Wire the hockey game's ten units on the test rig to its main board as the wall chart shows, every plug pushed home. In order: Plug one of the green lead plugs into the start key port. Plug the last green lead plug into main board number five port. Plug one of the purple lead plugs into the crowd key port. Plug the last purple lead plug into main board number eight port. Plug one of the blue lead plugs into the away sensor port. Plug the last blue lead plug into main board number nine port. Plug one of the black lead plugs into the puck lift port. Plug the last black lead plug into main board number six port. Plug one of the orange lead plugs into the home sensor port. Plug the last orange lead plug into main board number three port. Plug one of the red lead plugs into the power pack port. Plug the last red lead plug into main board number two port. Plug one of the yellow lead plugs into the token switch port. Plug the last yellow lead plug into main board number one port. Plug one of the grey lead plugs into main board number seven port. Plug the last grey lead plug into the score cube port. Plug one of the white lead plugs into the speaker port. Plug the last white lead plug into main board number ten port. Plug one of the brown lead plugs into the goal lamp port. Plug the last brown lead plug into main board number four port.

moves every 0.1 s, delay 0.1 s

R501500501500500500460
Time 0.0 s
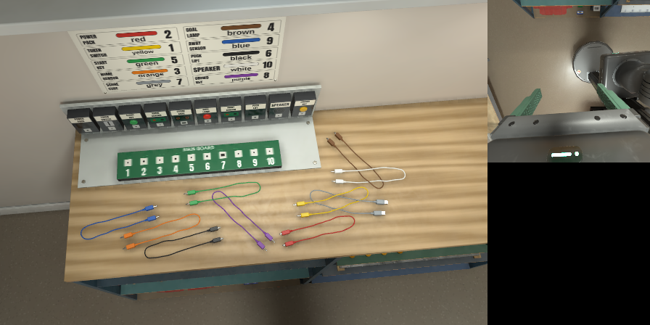C567 R485763187500600500599500516110e574681181

R504500508499500500460
R510499520499500500460
R518498535498500500500
R524497547496500499460
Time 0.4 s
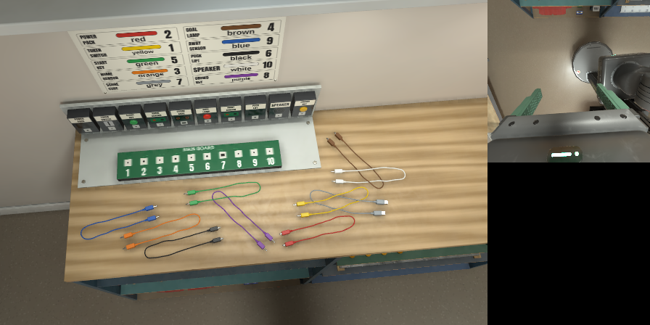C567 R489763194500600498599500516087e577681180

R528497554495500499460
R530497556496500499460
R531497557497500499477
R531497559
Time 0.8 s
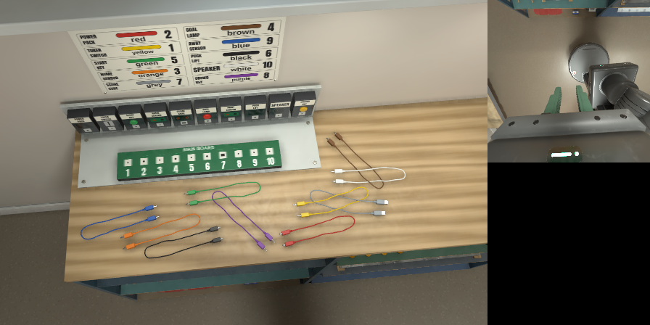C567 R500762214501600492599501516025e579681177

R530498560
R531499559503500500500
R530499559506500500500
R530498561509500500500
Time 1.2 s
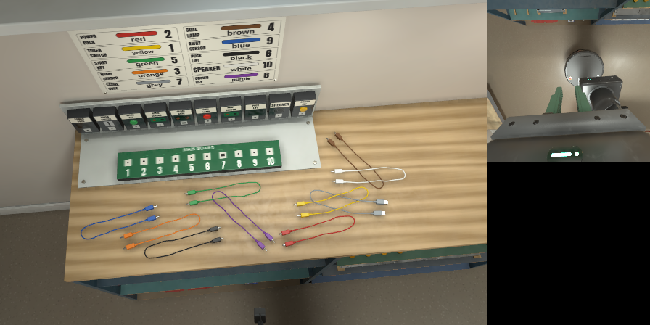C567 R514761242500600493599501516025e571681177

R529497562512500501500
R530498561515500502500
R530498560517500502500
R531498560519500502500
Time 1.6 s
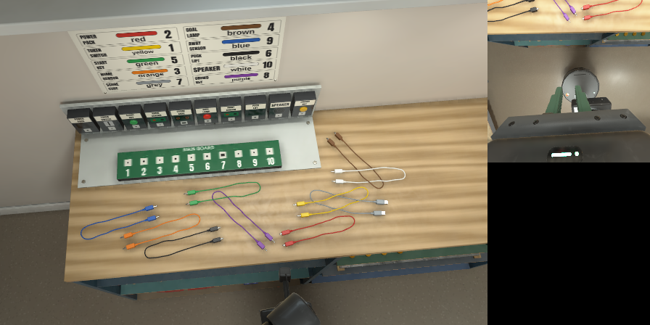C567 R526760268497599512599501516025e568681180

R531496560520500502500
R531495560520500503500
R529495557518500503500
R526496554516500502500
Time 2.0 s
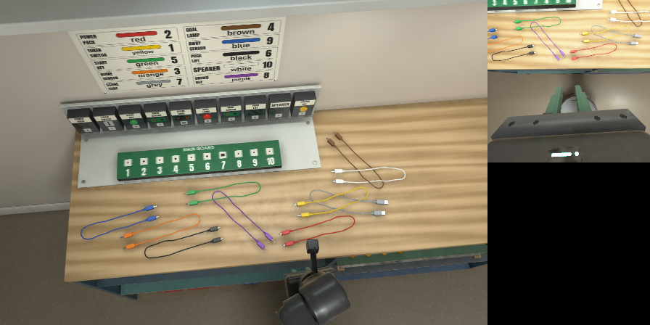C567 R538759290493593535599501516025e566681183

R520497544513500501500
R515499531508500501500
R509499518505500500500
hold
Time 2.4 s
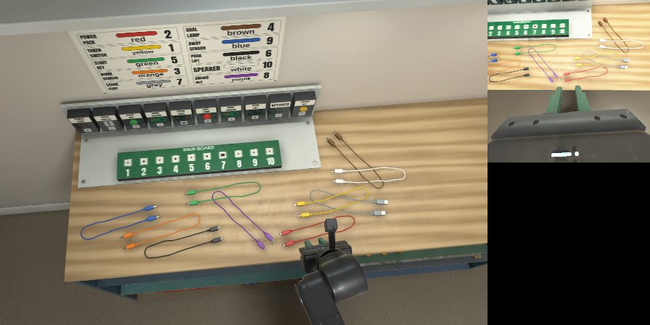C567 R546758306491587548599501517025e564681190

hold
hold
hold
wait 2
B503504499
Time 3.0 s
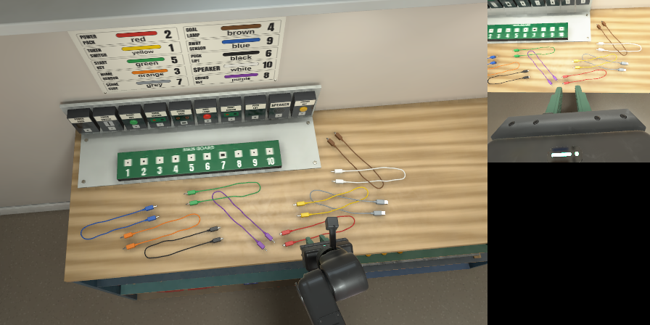C567 R546758307492587549599500517025e564681191

B509511498
B516519498
B522527497
B527533495
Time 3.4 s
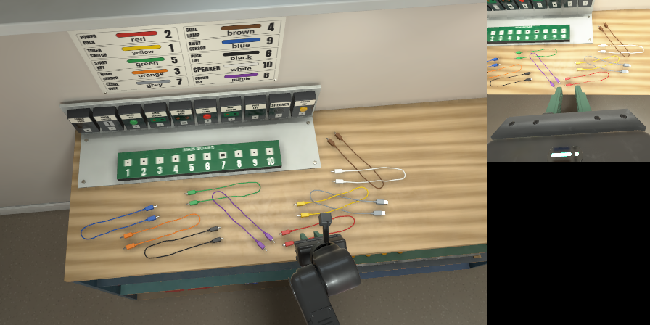C567 R539758312492586550599500516025e556681195

B532539494
B536543494
B539548494
B542551493
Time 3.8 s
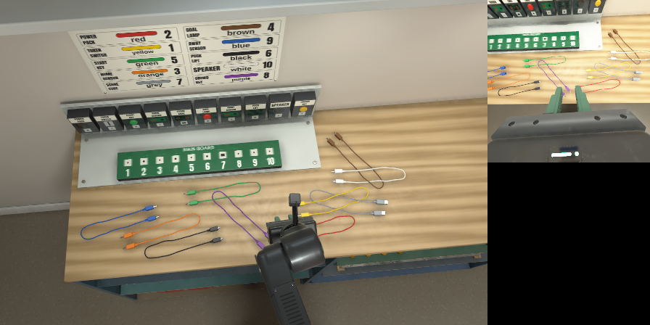C567 R524758322493586550599500515025e542681204

B544553492
B545554492
B544555493
B543554493
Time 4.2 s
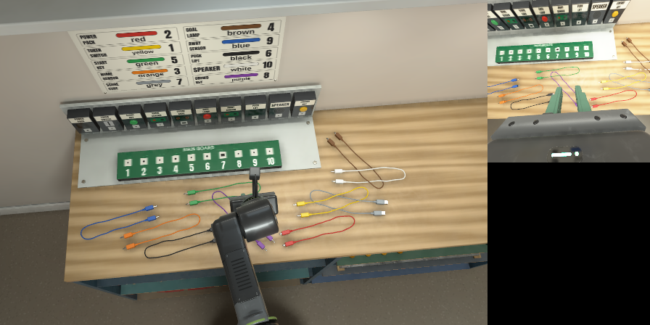C567 R499758340494587550599500512025e511681223

B542551493
B540547493
B536544494
B532539494
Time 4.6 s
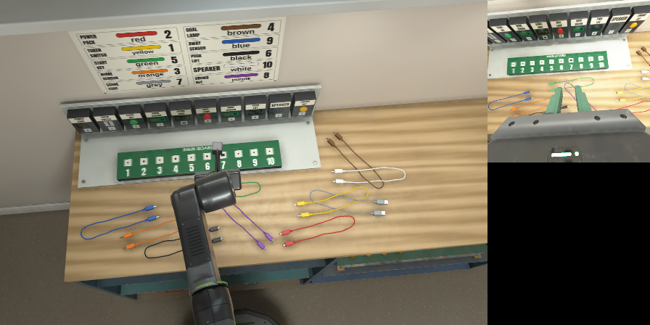C567 R480758355495587550599500510025e490681237

B527533495
B522526496
B516519498
B509512499
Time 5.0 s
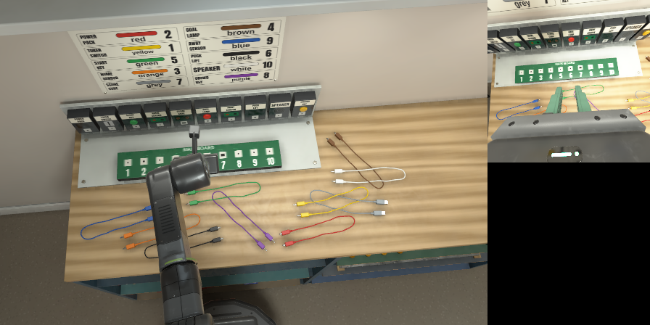C567 R468758364496587550600500509025e477681246

hold
hold
hold
hold
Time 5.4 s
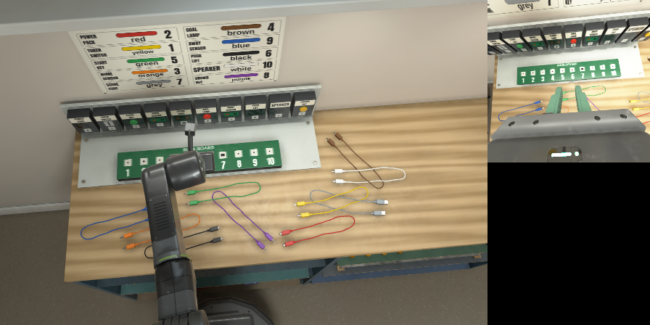C567 R468758364496586550600500509025e476681247

hold
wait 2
R500500499
R500504499e500504500
R500510499e500511500
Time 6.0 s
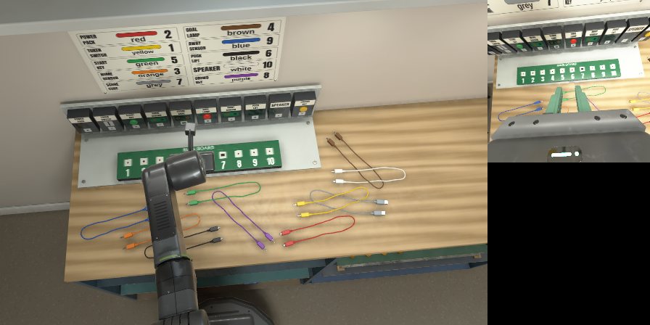C567 R468758364496587550600500509025e476681247

R500517500e500518500
R500523500e500521501
R500526500e500522502
R501525499e500522501
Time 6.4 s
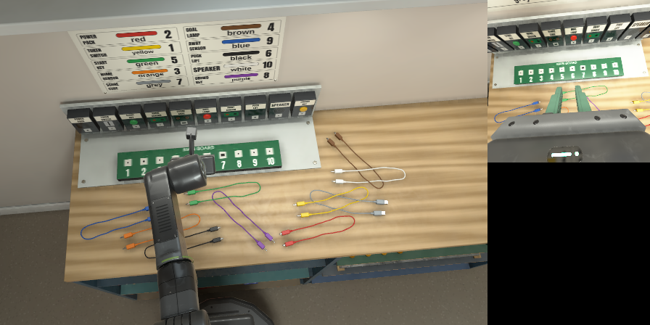C567 R467767364496587550600500509025e476690247

R501522499e500522500
R500520499e500521499
R500520499e500521500
R500521499e500521500
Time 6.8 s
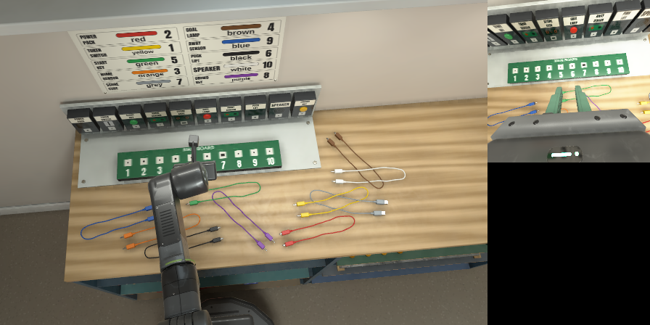C567 R468776364496587550600500509025e476699247

R500520499e500521500
R500520500e500521500
R500521500e500521500
R500521500e500521500
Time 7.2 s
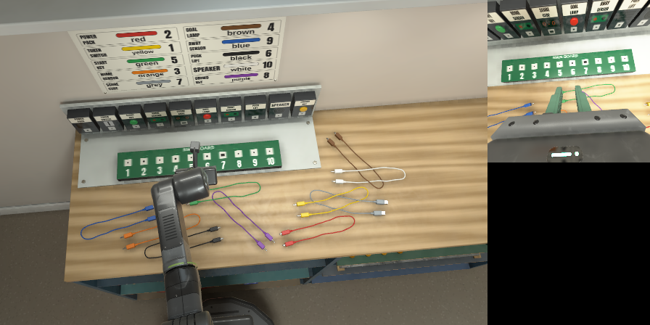C567 R467784364496586550600500509025e476706247

R500516499e500521498
R500509499e501517498
hold
hold
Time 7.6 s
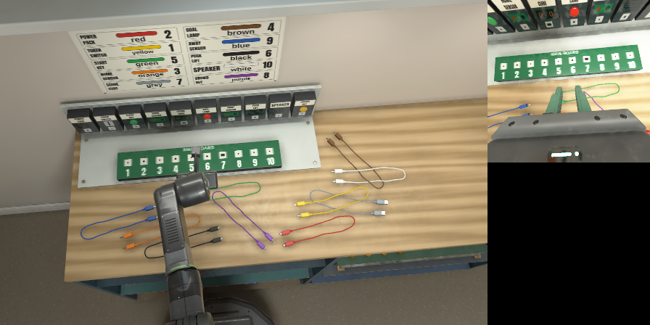C567 R467791364496587550600500509025e476715247

hold
hold
hold
R498508499500494500500
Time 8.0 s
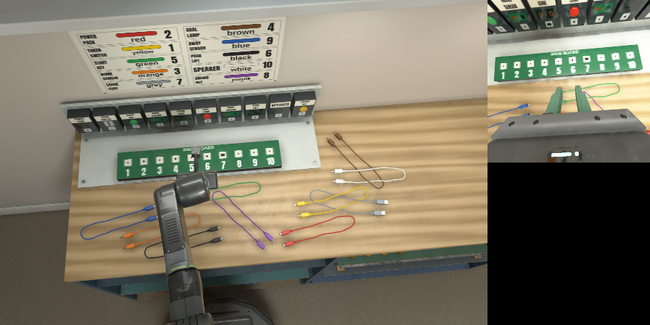C567 R467791364496587550600500509025e476714247

R496516500500487500500
R494521501500478500500
R494521501500471500500
R494521500500468500500
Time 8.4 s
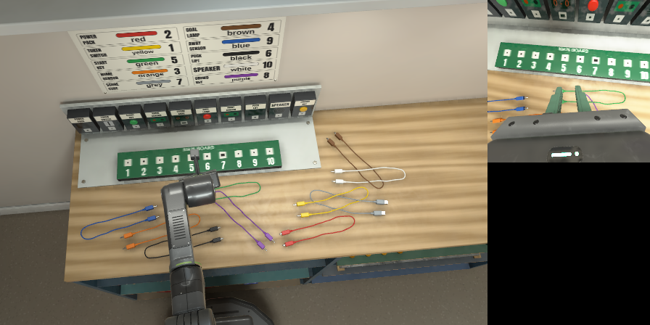C567 R465799365481587546593500538025e476715251

R494519500500467500500
R494517499500466500500
R495516499500466500500
R494516498500466500500
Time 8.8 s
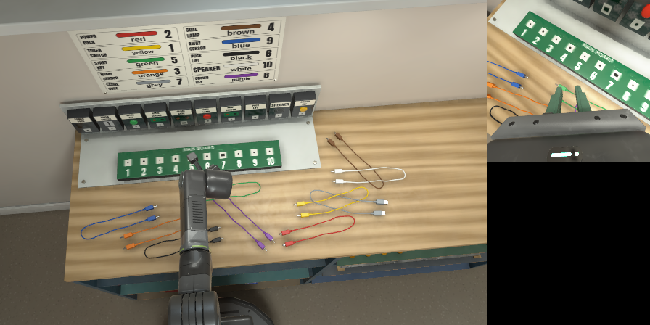C567 R463807365462587532564500577025e477717261

R494517499500466500500
R494517499500466500500
R494518499500466500500
R495519498500468500500
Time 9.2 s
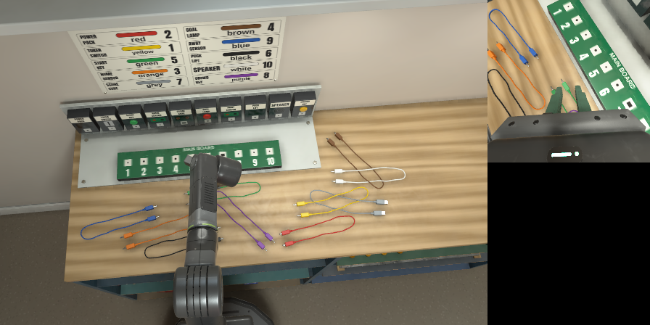C567 R460814364451587510519500598025e477721276

R495520498500471500500
R496517498500478500500
R497512499500486500500
R499506498500493500500
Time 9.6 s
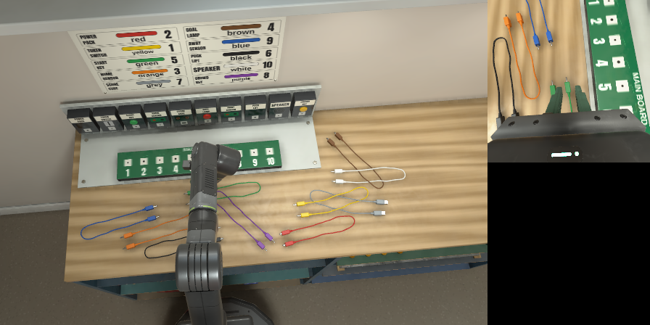C567 R458822364451587493486500599025e477726286

R500503499500497500500
hold
hold
R500499499
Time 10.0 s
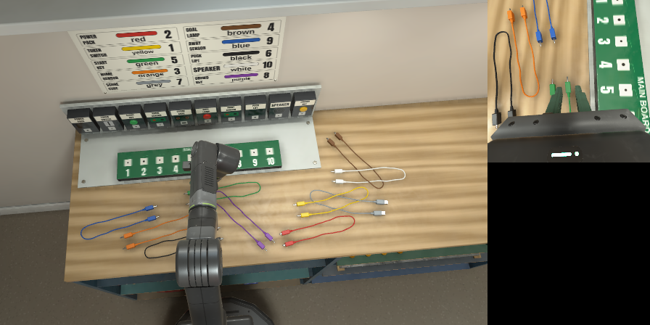C567 R458823364451587492483500599025e477727288

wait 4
R500499498
hold
hold
hold
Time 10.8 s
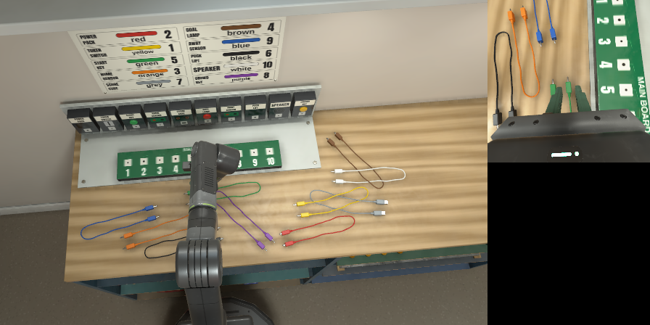C567 R458822364451587492484500599025e477727287

R498505498
R497511497
R497515497
R497515497
R498512498
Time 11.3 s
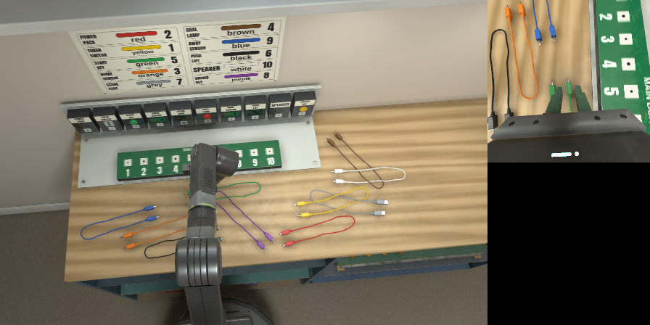C567 R457827363451587492484500599025e476728289

R499508498
R499504499
hold
hold
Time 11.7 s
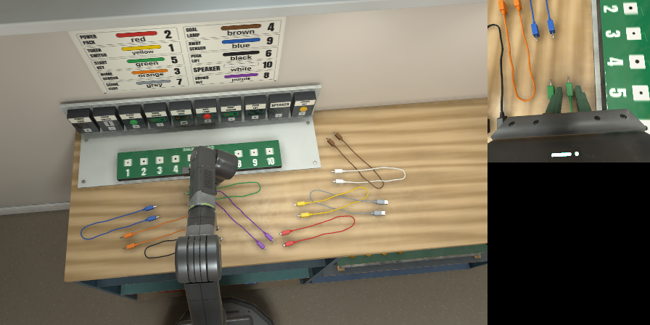C567 R457831363451587492484500599025e476728290

R500499499500500500475
hold
hold
hold
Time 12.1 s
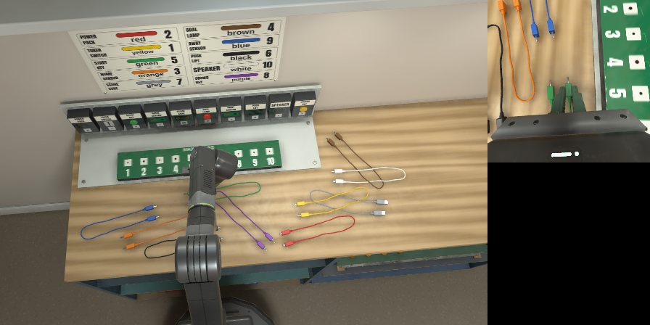C567 R457831363451587492484500599013e476728290

hold
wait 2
R500486499500501500500
R498471499500503500500
R490457497501509500500
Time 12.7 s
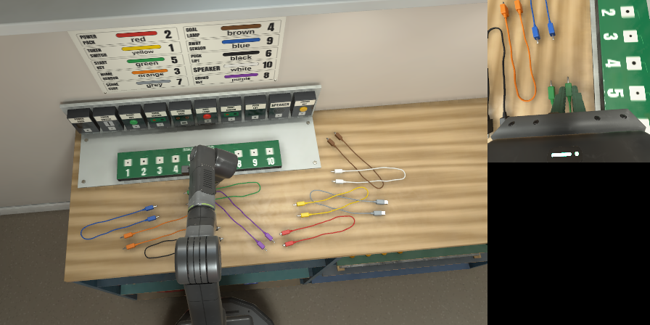C567 R457825363451587493486500599012e476726287

R480452494500516500500
R471453489500522500500
R465459486500525500500
R461465484500527501500
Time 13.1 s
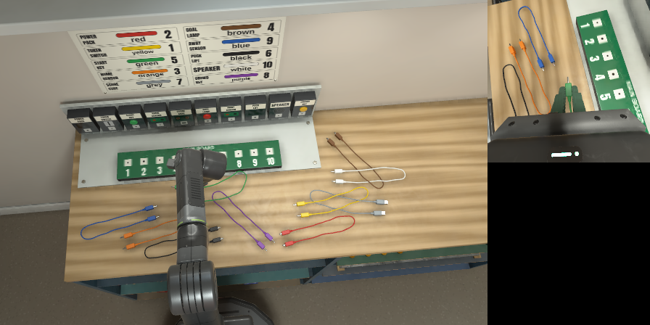C567 R445806359451587507515500599012e473719268

R460469486500528501500
R459473492500528500500
R460475500500529500500
R464481515500530501500
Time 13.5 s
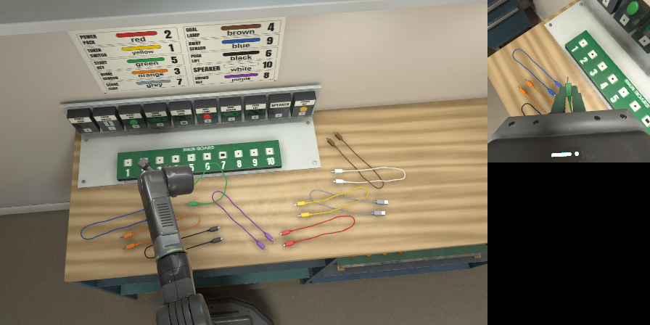C567 R430795356457587524549500587012e472716256

R469487530501530501500
R476495542501529501500
R482500547500529501500
R486506550500529500500
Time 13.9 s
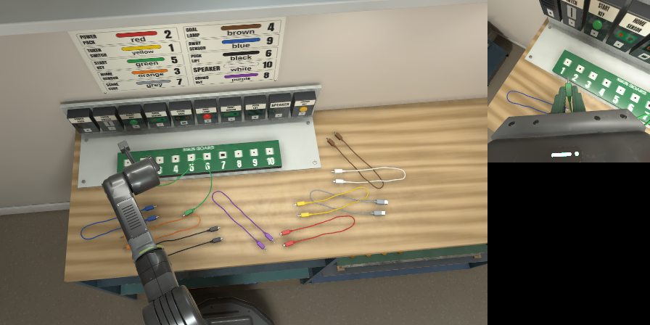C567 R418791369471587541581500559012e466717259

R487512550501528500500
R489520548501526500500
R492525545501522500500
R494528539501517500500
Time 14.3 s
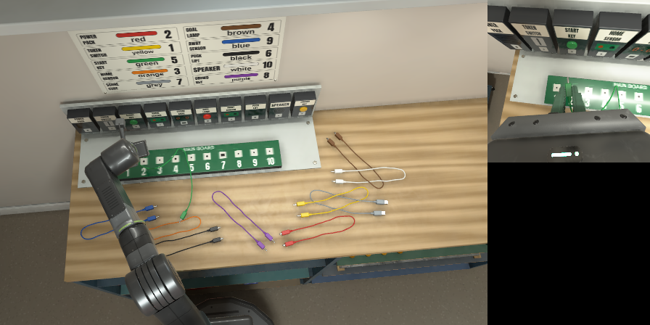C567 R412797390489587548597500523012e454725276

R496527533501512501500
R498520525500506501500
R499512518
R500505509
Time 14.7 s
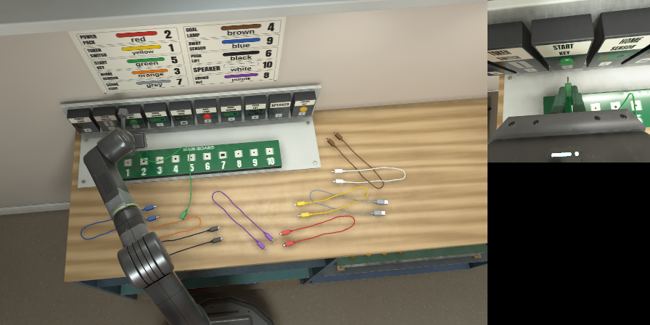C567 R410808404495587550600500509012e445735291

R501502503
hold
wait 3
R502499500
hold
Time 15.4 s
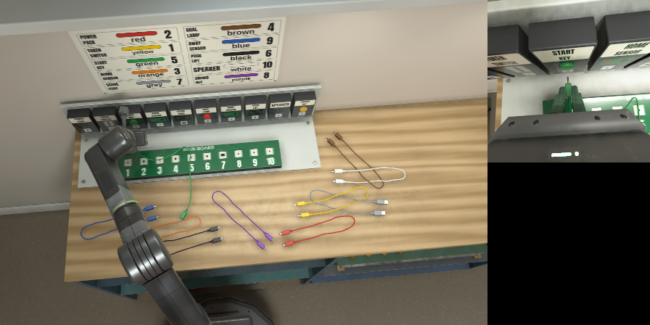C567 R410808405495587550600500509012e445736292

hold
hold
hold
R501499501
R501499503
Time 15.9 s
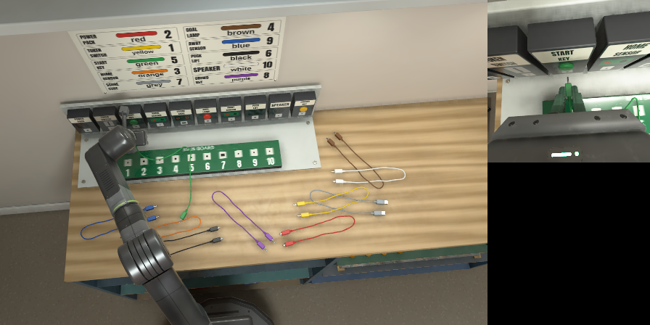C567 R410808406495587550600500509012e445736293

R501499505
R501499505
R500499505
R500499504
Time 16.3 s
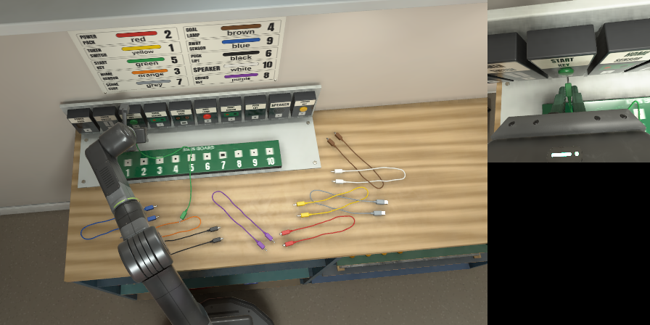C567 R410809408495587550600500509012e444737294

R500498505
R500498505
R500499506
R500499506501501500500
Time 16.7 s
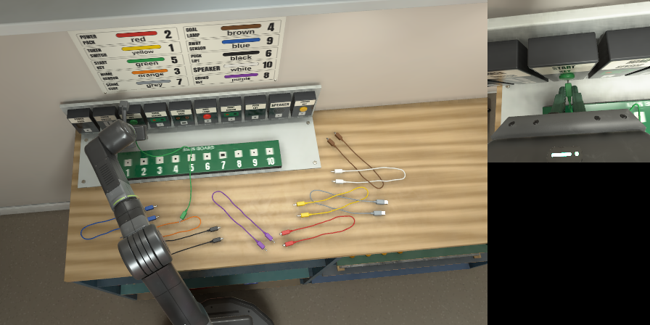C567 R410808410495587549600500509012e444739296

R500499506
R500499508501500500500
R500499509
R500499509
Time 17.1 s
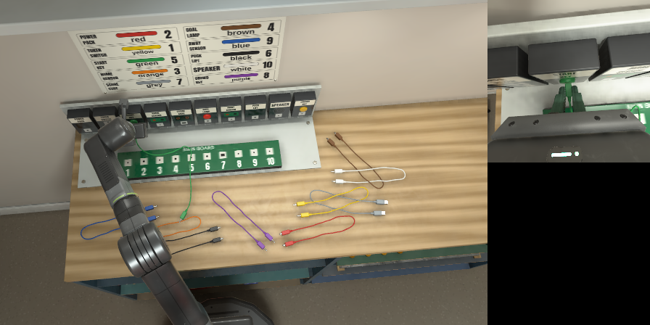C567 R409808412496587549600500508012e443741298

R501499500501500500500
hold
hold
hold
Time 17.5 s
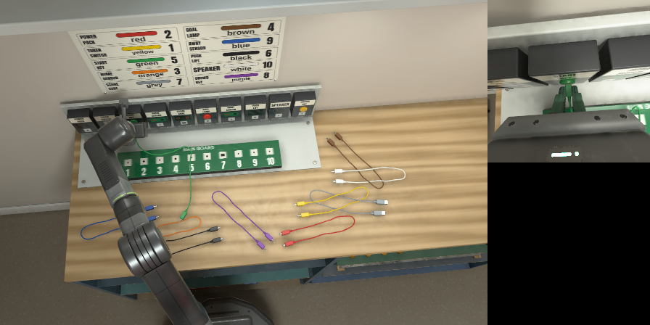C567 R409808412496587549600500509012e443741298

hold
hold
R501499499500500500500
hold
hold
hold
R501499499500500500515
R501499499500500500513
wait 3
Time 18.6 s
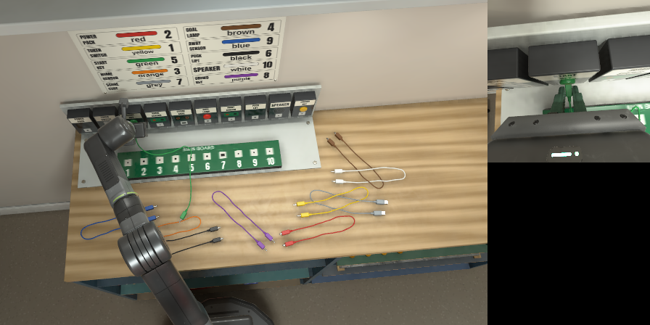C567 R409808412496587549600500509024e443741298

hold
R501498499
R502489494501500501500
R504477487
R510470473497503500500
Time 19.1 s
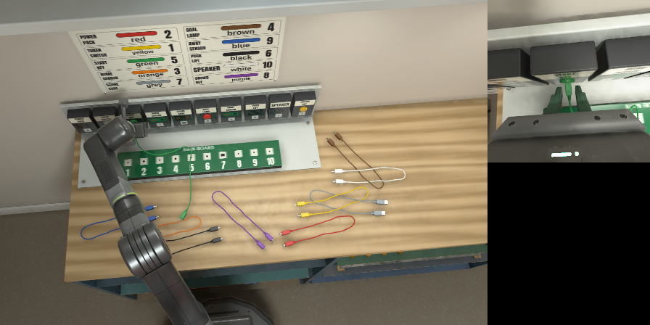C567 R410804410496587549600500509025e444738295

R517471459490506499500
R523479450483510500500
R527487446479512500500
R529497446476514501500
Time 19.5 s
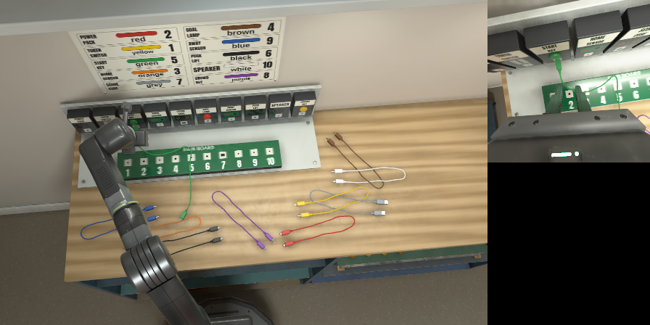C567 R418795390501595531600500496025e450730286

R528502448474515502500
R530506452473515504500
R533509455474515506500
R536514458475515507500
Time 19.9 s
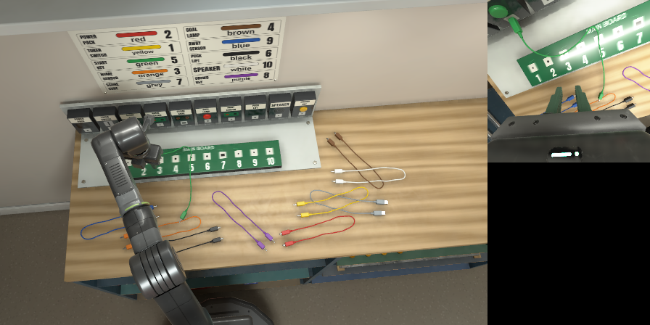C567 R429797372499600499597500477025e454728284

R537517462475515508500
R539522466476514509500
R541527468478513509500
R537533473482511508500
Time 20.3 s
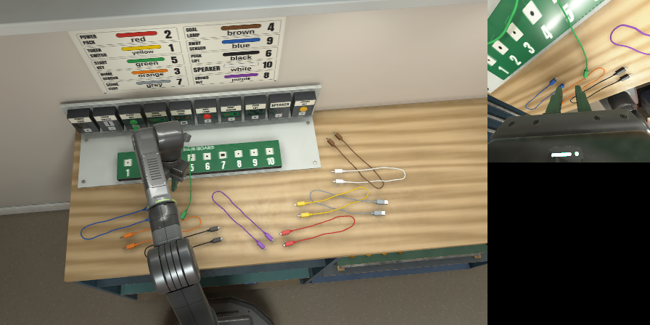C567 R447807355481591464589500455025e465727287

R528536479486509507500
R516533487490506505500
R507525494495503503500
R502515498
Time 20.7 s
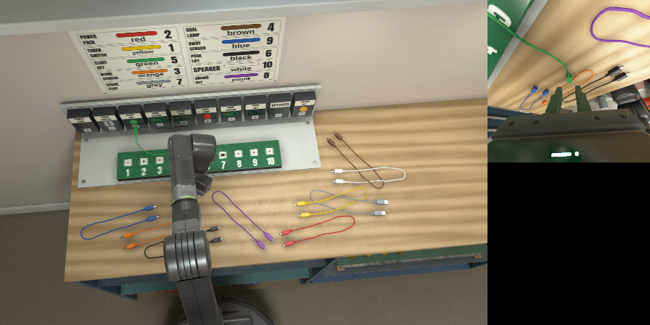C567 R455821350470583453585500447025e470730293

R501506499
R501501499500500500500
hold
hold
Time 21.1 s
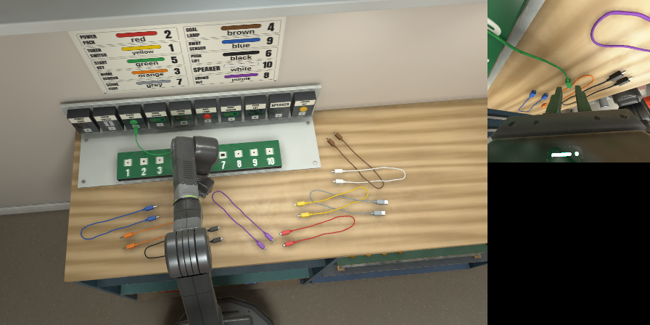C567 R455822350470583453584500446025e470731294

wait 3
R499500499
hold
R499499499
hold
hold
R497505494500498500496
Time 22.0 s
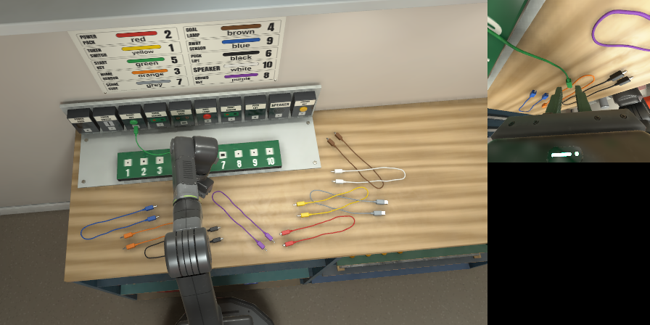C567 R454822350470583453584500446025e470731294

R494511489500496500500
R492515487500495500500
R493514487500496500506
R495511490
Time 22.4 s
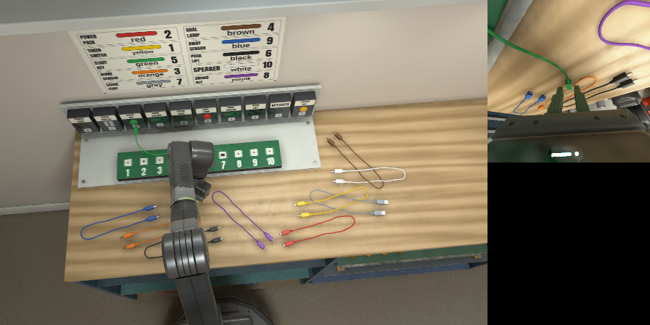C567 R452827346473583451587500451021e467731294

R497507494
R498504497
hold
hold
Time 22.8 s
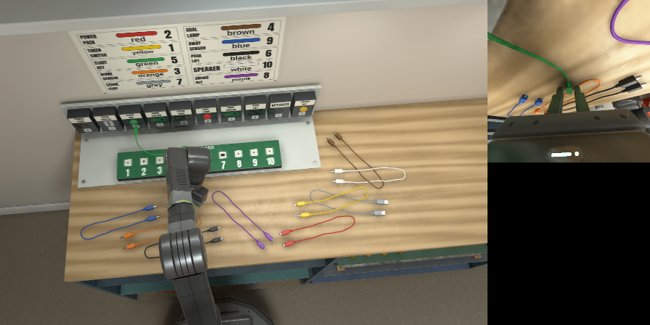C567 R450830344473583451588500452021e467731294

R501499499500500500479
hold
hold
hold
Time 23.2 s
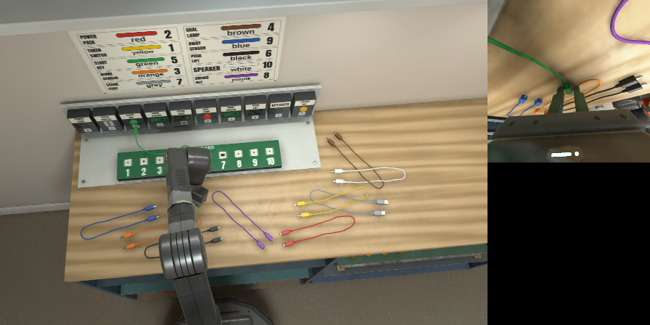C567 R451830343473583451588500452013e467731294

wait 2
R500486500501498499500
R501471500503496498500
R502459503509490496500
R503456506514484495500
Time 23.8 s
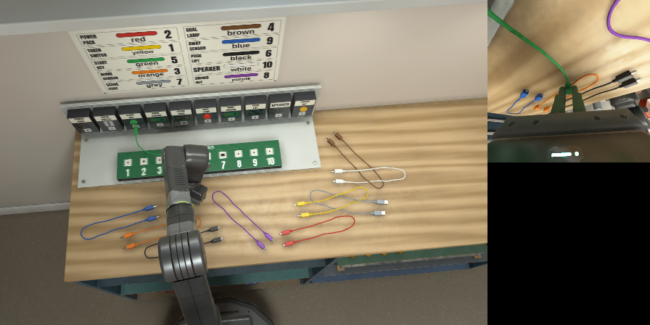C567 R451823344477585453590500456012e467728287

R505457510518480494500
R508461514521479494500
R510465518523479495500
R511468520524480497500
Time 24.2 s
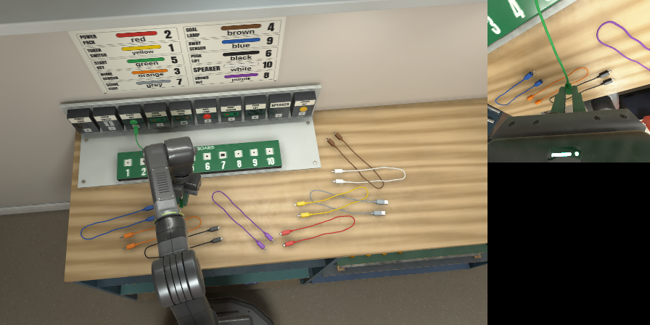C567 R453807348494595471598500480012e466723277

R510471523525480499500
R510474526526481501500
R510477529527482503500
R509481532527484504500
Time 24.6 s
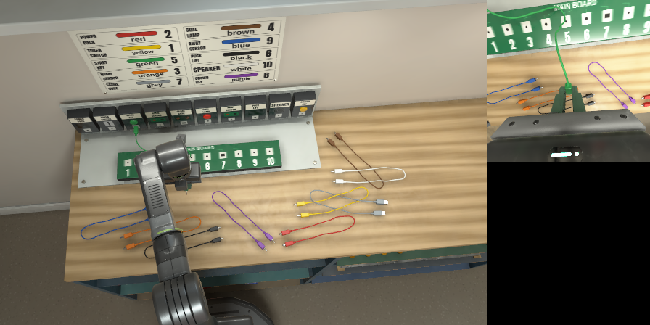C567 R457795358499600505600500509012e469718265

R507489537528485506500
R505499540528486508500
R503510541528488510500
R501519540527490511500
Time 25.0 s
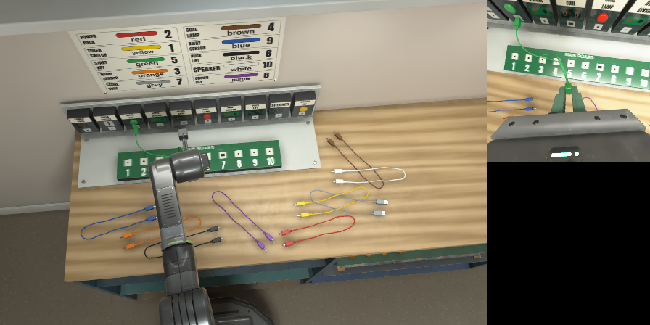C567 R460790376483587546594500534012e474716259

R500529534525492511500
R500535528522494510500
R501538521517497509500
R501538515512499507500
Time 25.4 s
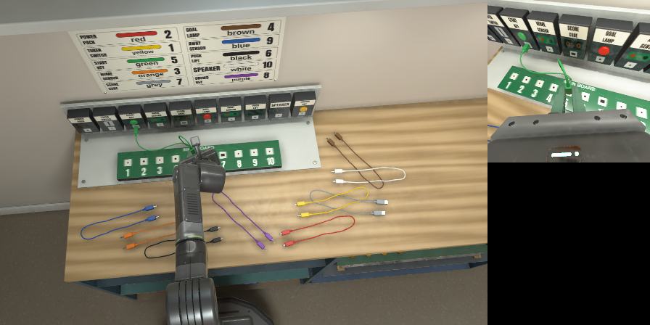C567 R460803390466563569589499545012e475719269

R501533508506500504500
R501526503
R498516499
R494508498500500500500
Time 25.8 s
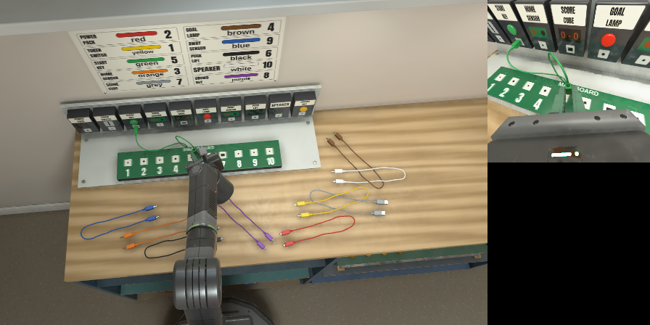C567 R460814393463556574589500545012e477722277

R491503498
R491501498
R494500499
R497499499
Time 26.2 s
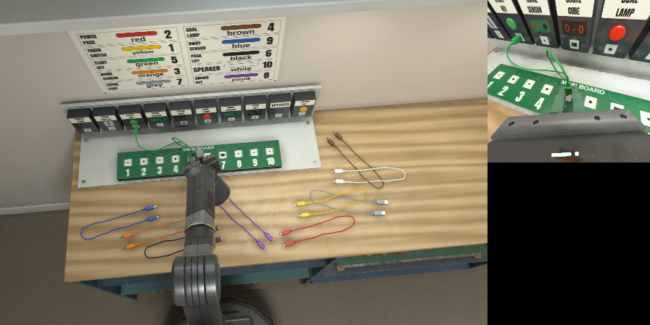C567 R457817393463556574589500545012e476722278

hold
R499499498
hold
R500499499
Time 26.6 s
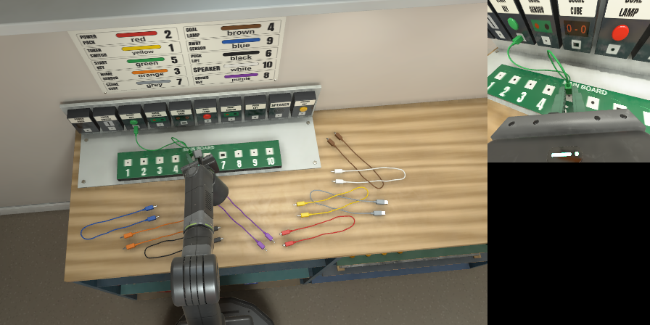C567 R456817393463556574589500545012e475722278

hold
R500500499
R499501498
R499503498
R500504499
R500505500
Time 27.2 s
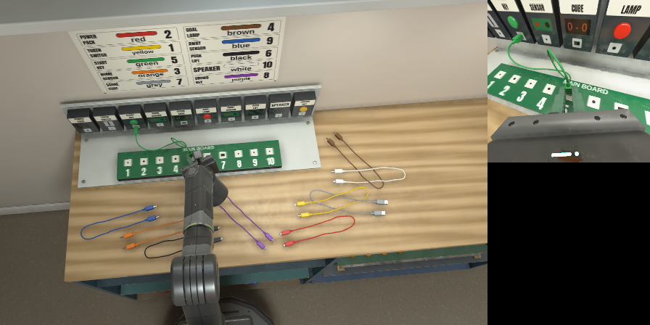C567 R456818392463556574589500545012e475723279

R500505499
R500506499
R500507499
R500507499
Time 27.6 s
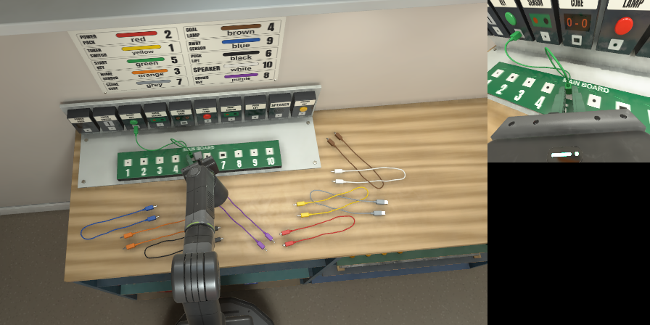C567 R456820393463556574589500545012e476723280

R500508499
R500510499
R500511500
R500510500
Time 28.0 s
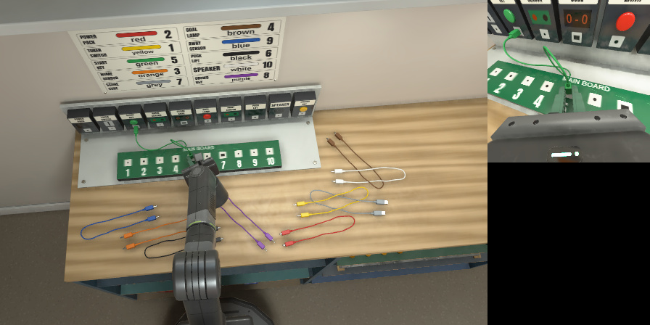C567 R456822393462555575589500545012e476724281

R500512500
R500500500500500500500
R500500500499500499500
hold
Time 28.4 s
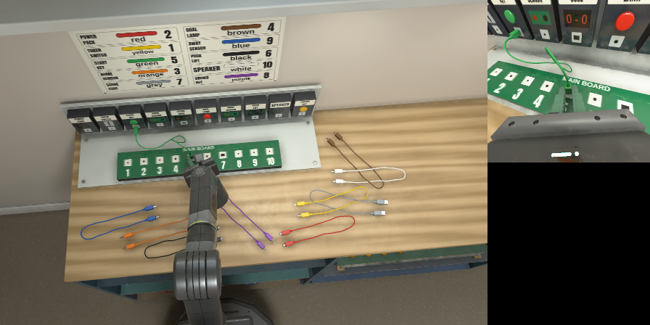C567 R456822393462554575589500545012e476724281

hold
hold
hold
R500501500499500500515
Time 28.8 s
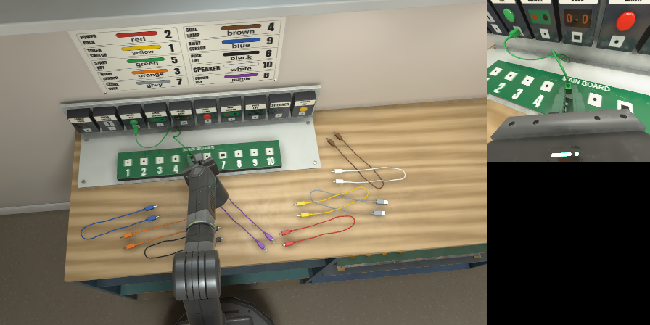C567 R456822393462555575589499545012e476724281

R500501500499500500513
hold
hold
R500497499
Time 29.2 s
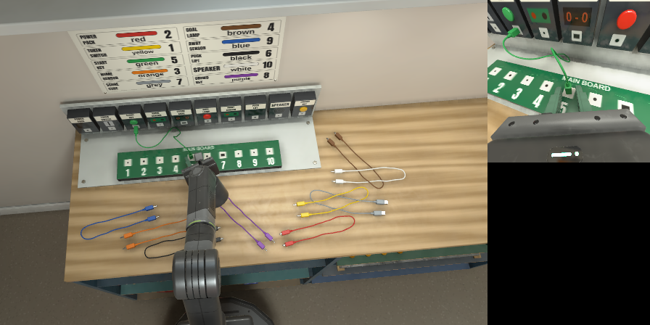C567 R456822393462556574589500545025e476724281

R502488494
R505478489499500500500
R508474485496501498500
R510476484491503495500
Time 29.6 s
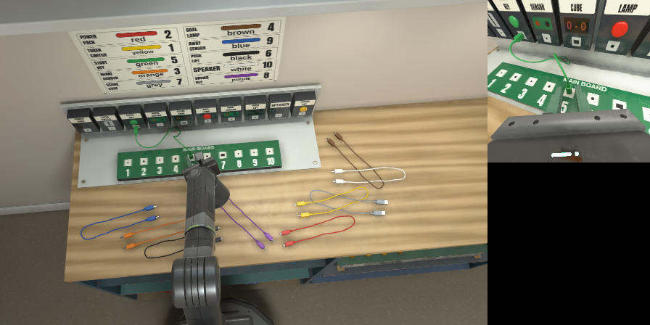C567 R457816390462557573589500545025e476722277

R512476483487504494500
R516476481485506493500
R522476476481509492500
R526477471477512491500
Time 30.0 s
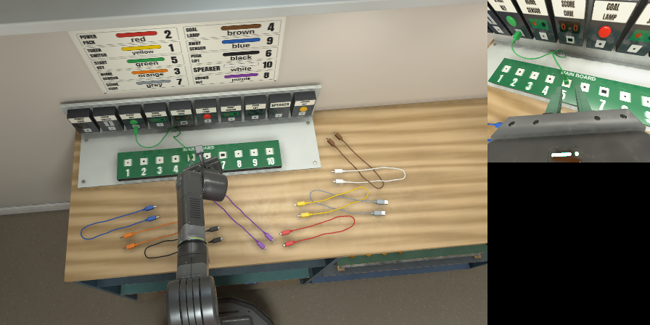C567 R463806382473573563592501539025e475718266

R530481469476516492500
R531486469477520493500
R530490471479523495500
R528494472481525498500
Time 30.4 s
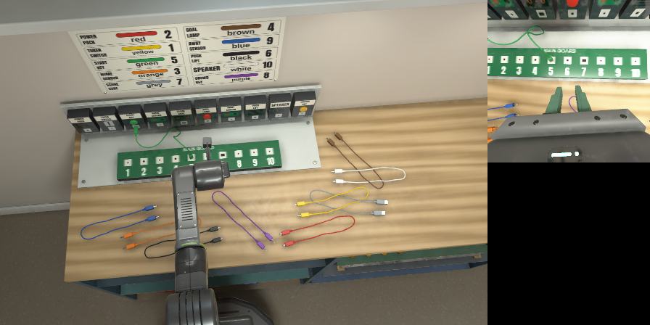C567 R477798368496593536599500511025e475716259

R527499473484527500500
R526501474487529501500
R524503475490530502500
R523505476493531502500
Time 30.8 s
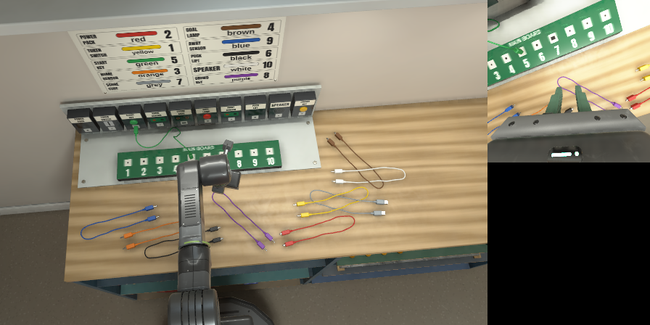C567 R488798358505598517595500469025e477716259

R522506478496532502500
R521506479498532501500
R519507481500531500500
R517507482501531498500
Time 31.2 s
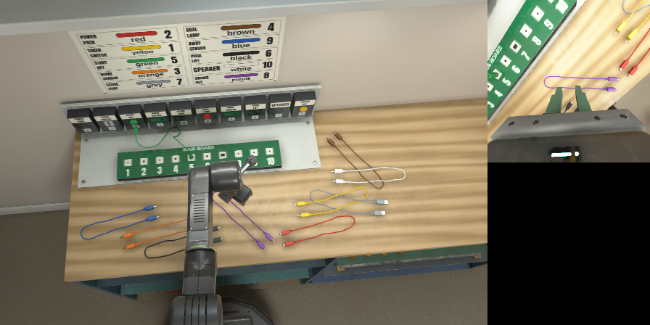C567 R497801349509599510571501430025e478716256

R517508482501532497500
R517508483502532496500
R517507484503531495500
R517506483502531494500
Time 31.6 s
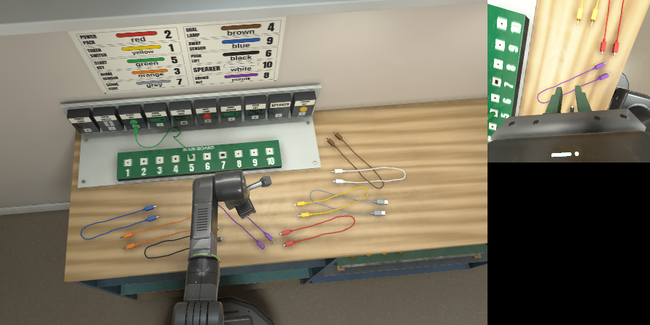C567 R504805342519598507532500405025e478715253

R517507482501531493500
R517508483500531492500
R517509483500531491500
R518510483499531491500
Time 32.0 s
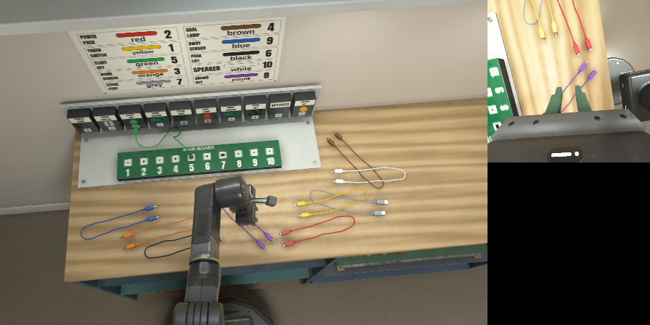C567 R512808335530595496486500401025e479715255

R517512483497530490500
R516516483496530490500
R514520485496528491500
R512522487495525492500
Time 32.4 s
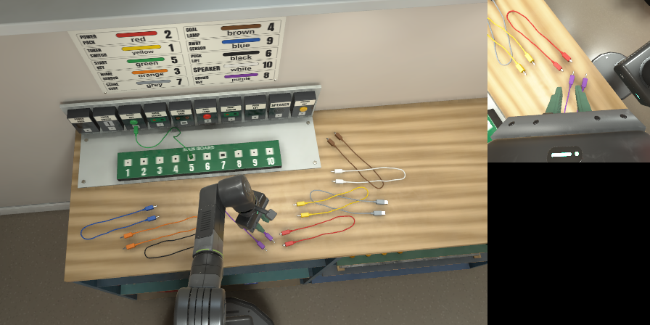C567 R519815328537590476446500416025e479717264

R508521491496517495500
R503518496498509497500
R500511497499504499500
R499505499
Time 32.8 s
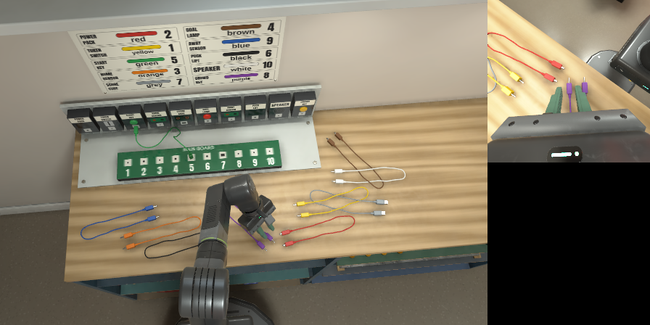C567 R521822326537587466432500427025e480720272

hold
hold
hold
R500505500
R500510500500501500500
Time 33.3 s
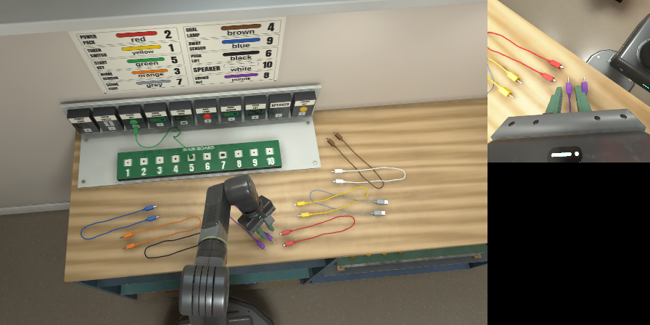C567 R521823326536587466432500427025e480720272

R500514499
R501515499
R501512499
R501508499
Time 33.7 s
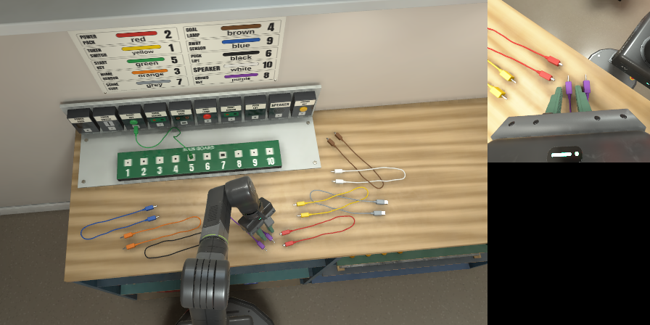C567 R521830326536587465431500428025e481722277

R500504499
R500501499
hold
R500499499500500500475
hold
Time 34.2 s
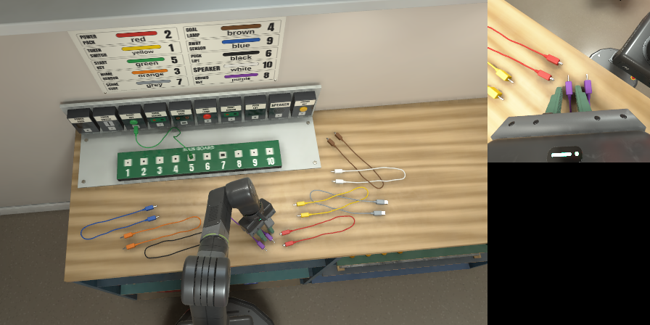C567 R521831326536587465431500428025e481722277

hold
hold
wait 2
R500485500501499500500
R502470502501496500500
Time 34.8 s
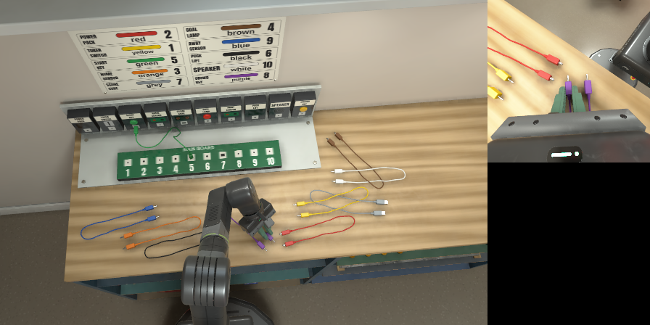C567 R521830326536587465431500427012e481721276

R507457509500488500500
R514453517499479499500
R521455524500473499500
R526462528500471499500
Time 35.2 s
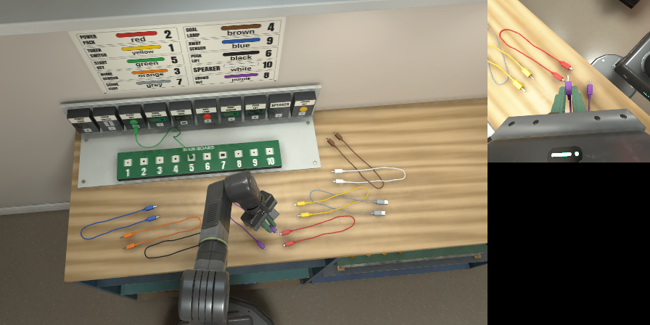C567 R525812331543587475449500414012e481718267

R527470532500469500500
R526476534500468500500
R525478532500467499500
R524479530501467499500
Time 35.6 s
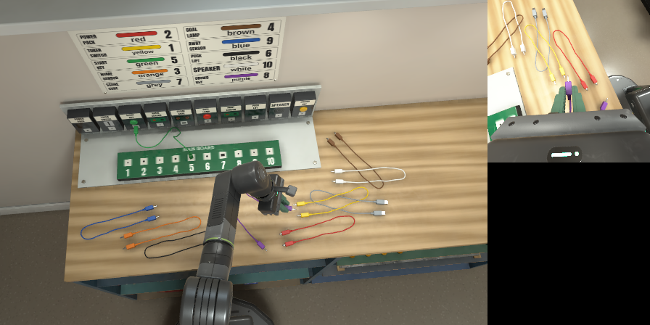C567 R537800345549587496492500400012e483718265

R522480532501467500500
R521482534501467500500
R519486537500467499500
R516490538500467499500
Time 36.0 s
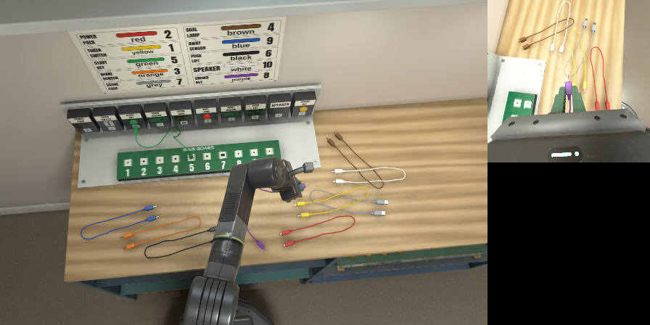C567 R546792359546587520540500408012e486718266

R512494540500467500500
R510497541501467500500
R507499543501467500500
R504502544500467500500
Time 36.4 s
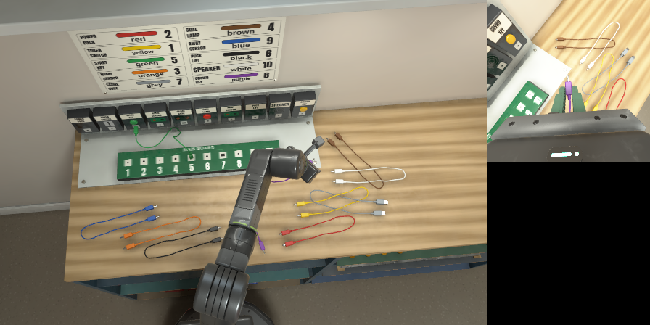C567 R552790377532587539578500437012e492722275

R502506546500468500500
R501511547501468500500
R501518546501470500500
R501525544500473500500
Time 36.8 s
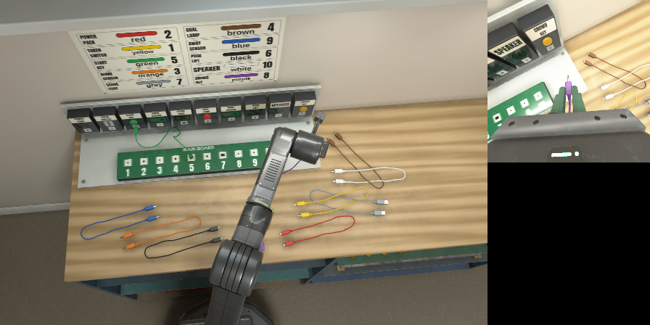C567 R553794397511587549598500479012e500732292

R500529539500478500500
R499528533501484500500
R498520526501492500500
R497512519
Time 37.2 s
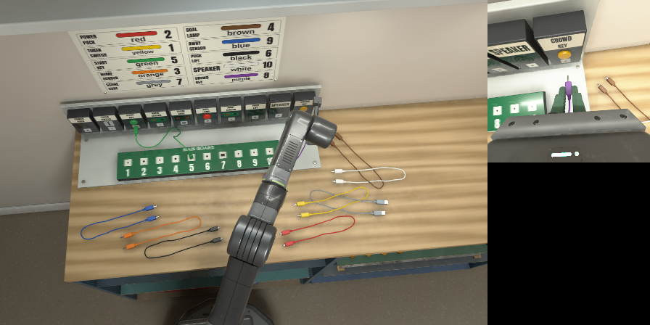C567 R553806413496587550600500508012e507744306

R497506511
hold
R500499500
R500499499
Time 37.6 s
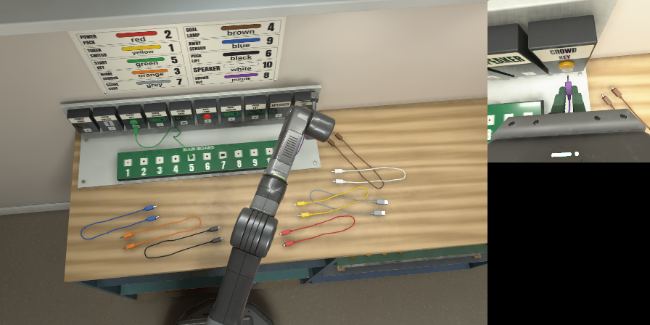C567 R553809417496587550600500508012e507747309

hold
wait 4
R498498498
hold
hold
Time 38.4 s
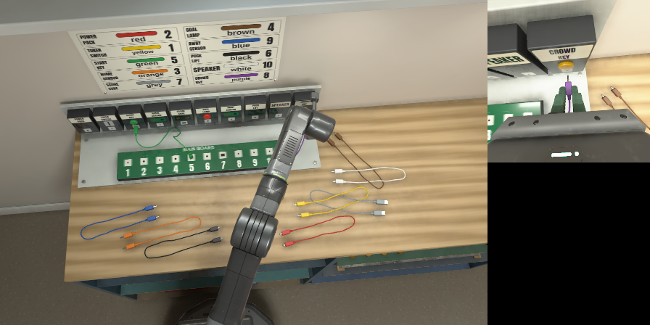C567 R553809417496587550600500508012e507747309

hold
hold
R499500501
R499500503500499500500
R499500504
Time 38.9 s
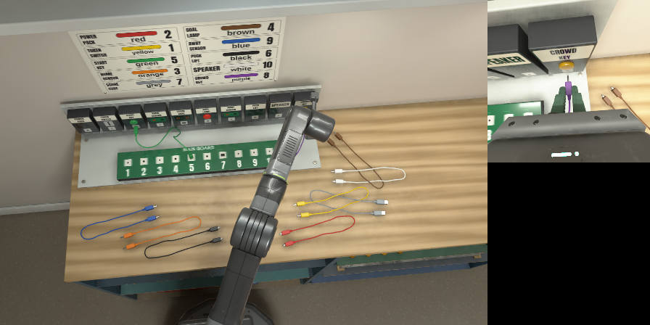C567 R553809418496587550600500509012e507748309

R499499504
R498498504
R498498504
R499499504
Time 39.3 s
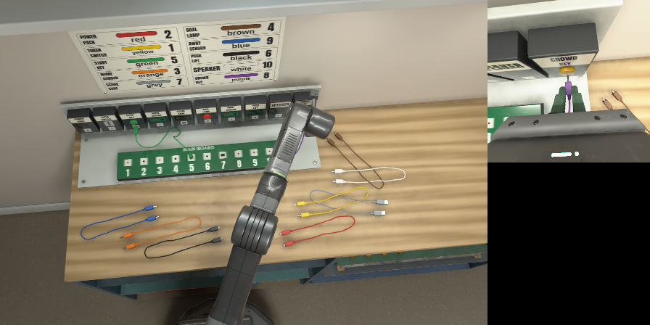C567 R552809420495587550600500509012e507750311

R499499505
R498499506
R498499506
R499499506
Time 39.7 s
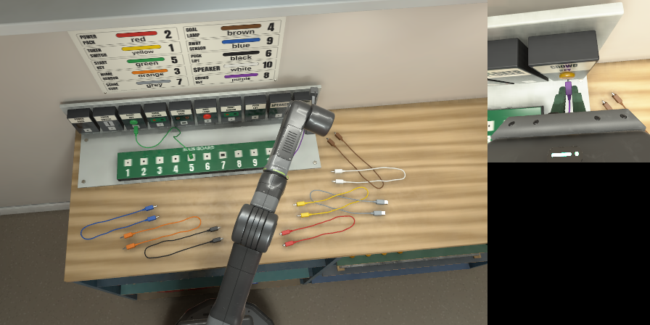C567 R552808422495587549600500509012e508752313

R499499507
R499500508
R498500509
R498500508
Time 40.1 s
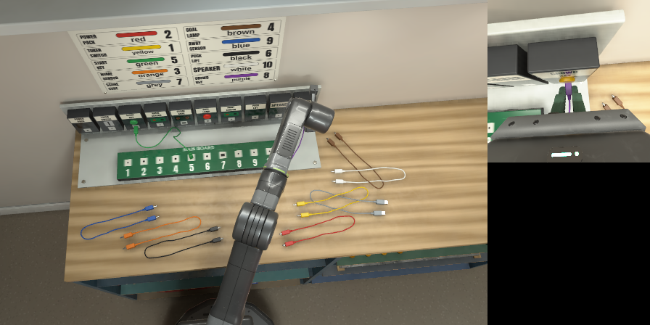C567 R552808424495587549600501509012e508754315

R499500500500500500500
R499500500502500500500
hold
hold
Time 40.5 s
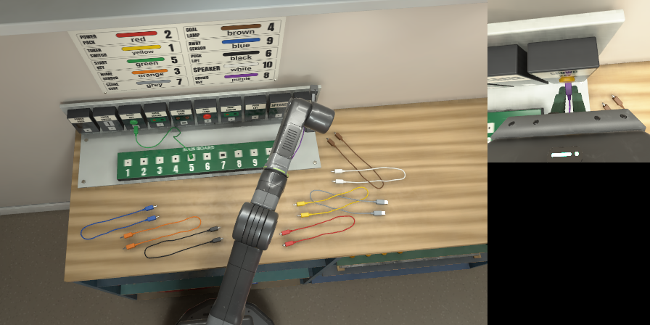C567 R552809424495587549600501509012e508753315

hold
hold
R499499499
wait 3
R499499499500500500514
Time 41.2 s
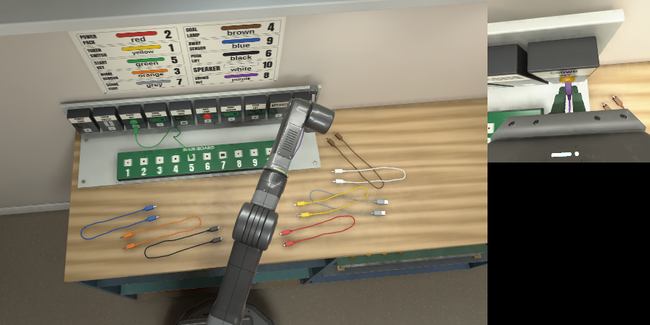C567 R552809424495587549600501509012e508753314

R499499499500500500513
hold
hold
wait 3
R499490495
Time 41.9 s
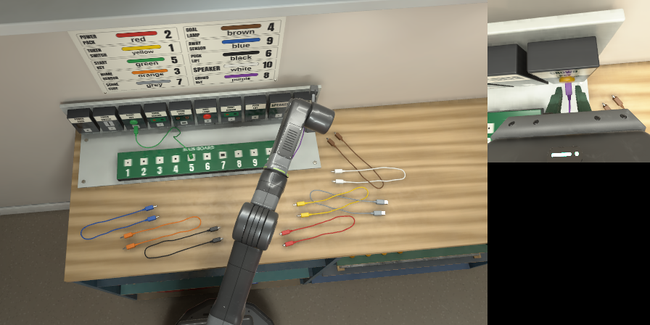C567 R552809424495587549600501509025e508753314

R498479489500501499500
R495471475498502499500
R491470460493503499500
R487477447488505499500
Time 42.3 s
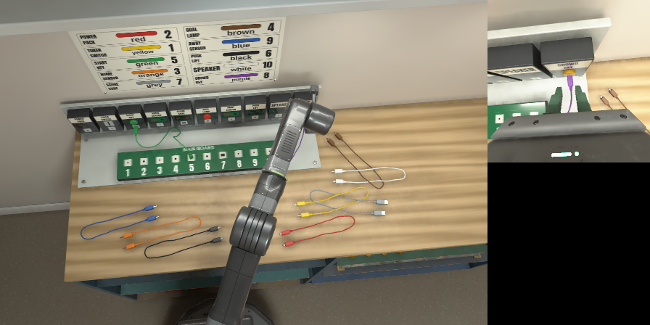C567 R551799414497589546600500507025e505744306

R484488440484506499500
R481497437481507500500
R480502436478508501500
R478505437476509501500
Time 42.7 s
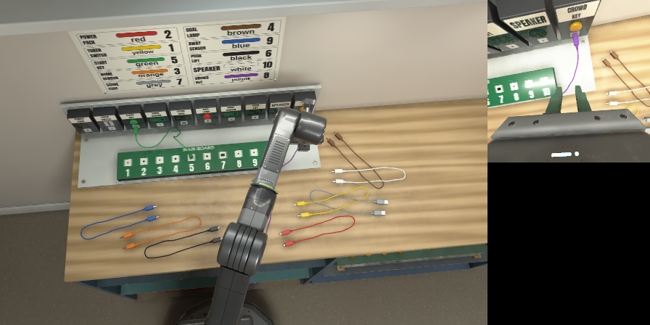C567 R544796388501598522600500496025e498733294

R477507440476509501500
R477510441475510503500
R478513440475510504500
R478515439476509504500
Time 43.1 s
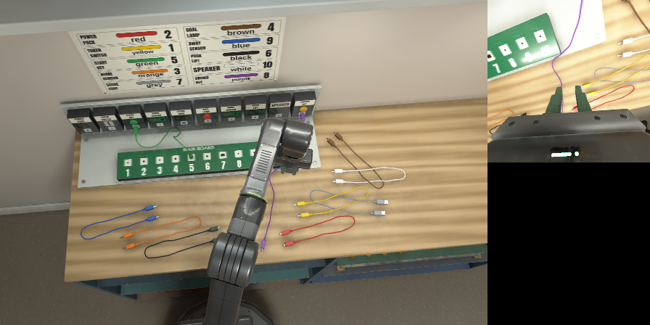C567 R534801364498599488598500482025e494729289

R476514438477509505500
R476517439478509506500
R477520442480508506500
R480526449483506505500
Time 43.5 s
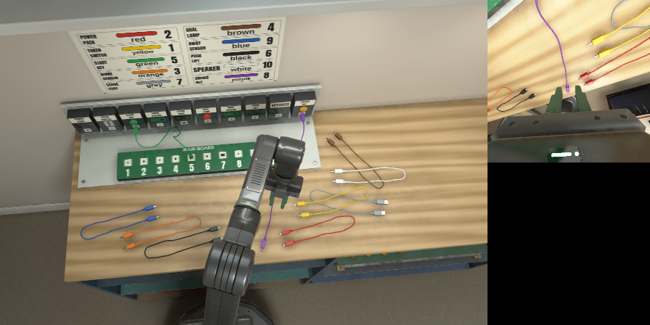C567 R525808339487591459595500470025e492726284

R483530457487505504500
R488530471491504503500
R494524486495502502500
R498516496
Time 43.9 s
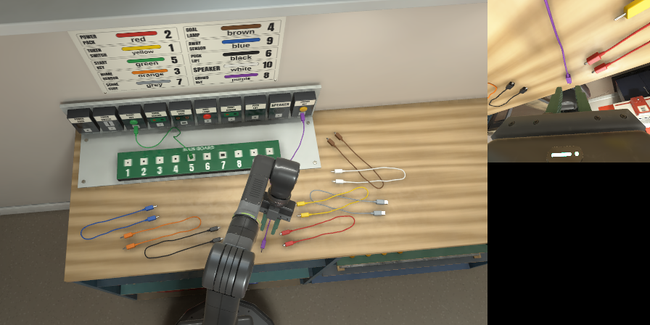C567 R520820326481583448594500465025e493726285

R499508498
hold
R499500499
hold
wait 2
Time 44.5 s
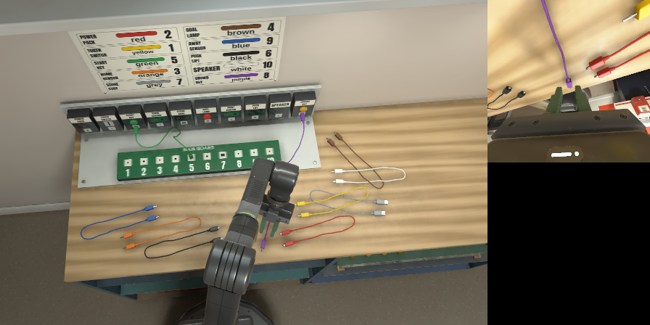C567 R520822326481583448594500465025e493727286

R498506494500498500500
R496512489500496500500
R494515486500495500500
R494515486500496500500
R496512489
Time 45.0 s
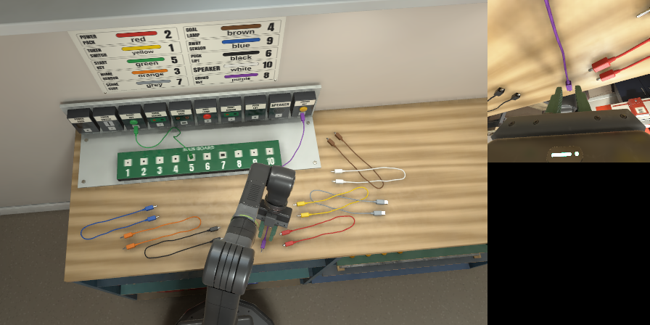C567 R518828322483583447596500470025e492727285

R497508492
R498504495
hold
hold
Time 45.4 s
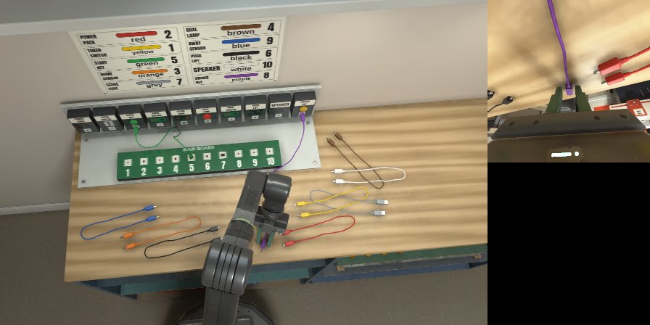C567 R517831319484583446596500471025e492726285

R500499500500499500475
hold
hold
hold
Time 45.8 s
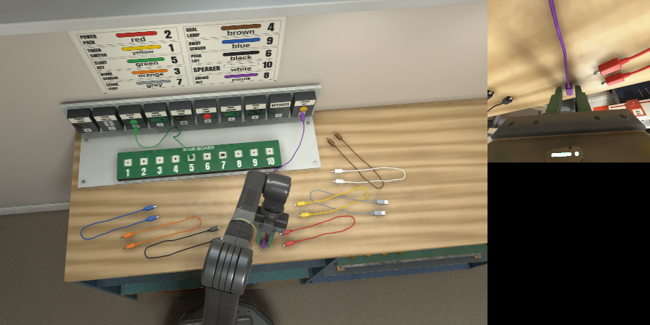C567 R517831319484583446596500472013e492726285

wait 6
R500500499
hold
hold
R499487500501500499500
R499471501503499499500
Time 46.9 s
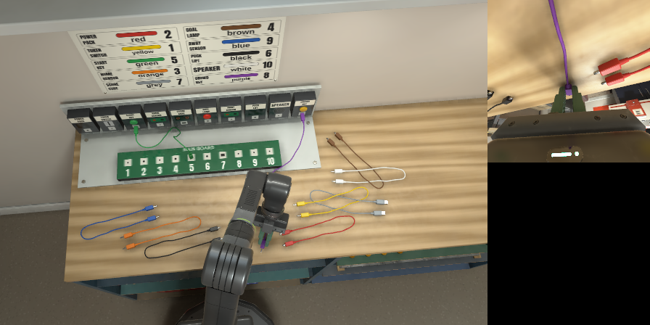C567 R517831319484583446596500472012e491726284

R496456507509497497500
R494450516515495496500
R490452528520493496500
R486459537523491496500
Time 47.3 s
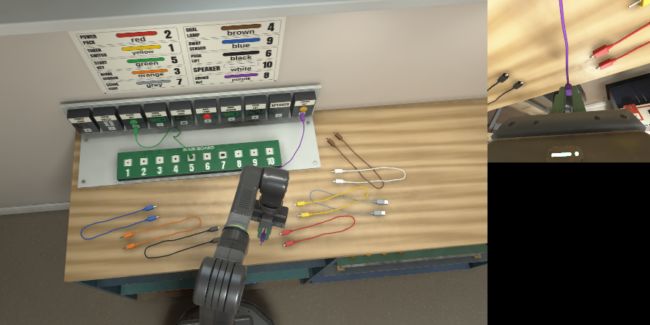C567 R516815323490589457597500476012e487721273

R484468544525490496500
R484474547527490496500
R484477547529490497500
R484476545530489499500
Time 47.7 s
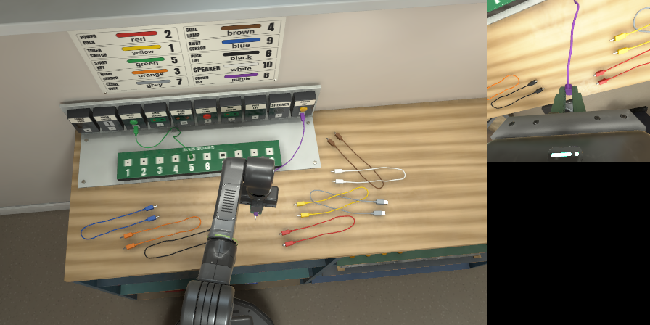C567 R509799344500600495600500492012e481717260

R484478546530489500500
R484482549529490501500
R485488552529490502500
R487496555529489503500
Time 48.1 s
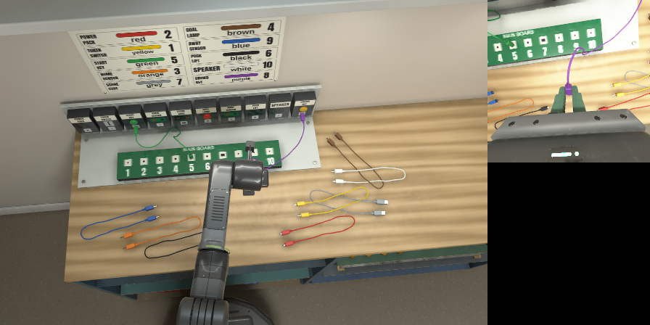C567 R502790364497593536600500507012e480716255

R488508555529489504500
R490519553527490505500
R494529545524492505500
R496536535520493505500
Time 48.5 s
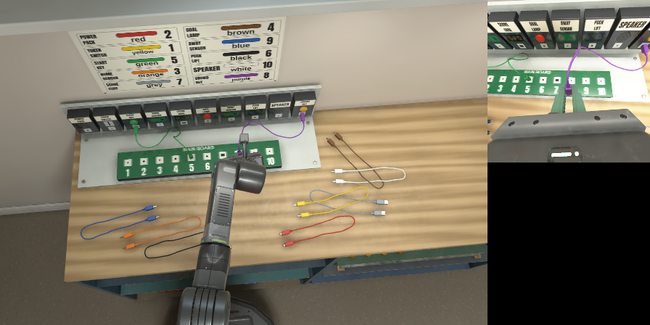C567 R497793384486575565598500521012e481717262

R498539523515495504500
R499539514510497503500
R501534507505499502500
R501525503
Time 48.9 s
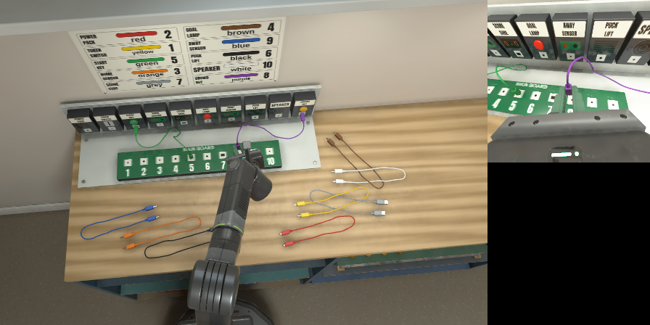C567 R496808396477557579596500529012e486721275

R501514500
R500506499
hold
R500500499
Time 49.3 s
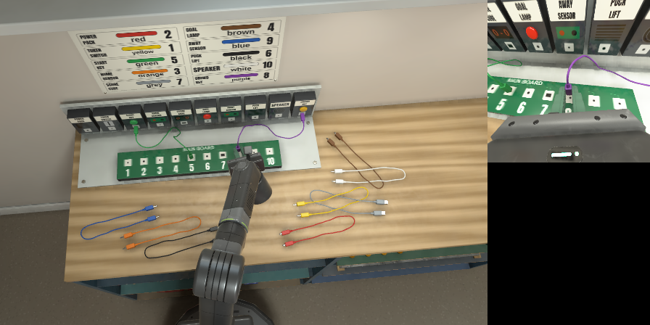C567 R496816397476556579596500529012e488724280

hold
hold
R500500499
R500502499
R501504499
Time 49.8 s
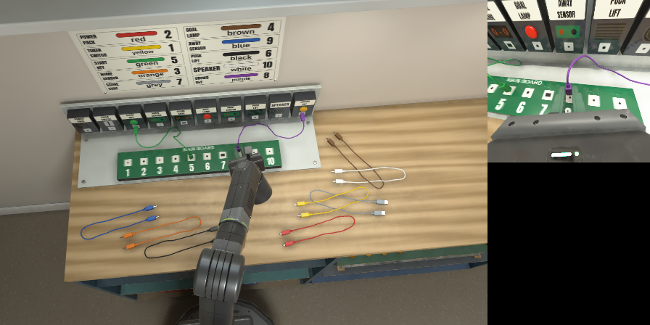C567 R497816397476556579596500529012e488724281

R500505499
R500505499
R500504499
R500504499
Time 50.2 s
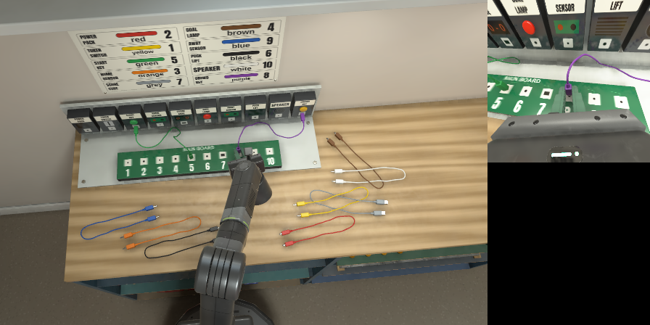C567 R497818397476556579596500529012e488724282

R500506499
R500508499
R500508500
R500507500
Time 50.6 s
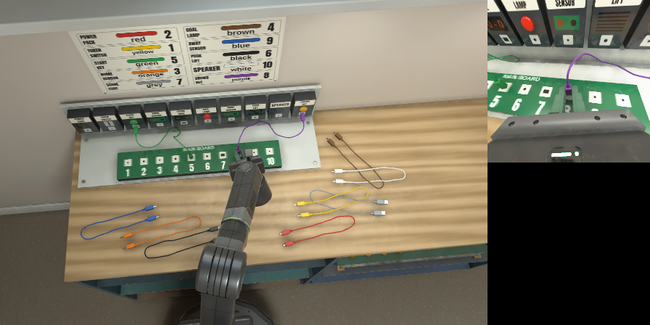C567 R497820397476556579596500529012e489725283

R500508500
R500510500
R500511500
R500510501
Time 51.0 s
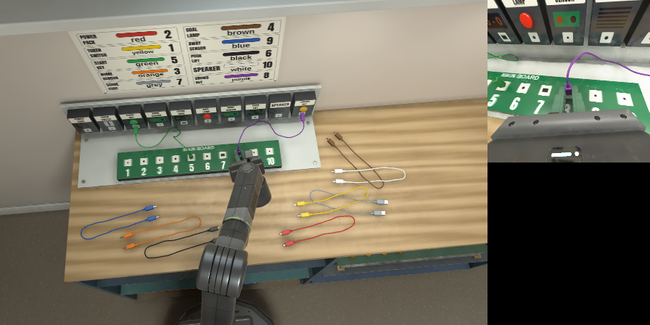C567 R497822396476555580596500529012e489725284

R500500500500500500500
R500500501499500499500
hold
R500500500500500500500
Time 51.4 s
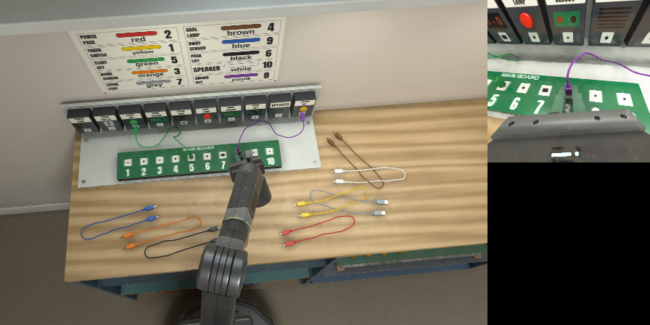C567 R497822397476556580596500529012e489725284

hold
hold
R500500501500500499514
R500500501500500499513
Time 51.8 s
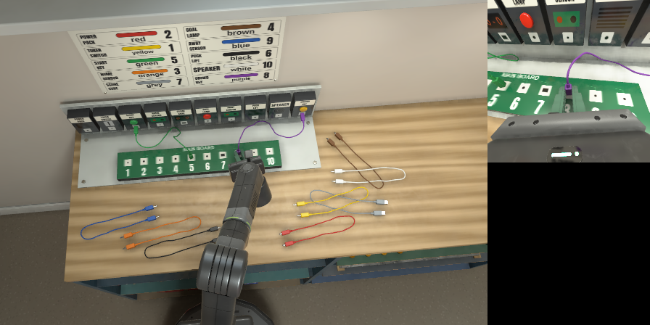C567 R497822397476556579596500529012e489725284

hold
hold
hold
R500492495500500500500
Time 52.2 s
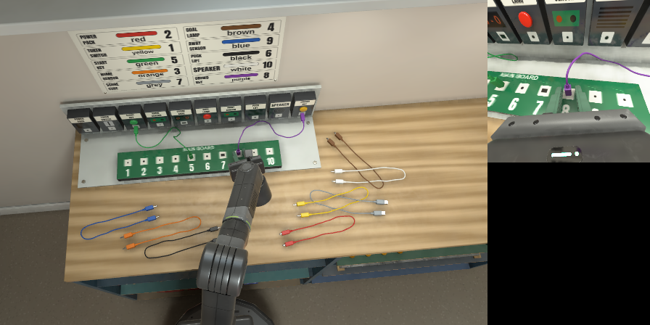C567 R497822397476556579596500529025e489726284

R502480489
R500472484496500499500
R496471483491501497500
R489473483486502496500
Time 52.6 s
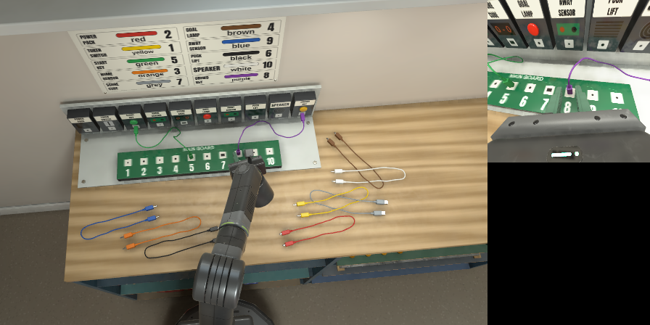C567 R497812392477561576596500529025e486721275

R485475482484503495500
R480477481481505495500
R475478480479507495500
R468482479476509494500
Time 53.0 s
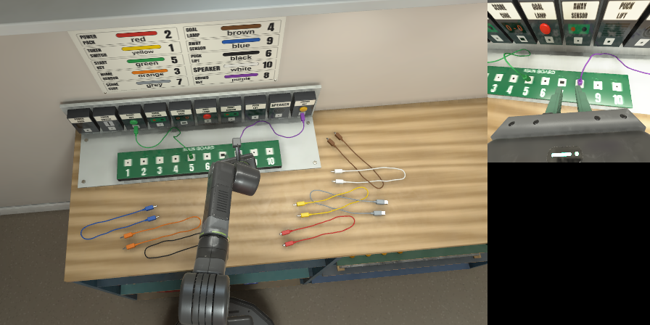C567 R489803384486580558597501523025e479718267

R461487477475511495500
R457492476475515497500
R455495475477518498500
R453500475481521500500
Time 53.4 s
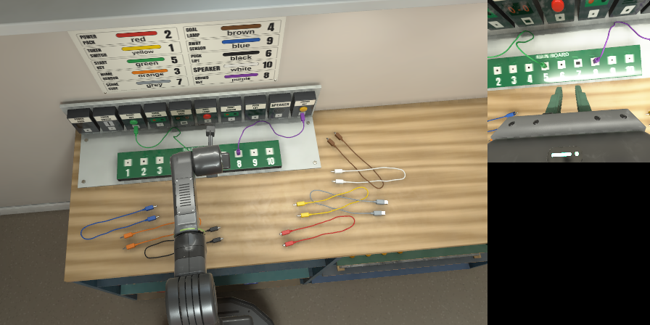C567 R474798376498595531600500505025e474718267

R453505476486524502500
R454509477491527502500
R456510478496529501500
R459511479501530500500
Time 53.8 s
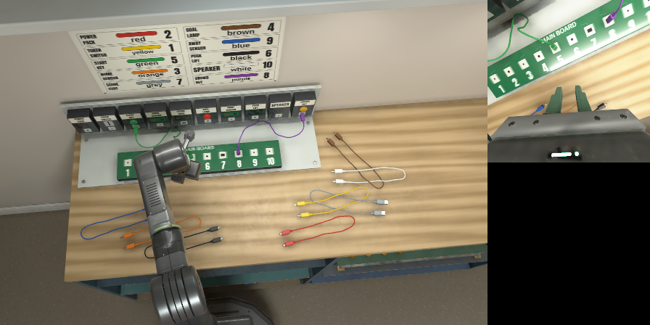C567 R452801365506599513593499463025e466720269

R462512480505530498500
R464512481507529496500
R465512482508528494500
R465514483509528491500
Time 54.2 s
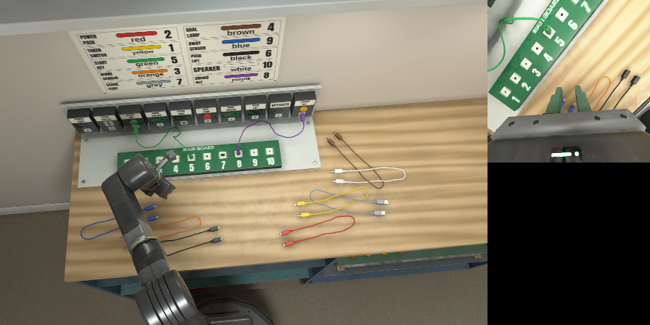C567 R438806358517597517573499432025e461720267

R465517483509527489500
R468521484508525488500
R474527486507523488500
R483528490505517491500
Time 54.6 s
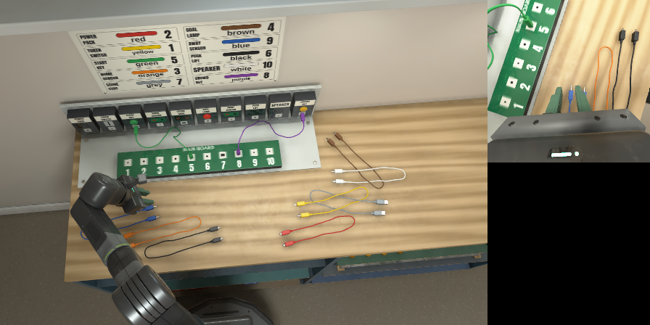C567 R423815351542589517538500408025e445725271

R492524494502510495500
R499515497501504498500
R500507499
R500502499
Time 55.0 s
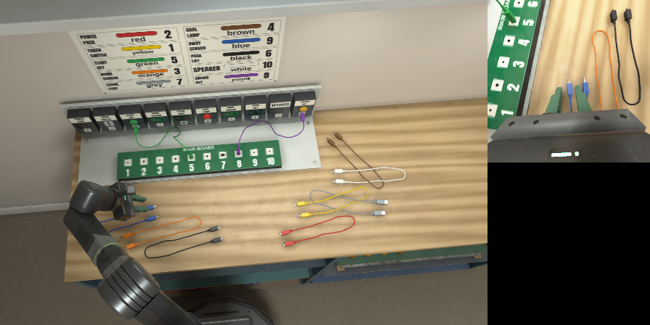C567 R420823350548586515530500404025e439729275

hold
R501500499500501500500
hold
R501499499
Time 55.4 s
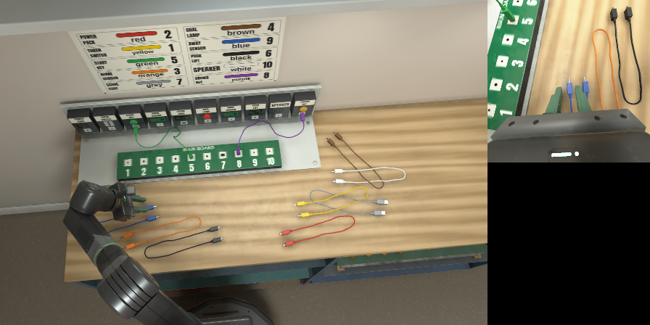C567 R420823349548586515529500404025e439729275

R501502499
R502507498500499501500
R502511498
R502513499
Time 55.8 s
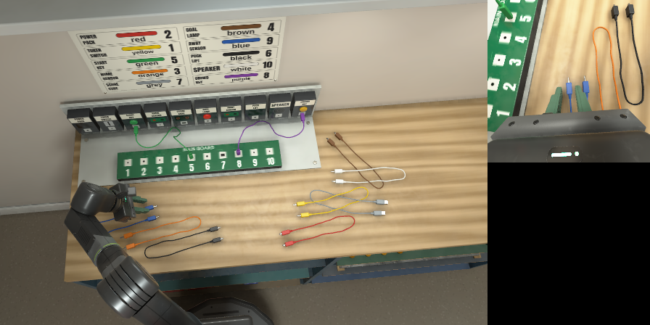C567 R420826349548587515530500405025e438730275

R502513499
R502510499
R502505499
hold
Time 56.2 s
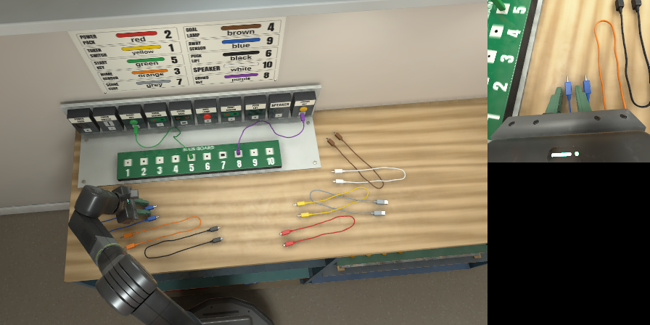C567 R421831349548587515530500405025e437731277

hold
R501499500500500500475
hold
hold
hold
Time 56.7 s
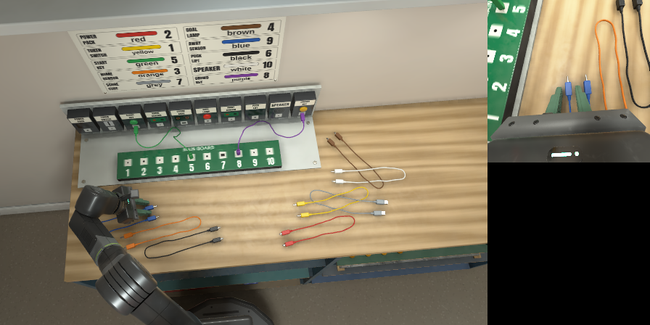C567 R421831349548586515530500405014e437731277

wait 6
R502499499
hold
R502499499
hold
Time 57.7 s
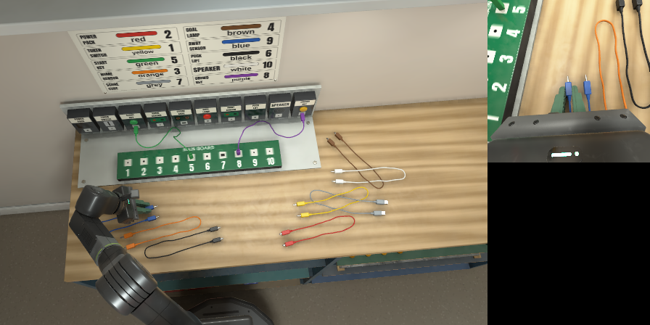C567 R421831349548587515530500405012e437731277

hold
R502486500500499500500
R504471500499498502500
R514458501498494505500
R527453502497490508500
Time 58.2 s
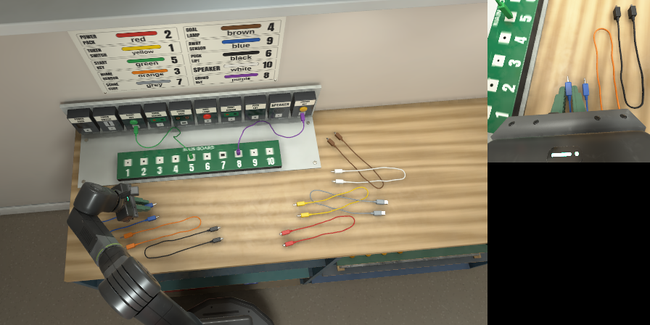C567 R423820350544588516534500406012e443727273

R541457503496486509500
R550465504495484509500
R554473506495482509500
R555477507495480508500
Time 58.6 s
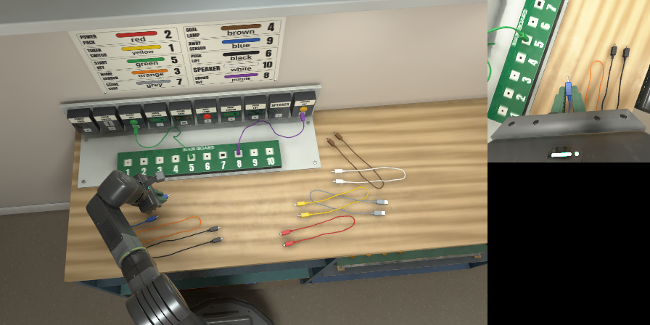C567 R443805352528594518555500416012e461718262

R554478506495479506500
R553477505495478504500
R553477507497477502500
R553478512499476501500
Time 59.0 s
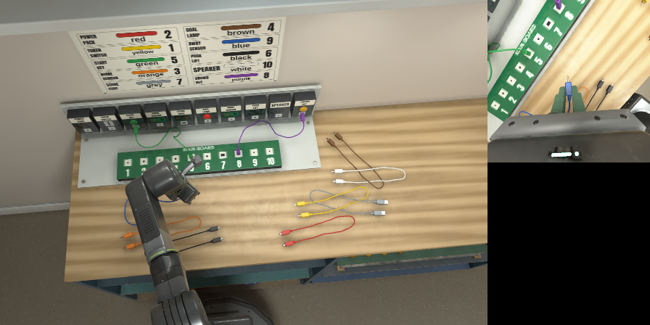C567 R463797354515597518576500435012e470716257

R549483523501476499500
R542489535503476498500
R532496548505477497500
R523500557508478497500
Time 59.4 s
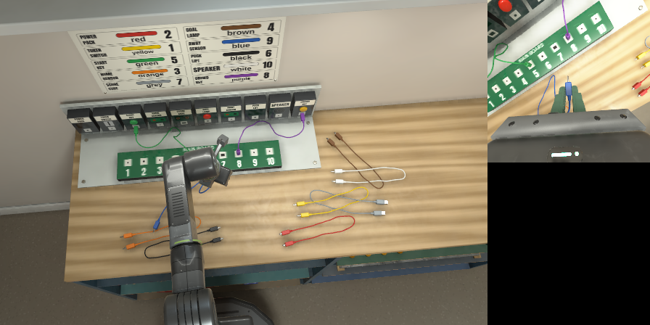C567 R484791369508596526595501468012e475717263

R516505562510479497500
R513510561512480497500
R510519555512483499500
R508526547512486500500
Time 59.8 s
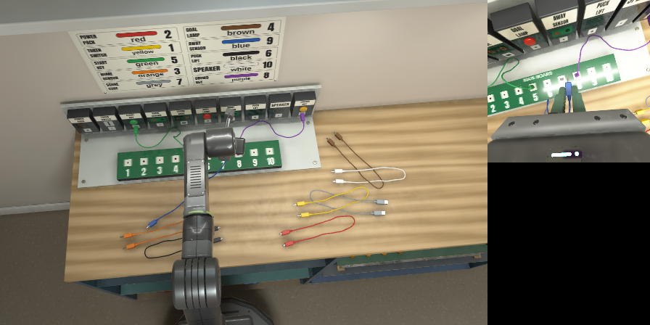C567 R490795394501591541600500497012e477723280

R505529540510489500500
R503527533507492500500
R500520526
R499513519
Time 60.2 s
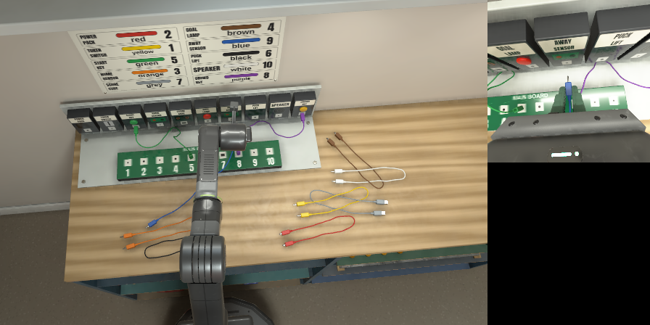C567 R492806409496587549600500509012e479729292

R499506511501500500500
R499503504
hold
hold
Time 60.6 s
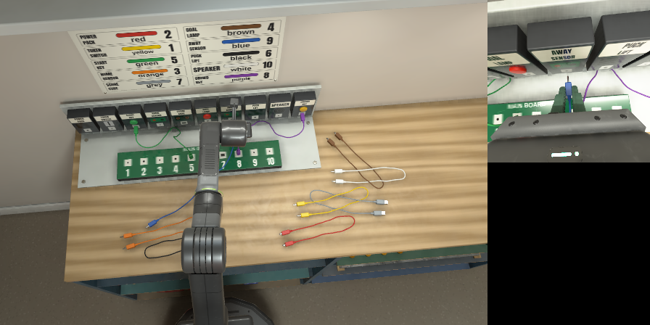C567 R492808412496586550600500509012e478731295

R500499499
hold
R499499499
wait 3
R500499500
R499500502
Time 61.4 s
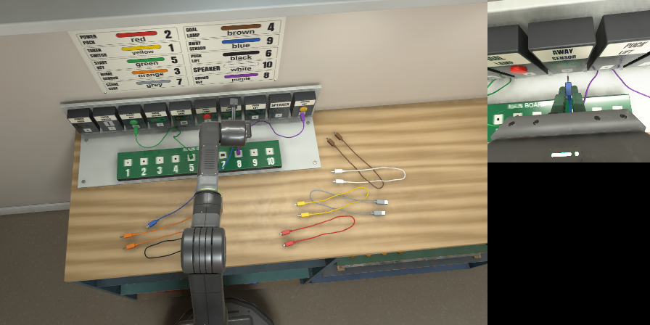C567 R492808412496586550600500509012e478731295

R499501503
R499500504
R499499504
R499499504
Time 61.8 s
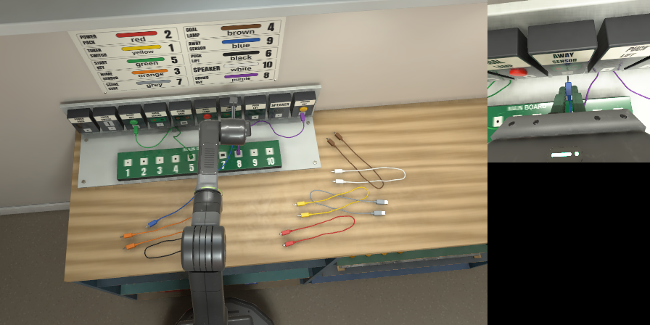C567 R491809414496586550600500509012e478732297

R499499505
R499499505
R499499505
R499499505
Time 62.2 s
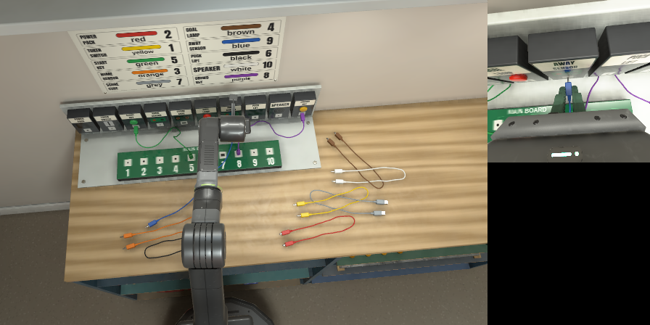C567 R491809416496587550600500508012e478734299

R500499506
R499499506
R499500508
R499500509
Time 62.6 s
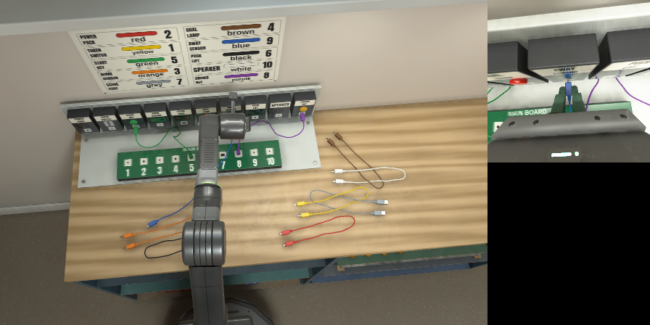C567 R491808418496587549600500508012e478735301

R499500509
R499500510
R500500500501500500500
hold
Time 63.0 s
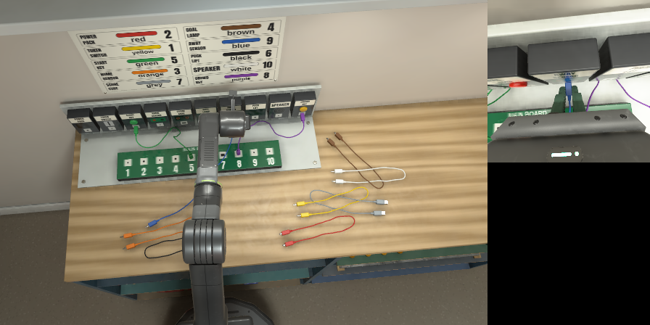C567 R491808419496588548600500509012e478736302

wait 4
R500499499
hold
hold
hold
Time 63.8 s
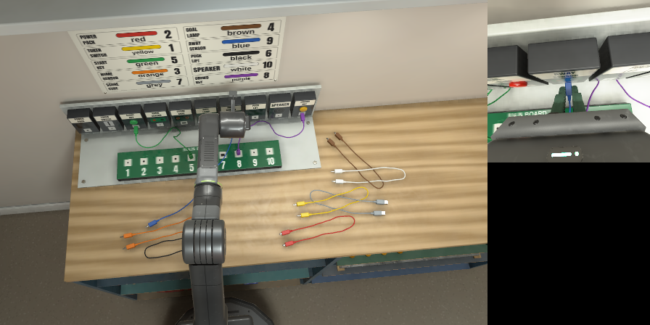C567 R491809418496587549600500509012e478735301

R500499499500500500515
R500499499500500500513
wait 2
R500497498
R499487492501500500500
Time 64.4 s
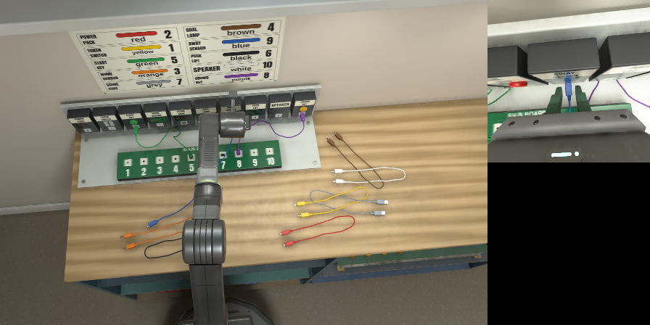C567 R491808418496587549600500509025e478735301

R497476484500501500500
R491471470496504500500
R484474459490508500500
R476483451485512500500
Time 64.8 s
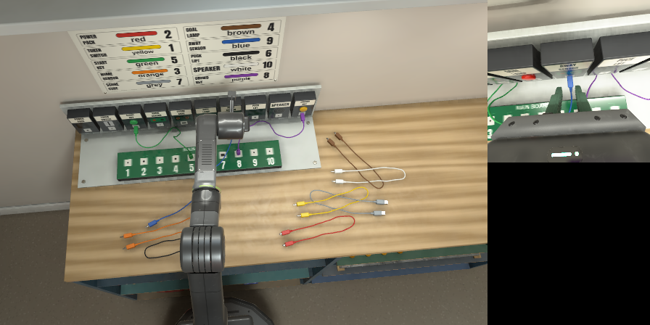C567 R490801412497588548600500506025e477731294

R472491449481515500500
R471497448479516502500
R471500450478517503500
R471502452477518505500
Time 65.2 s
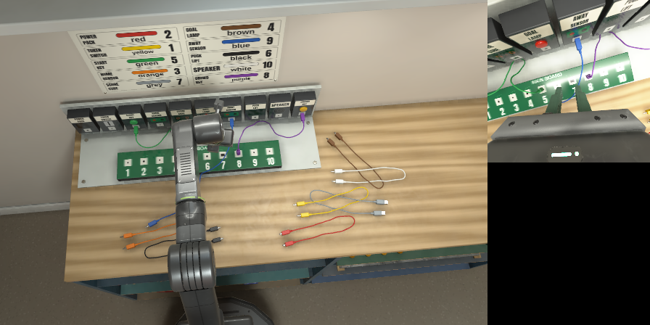C567 R477796389503598521599500483025e471725284

R469504455477518507500
R468506457477518508500
R466508458477518510500
R464512461478519512500
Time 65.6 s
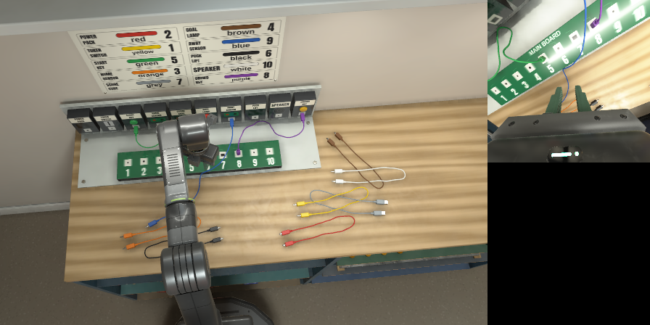C567 R464798370495599489591500458025e469726285

R463514464479519513500
R461515465481518514500
R460516465482517514500
R459519464484517515500
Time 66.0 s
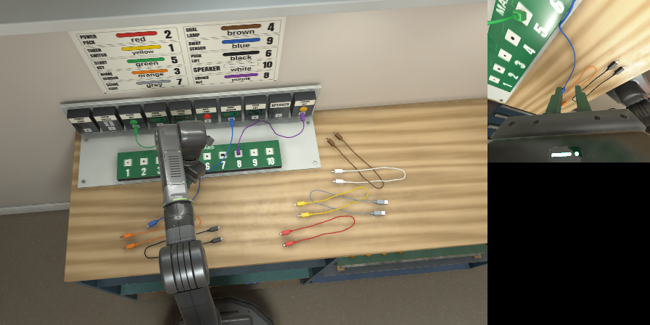C567 R451803357474591468578500437025e469726285

R460523466486516515500
R465528470489513513500
R473532478491510511500
R484529487495507507500
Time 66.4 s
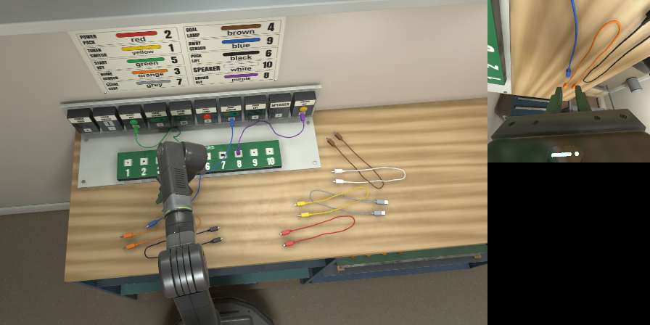C567 R433815342448575460561500421025e468726284

R494521494
R499511497499501501500
R500505499
hold
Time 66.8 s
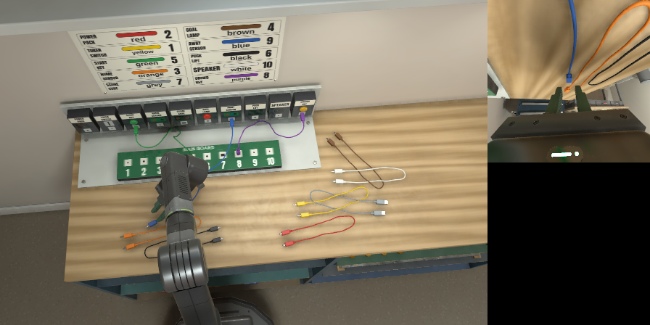C567 R430822340443571459557500418025e468727287

hold
R499500499501501500495
R497505497501503500500
R495510494500505500500
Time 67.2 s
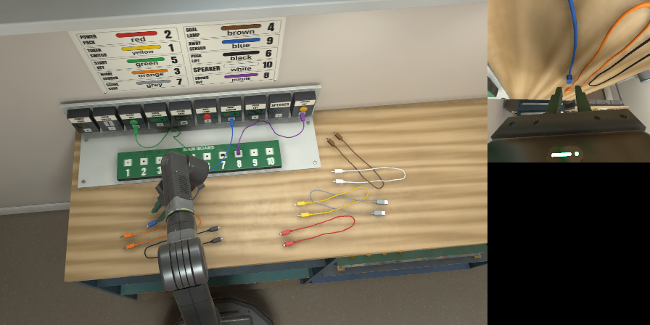C567 R430823340442571460557500418025e468727287

R493513493500505500505
R492514492500504500500
R493511494
R496507495500501500500
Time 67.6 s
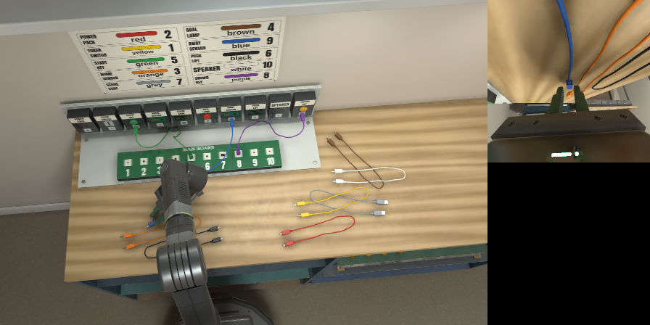C567 R427828338440571464552500414020e467727286

hold
R500500498
hold
R500499499500500500480
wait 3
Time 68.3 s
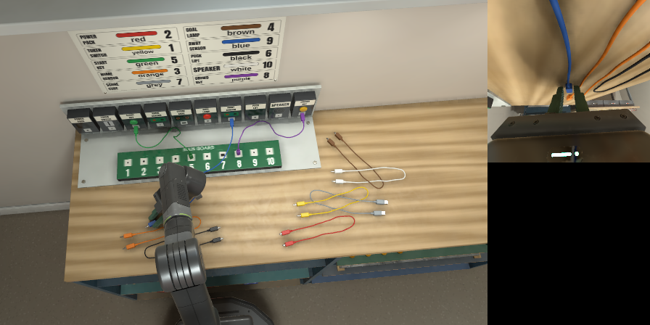C567 R426830337439571464551500414020e466727287

hold
hold
hold
hold
R501486499501499500500
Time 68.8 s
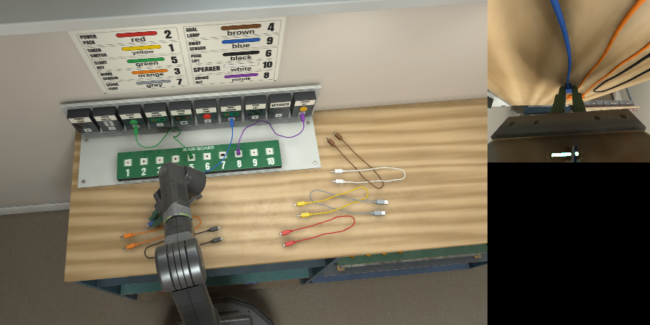C567 R426830337439571464551500414012e466727287

R503471500501498499500
R510456503504496495500
R520450507506492490500
R532454512509489487500
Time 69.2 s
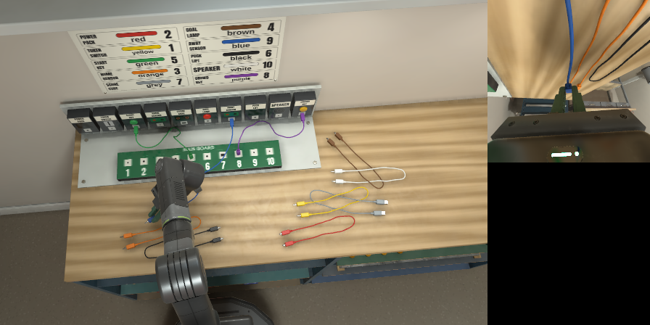C567 R430814338447577464556500417012e468723278

R542464516511487486500
R549473519513485485500
R552479520515484484500
R553484521517484484500
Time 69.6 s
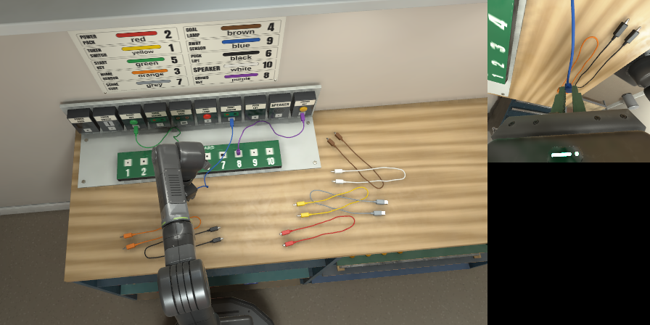C567 R449801346472592472572501431012e470721273

R553485522518484484500
R552484523519483485500
R550485523521483486500
R550486522522483488500
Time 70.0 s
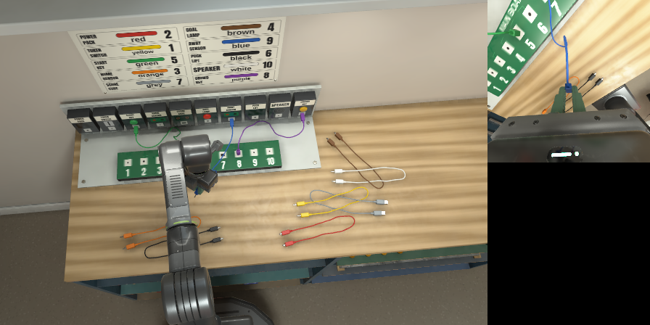C567 R468795355494599491585500447012e472719270

R549486521522483489500
R549486524523483490500
R547488527523483491500
R545493532523483493500
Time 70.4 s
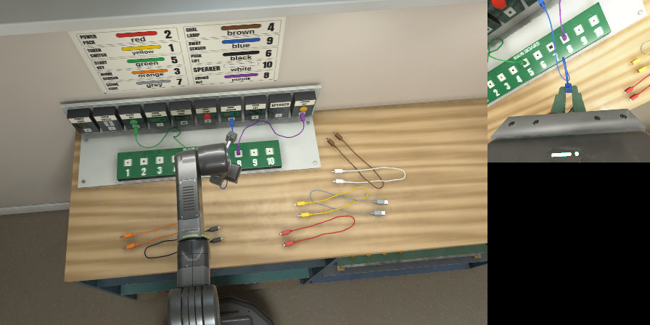C567 R491789366507596527596500473012e477717260

R542500538523484495500
R537511544522485497500
R530521547521485498500
R521530543519487499500
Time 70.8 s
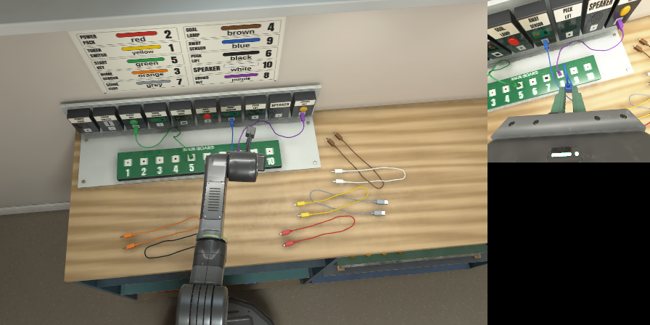C567 R506792384502583556600501496012e481718265

R514535535516490499500
R508538524512493500500
R504538515508495500500
R501533508505497500500
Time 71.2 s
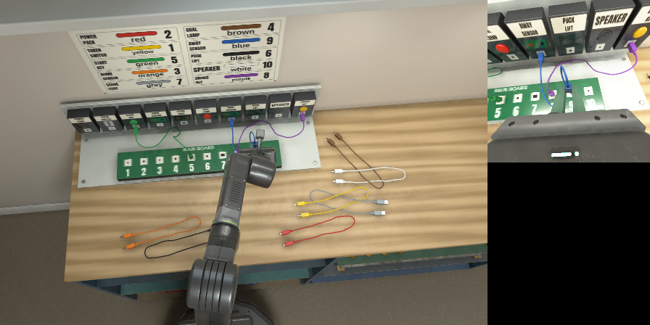C567 R510806395495572569600500507012e485721275

R499524504
R499513501
R499505500
R500502499
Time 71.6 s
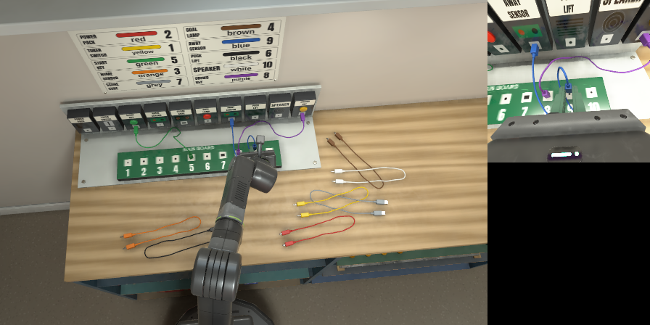C567 R511814397494570571600500509012e486724281

hold
hold
hold
hold
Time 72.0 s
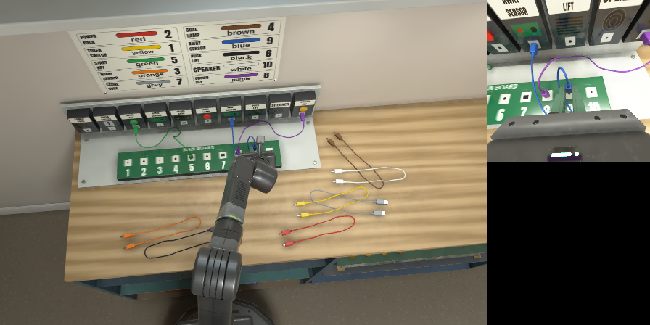C567 R511815397494570571600500509012e486724281

hold
R499500499
R499502499
R499504499
R499505499
R500505499
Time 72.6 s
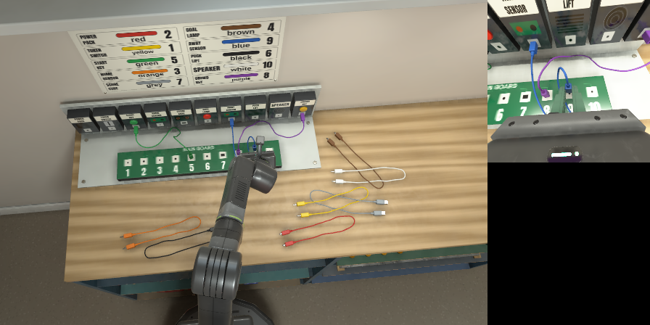C567 R510817397494570571600500509012e486724282

R500505499
R500505499
R500505499
R500507499
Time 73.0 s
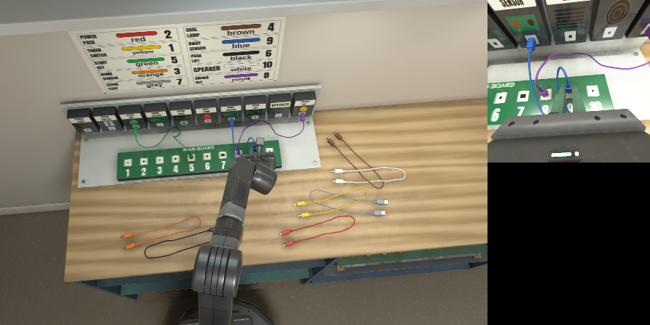C567 R510818397494570571600500509012e487725283

R500507500
R500506500
R500507500
R500509500
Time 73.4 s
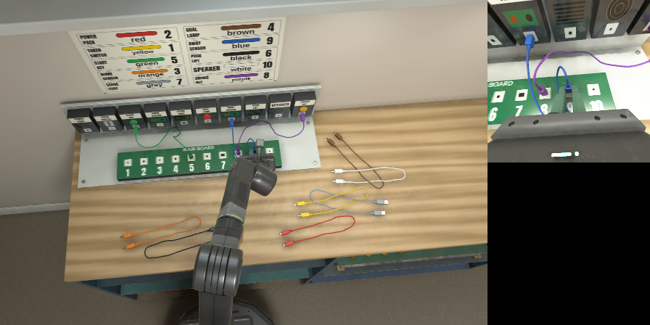C567 R510820397494570572600500509012e487725284

R499511500
R500511500
R500511501
R500513501
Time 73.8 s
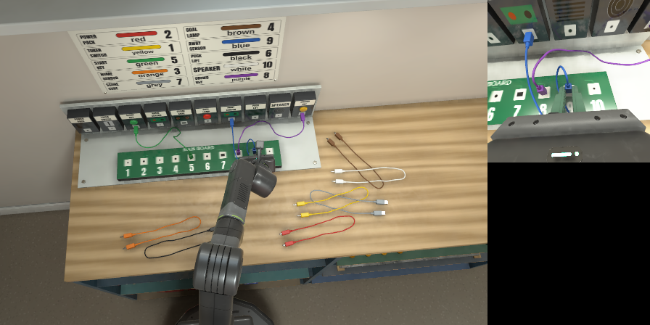C567 R510821397494569572600500509012e487726285

R500500501499500500500
R500500501498500500500
hold
hold
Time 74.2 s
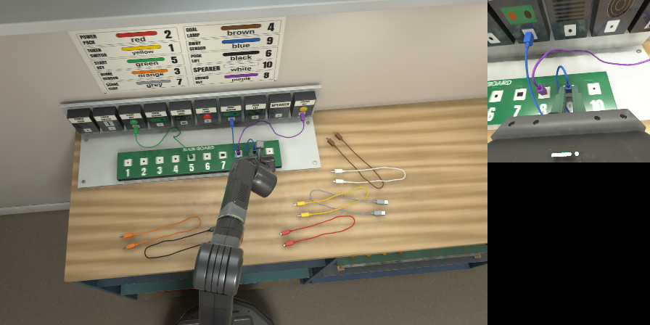C567 R510821397494570572600500509012e487726284

hold
hold
R500499499
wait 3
R500499499500500500515
R500499499500500500513
hold
hold
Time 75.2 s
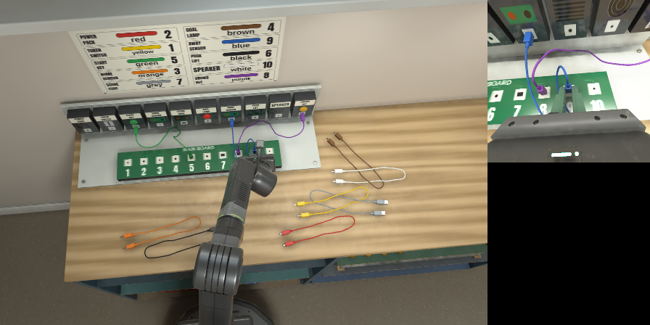C567 R510821397494570572600500509012e487725284

hold
hold
hold
hold
R499496498
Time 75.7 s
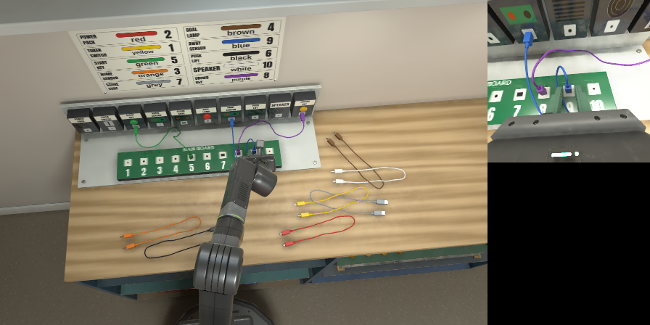C567 R511821397494570572600500509025e487725284

R500486493499500500500
R499474486497502500500
R497464477493507500500
R492462470488512500500
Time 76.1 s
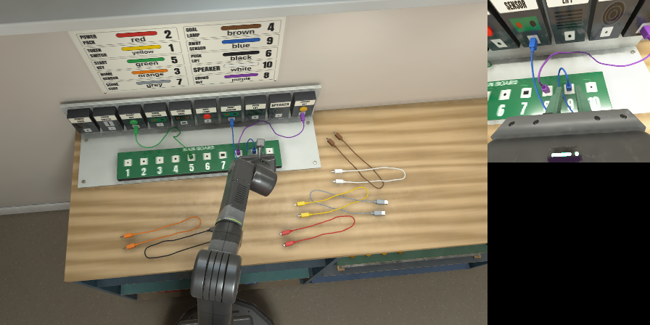C567 R510814393495572569600500507025e486723280

R487464465484518501500
R484470462483522501500
R481479460483524502500
R477487459485525504500
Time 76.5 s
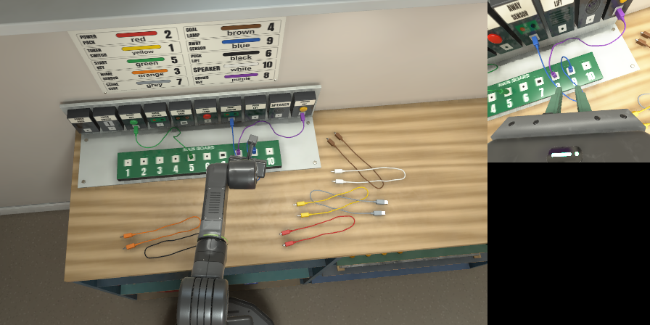C567 R504800376512587548597500475025e479717263

R474494460488527505500
R473501460490528504500
R473507459493528503500
R473511458497528502500
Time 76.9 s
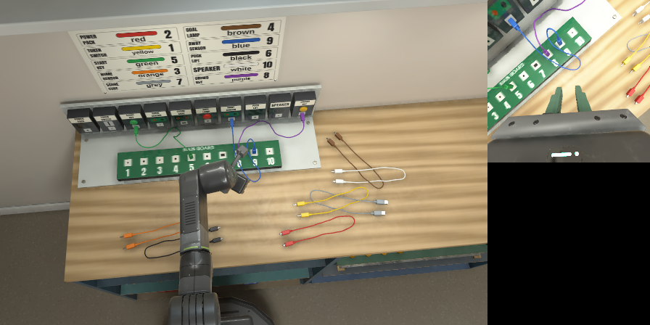C567 R493799360522593528580500439025e476716256

R473515457500528500500
R473518458502528498500
R474521459503527495500
R476525462504524493500
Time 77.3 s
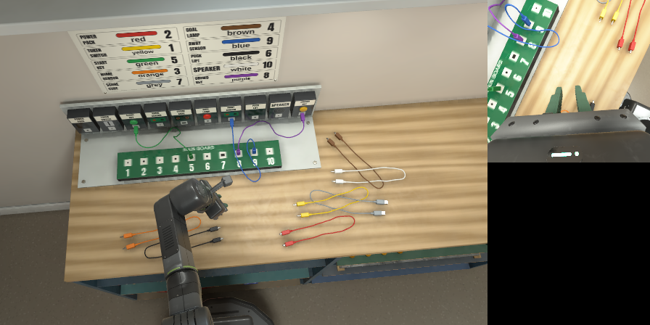C567 R481806342535592520549500413025e474715248

R480532468504520492500
R486534476503516493500
R492529487501509496500
R497521496500504499500
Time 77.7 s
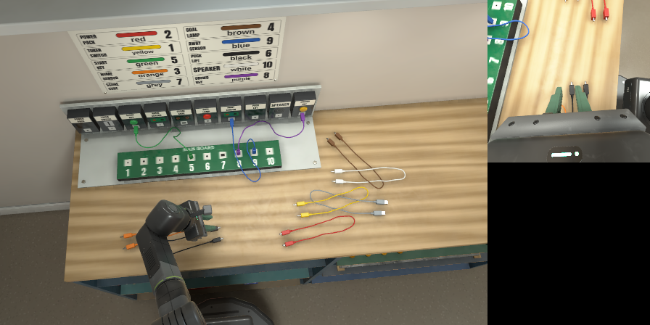C567 R475819332548587514528500404025e470716253

R500512499
R501505499500501500500
hold
hold
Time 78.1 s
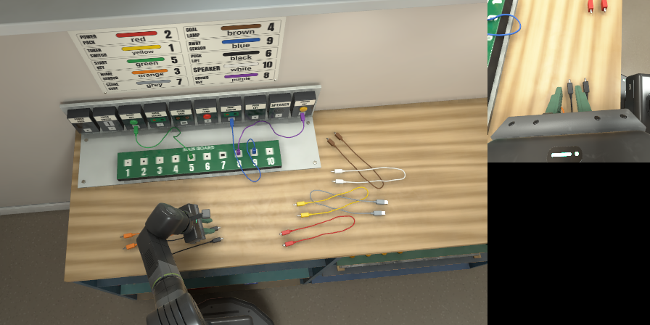C567 R475823332549586513526500404025e468716255

R501505499
R502511498
R503516498500501500500
R503516498
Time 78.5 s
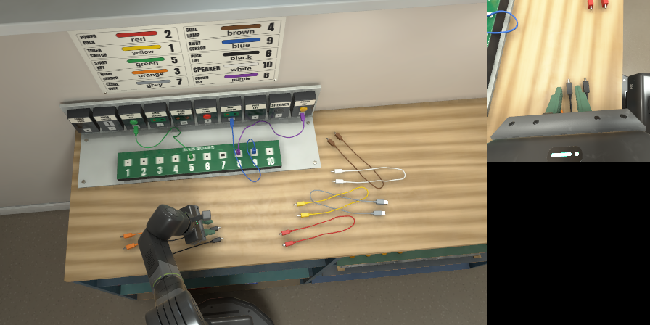C567 R476827331549586513526500403025e467717257

R503513499
R502508500
R501504500
hold
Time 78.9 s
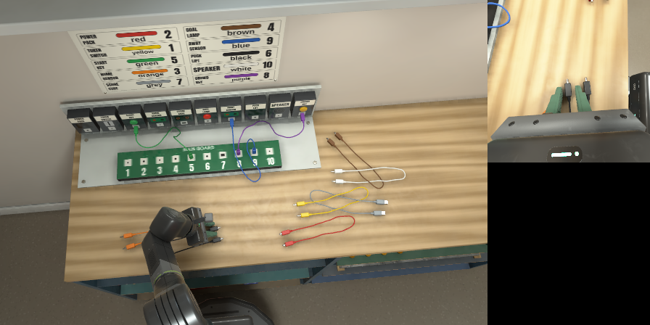C567 R476831331549586513526500403025e466717260

hold
R500500499500500500475
hold
hold
hold
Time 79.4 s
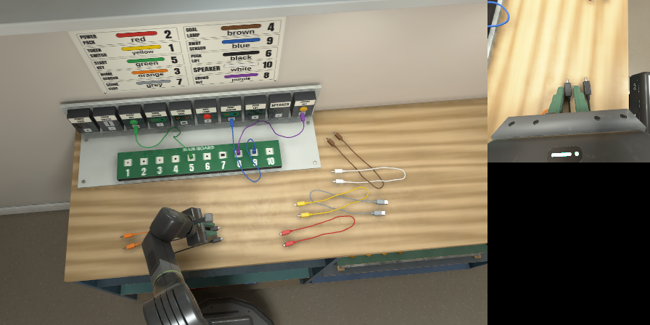C567 R476831331549586513526500403012e466717260

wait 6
R501500500
hold
hold
hold
R501486500500499500500
R504470502500497500500
R511456508500493500500
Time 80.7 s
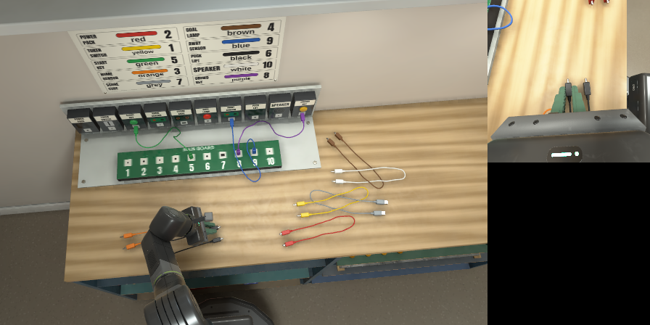C567 R477825332548587514528500404012e468716256

R519449515500487500500
R528451524500482500500
R534458530501479500500
R538465534501477499500
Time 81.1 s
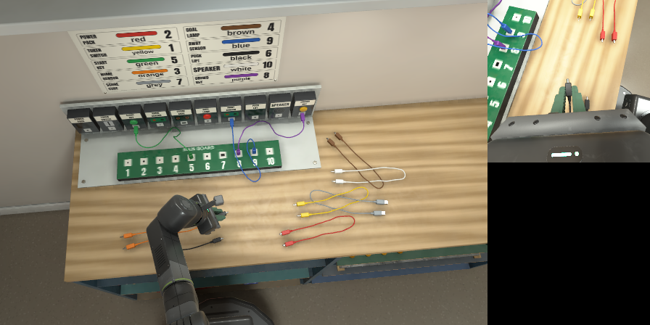C567 R486807339544587523546500411012e474714247

R540468534500476499500
R539472537500475499500
R535476541501474499500
R529483547501473499500
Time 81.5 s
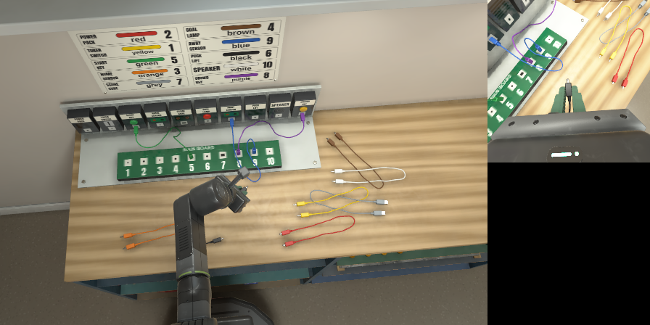C567 R502794354533587537574500433012e477714245

R522490552501473500500
R514497557500473500500
R509503558500474499500
R505509559501475499500
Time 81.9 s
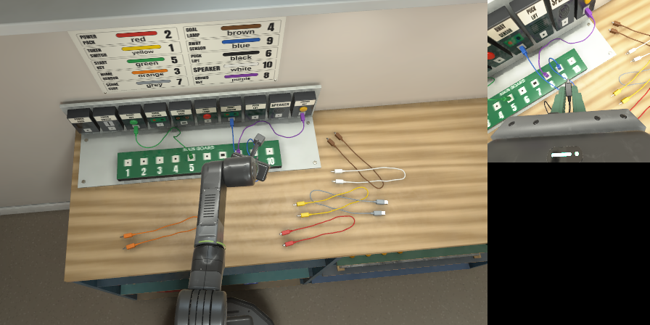C567 R511791380514587547596500471012e480718265

R504514557501477500500
R503521552501480500500
R502527546501483500500
R499529539500488500500
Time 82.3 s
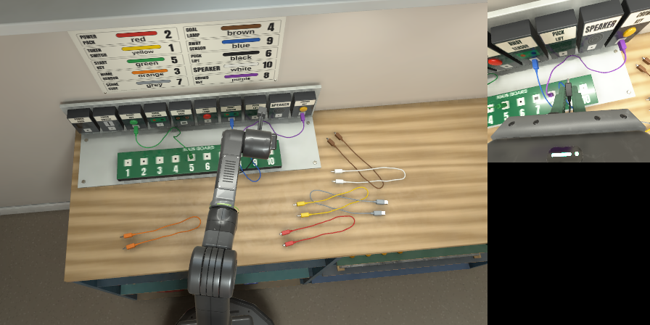C567 R512800403500586550600500501012e485727287

R498528533500492500500
R497521526
R497513518501498500500
R497505509
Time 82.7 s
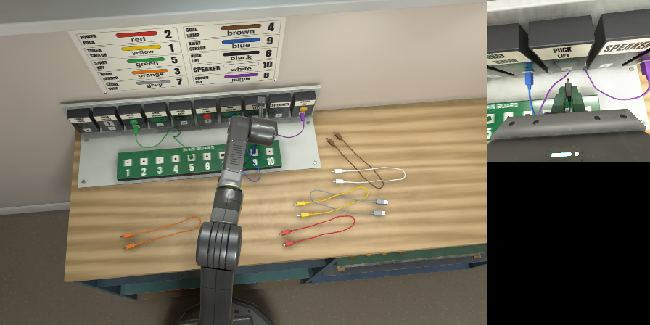C567 R512809415496586550600500509012e487735299

R499502504
hold
hold
hold
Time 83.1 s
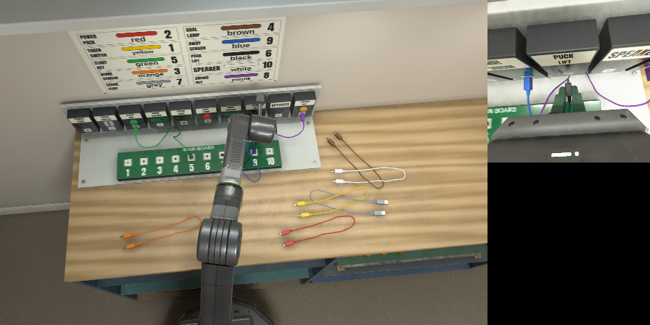C567 R512810416496586550600500509012e487735301

hold
hold
R499499498
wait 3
R499498500
R499497502
R500498503
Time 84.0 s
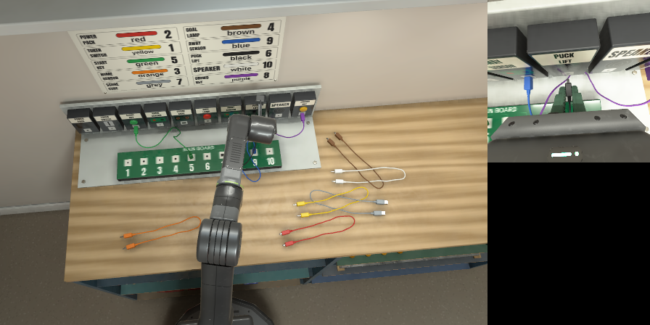C567 R511809416496586550600500509012e487736301

R500499504
R500499505
R499499505
R499499505
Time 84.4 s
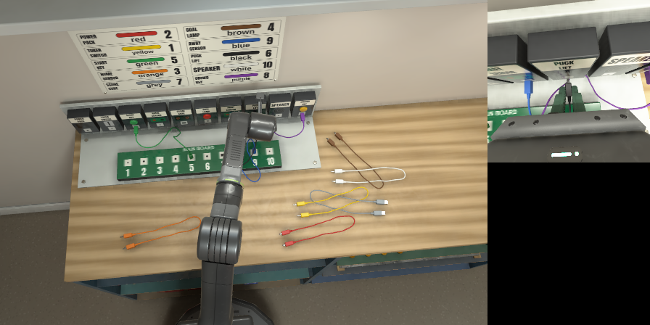C567 R512809418496586550600500509012e487737303

R499500506
R499500506
R499500507
R499500509
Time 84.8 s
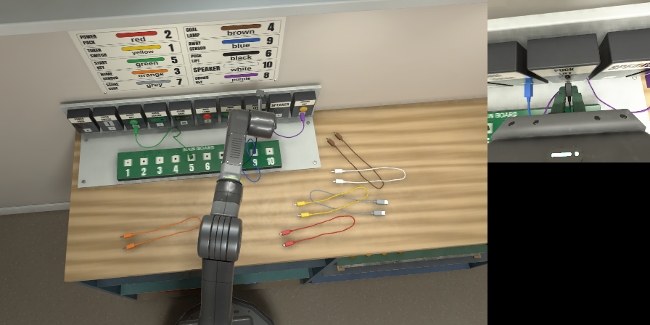C567 R512809420496587549600500509012e487739304

R499501510
R498500509
R500500500501500500500
hold
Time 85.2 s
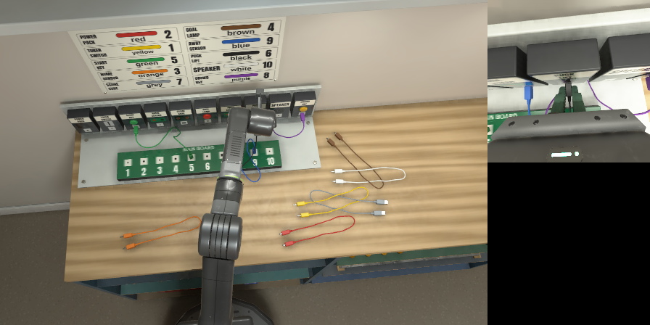C567 R511809421496587549600500509012e487739305

hold
R499500500
hold
hold
R500499499
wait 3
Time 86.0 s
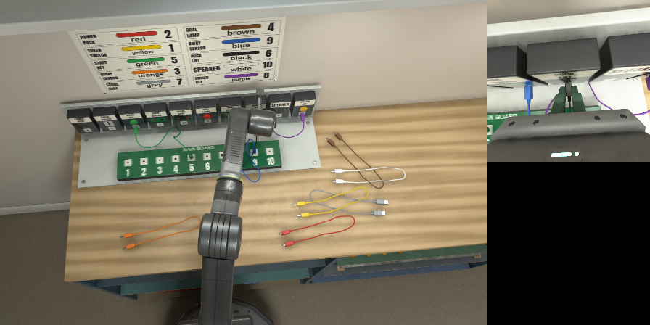C567 R511809421495587549600500509012e487739305

R500499499500500500514
R500499499500500500513
hold
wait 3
R499496497
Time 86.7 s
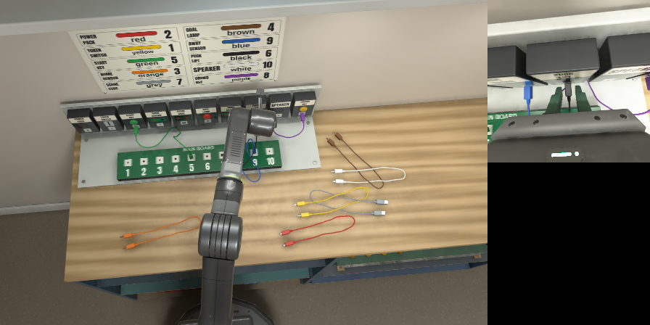C567 R512809421496587550600500509025e487739305

R499486492501500500500
R498476483500501500500
R496470468495502500500
R492472454490503499500
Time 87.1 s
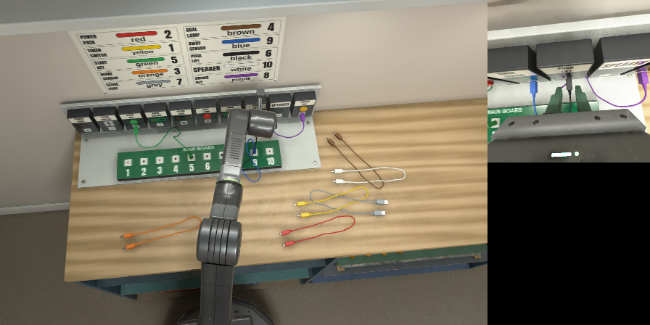C567 R511802416496587549600500508025e487735301

R488481443486504499500
R484490438482506499500
R482497437479507500500
R481501437477507500500
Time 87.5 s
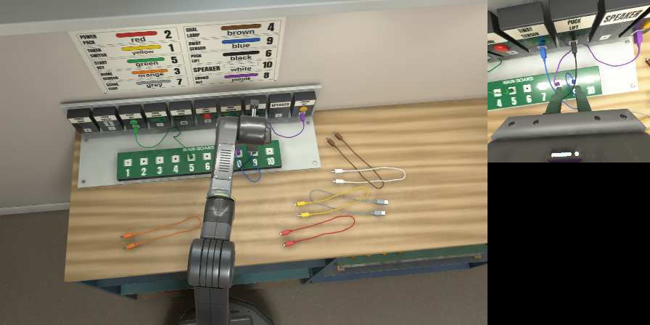C567 R505795389500597526600500499025e482725285

R482504436476507501500
R482508436475508501500
R482512438475508502500
R481515440475508503500
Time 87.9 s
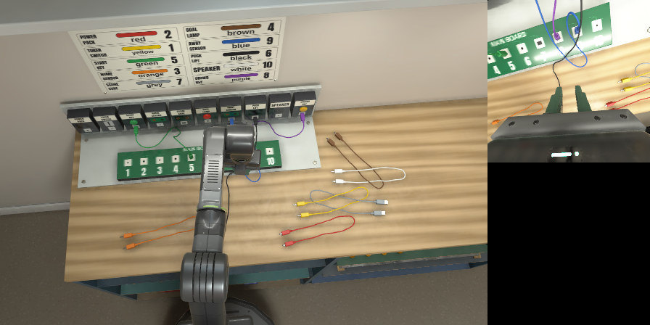C567 R498798366500600496599500490025e480723279

R482518439476507504500
R482520438477507504500
R480521439478507504500
R480524443481506504500
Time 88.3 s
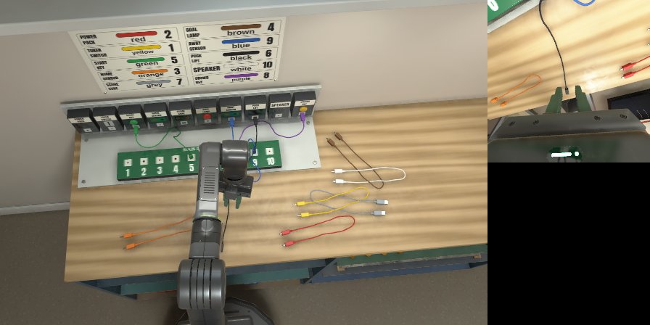C567 R491806341493593465598500479025e479721276

R483529453485505504500
R488531465489504503500
R493528481493502502500
R497520492
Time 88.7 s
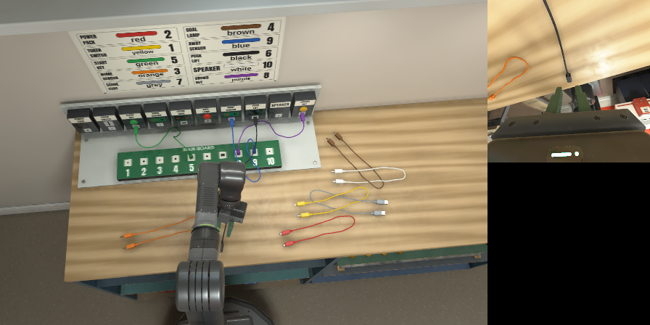C567 R485818323485584448596500473025e478721275

R499511498499500501500
hold
hold
R500500499
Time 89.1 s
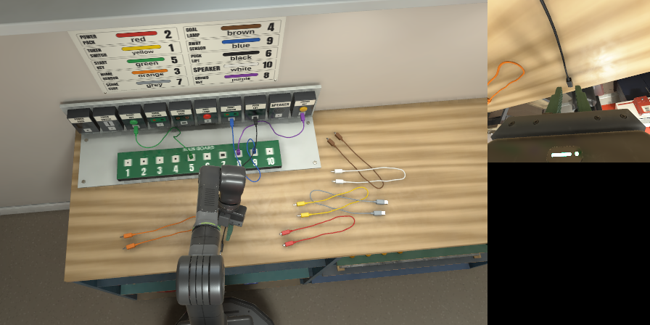C567 R484822323484583446596500473025e478722278

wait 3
R499505495500496500500
R499511491500492500500
R497515489500492500500
R497515488500494500500
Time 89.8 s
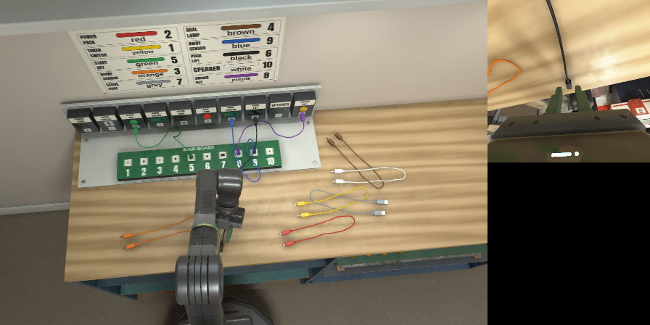C567 R484827320489583445598500481025e477722279

R498513489
R498509492500498500500
R499504496
hold
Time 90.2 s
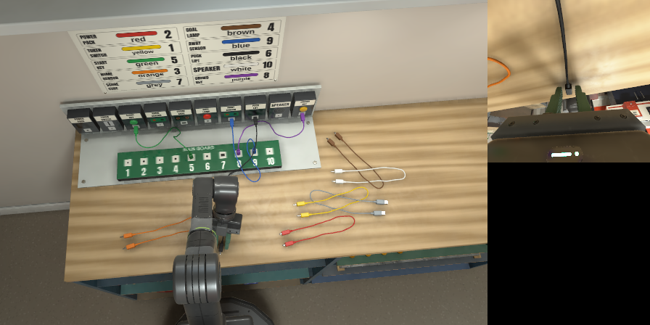C567 R483831317491583445599500484025e476723279

hold
R500500499500500500475
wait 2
R500499499
hold
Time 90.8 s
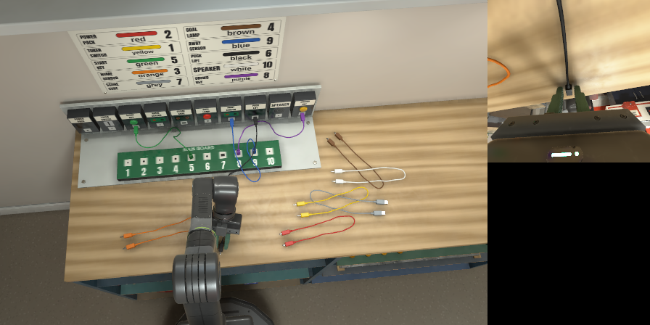C567 R483831317491583444599500484013e476723279

hold
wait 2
R501486500501500499500
R501470502503500499500
R498456508509498499500
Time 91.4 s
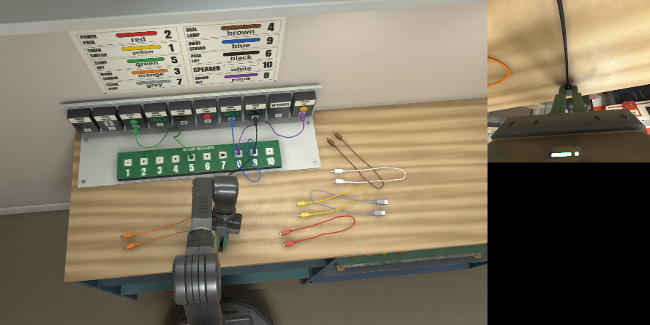C567 R483827317492583445599500484012e476721275

R495450515515495498500
R494451526520494498500
R493458536523493498500
R491467545526492498500
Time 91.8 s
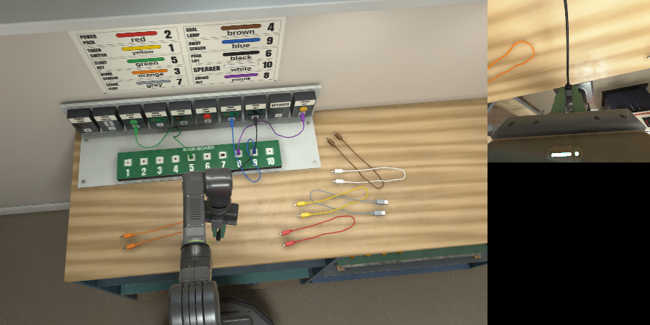C567 R481807326497594466600500491012e476716259

R488473549528492499500
R489476549529492500500
R490477548530492501500
R491479548530492502500
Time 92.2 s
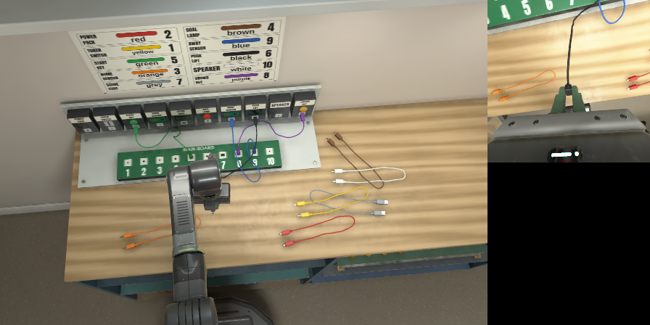C567 R477797344500600500600500502012e476715254

R491483549530491503500
R491491552530491504500
R491499554529492504500
R492511555528492505500
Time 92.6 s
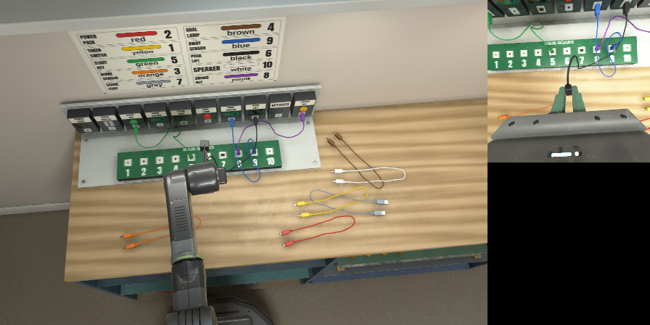C567 R473790368492589546599500516012e476715252

R493521553527492506500
R496530544523494506500
R497536533519495505500
R499539522515496504500
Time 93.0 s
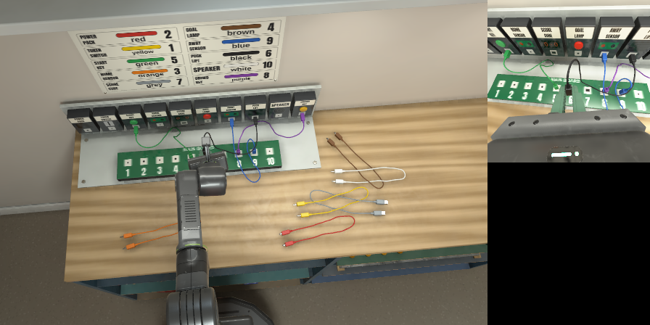C567 R470799388480567572596500526012e475718265

R500538514510498503500
R501533507505499502500
R500525503
R500514500500500500500
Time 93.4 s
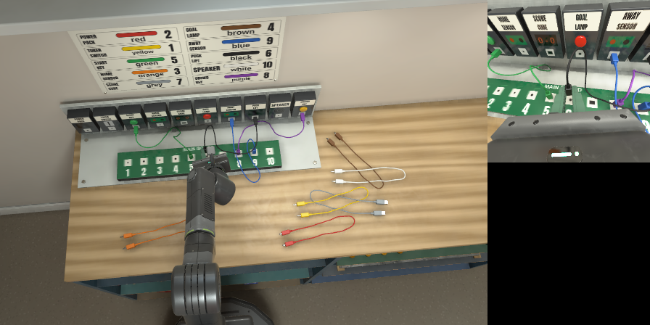C567 R469814394476556579596500529012e477721276

R500506499
hold
R500500499
hold
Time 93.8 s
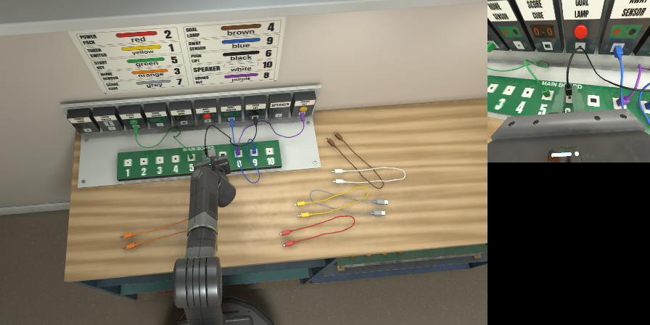C567 R469816395476556579596500529012e477722277

hold
hold
R500500499
R500501498
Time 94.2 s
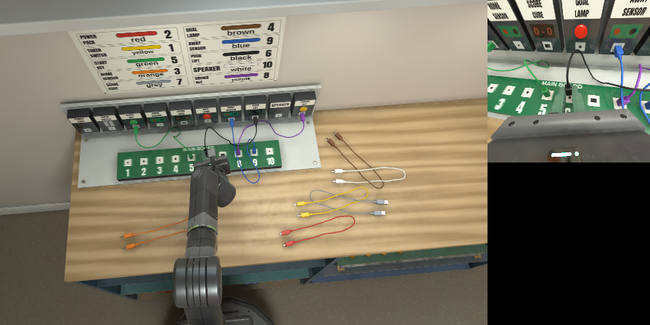C567 R469816395476556579596500529012e477722277

R500503497
R500504497
R500505498
R500505499
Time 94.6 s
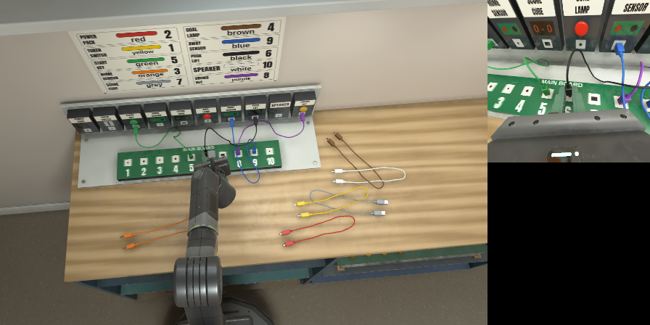C567 R469818394476556579596500529012e477722278

R501504499
R500504499
R500506498
R500507498
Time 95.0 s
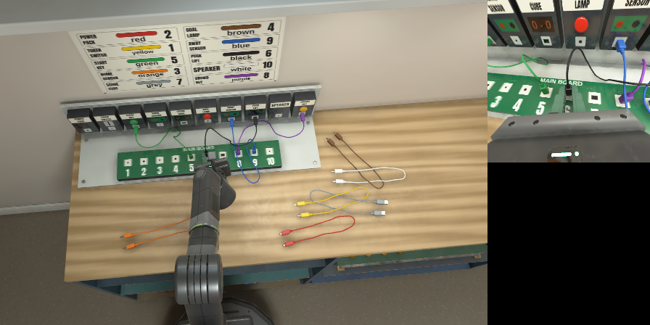C567 R469819394476556579596500529012e477723279

R500508498
R500510499
R500511499
R500511499
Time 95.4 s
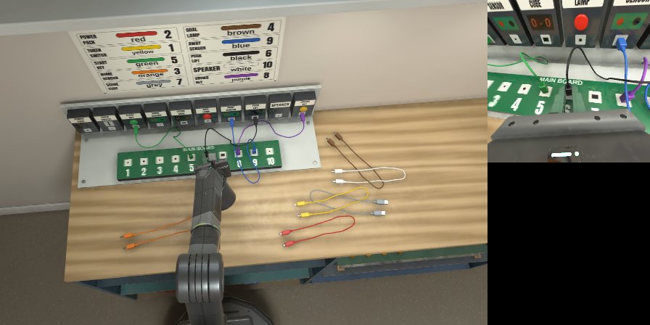C567 R469821394476555580596500529012e478723280

R501512498
R500500500500500500500
R500500500498500499500
hold
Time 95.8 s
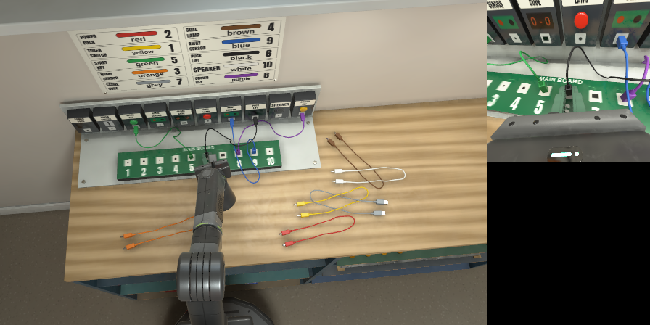C567 R469821394475555580596500529012e478723280

R500500499500500500500
hold
hold
R500500499499500499515
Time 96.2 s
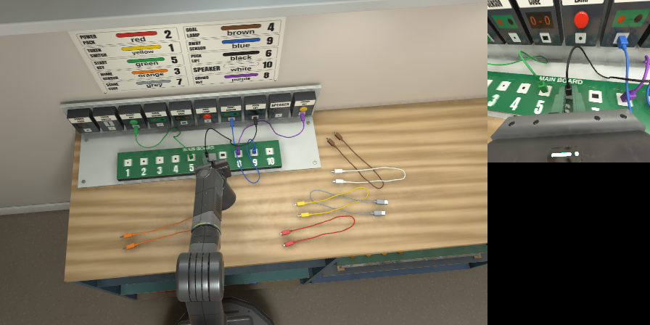C567 R469821394476555580596500529012e478723280

R501500499499500499513
hold
hold
R500498498
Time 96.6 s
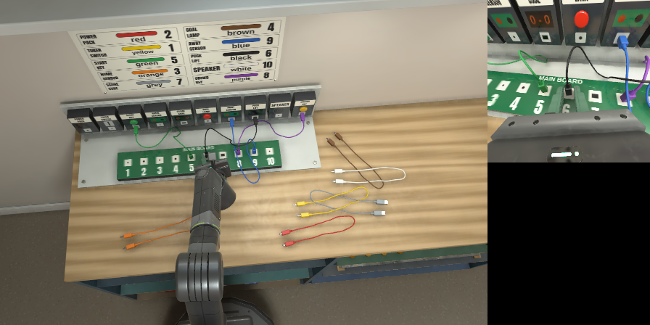C567 R470822394476556579596500529025e478723280

R501487493
R502474487500499500500
R498463477499494500500
R492458470497489499500
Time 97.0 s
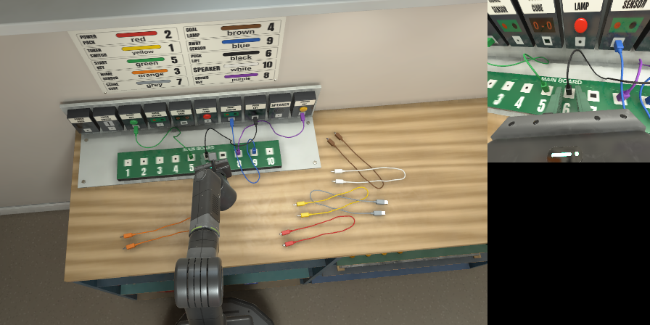C567 R470816392475556579595500530025e477721275

R480461463495483498500
R467470459493478496500
R458481457493475495500
R454489457493473495500
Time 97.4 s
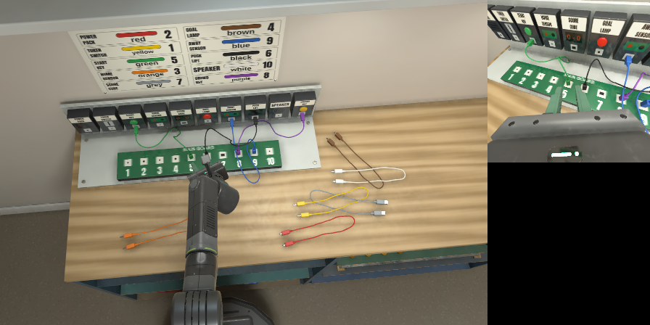C567 R460800375458563565584499555025e477715254

R455496459493471494500
R456501461493470494500
R457506461494470493500
R458510460495470492500
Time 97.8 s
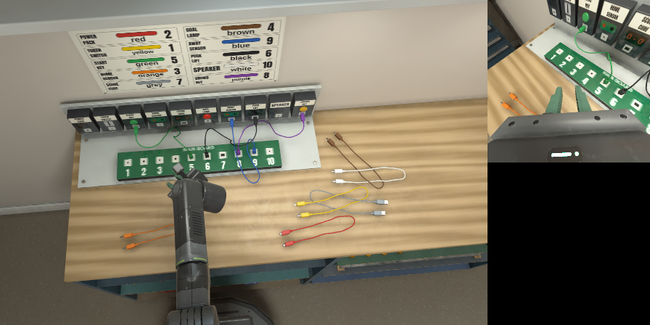C567 R441799358443573538555500584025e476715251

R458514459496471492500
R457517459497471492500
R456520459498472492500
R457521460499474493500
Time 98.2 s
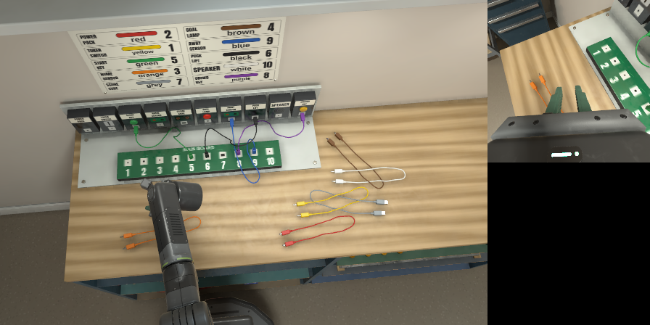C567 R426804343442581513521500598025e473715252

R462527464500478494500
R469534471500483495500
R481532482500489497500
R492524492500494499500
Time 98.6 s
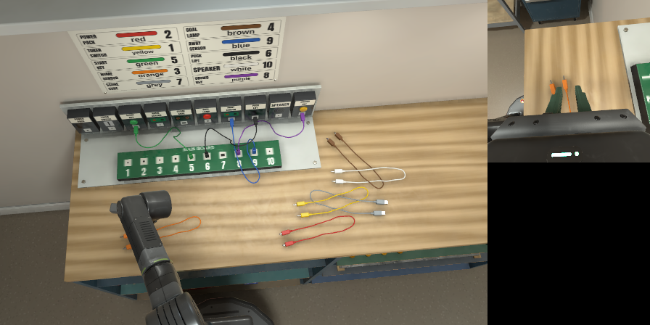C567 R410816328449586495489500599025e467716256

R499513496
R500506498
hold
R501500500
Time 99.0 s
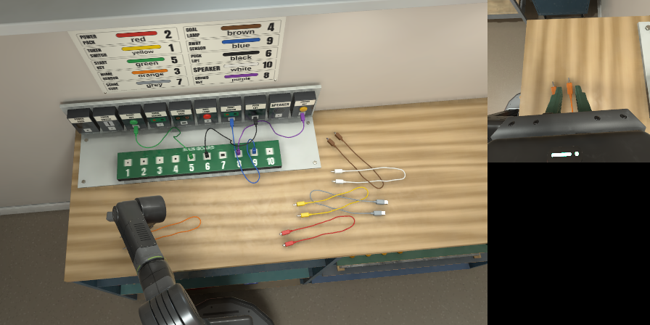C567 R407823326451587492484500599025e464717260

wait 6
R501500500
hold
hold
R501499499
R501502499
R500507500500499500500
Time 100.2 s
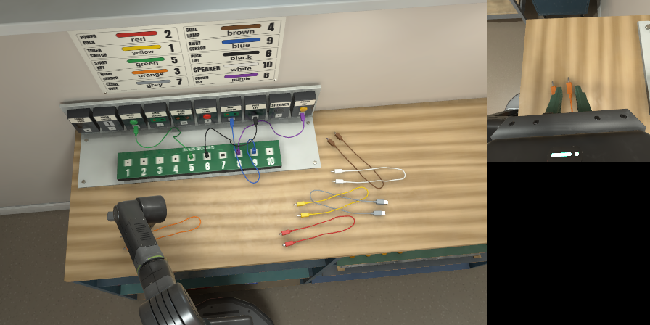C567 R408823326450587492484500599025e464717260

R499512500
R498514500
R499514500
R499510500
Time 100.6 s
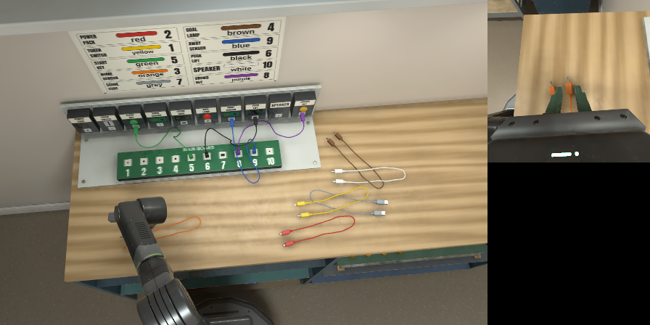C567 R407827326451587491483500599025e462718263

R500506499
hold
hold
R500499500500500500475
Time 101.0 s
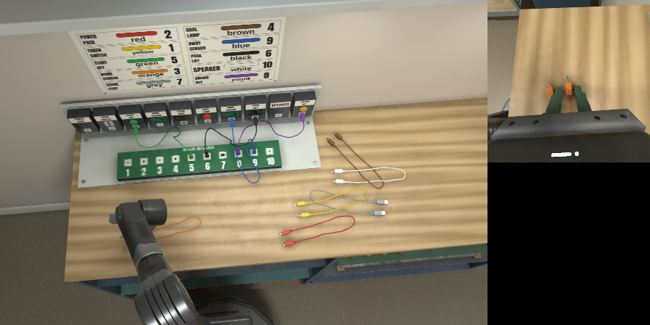C567 R407831326451587491483500599025e461719264

hold
hold
hold
hold
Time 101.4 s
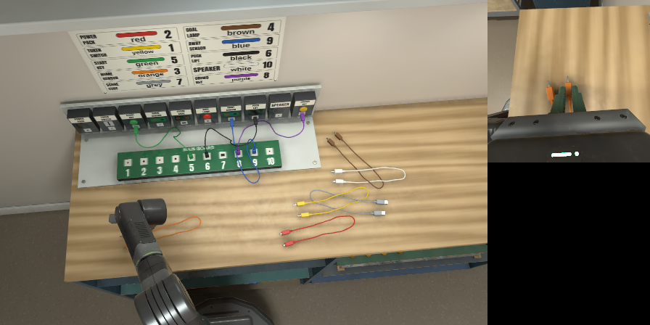C567 R407831326451587491483500599012e461719265

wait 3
R501486500
R502472502500502500500
R505461510500509500500
R508457521500517500500
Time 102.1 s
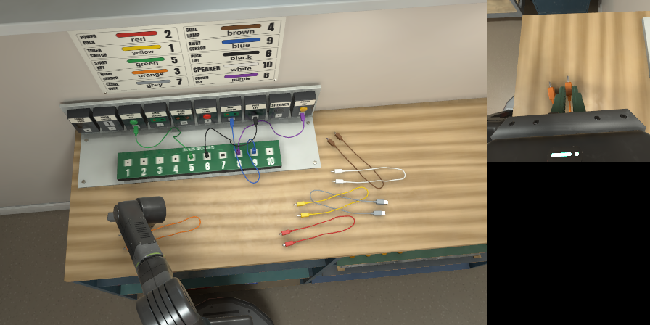C567 R407823327451587493485500599012e465717259

R512461531500523500500
R515470539500526500500
R515478542500527500500
R515483543501528500500
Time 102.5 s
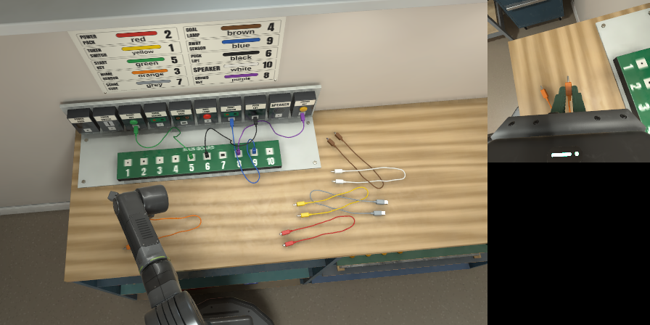C567 R412808341451587509519501598012e468716257

R516486542501529500500
R517487541501530500500
R517487541501530500500
R516486540501529500500
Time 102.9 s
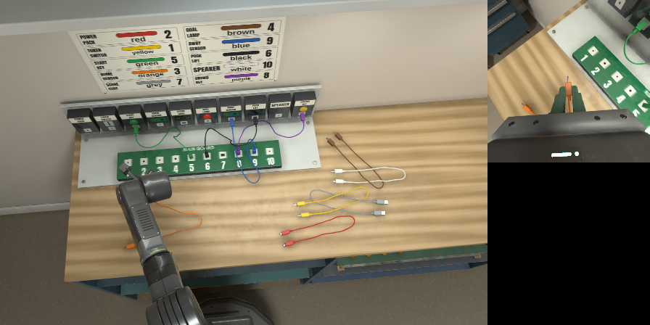C567 R419802359459587529559500581012e467717260

R517485541500529500500
R518486542500529500500
R517490545501529500500
R515496546501528500500
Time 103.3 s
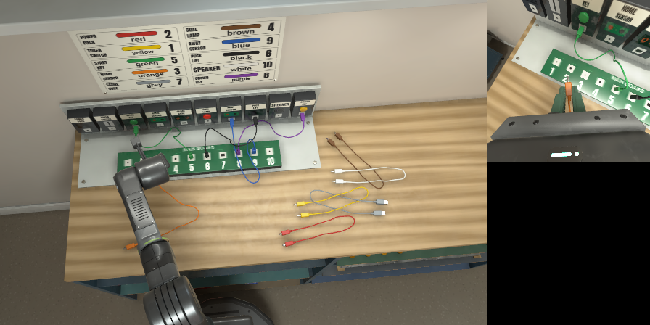C567 R426796377475587543587501550012e464720268

R511507545500526500500
R507518543500523499500
R504525538501517499500
R502526531501511500500
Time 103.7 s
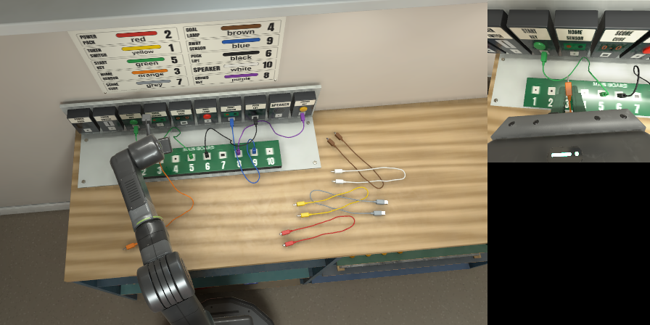C567 R430801397492587549599500516012e457727283

R501520523
R500512517501502500500
R500504509
R500501503500500500500
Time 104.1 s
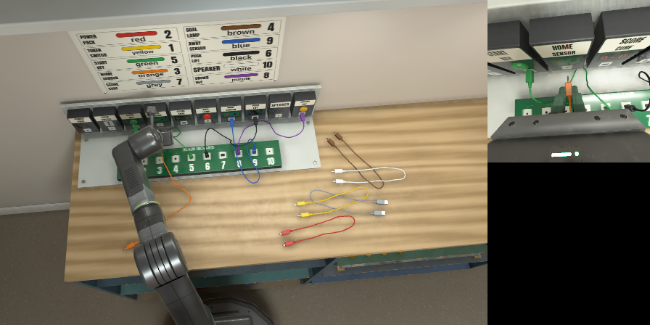C567 R431808406496587550600500508012e454731290

hold
hold
hold
hold
R500499501
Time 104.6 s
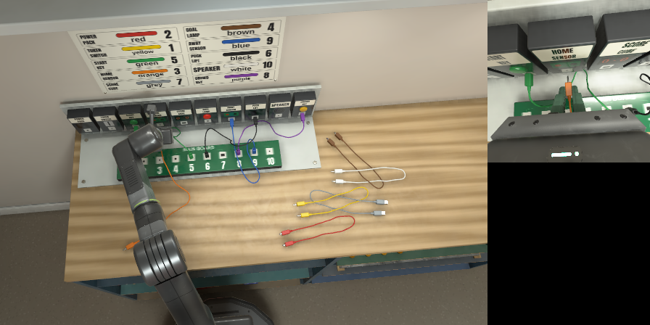C567 R430808407496587550600500508012e454732291

R500499502
R500499504
R500499504
R500499505
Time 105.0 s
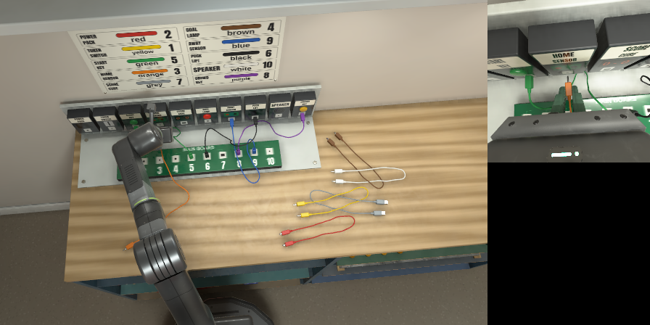C567 R430809408496587550600500508012e454733293

R500498505
R500499505
R500499505
R500499506
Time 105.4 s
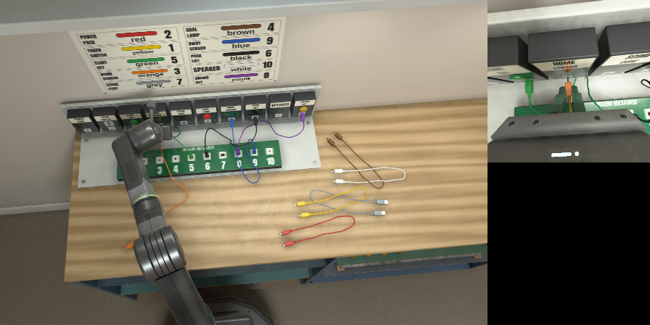C567 R430809410496587549600500508012e453734294

R500499506
R500499506
R500498507
R500499508
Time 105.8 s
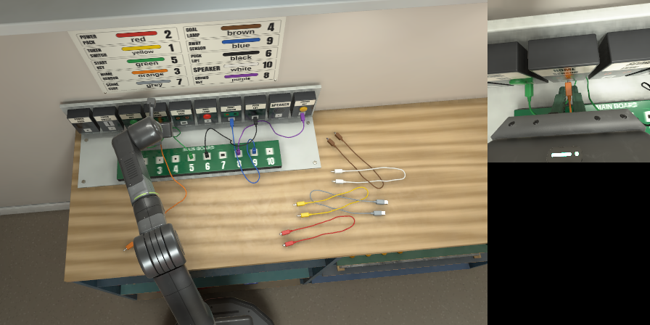C567 R430808412496587548600500508012e453736297

R499499509
R500499508
R501500500500500500500
R501499500502500500500
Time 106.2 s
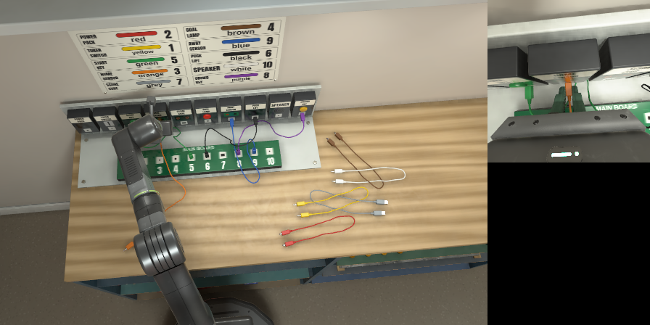C567 R430808413496588548600500508012e452737298

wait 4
R501499499500500500500
hold
hold
hold
R501499499500500500514
R501499499500500500513
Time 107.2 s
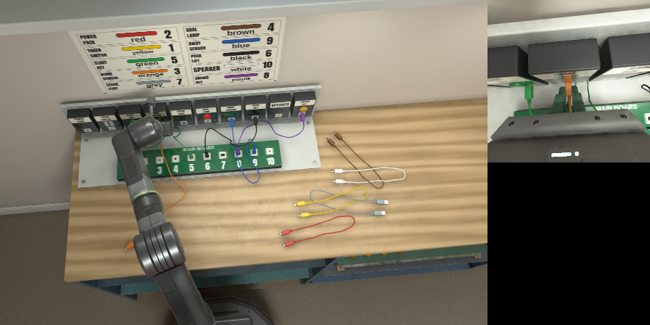C567 R430808413496587549600499509012e453736297

hold
hold
hold
R500491495501500501500
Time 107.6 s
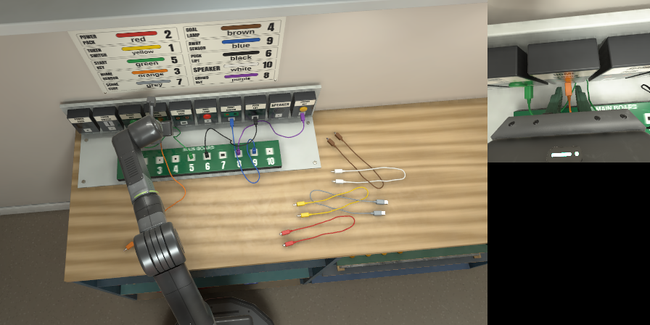C567 R430808413496587549600499509025e453736297

R500480489
R499471475497503500500
R497470460491507499500
R495477448485511500500
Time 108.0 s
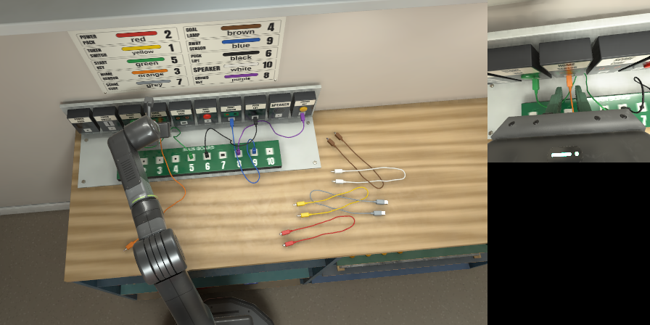C567 R429799403498589545600500504025e454731289

R493488442480514501500
R492498440476516502500
R491502442475517503500
R491505444474517504500
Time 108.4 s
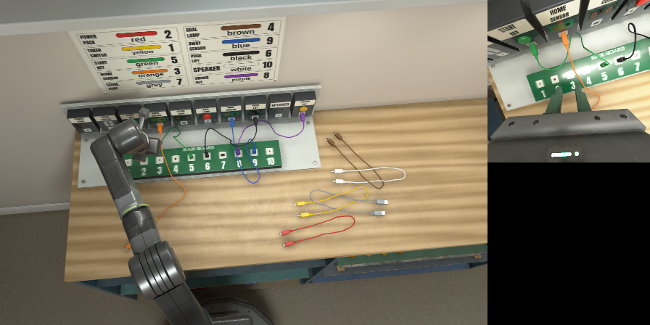C567 R426796379502599515598501482025e453728283

R490506445474517506500
R490509446475518508500
R490512447475518510500
R490515447476518512500
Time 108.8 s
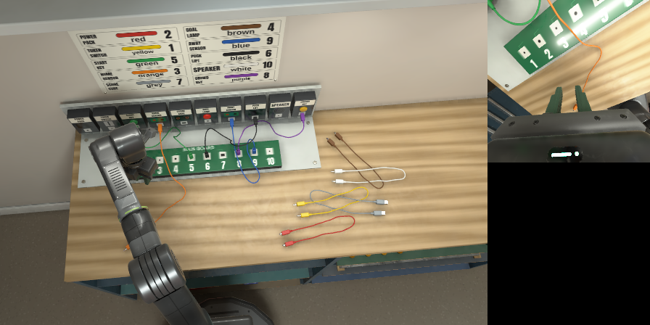C567 R421800357490598480590500457025e455727281

R490517447477518513500
R490518446479517514500
R489520446480516515500
R489524451483514514500
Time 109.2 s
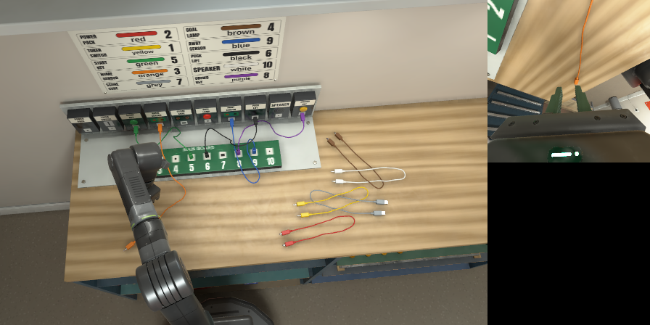C567 R416808335464583458577501436025e460723276

R490531458486512512500
R493531471491509508500
R497526486495505504500
R499516496498502502500
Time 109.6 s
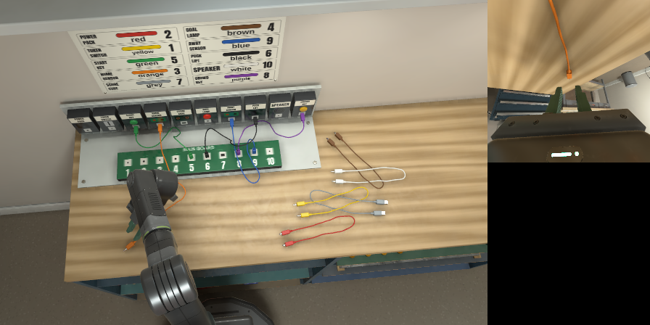C567 R413819323449572453568500427025e462723276

R500508499
hold
hold
R500500498
R498505496
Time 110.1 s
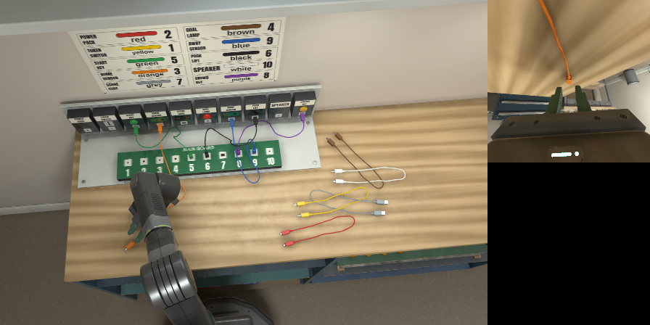C567 R413823323448571452568500426025e461724278

R495509493500501500500
R493512491
R492513491
R493511493
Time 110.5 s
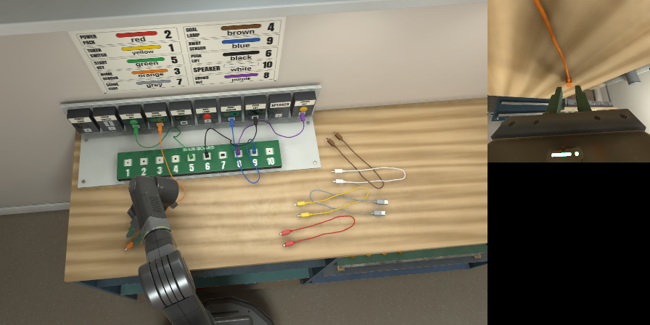C567 R411827320448571452567499426025e459724279

R495508494
hold
hold
hold
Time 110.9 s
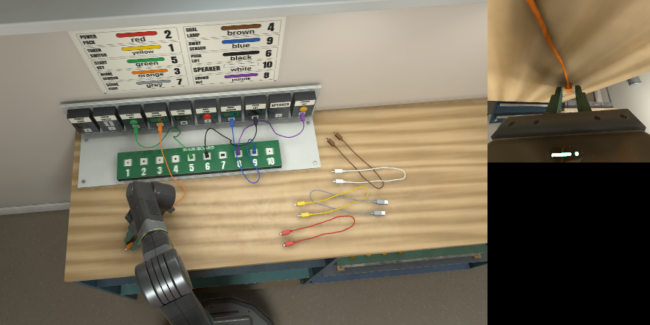C567 R409830318448571453567500426025e458725279

R500499499500500501475
hold
hold
hold
hold
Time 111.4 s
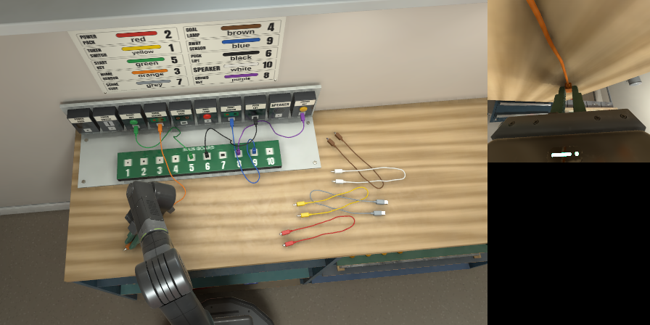C567 R409830318447570452567500426012e458725279

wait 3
R501486500501500499500
R502470502502499497500
R505456507507495493500
R507450514511490489500
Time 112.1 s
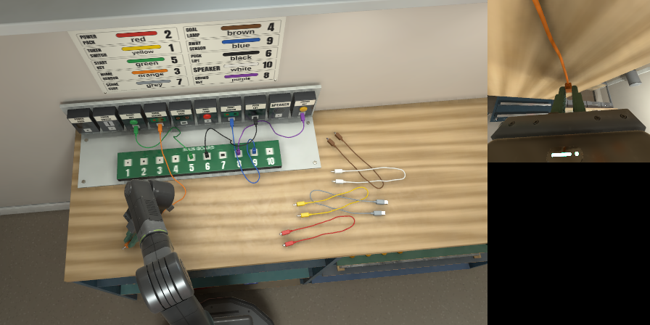C567 R409824319449572453567500426012e460723275

R510452524515487486500
R513459533518486485500
R515467538521485485500
R516474541522484485500
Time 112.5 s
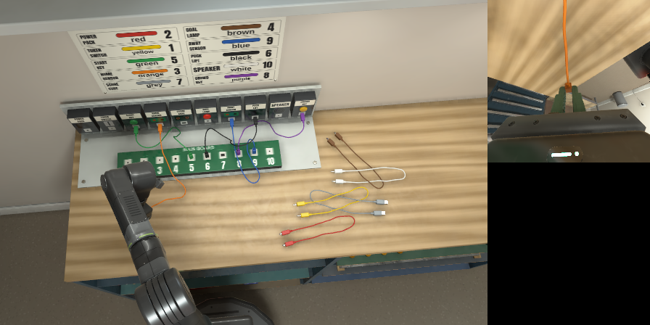C567 R414803331475591466580500441012e460720267

R517478542524484486500
R518480542525484487500
R518481542526484488500
R517485544527483490500
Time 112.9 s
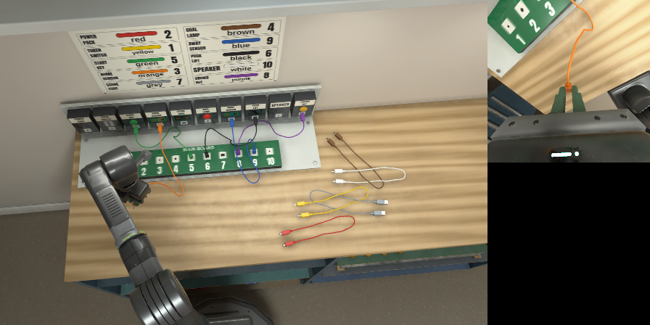C567 R420794346496600492591500458012e458720267

R515490547527483492500
R514497549528483493500
R510507550528484495500
R507517549527484497500
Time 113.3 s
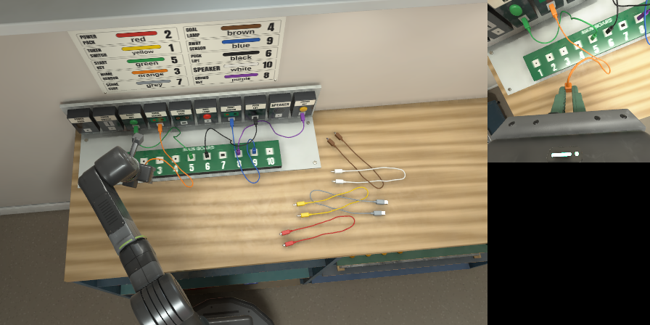C567 R426790369506593535599500484012e460719265

R504528545525486498500
R503536538523487499500
R502540526518490500500
R502539516512492501500
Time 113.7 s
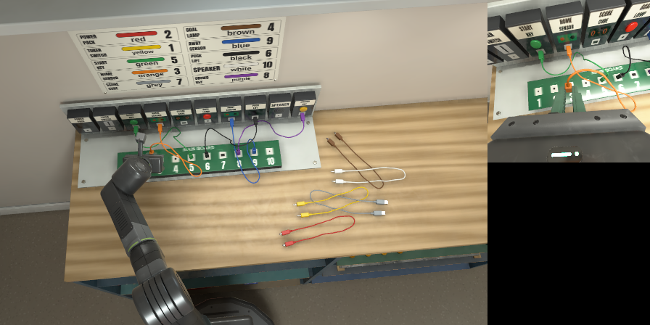C567 R428802387498576565600499503012e459722271

R500534507506495501500
R500526502
R501515500
R501507500
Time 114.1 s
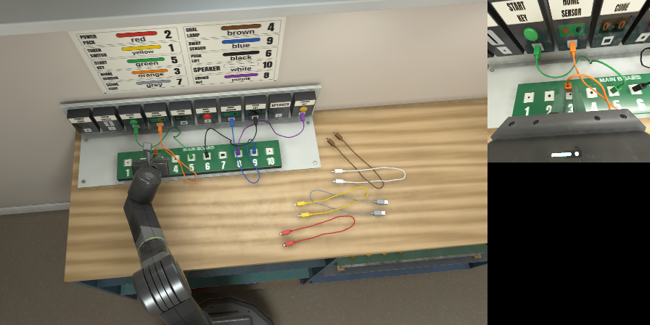C567 R428814390494571570600500509012e457724277

hold
R501500499
hold
hold
hold
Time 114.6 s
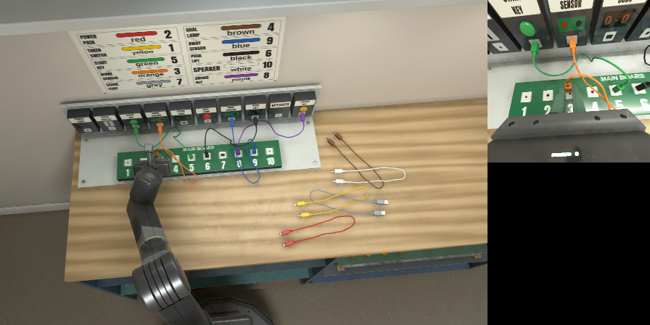C567 R428816390494571570600500509012e457724277

R501501498
R502503498
R502504499
R501505499
R501505499
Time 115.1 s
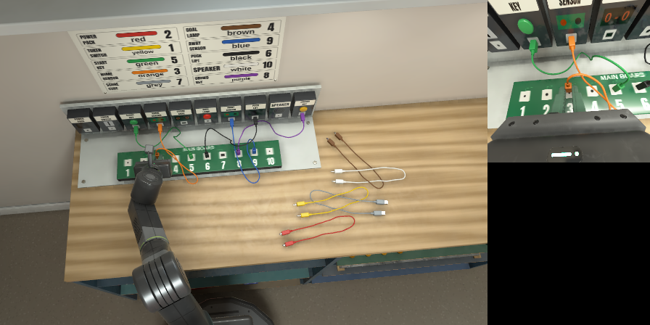C567 R428817390494571570600500509012e457725278

R501505499
R501505499
R500505499
R501506500
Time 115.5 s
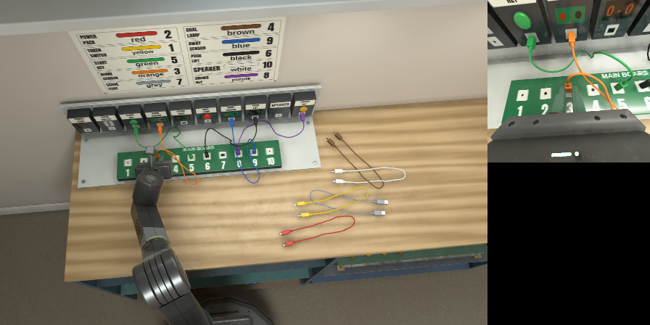C567 R428819390494571570600500509012e457725279

R501506500
R501507500
R501507500
R501509500
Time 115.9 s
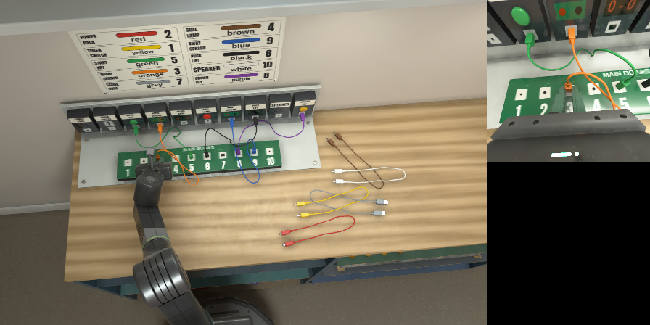C567 R428821390494570571600500509012e457726280

R501510500
R500511500
R501511500
R501513500
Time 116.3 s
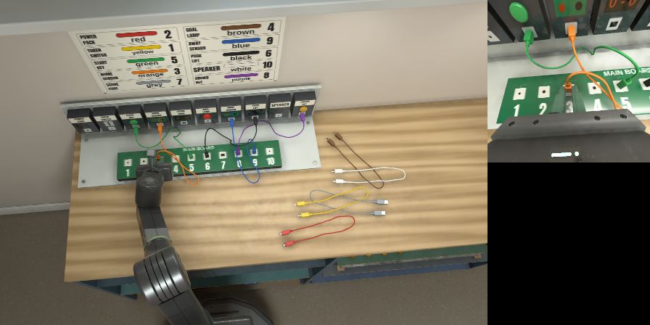C567 R428822390494570571600500509012e457726281

R500500501499500500500
hold
hold
hold
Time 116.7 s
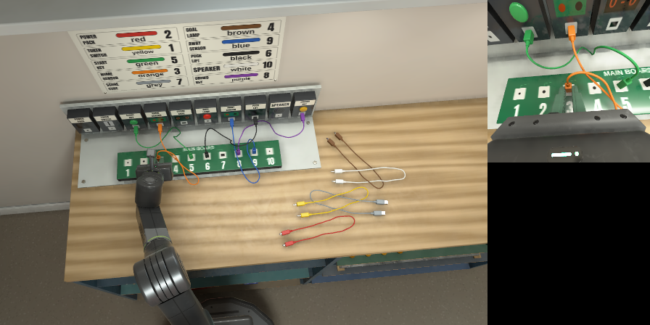C567 R428822390494570571600500509012e457726281

hold
hold
R501499500
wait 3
R501499499
hold
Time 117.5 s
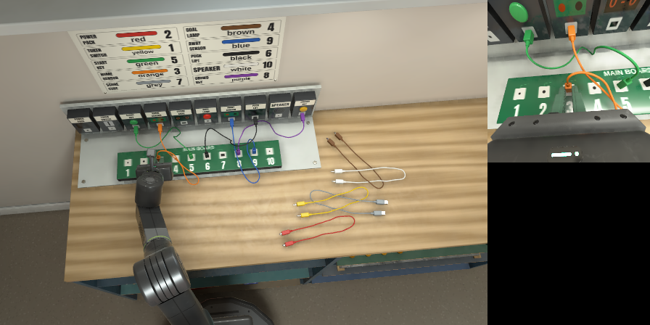C567 R428822390494570571600500509012e457726281

hold
hold
R501499499500500500515
R501499499500500500513
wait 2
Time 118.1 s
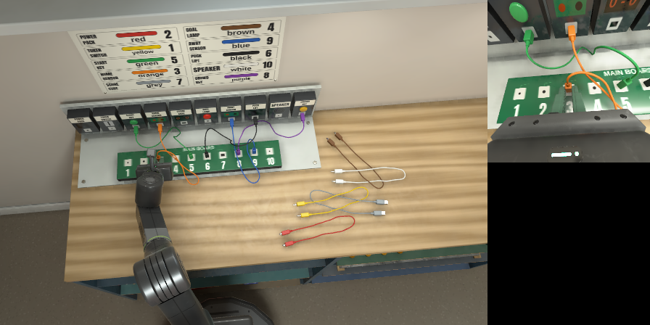C567 R428822390493570571600500509013e457726280

hold
R500491495
R501480489499500500500
R505471484498498500500
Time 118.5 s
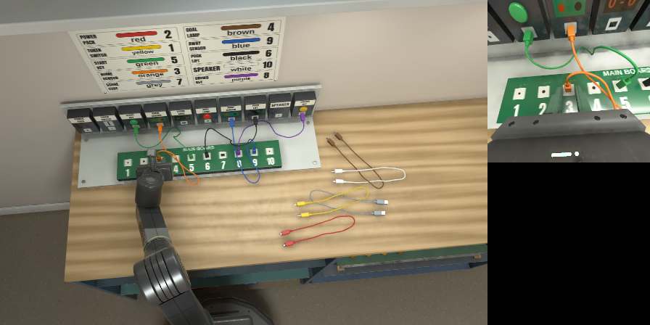C567 R428820389494570571600500509025e458724277

R511469482496495499500
R517471481493493499500
R521475480492491499500
R527478478491489498500
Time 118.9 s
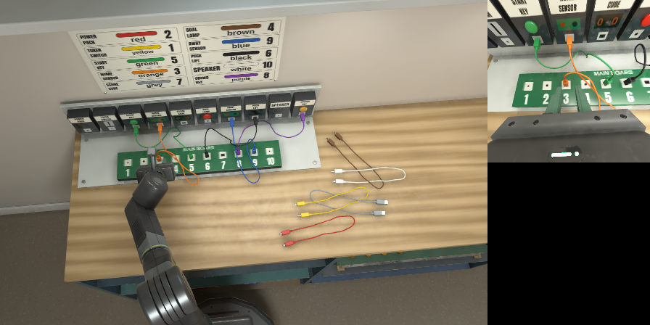C567 R432809382490574566599500515025e462720268

R533481477491487497500
R539484477490485496500
R545488477489482495500
R548491477489479495500
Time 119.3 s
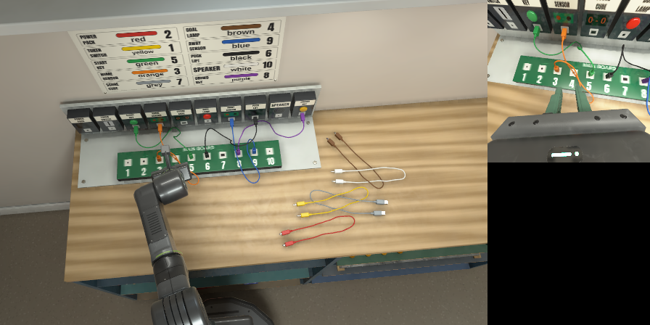C567 R448800372480584551593499536025e472716256

R550493475489478495500
R551495475490476494500
R552497475492475493500
R553501475494475494500
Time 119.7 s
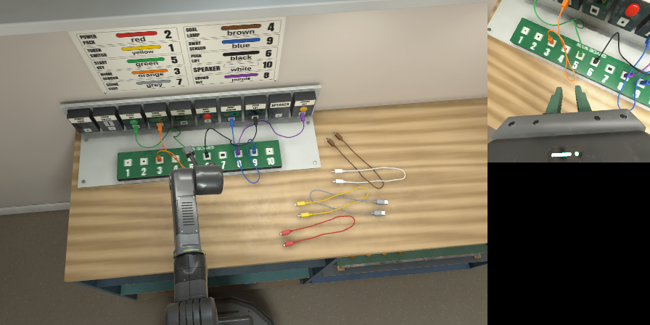C567 R466797363473590533579500562025e476716255

R553505474496475495500
R554510474497474496500
R554514474498474498500
R554516475499475500500
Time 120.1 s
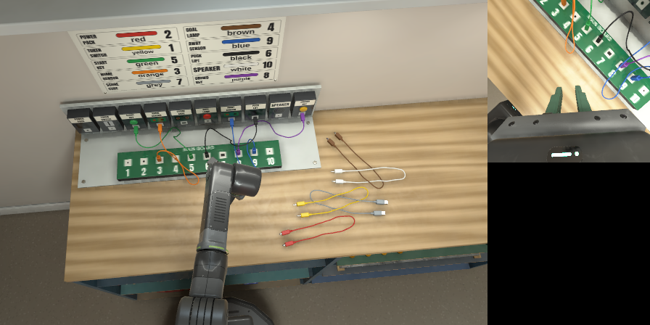C567 R487799352470594518550500587025e481716256

R552515475500476501500
R552515475501476503500
R553515474500477504500
R554517472500479505500
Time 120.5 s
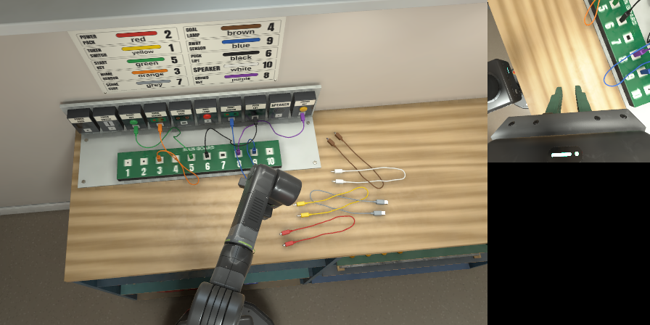C567 R512806341461592505512499599025e491718265

R554518472499481506500
R548524474499483507500
R540531479499486506500
R525530486499491504500
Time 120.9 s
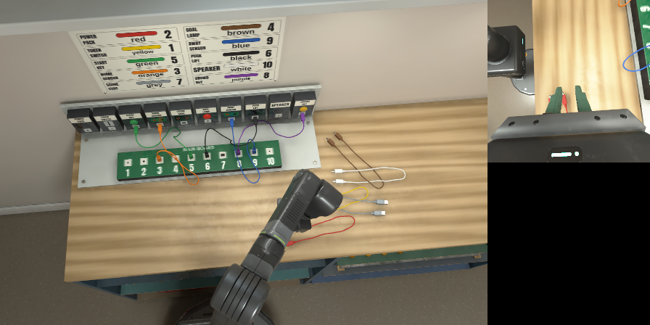C567 R533815330453588494485499599025e504724274

R511523493499495501500
R501513498
R499506500
hold
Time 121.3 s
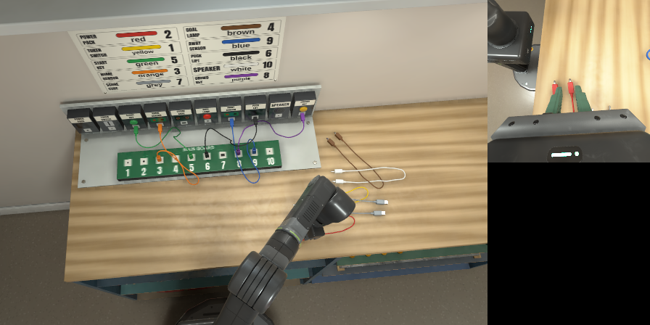C567 R538823328451587489478500598025e508726278

R500500500500500500500
hold
hold
hold
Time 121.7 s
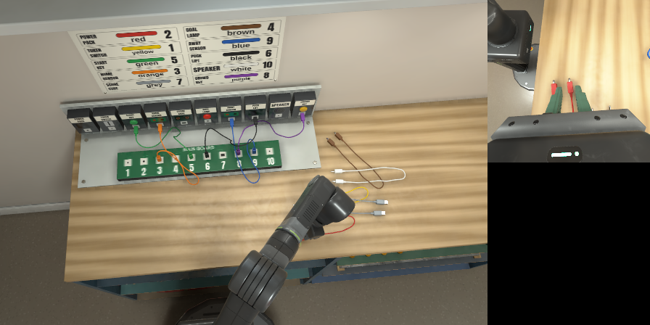C567 R538824328451587489478500598025e508727278

hold
R498499499
R497499499
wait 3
R498504499500499500500
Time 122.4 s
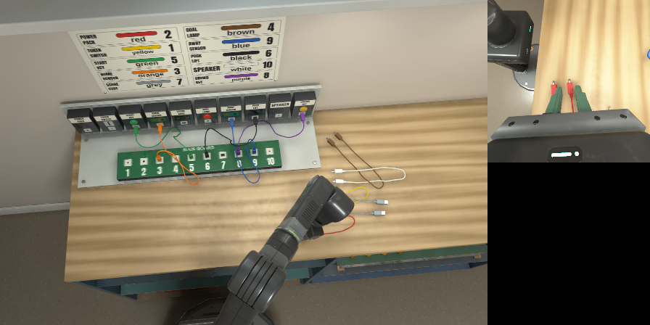C567 R537824328451587489478500598025e508726278

R496509500500498500500
R495512501500497500500
R496512500
R497511499500499500500
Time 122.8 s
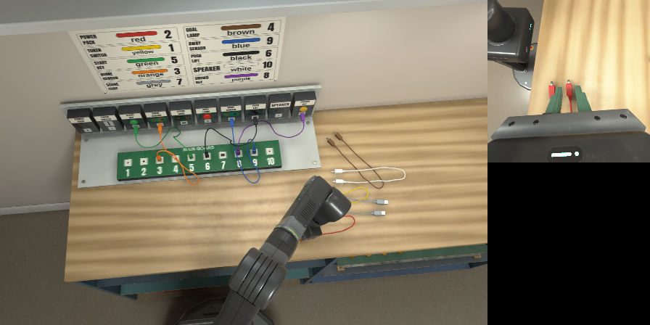C567 R536828328451587488475500597025e508728280

R498507499
R498503500
R499501499
hold
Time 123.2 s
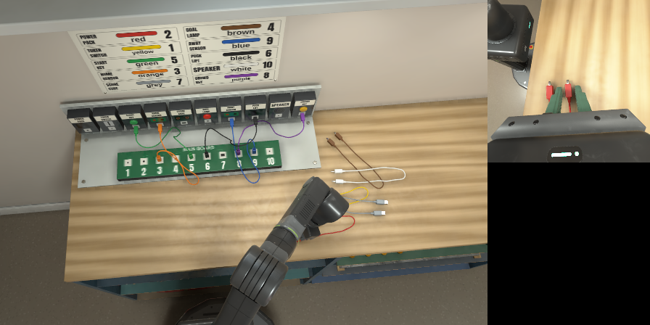C567 R536831328451586487475500597025e509728281

R499499499500500500475
hold
hold
hold
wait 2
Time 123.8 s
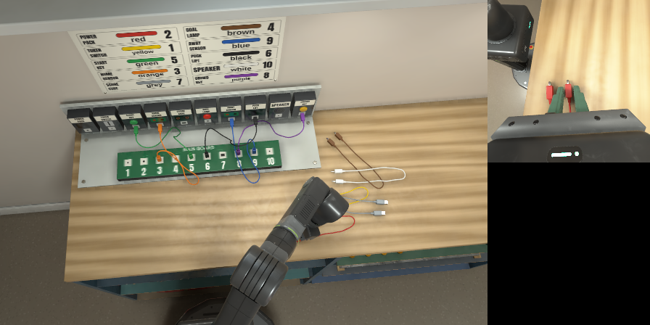C567 R536831328451586487475500597013e509728281

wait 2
R498485500500501499500
R495469500
R481458501501504497500
R466456502501507495500
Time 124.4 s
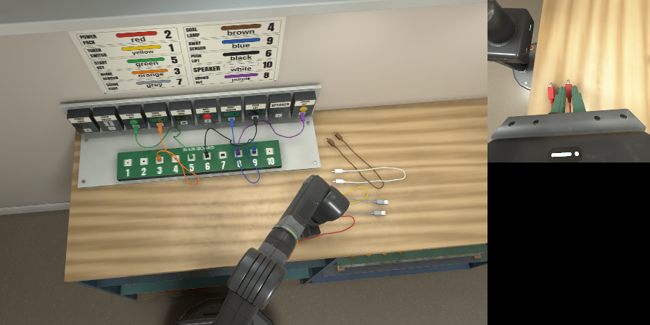C567 R534822329452587488476500597012e504724275

R451464502501509494500
R442477502501511494500
R437486502501513494500
R435488501501513493500
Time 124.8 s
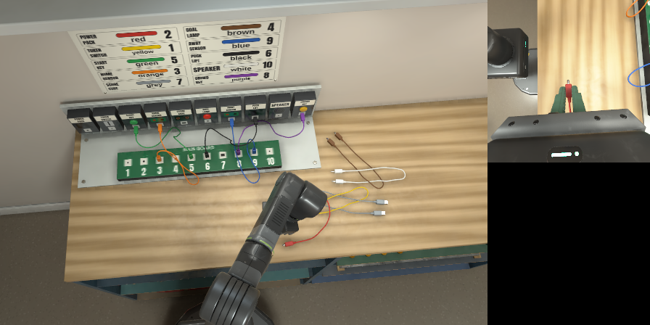C567 R513809330459591496491500600012e488717260

R435488501500514493500
R435488502500515494500
R436488503500516495500
R436487504499517495500
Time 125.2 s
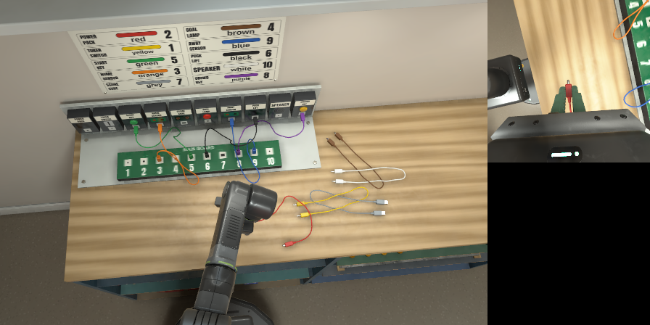C567 R485805331469595504512500599012e479714244

R436487504499518496500
R435488504499518496500
R434489504499518497500
R433489505499519498500
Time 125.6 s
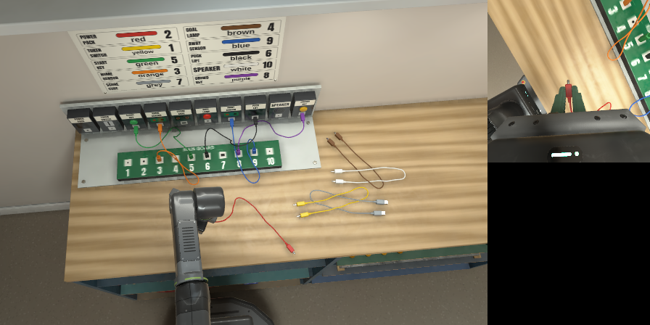C567 R462800332477597508534500594012e478714239

R434489506499519500500
R435489507500519501500
R435490507501519501500
R435490506501519502500
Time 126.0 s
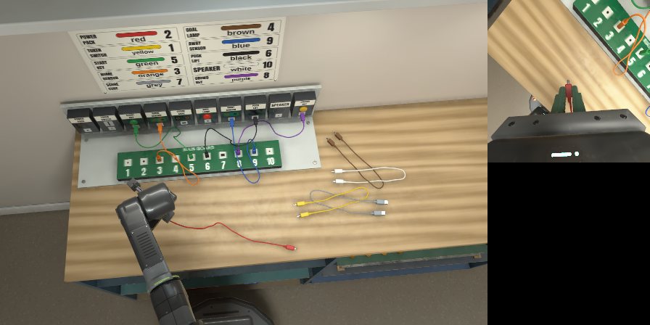C567 R430795335483597514562500579012e473714244

R435491506502519503500
R435492508503518503500
R438493517504518503500
R443494528504518504500
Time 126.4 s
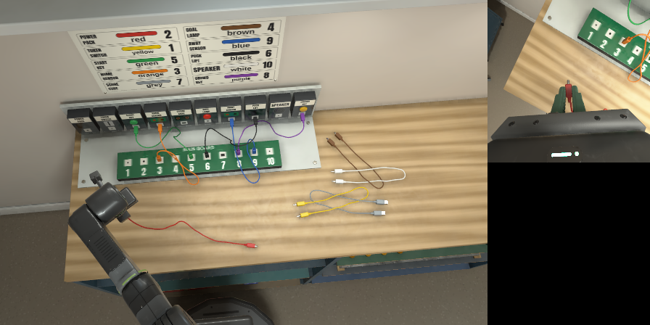C567 R406791337485597521579499562012e465716250

R453498543505517504500
R463501555506517503500
R472504562507516503500
R478506565508515503500
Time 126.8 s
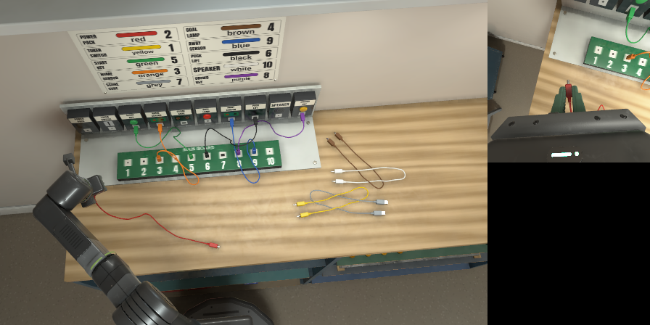C567 R384790357488594532593500536012e445724267

R481509564508514503500
R481513560508512502500
R482519554508510501500
R485524549507509501500
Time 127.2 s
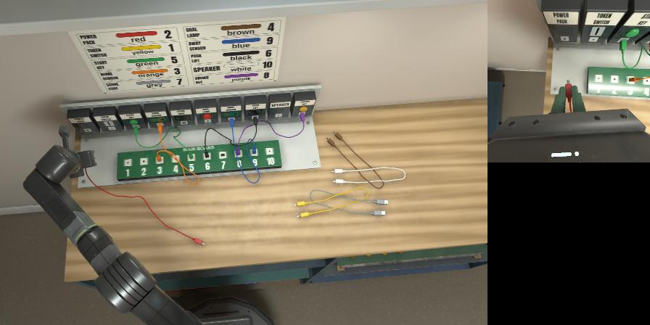C567 R376794379491590542598500520012e434733280

R489526543505507501500
R493526537504505500500
R496520529
R497513521
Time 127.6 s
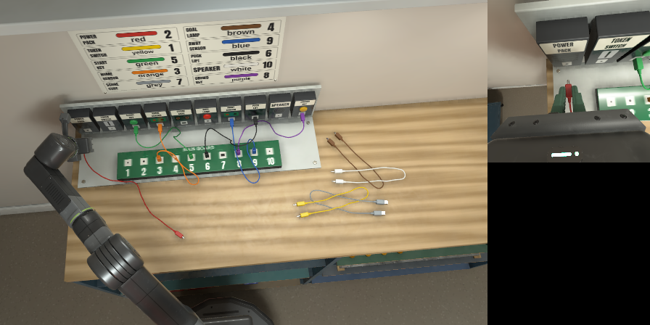C567 R369806399496587550600500509012e423750295

R499505512
R501502505
hold
hold
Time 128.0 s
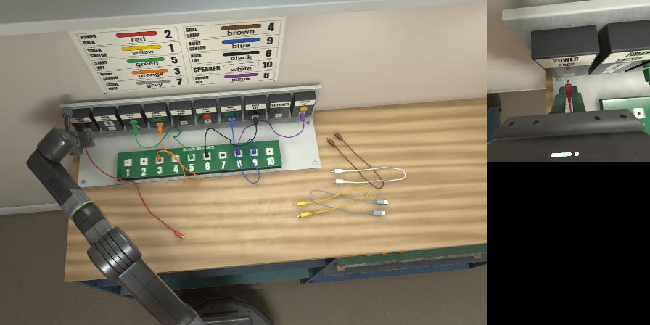C567 R368808404496586550600500509012e422753297

hold
hold
hold
R503498499
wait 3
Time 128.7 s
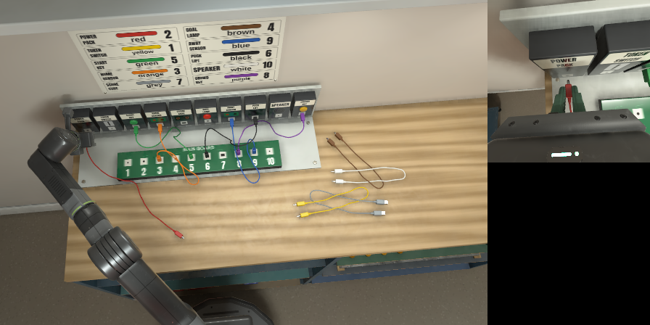C567 R369808404496586550600500509012e422753297

hold
R502499501
R502499503
R501499504
R500498504
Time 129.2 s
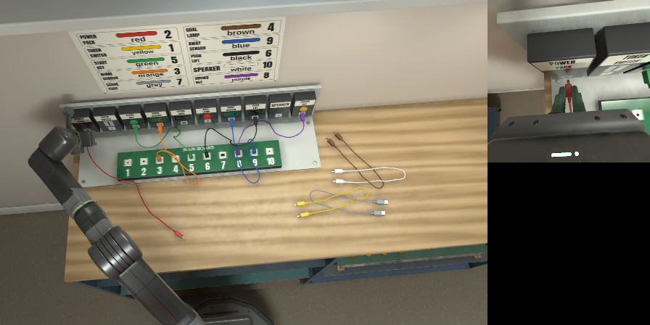C567 R369808405496587550600500509012e422754298

R501498505
R501499505
R501499505
R502498506
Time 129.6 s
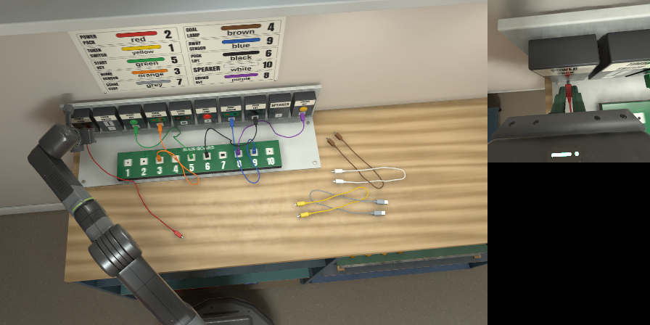C567 R369808407496587550600500509012e421756300

R502498507
R502498508
R502498509
R502498509
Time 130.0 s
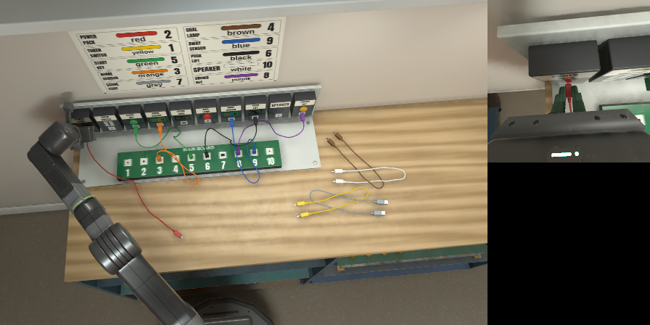C567 R368808409496587549600500509012e420760302

R502498510
R502499500501500500500
R502499500502500501500
hold
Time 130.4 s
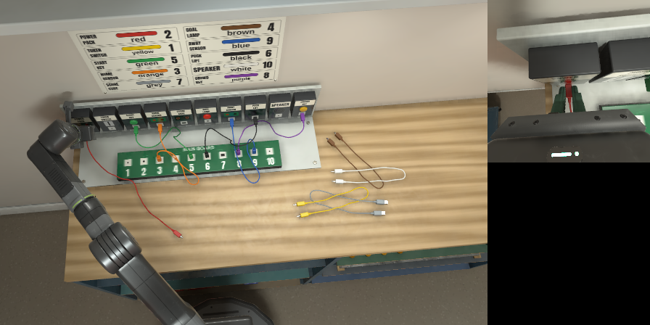C567 R368808409495587549600500509012e420759302

hold
hold
hold
R501499499500500500500
hold
hold
hold
R501499499500500500514
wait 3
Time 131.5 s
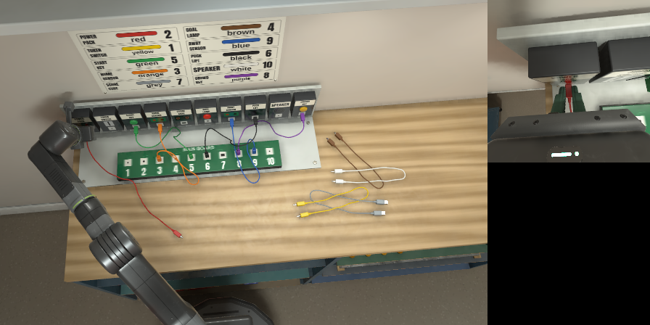C567 R368808409495587549600500509012e420759302

hold
hold
R502496498
R503486495502501500500
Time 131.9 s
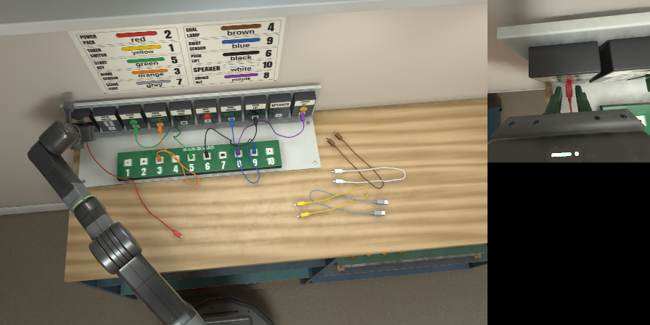C567 R368808409495587549600500509026e420759302

R506476488501500500500
R513471475497497500500
R521471463492494499500
R530478455487491498500
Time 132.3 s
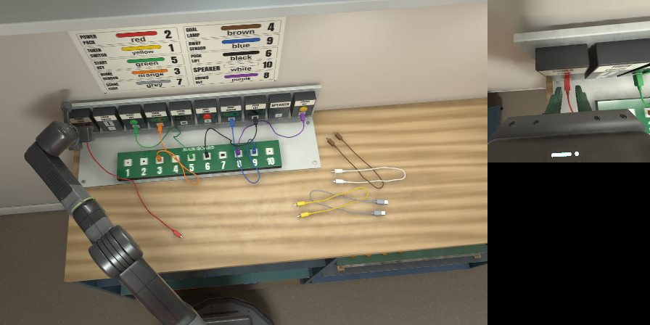C567 R372799402494588547599500512026e426748295

R536488451484488497500
R538496451481487495500
R538500451480486494500
R538504453479484493500
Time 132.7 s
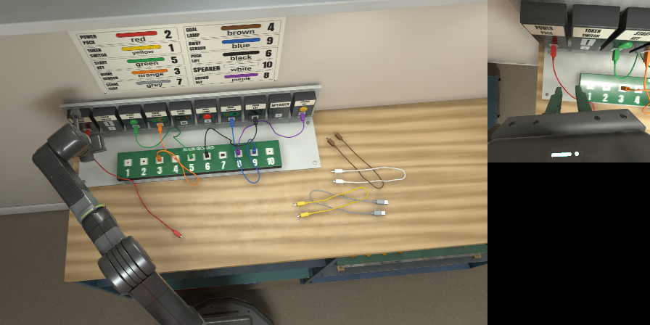C567 R386795381493597524596500529026e437735286

R541504455478484491500
R542507458479484489500
R542510460479484488500
R543513460480484487500
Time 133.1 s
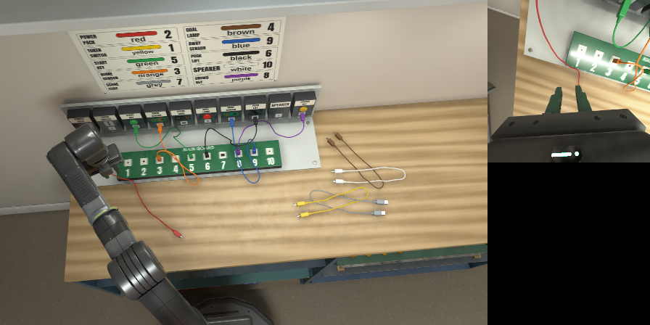C567 R401797365502600498588499548026e442732284

R544515461481484487500
R546515462482484486500
R548515463483484485500
R548516464485486485500
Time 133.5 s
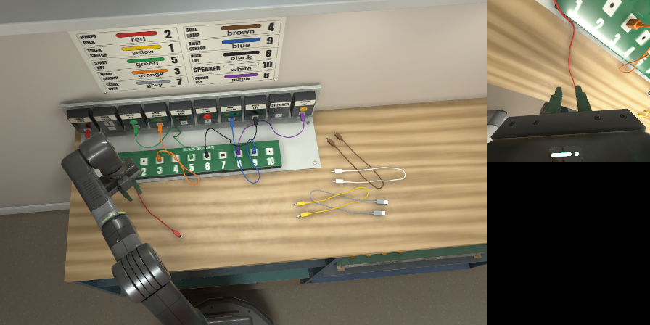C567 R421804347527592472572500569026e445730282

R546518465488487485500
R539526470491489487500
R530532476493491490500
R518529486495495494500
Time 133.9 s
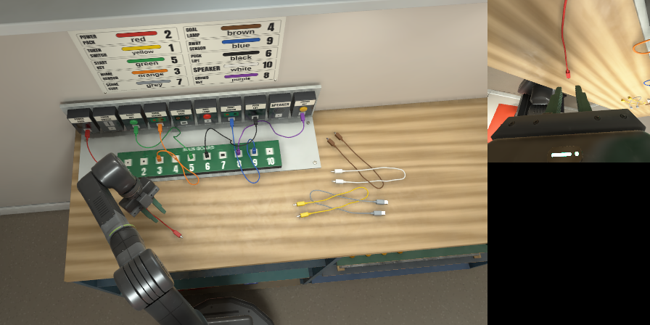C567 R439813334549580465559499581026e446728279

R508522493498498497500
R502513498499499499500
R501505499
R501501499
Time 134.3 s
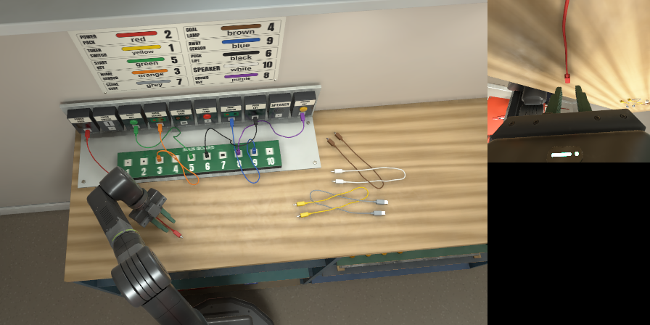C567 R442822331553577464556500583026e445730281

hold
hold
hold
R504505497500502500500
R507511494500503500500
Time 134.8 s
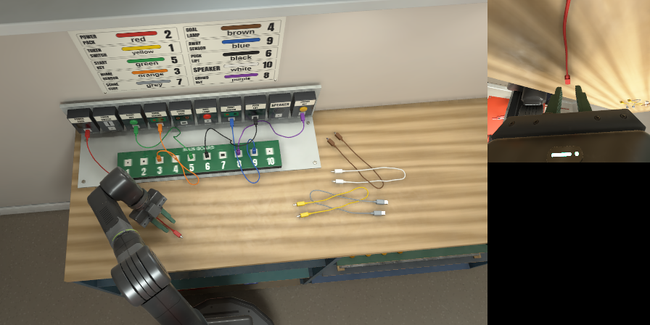C567 R442822331553577464556500583026e445730281

R509515493500503500500
R508516493501503500500
R507513493
R506508494
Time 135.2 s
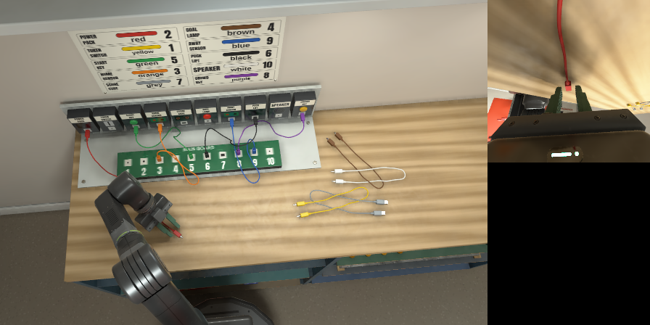C567 R445829328552577462560500580026e445730282

R504503497
hold
R501500499
R501500499500500500474
hold
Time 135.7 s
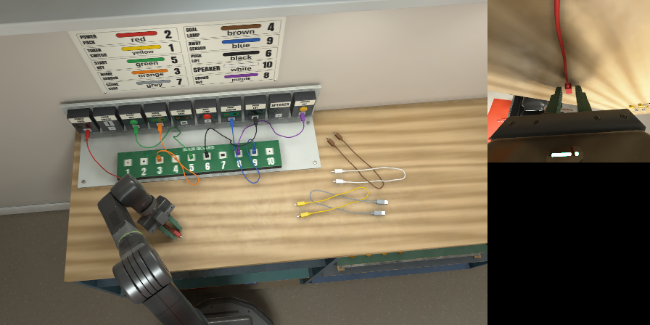C567 R446830328551577462560500580026e445730282

hold
hold
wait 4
R501486499500501501500
R500472500502502502500
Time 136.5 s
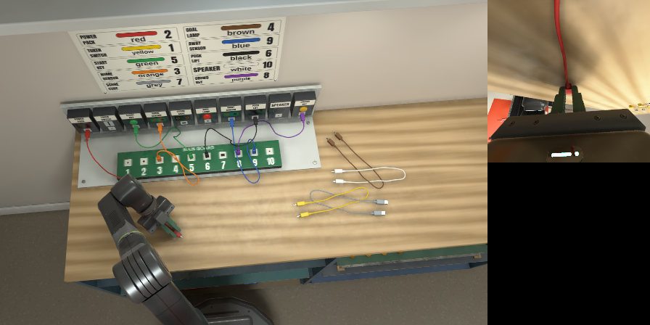C567 R446830328551577461560500580012e446729282

R497458504506505507500
R492451510510508512500
R487450518513511515500
R481455525516513517500
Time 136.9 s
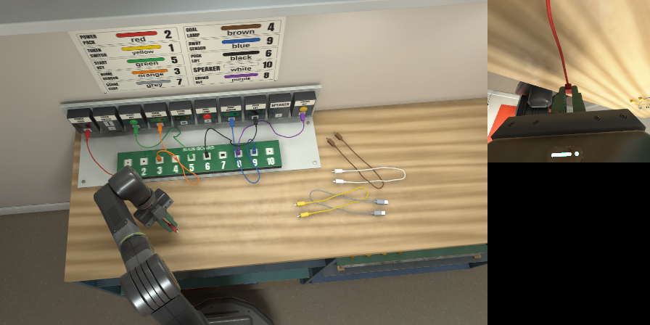C567 R443812331538586466567499574012e455723272

R477463530518514517500
R475470533520514517500
R474476534522514517500
R474478534523514516500
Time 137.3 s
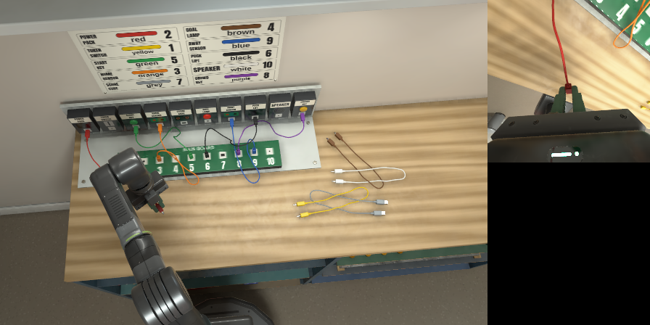C567 R435798342514598483579500561012e459720268

R475481536524515514500
R475485538525515513500
R477492541526515512500
R480500544526514510500
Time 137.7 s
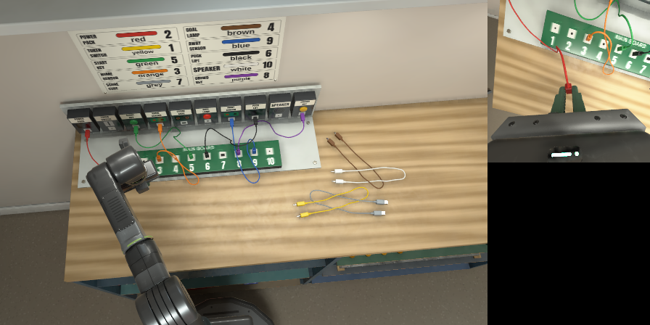C567 R424790358493598517591500542012e462719263

R484512545526514508500
R488523544526514507500
R491531538524513506500
R493536531521510504500
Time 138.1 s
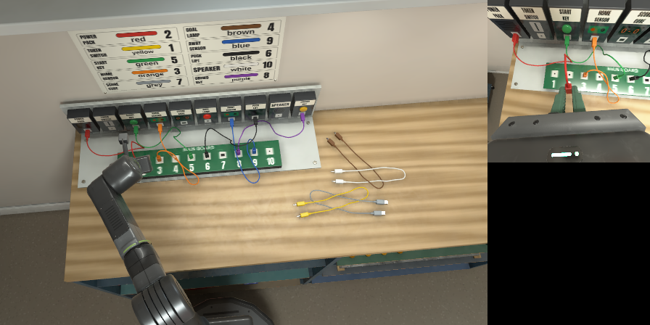C567 R417794377489584553598499521012e459720265

R495539522517507502500
R497539514512505501500
R498533506506502501500
R499526502
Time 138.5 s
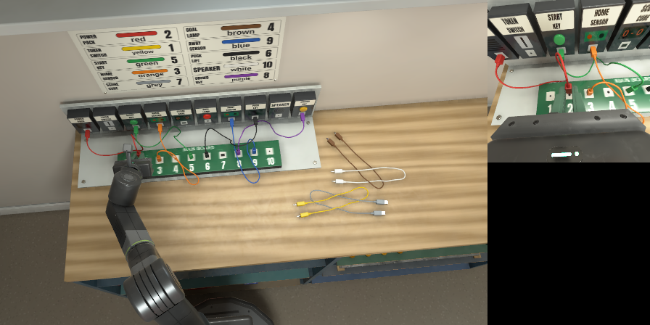C567 R415811388494568573600499508012e453725276

R500515500
R501506500
hold
R501500499
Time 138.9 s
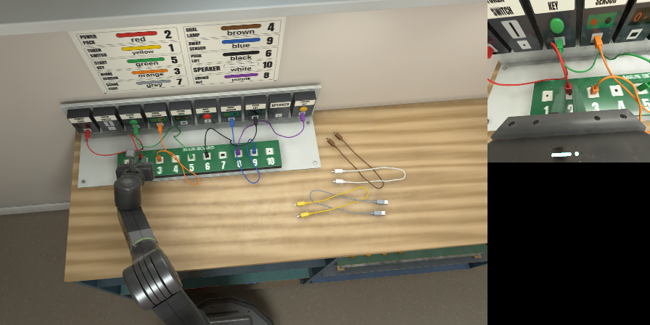C567 R414817389494567574600500509012e452726279

hold
hold
hold
R501501499
R501503500
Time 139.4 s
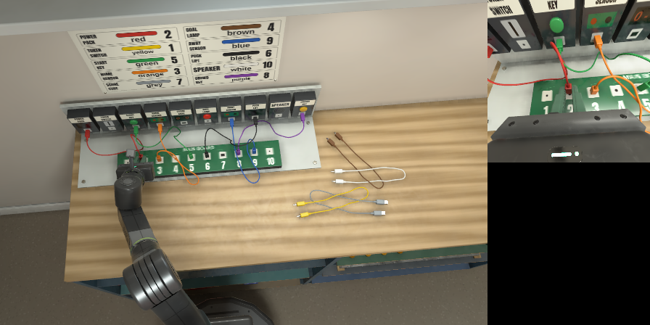C567 R414817389494567574600500509012e452726279

R501504500
R501505499
R501505499
R501505499
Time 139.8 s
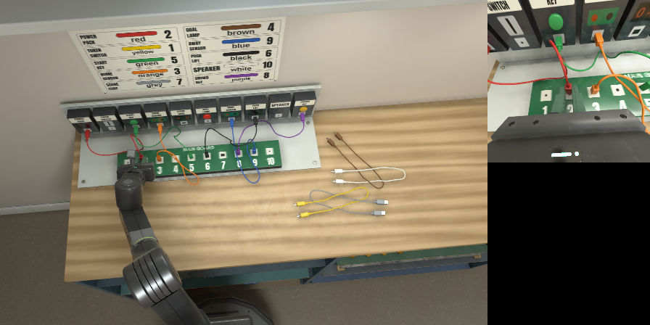C567 R414819389494567574600500509012e452727280

R501505499
R501507500
R501508500
R501509500
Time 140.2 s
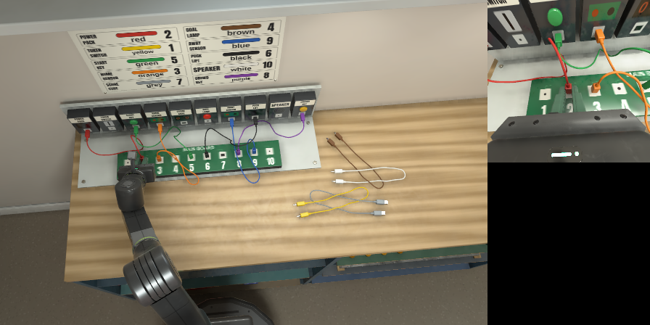C567 R414821389494567574600500509012e451727281

R501510500
R501510500
R501511500
R501513500
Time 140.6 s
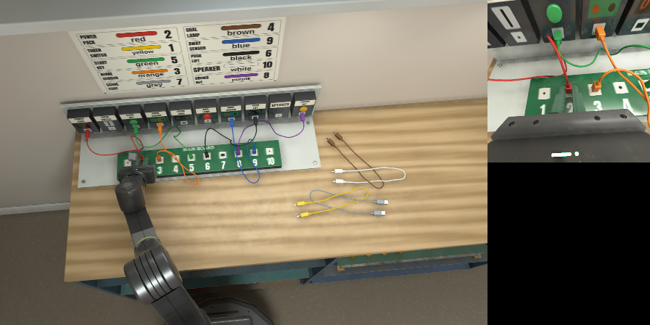C567 R414822389494566575600500509012e452728282

R500500500499500500500
R501500500498500500500
hold
hold
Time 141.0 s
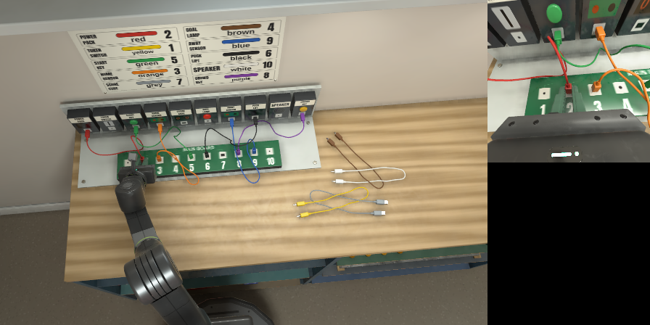C567 R414822389493566575600500509012e452728282

hold
hold
R501501500499500500514
R501501500499500500513
hold
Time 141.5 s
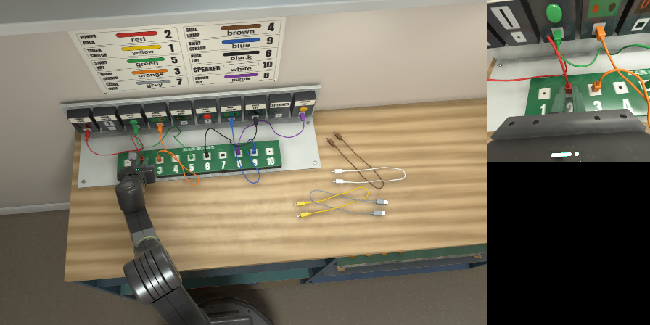C567 R414822389493567574600500509012e451728282

hold
hold
hold
R501495497
R503483492
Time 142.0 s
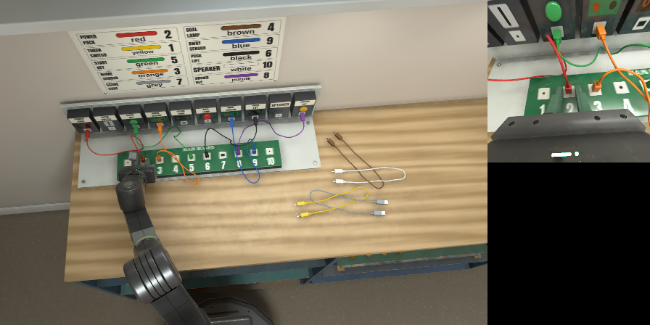C567 R415822389494567574600500509025e451728281

R506471488499500500500
R511467485495499499500
R516470484491499499500
R523474484488498499500
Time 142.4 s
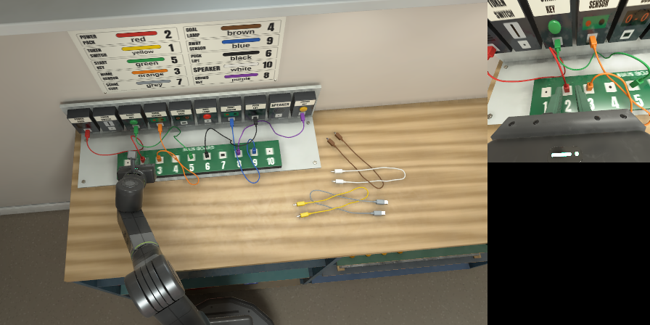C567 R418811384493570571600500509025e456722271

R530477484485497498500
R541480484482496497500
R549483484480495497500
R556486485479493496500
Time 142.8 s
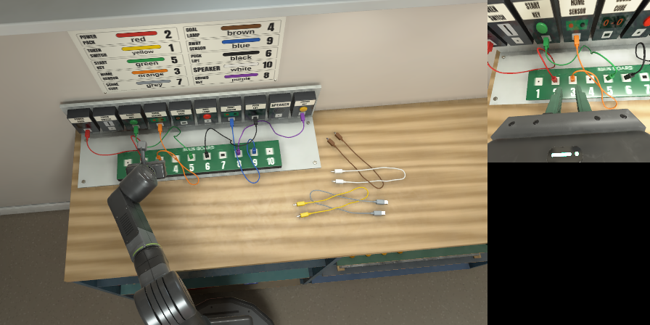C567 R429803379493582556599500513025e462719266

R560489486479491495500
R563491487480489495500
R564494487481487495500
R564498487484484494500
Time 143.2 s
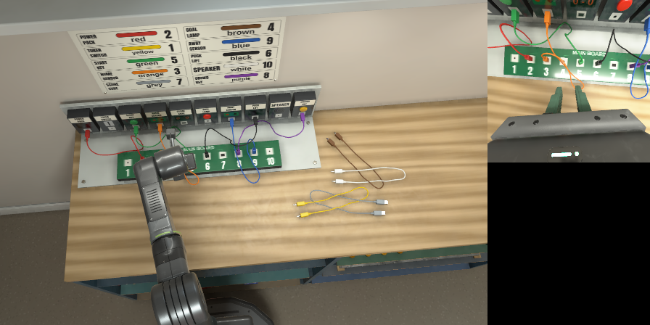C567 R453798373492595529596500526025e469719267

R564501487487482494500
R564504487491480495500
R564508487495479496500
R563510487498477497500
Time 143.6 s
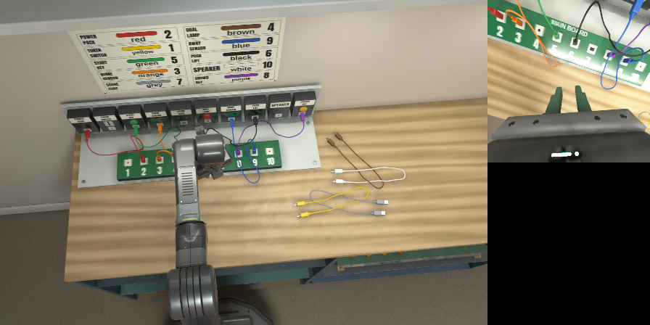C567 R479798368494599509586501551025e475720272

R561511487500476499500
R558511488503475502500
R554510488504475505500
R551509488505475507500
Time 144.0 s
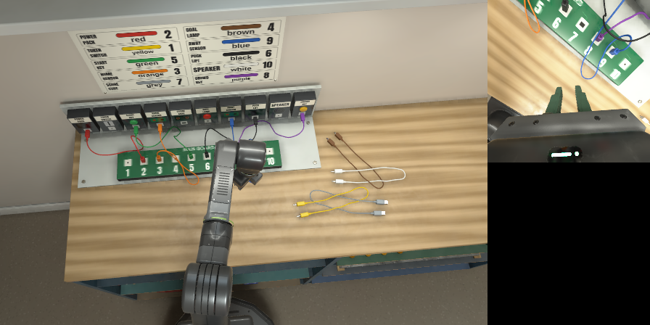C567 R505802363491599507563500577025e483720273

R550509489505475509500
R551509490505476510500
R551509491504476512500
R550511490503477513500
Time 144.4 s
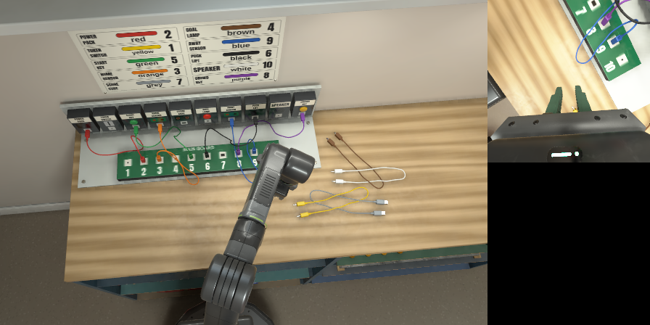C567 R529807358473596508527500596025e499725280

R548516490502479513500
R542524491501481512500
R533529492500485510500
R518526495500491506500
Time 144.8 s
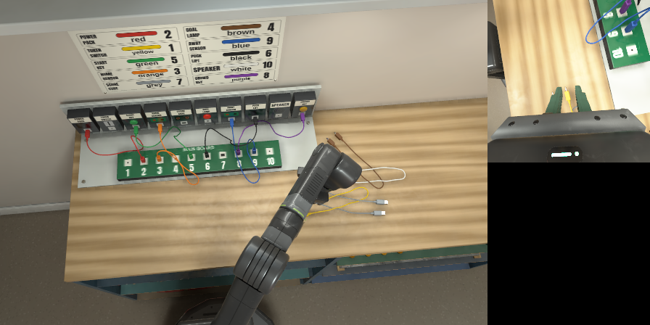C567 R547814355456590500500500600025e512734289

R506518497500496503500
R499510498500498501500
hold
R499500499
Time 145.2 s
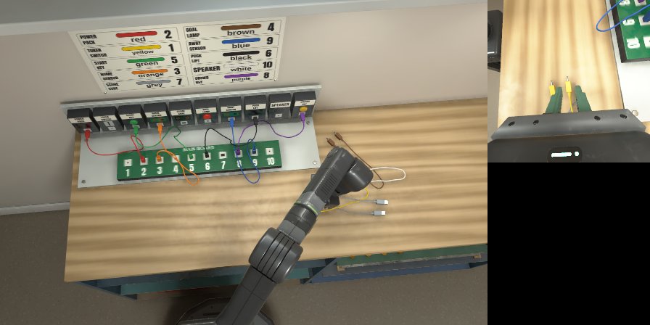C567 R552822353450586496491500600025e519740294

hold
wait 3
R498499499
R497499499
hold
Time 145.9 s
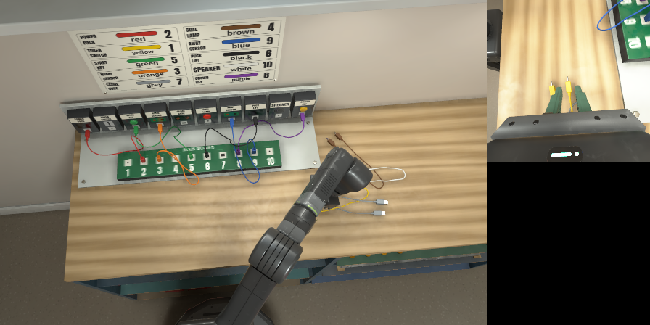C567 R552823353450586495491500600025e519740294

hold
hold
R498505498500498500500
R496510497500495500500
R495514498500495500500
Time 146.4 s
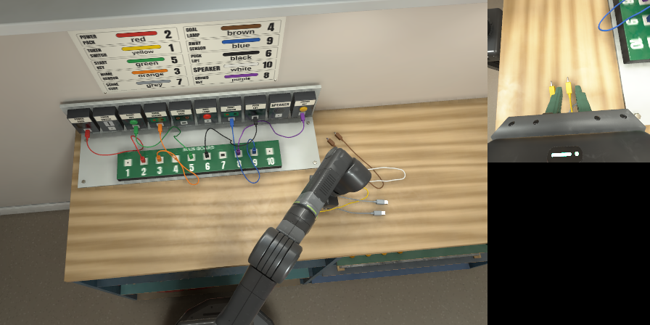C567 R551825353450586494488500599025e519740295

R495514498500496500500
R496512498
R498508499
R499504499
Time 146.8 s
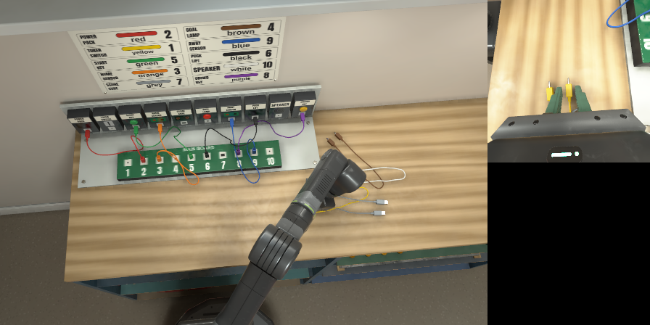C567 R550830353450586492484500599025e519742296

hold
hold
R499499499501500500475
hold
hold
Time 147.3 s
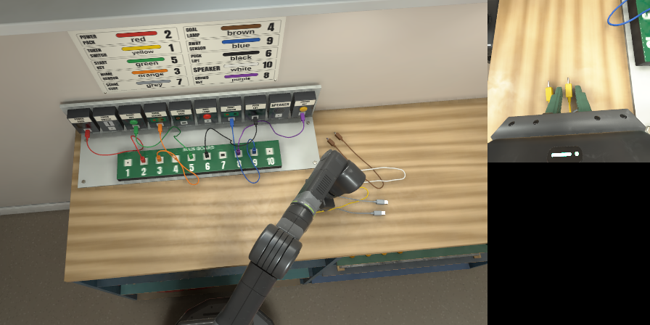C567 R549831353450586492484500599025e519742296

hold
hold
hold
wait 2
R500484499500501500500
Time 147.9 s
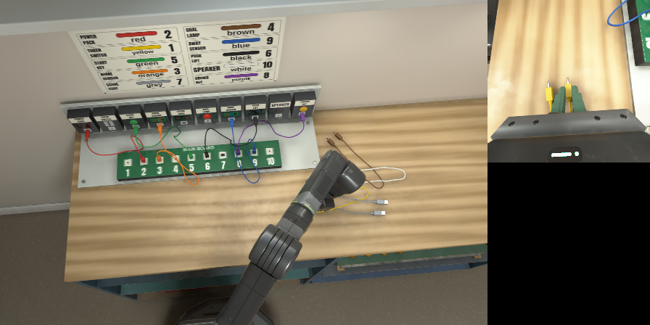C567 R549831353450586493484500599012e519742296

R502468498500503500500
R508453499500511502500
R514446501499518504500
R519443501500523506500
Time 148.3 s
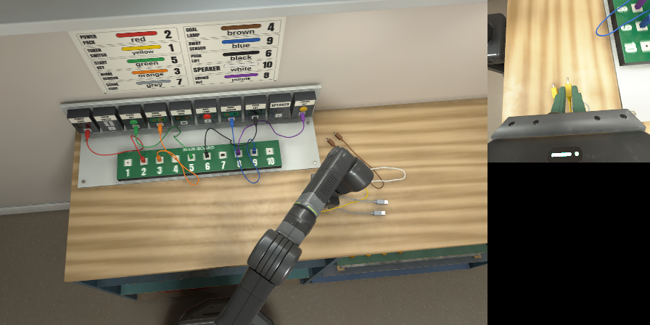C567 R552816353448585498496500600012e518739292

R520445501501526506500
R522448502502529506500
R522451503502530507500
R522454503503530507500
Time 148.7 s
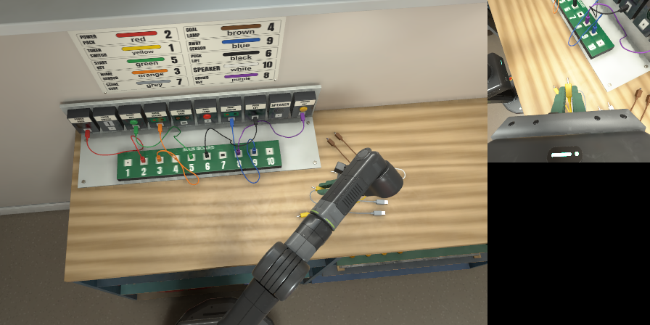C567 R563791354445580524540500592012e522734282

R521455502504531506500
R520456502505531505500
R519457502505531505500
R518457502505531504500
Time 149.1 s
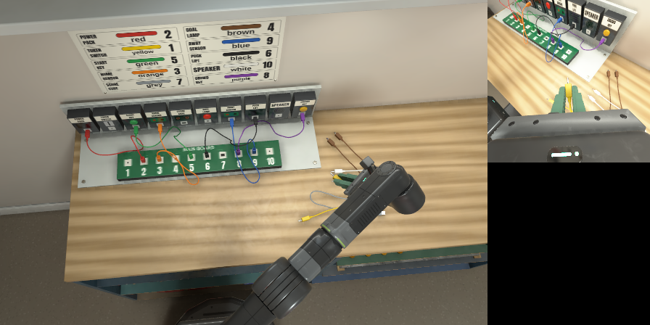C567 R572773356456573552576500565012e520729273

R517456501506532503500
R515454501507532503500
R515453501507531502500
R514452501507531501500
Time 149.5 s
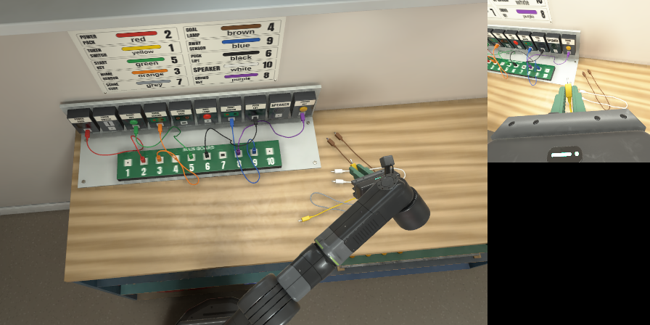C567 R579754357482566573597500524012e511722263

R512451501507531500500
R511450500507531500500
R511449500507531499500
R510446500506530498500
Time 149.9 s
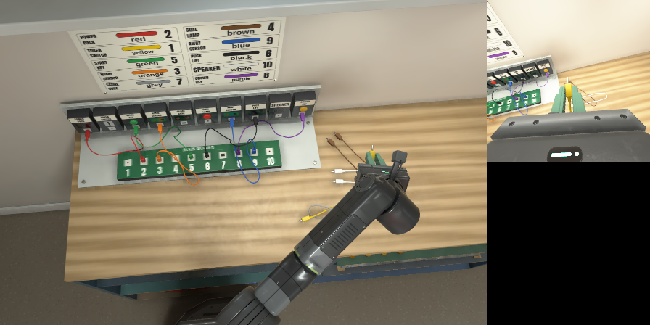C567 R585733357517558580598501479012e500718257

R508442499506528497500
R507441500505525497500
R506443500504522497500
R505456501503515498500
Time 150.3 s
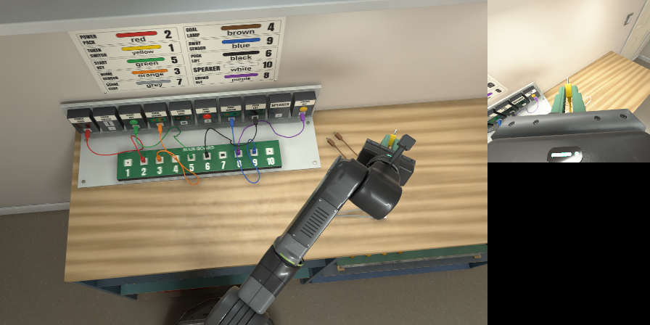C567 R588708356547552572583500445012e497718260

R503471501502508499500
R501485500501503499500
hold
hold
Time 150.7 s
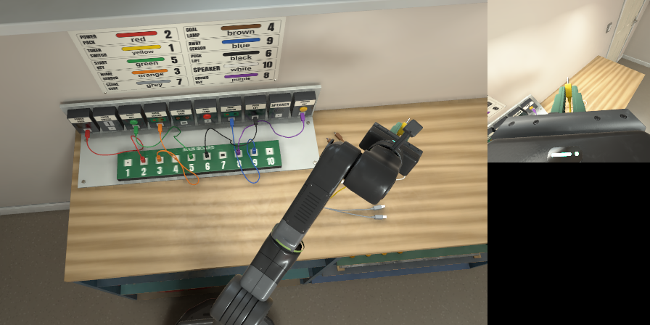C567 R589701357553550569579501439012e499720264

R499499499
hold
hold
hold
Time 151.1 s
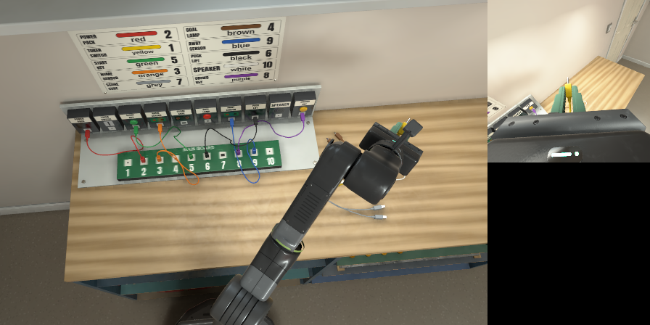C567 R589701357553550569579500439012e499720264

hold
hold
hold
hold
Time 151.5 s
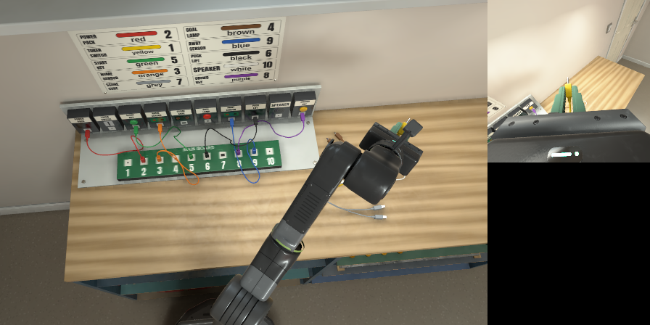C567 R589701357553550569579500439012e499720264

hold
hold
hold
hold
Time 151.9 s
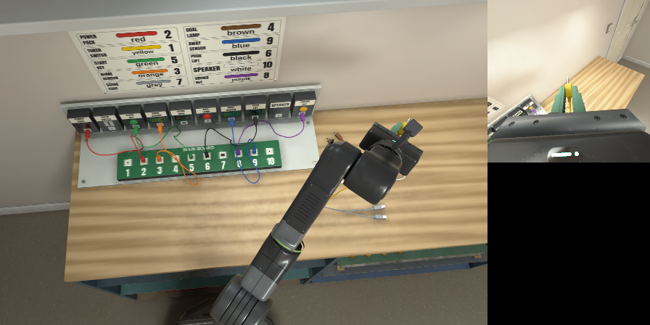C567 R589701357553550569579500439012e499720264

hold
hold
hold
hold
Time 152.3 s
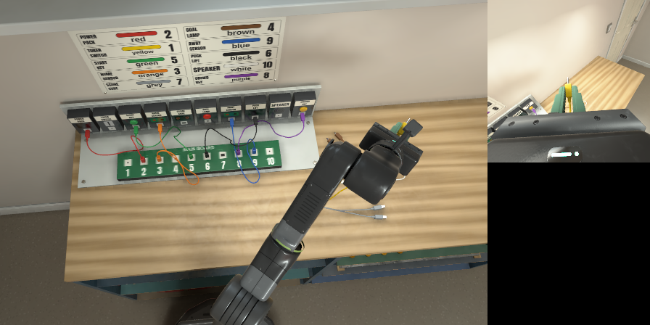C567 R589701357553550569579500439012e499720264

hold
hold
hold
hold
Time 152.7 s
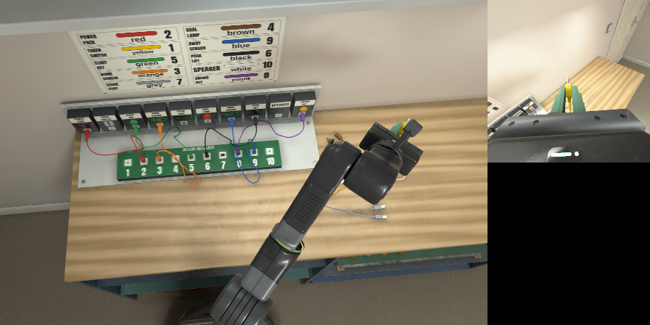C567 R589701357553550569579500439012e499720264

hold
hold
hold
R499483494
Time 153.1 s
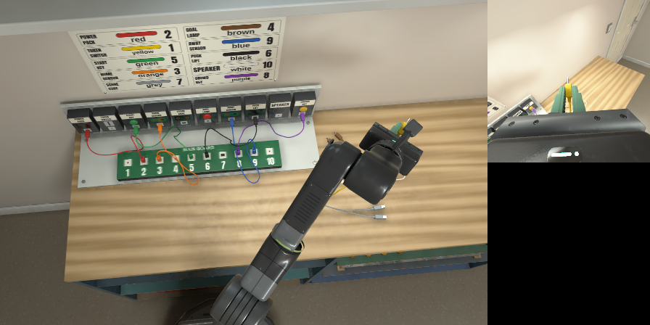C567 R589701357553550569579500439012e499720264

R499475491
R499503501
R498541517
R497529511
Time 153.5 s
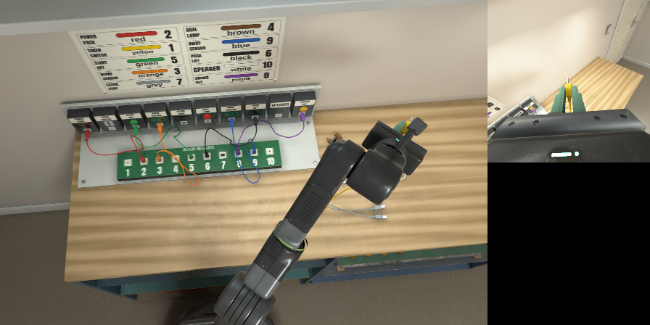C567 R590703359553550569579501439012e499720264

R499483492
R501455480
R501488492
R499533510
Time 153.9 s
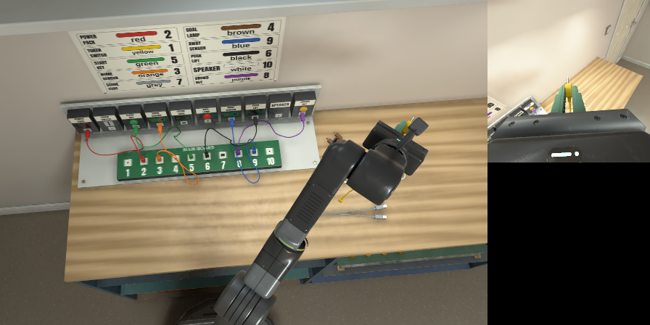C567 R590697355553550569579501439012e501721266

R496541513
R495506502
R497479493
R499482493
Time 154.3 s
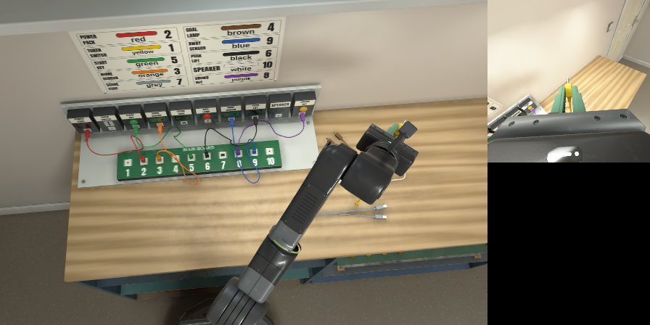C567 R589702357553550569579500439012e499719264

hold
hold
R498498499
hold
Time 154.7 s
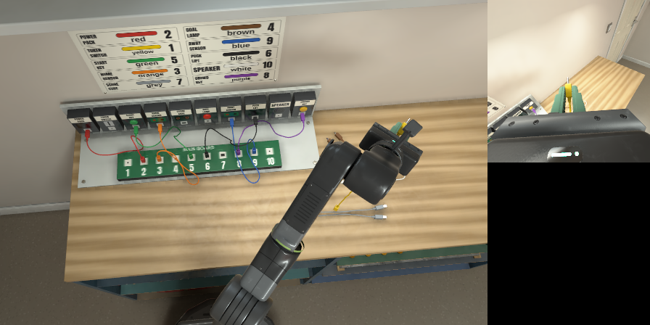C567 R589701357553550569579500439012e499720264

hold
hold
hold
R486499503
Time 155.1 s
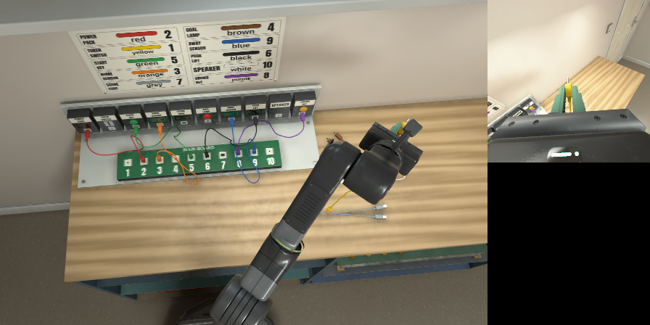C567 R589701357553550569579500439012e499720264

R471499507
R452499510499499500500
R442501511498497501500
R435505508498496502500
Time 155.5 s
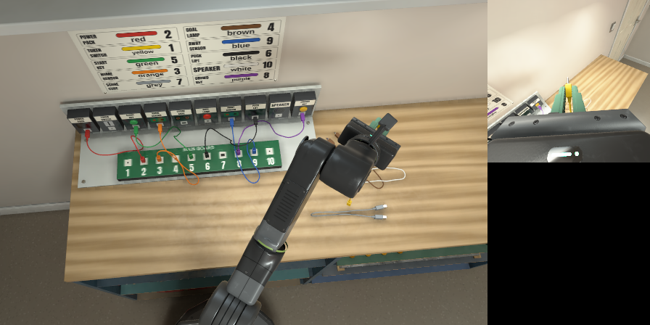C567 R575701361552550569580500440012e493718261

R433510503498496502500
R431513497497495502500
R431514494497494503500
R432515491497494503500
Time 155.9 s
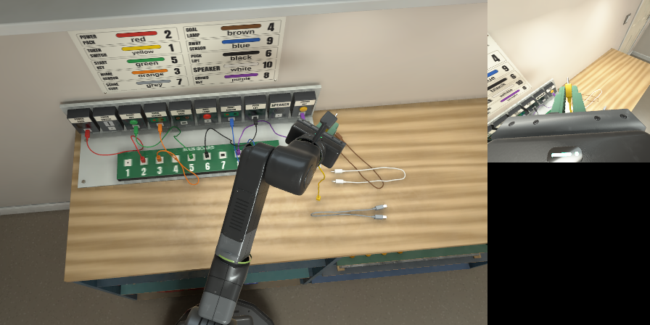C567 R547705362546554570583500445012e483715249

R433517489496494502500
R434523489496494502500
R437529490496493503500
R440535492495493503500
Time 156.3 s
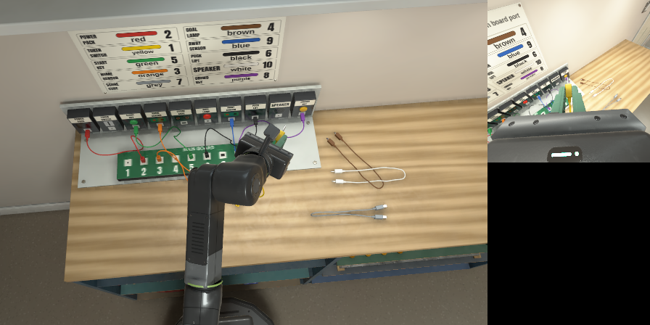C567 R515716357538559571588500453012e479714231

R443540494495493503500
R445543496495492503500
R447544495495492503500
R447543494495492502500
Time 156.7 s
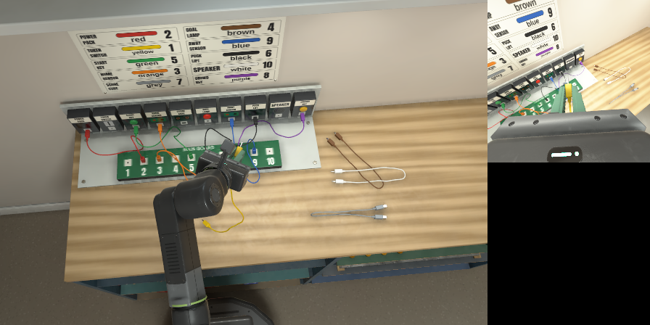C567 R492733355529565570593500462012e481715224

R445541494495492502500
R442539495494492502500
R440537496494492503500
R438535496495492502500
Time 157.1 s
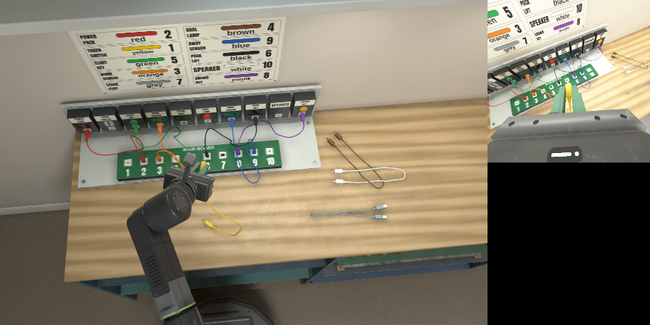C567 R468750352519571568596500473012e484715226

R438533495495493502500
R437532496494493502500
R437532497494492502500
R438533498495492502500
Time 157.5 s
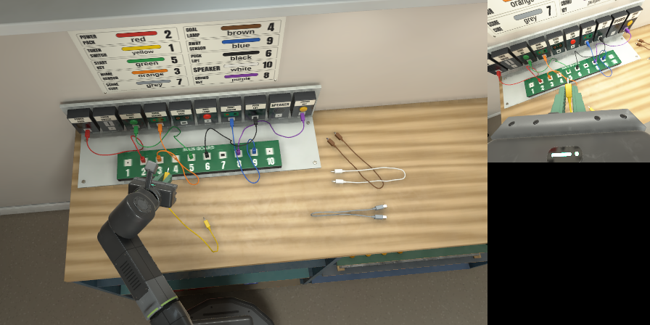C567 R445761350512575565598500482012e482714231

R440534500495493501500
R440534503495493501500
R441534507495493501500
R446531519495493501500
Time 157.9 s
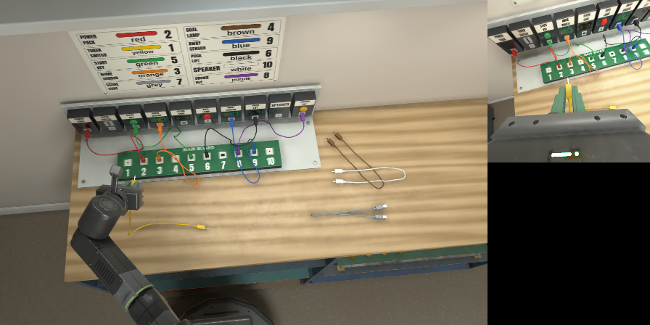C567 R419776351505580560600499492012e473714242

R451527534495494501500
R461523548496494501500
R470520556497495501500
R476519559497495501500
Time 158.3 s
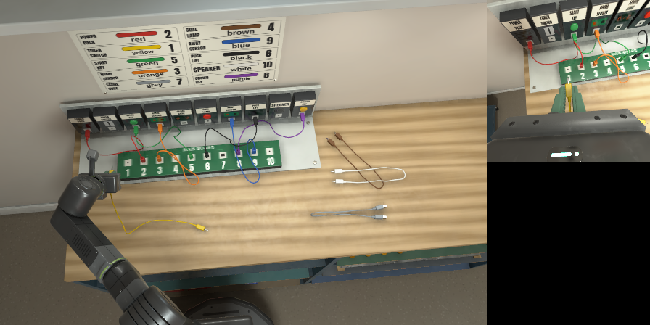C567 R400787366500583555600500501012e455719258

R479522557497496500500
R484526553498496500500
R489530549499497501500
R495531542499498501500
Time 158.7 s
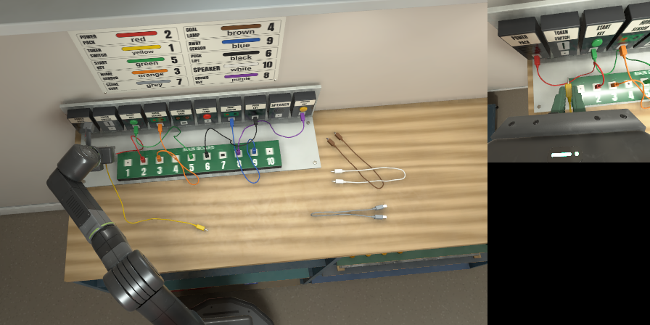C567 R391797389497586551600500506012e441730279

R499528535499498500500
R500520527
R499513520
R500506511
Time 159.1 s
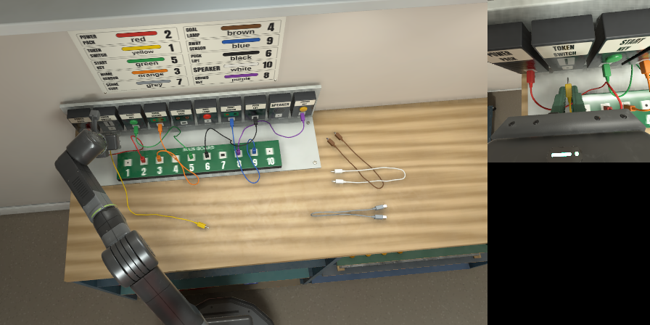C567 R389808403496587550600500509012e434742293

R502502505
hold
hold
hold
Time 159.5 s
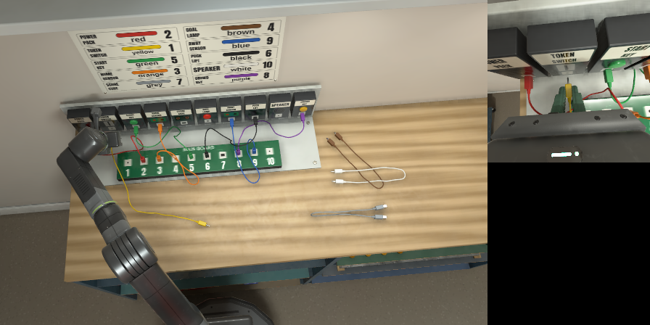C567 R389809405496586550600500509012e434743295

hold
hold
R502499499
hold
R502499499
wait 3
R501498500
R500497502
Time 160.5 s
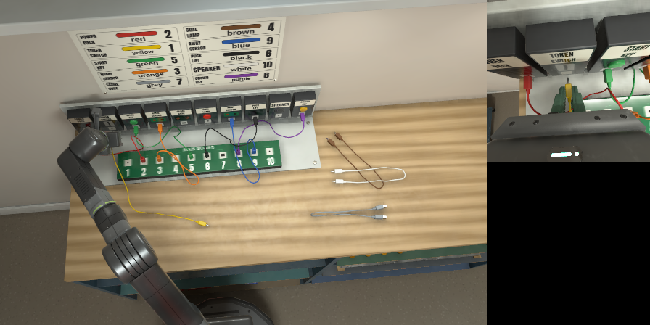C567 R390809405496586550600500509012e434743295

R500498504
R501499504
R501499505
R501498505
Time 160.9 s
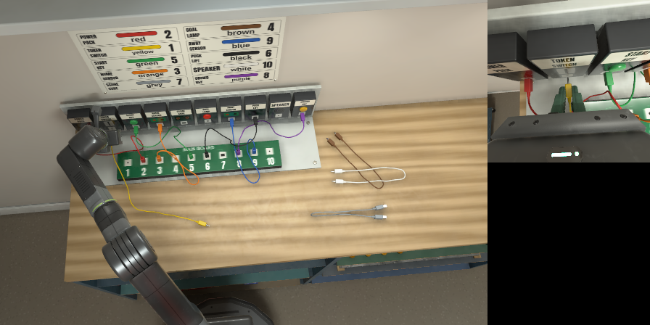C567 R389809407496586550600500509012e434744296

R500499505
R501500505
R501499506
R501499506
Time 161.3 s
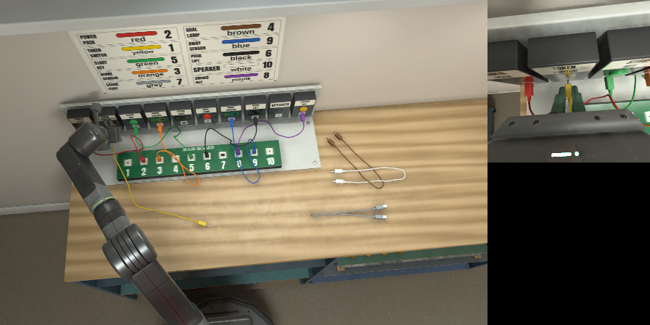C567 R389809409496587550600500509012e433746298

R501499507
R501499508
R500499510
R500499509
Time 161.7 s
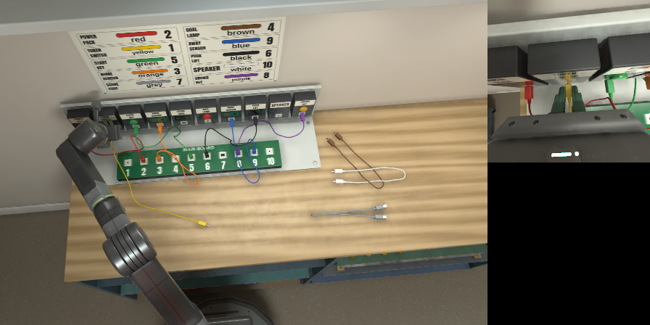C567 R389809410496587549600500509012e432748300

R501499500500500500500
R501499500502500501500
hold
hold
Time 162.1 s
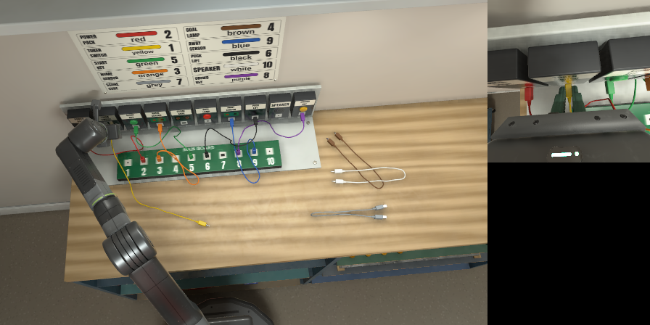C567 R389809410496587550600500508012e432747299

hold
hold
R501499499500500500500
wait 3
R501499499500500500515
R501499499500500500513
hold
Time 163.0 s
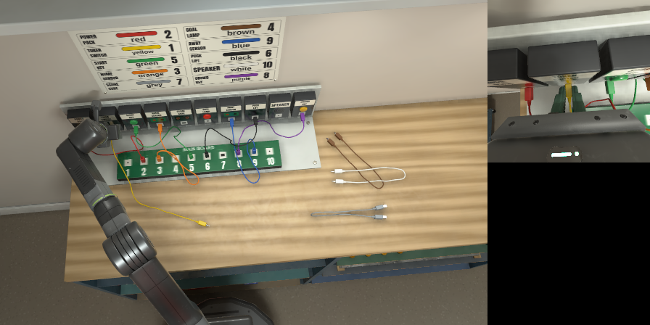C567 R389809410496587549600500508012e432747299

hold
hold
R503490494501500501500
R505479487
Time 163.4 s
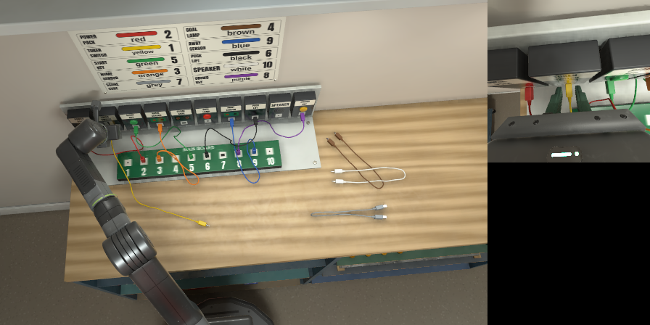C567 R389809410496587549600500508025e432747299

R511471475497496500500
R520471465492492498500
R529477457487488497500
R534486451483485496500
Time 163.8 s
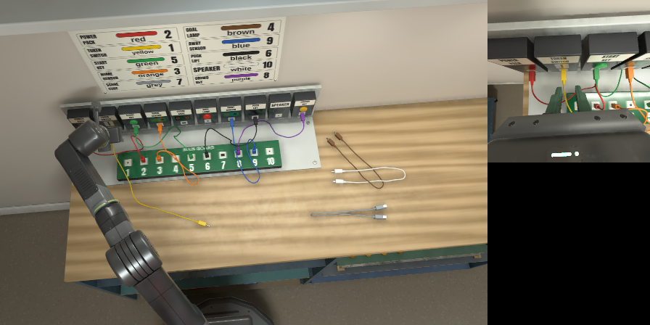C567 R396797396493591541598499519025e441736289

R536494450480482495500
R536498452479481493500
R537502455478480491500
R537504457478480489500
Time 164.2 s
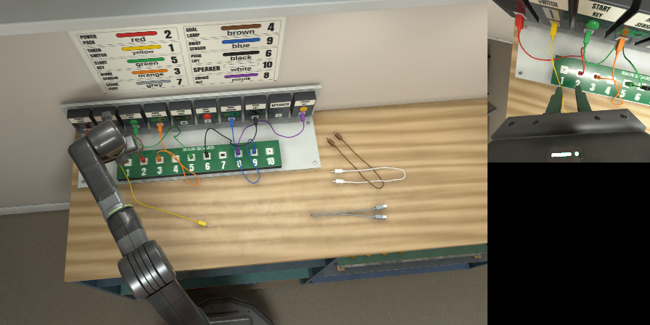C567 R411796376495599511589499545025e449730284

R538507460479480487500
R538508462481479486500
R540510465482479485500
R543513468483480483500
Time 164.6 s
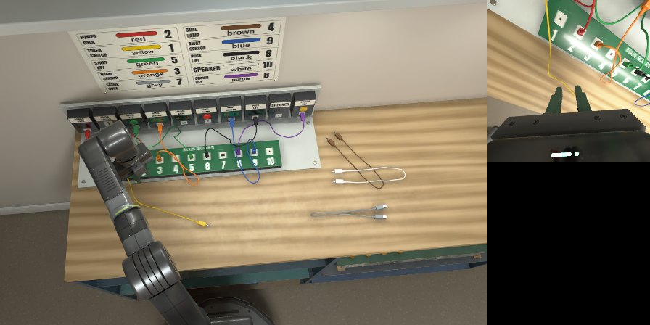C567 R427799361515598485572499569025e450729284

R545514470484480482500
R546514470486480481500
R547516469488481481500
R547519469490482481500
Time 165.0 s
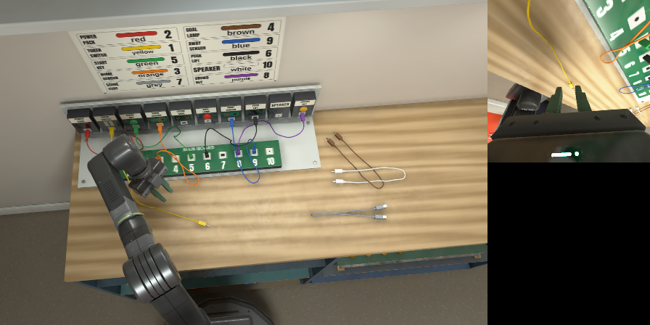C567 R446806348545586475549499587025e451727281

R542525471492484483500
R533533474494487486500
R522533483496491490500
R511526493498495495500
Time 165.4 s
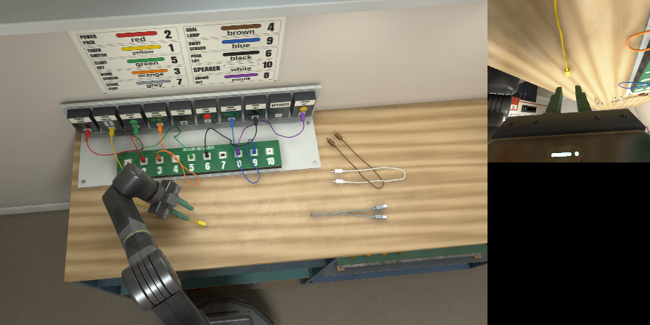C567 R460818338566572478532500595025e451727279

R504516498
R501507499
R501501499500500500500
hold
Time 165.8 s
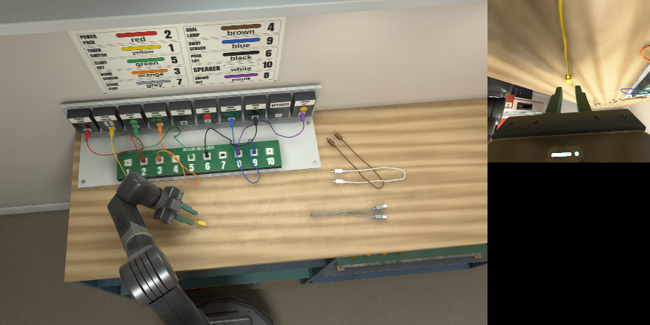C567 R461823338567571479530500595025e449728281

hold
R504505497
R509511496
R512514496
R511514496
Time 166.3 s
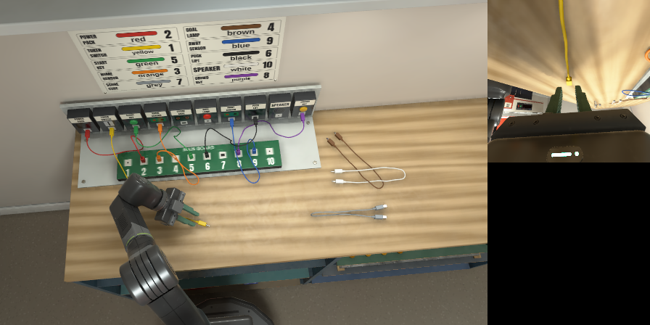C567 R463826337567571479530500595025e450728282

R509511496
R507508497
hold
hold
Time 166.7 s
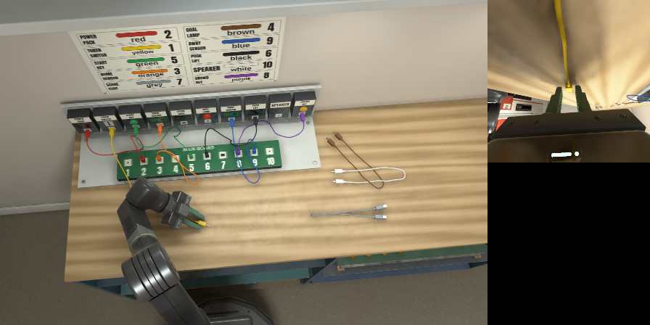C567 R466830336567571478530500595025e450729283

hold
R501499500500500500475
hold
R501500499
hold
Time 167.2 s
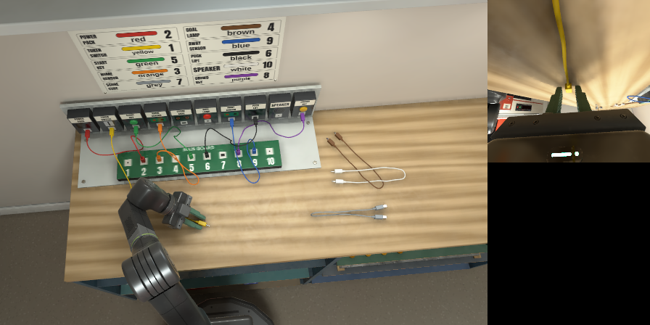C567 R466830336567571478530500595025e450729283

hold
hold
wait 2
R500486499501500501500
R499471500501502503500
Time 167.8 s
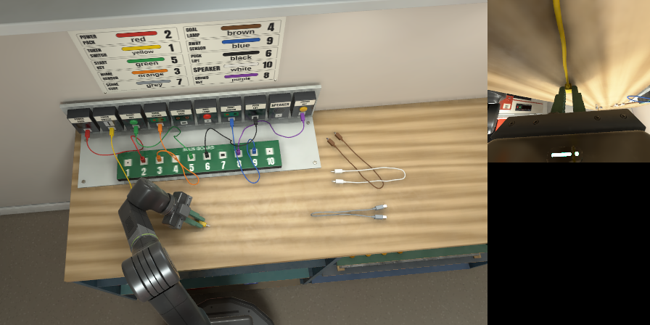C567 R466829336567571479530500595012e451728282

R493457501503506507500
R485452504505510512500
R474454510507514517500
R465461515509516519500
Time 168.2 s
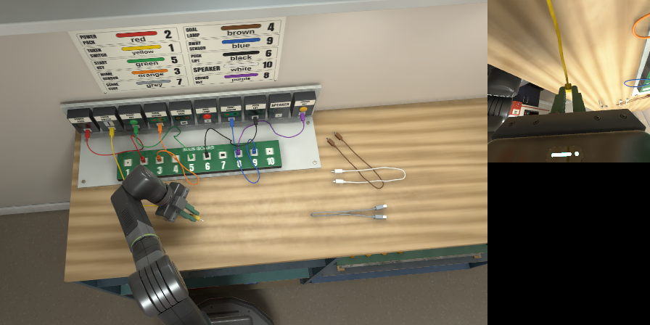C567 R460810338551583476543499590012e457723274

R458470519511517520500
R455476520513518520500
R455479521515518520500
R456480521516518520500
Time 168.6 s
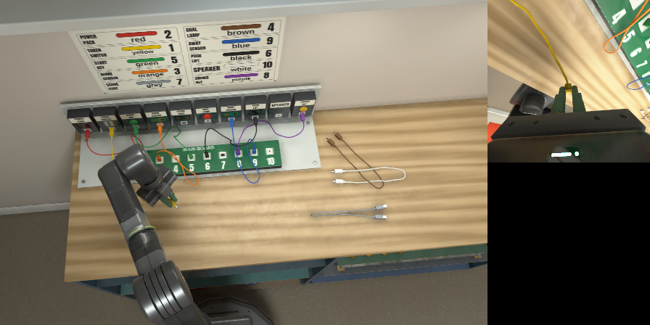C567 R441799347520597484565499576012e459722271

R457480519518518519500
R458481519519519517500
R459483521521519515500
R460487524522519514500
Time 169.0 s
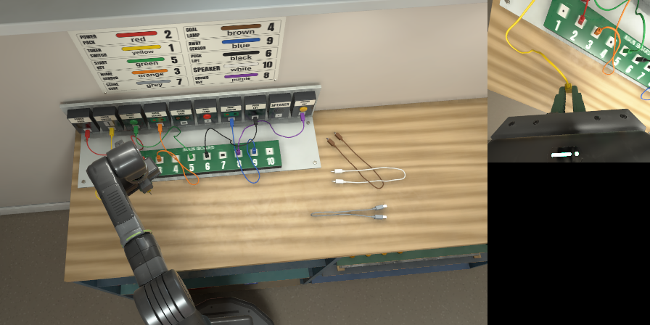C567 R425791355497600505581499559012e460720267

R461493529522518513500
R465500534523518512500
R470510540523518509500
R475519542523518507500
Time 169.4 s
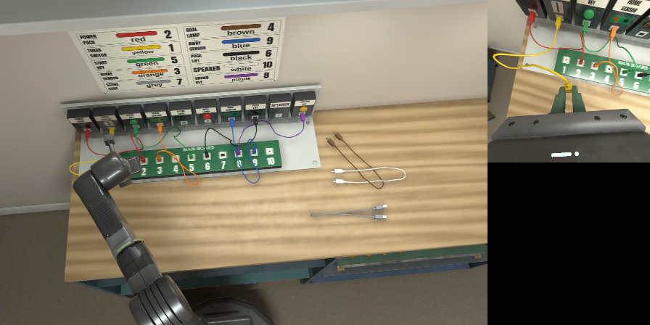C567 R410789368486591538594500534012e459719264

R480530539522516506500
R484538532520513504500
R489540523515509503500
R493539515510506502500
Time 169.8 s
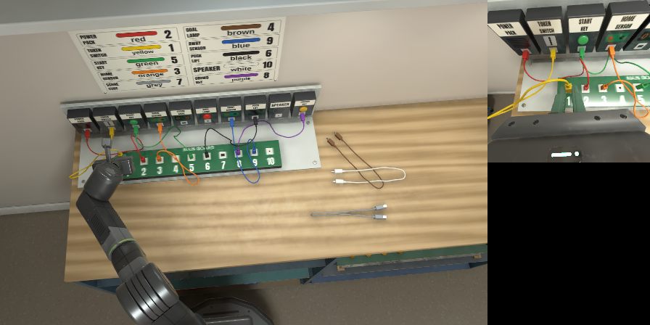C567 R402802384492575565599500512012e450723271

R498533508506503501500
R500525502
R501514499
R502505499
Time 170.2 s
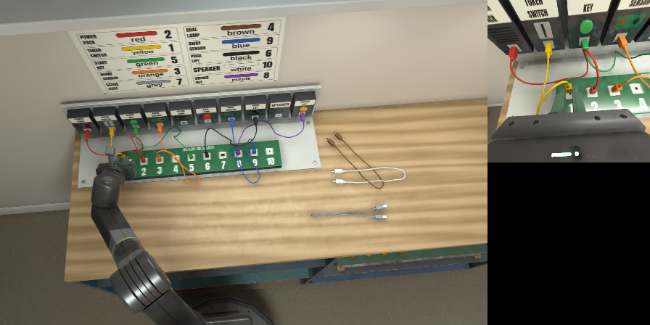C567 R400815387494570571600500508012e445728278

R502501499
R501500499
hold
hold
hold
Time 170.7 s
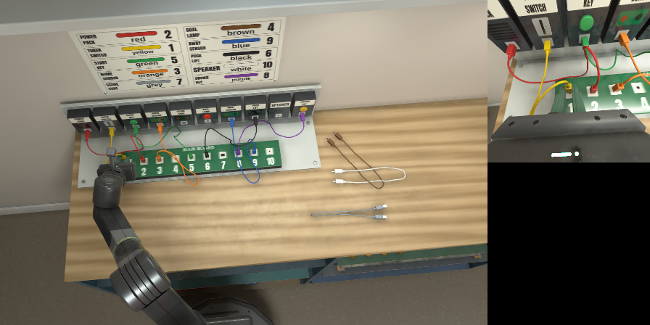C567 R401815387494570571600500508012e445728278

R501501500
R502503500
R502504500
R501504499
R501504499
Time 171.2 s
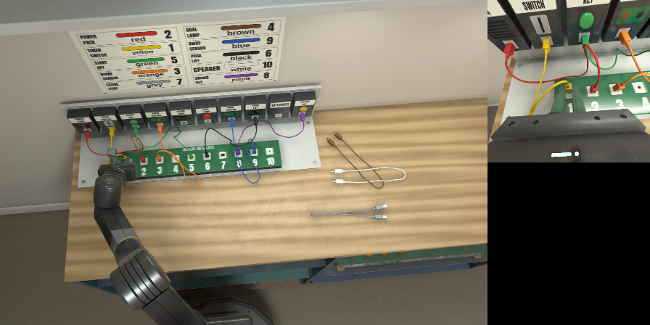C567 R401817388494571571600500508012e445729279

R501505499
R502505499
R502505499
R501505499
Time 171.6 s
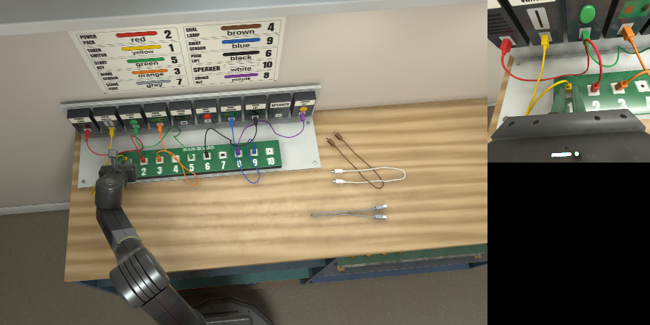C567 R401819388494570571600500509012e444729280

R501506499
R501507499
R501507499
R501509499
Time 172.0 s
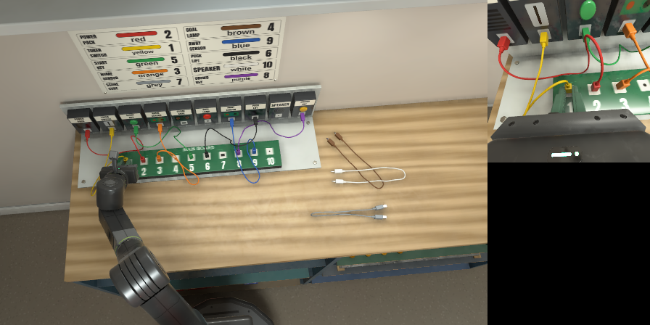C567 R401821387494570571600500509012e444730281

R501510500
R502512500
R502511500
R501514500
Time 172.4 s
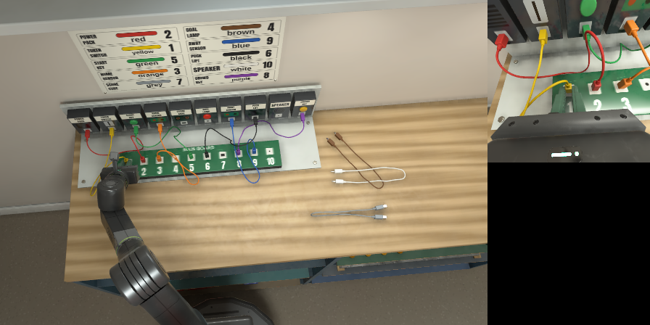C567 R401822387493569572600501509012e444730282

R501500500
R501500500498500500500
hold
hold
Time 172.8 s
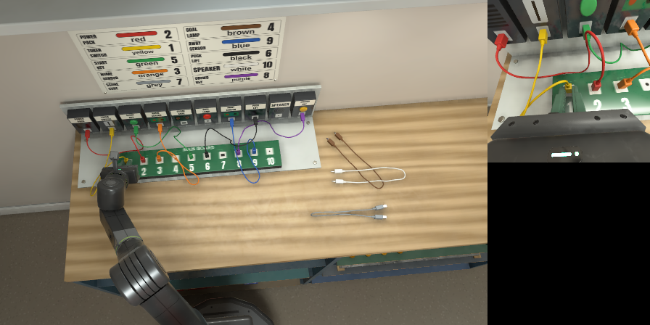C567 R401822388493570571600501509012e444730281

hold
hold
R501501500499500499514
R501501499499500499513
hold
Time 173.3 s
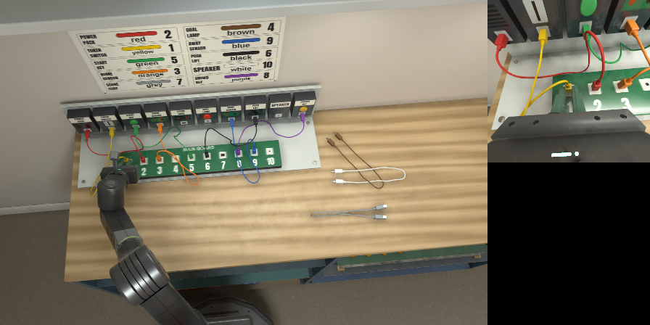C567 R401822388494571571600500509012e444730282

R502501499
hold
hold
R501492497
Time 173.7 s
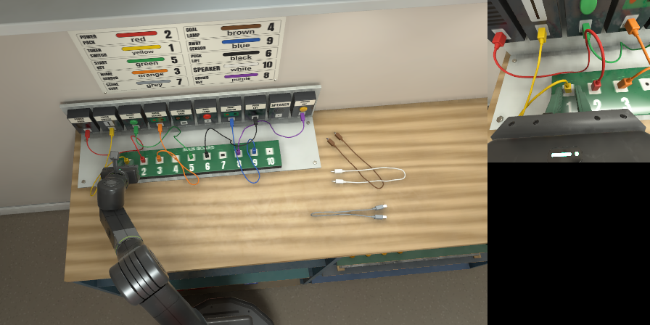C567 R401823388494571570600500509025e444730282

R502480492
R507468485499499501500
R515460479496496500500
R528461478494494499500
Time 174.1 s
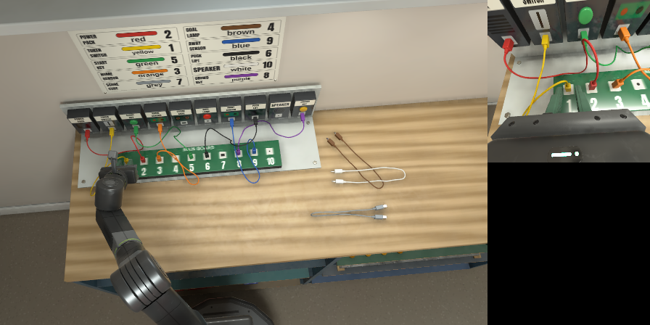C567 R403813384493572570600500510025e449725273

R542468480492493499500
R554478484490491498500
R559486487489489497500
R562491490488488497500
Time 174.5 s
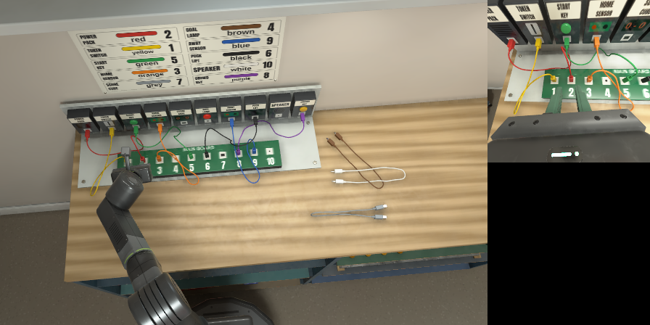C567 R421801376487580559598500522025e463718262

R564493491487488496500
R564493491486487495500
R563493490486486493500
R562494490486485492500
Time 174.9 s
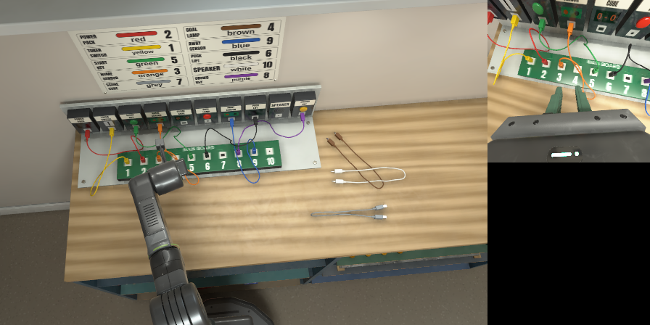C567 R444799372482588543593500538025e470717261

R562494490485485492500
R562496490485485491500
R563497490486484489500
R563499490486483488500
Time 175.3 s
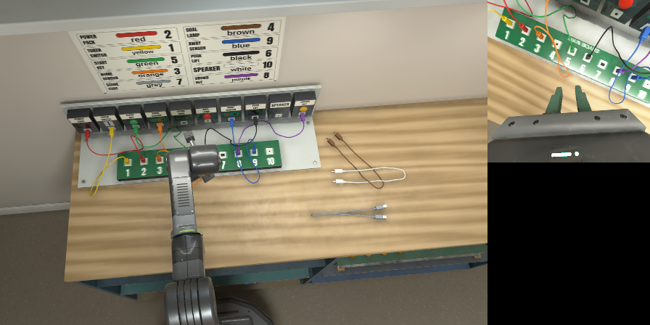C567 R470796368485597521582500557025e475718266

R564501490486483487500
R564505491487484486500
R564508492488484485500
R564509492489483484500
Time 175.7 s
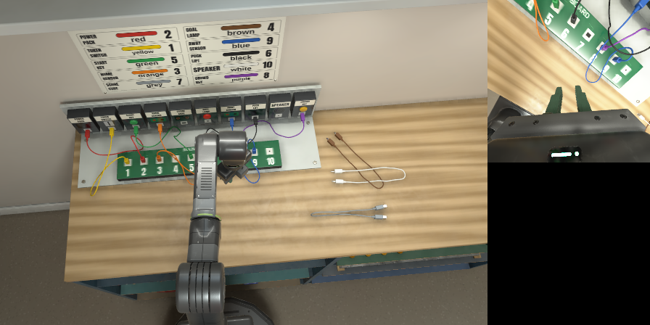C567 R496797364500600500565500576025e479721275

R564508491490483483500
R564507490491483483500
R564508490493483483500
R564508491494483482500
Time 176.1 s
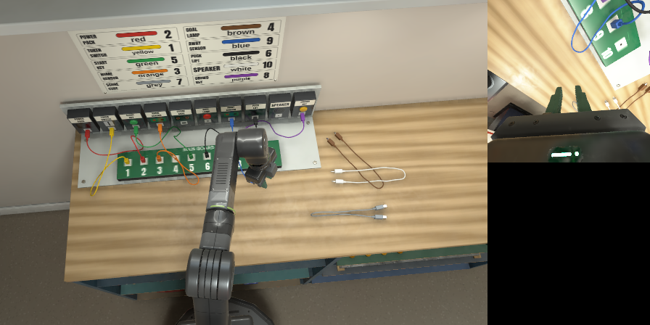C567 R522800361523597488544500590025e484724281

R564507491495483482500
R564506490495484482500
R563507490497484482500
R563507490498484483500
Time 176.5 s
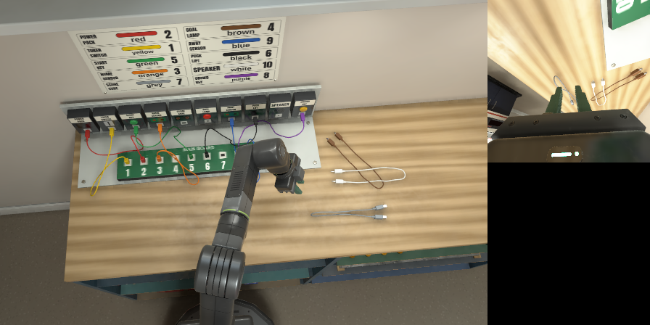C567 R552804357551586490519500598025e490725282

R564506489499485483500
R565505489500486484500
R565507490501486485500
R565509491501487487500
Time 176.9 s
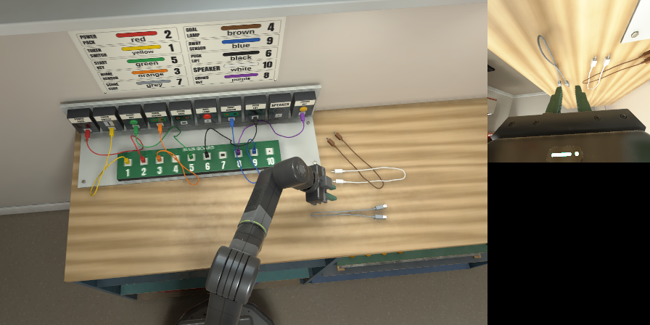C567 R579807353569572502497500600025e499725280

R563511492501489488500
R557516493502490489500
R547524493502492491500
R532528495502494494500
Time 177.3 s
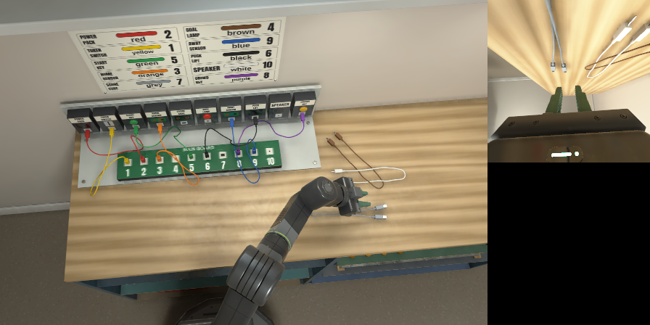C567 R605813349579560514482500598025e512730282

R516525498501496496500
R505517499
R501509499
hold
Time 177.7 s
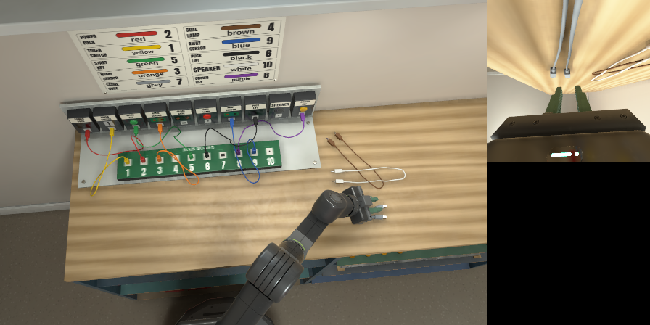C567 R611822349581556518478500598025e518733283

R500500500
hold
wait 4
R497499499
hold
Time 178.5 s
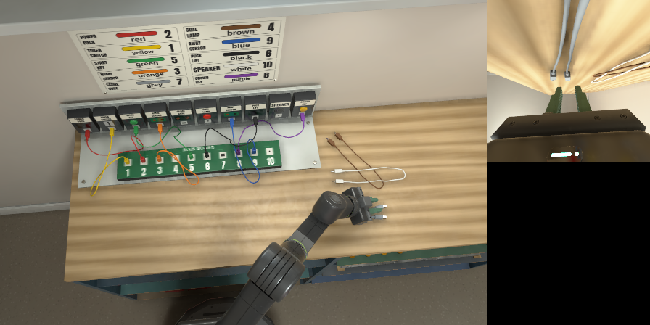C567 R612822349581556518478500598025e519733284

hold
hold
R501504500
R504509500
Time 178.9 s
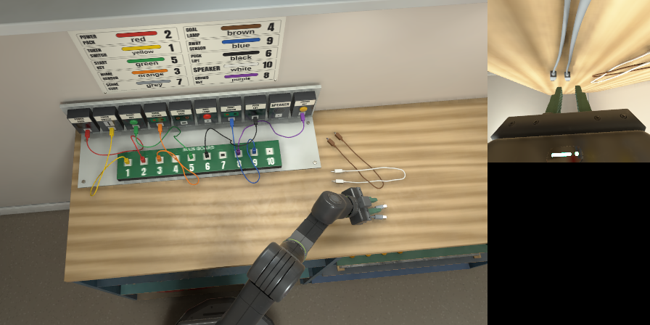C567 R611823349581556518478500598025e519734284

R507512501500501500500
R508512501
R506511500
R505508499
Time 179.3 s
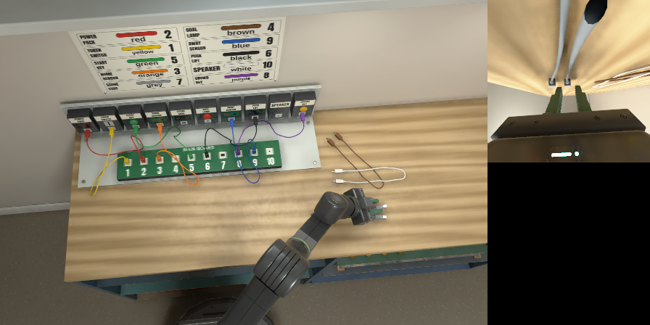C567 R614828350581556517479500598025e522736286

hold
R500500499
R499499499501500500475
hold
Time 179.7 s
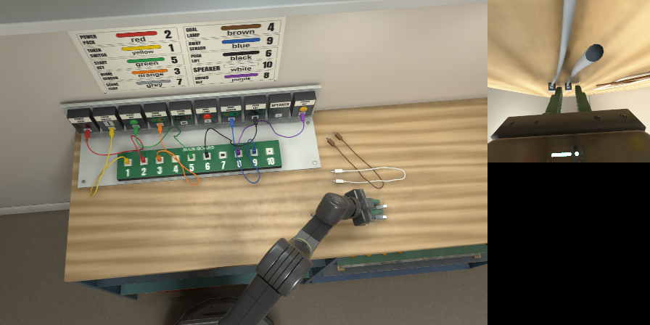C567 R615830349581556518479500598025e523738287

hold
hold
hold
hold
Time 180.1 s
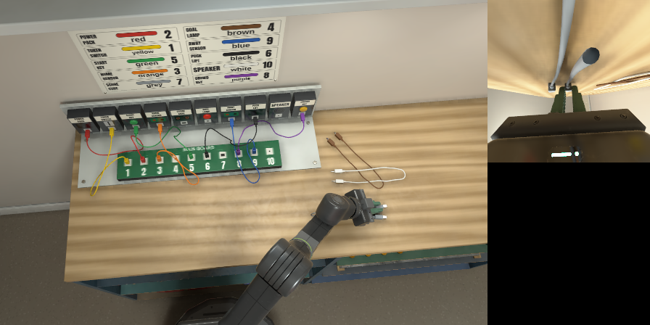C567 R615830349581556518479499598012e524738287

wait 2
R499486500500501500500
R499473500499502501500
R498467498499507504500
R496470497499513508500
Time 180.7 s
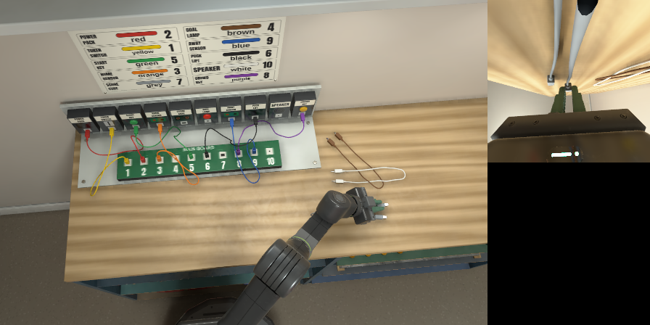C567 R615824350581557517480500598012e521736286

R494471498499517512500
R492471498499520515500
R489470498500522517500
R487469498502524518500
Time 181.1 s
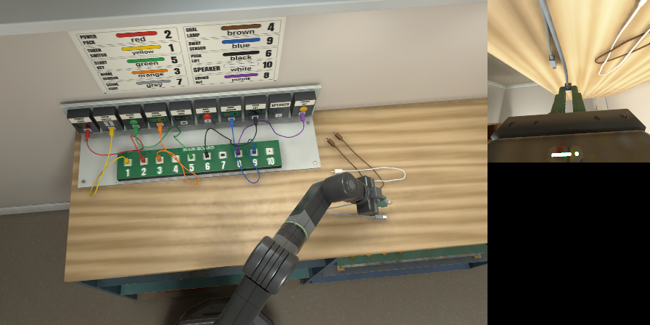C567 R613810349570571496506499600012e515735289

R486469497503525518500
R486470496505526518500
R487471496507526517500
R488471496508526516500
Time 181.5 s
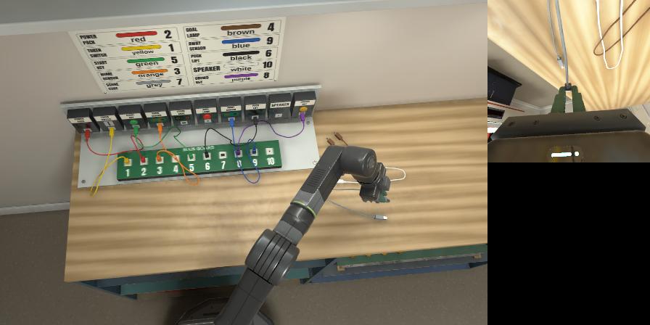C567 R608798348545587481541499591012e519740294

R487472496509526515500
R486473496511527515500
R485473496512527513500
R485473496513527512500
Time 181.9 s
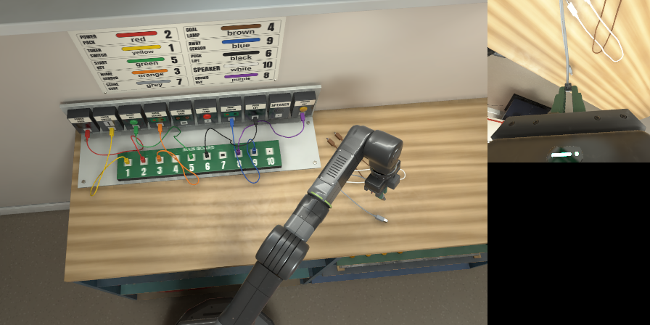C567 R603788348520596482569499573012e524744296

R485474496514527510500
R485474496515527509500
R484474496515527507500
R483474497515526505500
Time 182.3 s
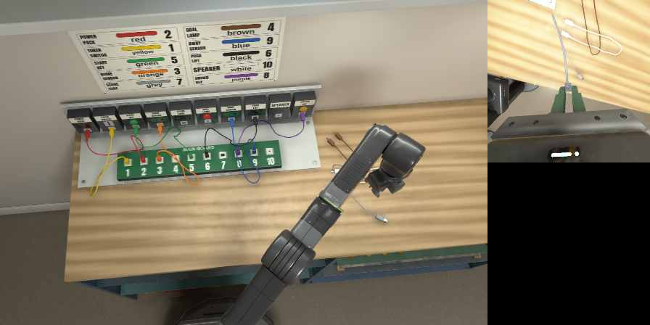C567 R596776347500600501593500536012e525740289

R481474497516526503500
R480473496516527502500
R478472495516527500500
R477472495515527499500
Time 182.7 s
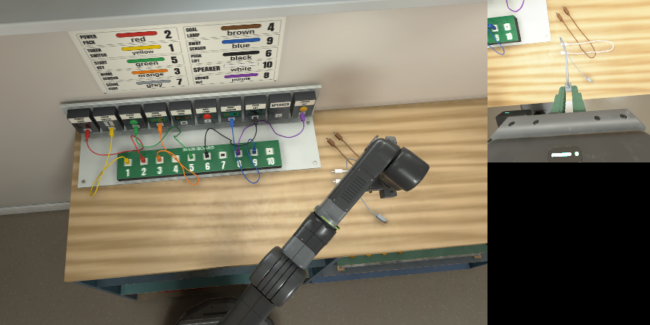C567 R589765346501597523600500498012e514727275

R476470495514527498500
R475470495512526496500
R472470494511526495500
R468469494510526495500
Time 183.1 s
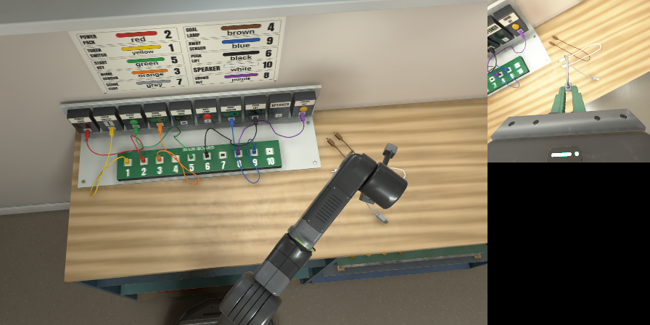C567 R579753344517591539591500460012e497718260

R465468493508526495500
R462468494506524496500
R457469494503522497500
R455471493501519499500
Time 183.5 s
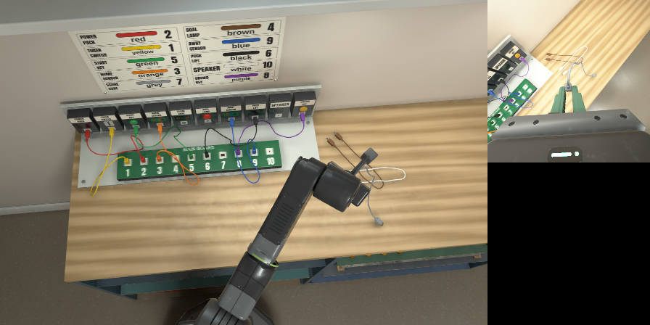C567 R566741342536585539573500432012e487715251

R454475493500516500500
R453479493499513502500
R452482493498510503500
R451484493498508504500
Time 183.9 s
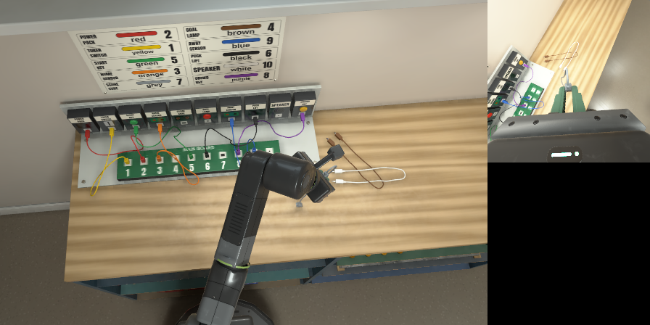C567 R544729339545585528553500415012e481714245

R453486493498506504500
R456487493498504504500
R465489493498502504500
R474492495
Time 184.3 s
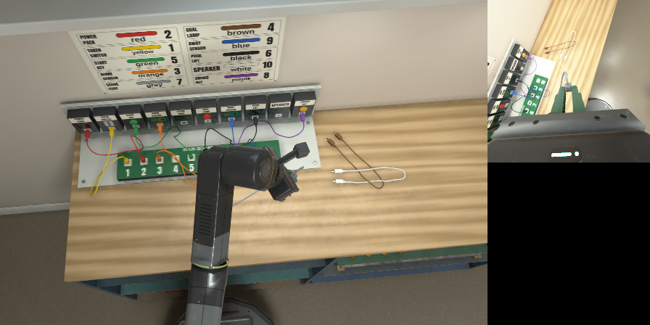C567 R525723336543587523546500411012e479714244

R487496498
R495499499
hold
hold
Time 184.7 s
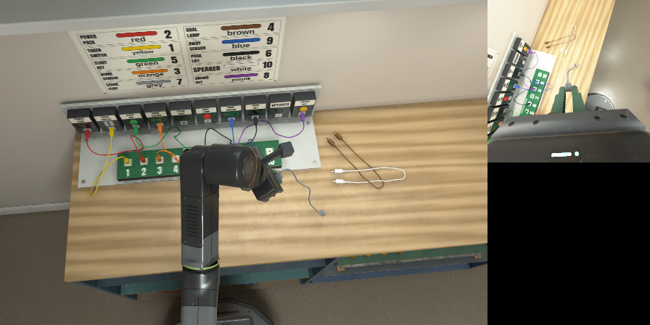C567 R520722335542588522546500411012e479714244

hold
hold
R501500500
R501500501
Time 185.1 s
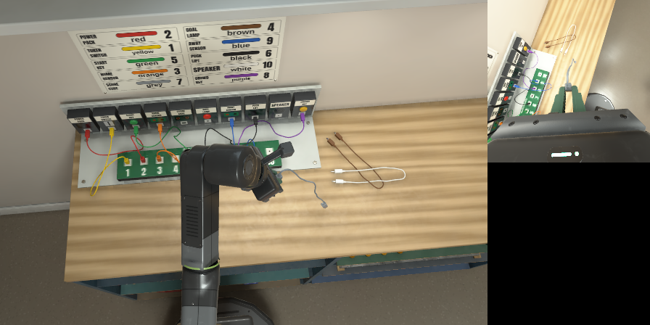C567 R520722335542588522546500411012e479714244

R500500500500501500500
hold
hold
R500500500
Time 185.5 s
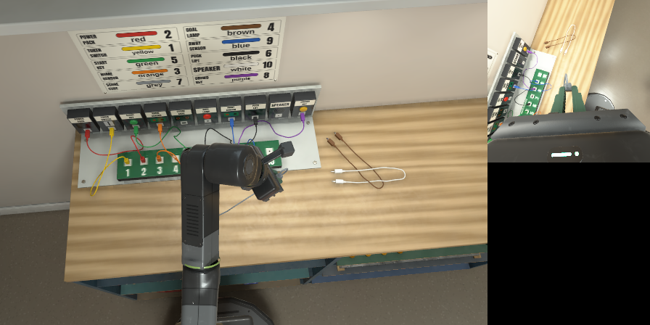C567 R520722335542588521545500411012e479714244

hold
hold
hold
hold
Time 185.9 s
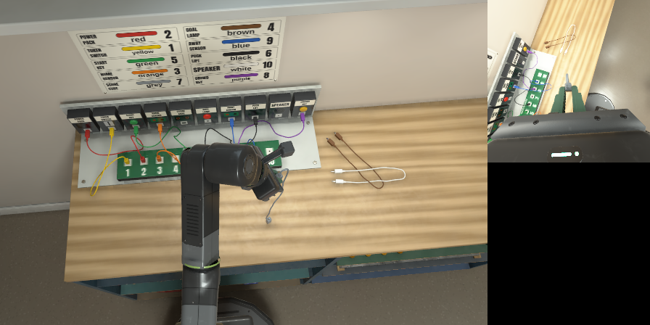C567 R520722335542588521545500411012e479714244

hold
hold
hold
hold
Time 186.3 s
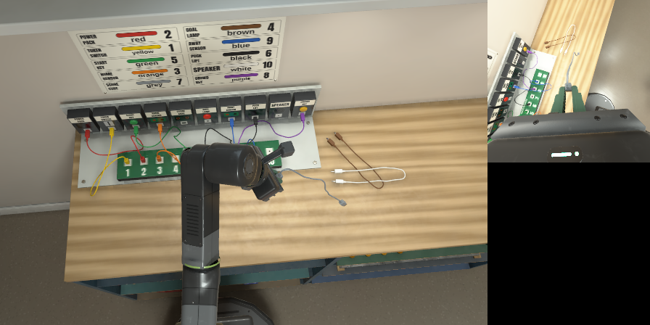C567 R520722335542588521545500411012e479714244

hold
hold
hold
hold
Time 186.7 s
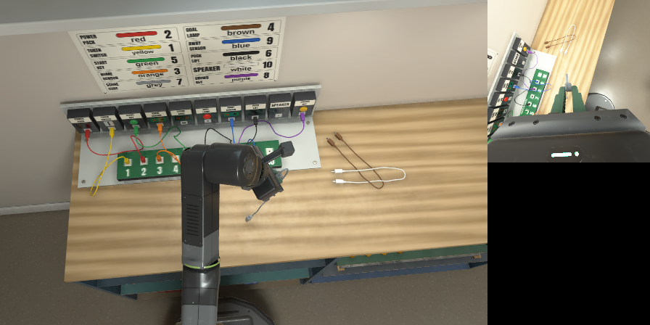C567 R520722335542588521545500411012e479714244

hold
hold
hold
hold
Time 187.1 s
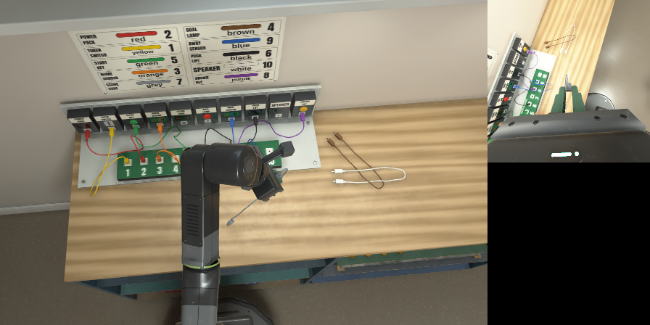C567 R520722335542588521545500411012e479714244

hold
hold
hold
hold
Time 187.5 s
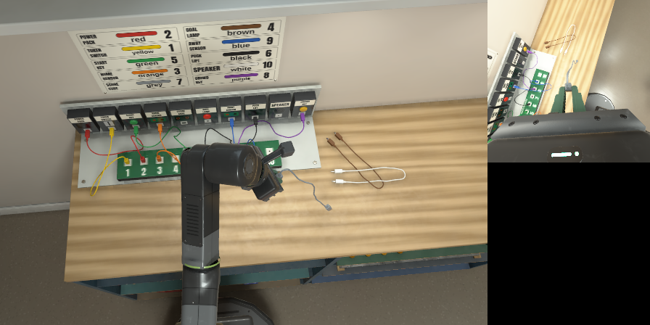C567 R520722335542588521545500411012e479714244

hold
hold
hold
hold
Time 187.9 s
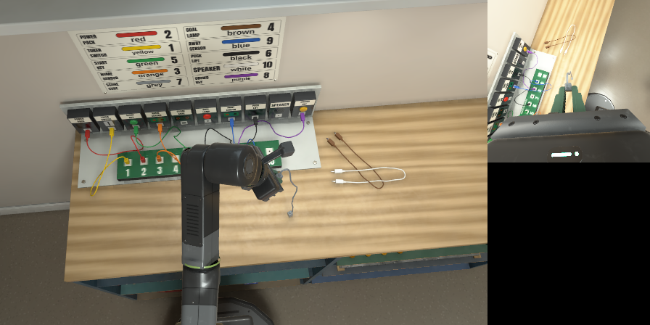C567 R520722335542588521545500411012e479714244

hold
hold
hold
hold
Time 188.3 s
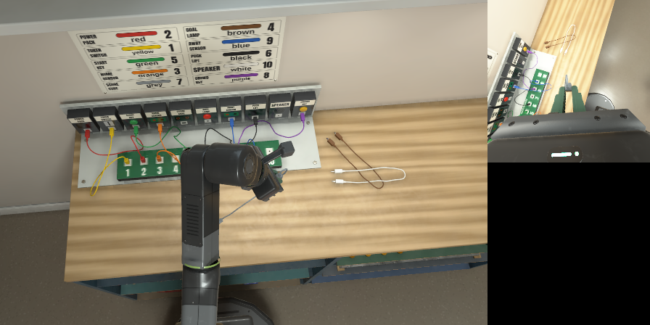C567 R520722335542588521545500411012e479714244

R499506500
R498513501
R498513503
R497509504
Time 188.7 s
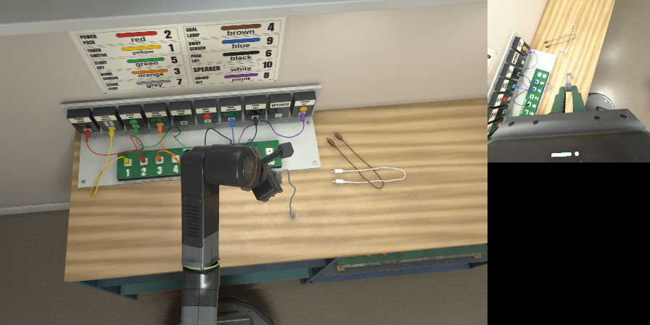C567 R520725336542588521545500411012e479714243

R497506505
R498505505
R498505506
R497505508
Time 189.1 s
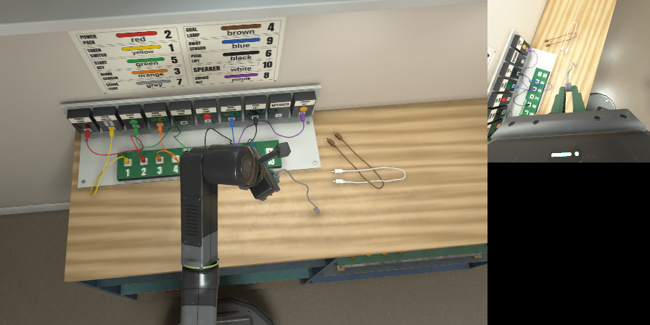C567 R519728338542588521545500411012e479714244

R494505517
R491505526
R489507533500501500500
R488507535500502499500
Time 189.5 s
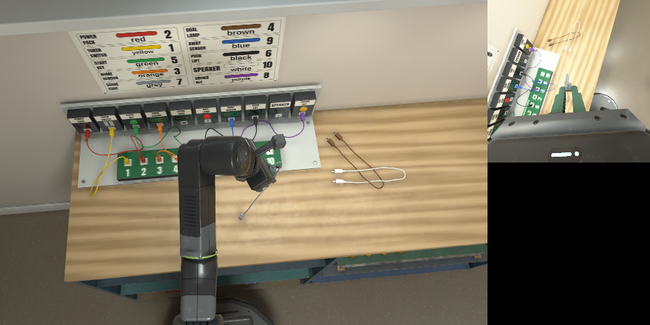C567 R516731347542588521545500411012e478715253

R488509537501503499500
R486512537501504499500
R483520537501505498500
R480529536501506498500
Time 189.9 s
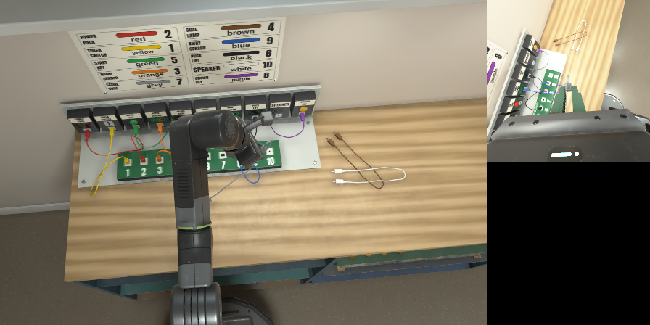C567 R511734361544588520541500409012e477718265

R477540532501508498500
R475547527501509498500
R474551524501509497500
R474551524501509498500
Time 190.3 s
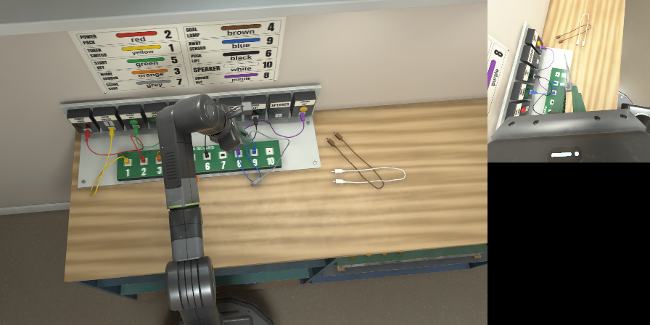C567 R502751375549586515530500405012e472722277

R475551525501509498500
R475551526501508498500
R475550523501507498500
R477548520501507498500
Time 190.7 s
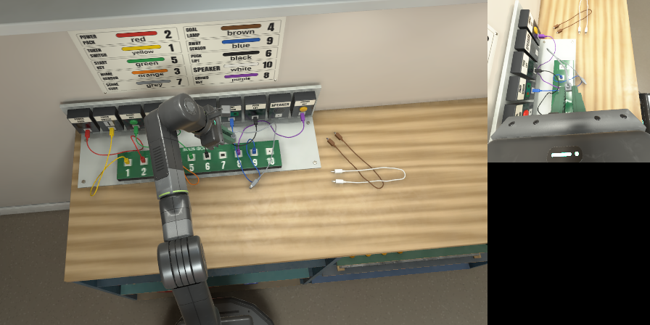C567 R489776388554584508516500401012e465731293

R482547516501505499500
R488547512500504499500
R493544507
R495540505
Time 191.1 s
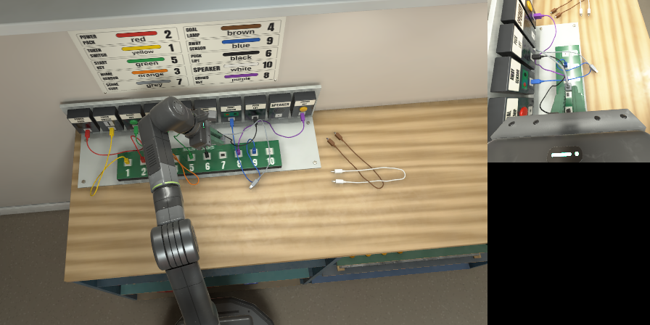C567 R483794394556583505509500400012e461737300

R498536502
R499534501
R500527500
R500520500
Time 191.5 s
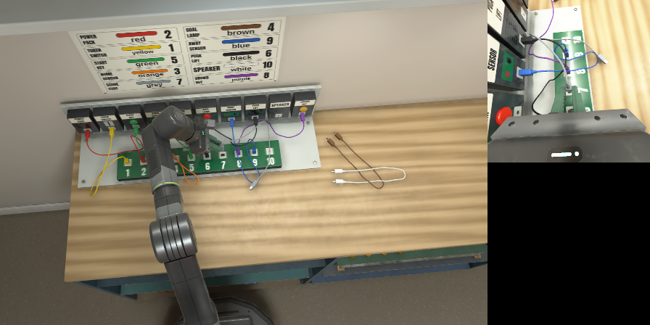C567 R481812396556583505509500400012e459741305

R500511499
hold
R501500499
hold
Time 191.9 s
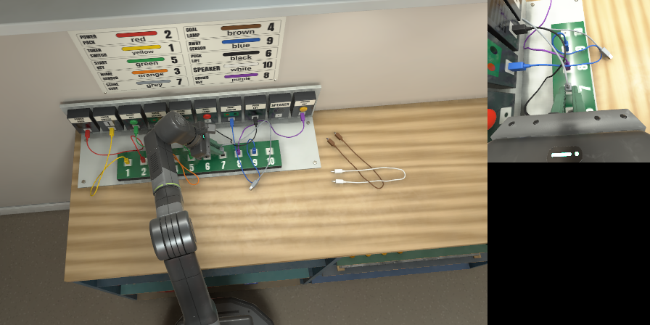C567 R481816396556583505509500400012e459742306

hold
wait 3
R500498499
R500498498
hold
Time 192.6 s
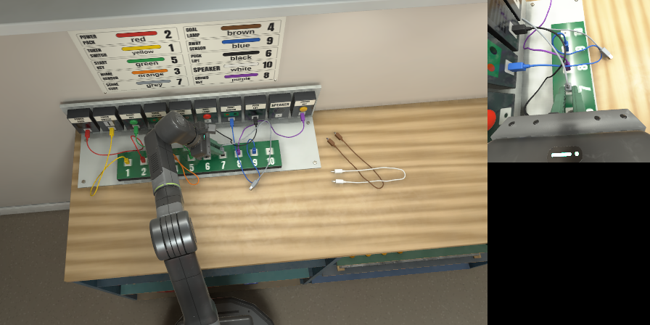C567 R481816396556583505509500400012e459741306

hold
hold
R501500499
R502502499
R502503499
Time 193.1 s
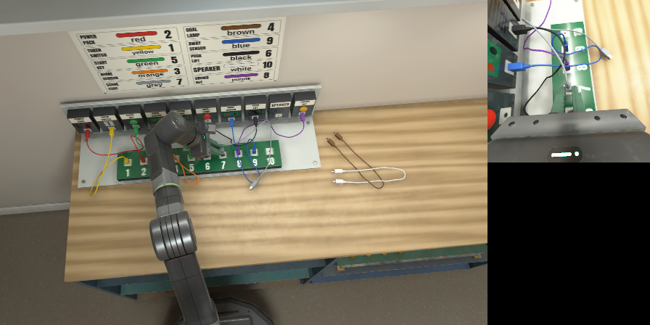C567 R482816396556583505509500400012e459741306

R501504499
R501504500
R501505500
R500505499
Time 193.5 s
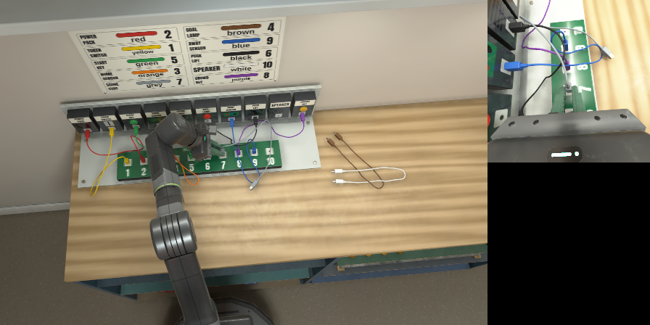C567 R482818396556583505509500400012e459742306

R500506498
R500508498
R500510499
R500513499
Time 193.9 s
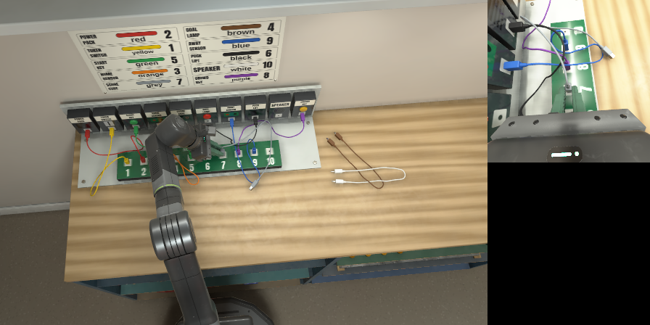C567 R482819396558581506509501400012e459742307

R501500499500500501500
hold
hold
hold
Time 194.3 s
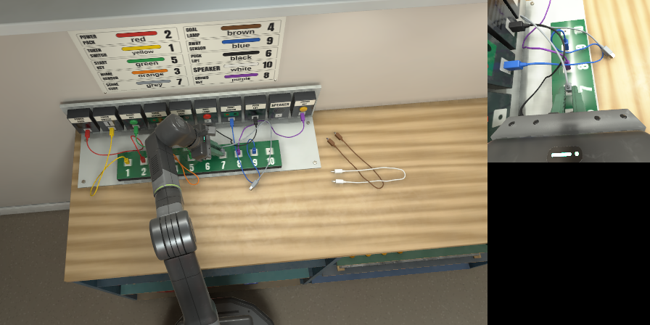C567 R482819396557582506509501400012e459742306

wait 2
R500499498499500502500
R500497497499500505500
R499497497499500506500
R500498498500500504500
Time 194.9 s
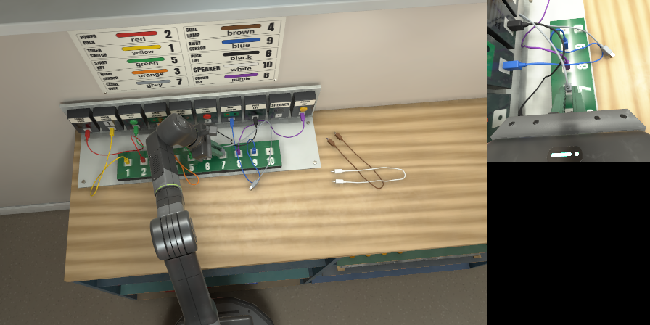C567 R482818395554584505509500400012e460741306

R500502499
R501504499
R501505500
R500506499
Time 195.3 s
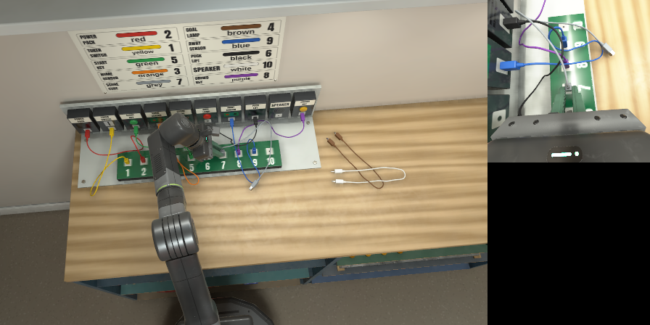C567 R482819395552586505509501400012e460741305

R500508499
R501508498
R501508498
R501509498
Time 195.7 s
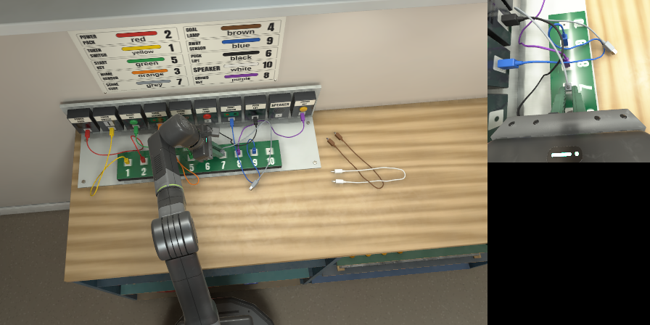C567 R481821396552585506509501400012e460741306

R501510498
R501509498
R501511498
R501500499500500500500
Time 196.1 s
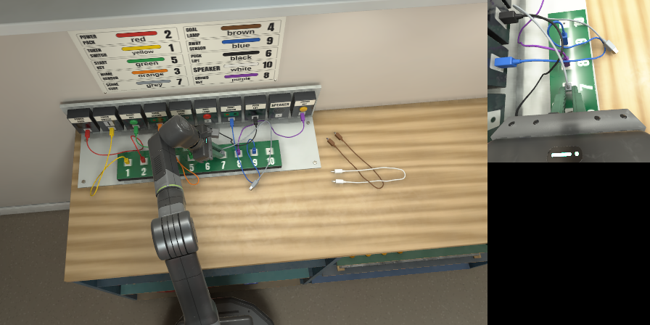C567 R481822396552585506509501400012e460742306

R501500499499500501500
hold
hold
hold
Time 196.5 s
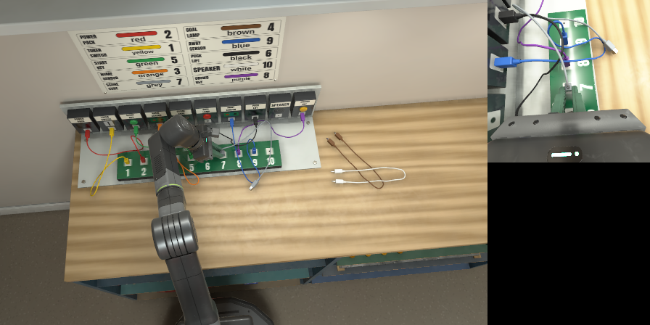C567 R481822396552585505509501400012e460742306

hold
R501500498500500500515
R501500498500500501513
hold
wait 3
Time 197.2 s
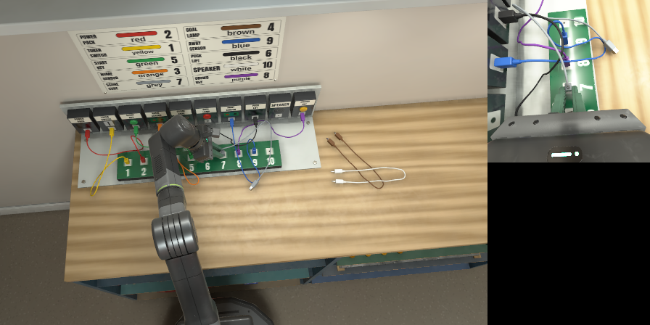C567 R482822396551586505509501400012e460741306

R501500498499501500500
hold
R500498499500500500500
R496489498
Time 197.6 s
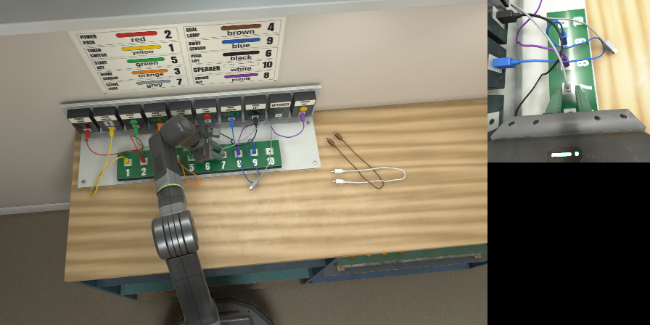C567 R482822395551586504508500400025e460742306

R491476498500499500500
R488467497500491503500
R488464496499480507500
R491465493498473509500
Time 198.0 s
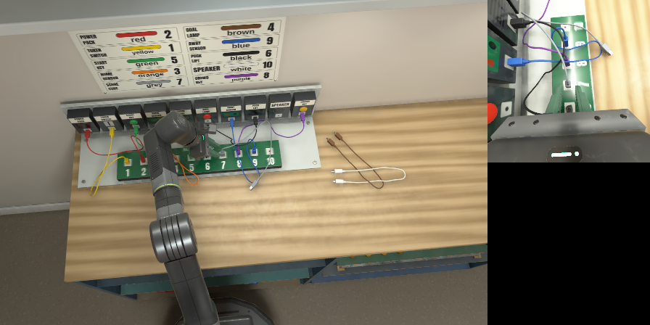C567 R478814395550586507514500401025e460739303

R495469492497470509500
R499474490496469508500
R502476489495469507500
R505479487495468505500
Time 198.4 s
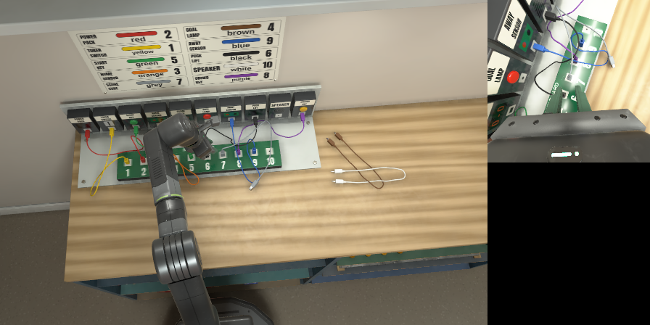C567 R476799391530593522558500419025e466727287

R508483487495468505500
R511486486495468504500
R514489486495468503500
R515492485496468501500
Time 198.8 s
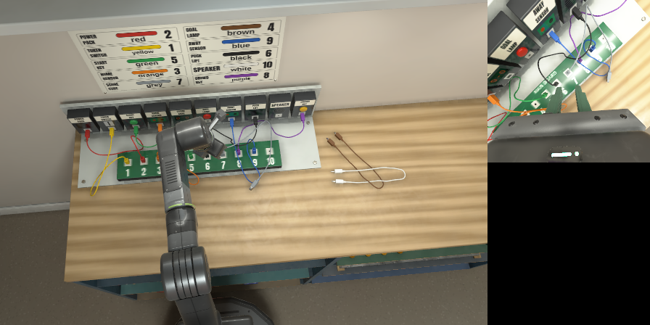C567 R480793386513596525589500454025e472723279

R515494484496468501500
R515497485497467500500
R516498486497467500500
R516500487498467500500
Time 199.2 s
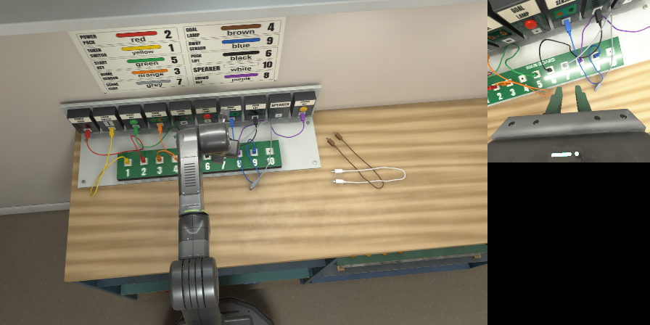C567 R486791380500597523600500500025e476721275

R517501487499467500500
R517502487500467500500
R517503487501468500500
R517505488501468500500
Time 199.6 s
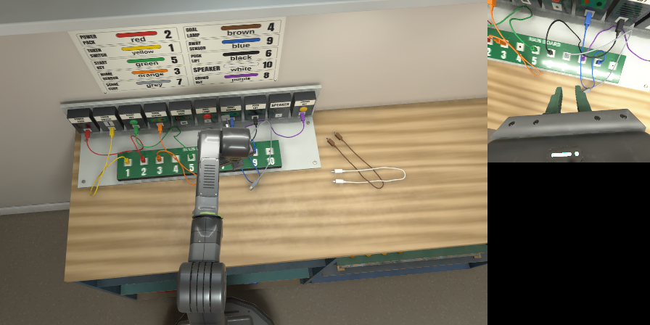C567 R492792376490598520591500542025e480721274

R517506489501467501500
R518508491502467502500
R518510492502468503500
R517513493502468503500
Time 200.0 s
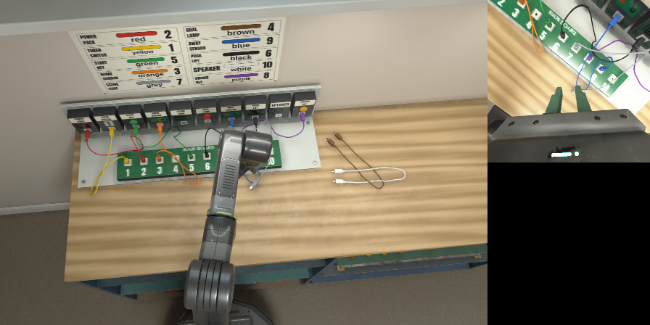C567 R501795371479597514557500582025e485722276

R516516496502468504500
R515518498502468505500
R513520500501468506500
R511523501500468507500
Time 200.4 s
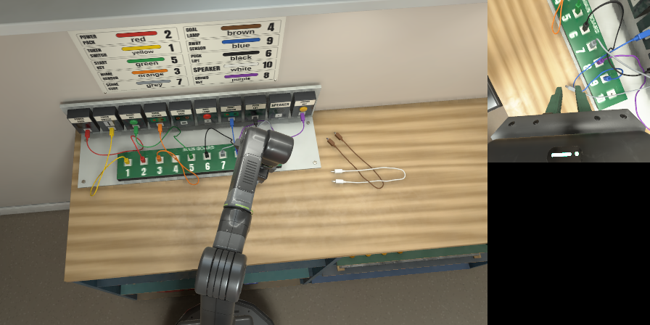C567 R508802370468595504513500599025e491727285

R510527502500468508500
R508529501499470508500
R506530501498473508500
R503526500498481505500
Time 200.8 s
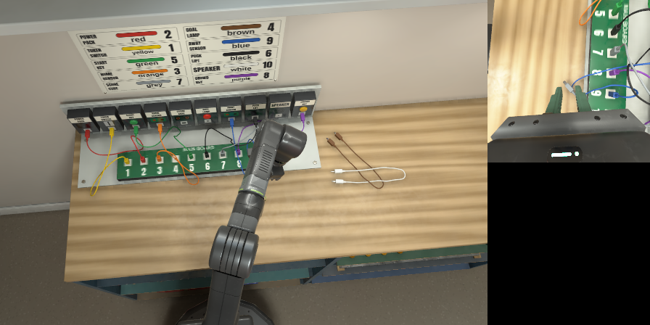C567 R511812371460591488473500596025e496734296

R501521499499490503500
R499512498500496501500
R499505499
hold
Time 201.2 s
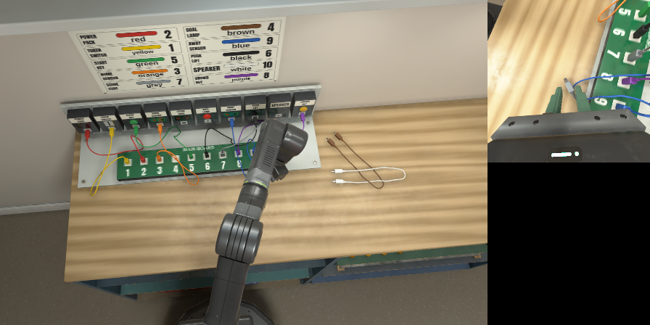C567 R512822371458588479455500589025e498740304

hold
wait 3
R499500499
hold
hold
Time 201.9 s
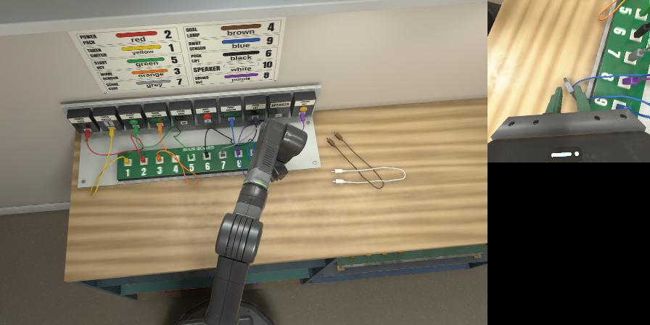C567 R512822371458588479455500589025e498740304

R499499499
hold
R498499499500498500500
R497501498501493499500
R495503497502488497500
R494504496502486497500
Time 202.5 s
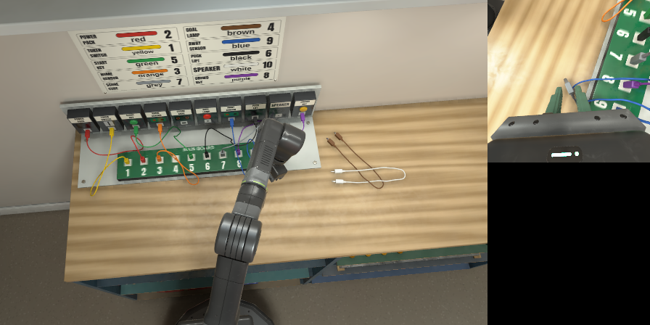C567 R511823371460589477449500586025e497740304

R494505497502486497500
R497509498502488497500
R498510499502491498500
R498508500501495499500
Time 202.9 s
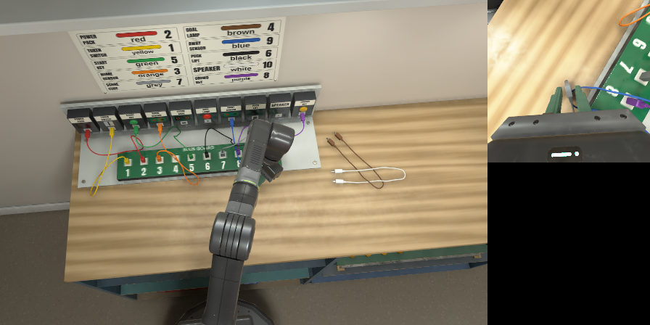C567 R510826370469591473433500574025e494740305

R498504500
R497501501
R496498502
R496497502
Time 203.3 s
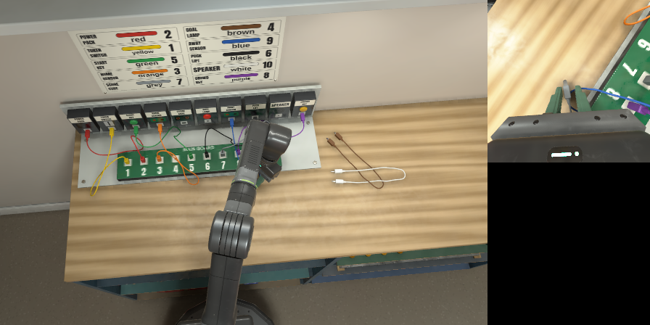C567 R509828371470591472432500573025e493741306

R496496502
R495497502
R495497503
R494497504
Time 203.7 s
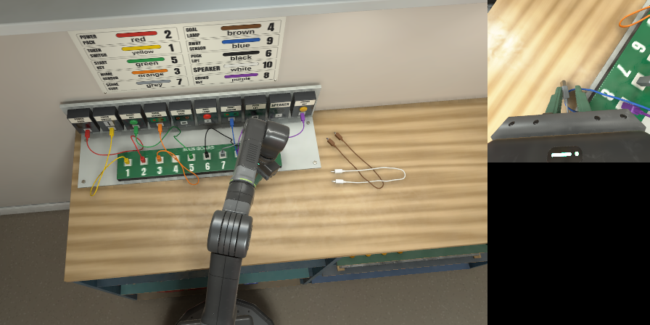C567 R507826372470591472432500573025e492741307

R496496504501499500500
R501492502502496498500
R505489500502493497500
R506489499502493497500
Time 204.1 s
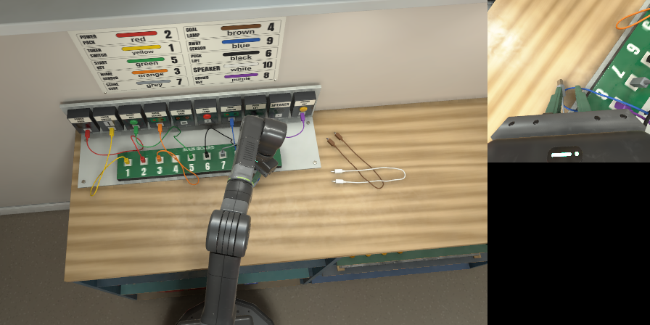C567 R507824374473592473429500570025e492741307

R504492499502495498500
R502495499
R501498499
hold
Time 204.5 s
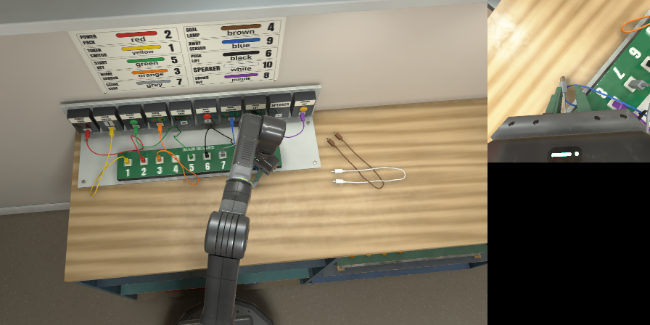C567 R508822374477593473425500566025e491740306

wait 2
R499499499
R498499499 B500499500
R497499499 B500498500
R496500499 B500497500
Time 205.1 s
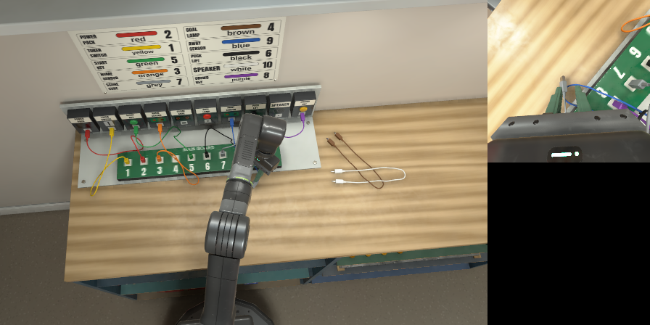C567 R508822374477593473425500566025e491740306

R496500499 B500496500
R494499498 B500495500
R493499498 B500494500
R492499498 B500493500
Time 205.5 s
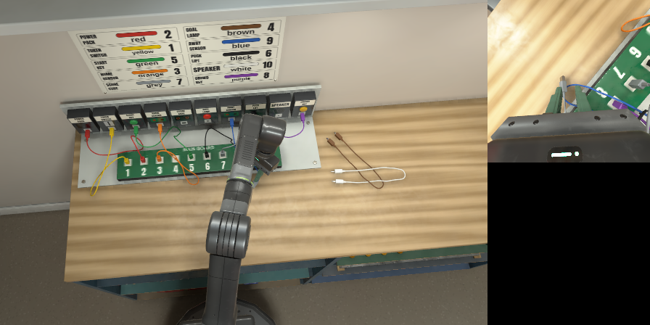C567 R508822374477593473425500566025e492740306

R492499498 B500492500
R491499498 B500491500
R490499499 B500490500
R489499499 B500489500
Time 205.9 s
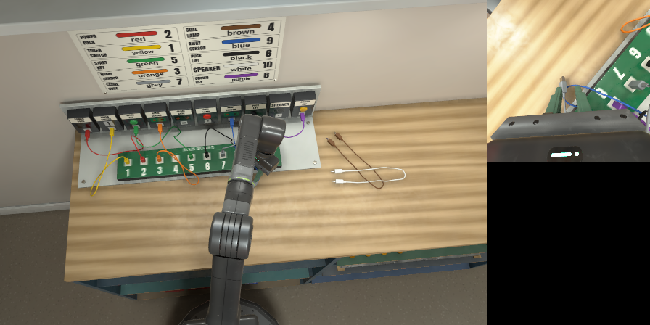C567 R508822374477593473425500566025e494739305

R488499498 B500488500
R487499498 B500487500
R487499498 B500487500
R486500498 B500486500
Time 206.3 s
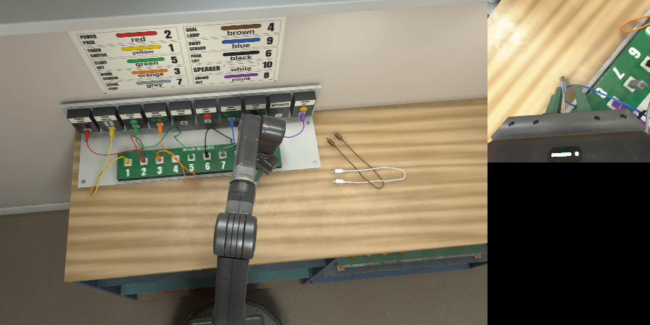C567 R508822374477593473425500566025e497738305

R485499498 B499485500
R485499498 B499485500
R484499497 B500485500
R483499498 B500484500
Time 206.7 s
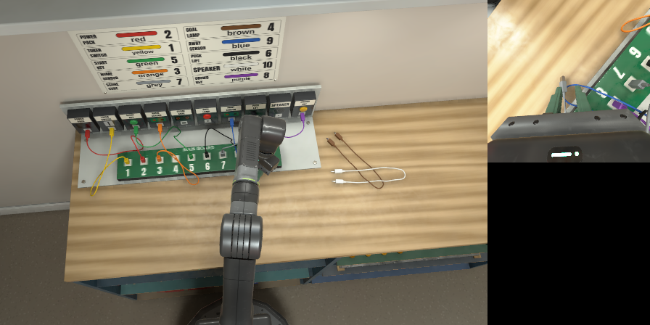C567 R509822374477593473425500566025e501737304

R483500498 B500483500
R483499497 B500483499
R482499497 B500483499
R483499498 B500483500
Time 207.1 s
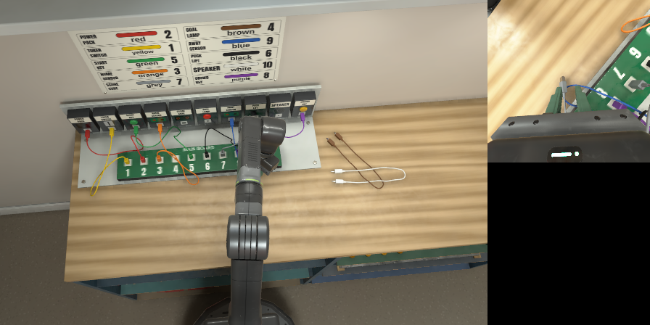C567 R508822374477593473425500566025e504736303

R483499498 B500482500
R482499498 B500482500
R483500498 B500482500
R482499498 B500483500
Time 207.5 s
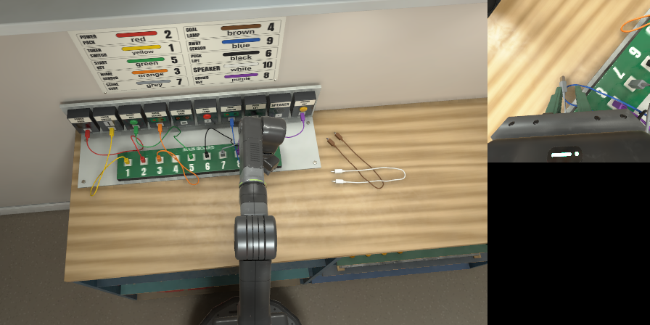C567 R509822374477593473425500566025e508735303

R483499497 B500483500
R483499497 B500483500
R483499498 B500483500
R483500498 B499483500
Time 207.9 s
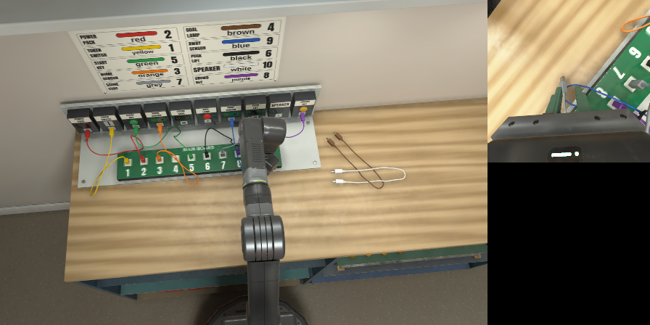C567 R508822374477593473425500566025e513734303

R484500498 B499483500
R485499497 B500484500
R485499498 B500485500
R485500498 B500486500
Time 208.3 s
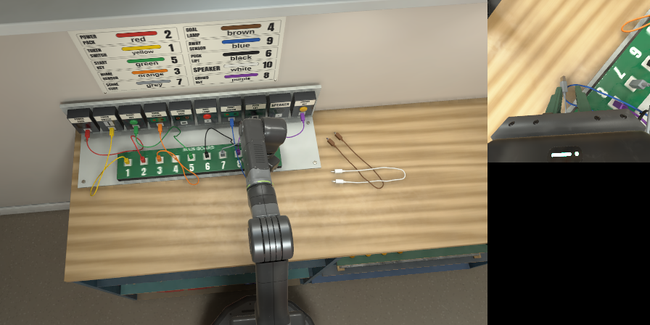C567 R509822374477593473425500566025e517734302

R486499498 B500486500
R487499498 B500487500
R488499498 B500487500
R488499498 B500488500
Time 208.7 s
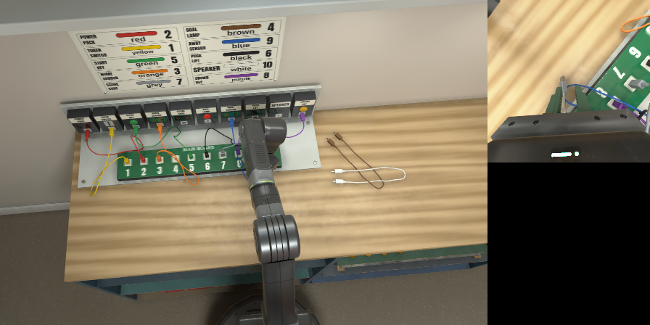C567 R509822374477593473425500566025e520734302

R490499498 B500489500
R490500498 B500490500
R491500498 B500491500
R492499499 B500492500
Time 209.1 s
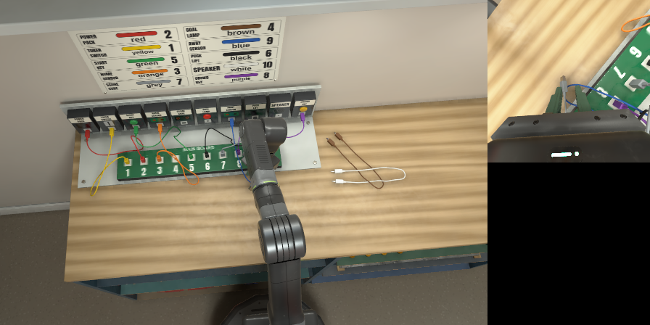C567 R509822374477593473425500566025e523734302

R493499499 B500493500
R494499499 B500494500
R495500499 B500495500
R496499499 B500496500
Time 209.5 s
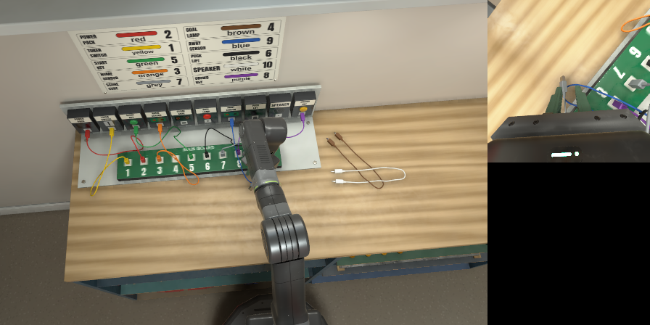C567 R509822374477593473425500566025e525734302

R497499498 B500497500
B500498500
hold
hold
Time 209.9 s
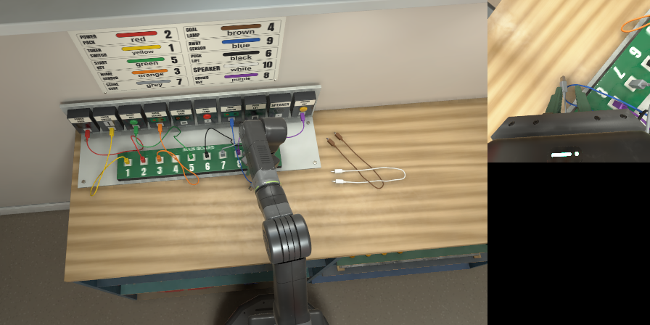C567 R509822374477593473425500566025e525734302

hold
R503500496507498505500
R505502492514495511500
R507501487518493516500
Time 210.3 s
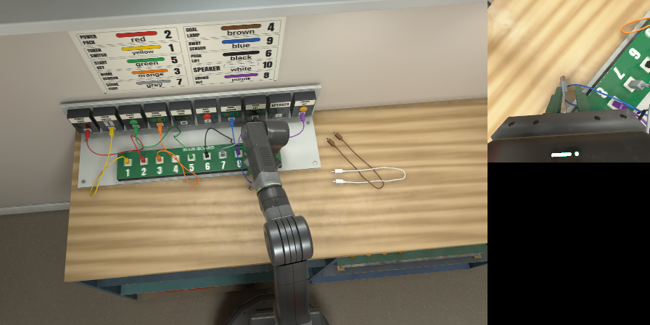C567 R509822373473594479424492564025e526733300

R506503487519493519500
R506503489518493519500
R505503491515493516500
R501506498509496510500
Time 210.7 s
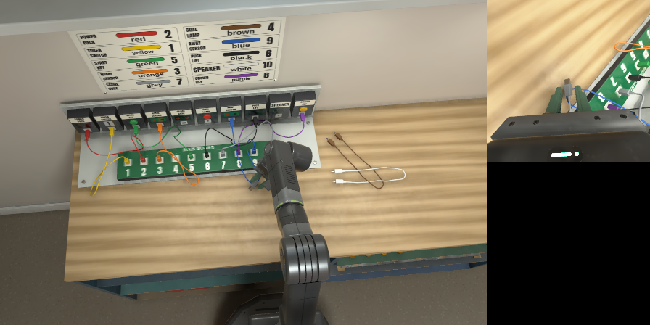C567 R512824368448585500425454547025e535725288

R497510504
R496511506
R497510505
R498506503
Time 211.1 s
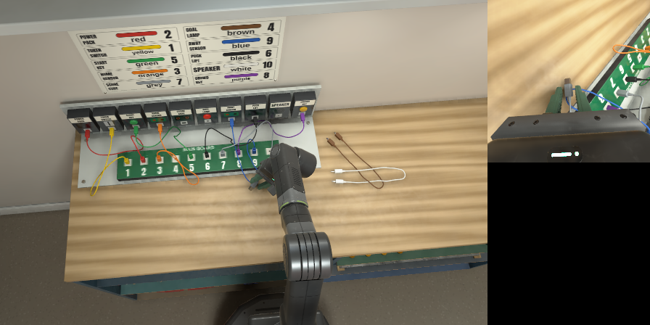C567 R511828370445583501426450545025e535727292

R498503502
R498501501
R498499501
R498497501
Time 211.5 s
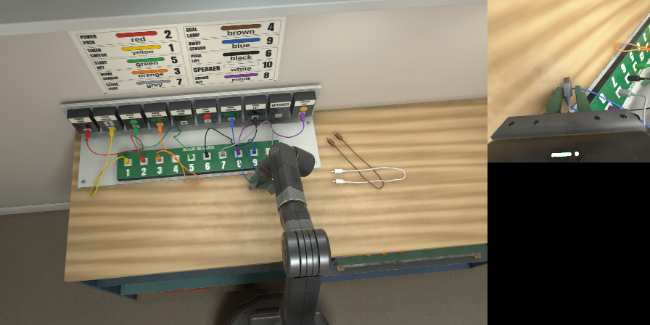C567 R510829371445583501426450545025e535727293

R498497500500499500475
hold
R499499500500500500500
hold
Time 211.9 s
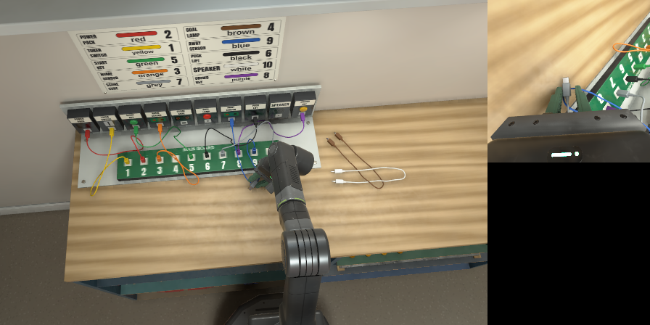C567 R509829371445583501426450545025e535727293

R500499499
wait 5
R501500499
hold
hold
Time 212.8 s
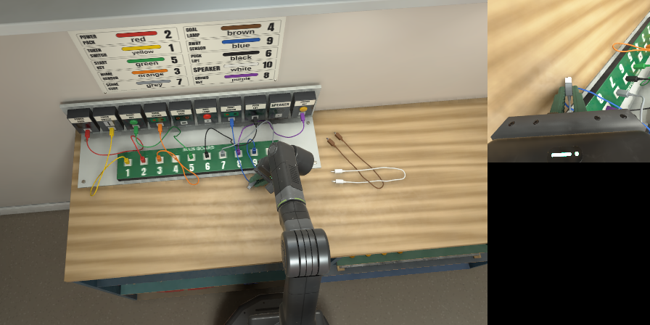C567 R510829371445583501426450545014e535727293

hold
R500486497
R500471495500502500500
R501460493498510498500
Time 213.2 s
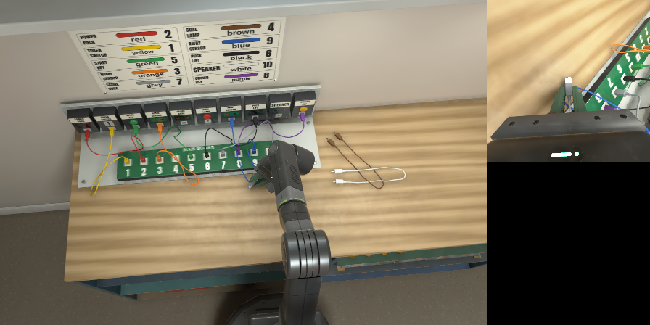C567 R510825371445583501426450545014e535727292

R500457493495519497500
R499457494493526497500
R498460494492529497500
R497464493492531498500
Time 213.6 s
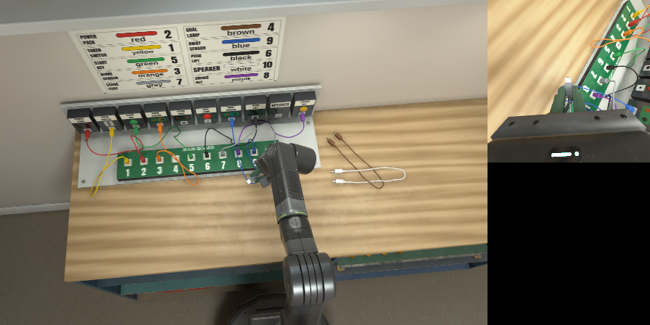C567 R510807368450586510442458569014e535721278

R496467492492531499500
R496468493491531500500
R496469495491531501500
R495470495491531502500
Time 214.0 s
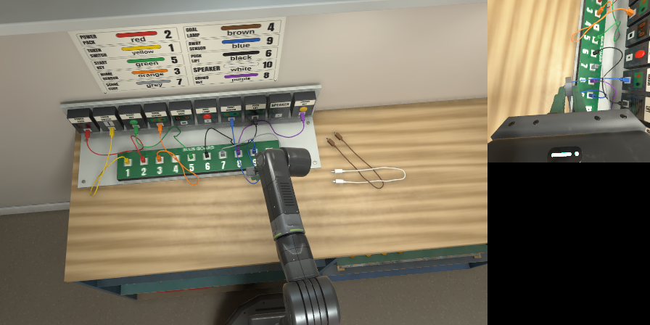C567 R508792366459589521484470594014e534716263

R494470494492531503500
R491471494492531504500
R488472494493531505500
R485473494494531507500
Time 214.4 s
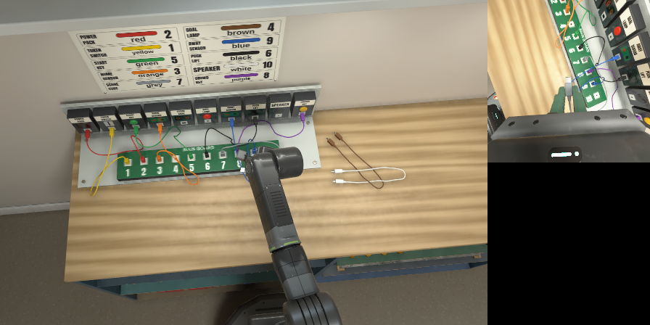C567 R504780363466590528529481594014e535715255

R483474493495531508500
R479474493495531508500
R475474493496530508500
R471476493497528508500
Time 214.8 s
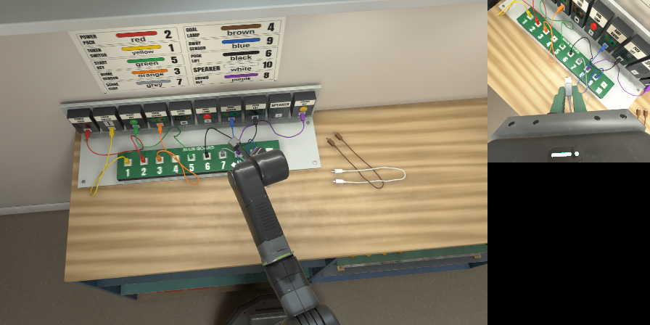C567 R496770361470588536565492576014e535714250

R470479493499525507500
R474483494500518505500
R480487496500510504500
R490493498
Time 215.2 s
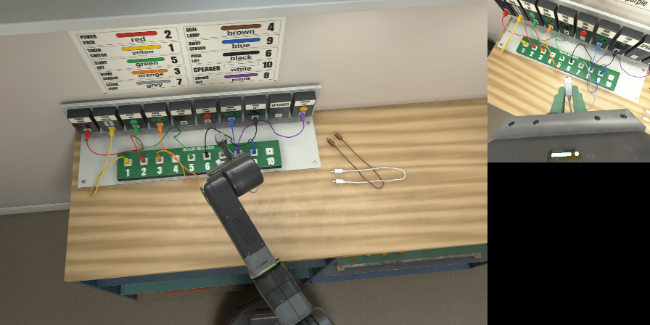C567 R484761359475586544586499551014e534714248

R497497499
R500499499500500500500
hold
hold
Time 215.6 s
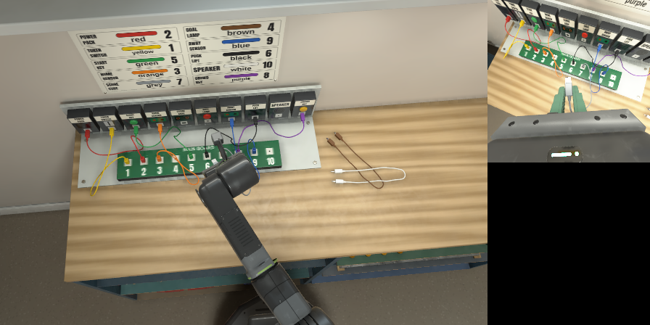C567 R483760358475586544587500550014e534714248

R501500500
hold
R501500500
R501500500
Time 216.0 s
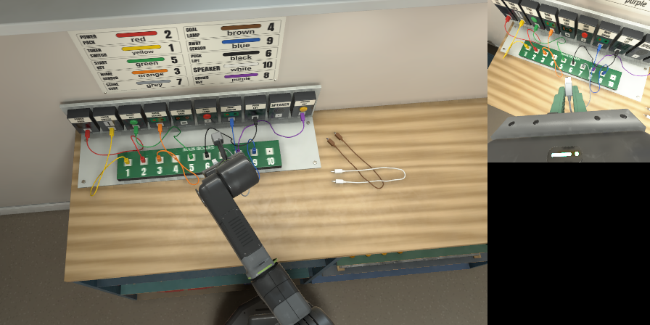C567 R483760359475586544587500550014e534714248

R501500500500501500500
R501500500
hold
hold
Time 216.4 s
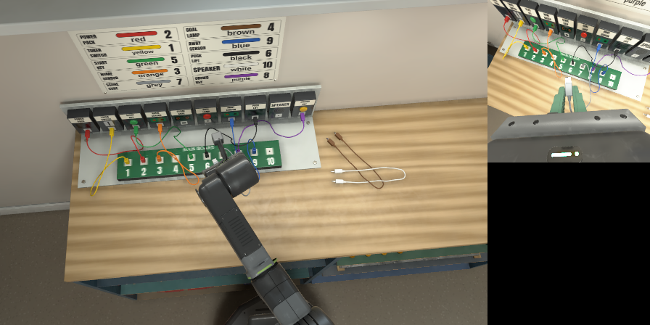C567 R483761359475586544587500549014e534714248

hold
R491506504
R480514510500501500500
R469523518500503500500
R462528523501506501500
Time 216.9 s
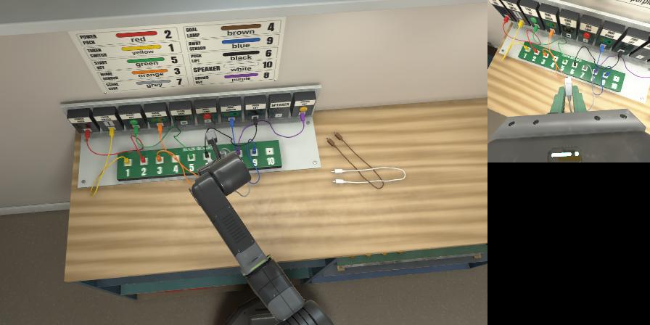C567 R476766363476587544588500548014e529715254

R459532526502510501500
R461533529503512501500
R467534534503513501500
R473535539503513502500
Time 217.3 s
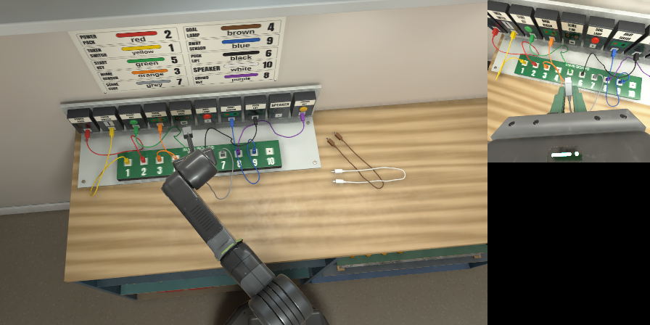C567 R459781376484585550595499533014e516720268

R481535541503513502500
R487536541503512501500
R492535539503511501500
R494534537503509501500
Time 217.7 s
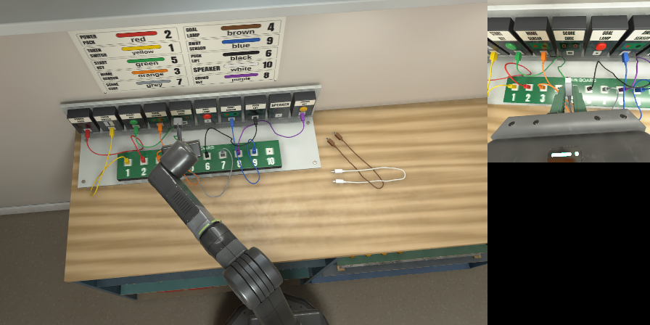C567 R452796393491583555599500515014e503729283

R498529533502506500500
R500524529501504500500
R501516522
R500510516
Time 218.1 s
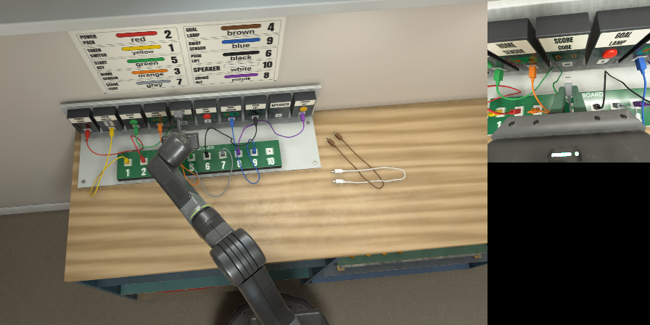C567 R451807405495583556600500509014e498736292

R501504509
R501501504
hold
hold
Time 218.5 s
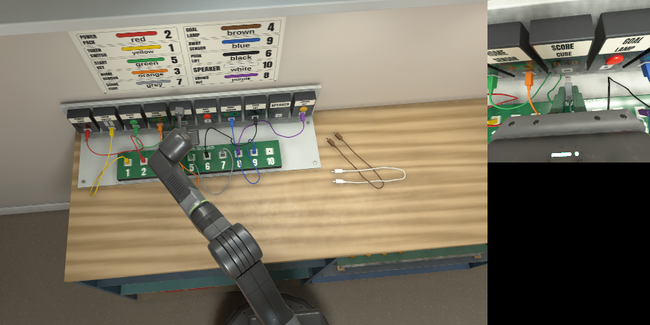C567 R451809408495582556600500509014e496739296

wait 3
R502498499
hold
R501498498
hold
hold
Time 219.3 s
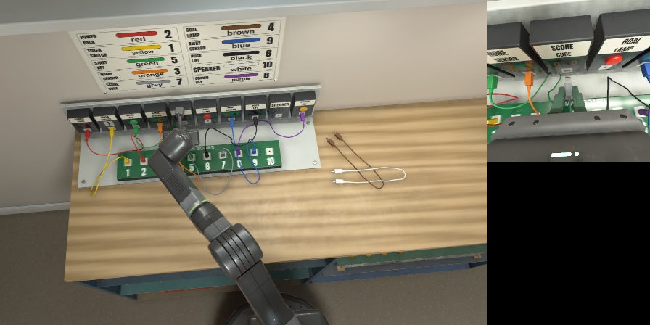C567 R451808408495582556600500509014e496739296

R501499500
R501498501
R501498503
R500498504
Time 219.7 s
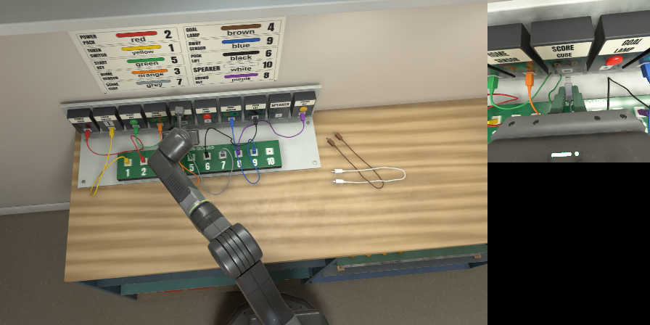C567 R451808409495582556600500509014e496739296

R500498505
R501499505
R501499504
R500499504
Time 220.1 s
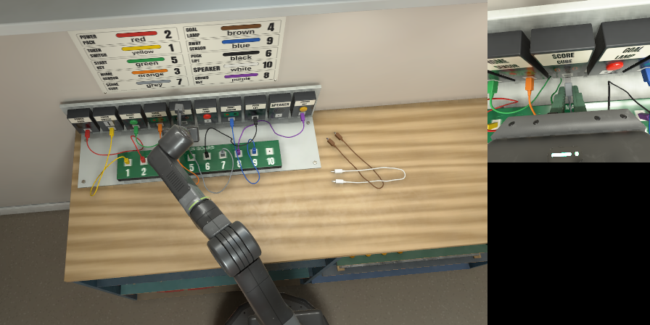C567 R451808411495583556600500509014e495741298

R500498505
R500499505
R501499505
R501499506501501500500
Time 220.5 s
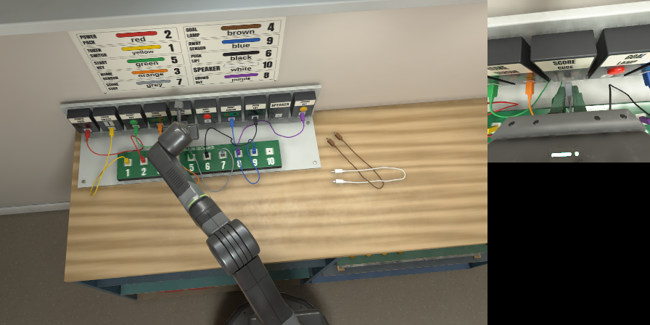C567 R450808413495583556600500509014e495743300

R501499506
R500500507
R500500508
R500500509
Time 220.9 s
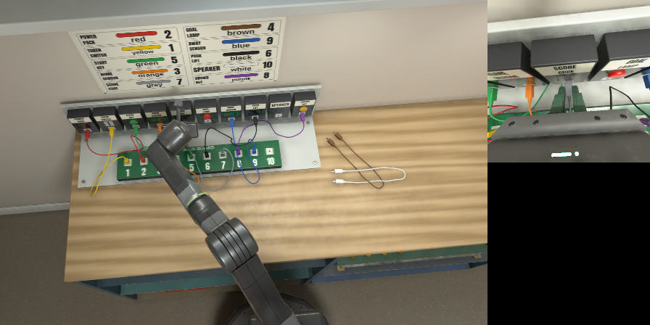C567 R450808415496583556600499508014e494744301

R501500509
R501500500500500500500
R501500500502500501500
hold
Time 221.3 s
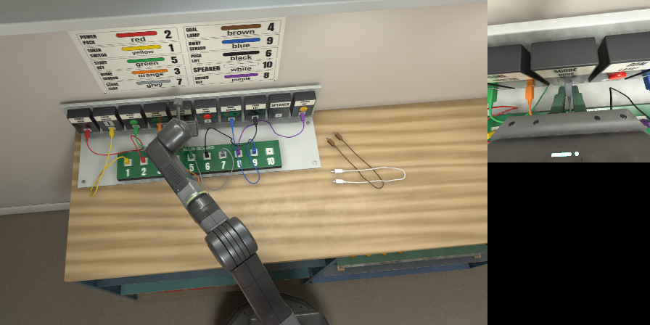C567 R450808415496583556600500508014e494744301

hold
R502500501500500500500
hold
R501499499
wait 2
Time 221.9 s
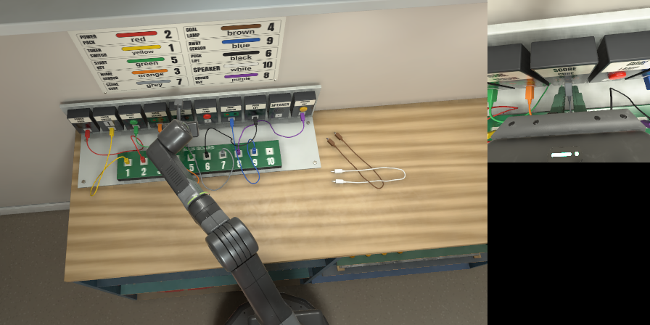C567 R450808415495582556600500508014e494744301

hold
hold
R501499499500500500514
R501499499500500500511
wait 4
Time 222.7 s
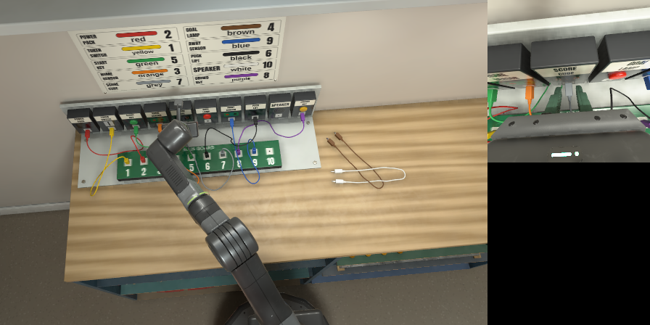C567 R450808415495583556600500508025e494744301

R502493496
R504482489
R512473480499498500500
R523471472496494500500
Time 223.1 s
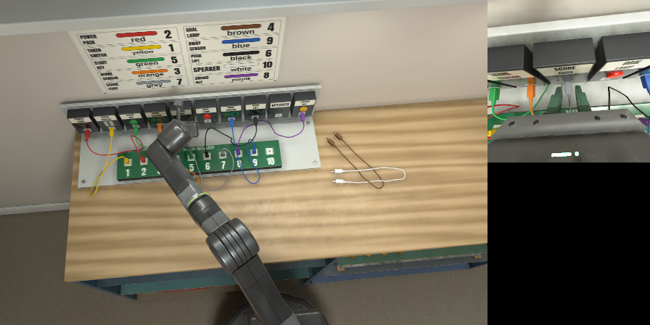C567 R451805413495582556600500508025e495742299

R536476467493491499500
R546485466491488499500
R552494466490485498500
R555498467490483497500
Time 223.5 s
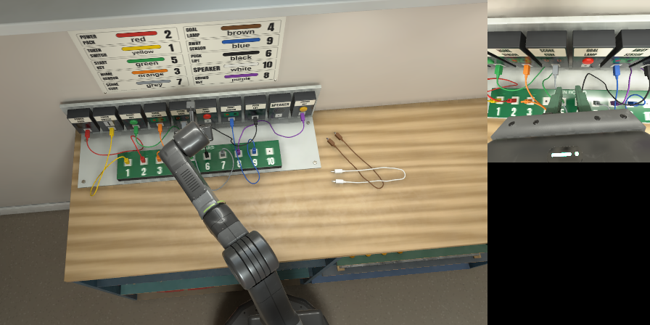C567 R464796401490587548598500521025e507730289

R555499467490482496500
R555500468490481496500
R555500469491479495500
R554500471493478495500
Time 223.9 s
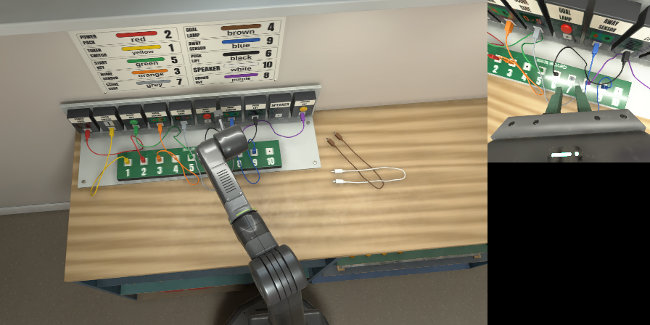C567 R489795385483594530587500549025e523722278

R555502477495478496500
R558505484496478497500
R560508492497478498500
R560510498499478499500
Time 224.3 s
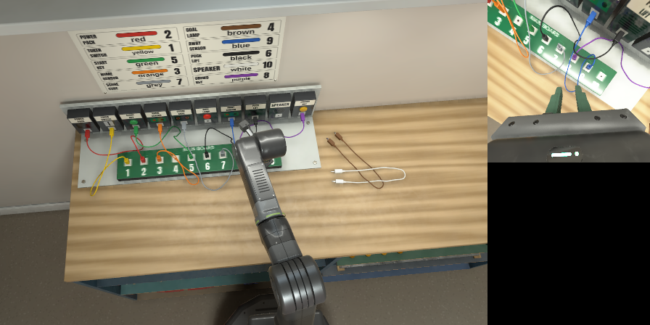C567 R510796377480596519570500571025e529720275

R560511502501478500500
R560510503501478502500
R559510504501479503500
R559511506502479505500
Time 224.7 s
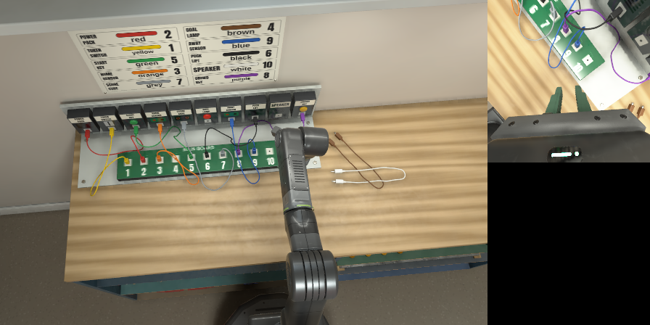C567 R535801378474596512543500590025e538722281

R559512506502480506500
R560513505502482507500
R559513504502483508500
R557512503501484508500
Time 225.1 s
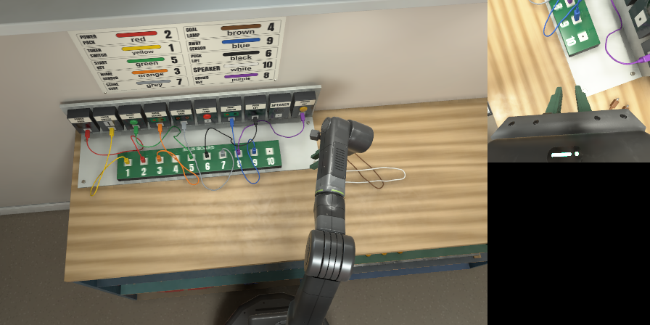C567 R564807381461592504513501599025e553730296

R550517503501487507500
R540525503500489506500
R527528501500492505500
R513525501500496503500
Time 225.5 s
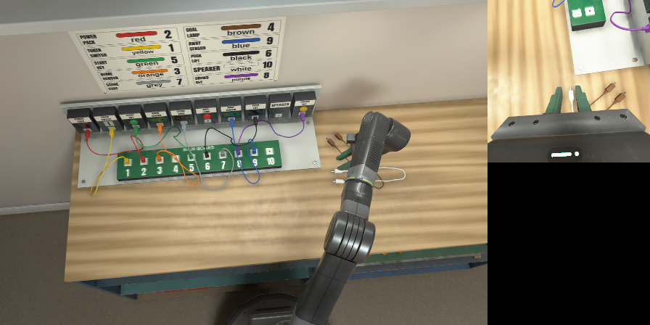C567 R584816382452587497494500600025e566741307

R503516500
R500508499
R500503499
hold
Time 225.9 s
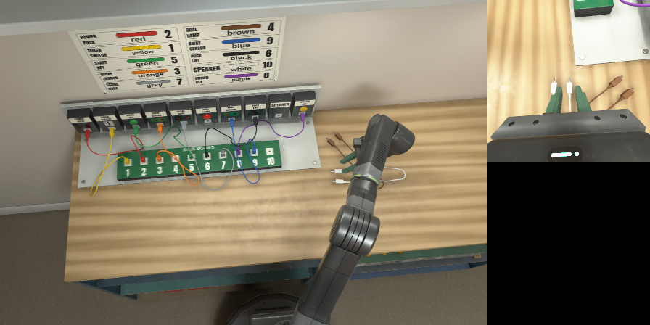C567 R586822382450587496492500600025e568743309

hold
hold
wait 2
R497499499
hold
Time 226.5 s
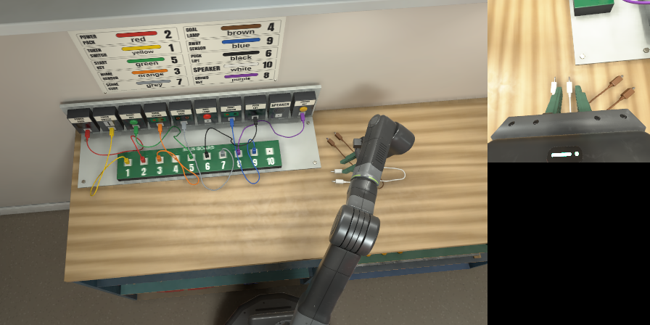C567 R586822383450587496492500600025e567743309

hold
hold
R498506499500501500500
R496513498500502500500
R495517499500503500500
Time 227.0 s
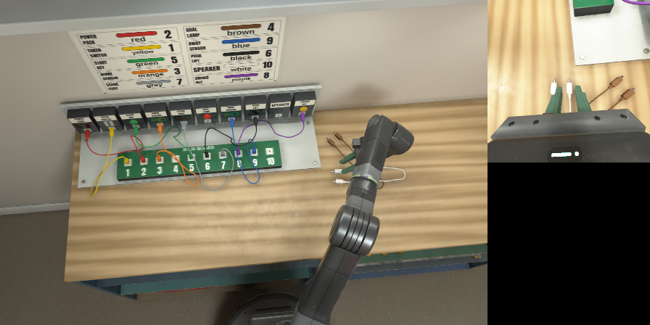C567 R585824382450587496493500600025e567743309

R495515499
R496512499
R497509499
hold
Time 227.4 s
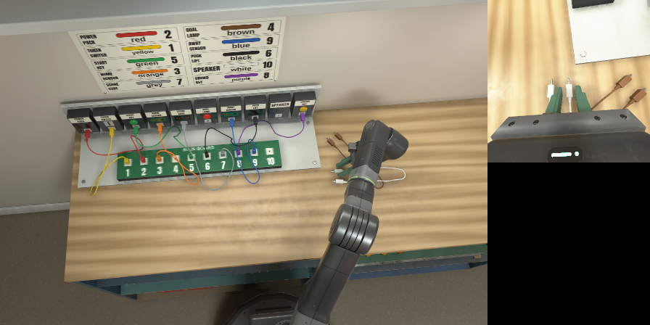C567 R584830382450586497495500600025e567744310

R499500499500501500500
R499499499500501500475
hold
hold
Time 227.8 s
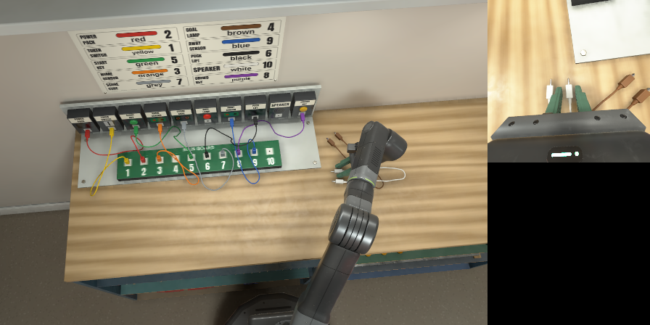C567 R584831382450586498496500600025e567744310

hold
hold
hold
R500486499
R501471499500503500500
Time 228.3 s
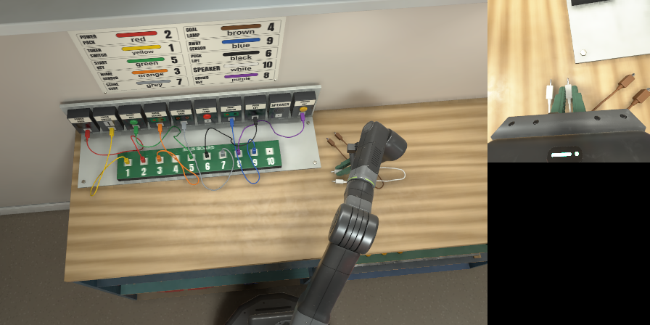C567 R584831382450586497496501600012e567744310

R505455497501509501500
R510447496501515503500
R517443495500520504500
R521446495500523505500
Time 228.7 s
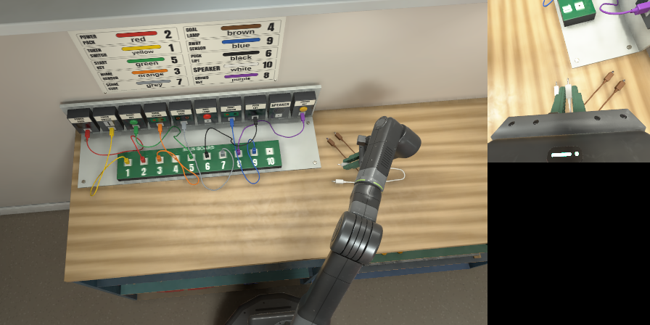C567 R587812382448585507512500599012e567738304

R524450494501526505500
R525453491502527504500
R524454491503528504500
R523455492503528504500
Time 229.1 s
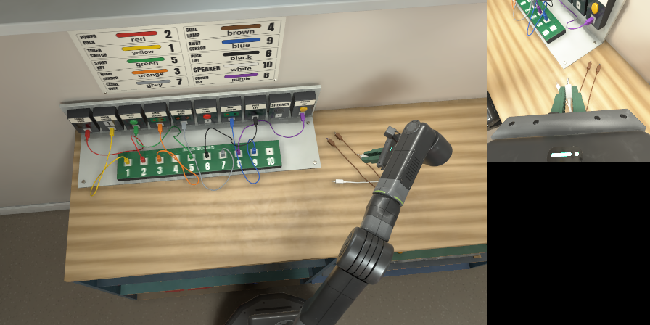C567 R599788379450581531553500585012e568730289

R522456493503529504500
R521457494504529504500
R520456495505529503500
R518455495505529502500
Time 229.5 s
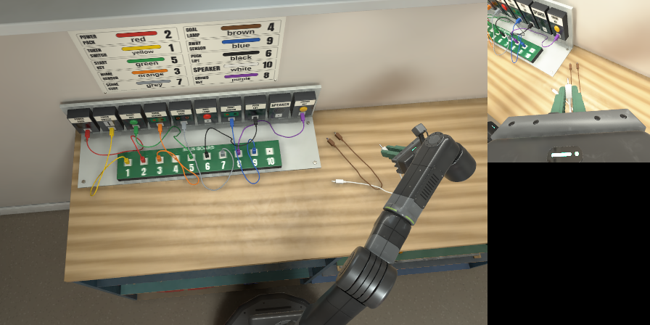C567 R609770376464576554583500555012e565723277

R516454495505529502500
R515453495505529502500
R514451496505529501500
R513450497505529500500
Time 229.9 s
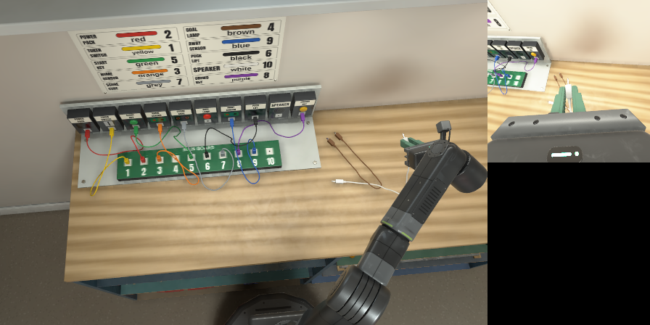C567 R616750375489571570599501516012e557719267

R512448496505529500500
R511446496505528499500
R509444496505527499500
R508443497505525498500
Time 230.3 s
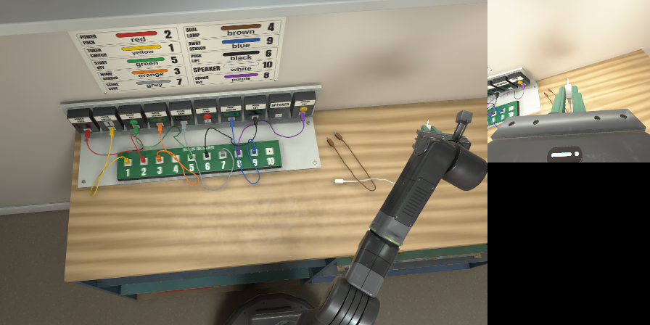C567 R621727373519566573597500475012e552717263

R507444498504522498500
R507449498503518499500
R505460499502512499500
R504473499501507499500
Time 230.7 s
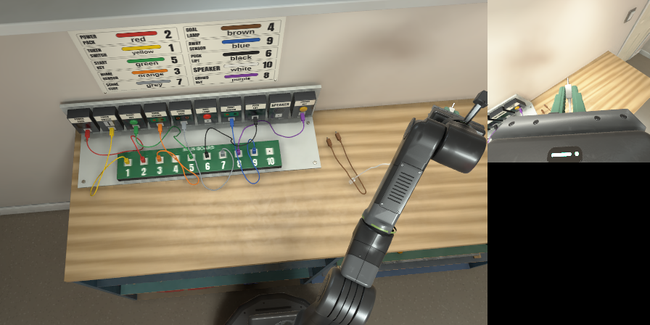C567 R624708372538562568587500451012e552718268

R501486499
R500495499
hold
hold
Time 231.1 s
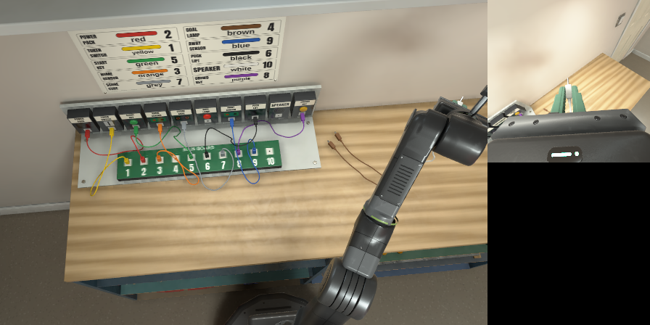C567 R624703373541562567585500448012e554720273

hold
hold
R487500492
R472502485
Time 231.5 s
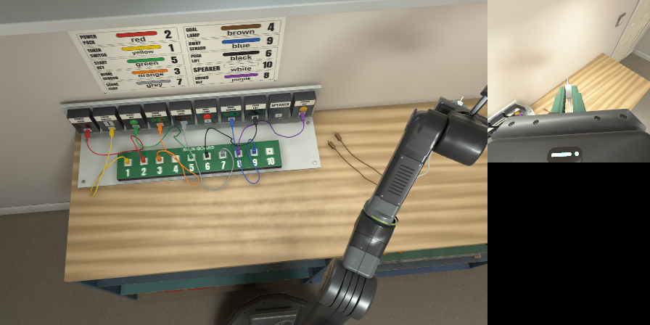C567 R623704372541562567585500448012e553719271

R456503475499498500500
R447507472498496501500
R443513472498495502500
R441520475497495502500
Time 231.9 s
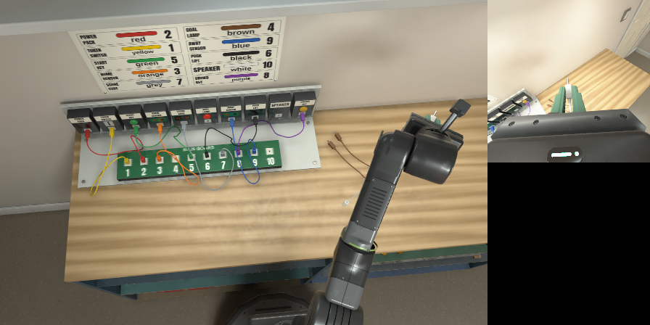C567 R602707361537563568588500452012e542714251

R442528482496494502500
R444535487496493503500
R448543491495492503500
R451547493495491502500
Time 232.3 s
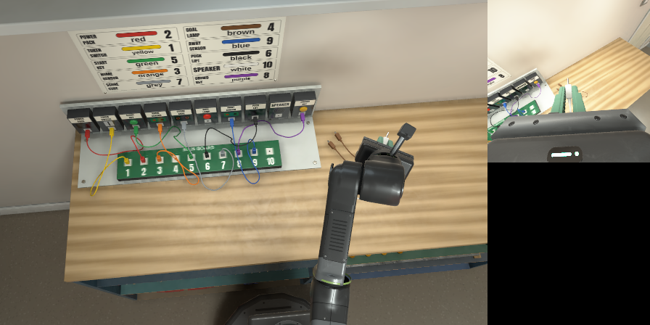C567 R579721355529568567592500460012e538714233

R455551496495491502500
R459553498495491502500
R463555500495491502500
R465556502494491502500
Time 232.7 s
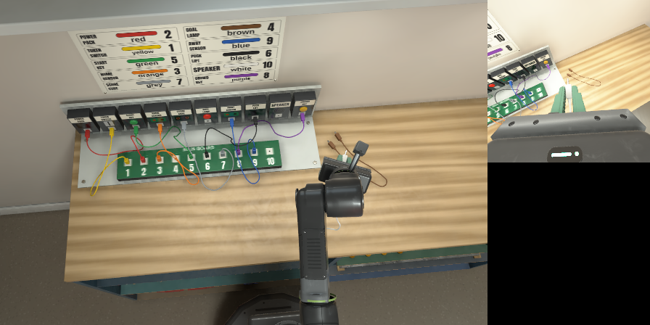C567 R561744354519573566596499472012e540715225

R466556506494491502500
R467556511495491502500
R467556516495491502500
R468554522495491501500
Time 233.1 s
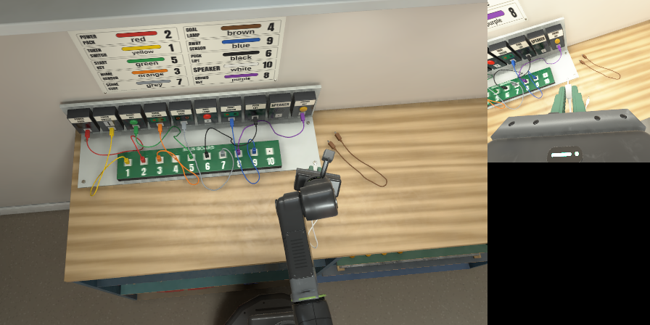C567 R547768358509578562599500485012e540714231

R472547533495492501500
R477540543495492501500
R483531551495492501500
R489525556496493500500
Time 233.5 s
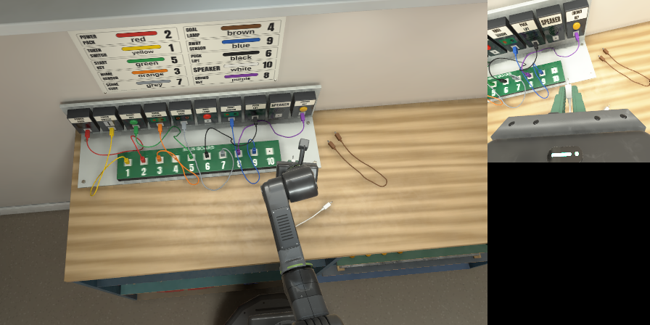C567 R537784373503582556600500495012e538714247

R492522557497494500500
R494523555498494500500
R495525550498495500500
R496528544498496500500
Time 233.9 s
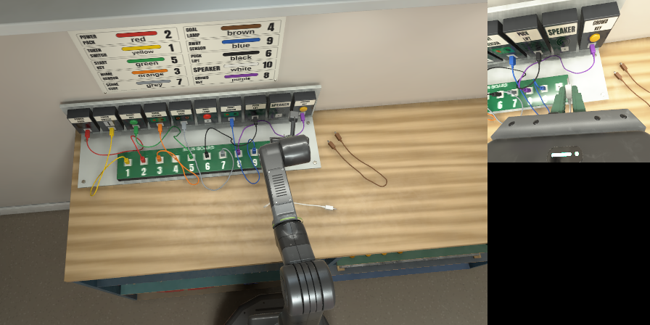C567 R534795396498585552600500504012e533719274

R497528538499497500500
R497526532500498500500
R498518524
R499511517
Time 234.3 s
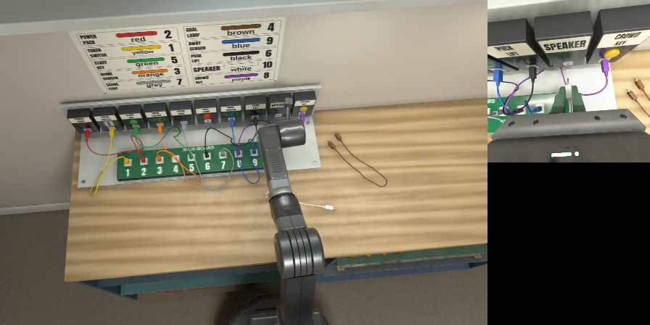C567 R532807413496586550600500508012e531729295

R500505510
R500502504
R500500500
hold
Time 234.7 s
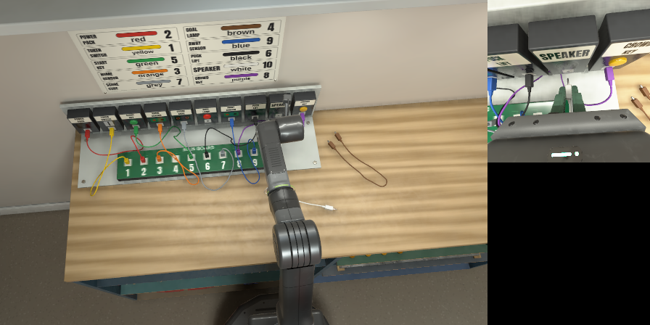C567 R532809416496586550600500508012e531731298

hold
hold
hold
R501499499
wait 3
R501500501
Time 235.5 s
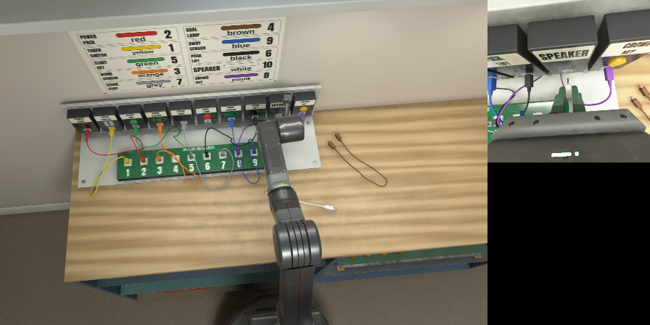C567 R532809416496586550600500508012e531731298

R502500503
R502500504
R501499504
R500499504
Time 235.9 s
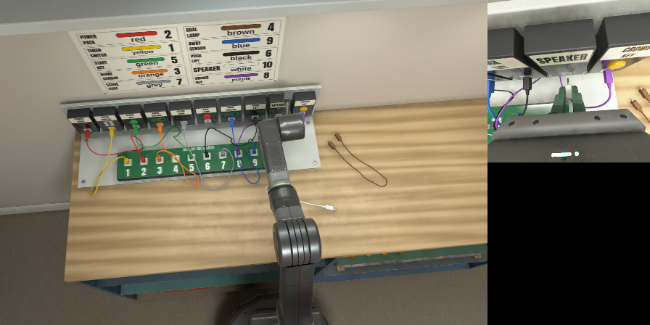C567 R533809418496586550600500508012e531732300

R500499504
R499499505
R499499505
R499499505
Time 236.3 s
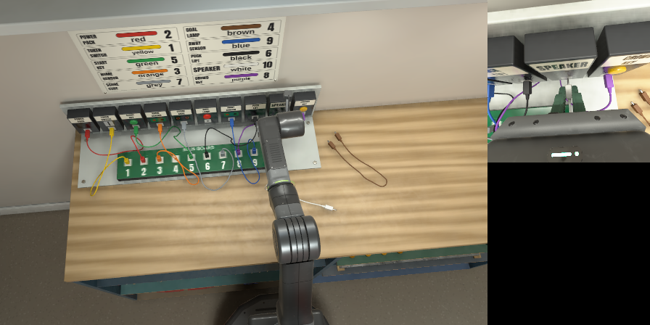C567 R532809420496586550600500508012e530733302

R500499506
R501500507500500500500
R501500506
R501500506
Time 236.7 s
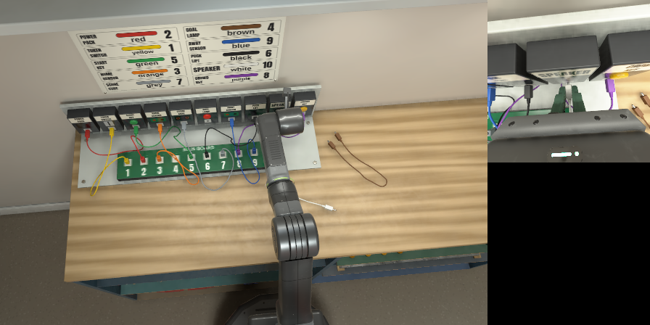C567 R532809422495587549600500509012e530734304

R501500507
R501501509
R501501509
R501500500500500500500
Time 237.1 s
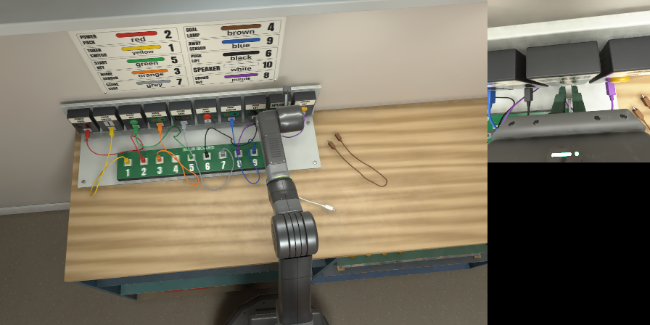C567 R532809423495587549600501509012e530736306

R501500500501500500500
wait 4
R500499499
hold
hold
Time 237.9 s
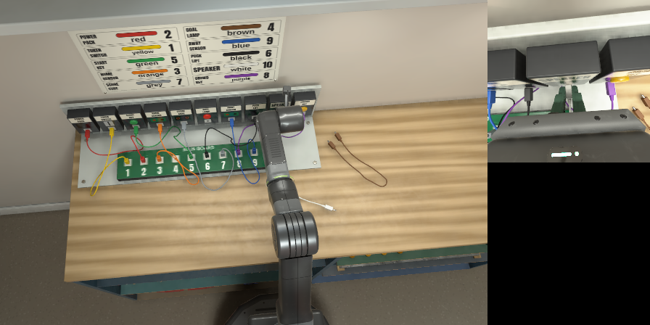C567 R532809423495587549600500509012e530735305

hold
R501499499500500500515
R500499499500500500513
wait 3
R502490495501500500500
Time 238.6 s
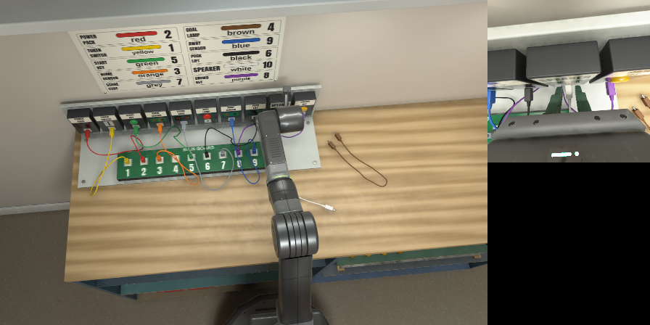C567 R532809423495587549600500509025e530735305

R504478488
R508470474496496499500
R512470461488490498500
R516478453482484497500
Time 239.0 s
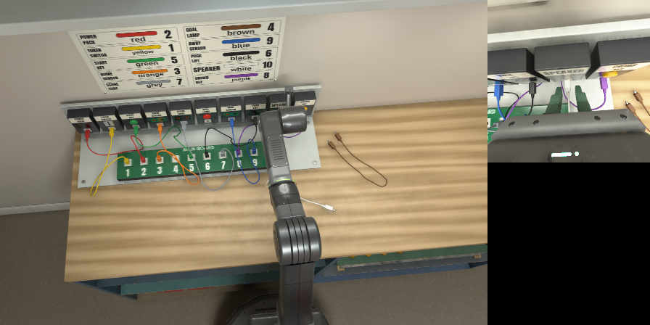C567 R533802418495588548599500511025e531731299

R518489450479481495500
R519496451478479493500
R518500453477478491500
R519503455477478489500
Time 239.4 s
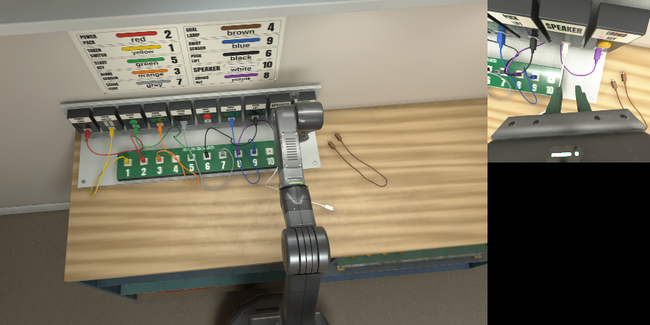C567 R542796396493598516592500540025e535728295

R520505457478478487500
R521508458479478485500
R521511459481478483500
R522514461482478482500
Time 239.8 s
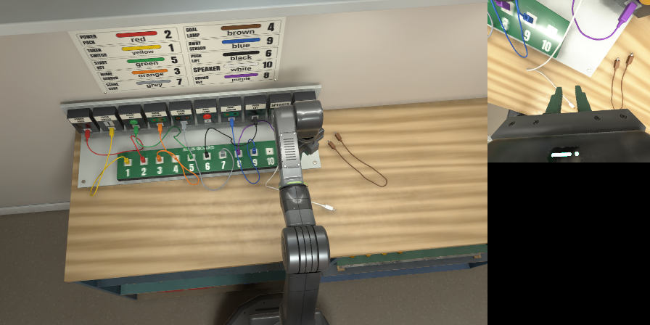C567 R549798380509599490577500564025e535728295

R524516462484479481500
R526519463486479480500
R527522463487479480500
R526529466489481481500
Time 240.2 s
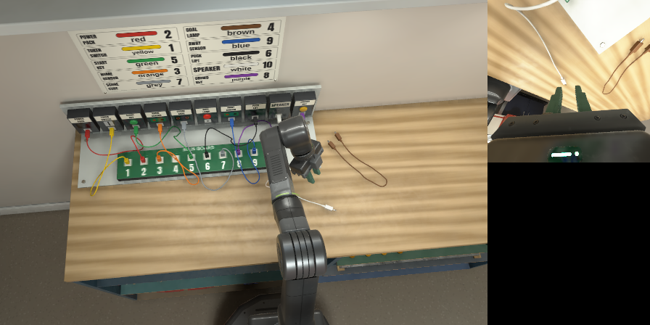C567 R559805365540588475554499584025e532726291

R523535471492483483500
R516534480495488488500
R508526489498494493500
R502516496
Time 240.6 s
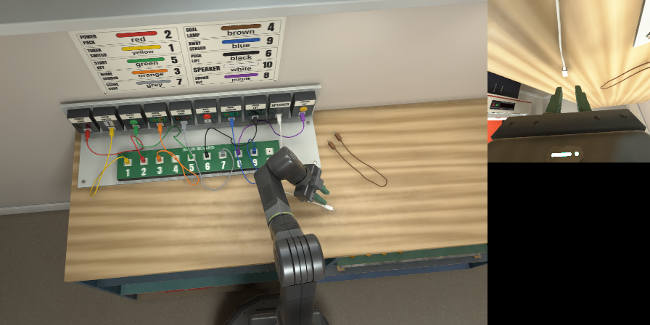C567 R568818353565573478532500595025e530726289

R500507498500499499500
hold
hold
R501504497500502500500
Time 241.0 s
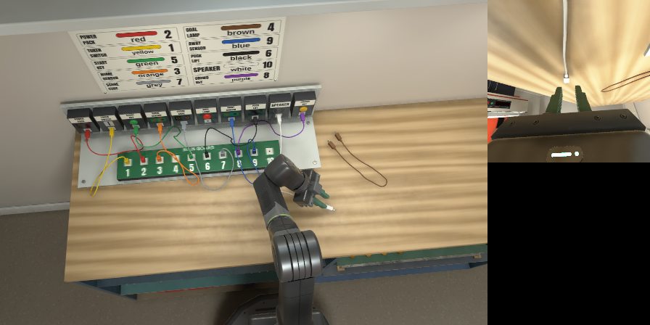C567 R569823352568571479530500595025e530727291

R503510495500504500500
R506514494500504501500
R508514494500503501500
R508511495500502500500
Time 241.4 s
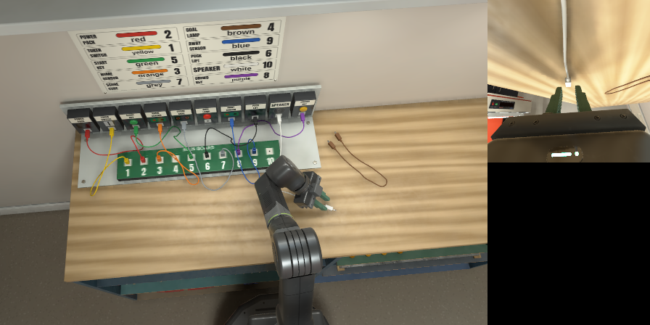C567 R571827350566571476534500594025e531728294

R505507496
R502503498
hold
hold
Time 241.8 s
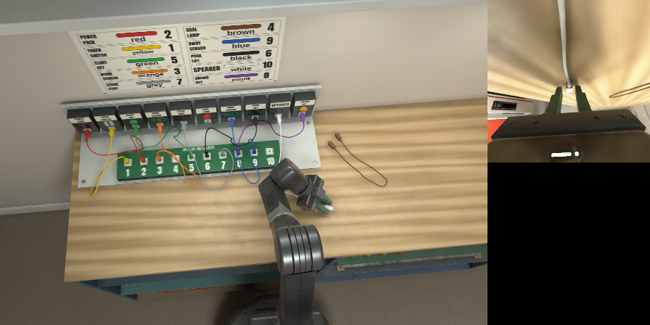C567 R573830349566571475535500593025e531729295

R500500499500500500475
hold
hold
hold
hold
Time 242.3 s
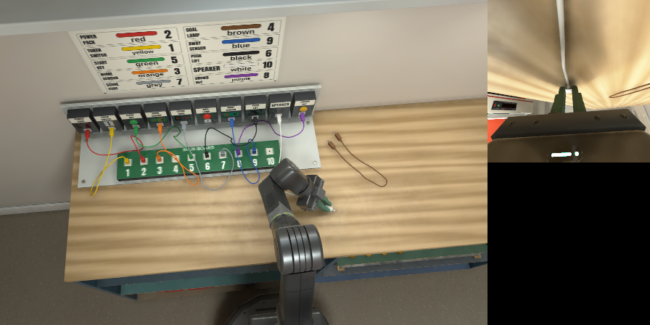C567 R573830349566571475535500593012e531729295

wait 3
R500485499501501501500
R499470499502502503500
R493456502504505508500
R485451507506509514500
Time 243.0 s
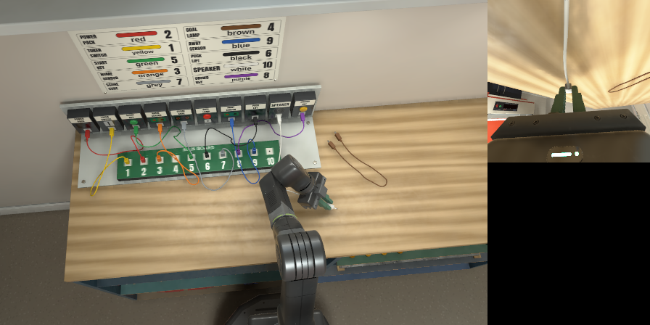C567 R571819350561575475539499592012e532725288

R476452512509512519500
R470458515511514521500
R466466518513515522500
R463473520515516522500
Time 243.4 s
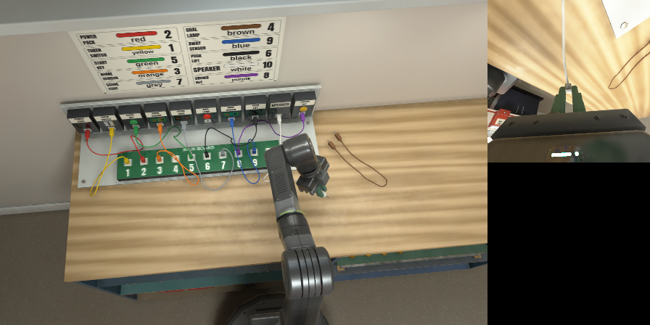C567 R559802356532593479556499583012e535721280

R462476521517516522500
R463477521518516522500
R464480522520516521500
R464484525521516519500
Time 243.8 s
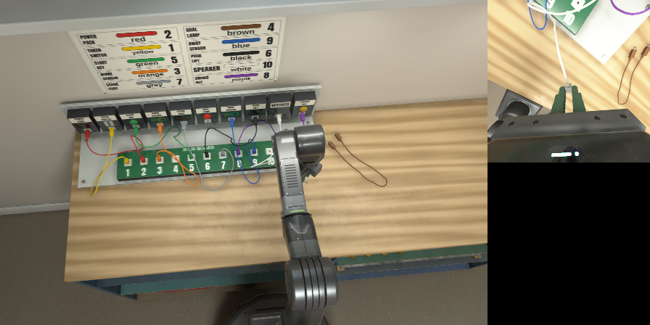C567 R544792366499600501574500568012e536719274

R464489530522516517500
R466496536523516516500
R472507540524516515500
R479517542524516514500
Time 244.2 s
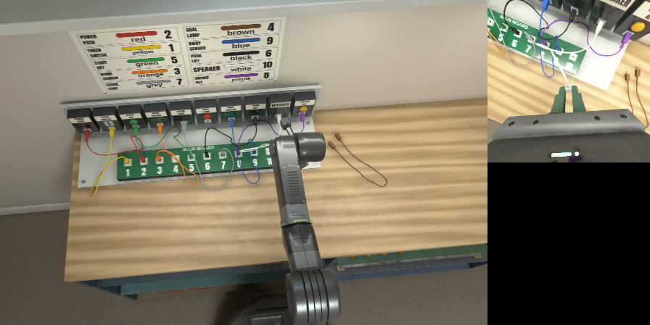C567 R530790381481592535587500549012e536718269

R485528540523514511500
R488536535520512509500
R491540525516510506500
R494539516512508504500
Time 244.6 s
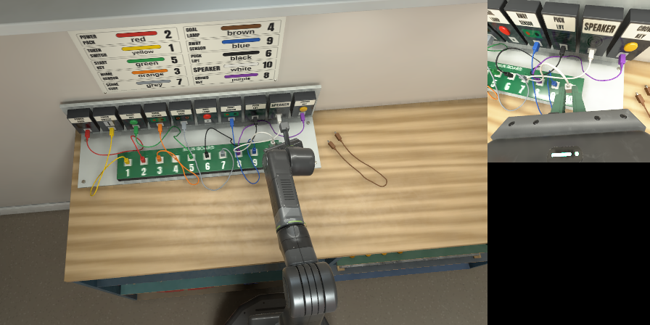C567 R524804395478575563595501533012e534719275

R497533508507504502500
R500525503
R501514500
R501507499
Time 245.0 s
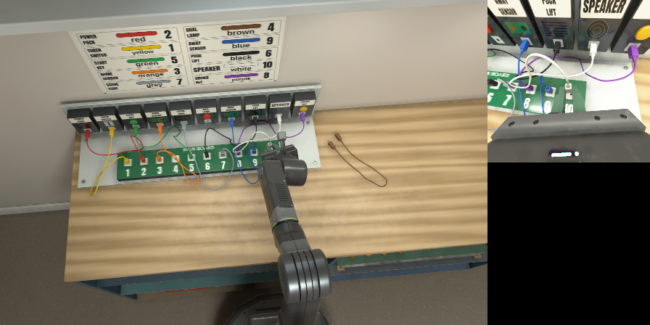C567 R524814398479570568596500529012e532722281

hold
hold
hold
R501501499
R501502500
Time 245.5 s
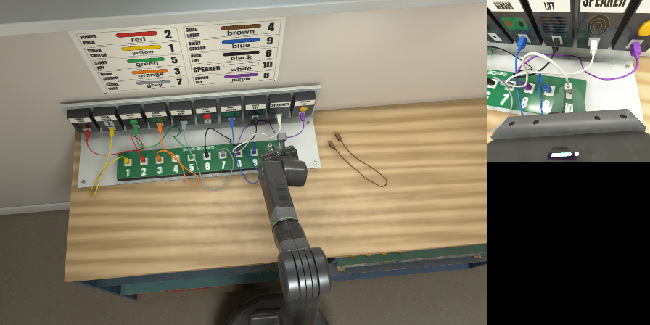C567 R524815398479571568596500529012e532722281

R502504500
R501505500
R501506499
R501505499
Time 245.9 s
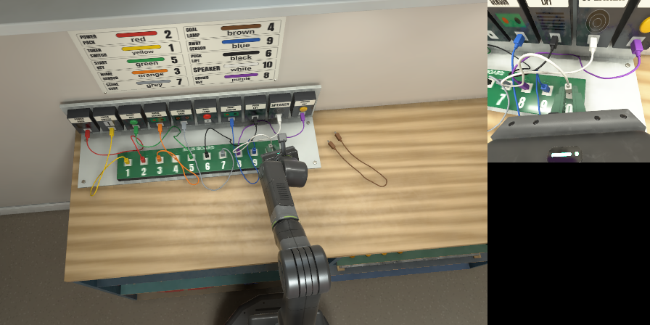C567 R524817399479571568596500529012e532722283

R501505499
R500505499
R500506499
R500507500
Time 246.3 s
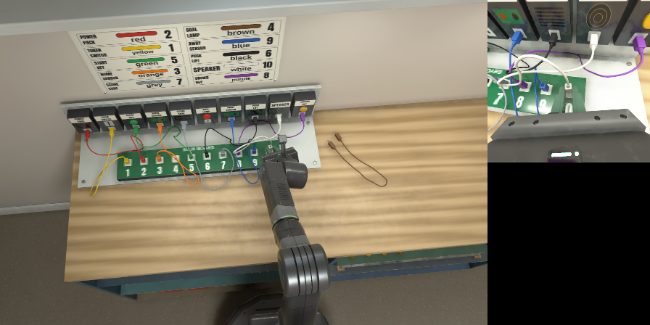C567 R524819398479570568596501529012e532723284

R501507500
R501507500
R501508500
R501510500
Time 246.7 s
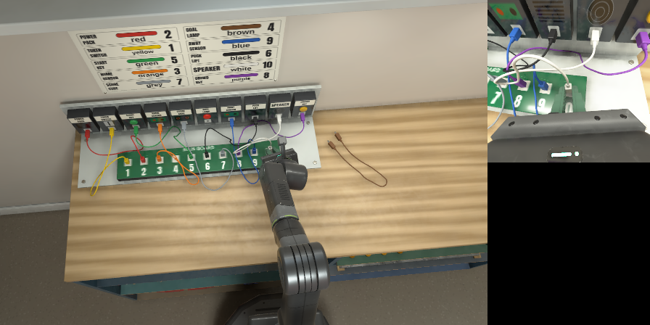C567 R524821398478570568596501529012e532723284

R501512500
R501511500
R500500500500500500500
R501500501499500499500
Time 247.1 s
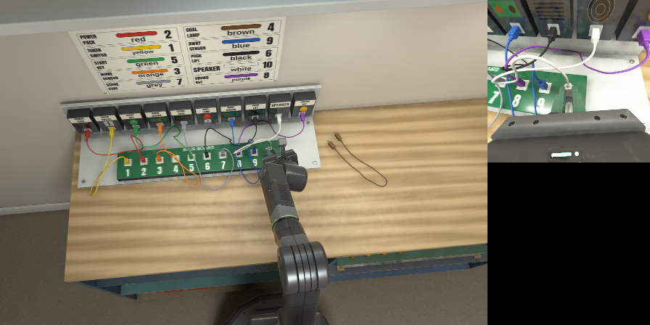C567 R524822398478569569596501530012e532723285

hold
hold
R501500500500501500500
hold
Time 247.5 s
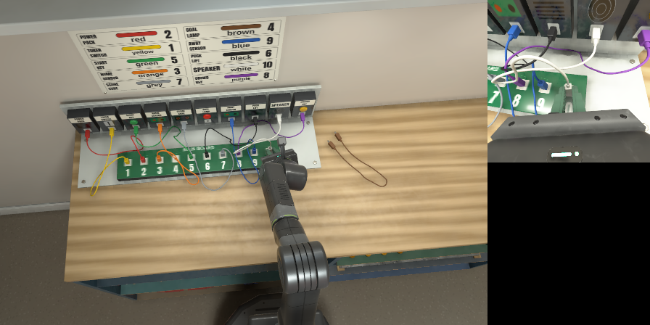C567 R524822398479570568595500530012e532723285

R501500500500500500514
R501501501499500499513
hold
hold
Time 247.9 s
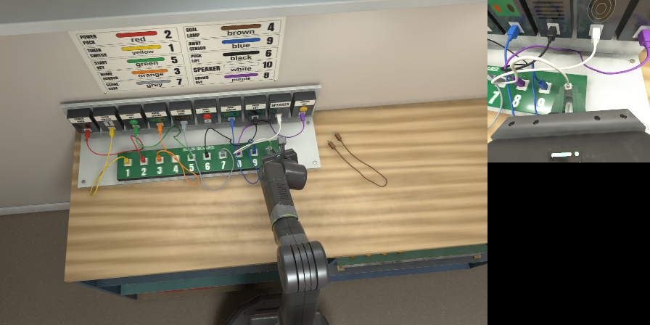C567 R524822398479571567596500529018e532723285

R501500500
hold
hold
R502491495
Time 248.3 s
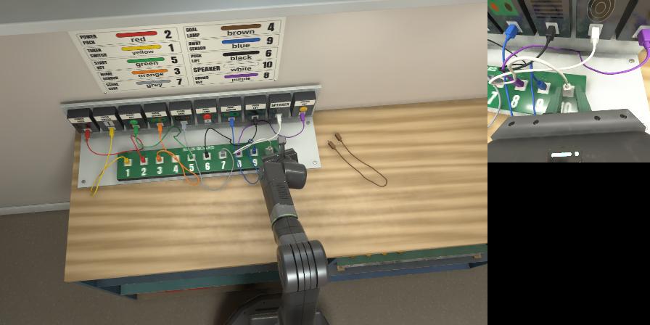C567 R525822399479571567596500529025e532724285

R504478489
R509465482500499500500
R515458476498497500500
R527459474496495499500
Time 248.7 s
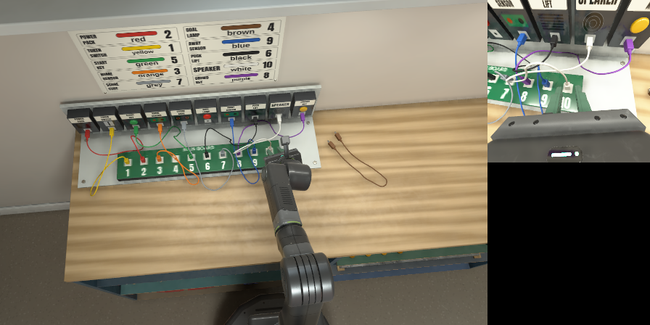C567 R528809392478572566595500531025e535719274

R539464474495494498500
R551475482494493498500
R559487492493492497500
R561502510493491497500
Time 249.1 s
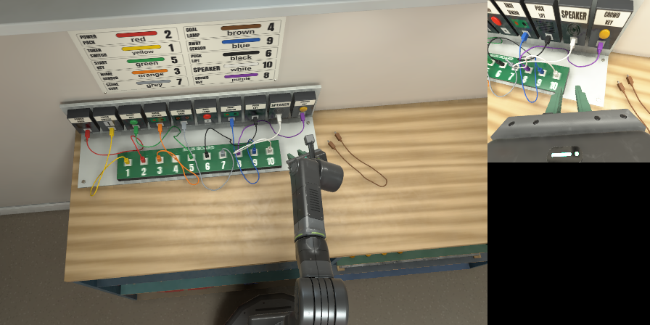C567 R548798384474577558591500540025e541717267

R557515528493491497500
R552524539493491496500
R548527540494492496500
R543530534495493497500
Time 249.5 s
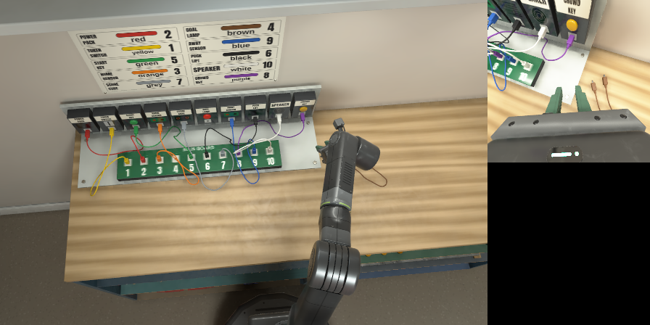C567 R571807399471584546585500552025e552727291

R536534525497495497500
R524533515498497498500
R511527507499498499500
R502517502
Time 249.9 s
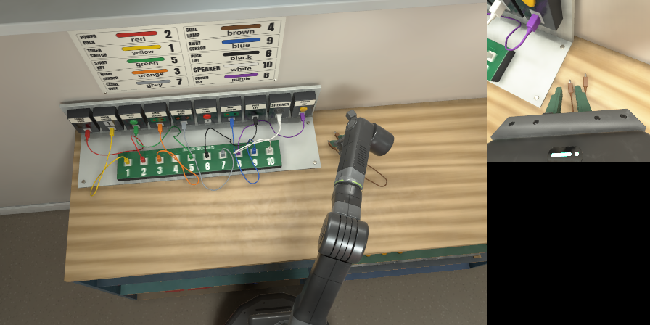C567 R582819406471587541582501557025e558735303

R500508500
hold
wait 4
R498499499
hold
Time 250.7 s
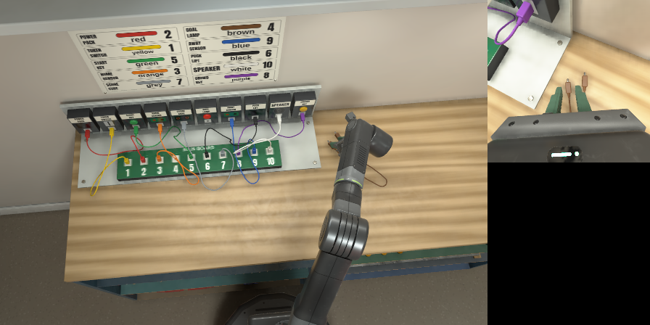C567 R582823407471587541582501557025e559738305

hold
hold
R498505499
R497510500500499499500
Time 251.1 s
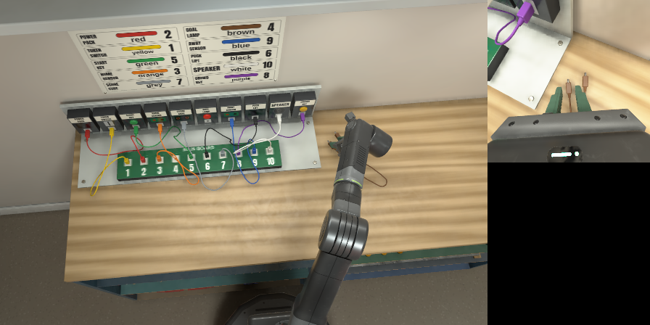C567 R582823407471587541582501557025e559737305

R496514501
R496515502
R497513501
R498508501
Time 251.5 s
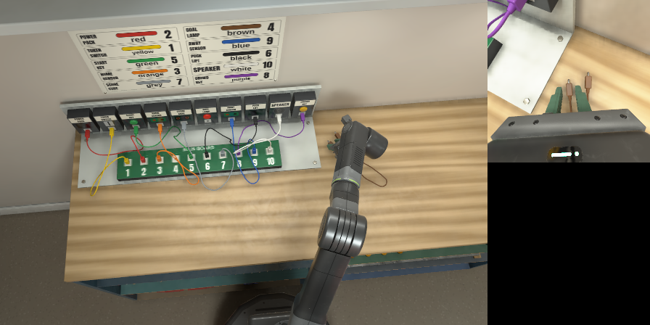C567 R581830408471587540581500558025e559740308

R499503500
hold
hold
R499499499500500500475
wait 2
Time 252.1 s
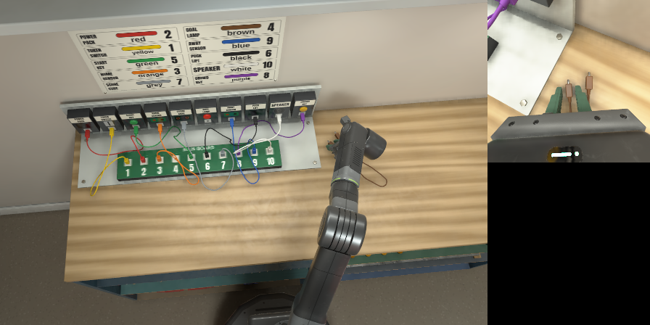C567 R580831408471587540581500558025e559740308

hold
hold
hold
hold
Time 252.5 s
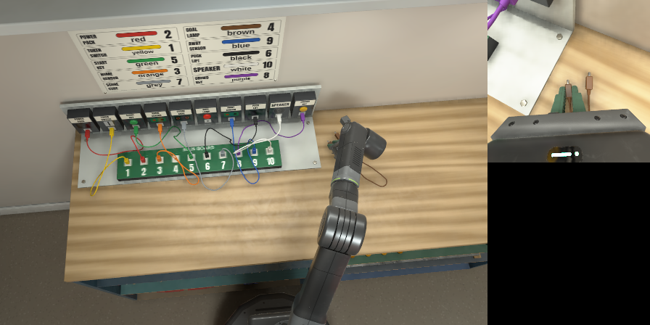C567 R580831408471587540581500558012e559740308

hold
R499485497
R499469493
R499452486501501500500
R498445478
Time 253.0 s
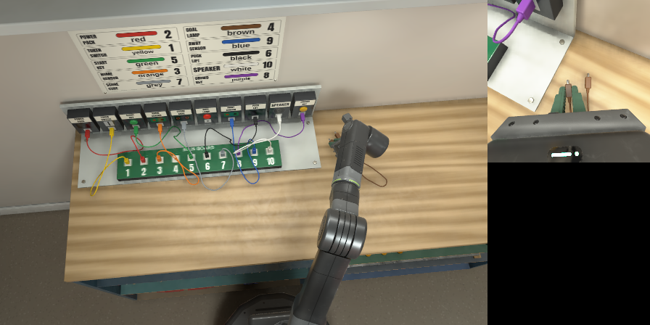C567 R580820405471587541582500558012e558735303

R497443469500502500500
R496446462499503500500
R497449456500503500500
R498452452500503500500
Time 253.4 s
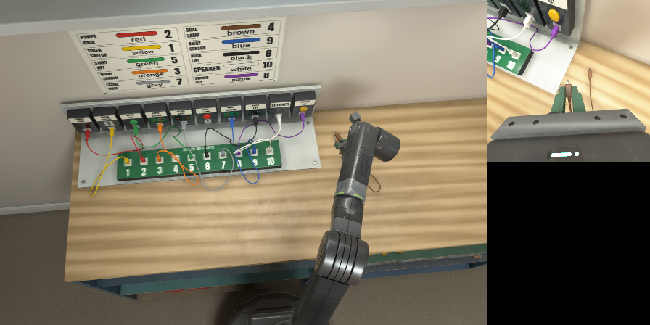C567 R579797390473586542584500554012e553724285

R497453450499503500500
R496453450499504500500
R496453450500504500500
R494454449500504500500
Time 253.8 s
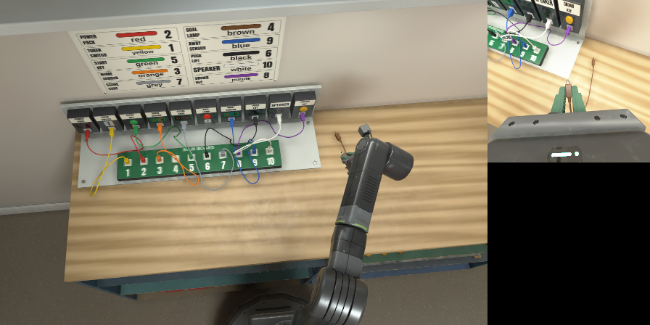C567 R578779372475586544587500550012e548718268

R488457450499504500500
R478461454499504500500
R461471463499504500500
R445481473499504500500
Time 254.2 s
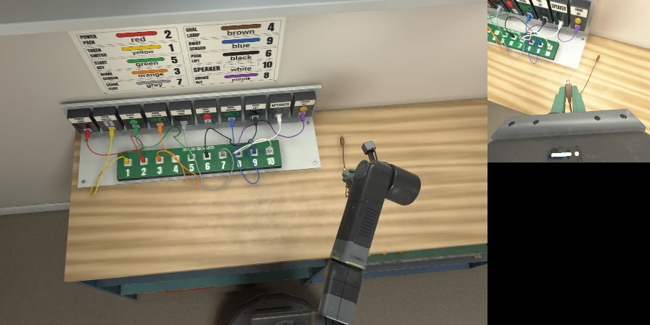C567 R571762352478587545589499545012e541714247

R436493482500505500500
R434501488500505501500
R434504492500504501500
R434504493500504501500
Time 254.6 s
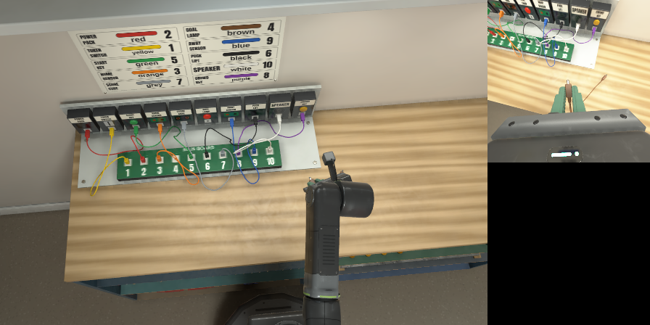C567 R545760345482587546593500538012e538715228

R434504493500505501500
R434505493500505501500
R434505494500504501500
R433505494500504501500
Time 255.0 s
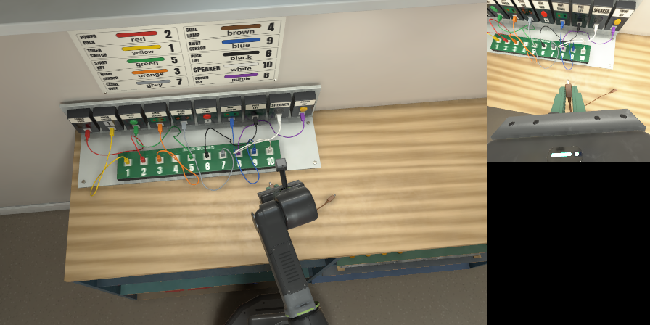C567 R517761342485587547595500531012e545715224

R432505493500504501500
R432506494500504500500
R436511501500504500500
R443519512499504501500
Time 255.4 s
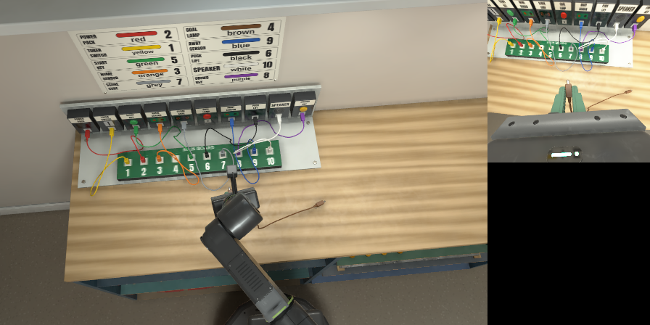C567 R489763339489587549597499525012e547715232

R459527532499504501500
R476533549500504501500
R490534559500504501500
R499532561500504500500
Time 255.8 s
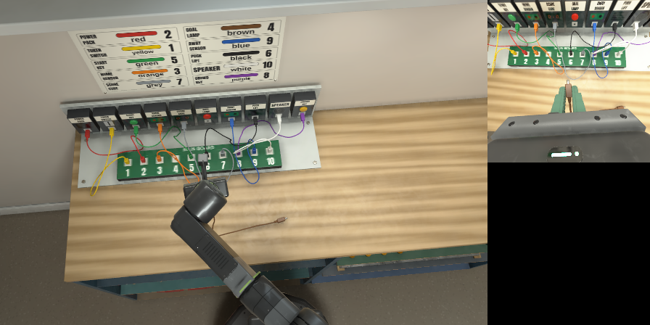C567 R473775354491587548598500519012e532714247

R501530562501504500500
R501529562501504500500
R500528561501504500500
R499529559500503500500
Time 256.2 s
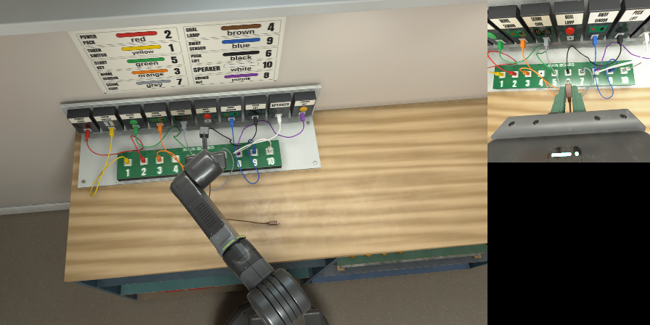C567 R473788379494587549599500513012e519719267

R499531553500502500500
R499532548501502500500
R499531542
R499528537501501500500
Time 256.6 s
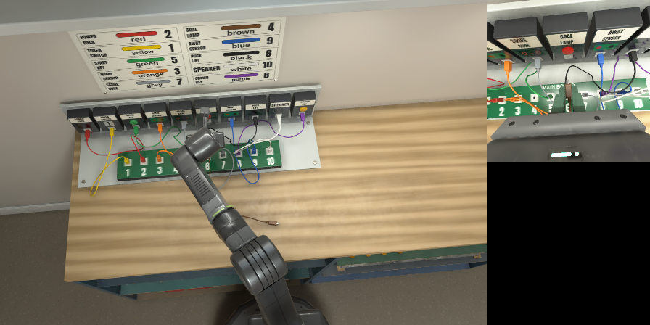C567 R471802403496587549600500509012e508731290

R501520529
R502512520
R502505510
R501502504
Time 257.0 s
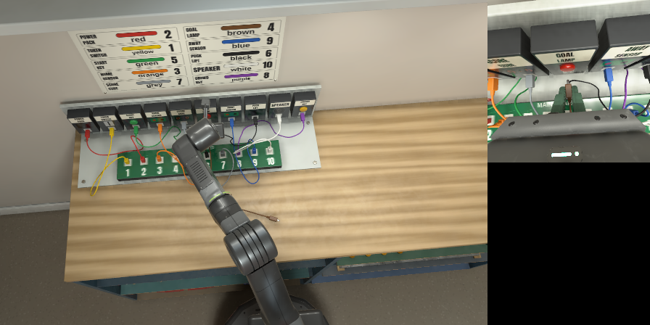C567 R471809412496587549600500509012e505737299

hold
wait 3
R502499499
R503499499
R503499500
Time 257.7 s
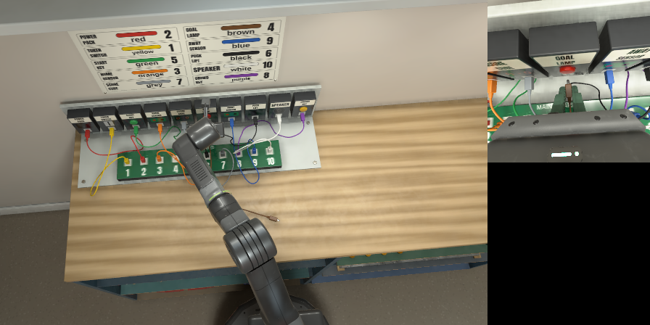C567 R471809412496587550600500509012e505737299

hold
hold
hold
R501499499
R501499501
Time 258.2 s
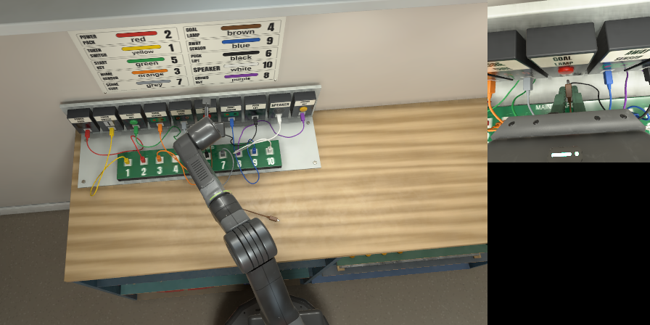C567 R471809413496587550600500509012e505737299

R501499504
R501499505
R500499505
R500499505
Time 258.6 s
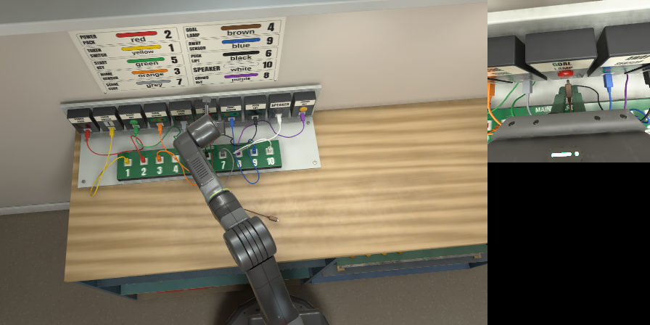C567 R471809415496587550600500509012e504739301

R500500505
R501499506
R501499506
R501499507
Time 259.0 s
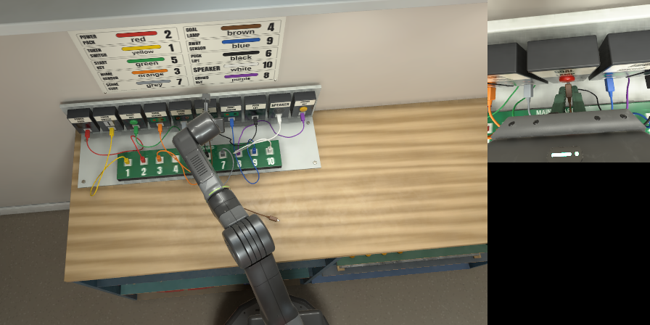C567 R471809416496587549600500509012e504740303

R500500508
R500500509
R501500508
R501500510
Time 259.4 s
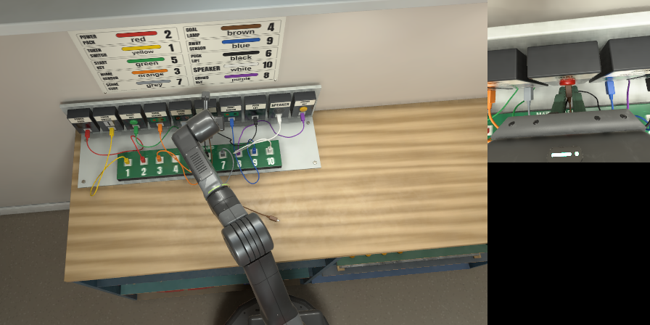C567 R471809418496587548600500509012e503742304

R501500500501500500500
hold
hold
hold
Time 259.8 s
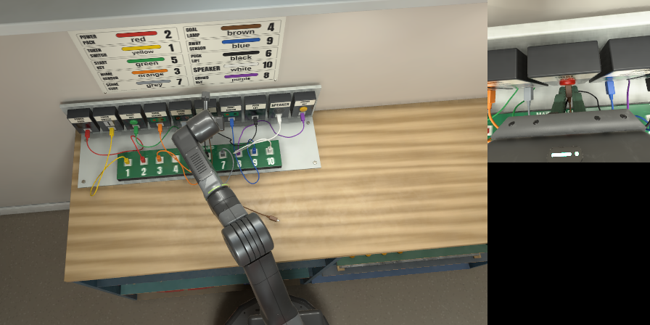C567 R471809418496587549600500509012e503741304

hold
hold
R501499499
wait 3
R501499499500500500514
R501499499500500500513
hold
hold
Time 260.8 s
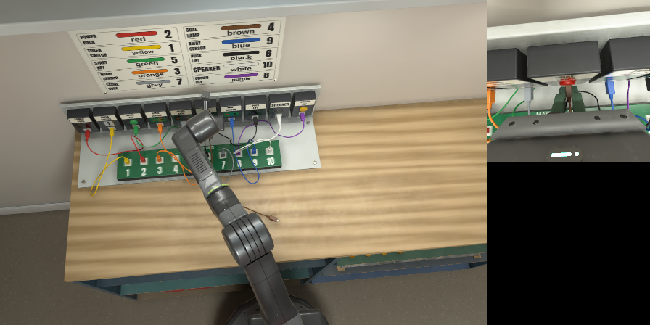C567 R471809418496587549600500509012e503741303

hold
hold
R501495497
R502484493501500501500
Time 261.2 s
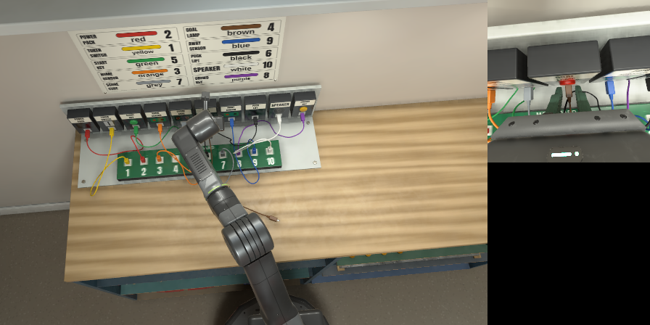C567 R471809418496587549600499509025e503741303

R506474484499498501500
R512470470494494499500
R518474459488490498500
R522483453484486497500
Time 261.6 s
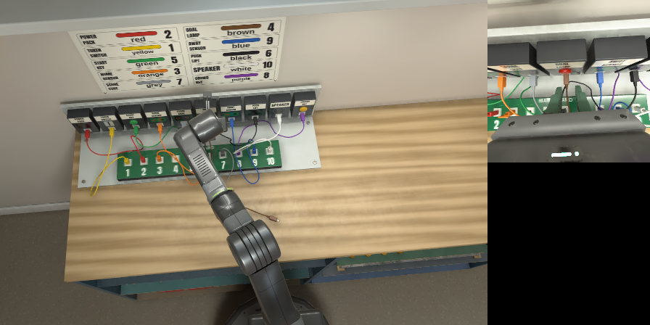C567 R475798406493591541599500517025e509733295

R525493452481483495500
R527499453479481493500
R527502454479480492500
R527503456479480490500
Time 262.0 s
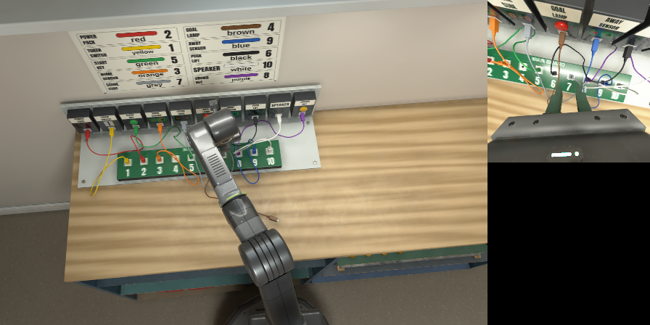C567 R485796387495599513591499542025e514729290

R527504458480480489500
R527507461480480487500
R528508462481480485500
R528510464483480484500
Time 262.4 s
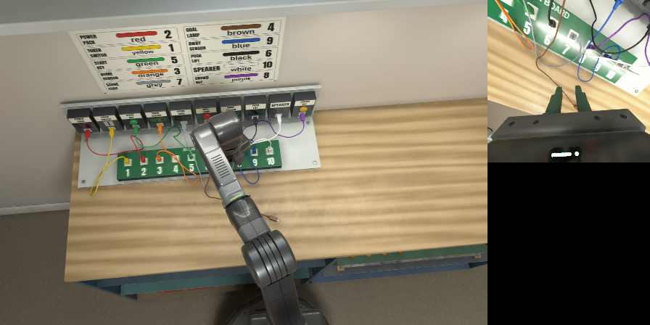C567 R496799370513598486574500567025e514729290

R529512464484480483500
R531515464486480482500
R533517464487481482500
R534520462489481482500
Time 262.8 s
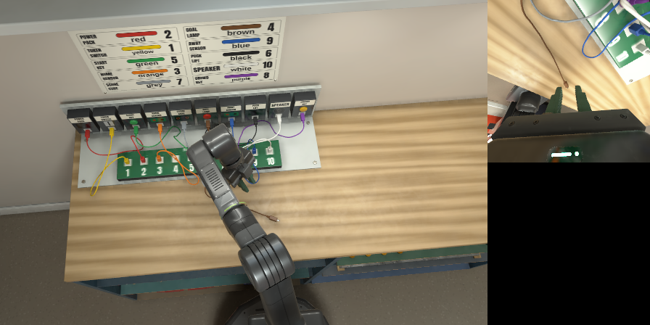C567 R507804357538589475555500584025e513728288

R532524463491483482500
R527530468493485484500
R520532478495489488500
R511526488498494494500
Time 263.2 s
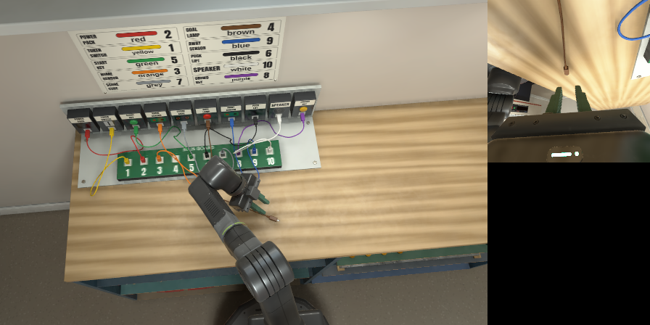C567 R519816343564574477534500594025e512726283

R504517496499497498500
R501509499500499499500
hold
hold
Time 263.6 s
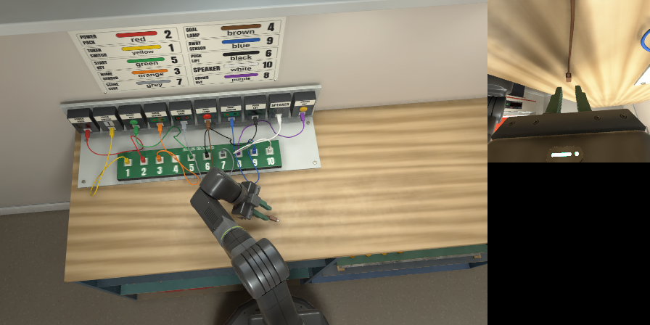C567 R521822342568571479530500595025e510728285

hold
R503506499500502500500
R506512499500504500500
R509515498500505500500
R509515497500504500500
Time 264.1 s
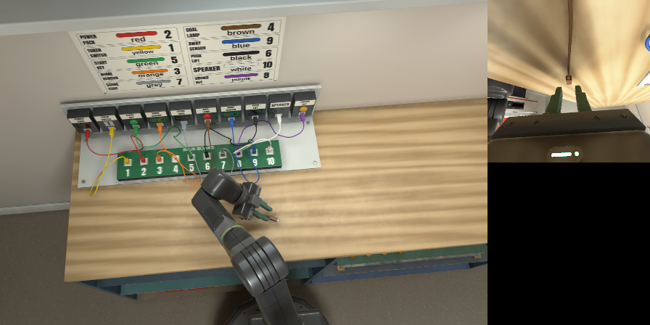C567 R522825341567571477533500594025e509728287

R508512497
R506508498
R504503498
hold
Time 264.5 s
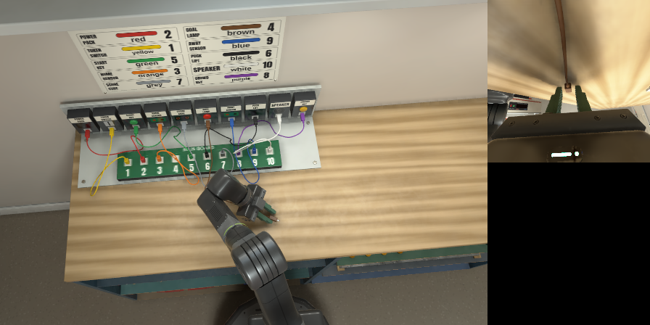C567 R525830341566570474536500593025e509730289

hold
R501500499500501500475
hold
hold
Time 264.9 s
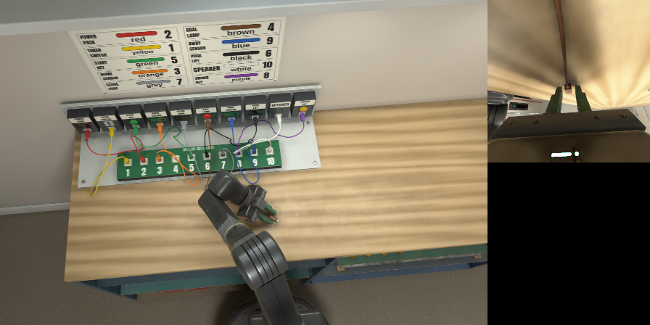C567 R525831341566570474537500593013e509730290

R500499499
hold
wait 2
R501486499501500501500
R499471500501501502500
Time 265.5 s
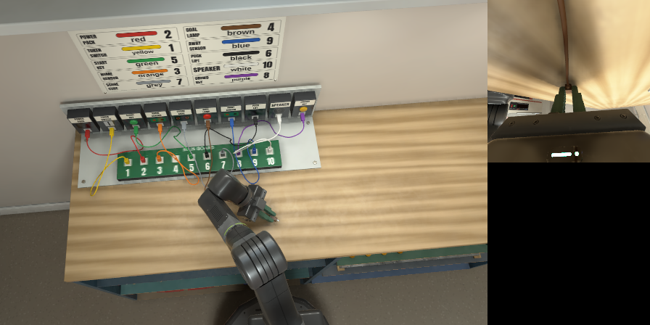C567 R525830341566570474537500593012e509730290

R493458502503505506500
R484453505504508510500
R472455509507511514500
R462463512509513516500
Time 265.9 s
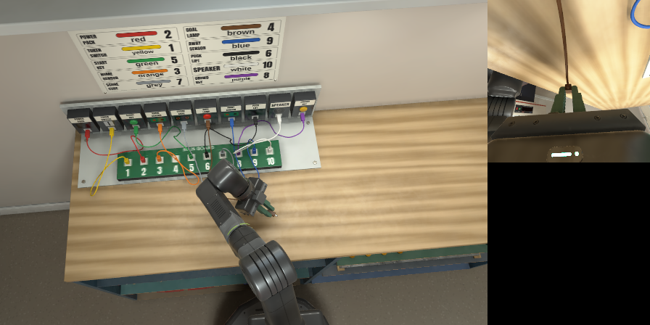C567 R520812342555579473544500590012e516724281

R454472515510514517500
R449479517512515518500
R449483518514516519500
R451484518515516519500
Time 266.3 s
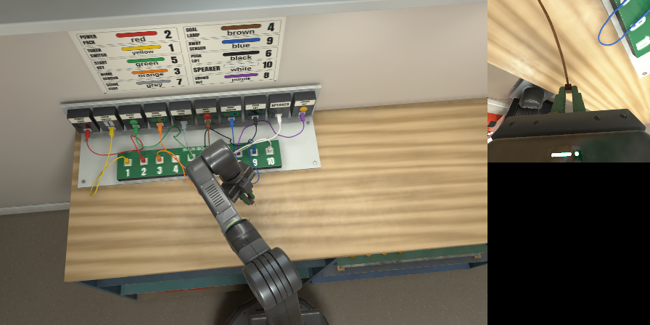C567 R500801349529593478562499578012e516723278

R451483517517517518500
R451482517518517516500
R452483518519517515500
R452484520520517515500
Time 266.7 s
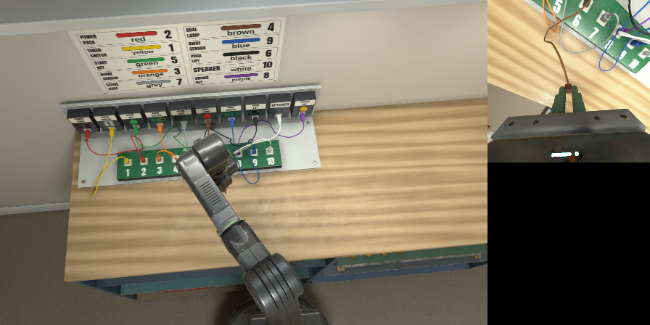C567 R480794357502600498580499561012e516722274

R453486523521517513500
R455491527522516512500
R458500533522516510500
R463509538522516509500
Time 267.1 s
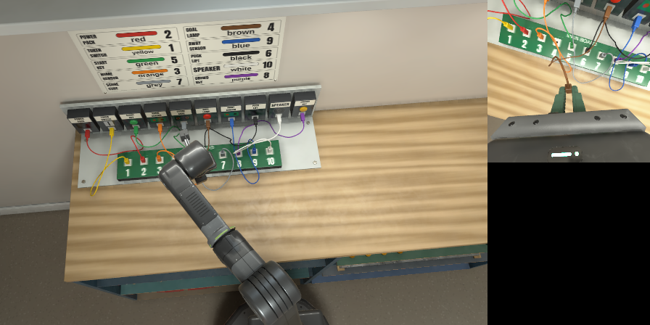C567 R462789366489596525591500542012e514721271

R469518543521515507500
R475525543520514505500
R481532537518512504500
R487538528516509503500
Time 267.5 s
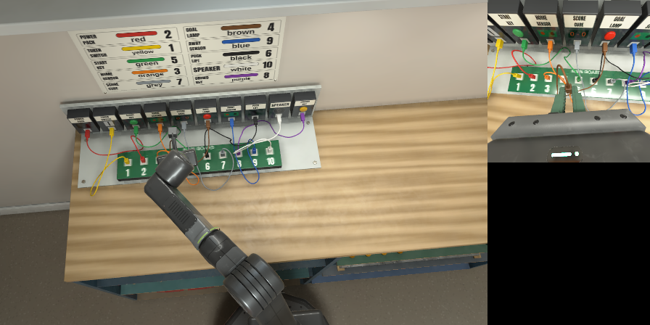C567 R448797386490581557598500518012e502728279

R491539519512506502500
R494538512508504501500
R498532506504502501500
R500525502
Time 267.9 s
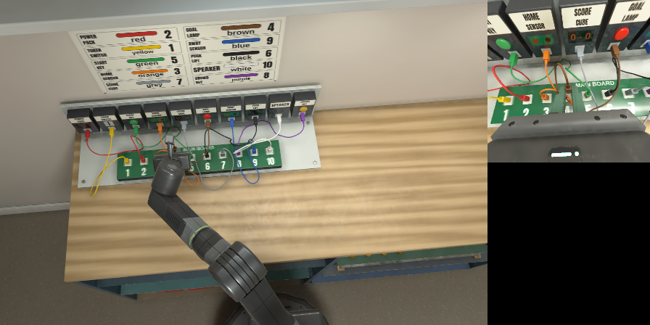C567 R444813393494572569600500509012e496733286

R499514497501500500500
R496507493
R496502493
R498500496
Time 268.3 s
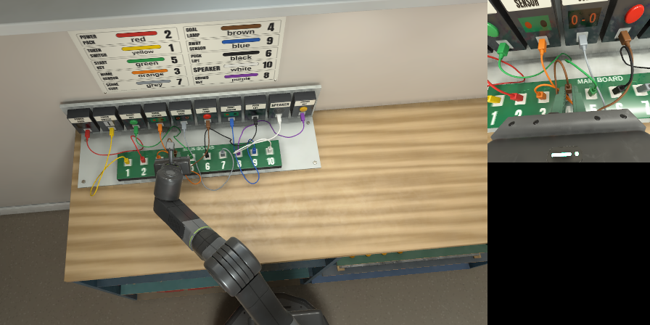C567 R442818392494571570600500509012e494734286

R500499498
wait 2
R501499499
R501500498
R500501498
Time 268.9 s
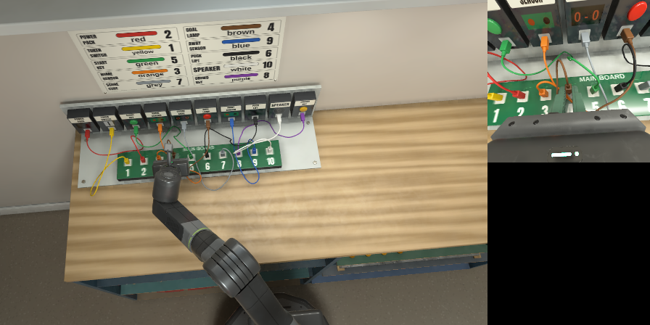C567 R442818392494571570600500509012e494734286

R501503499
R501505499
R501505499
R501506500
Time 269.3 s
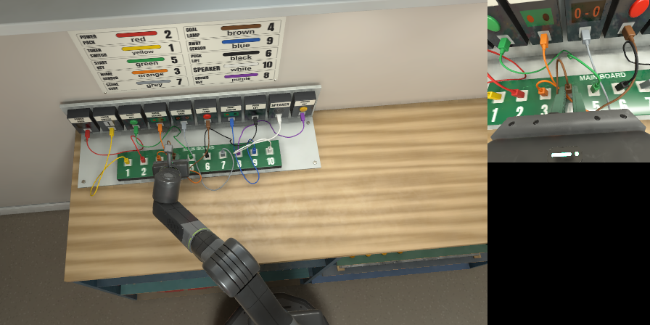C567 R442820391494571570600500509012e494735287

R501507500
R501508500
R500510500
R500511500
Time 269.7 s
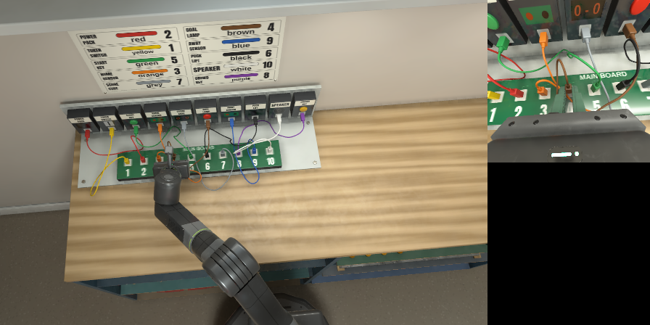C567 R442821391494570571600500509012e493735287

R500511499
R500512499
R500500500499500500500
hold
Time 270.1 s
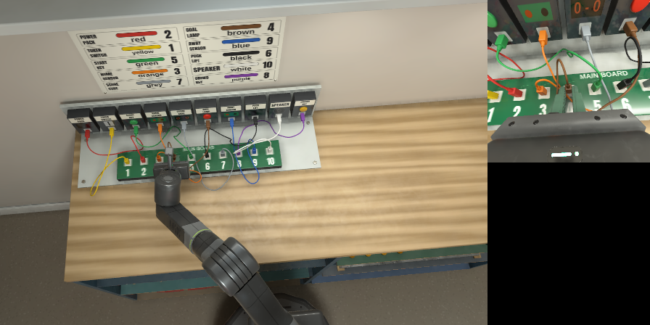C567 R442822391494569572600500509012e493736287

hold
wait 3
R501499499500500500500
hold
hold
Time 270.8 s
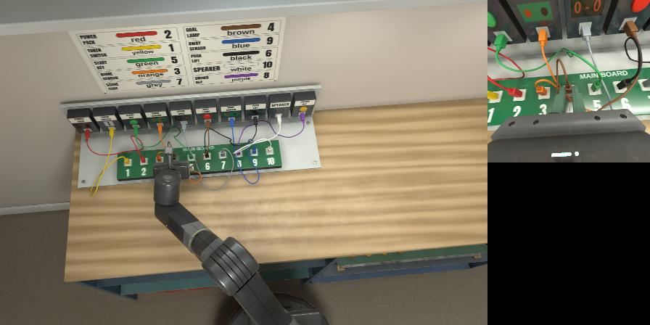C567 R442822391494570571600500508012e493735287

hold
R501499499500500500515
R501499499500500500513
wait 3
R502491495499499501500
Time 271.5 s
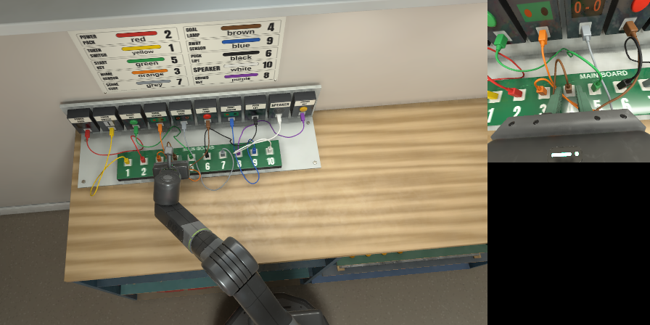C567 R442822391495570571600499508025e493735287

R503480490
R507467482498500500500
R512461476496500499500
R519458471494500499500
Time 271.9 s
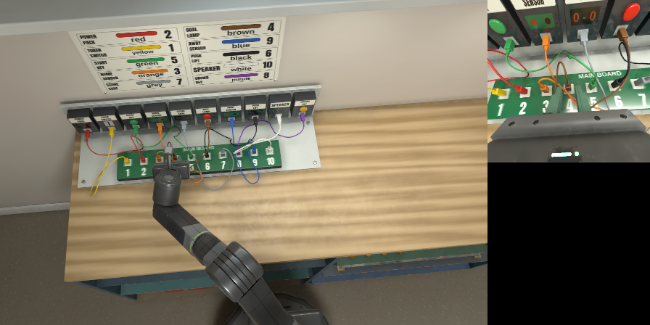C567 R443814387494571570600500509025e497731282

R525459467493500500540
R531462464491500499540
R537466462490500499540
R541470461490501499540
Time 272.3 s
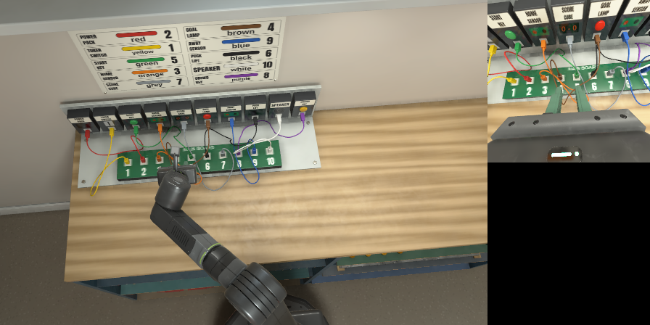C567 R454796372494579561600500509031e513720266

R543472460490501499528
R541474461491500498500
R537476464492500499500
R529481472
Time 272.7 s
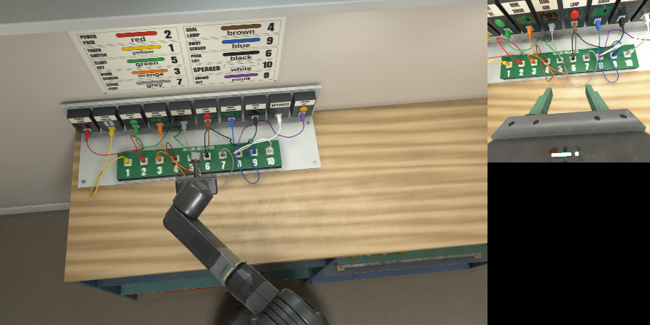C567 R471784356495586550600500509068e528715252

R520487481497501499500
R511493490
hold
hold
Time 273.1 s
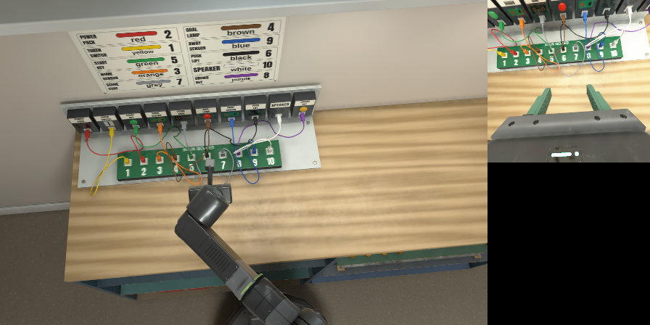C567 R478779349496588547600500509070e533714247

hold
hold
hold
hold
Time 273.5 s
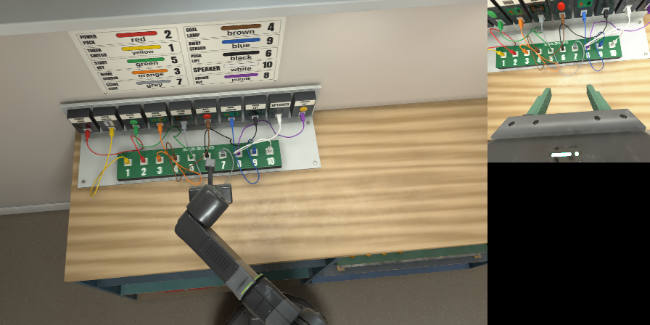C567 R478779349496588547600500508070e533714247

R501500500
hold
hold
R500500500
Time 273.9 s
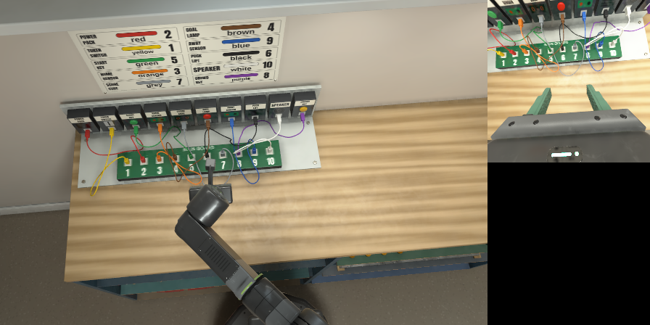C567 R478779349496588547600500508070e533714247

hold
hold
hold
hold
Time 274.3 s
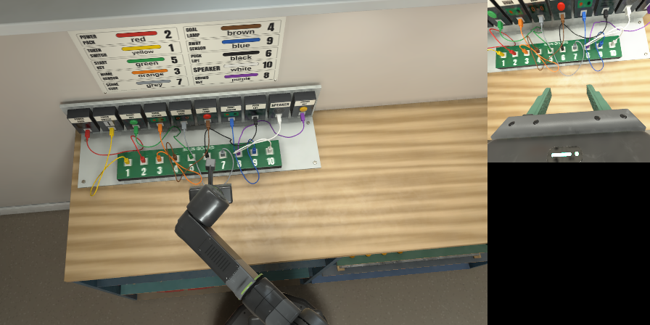C567 R478779349496588547600500508070e533714247

done
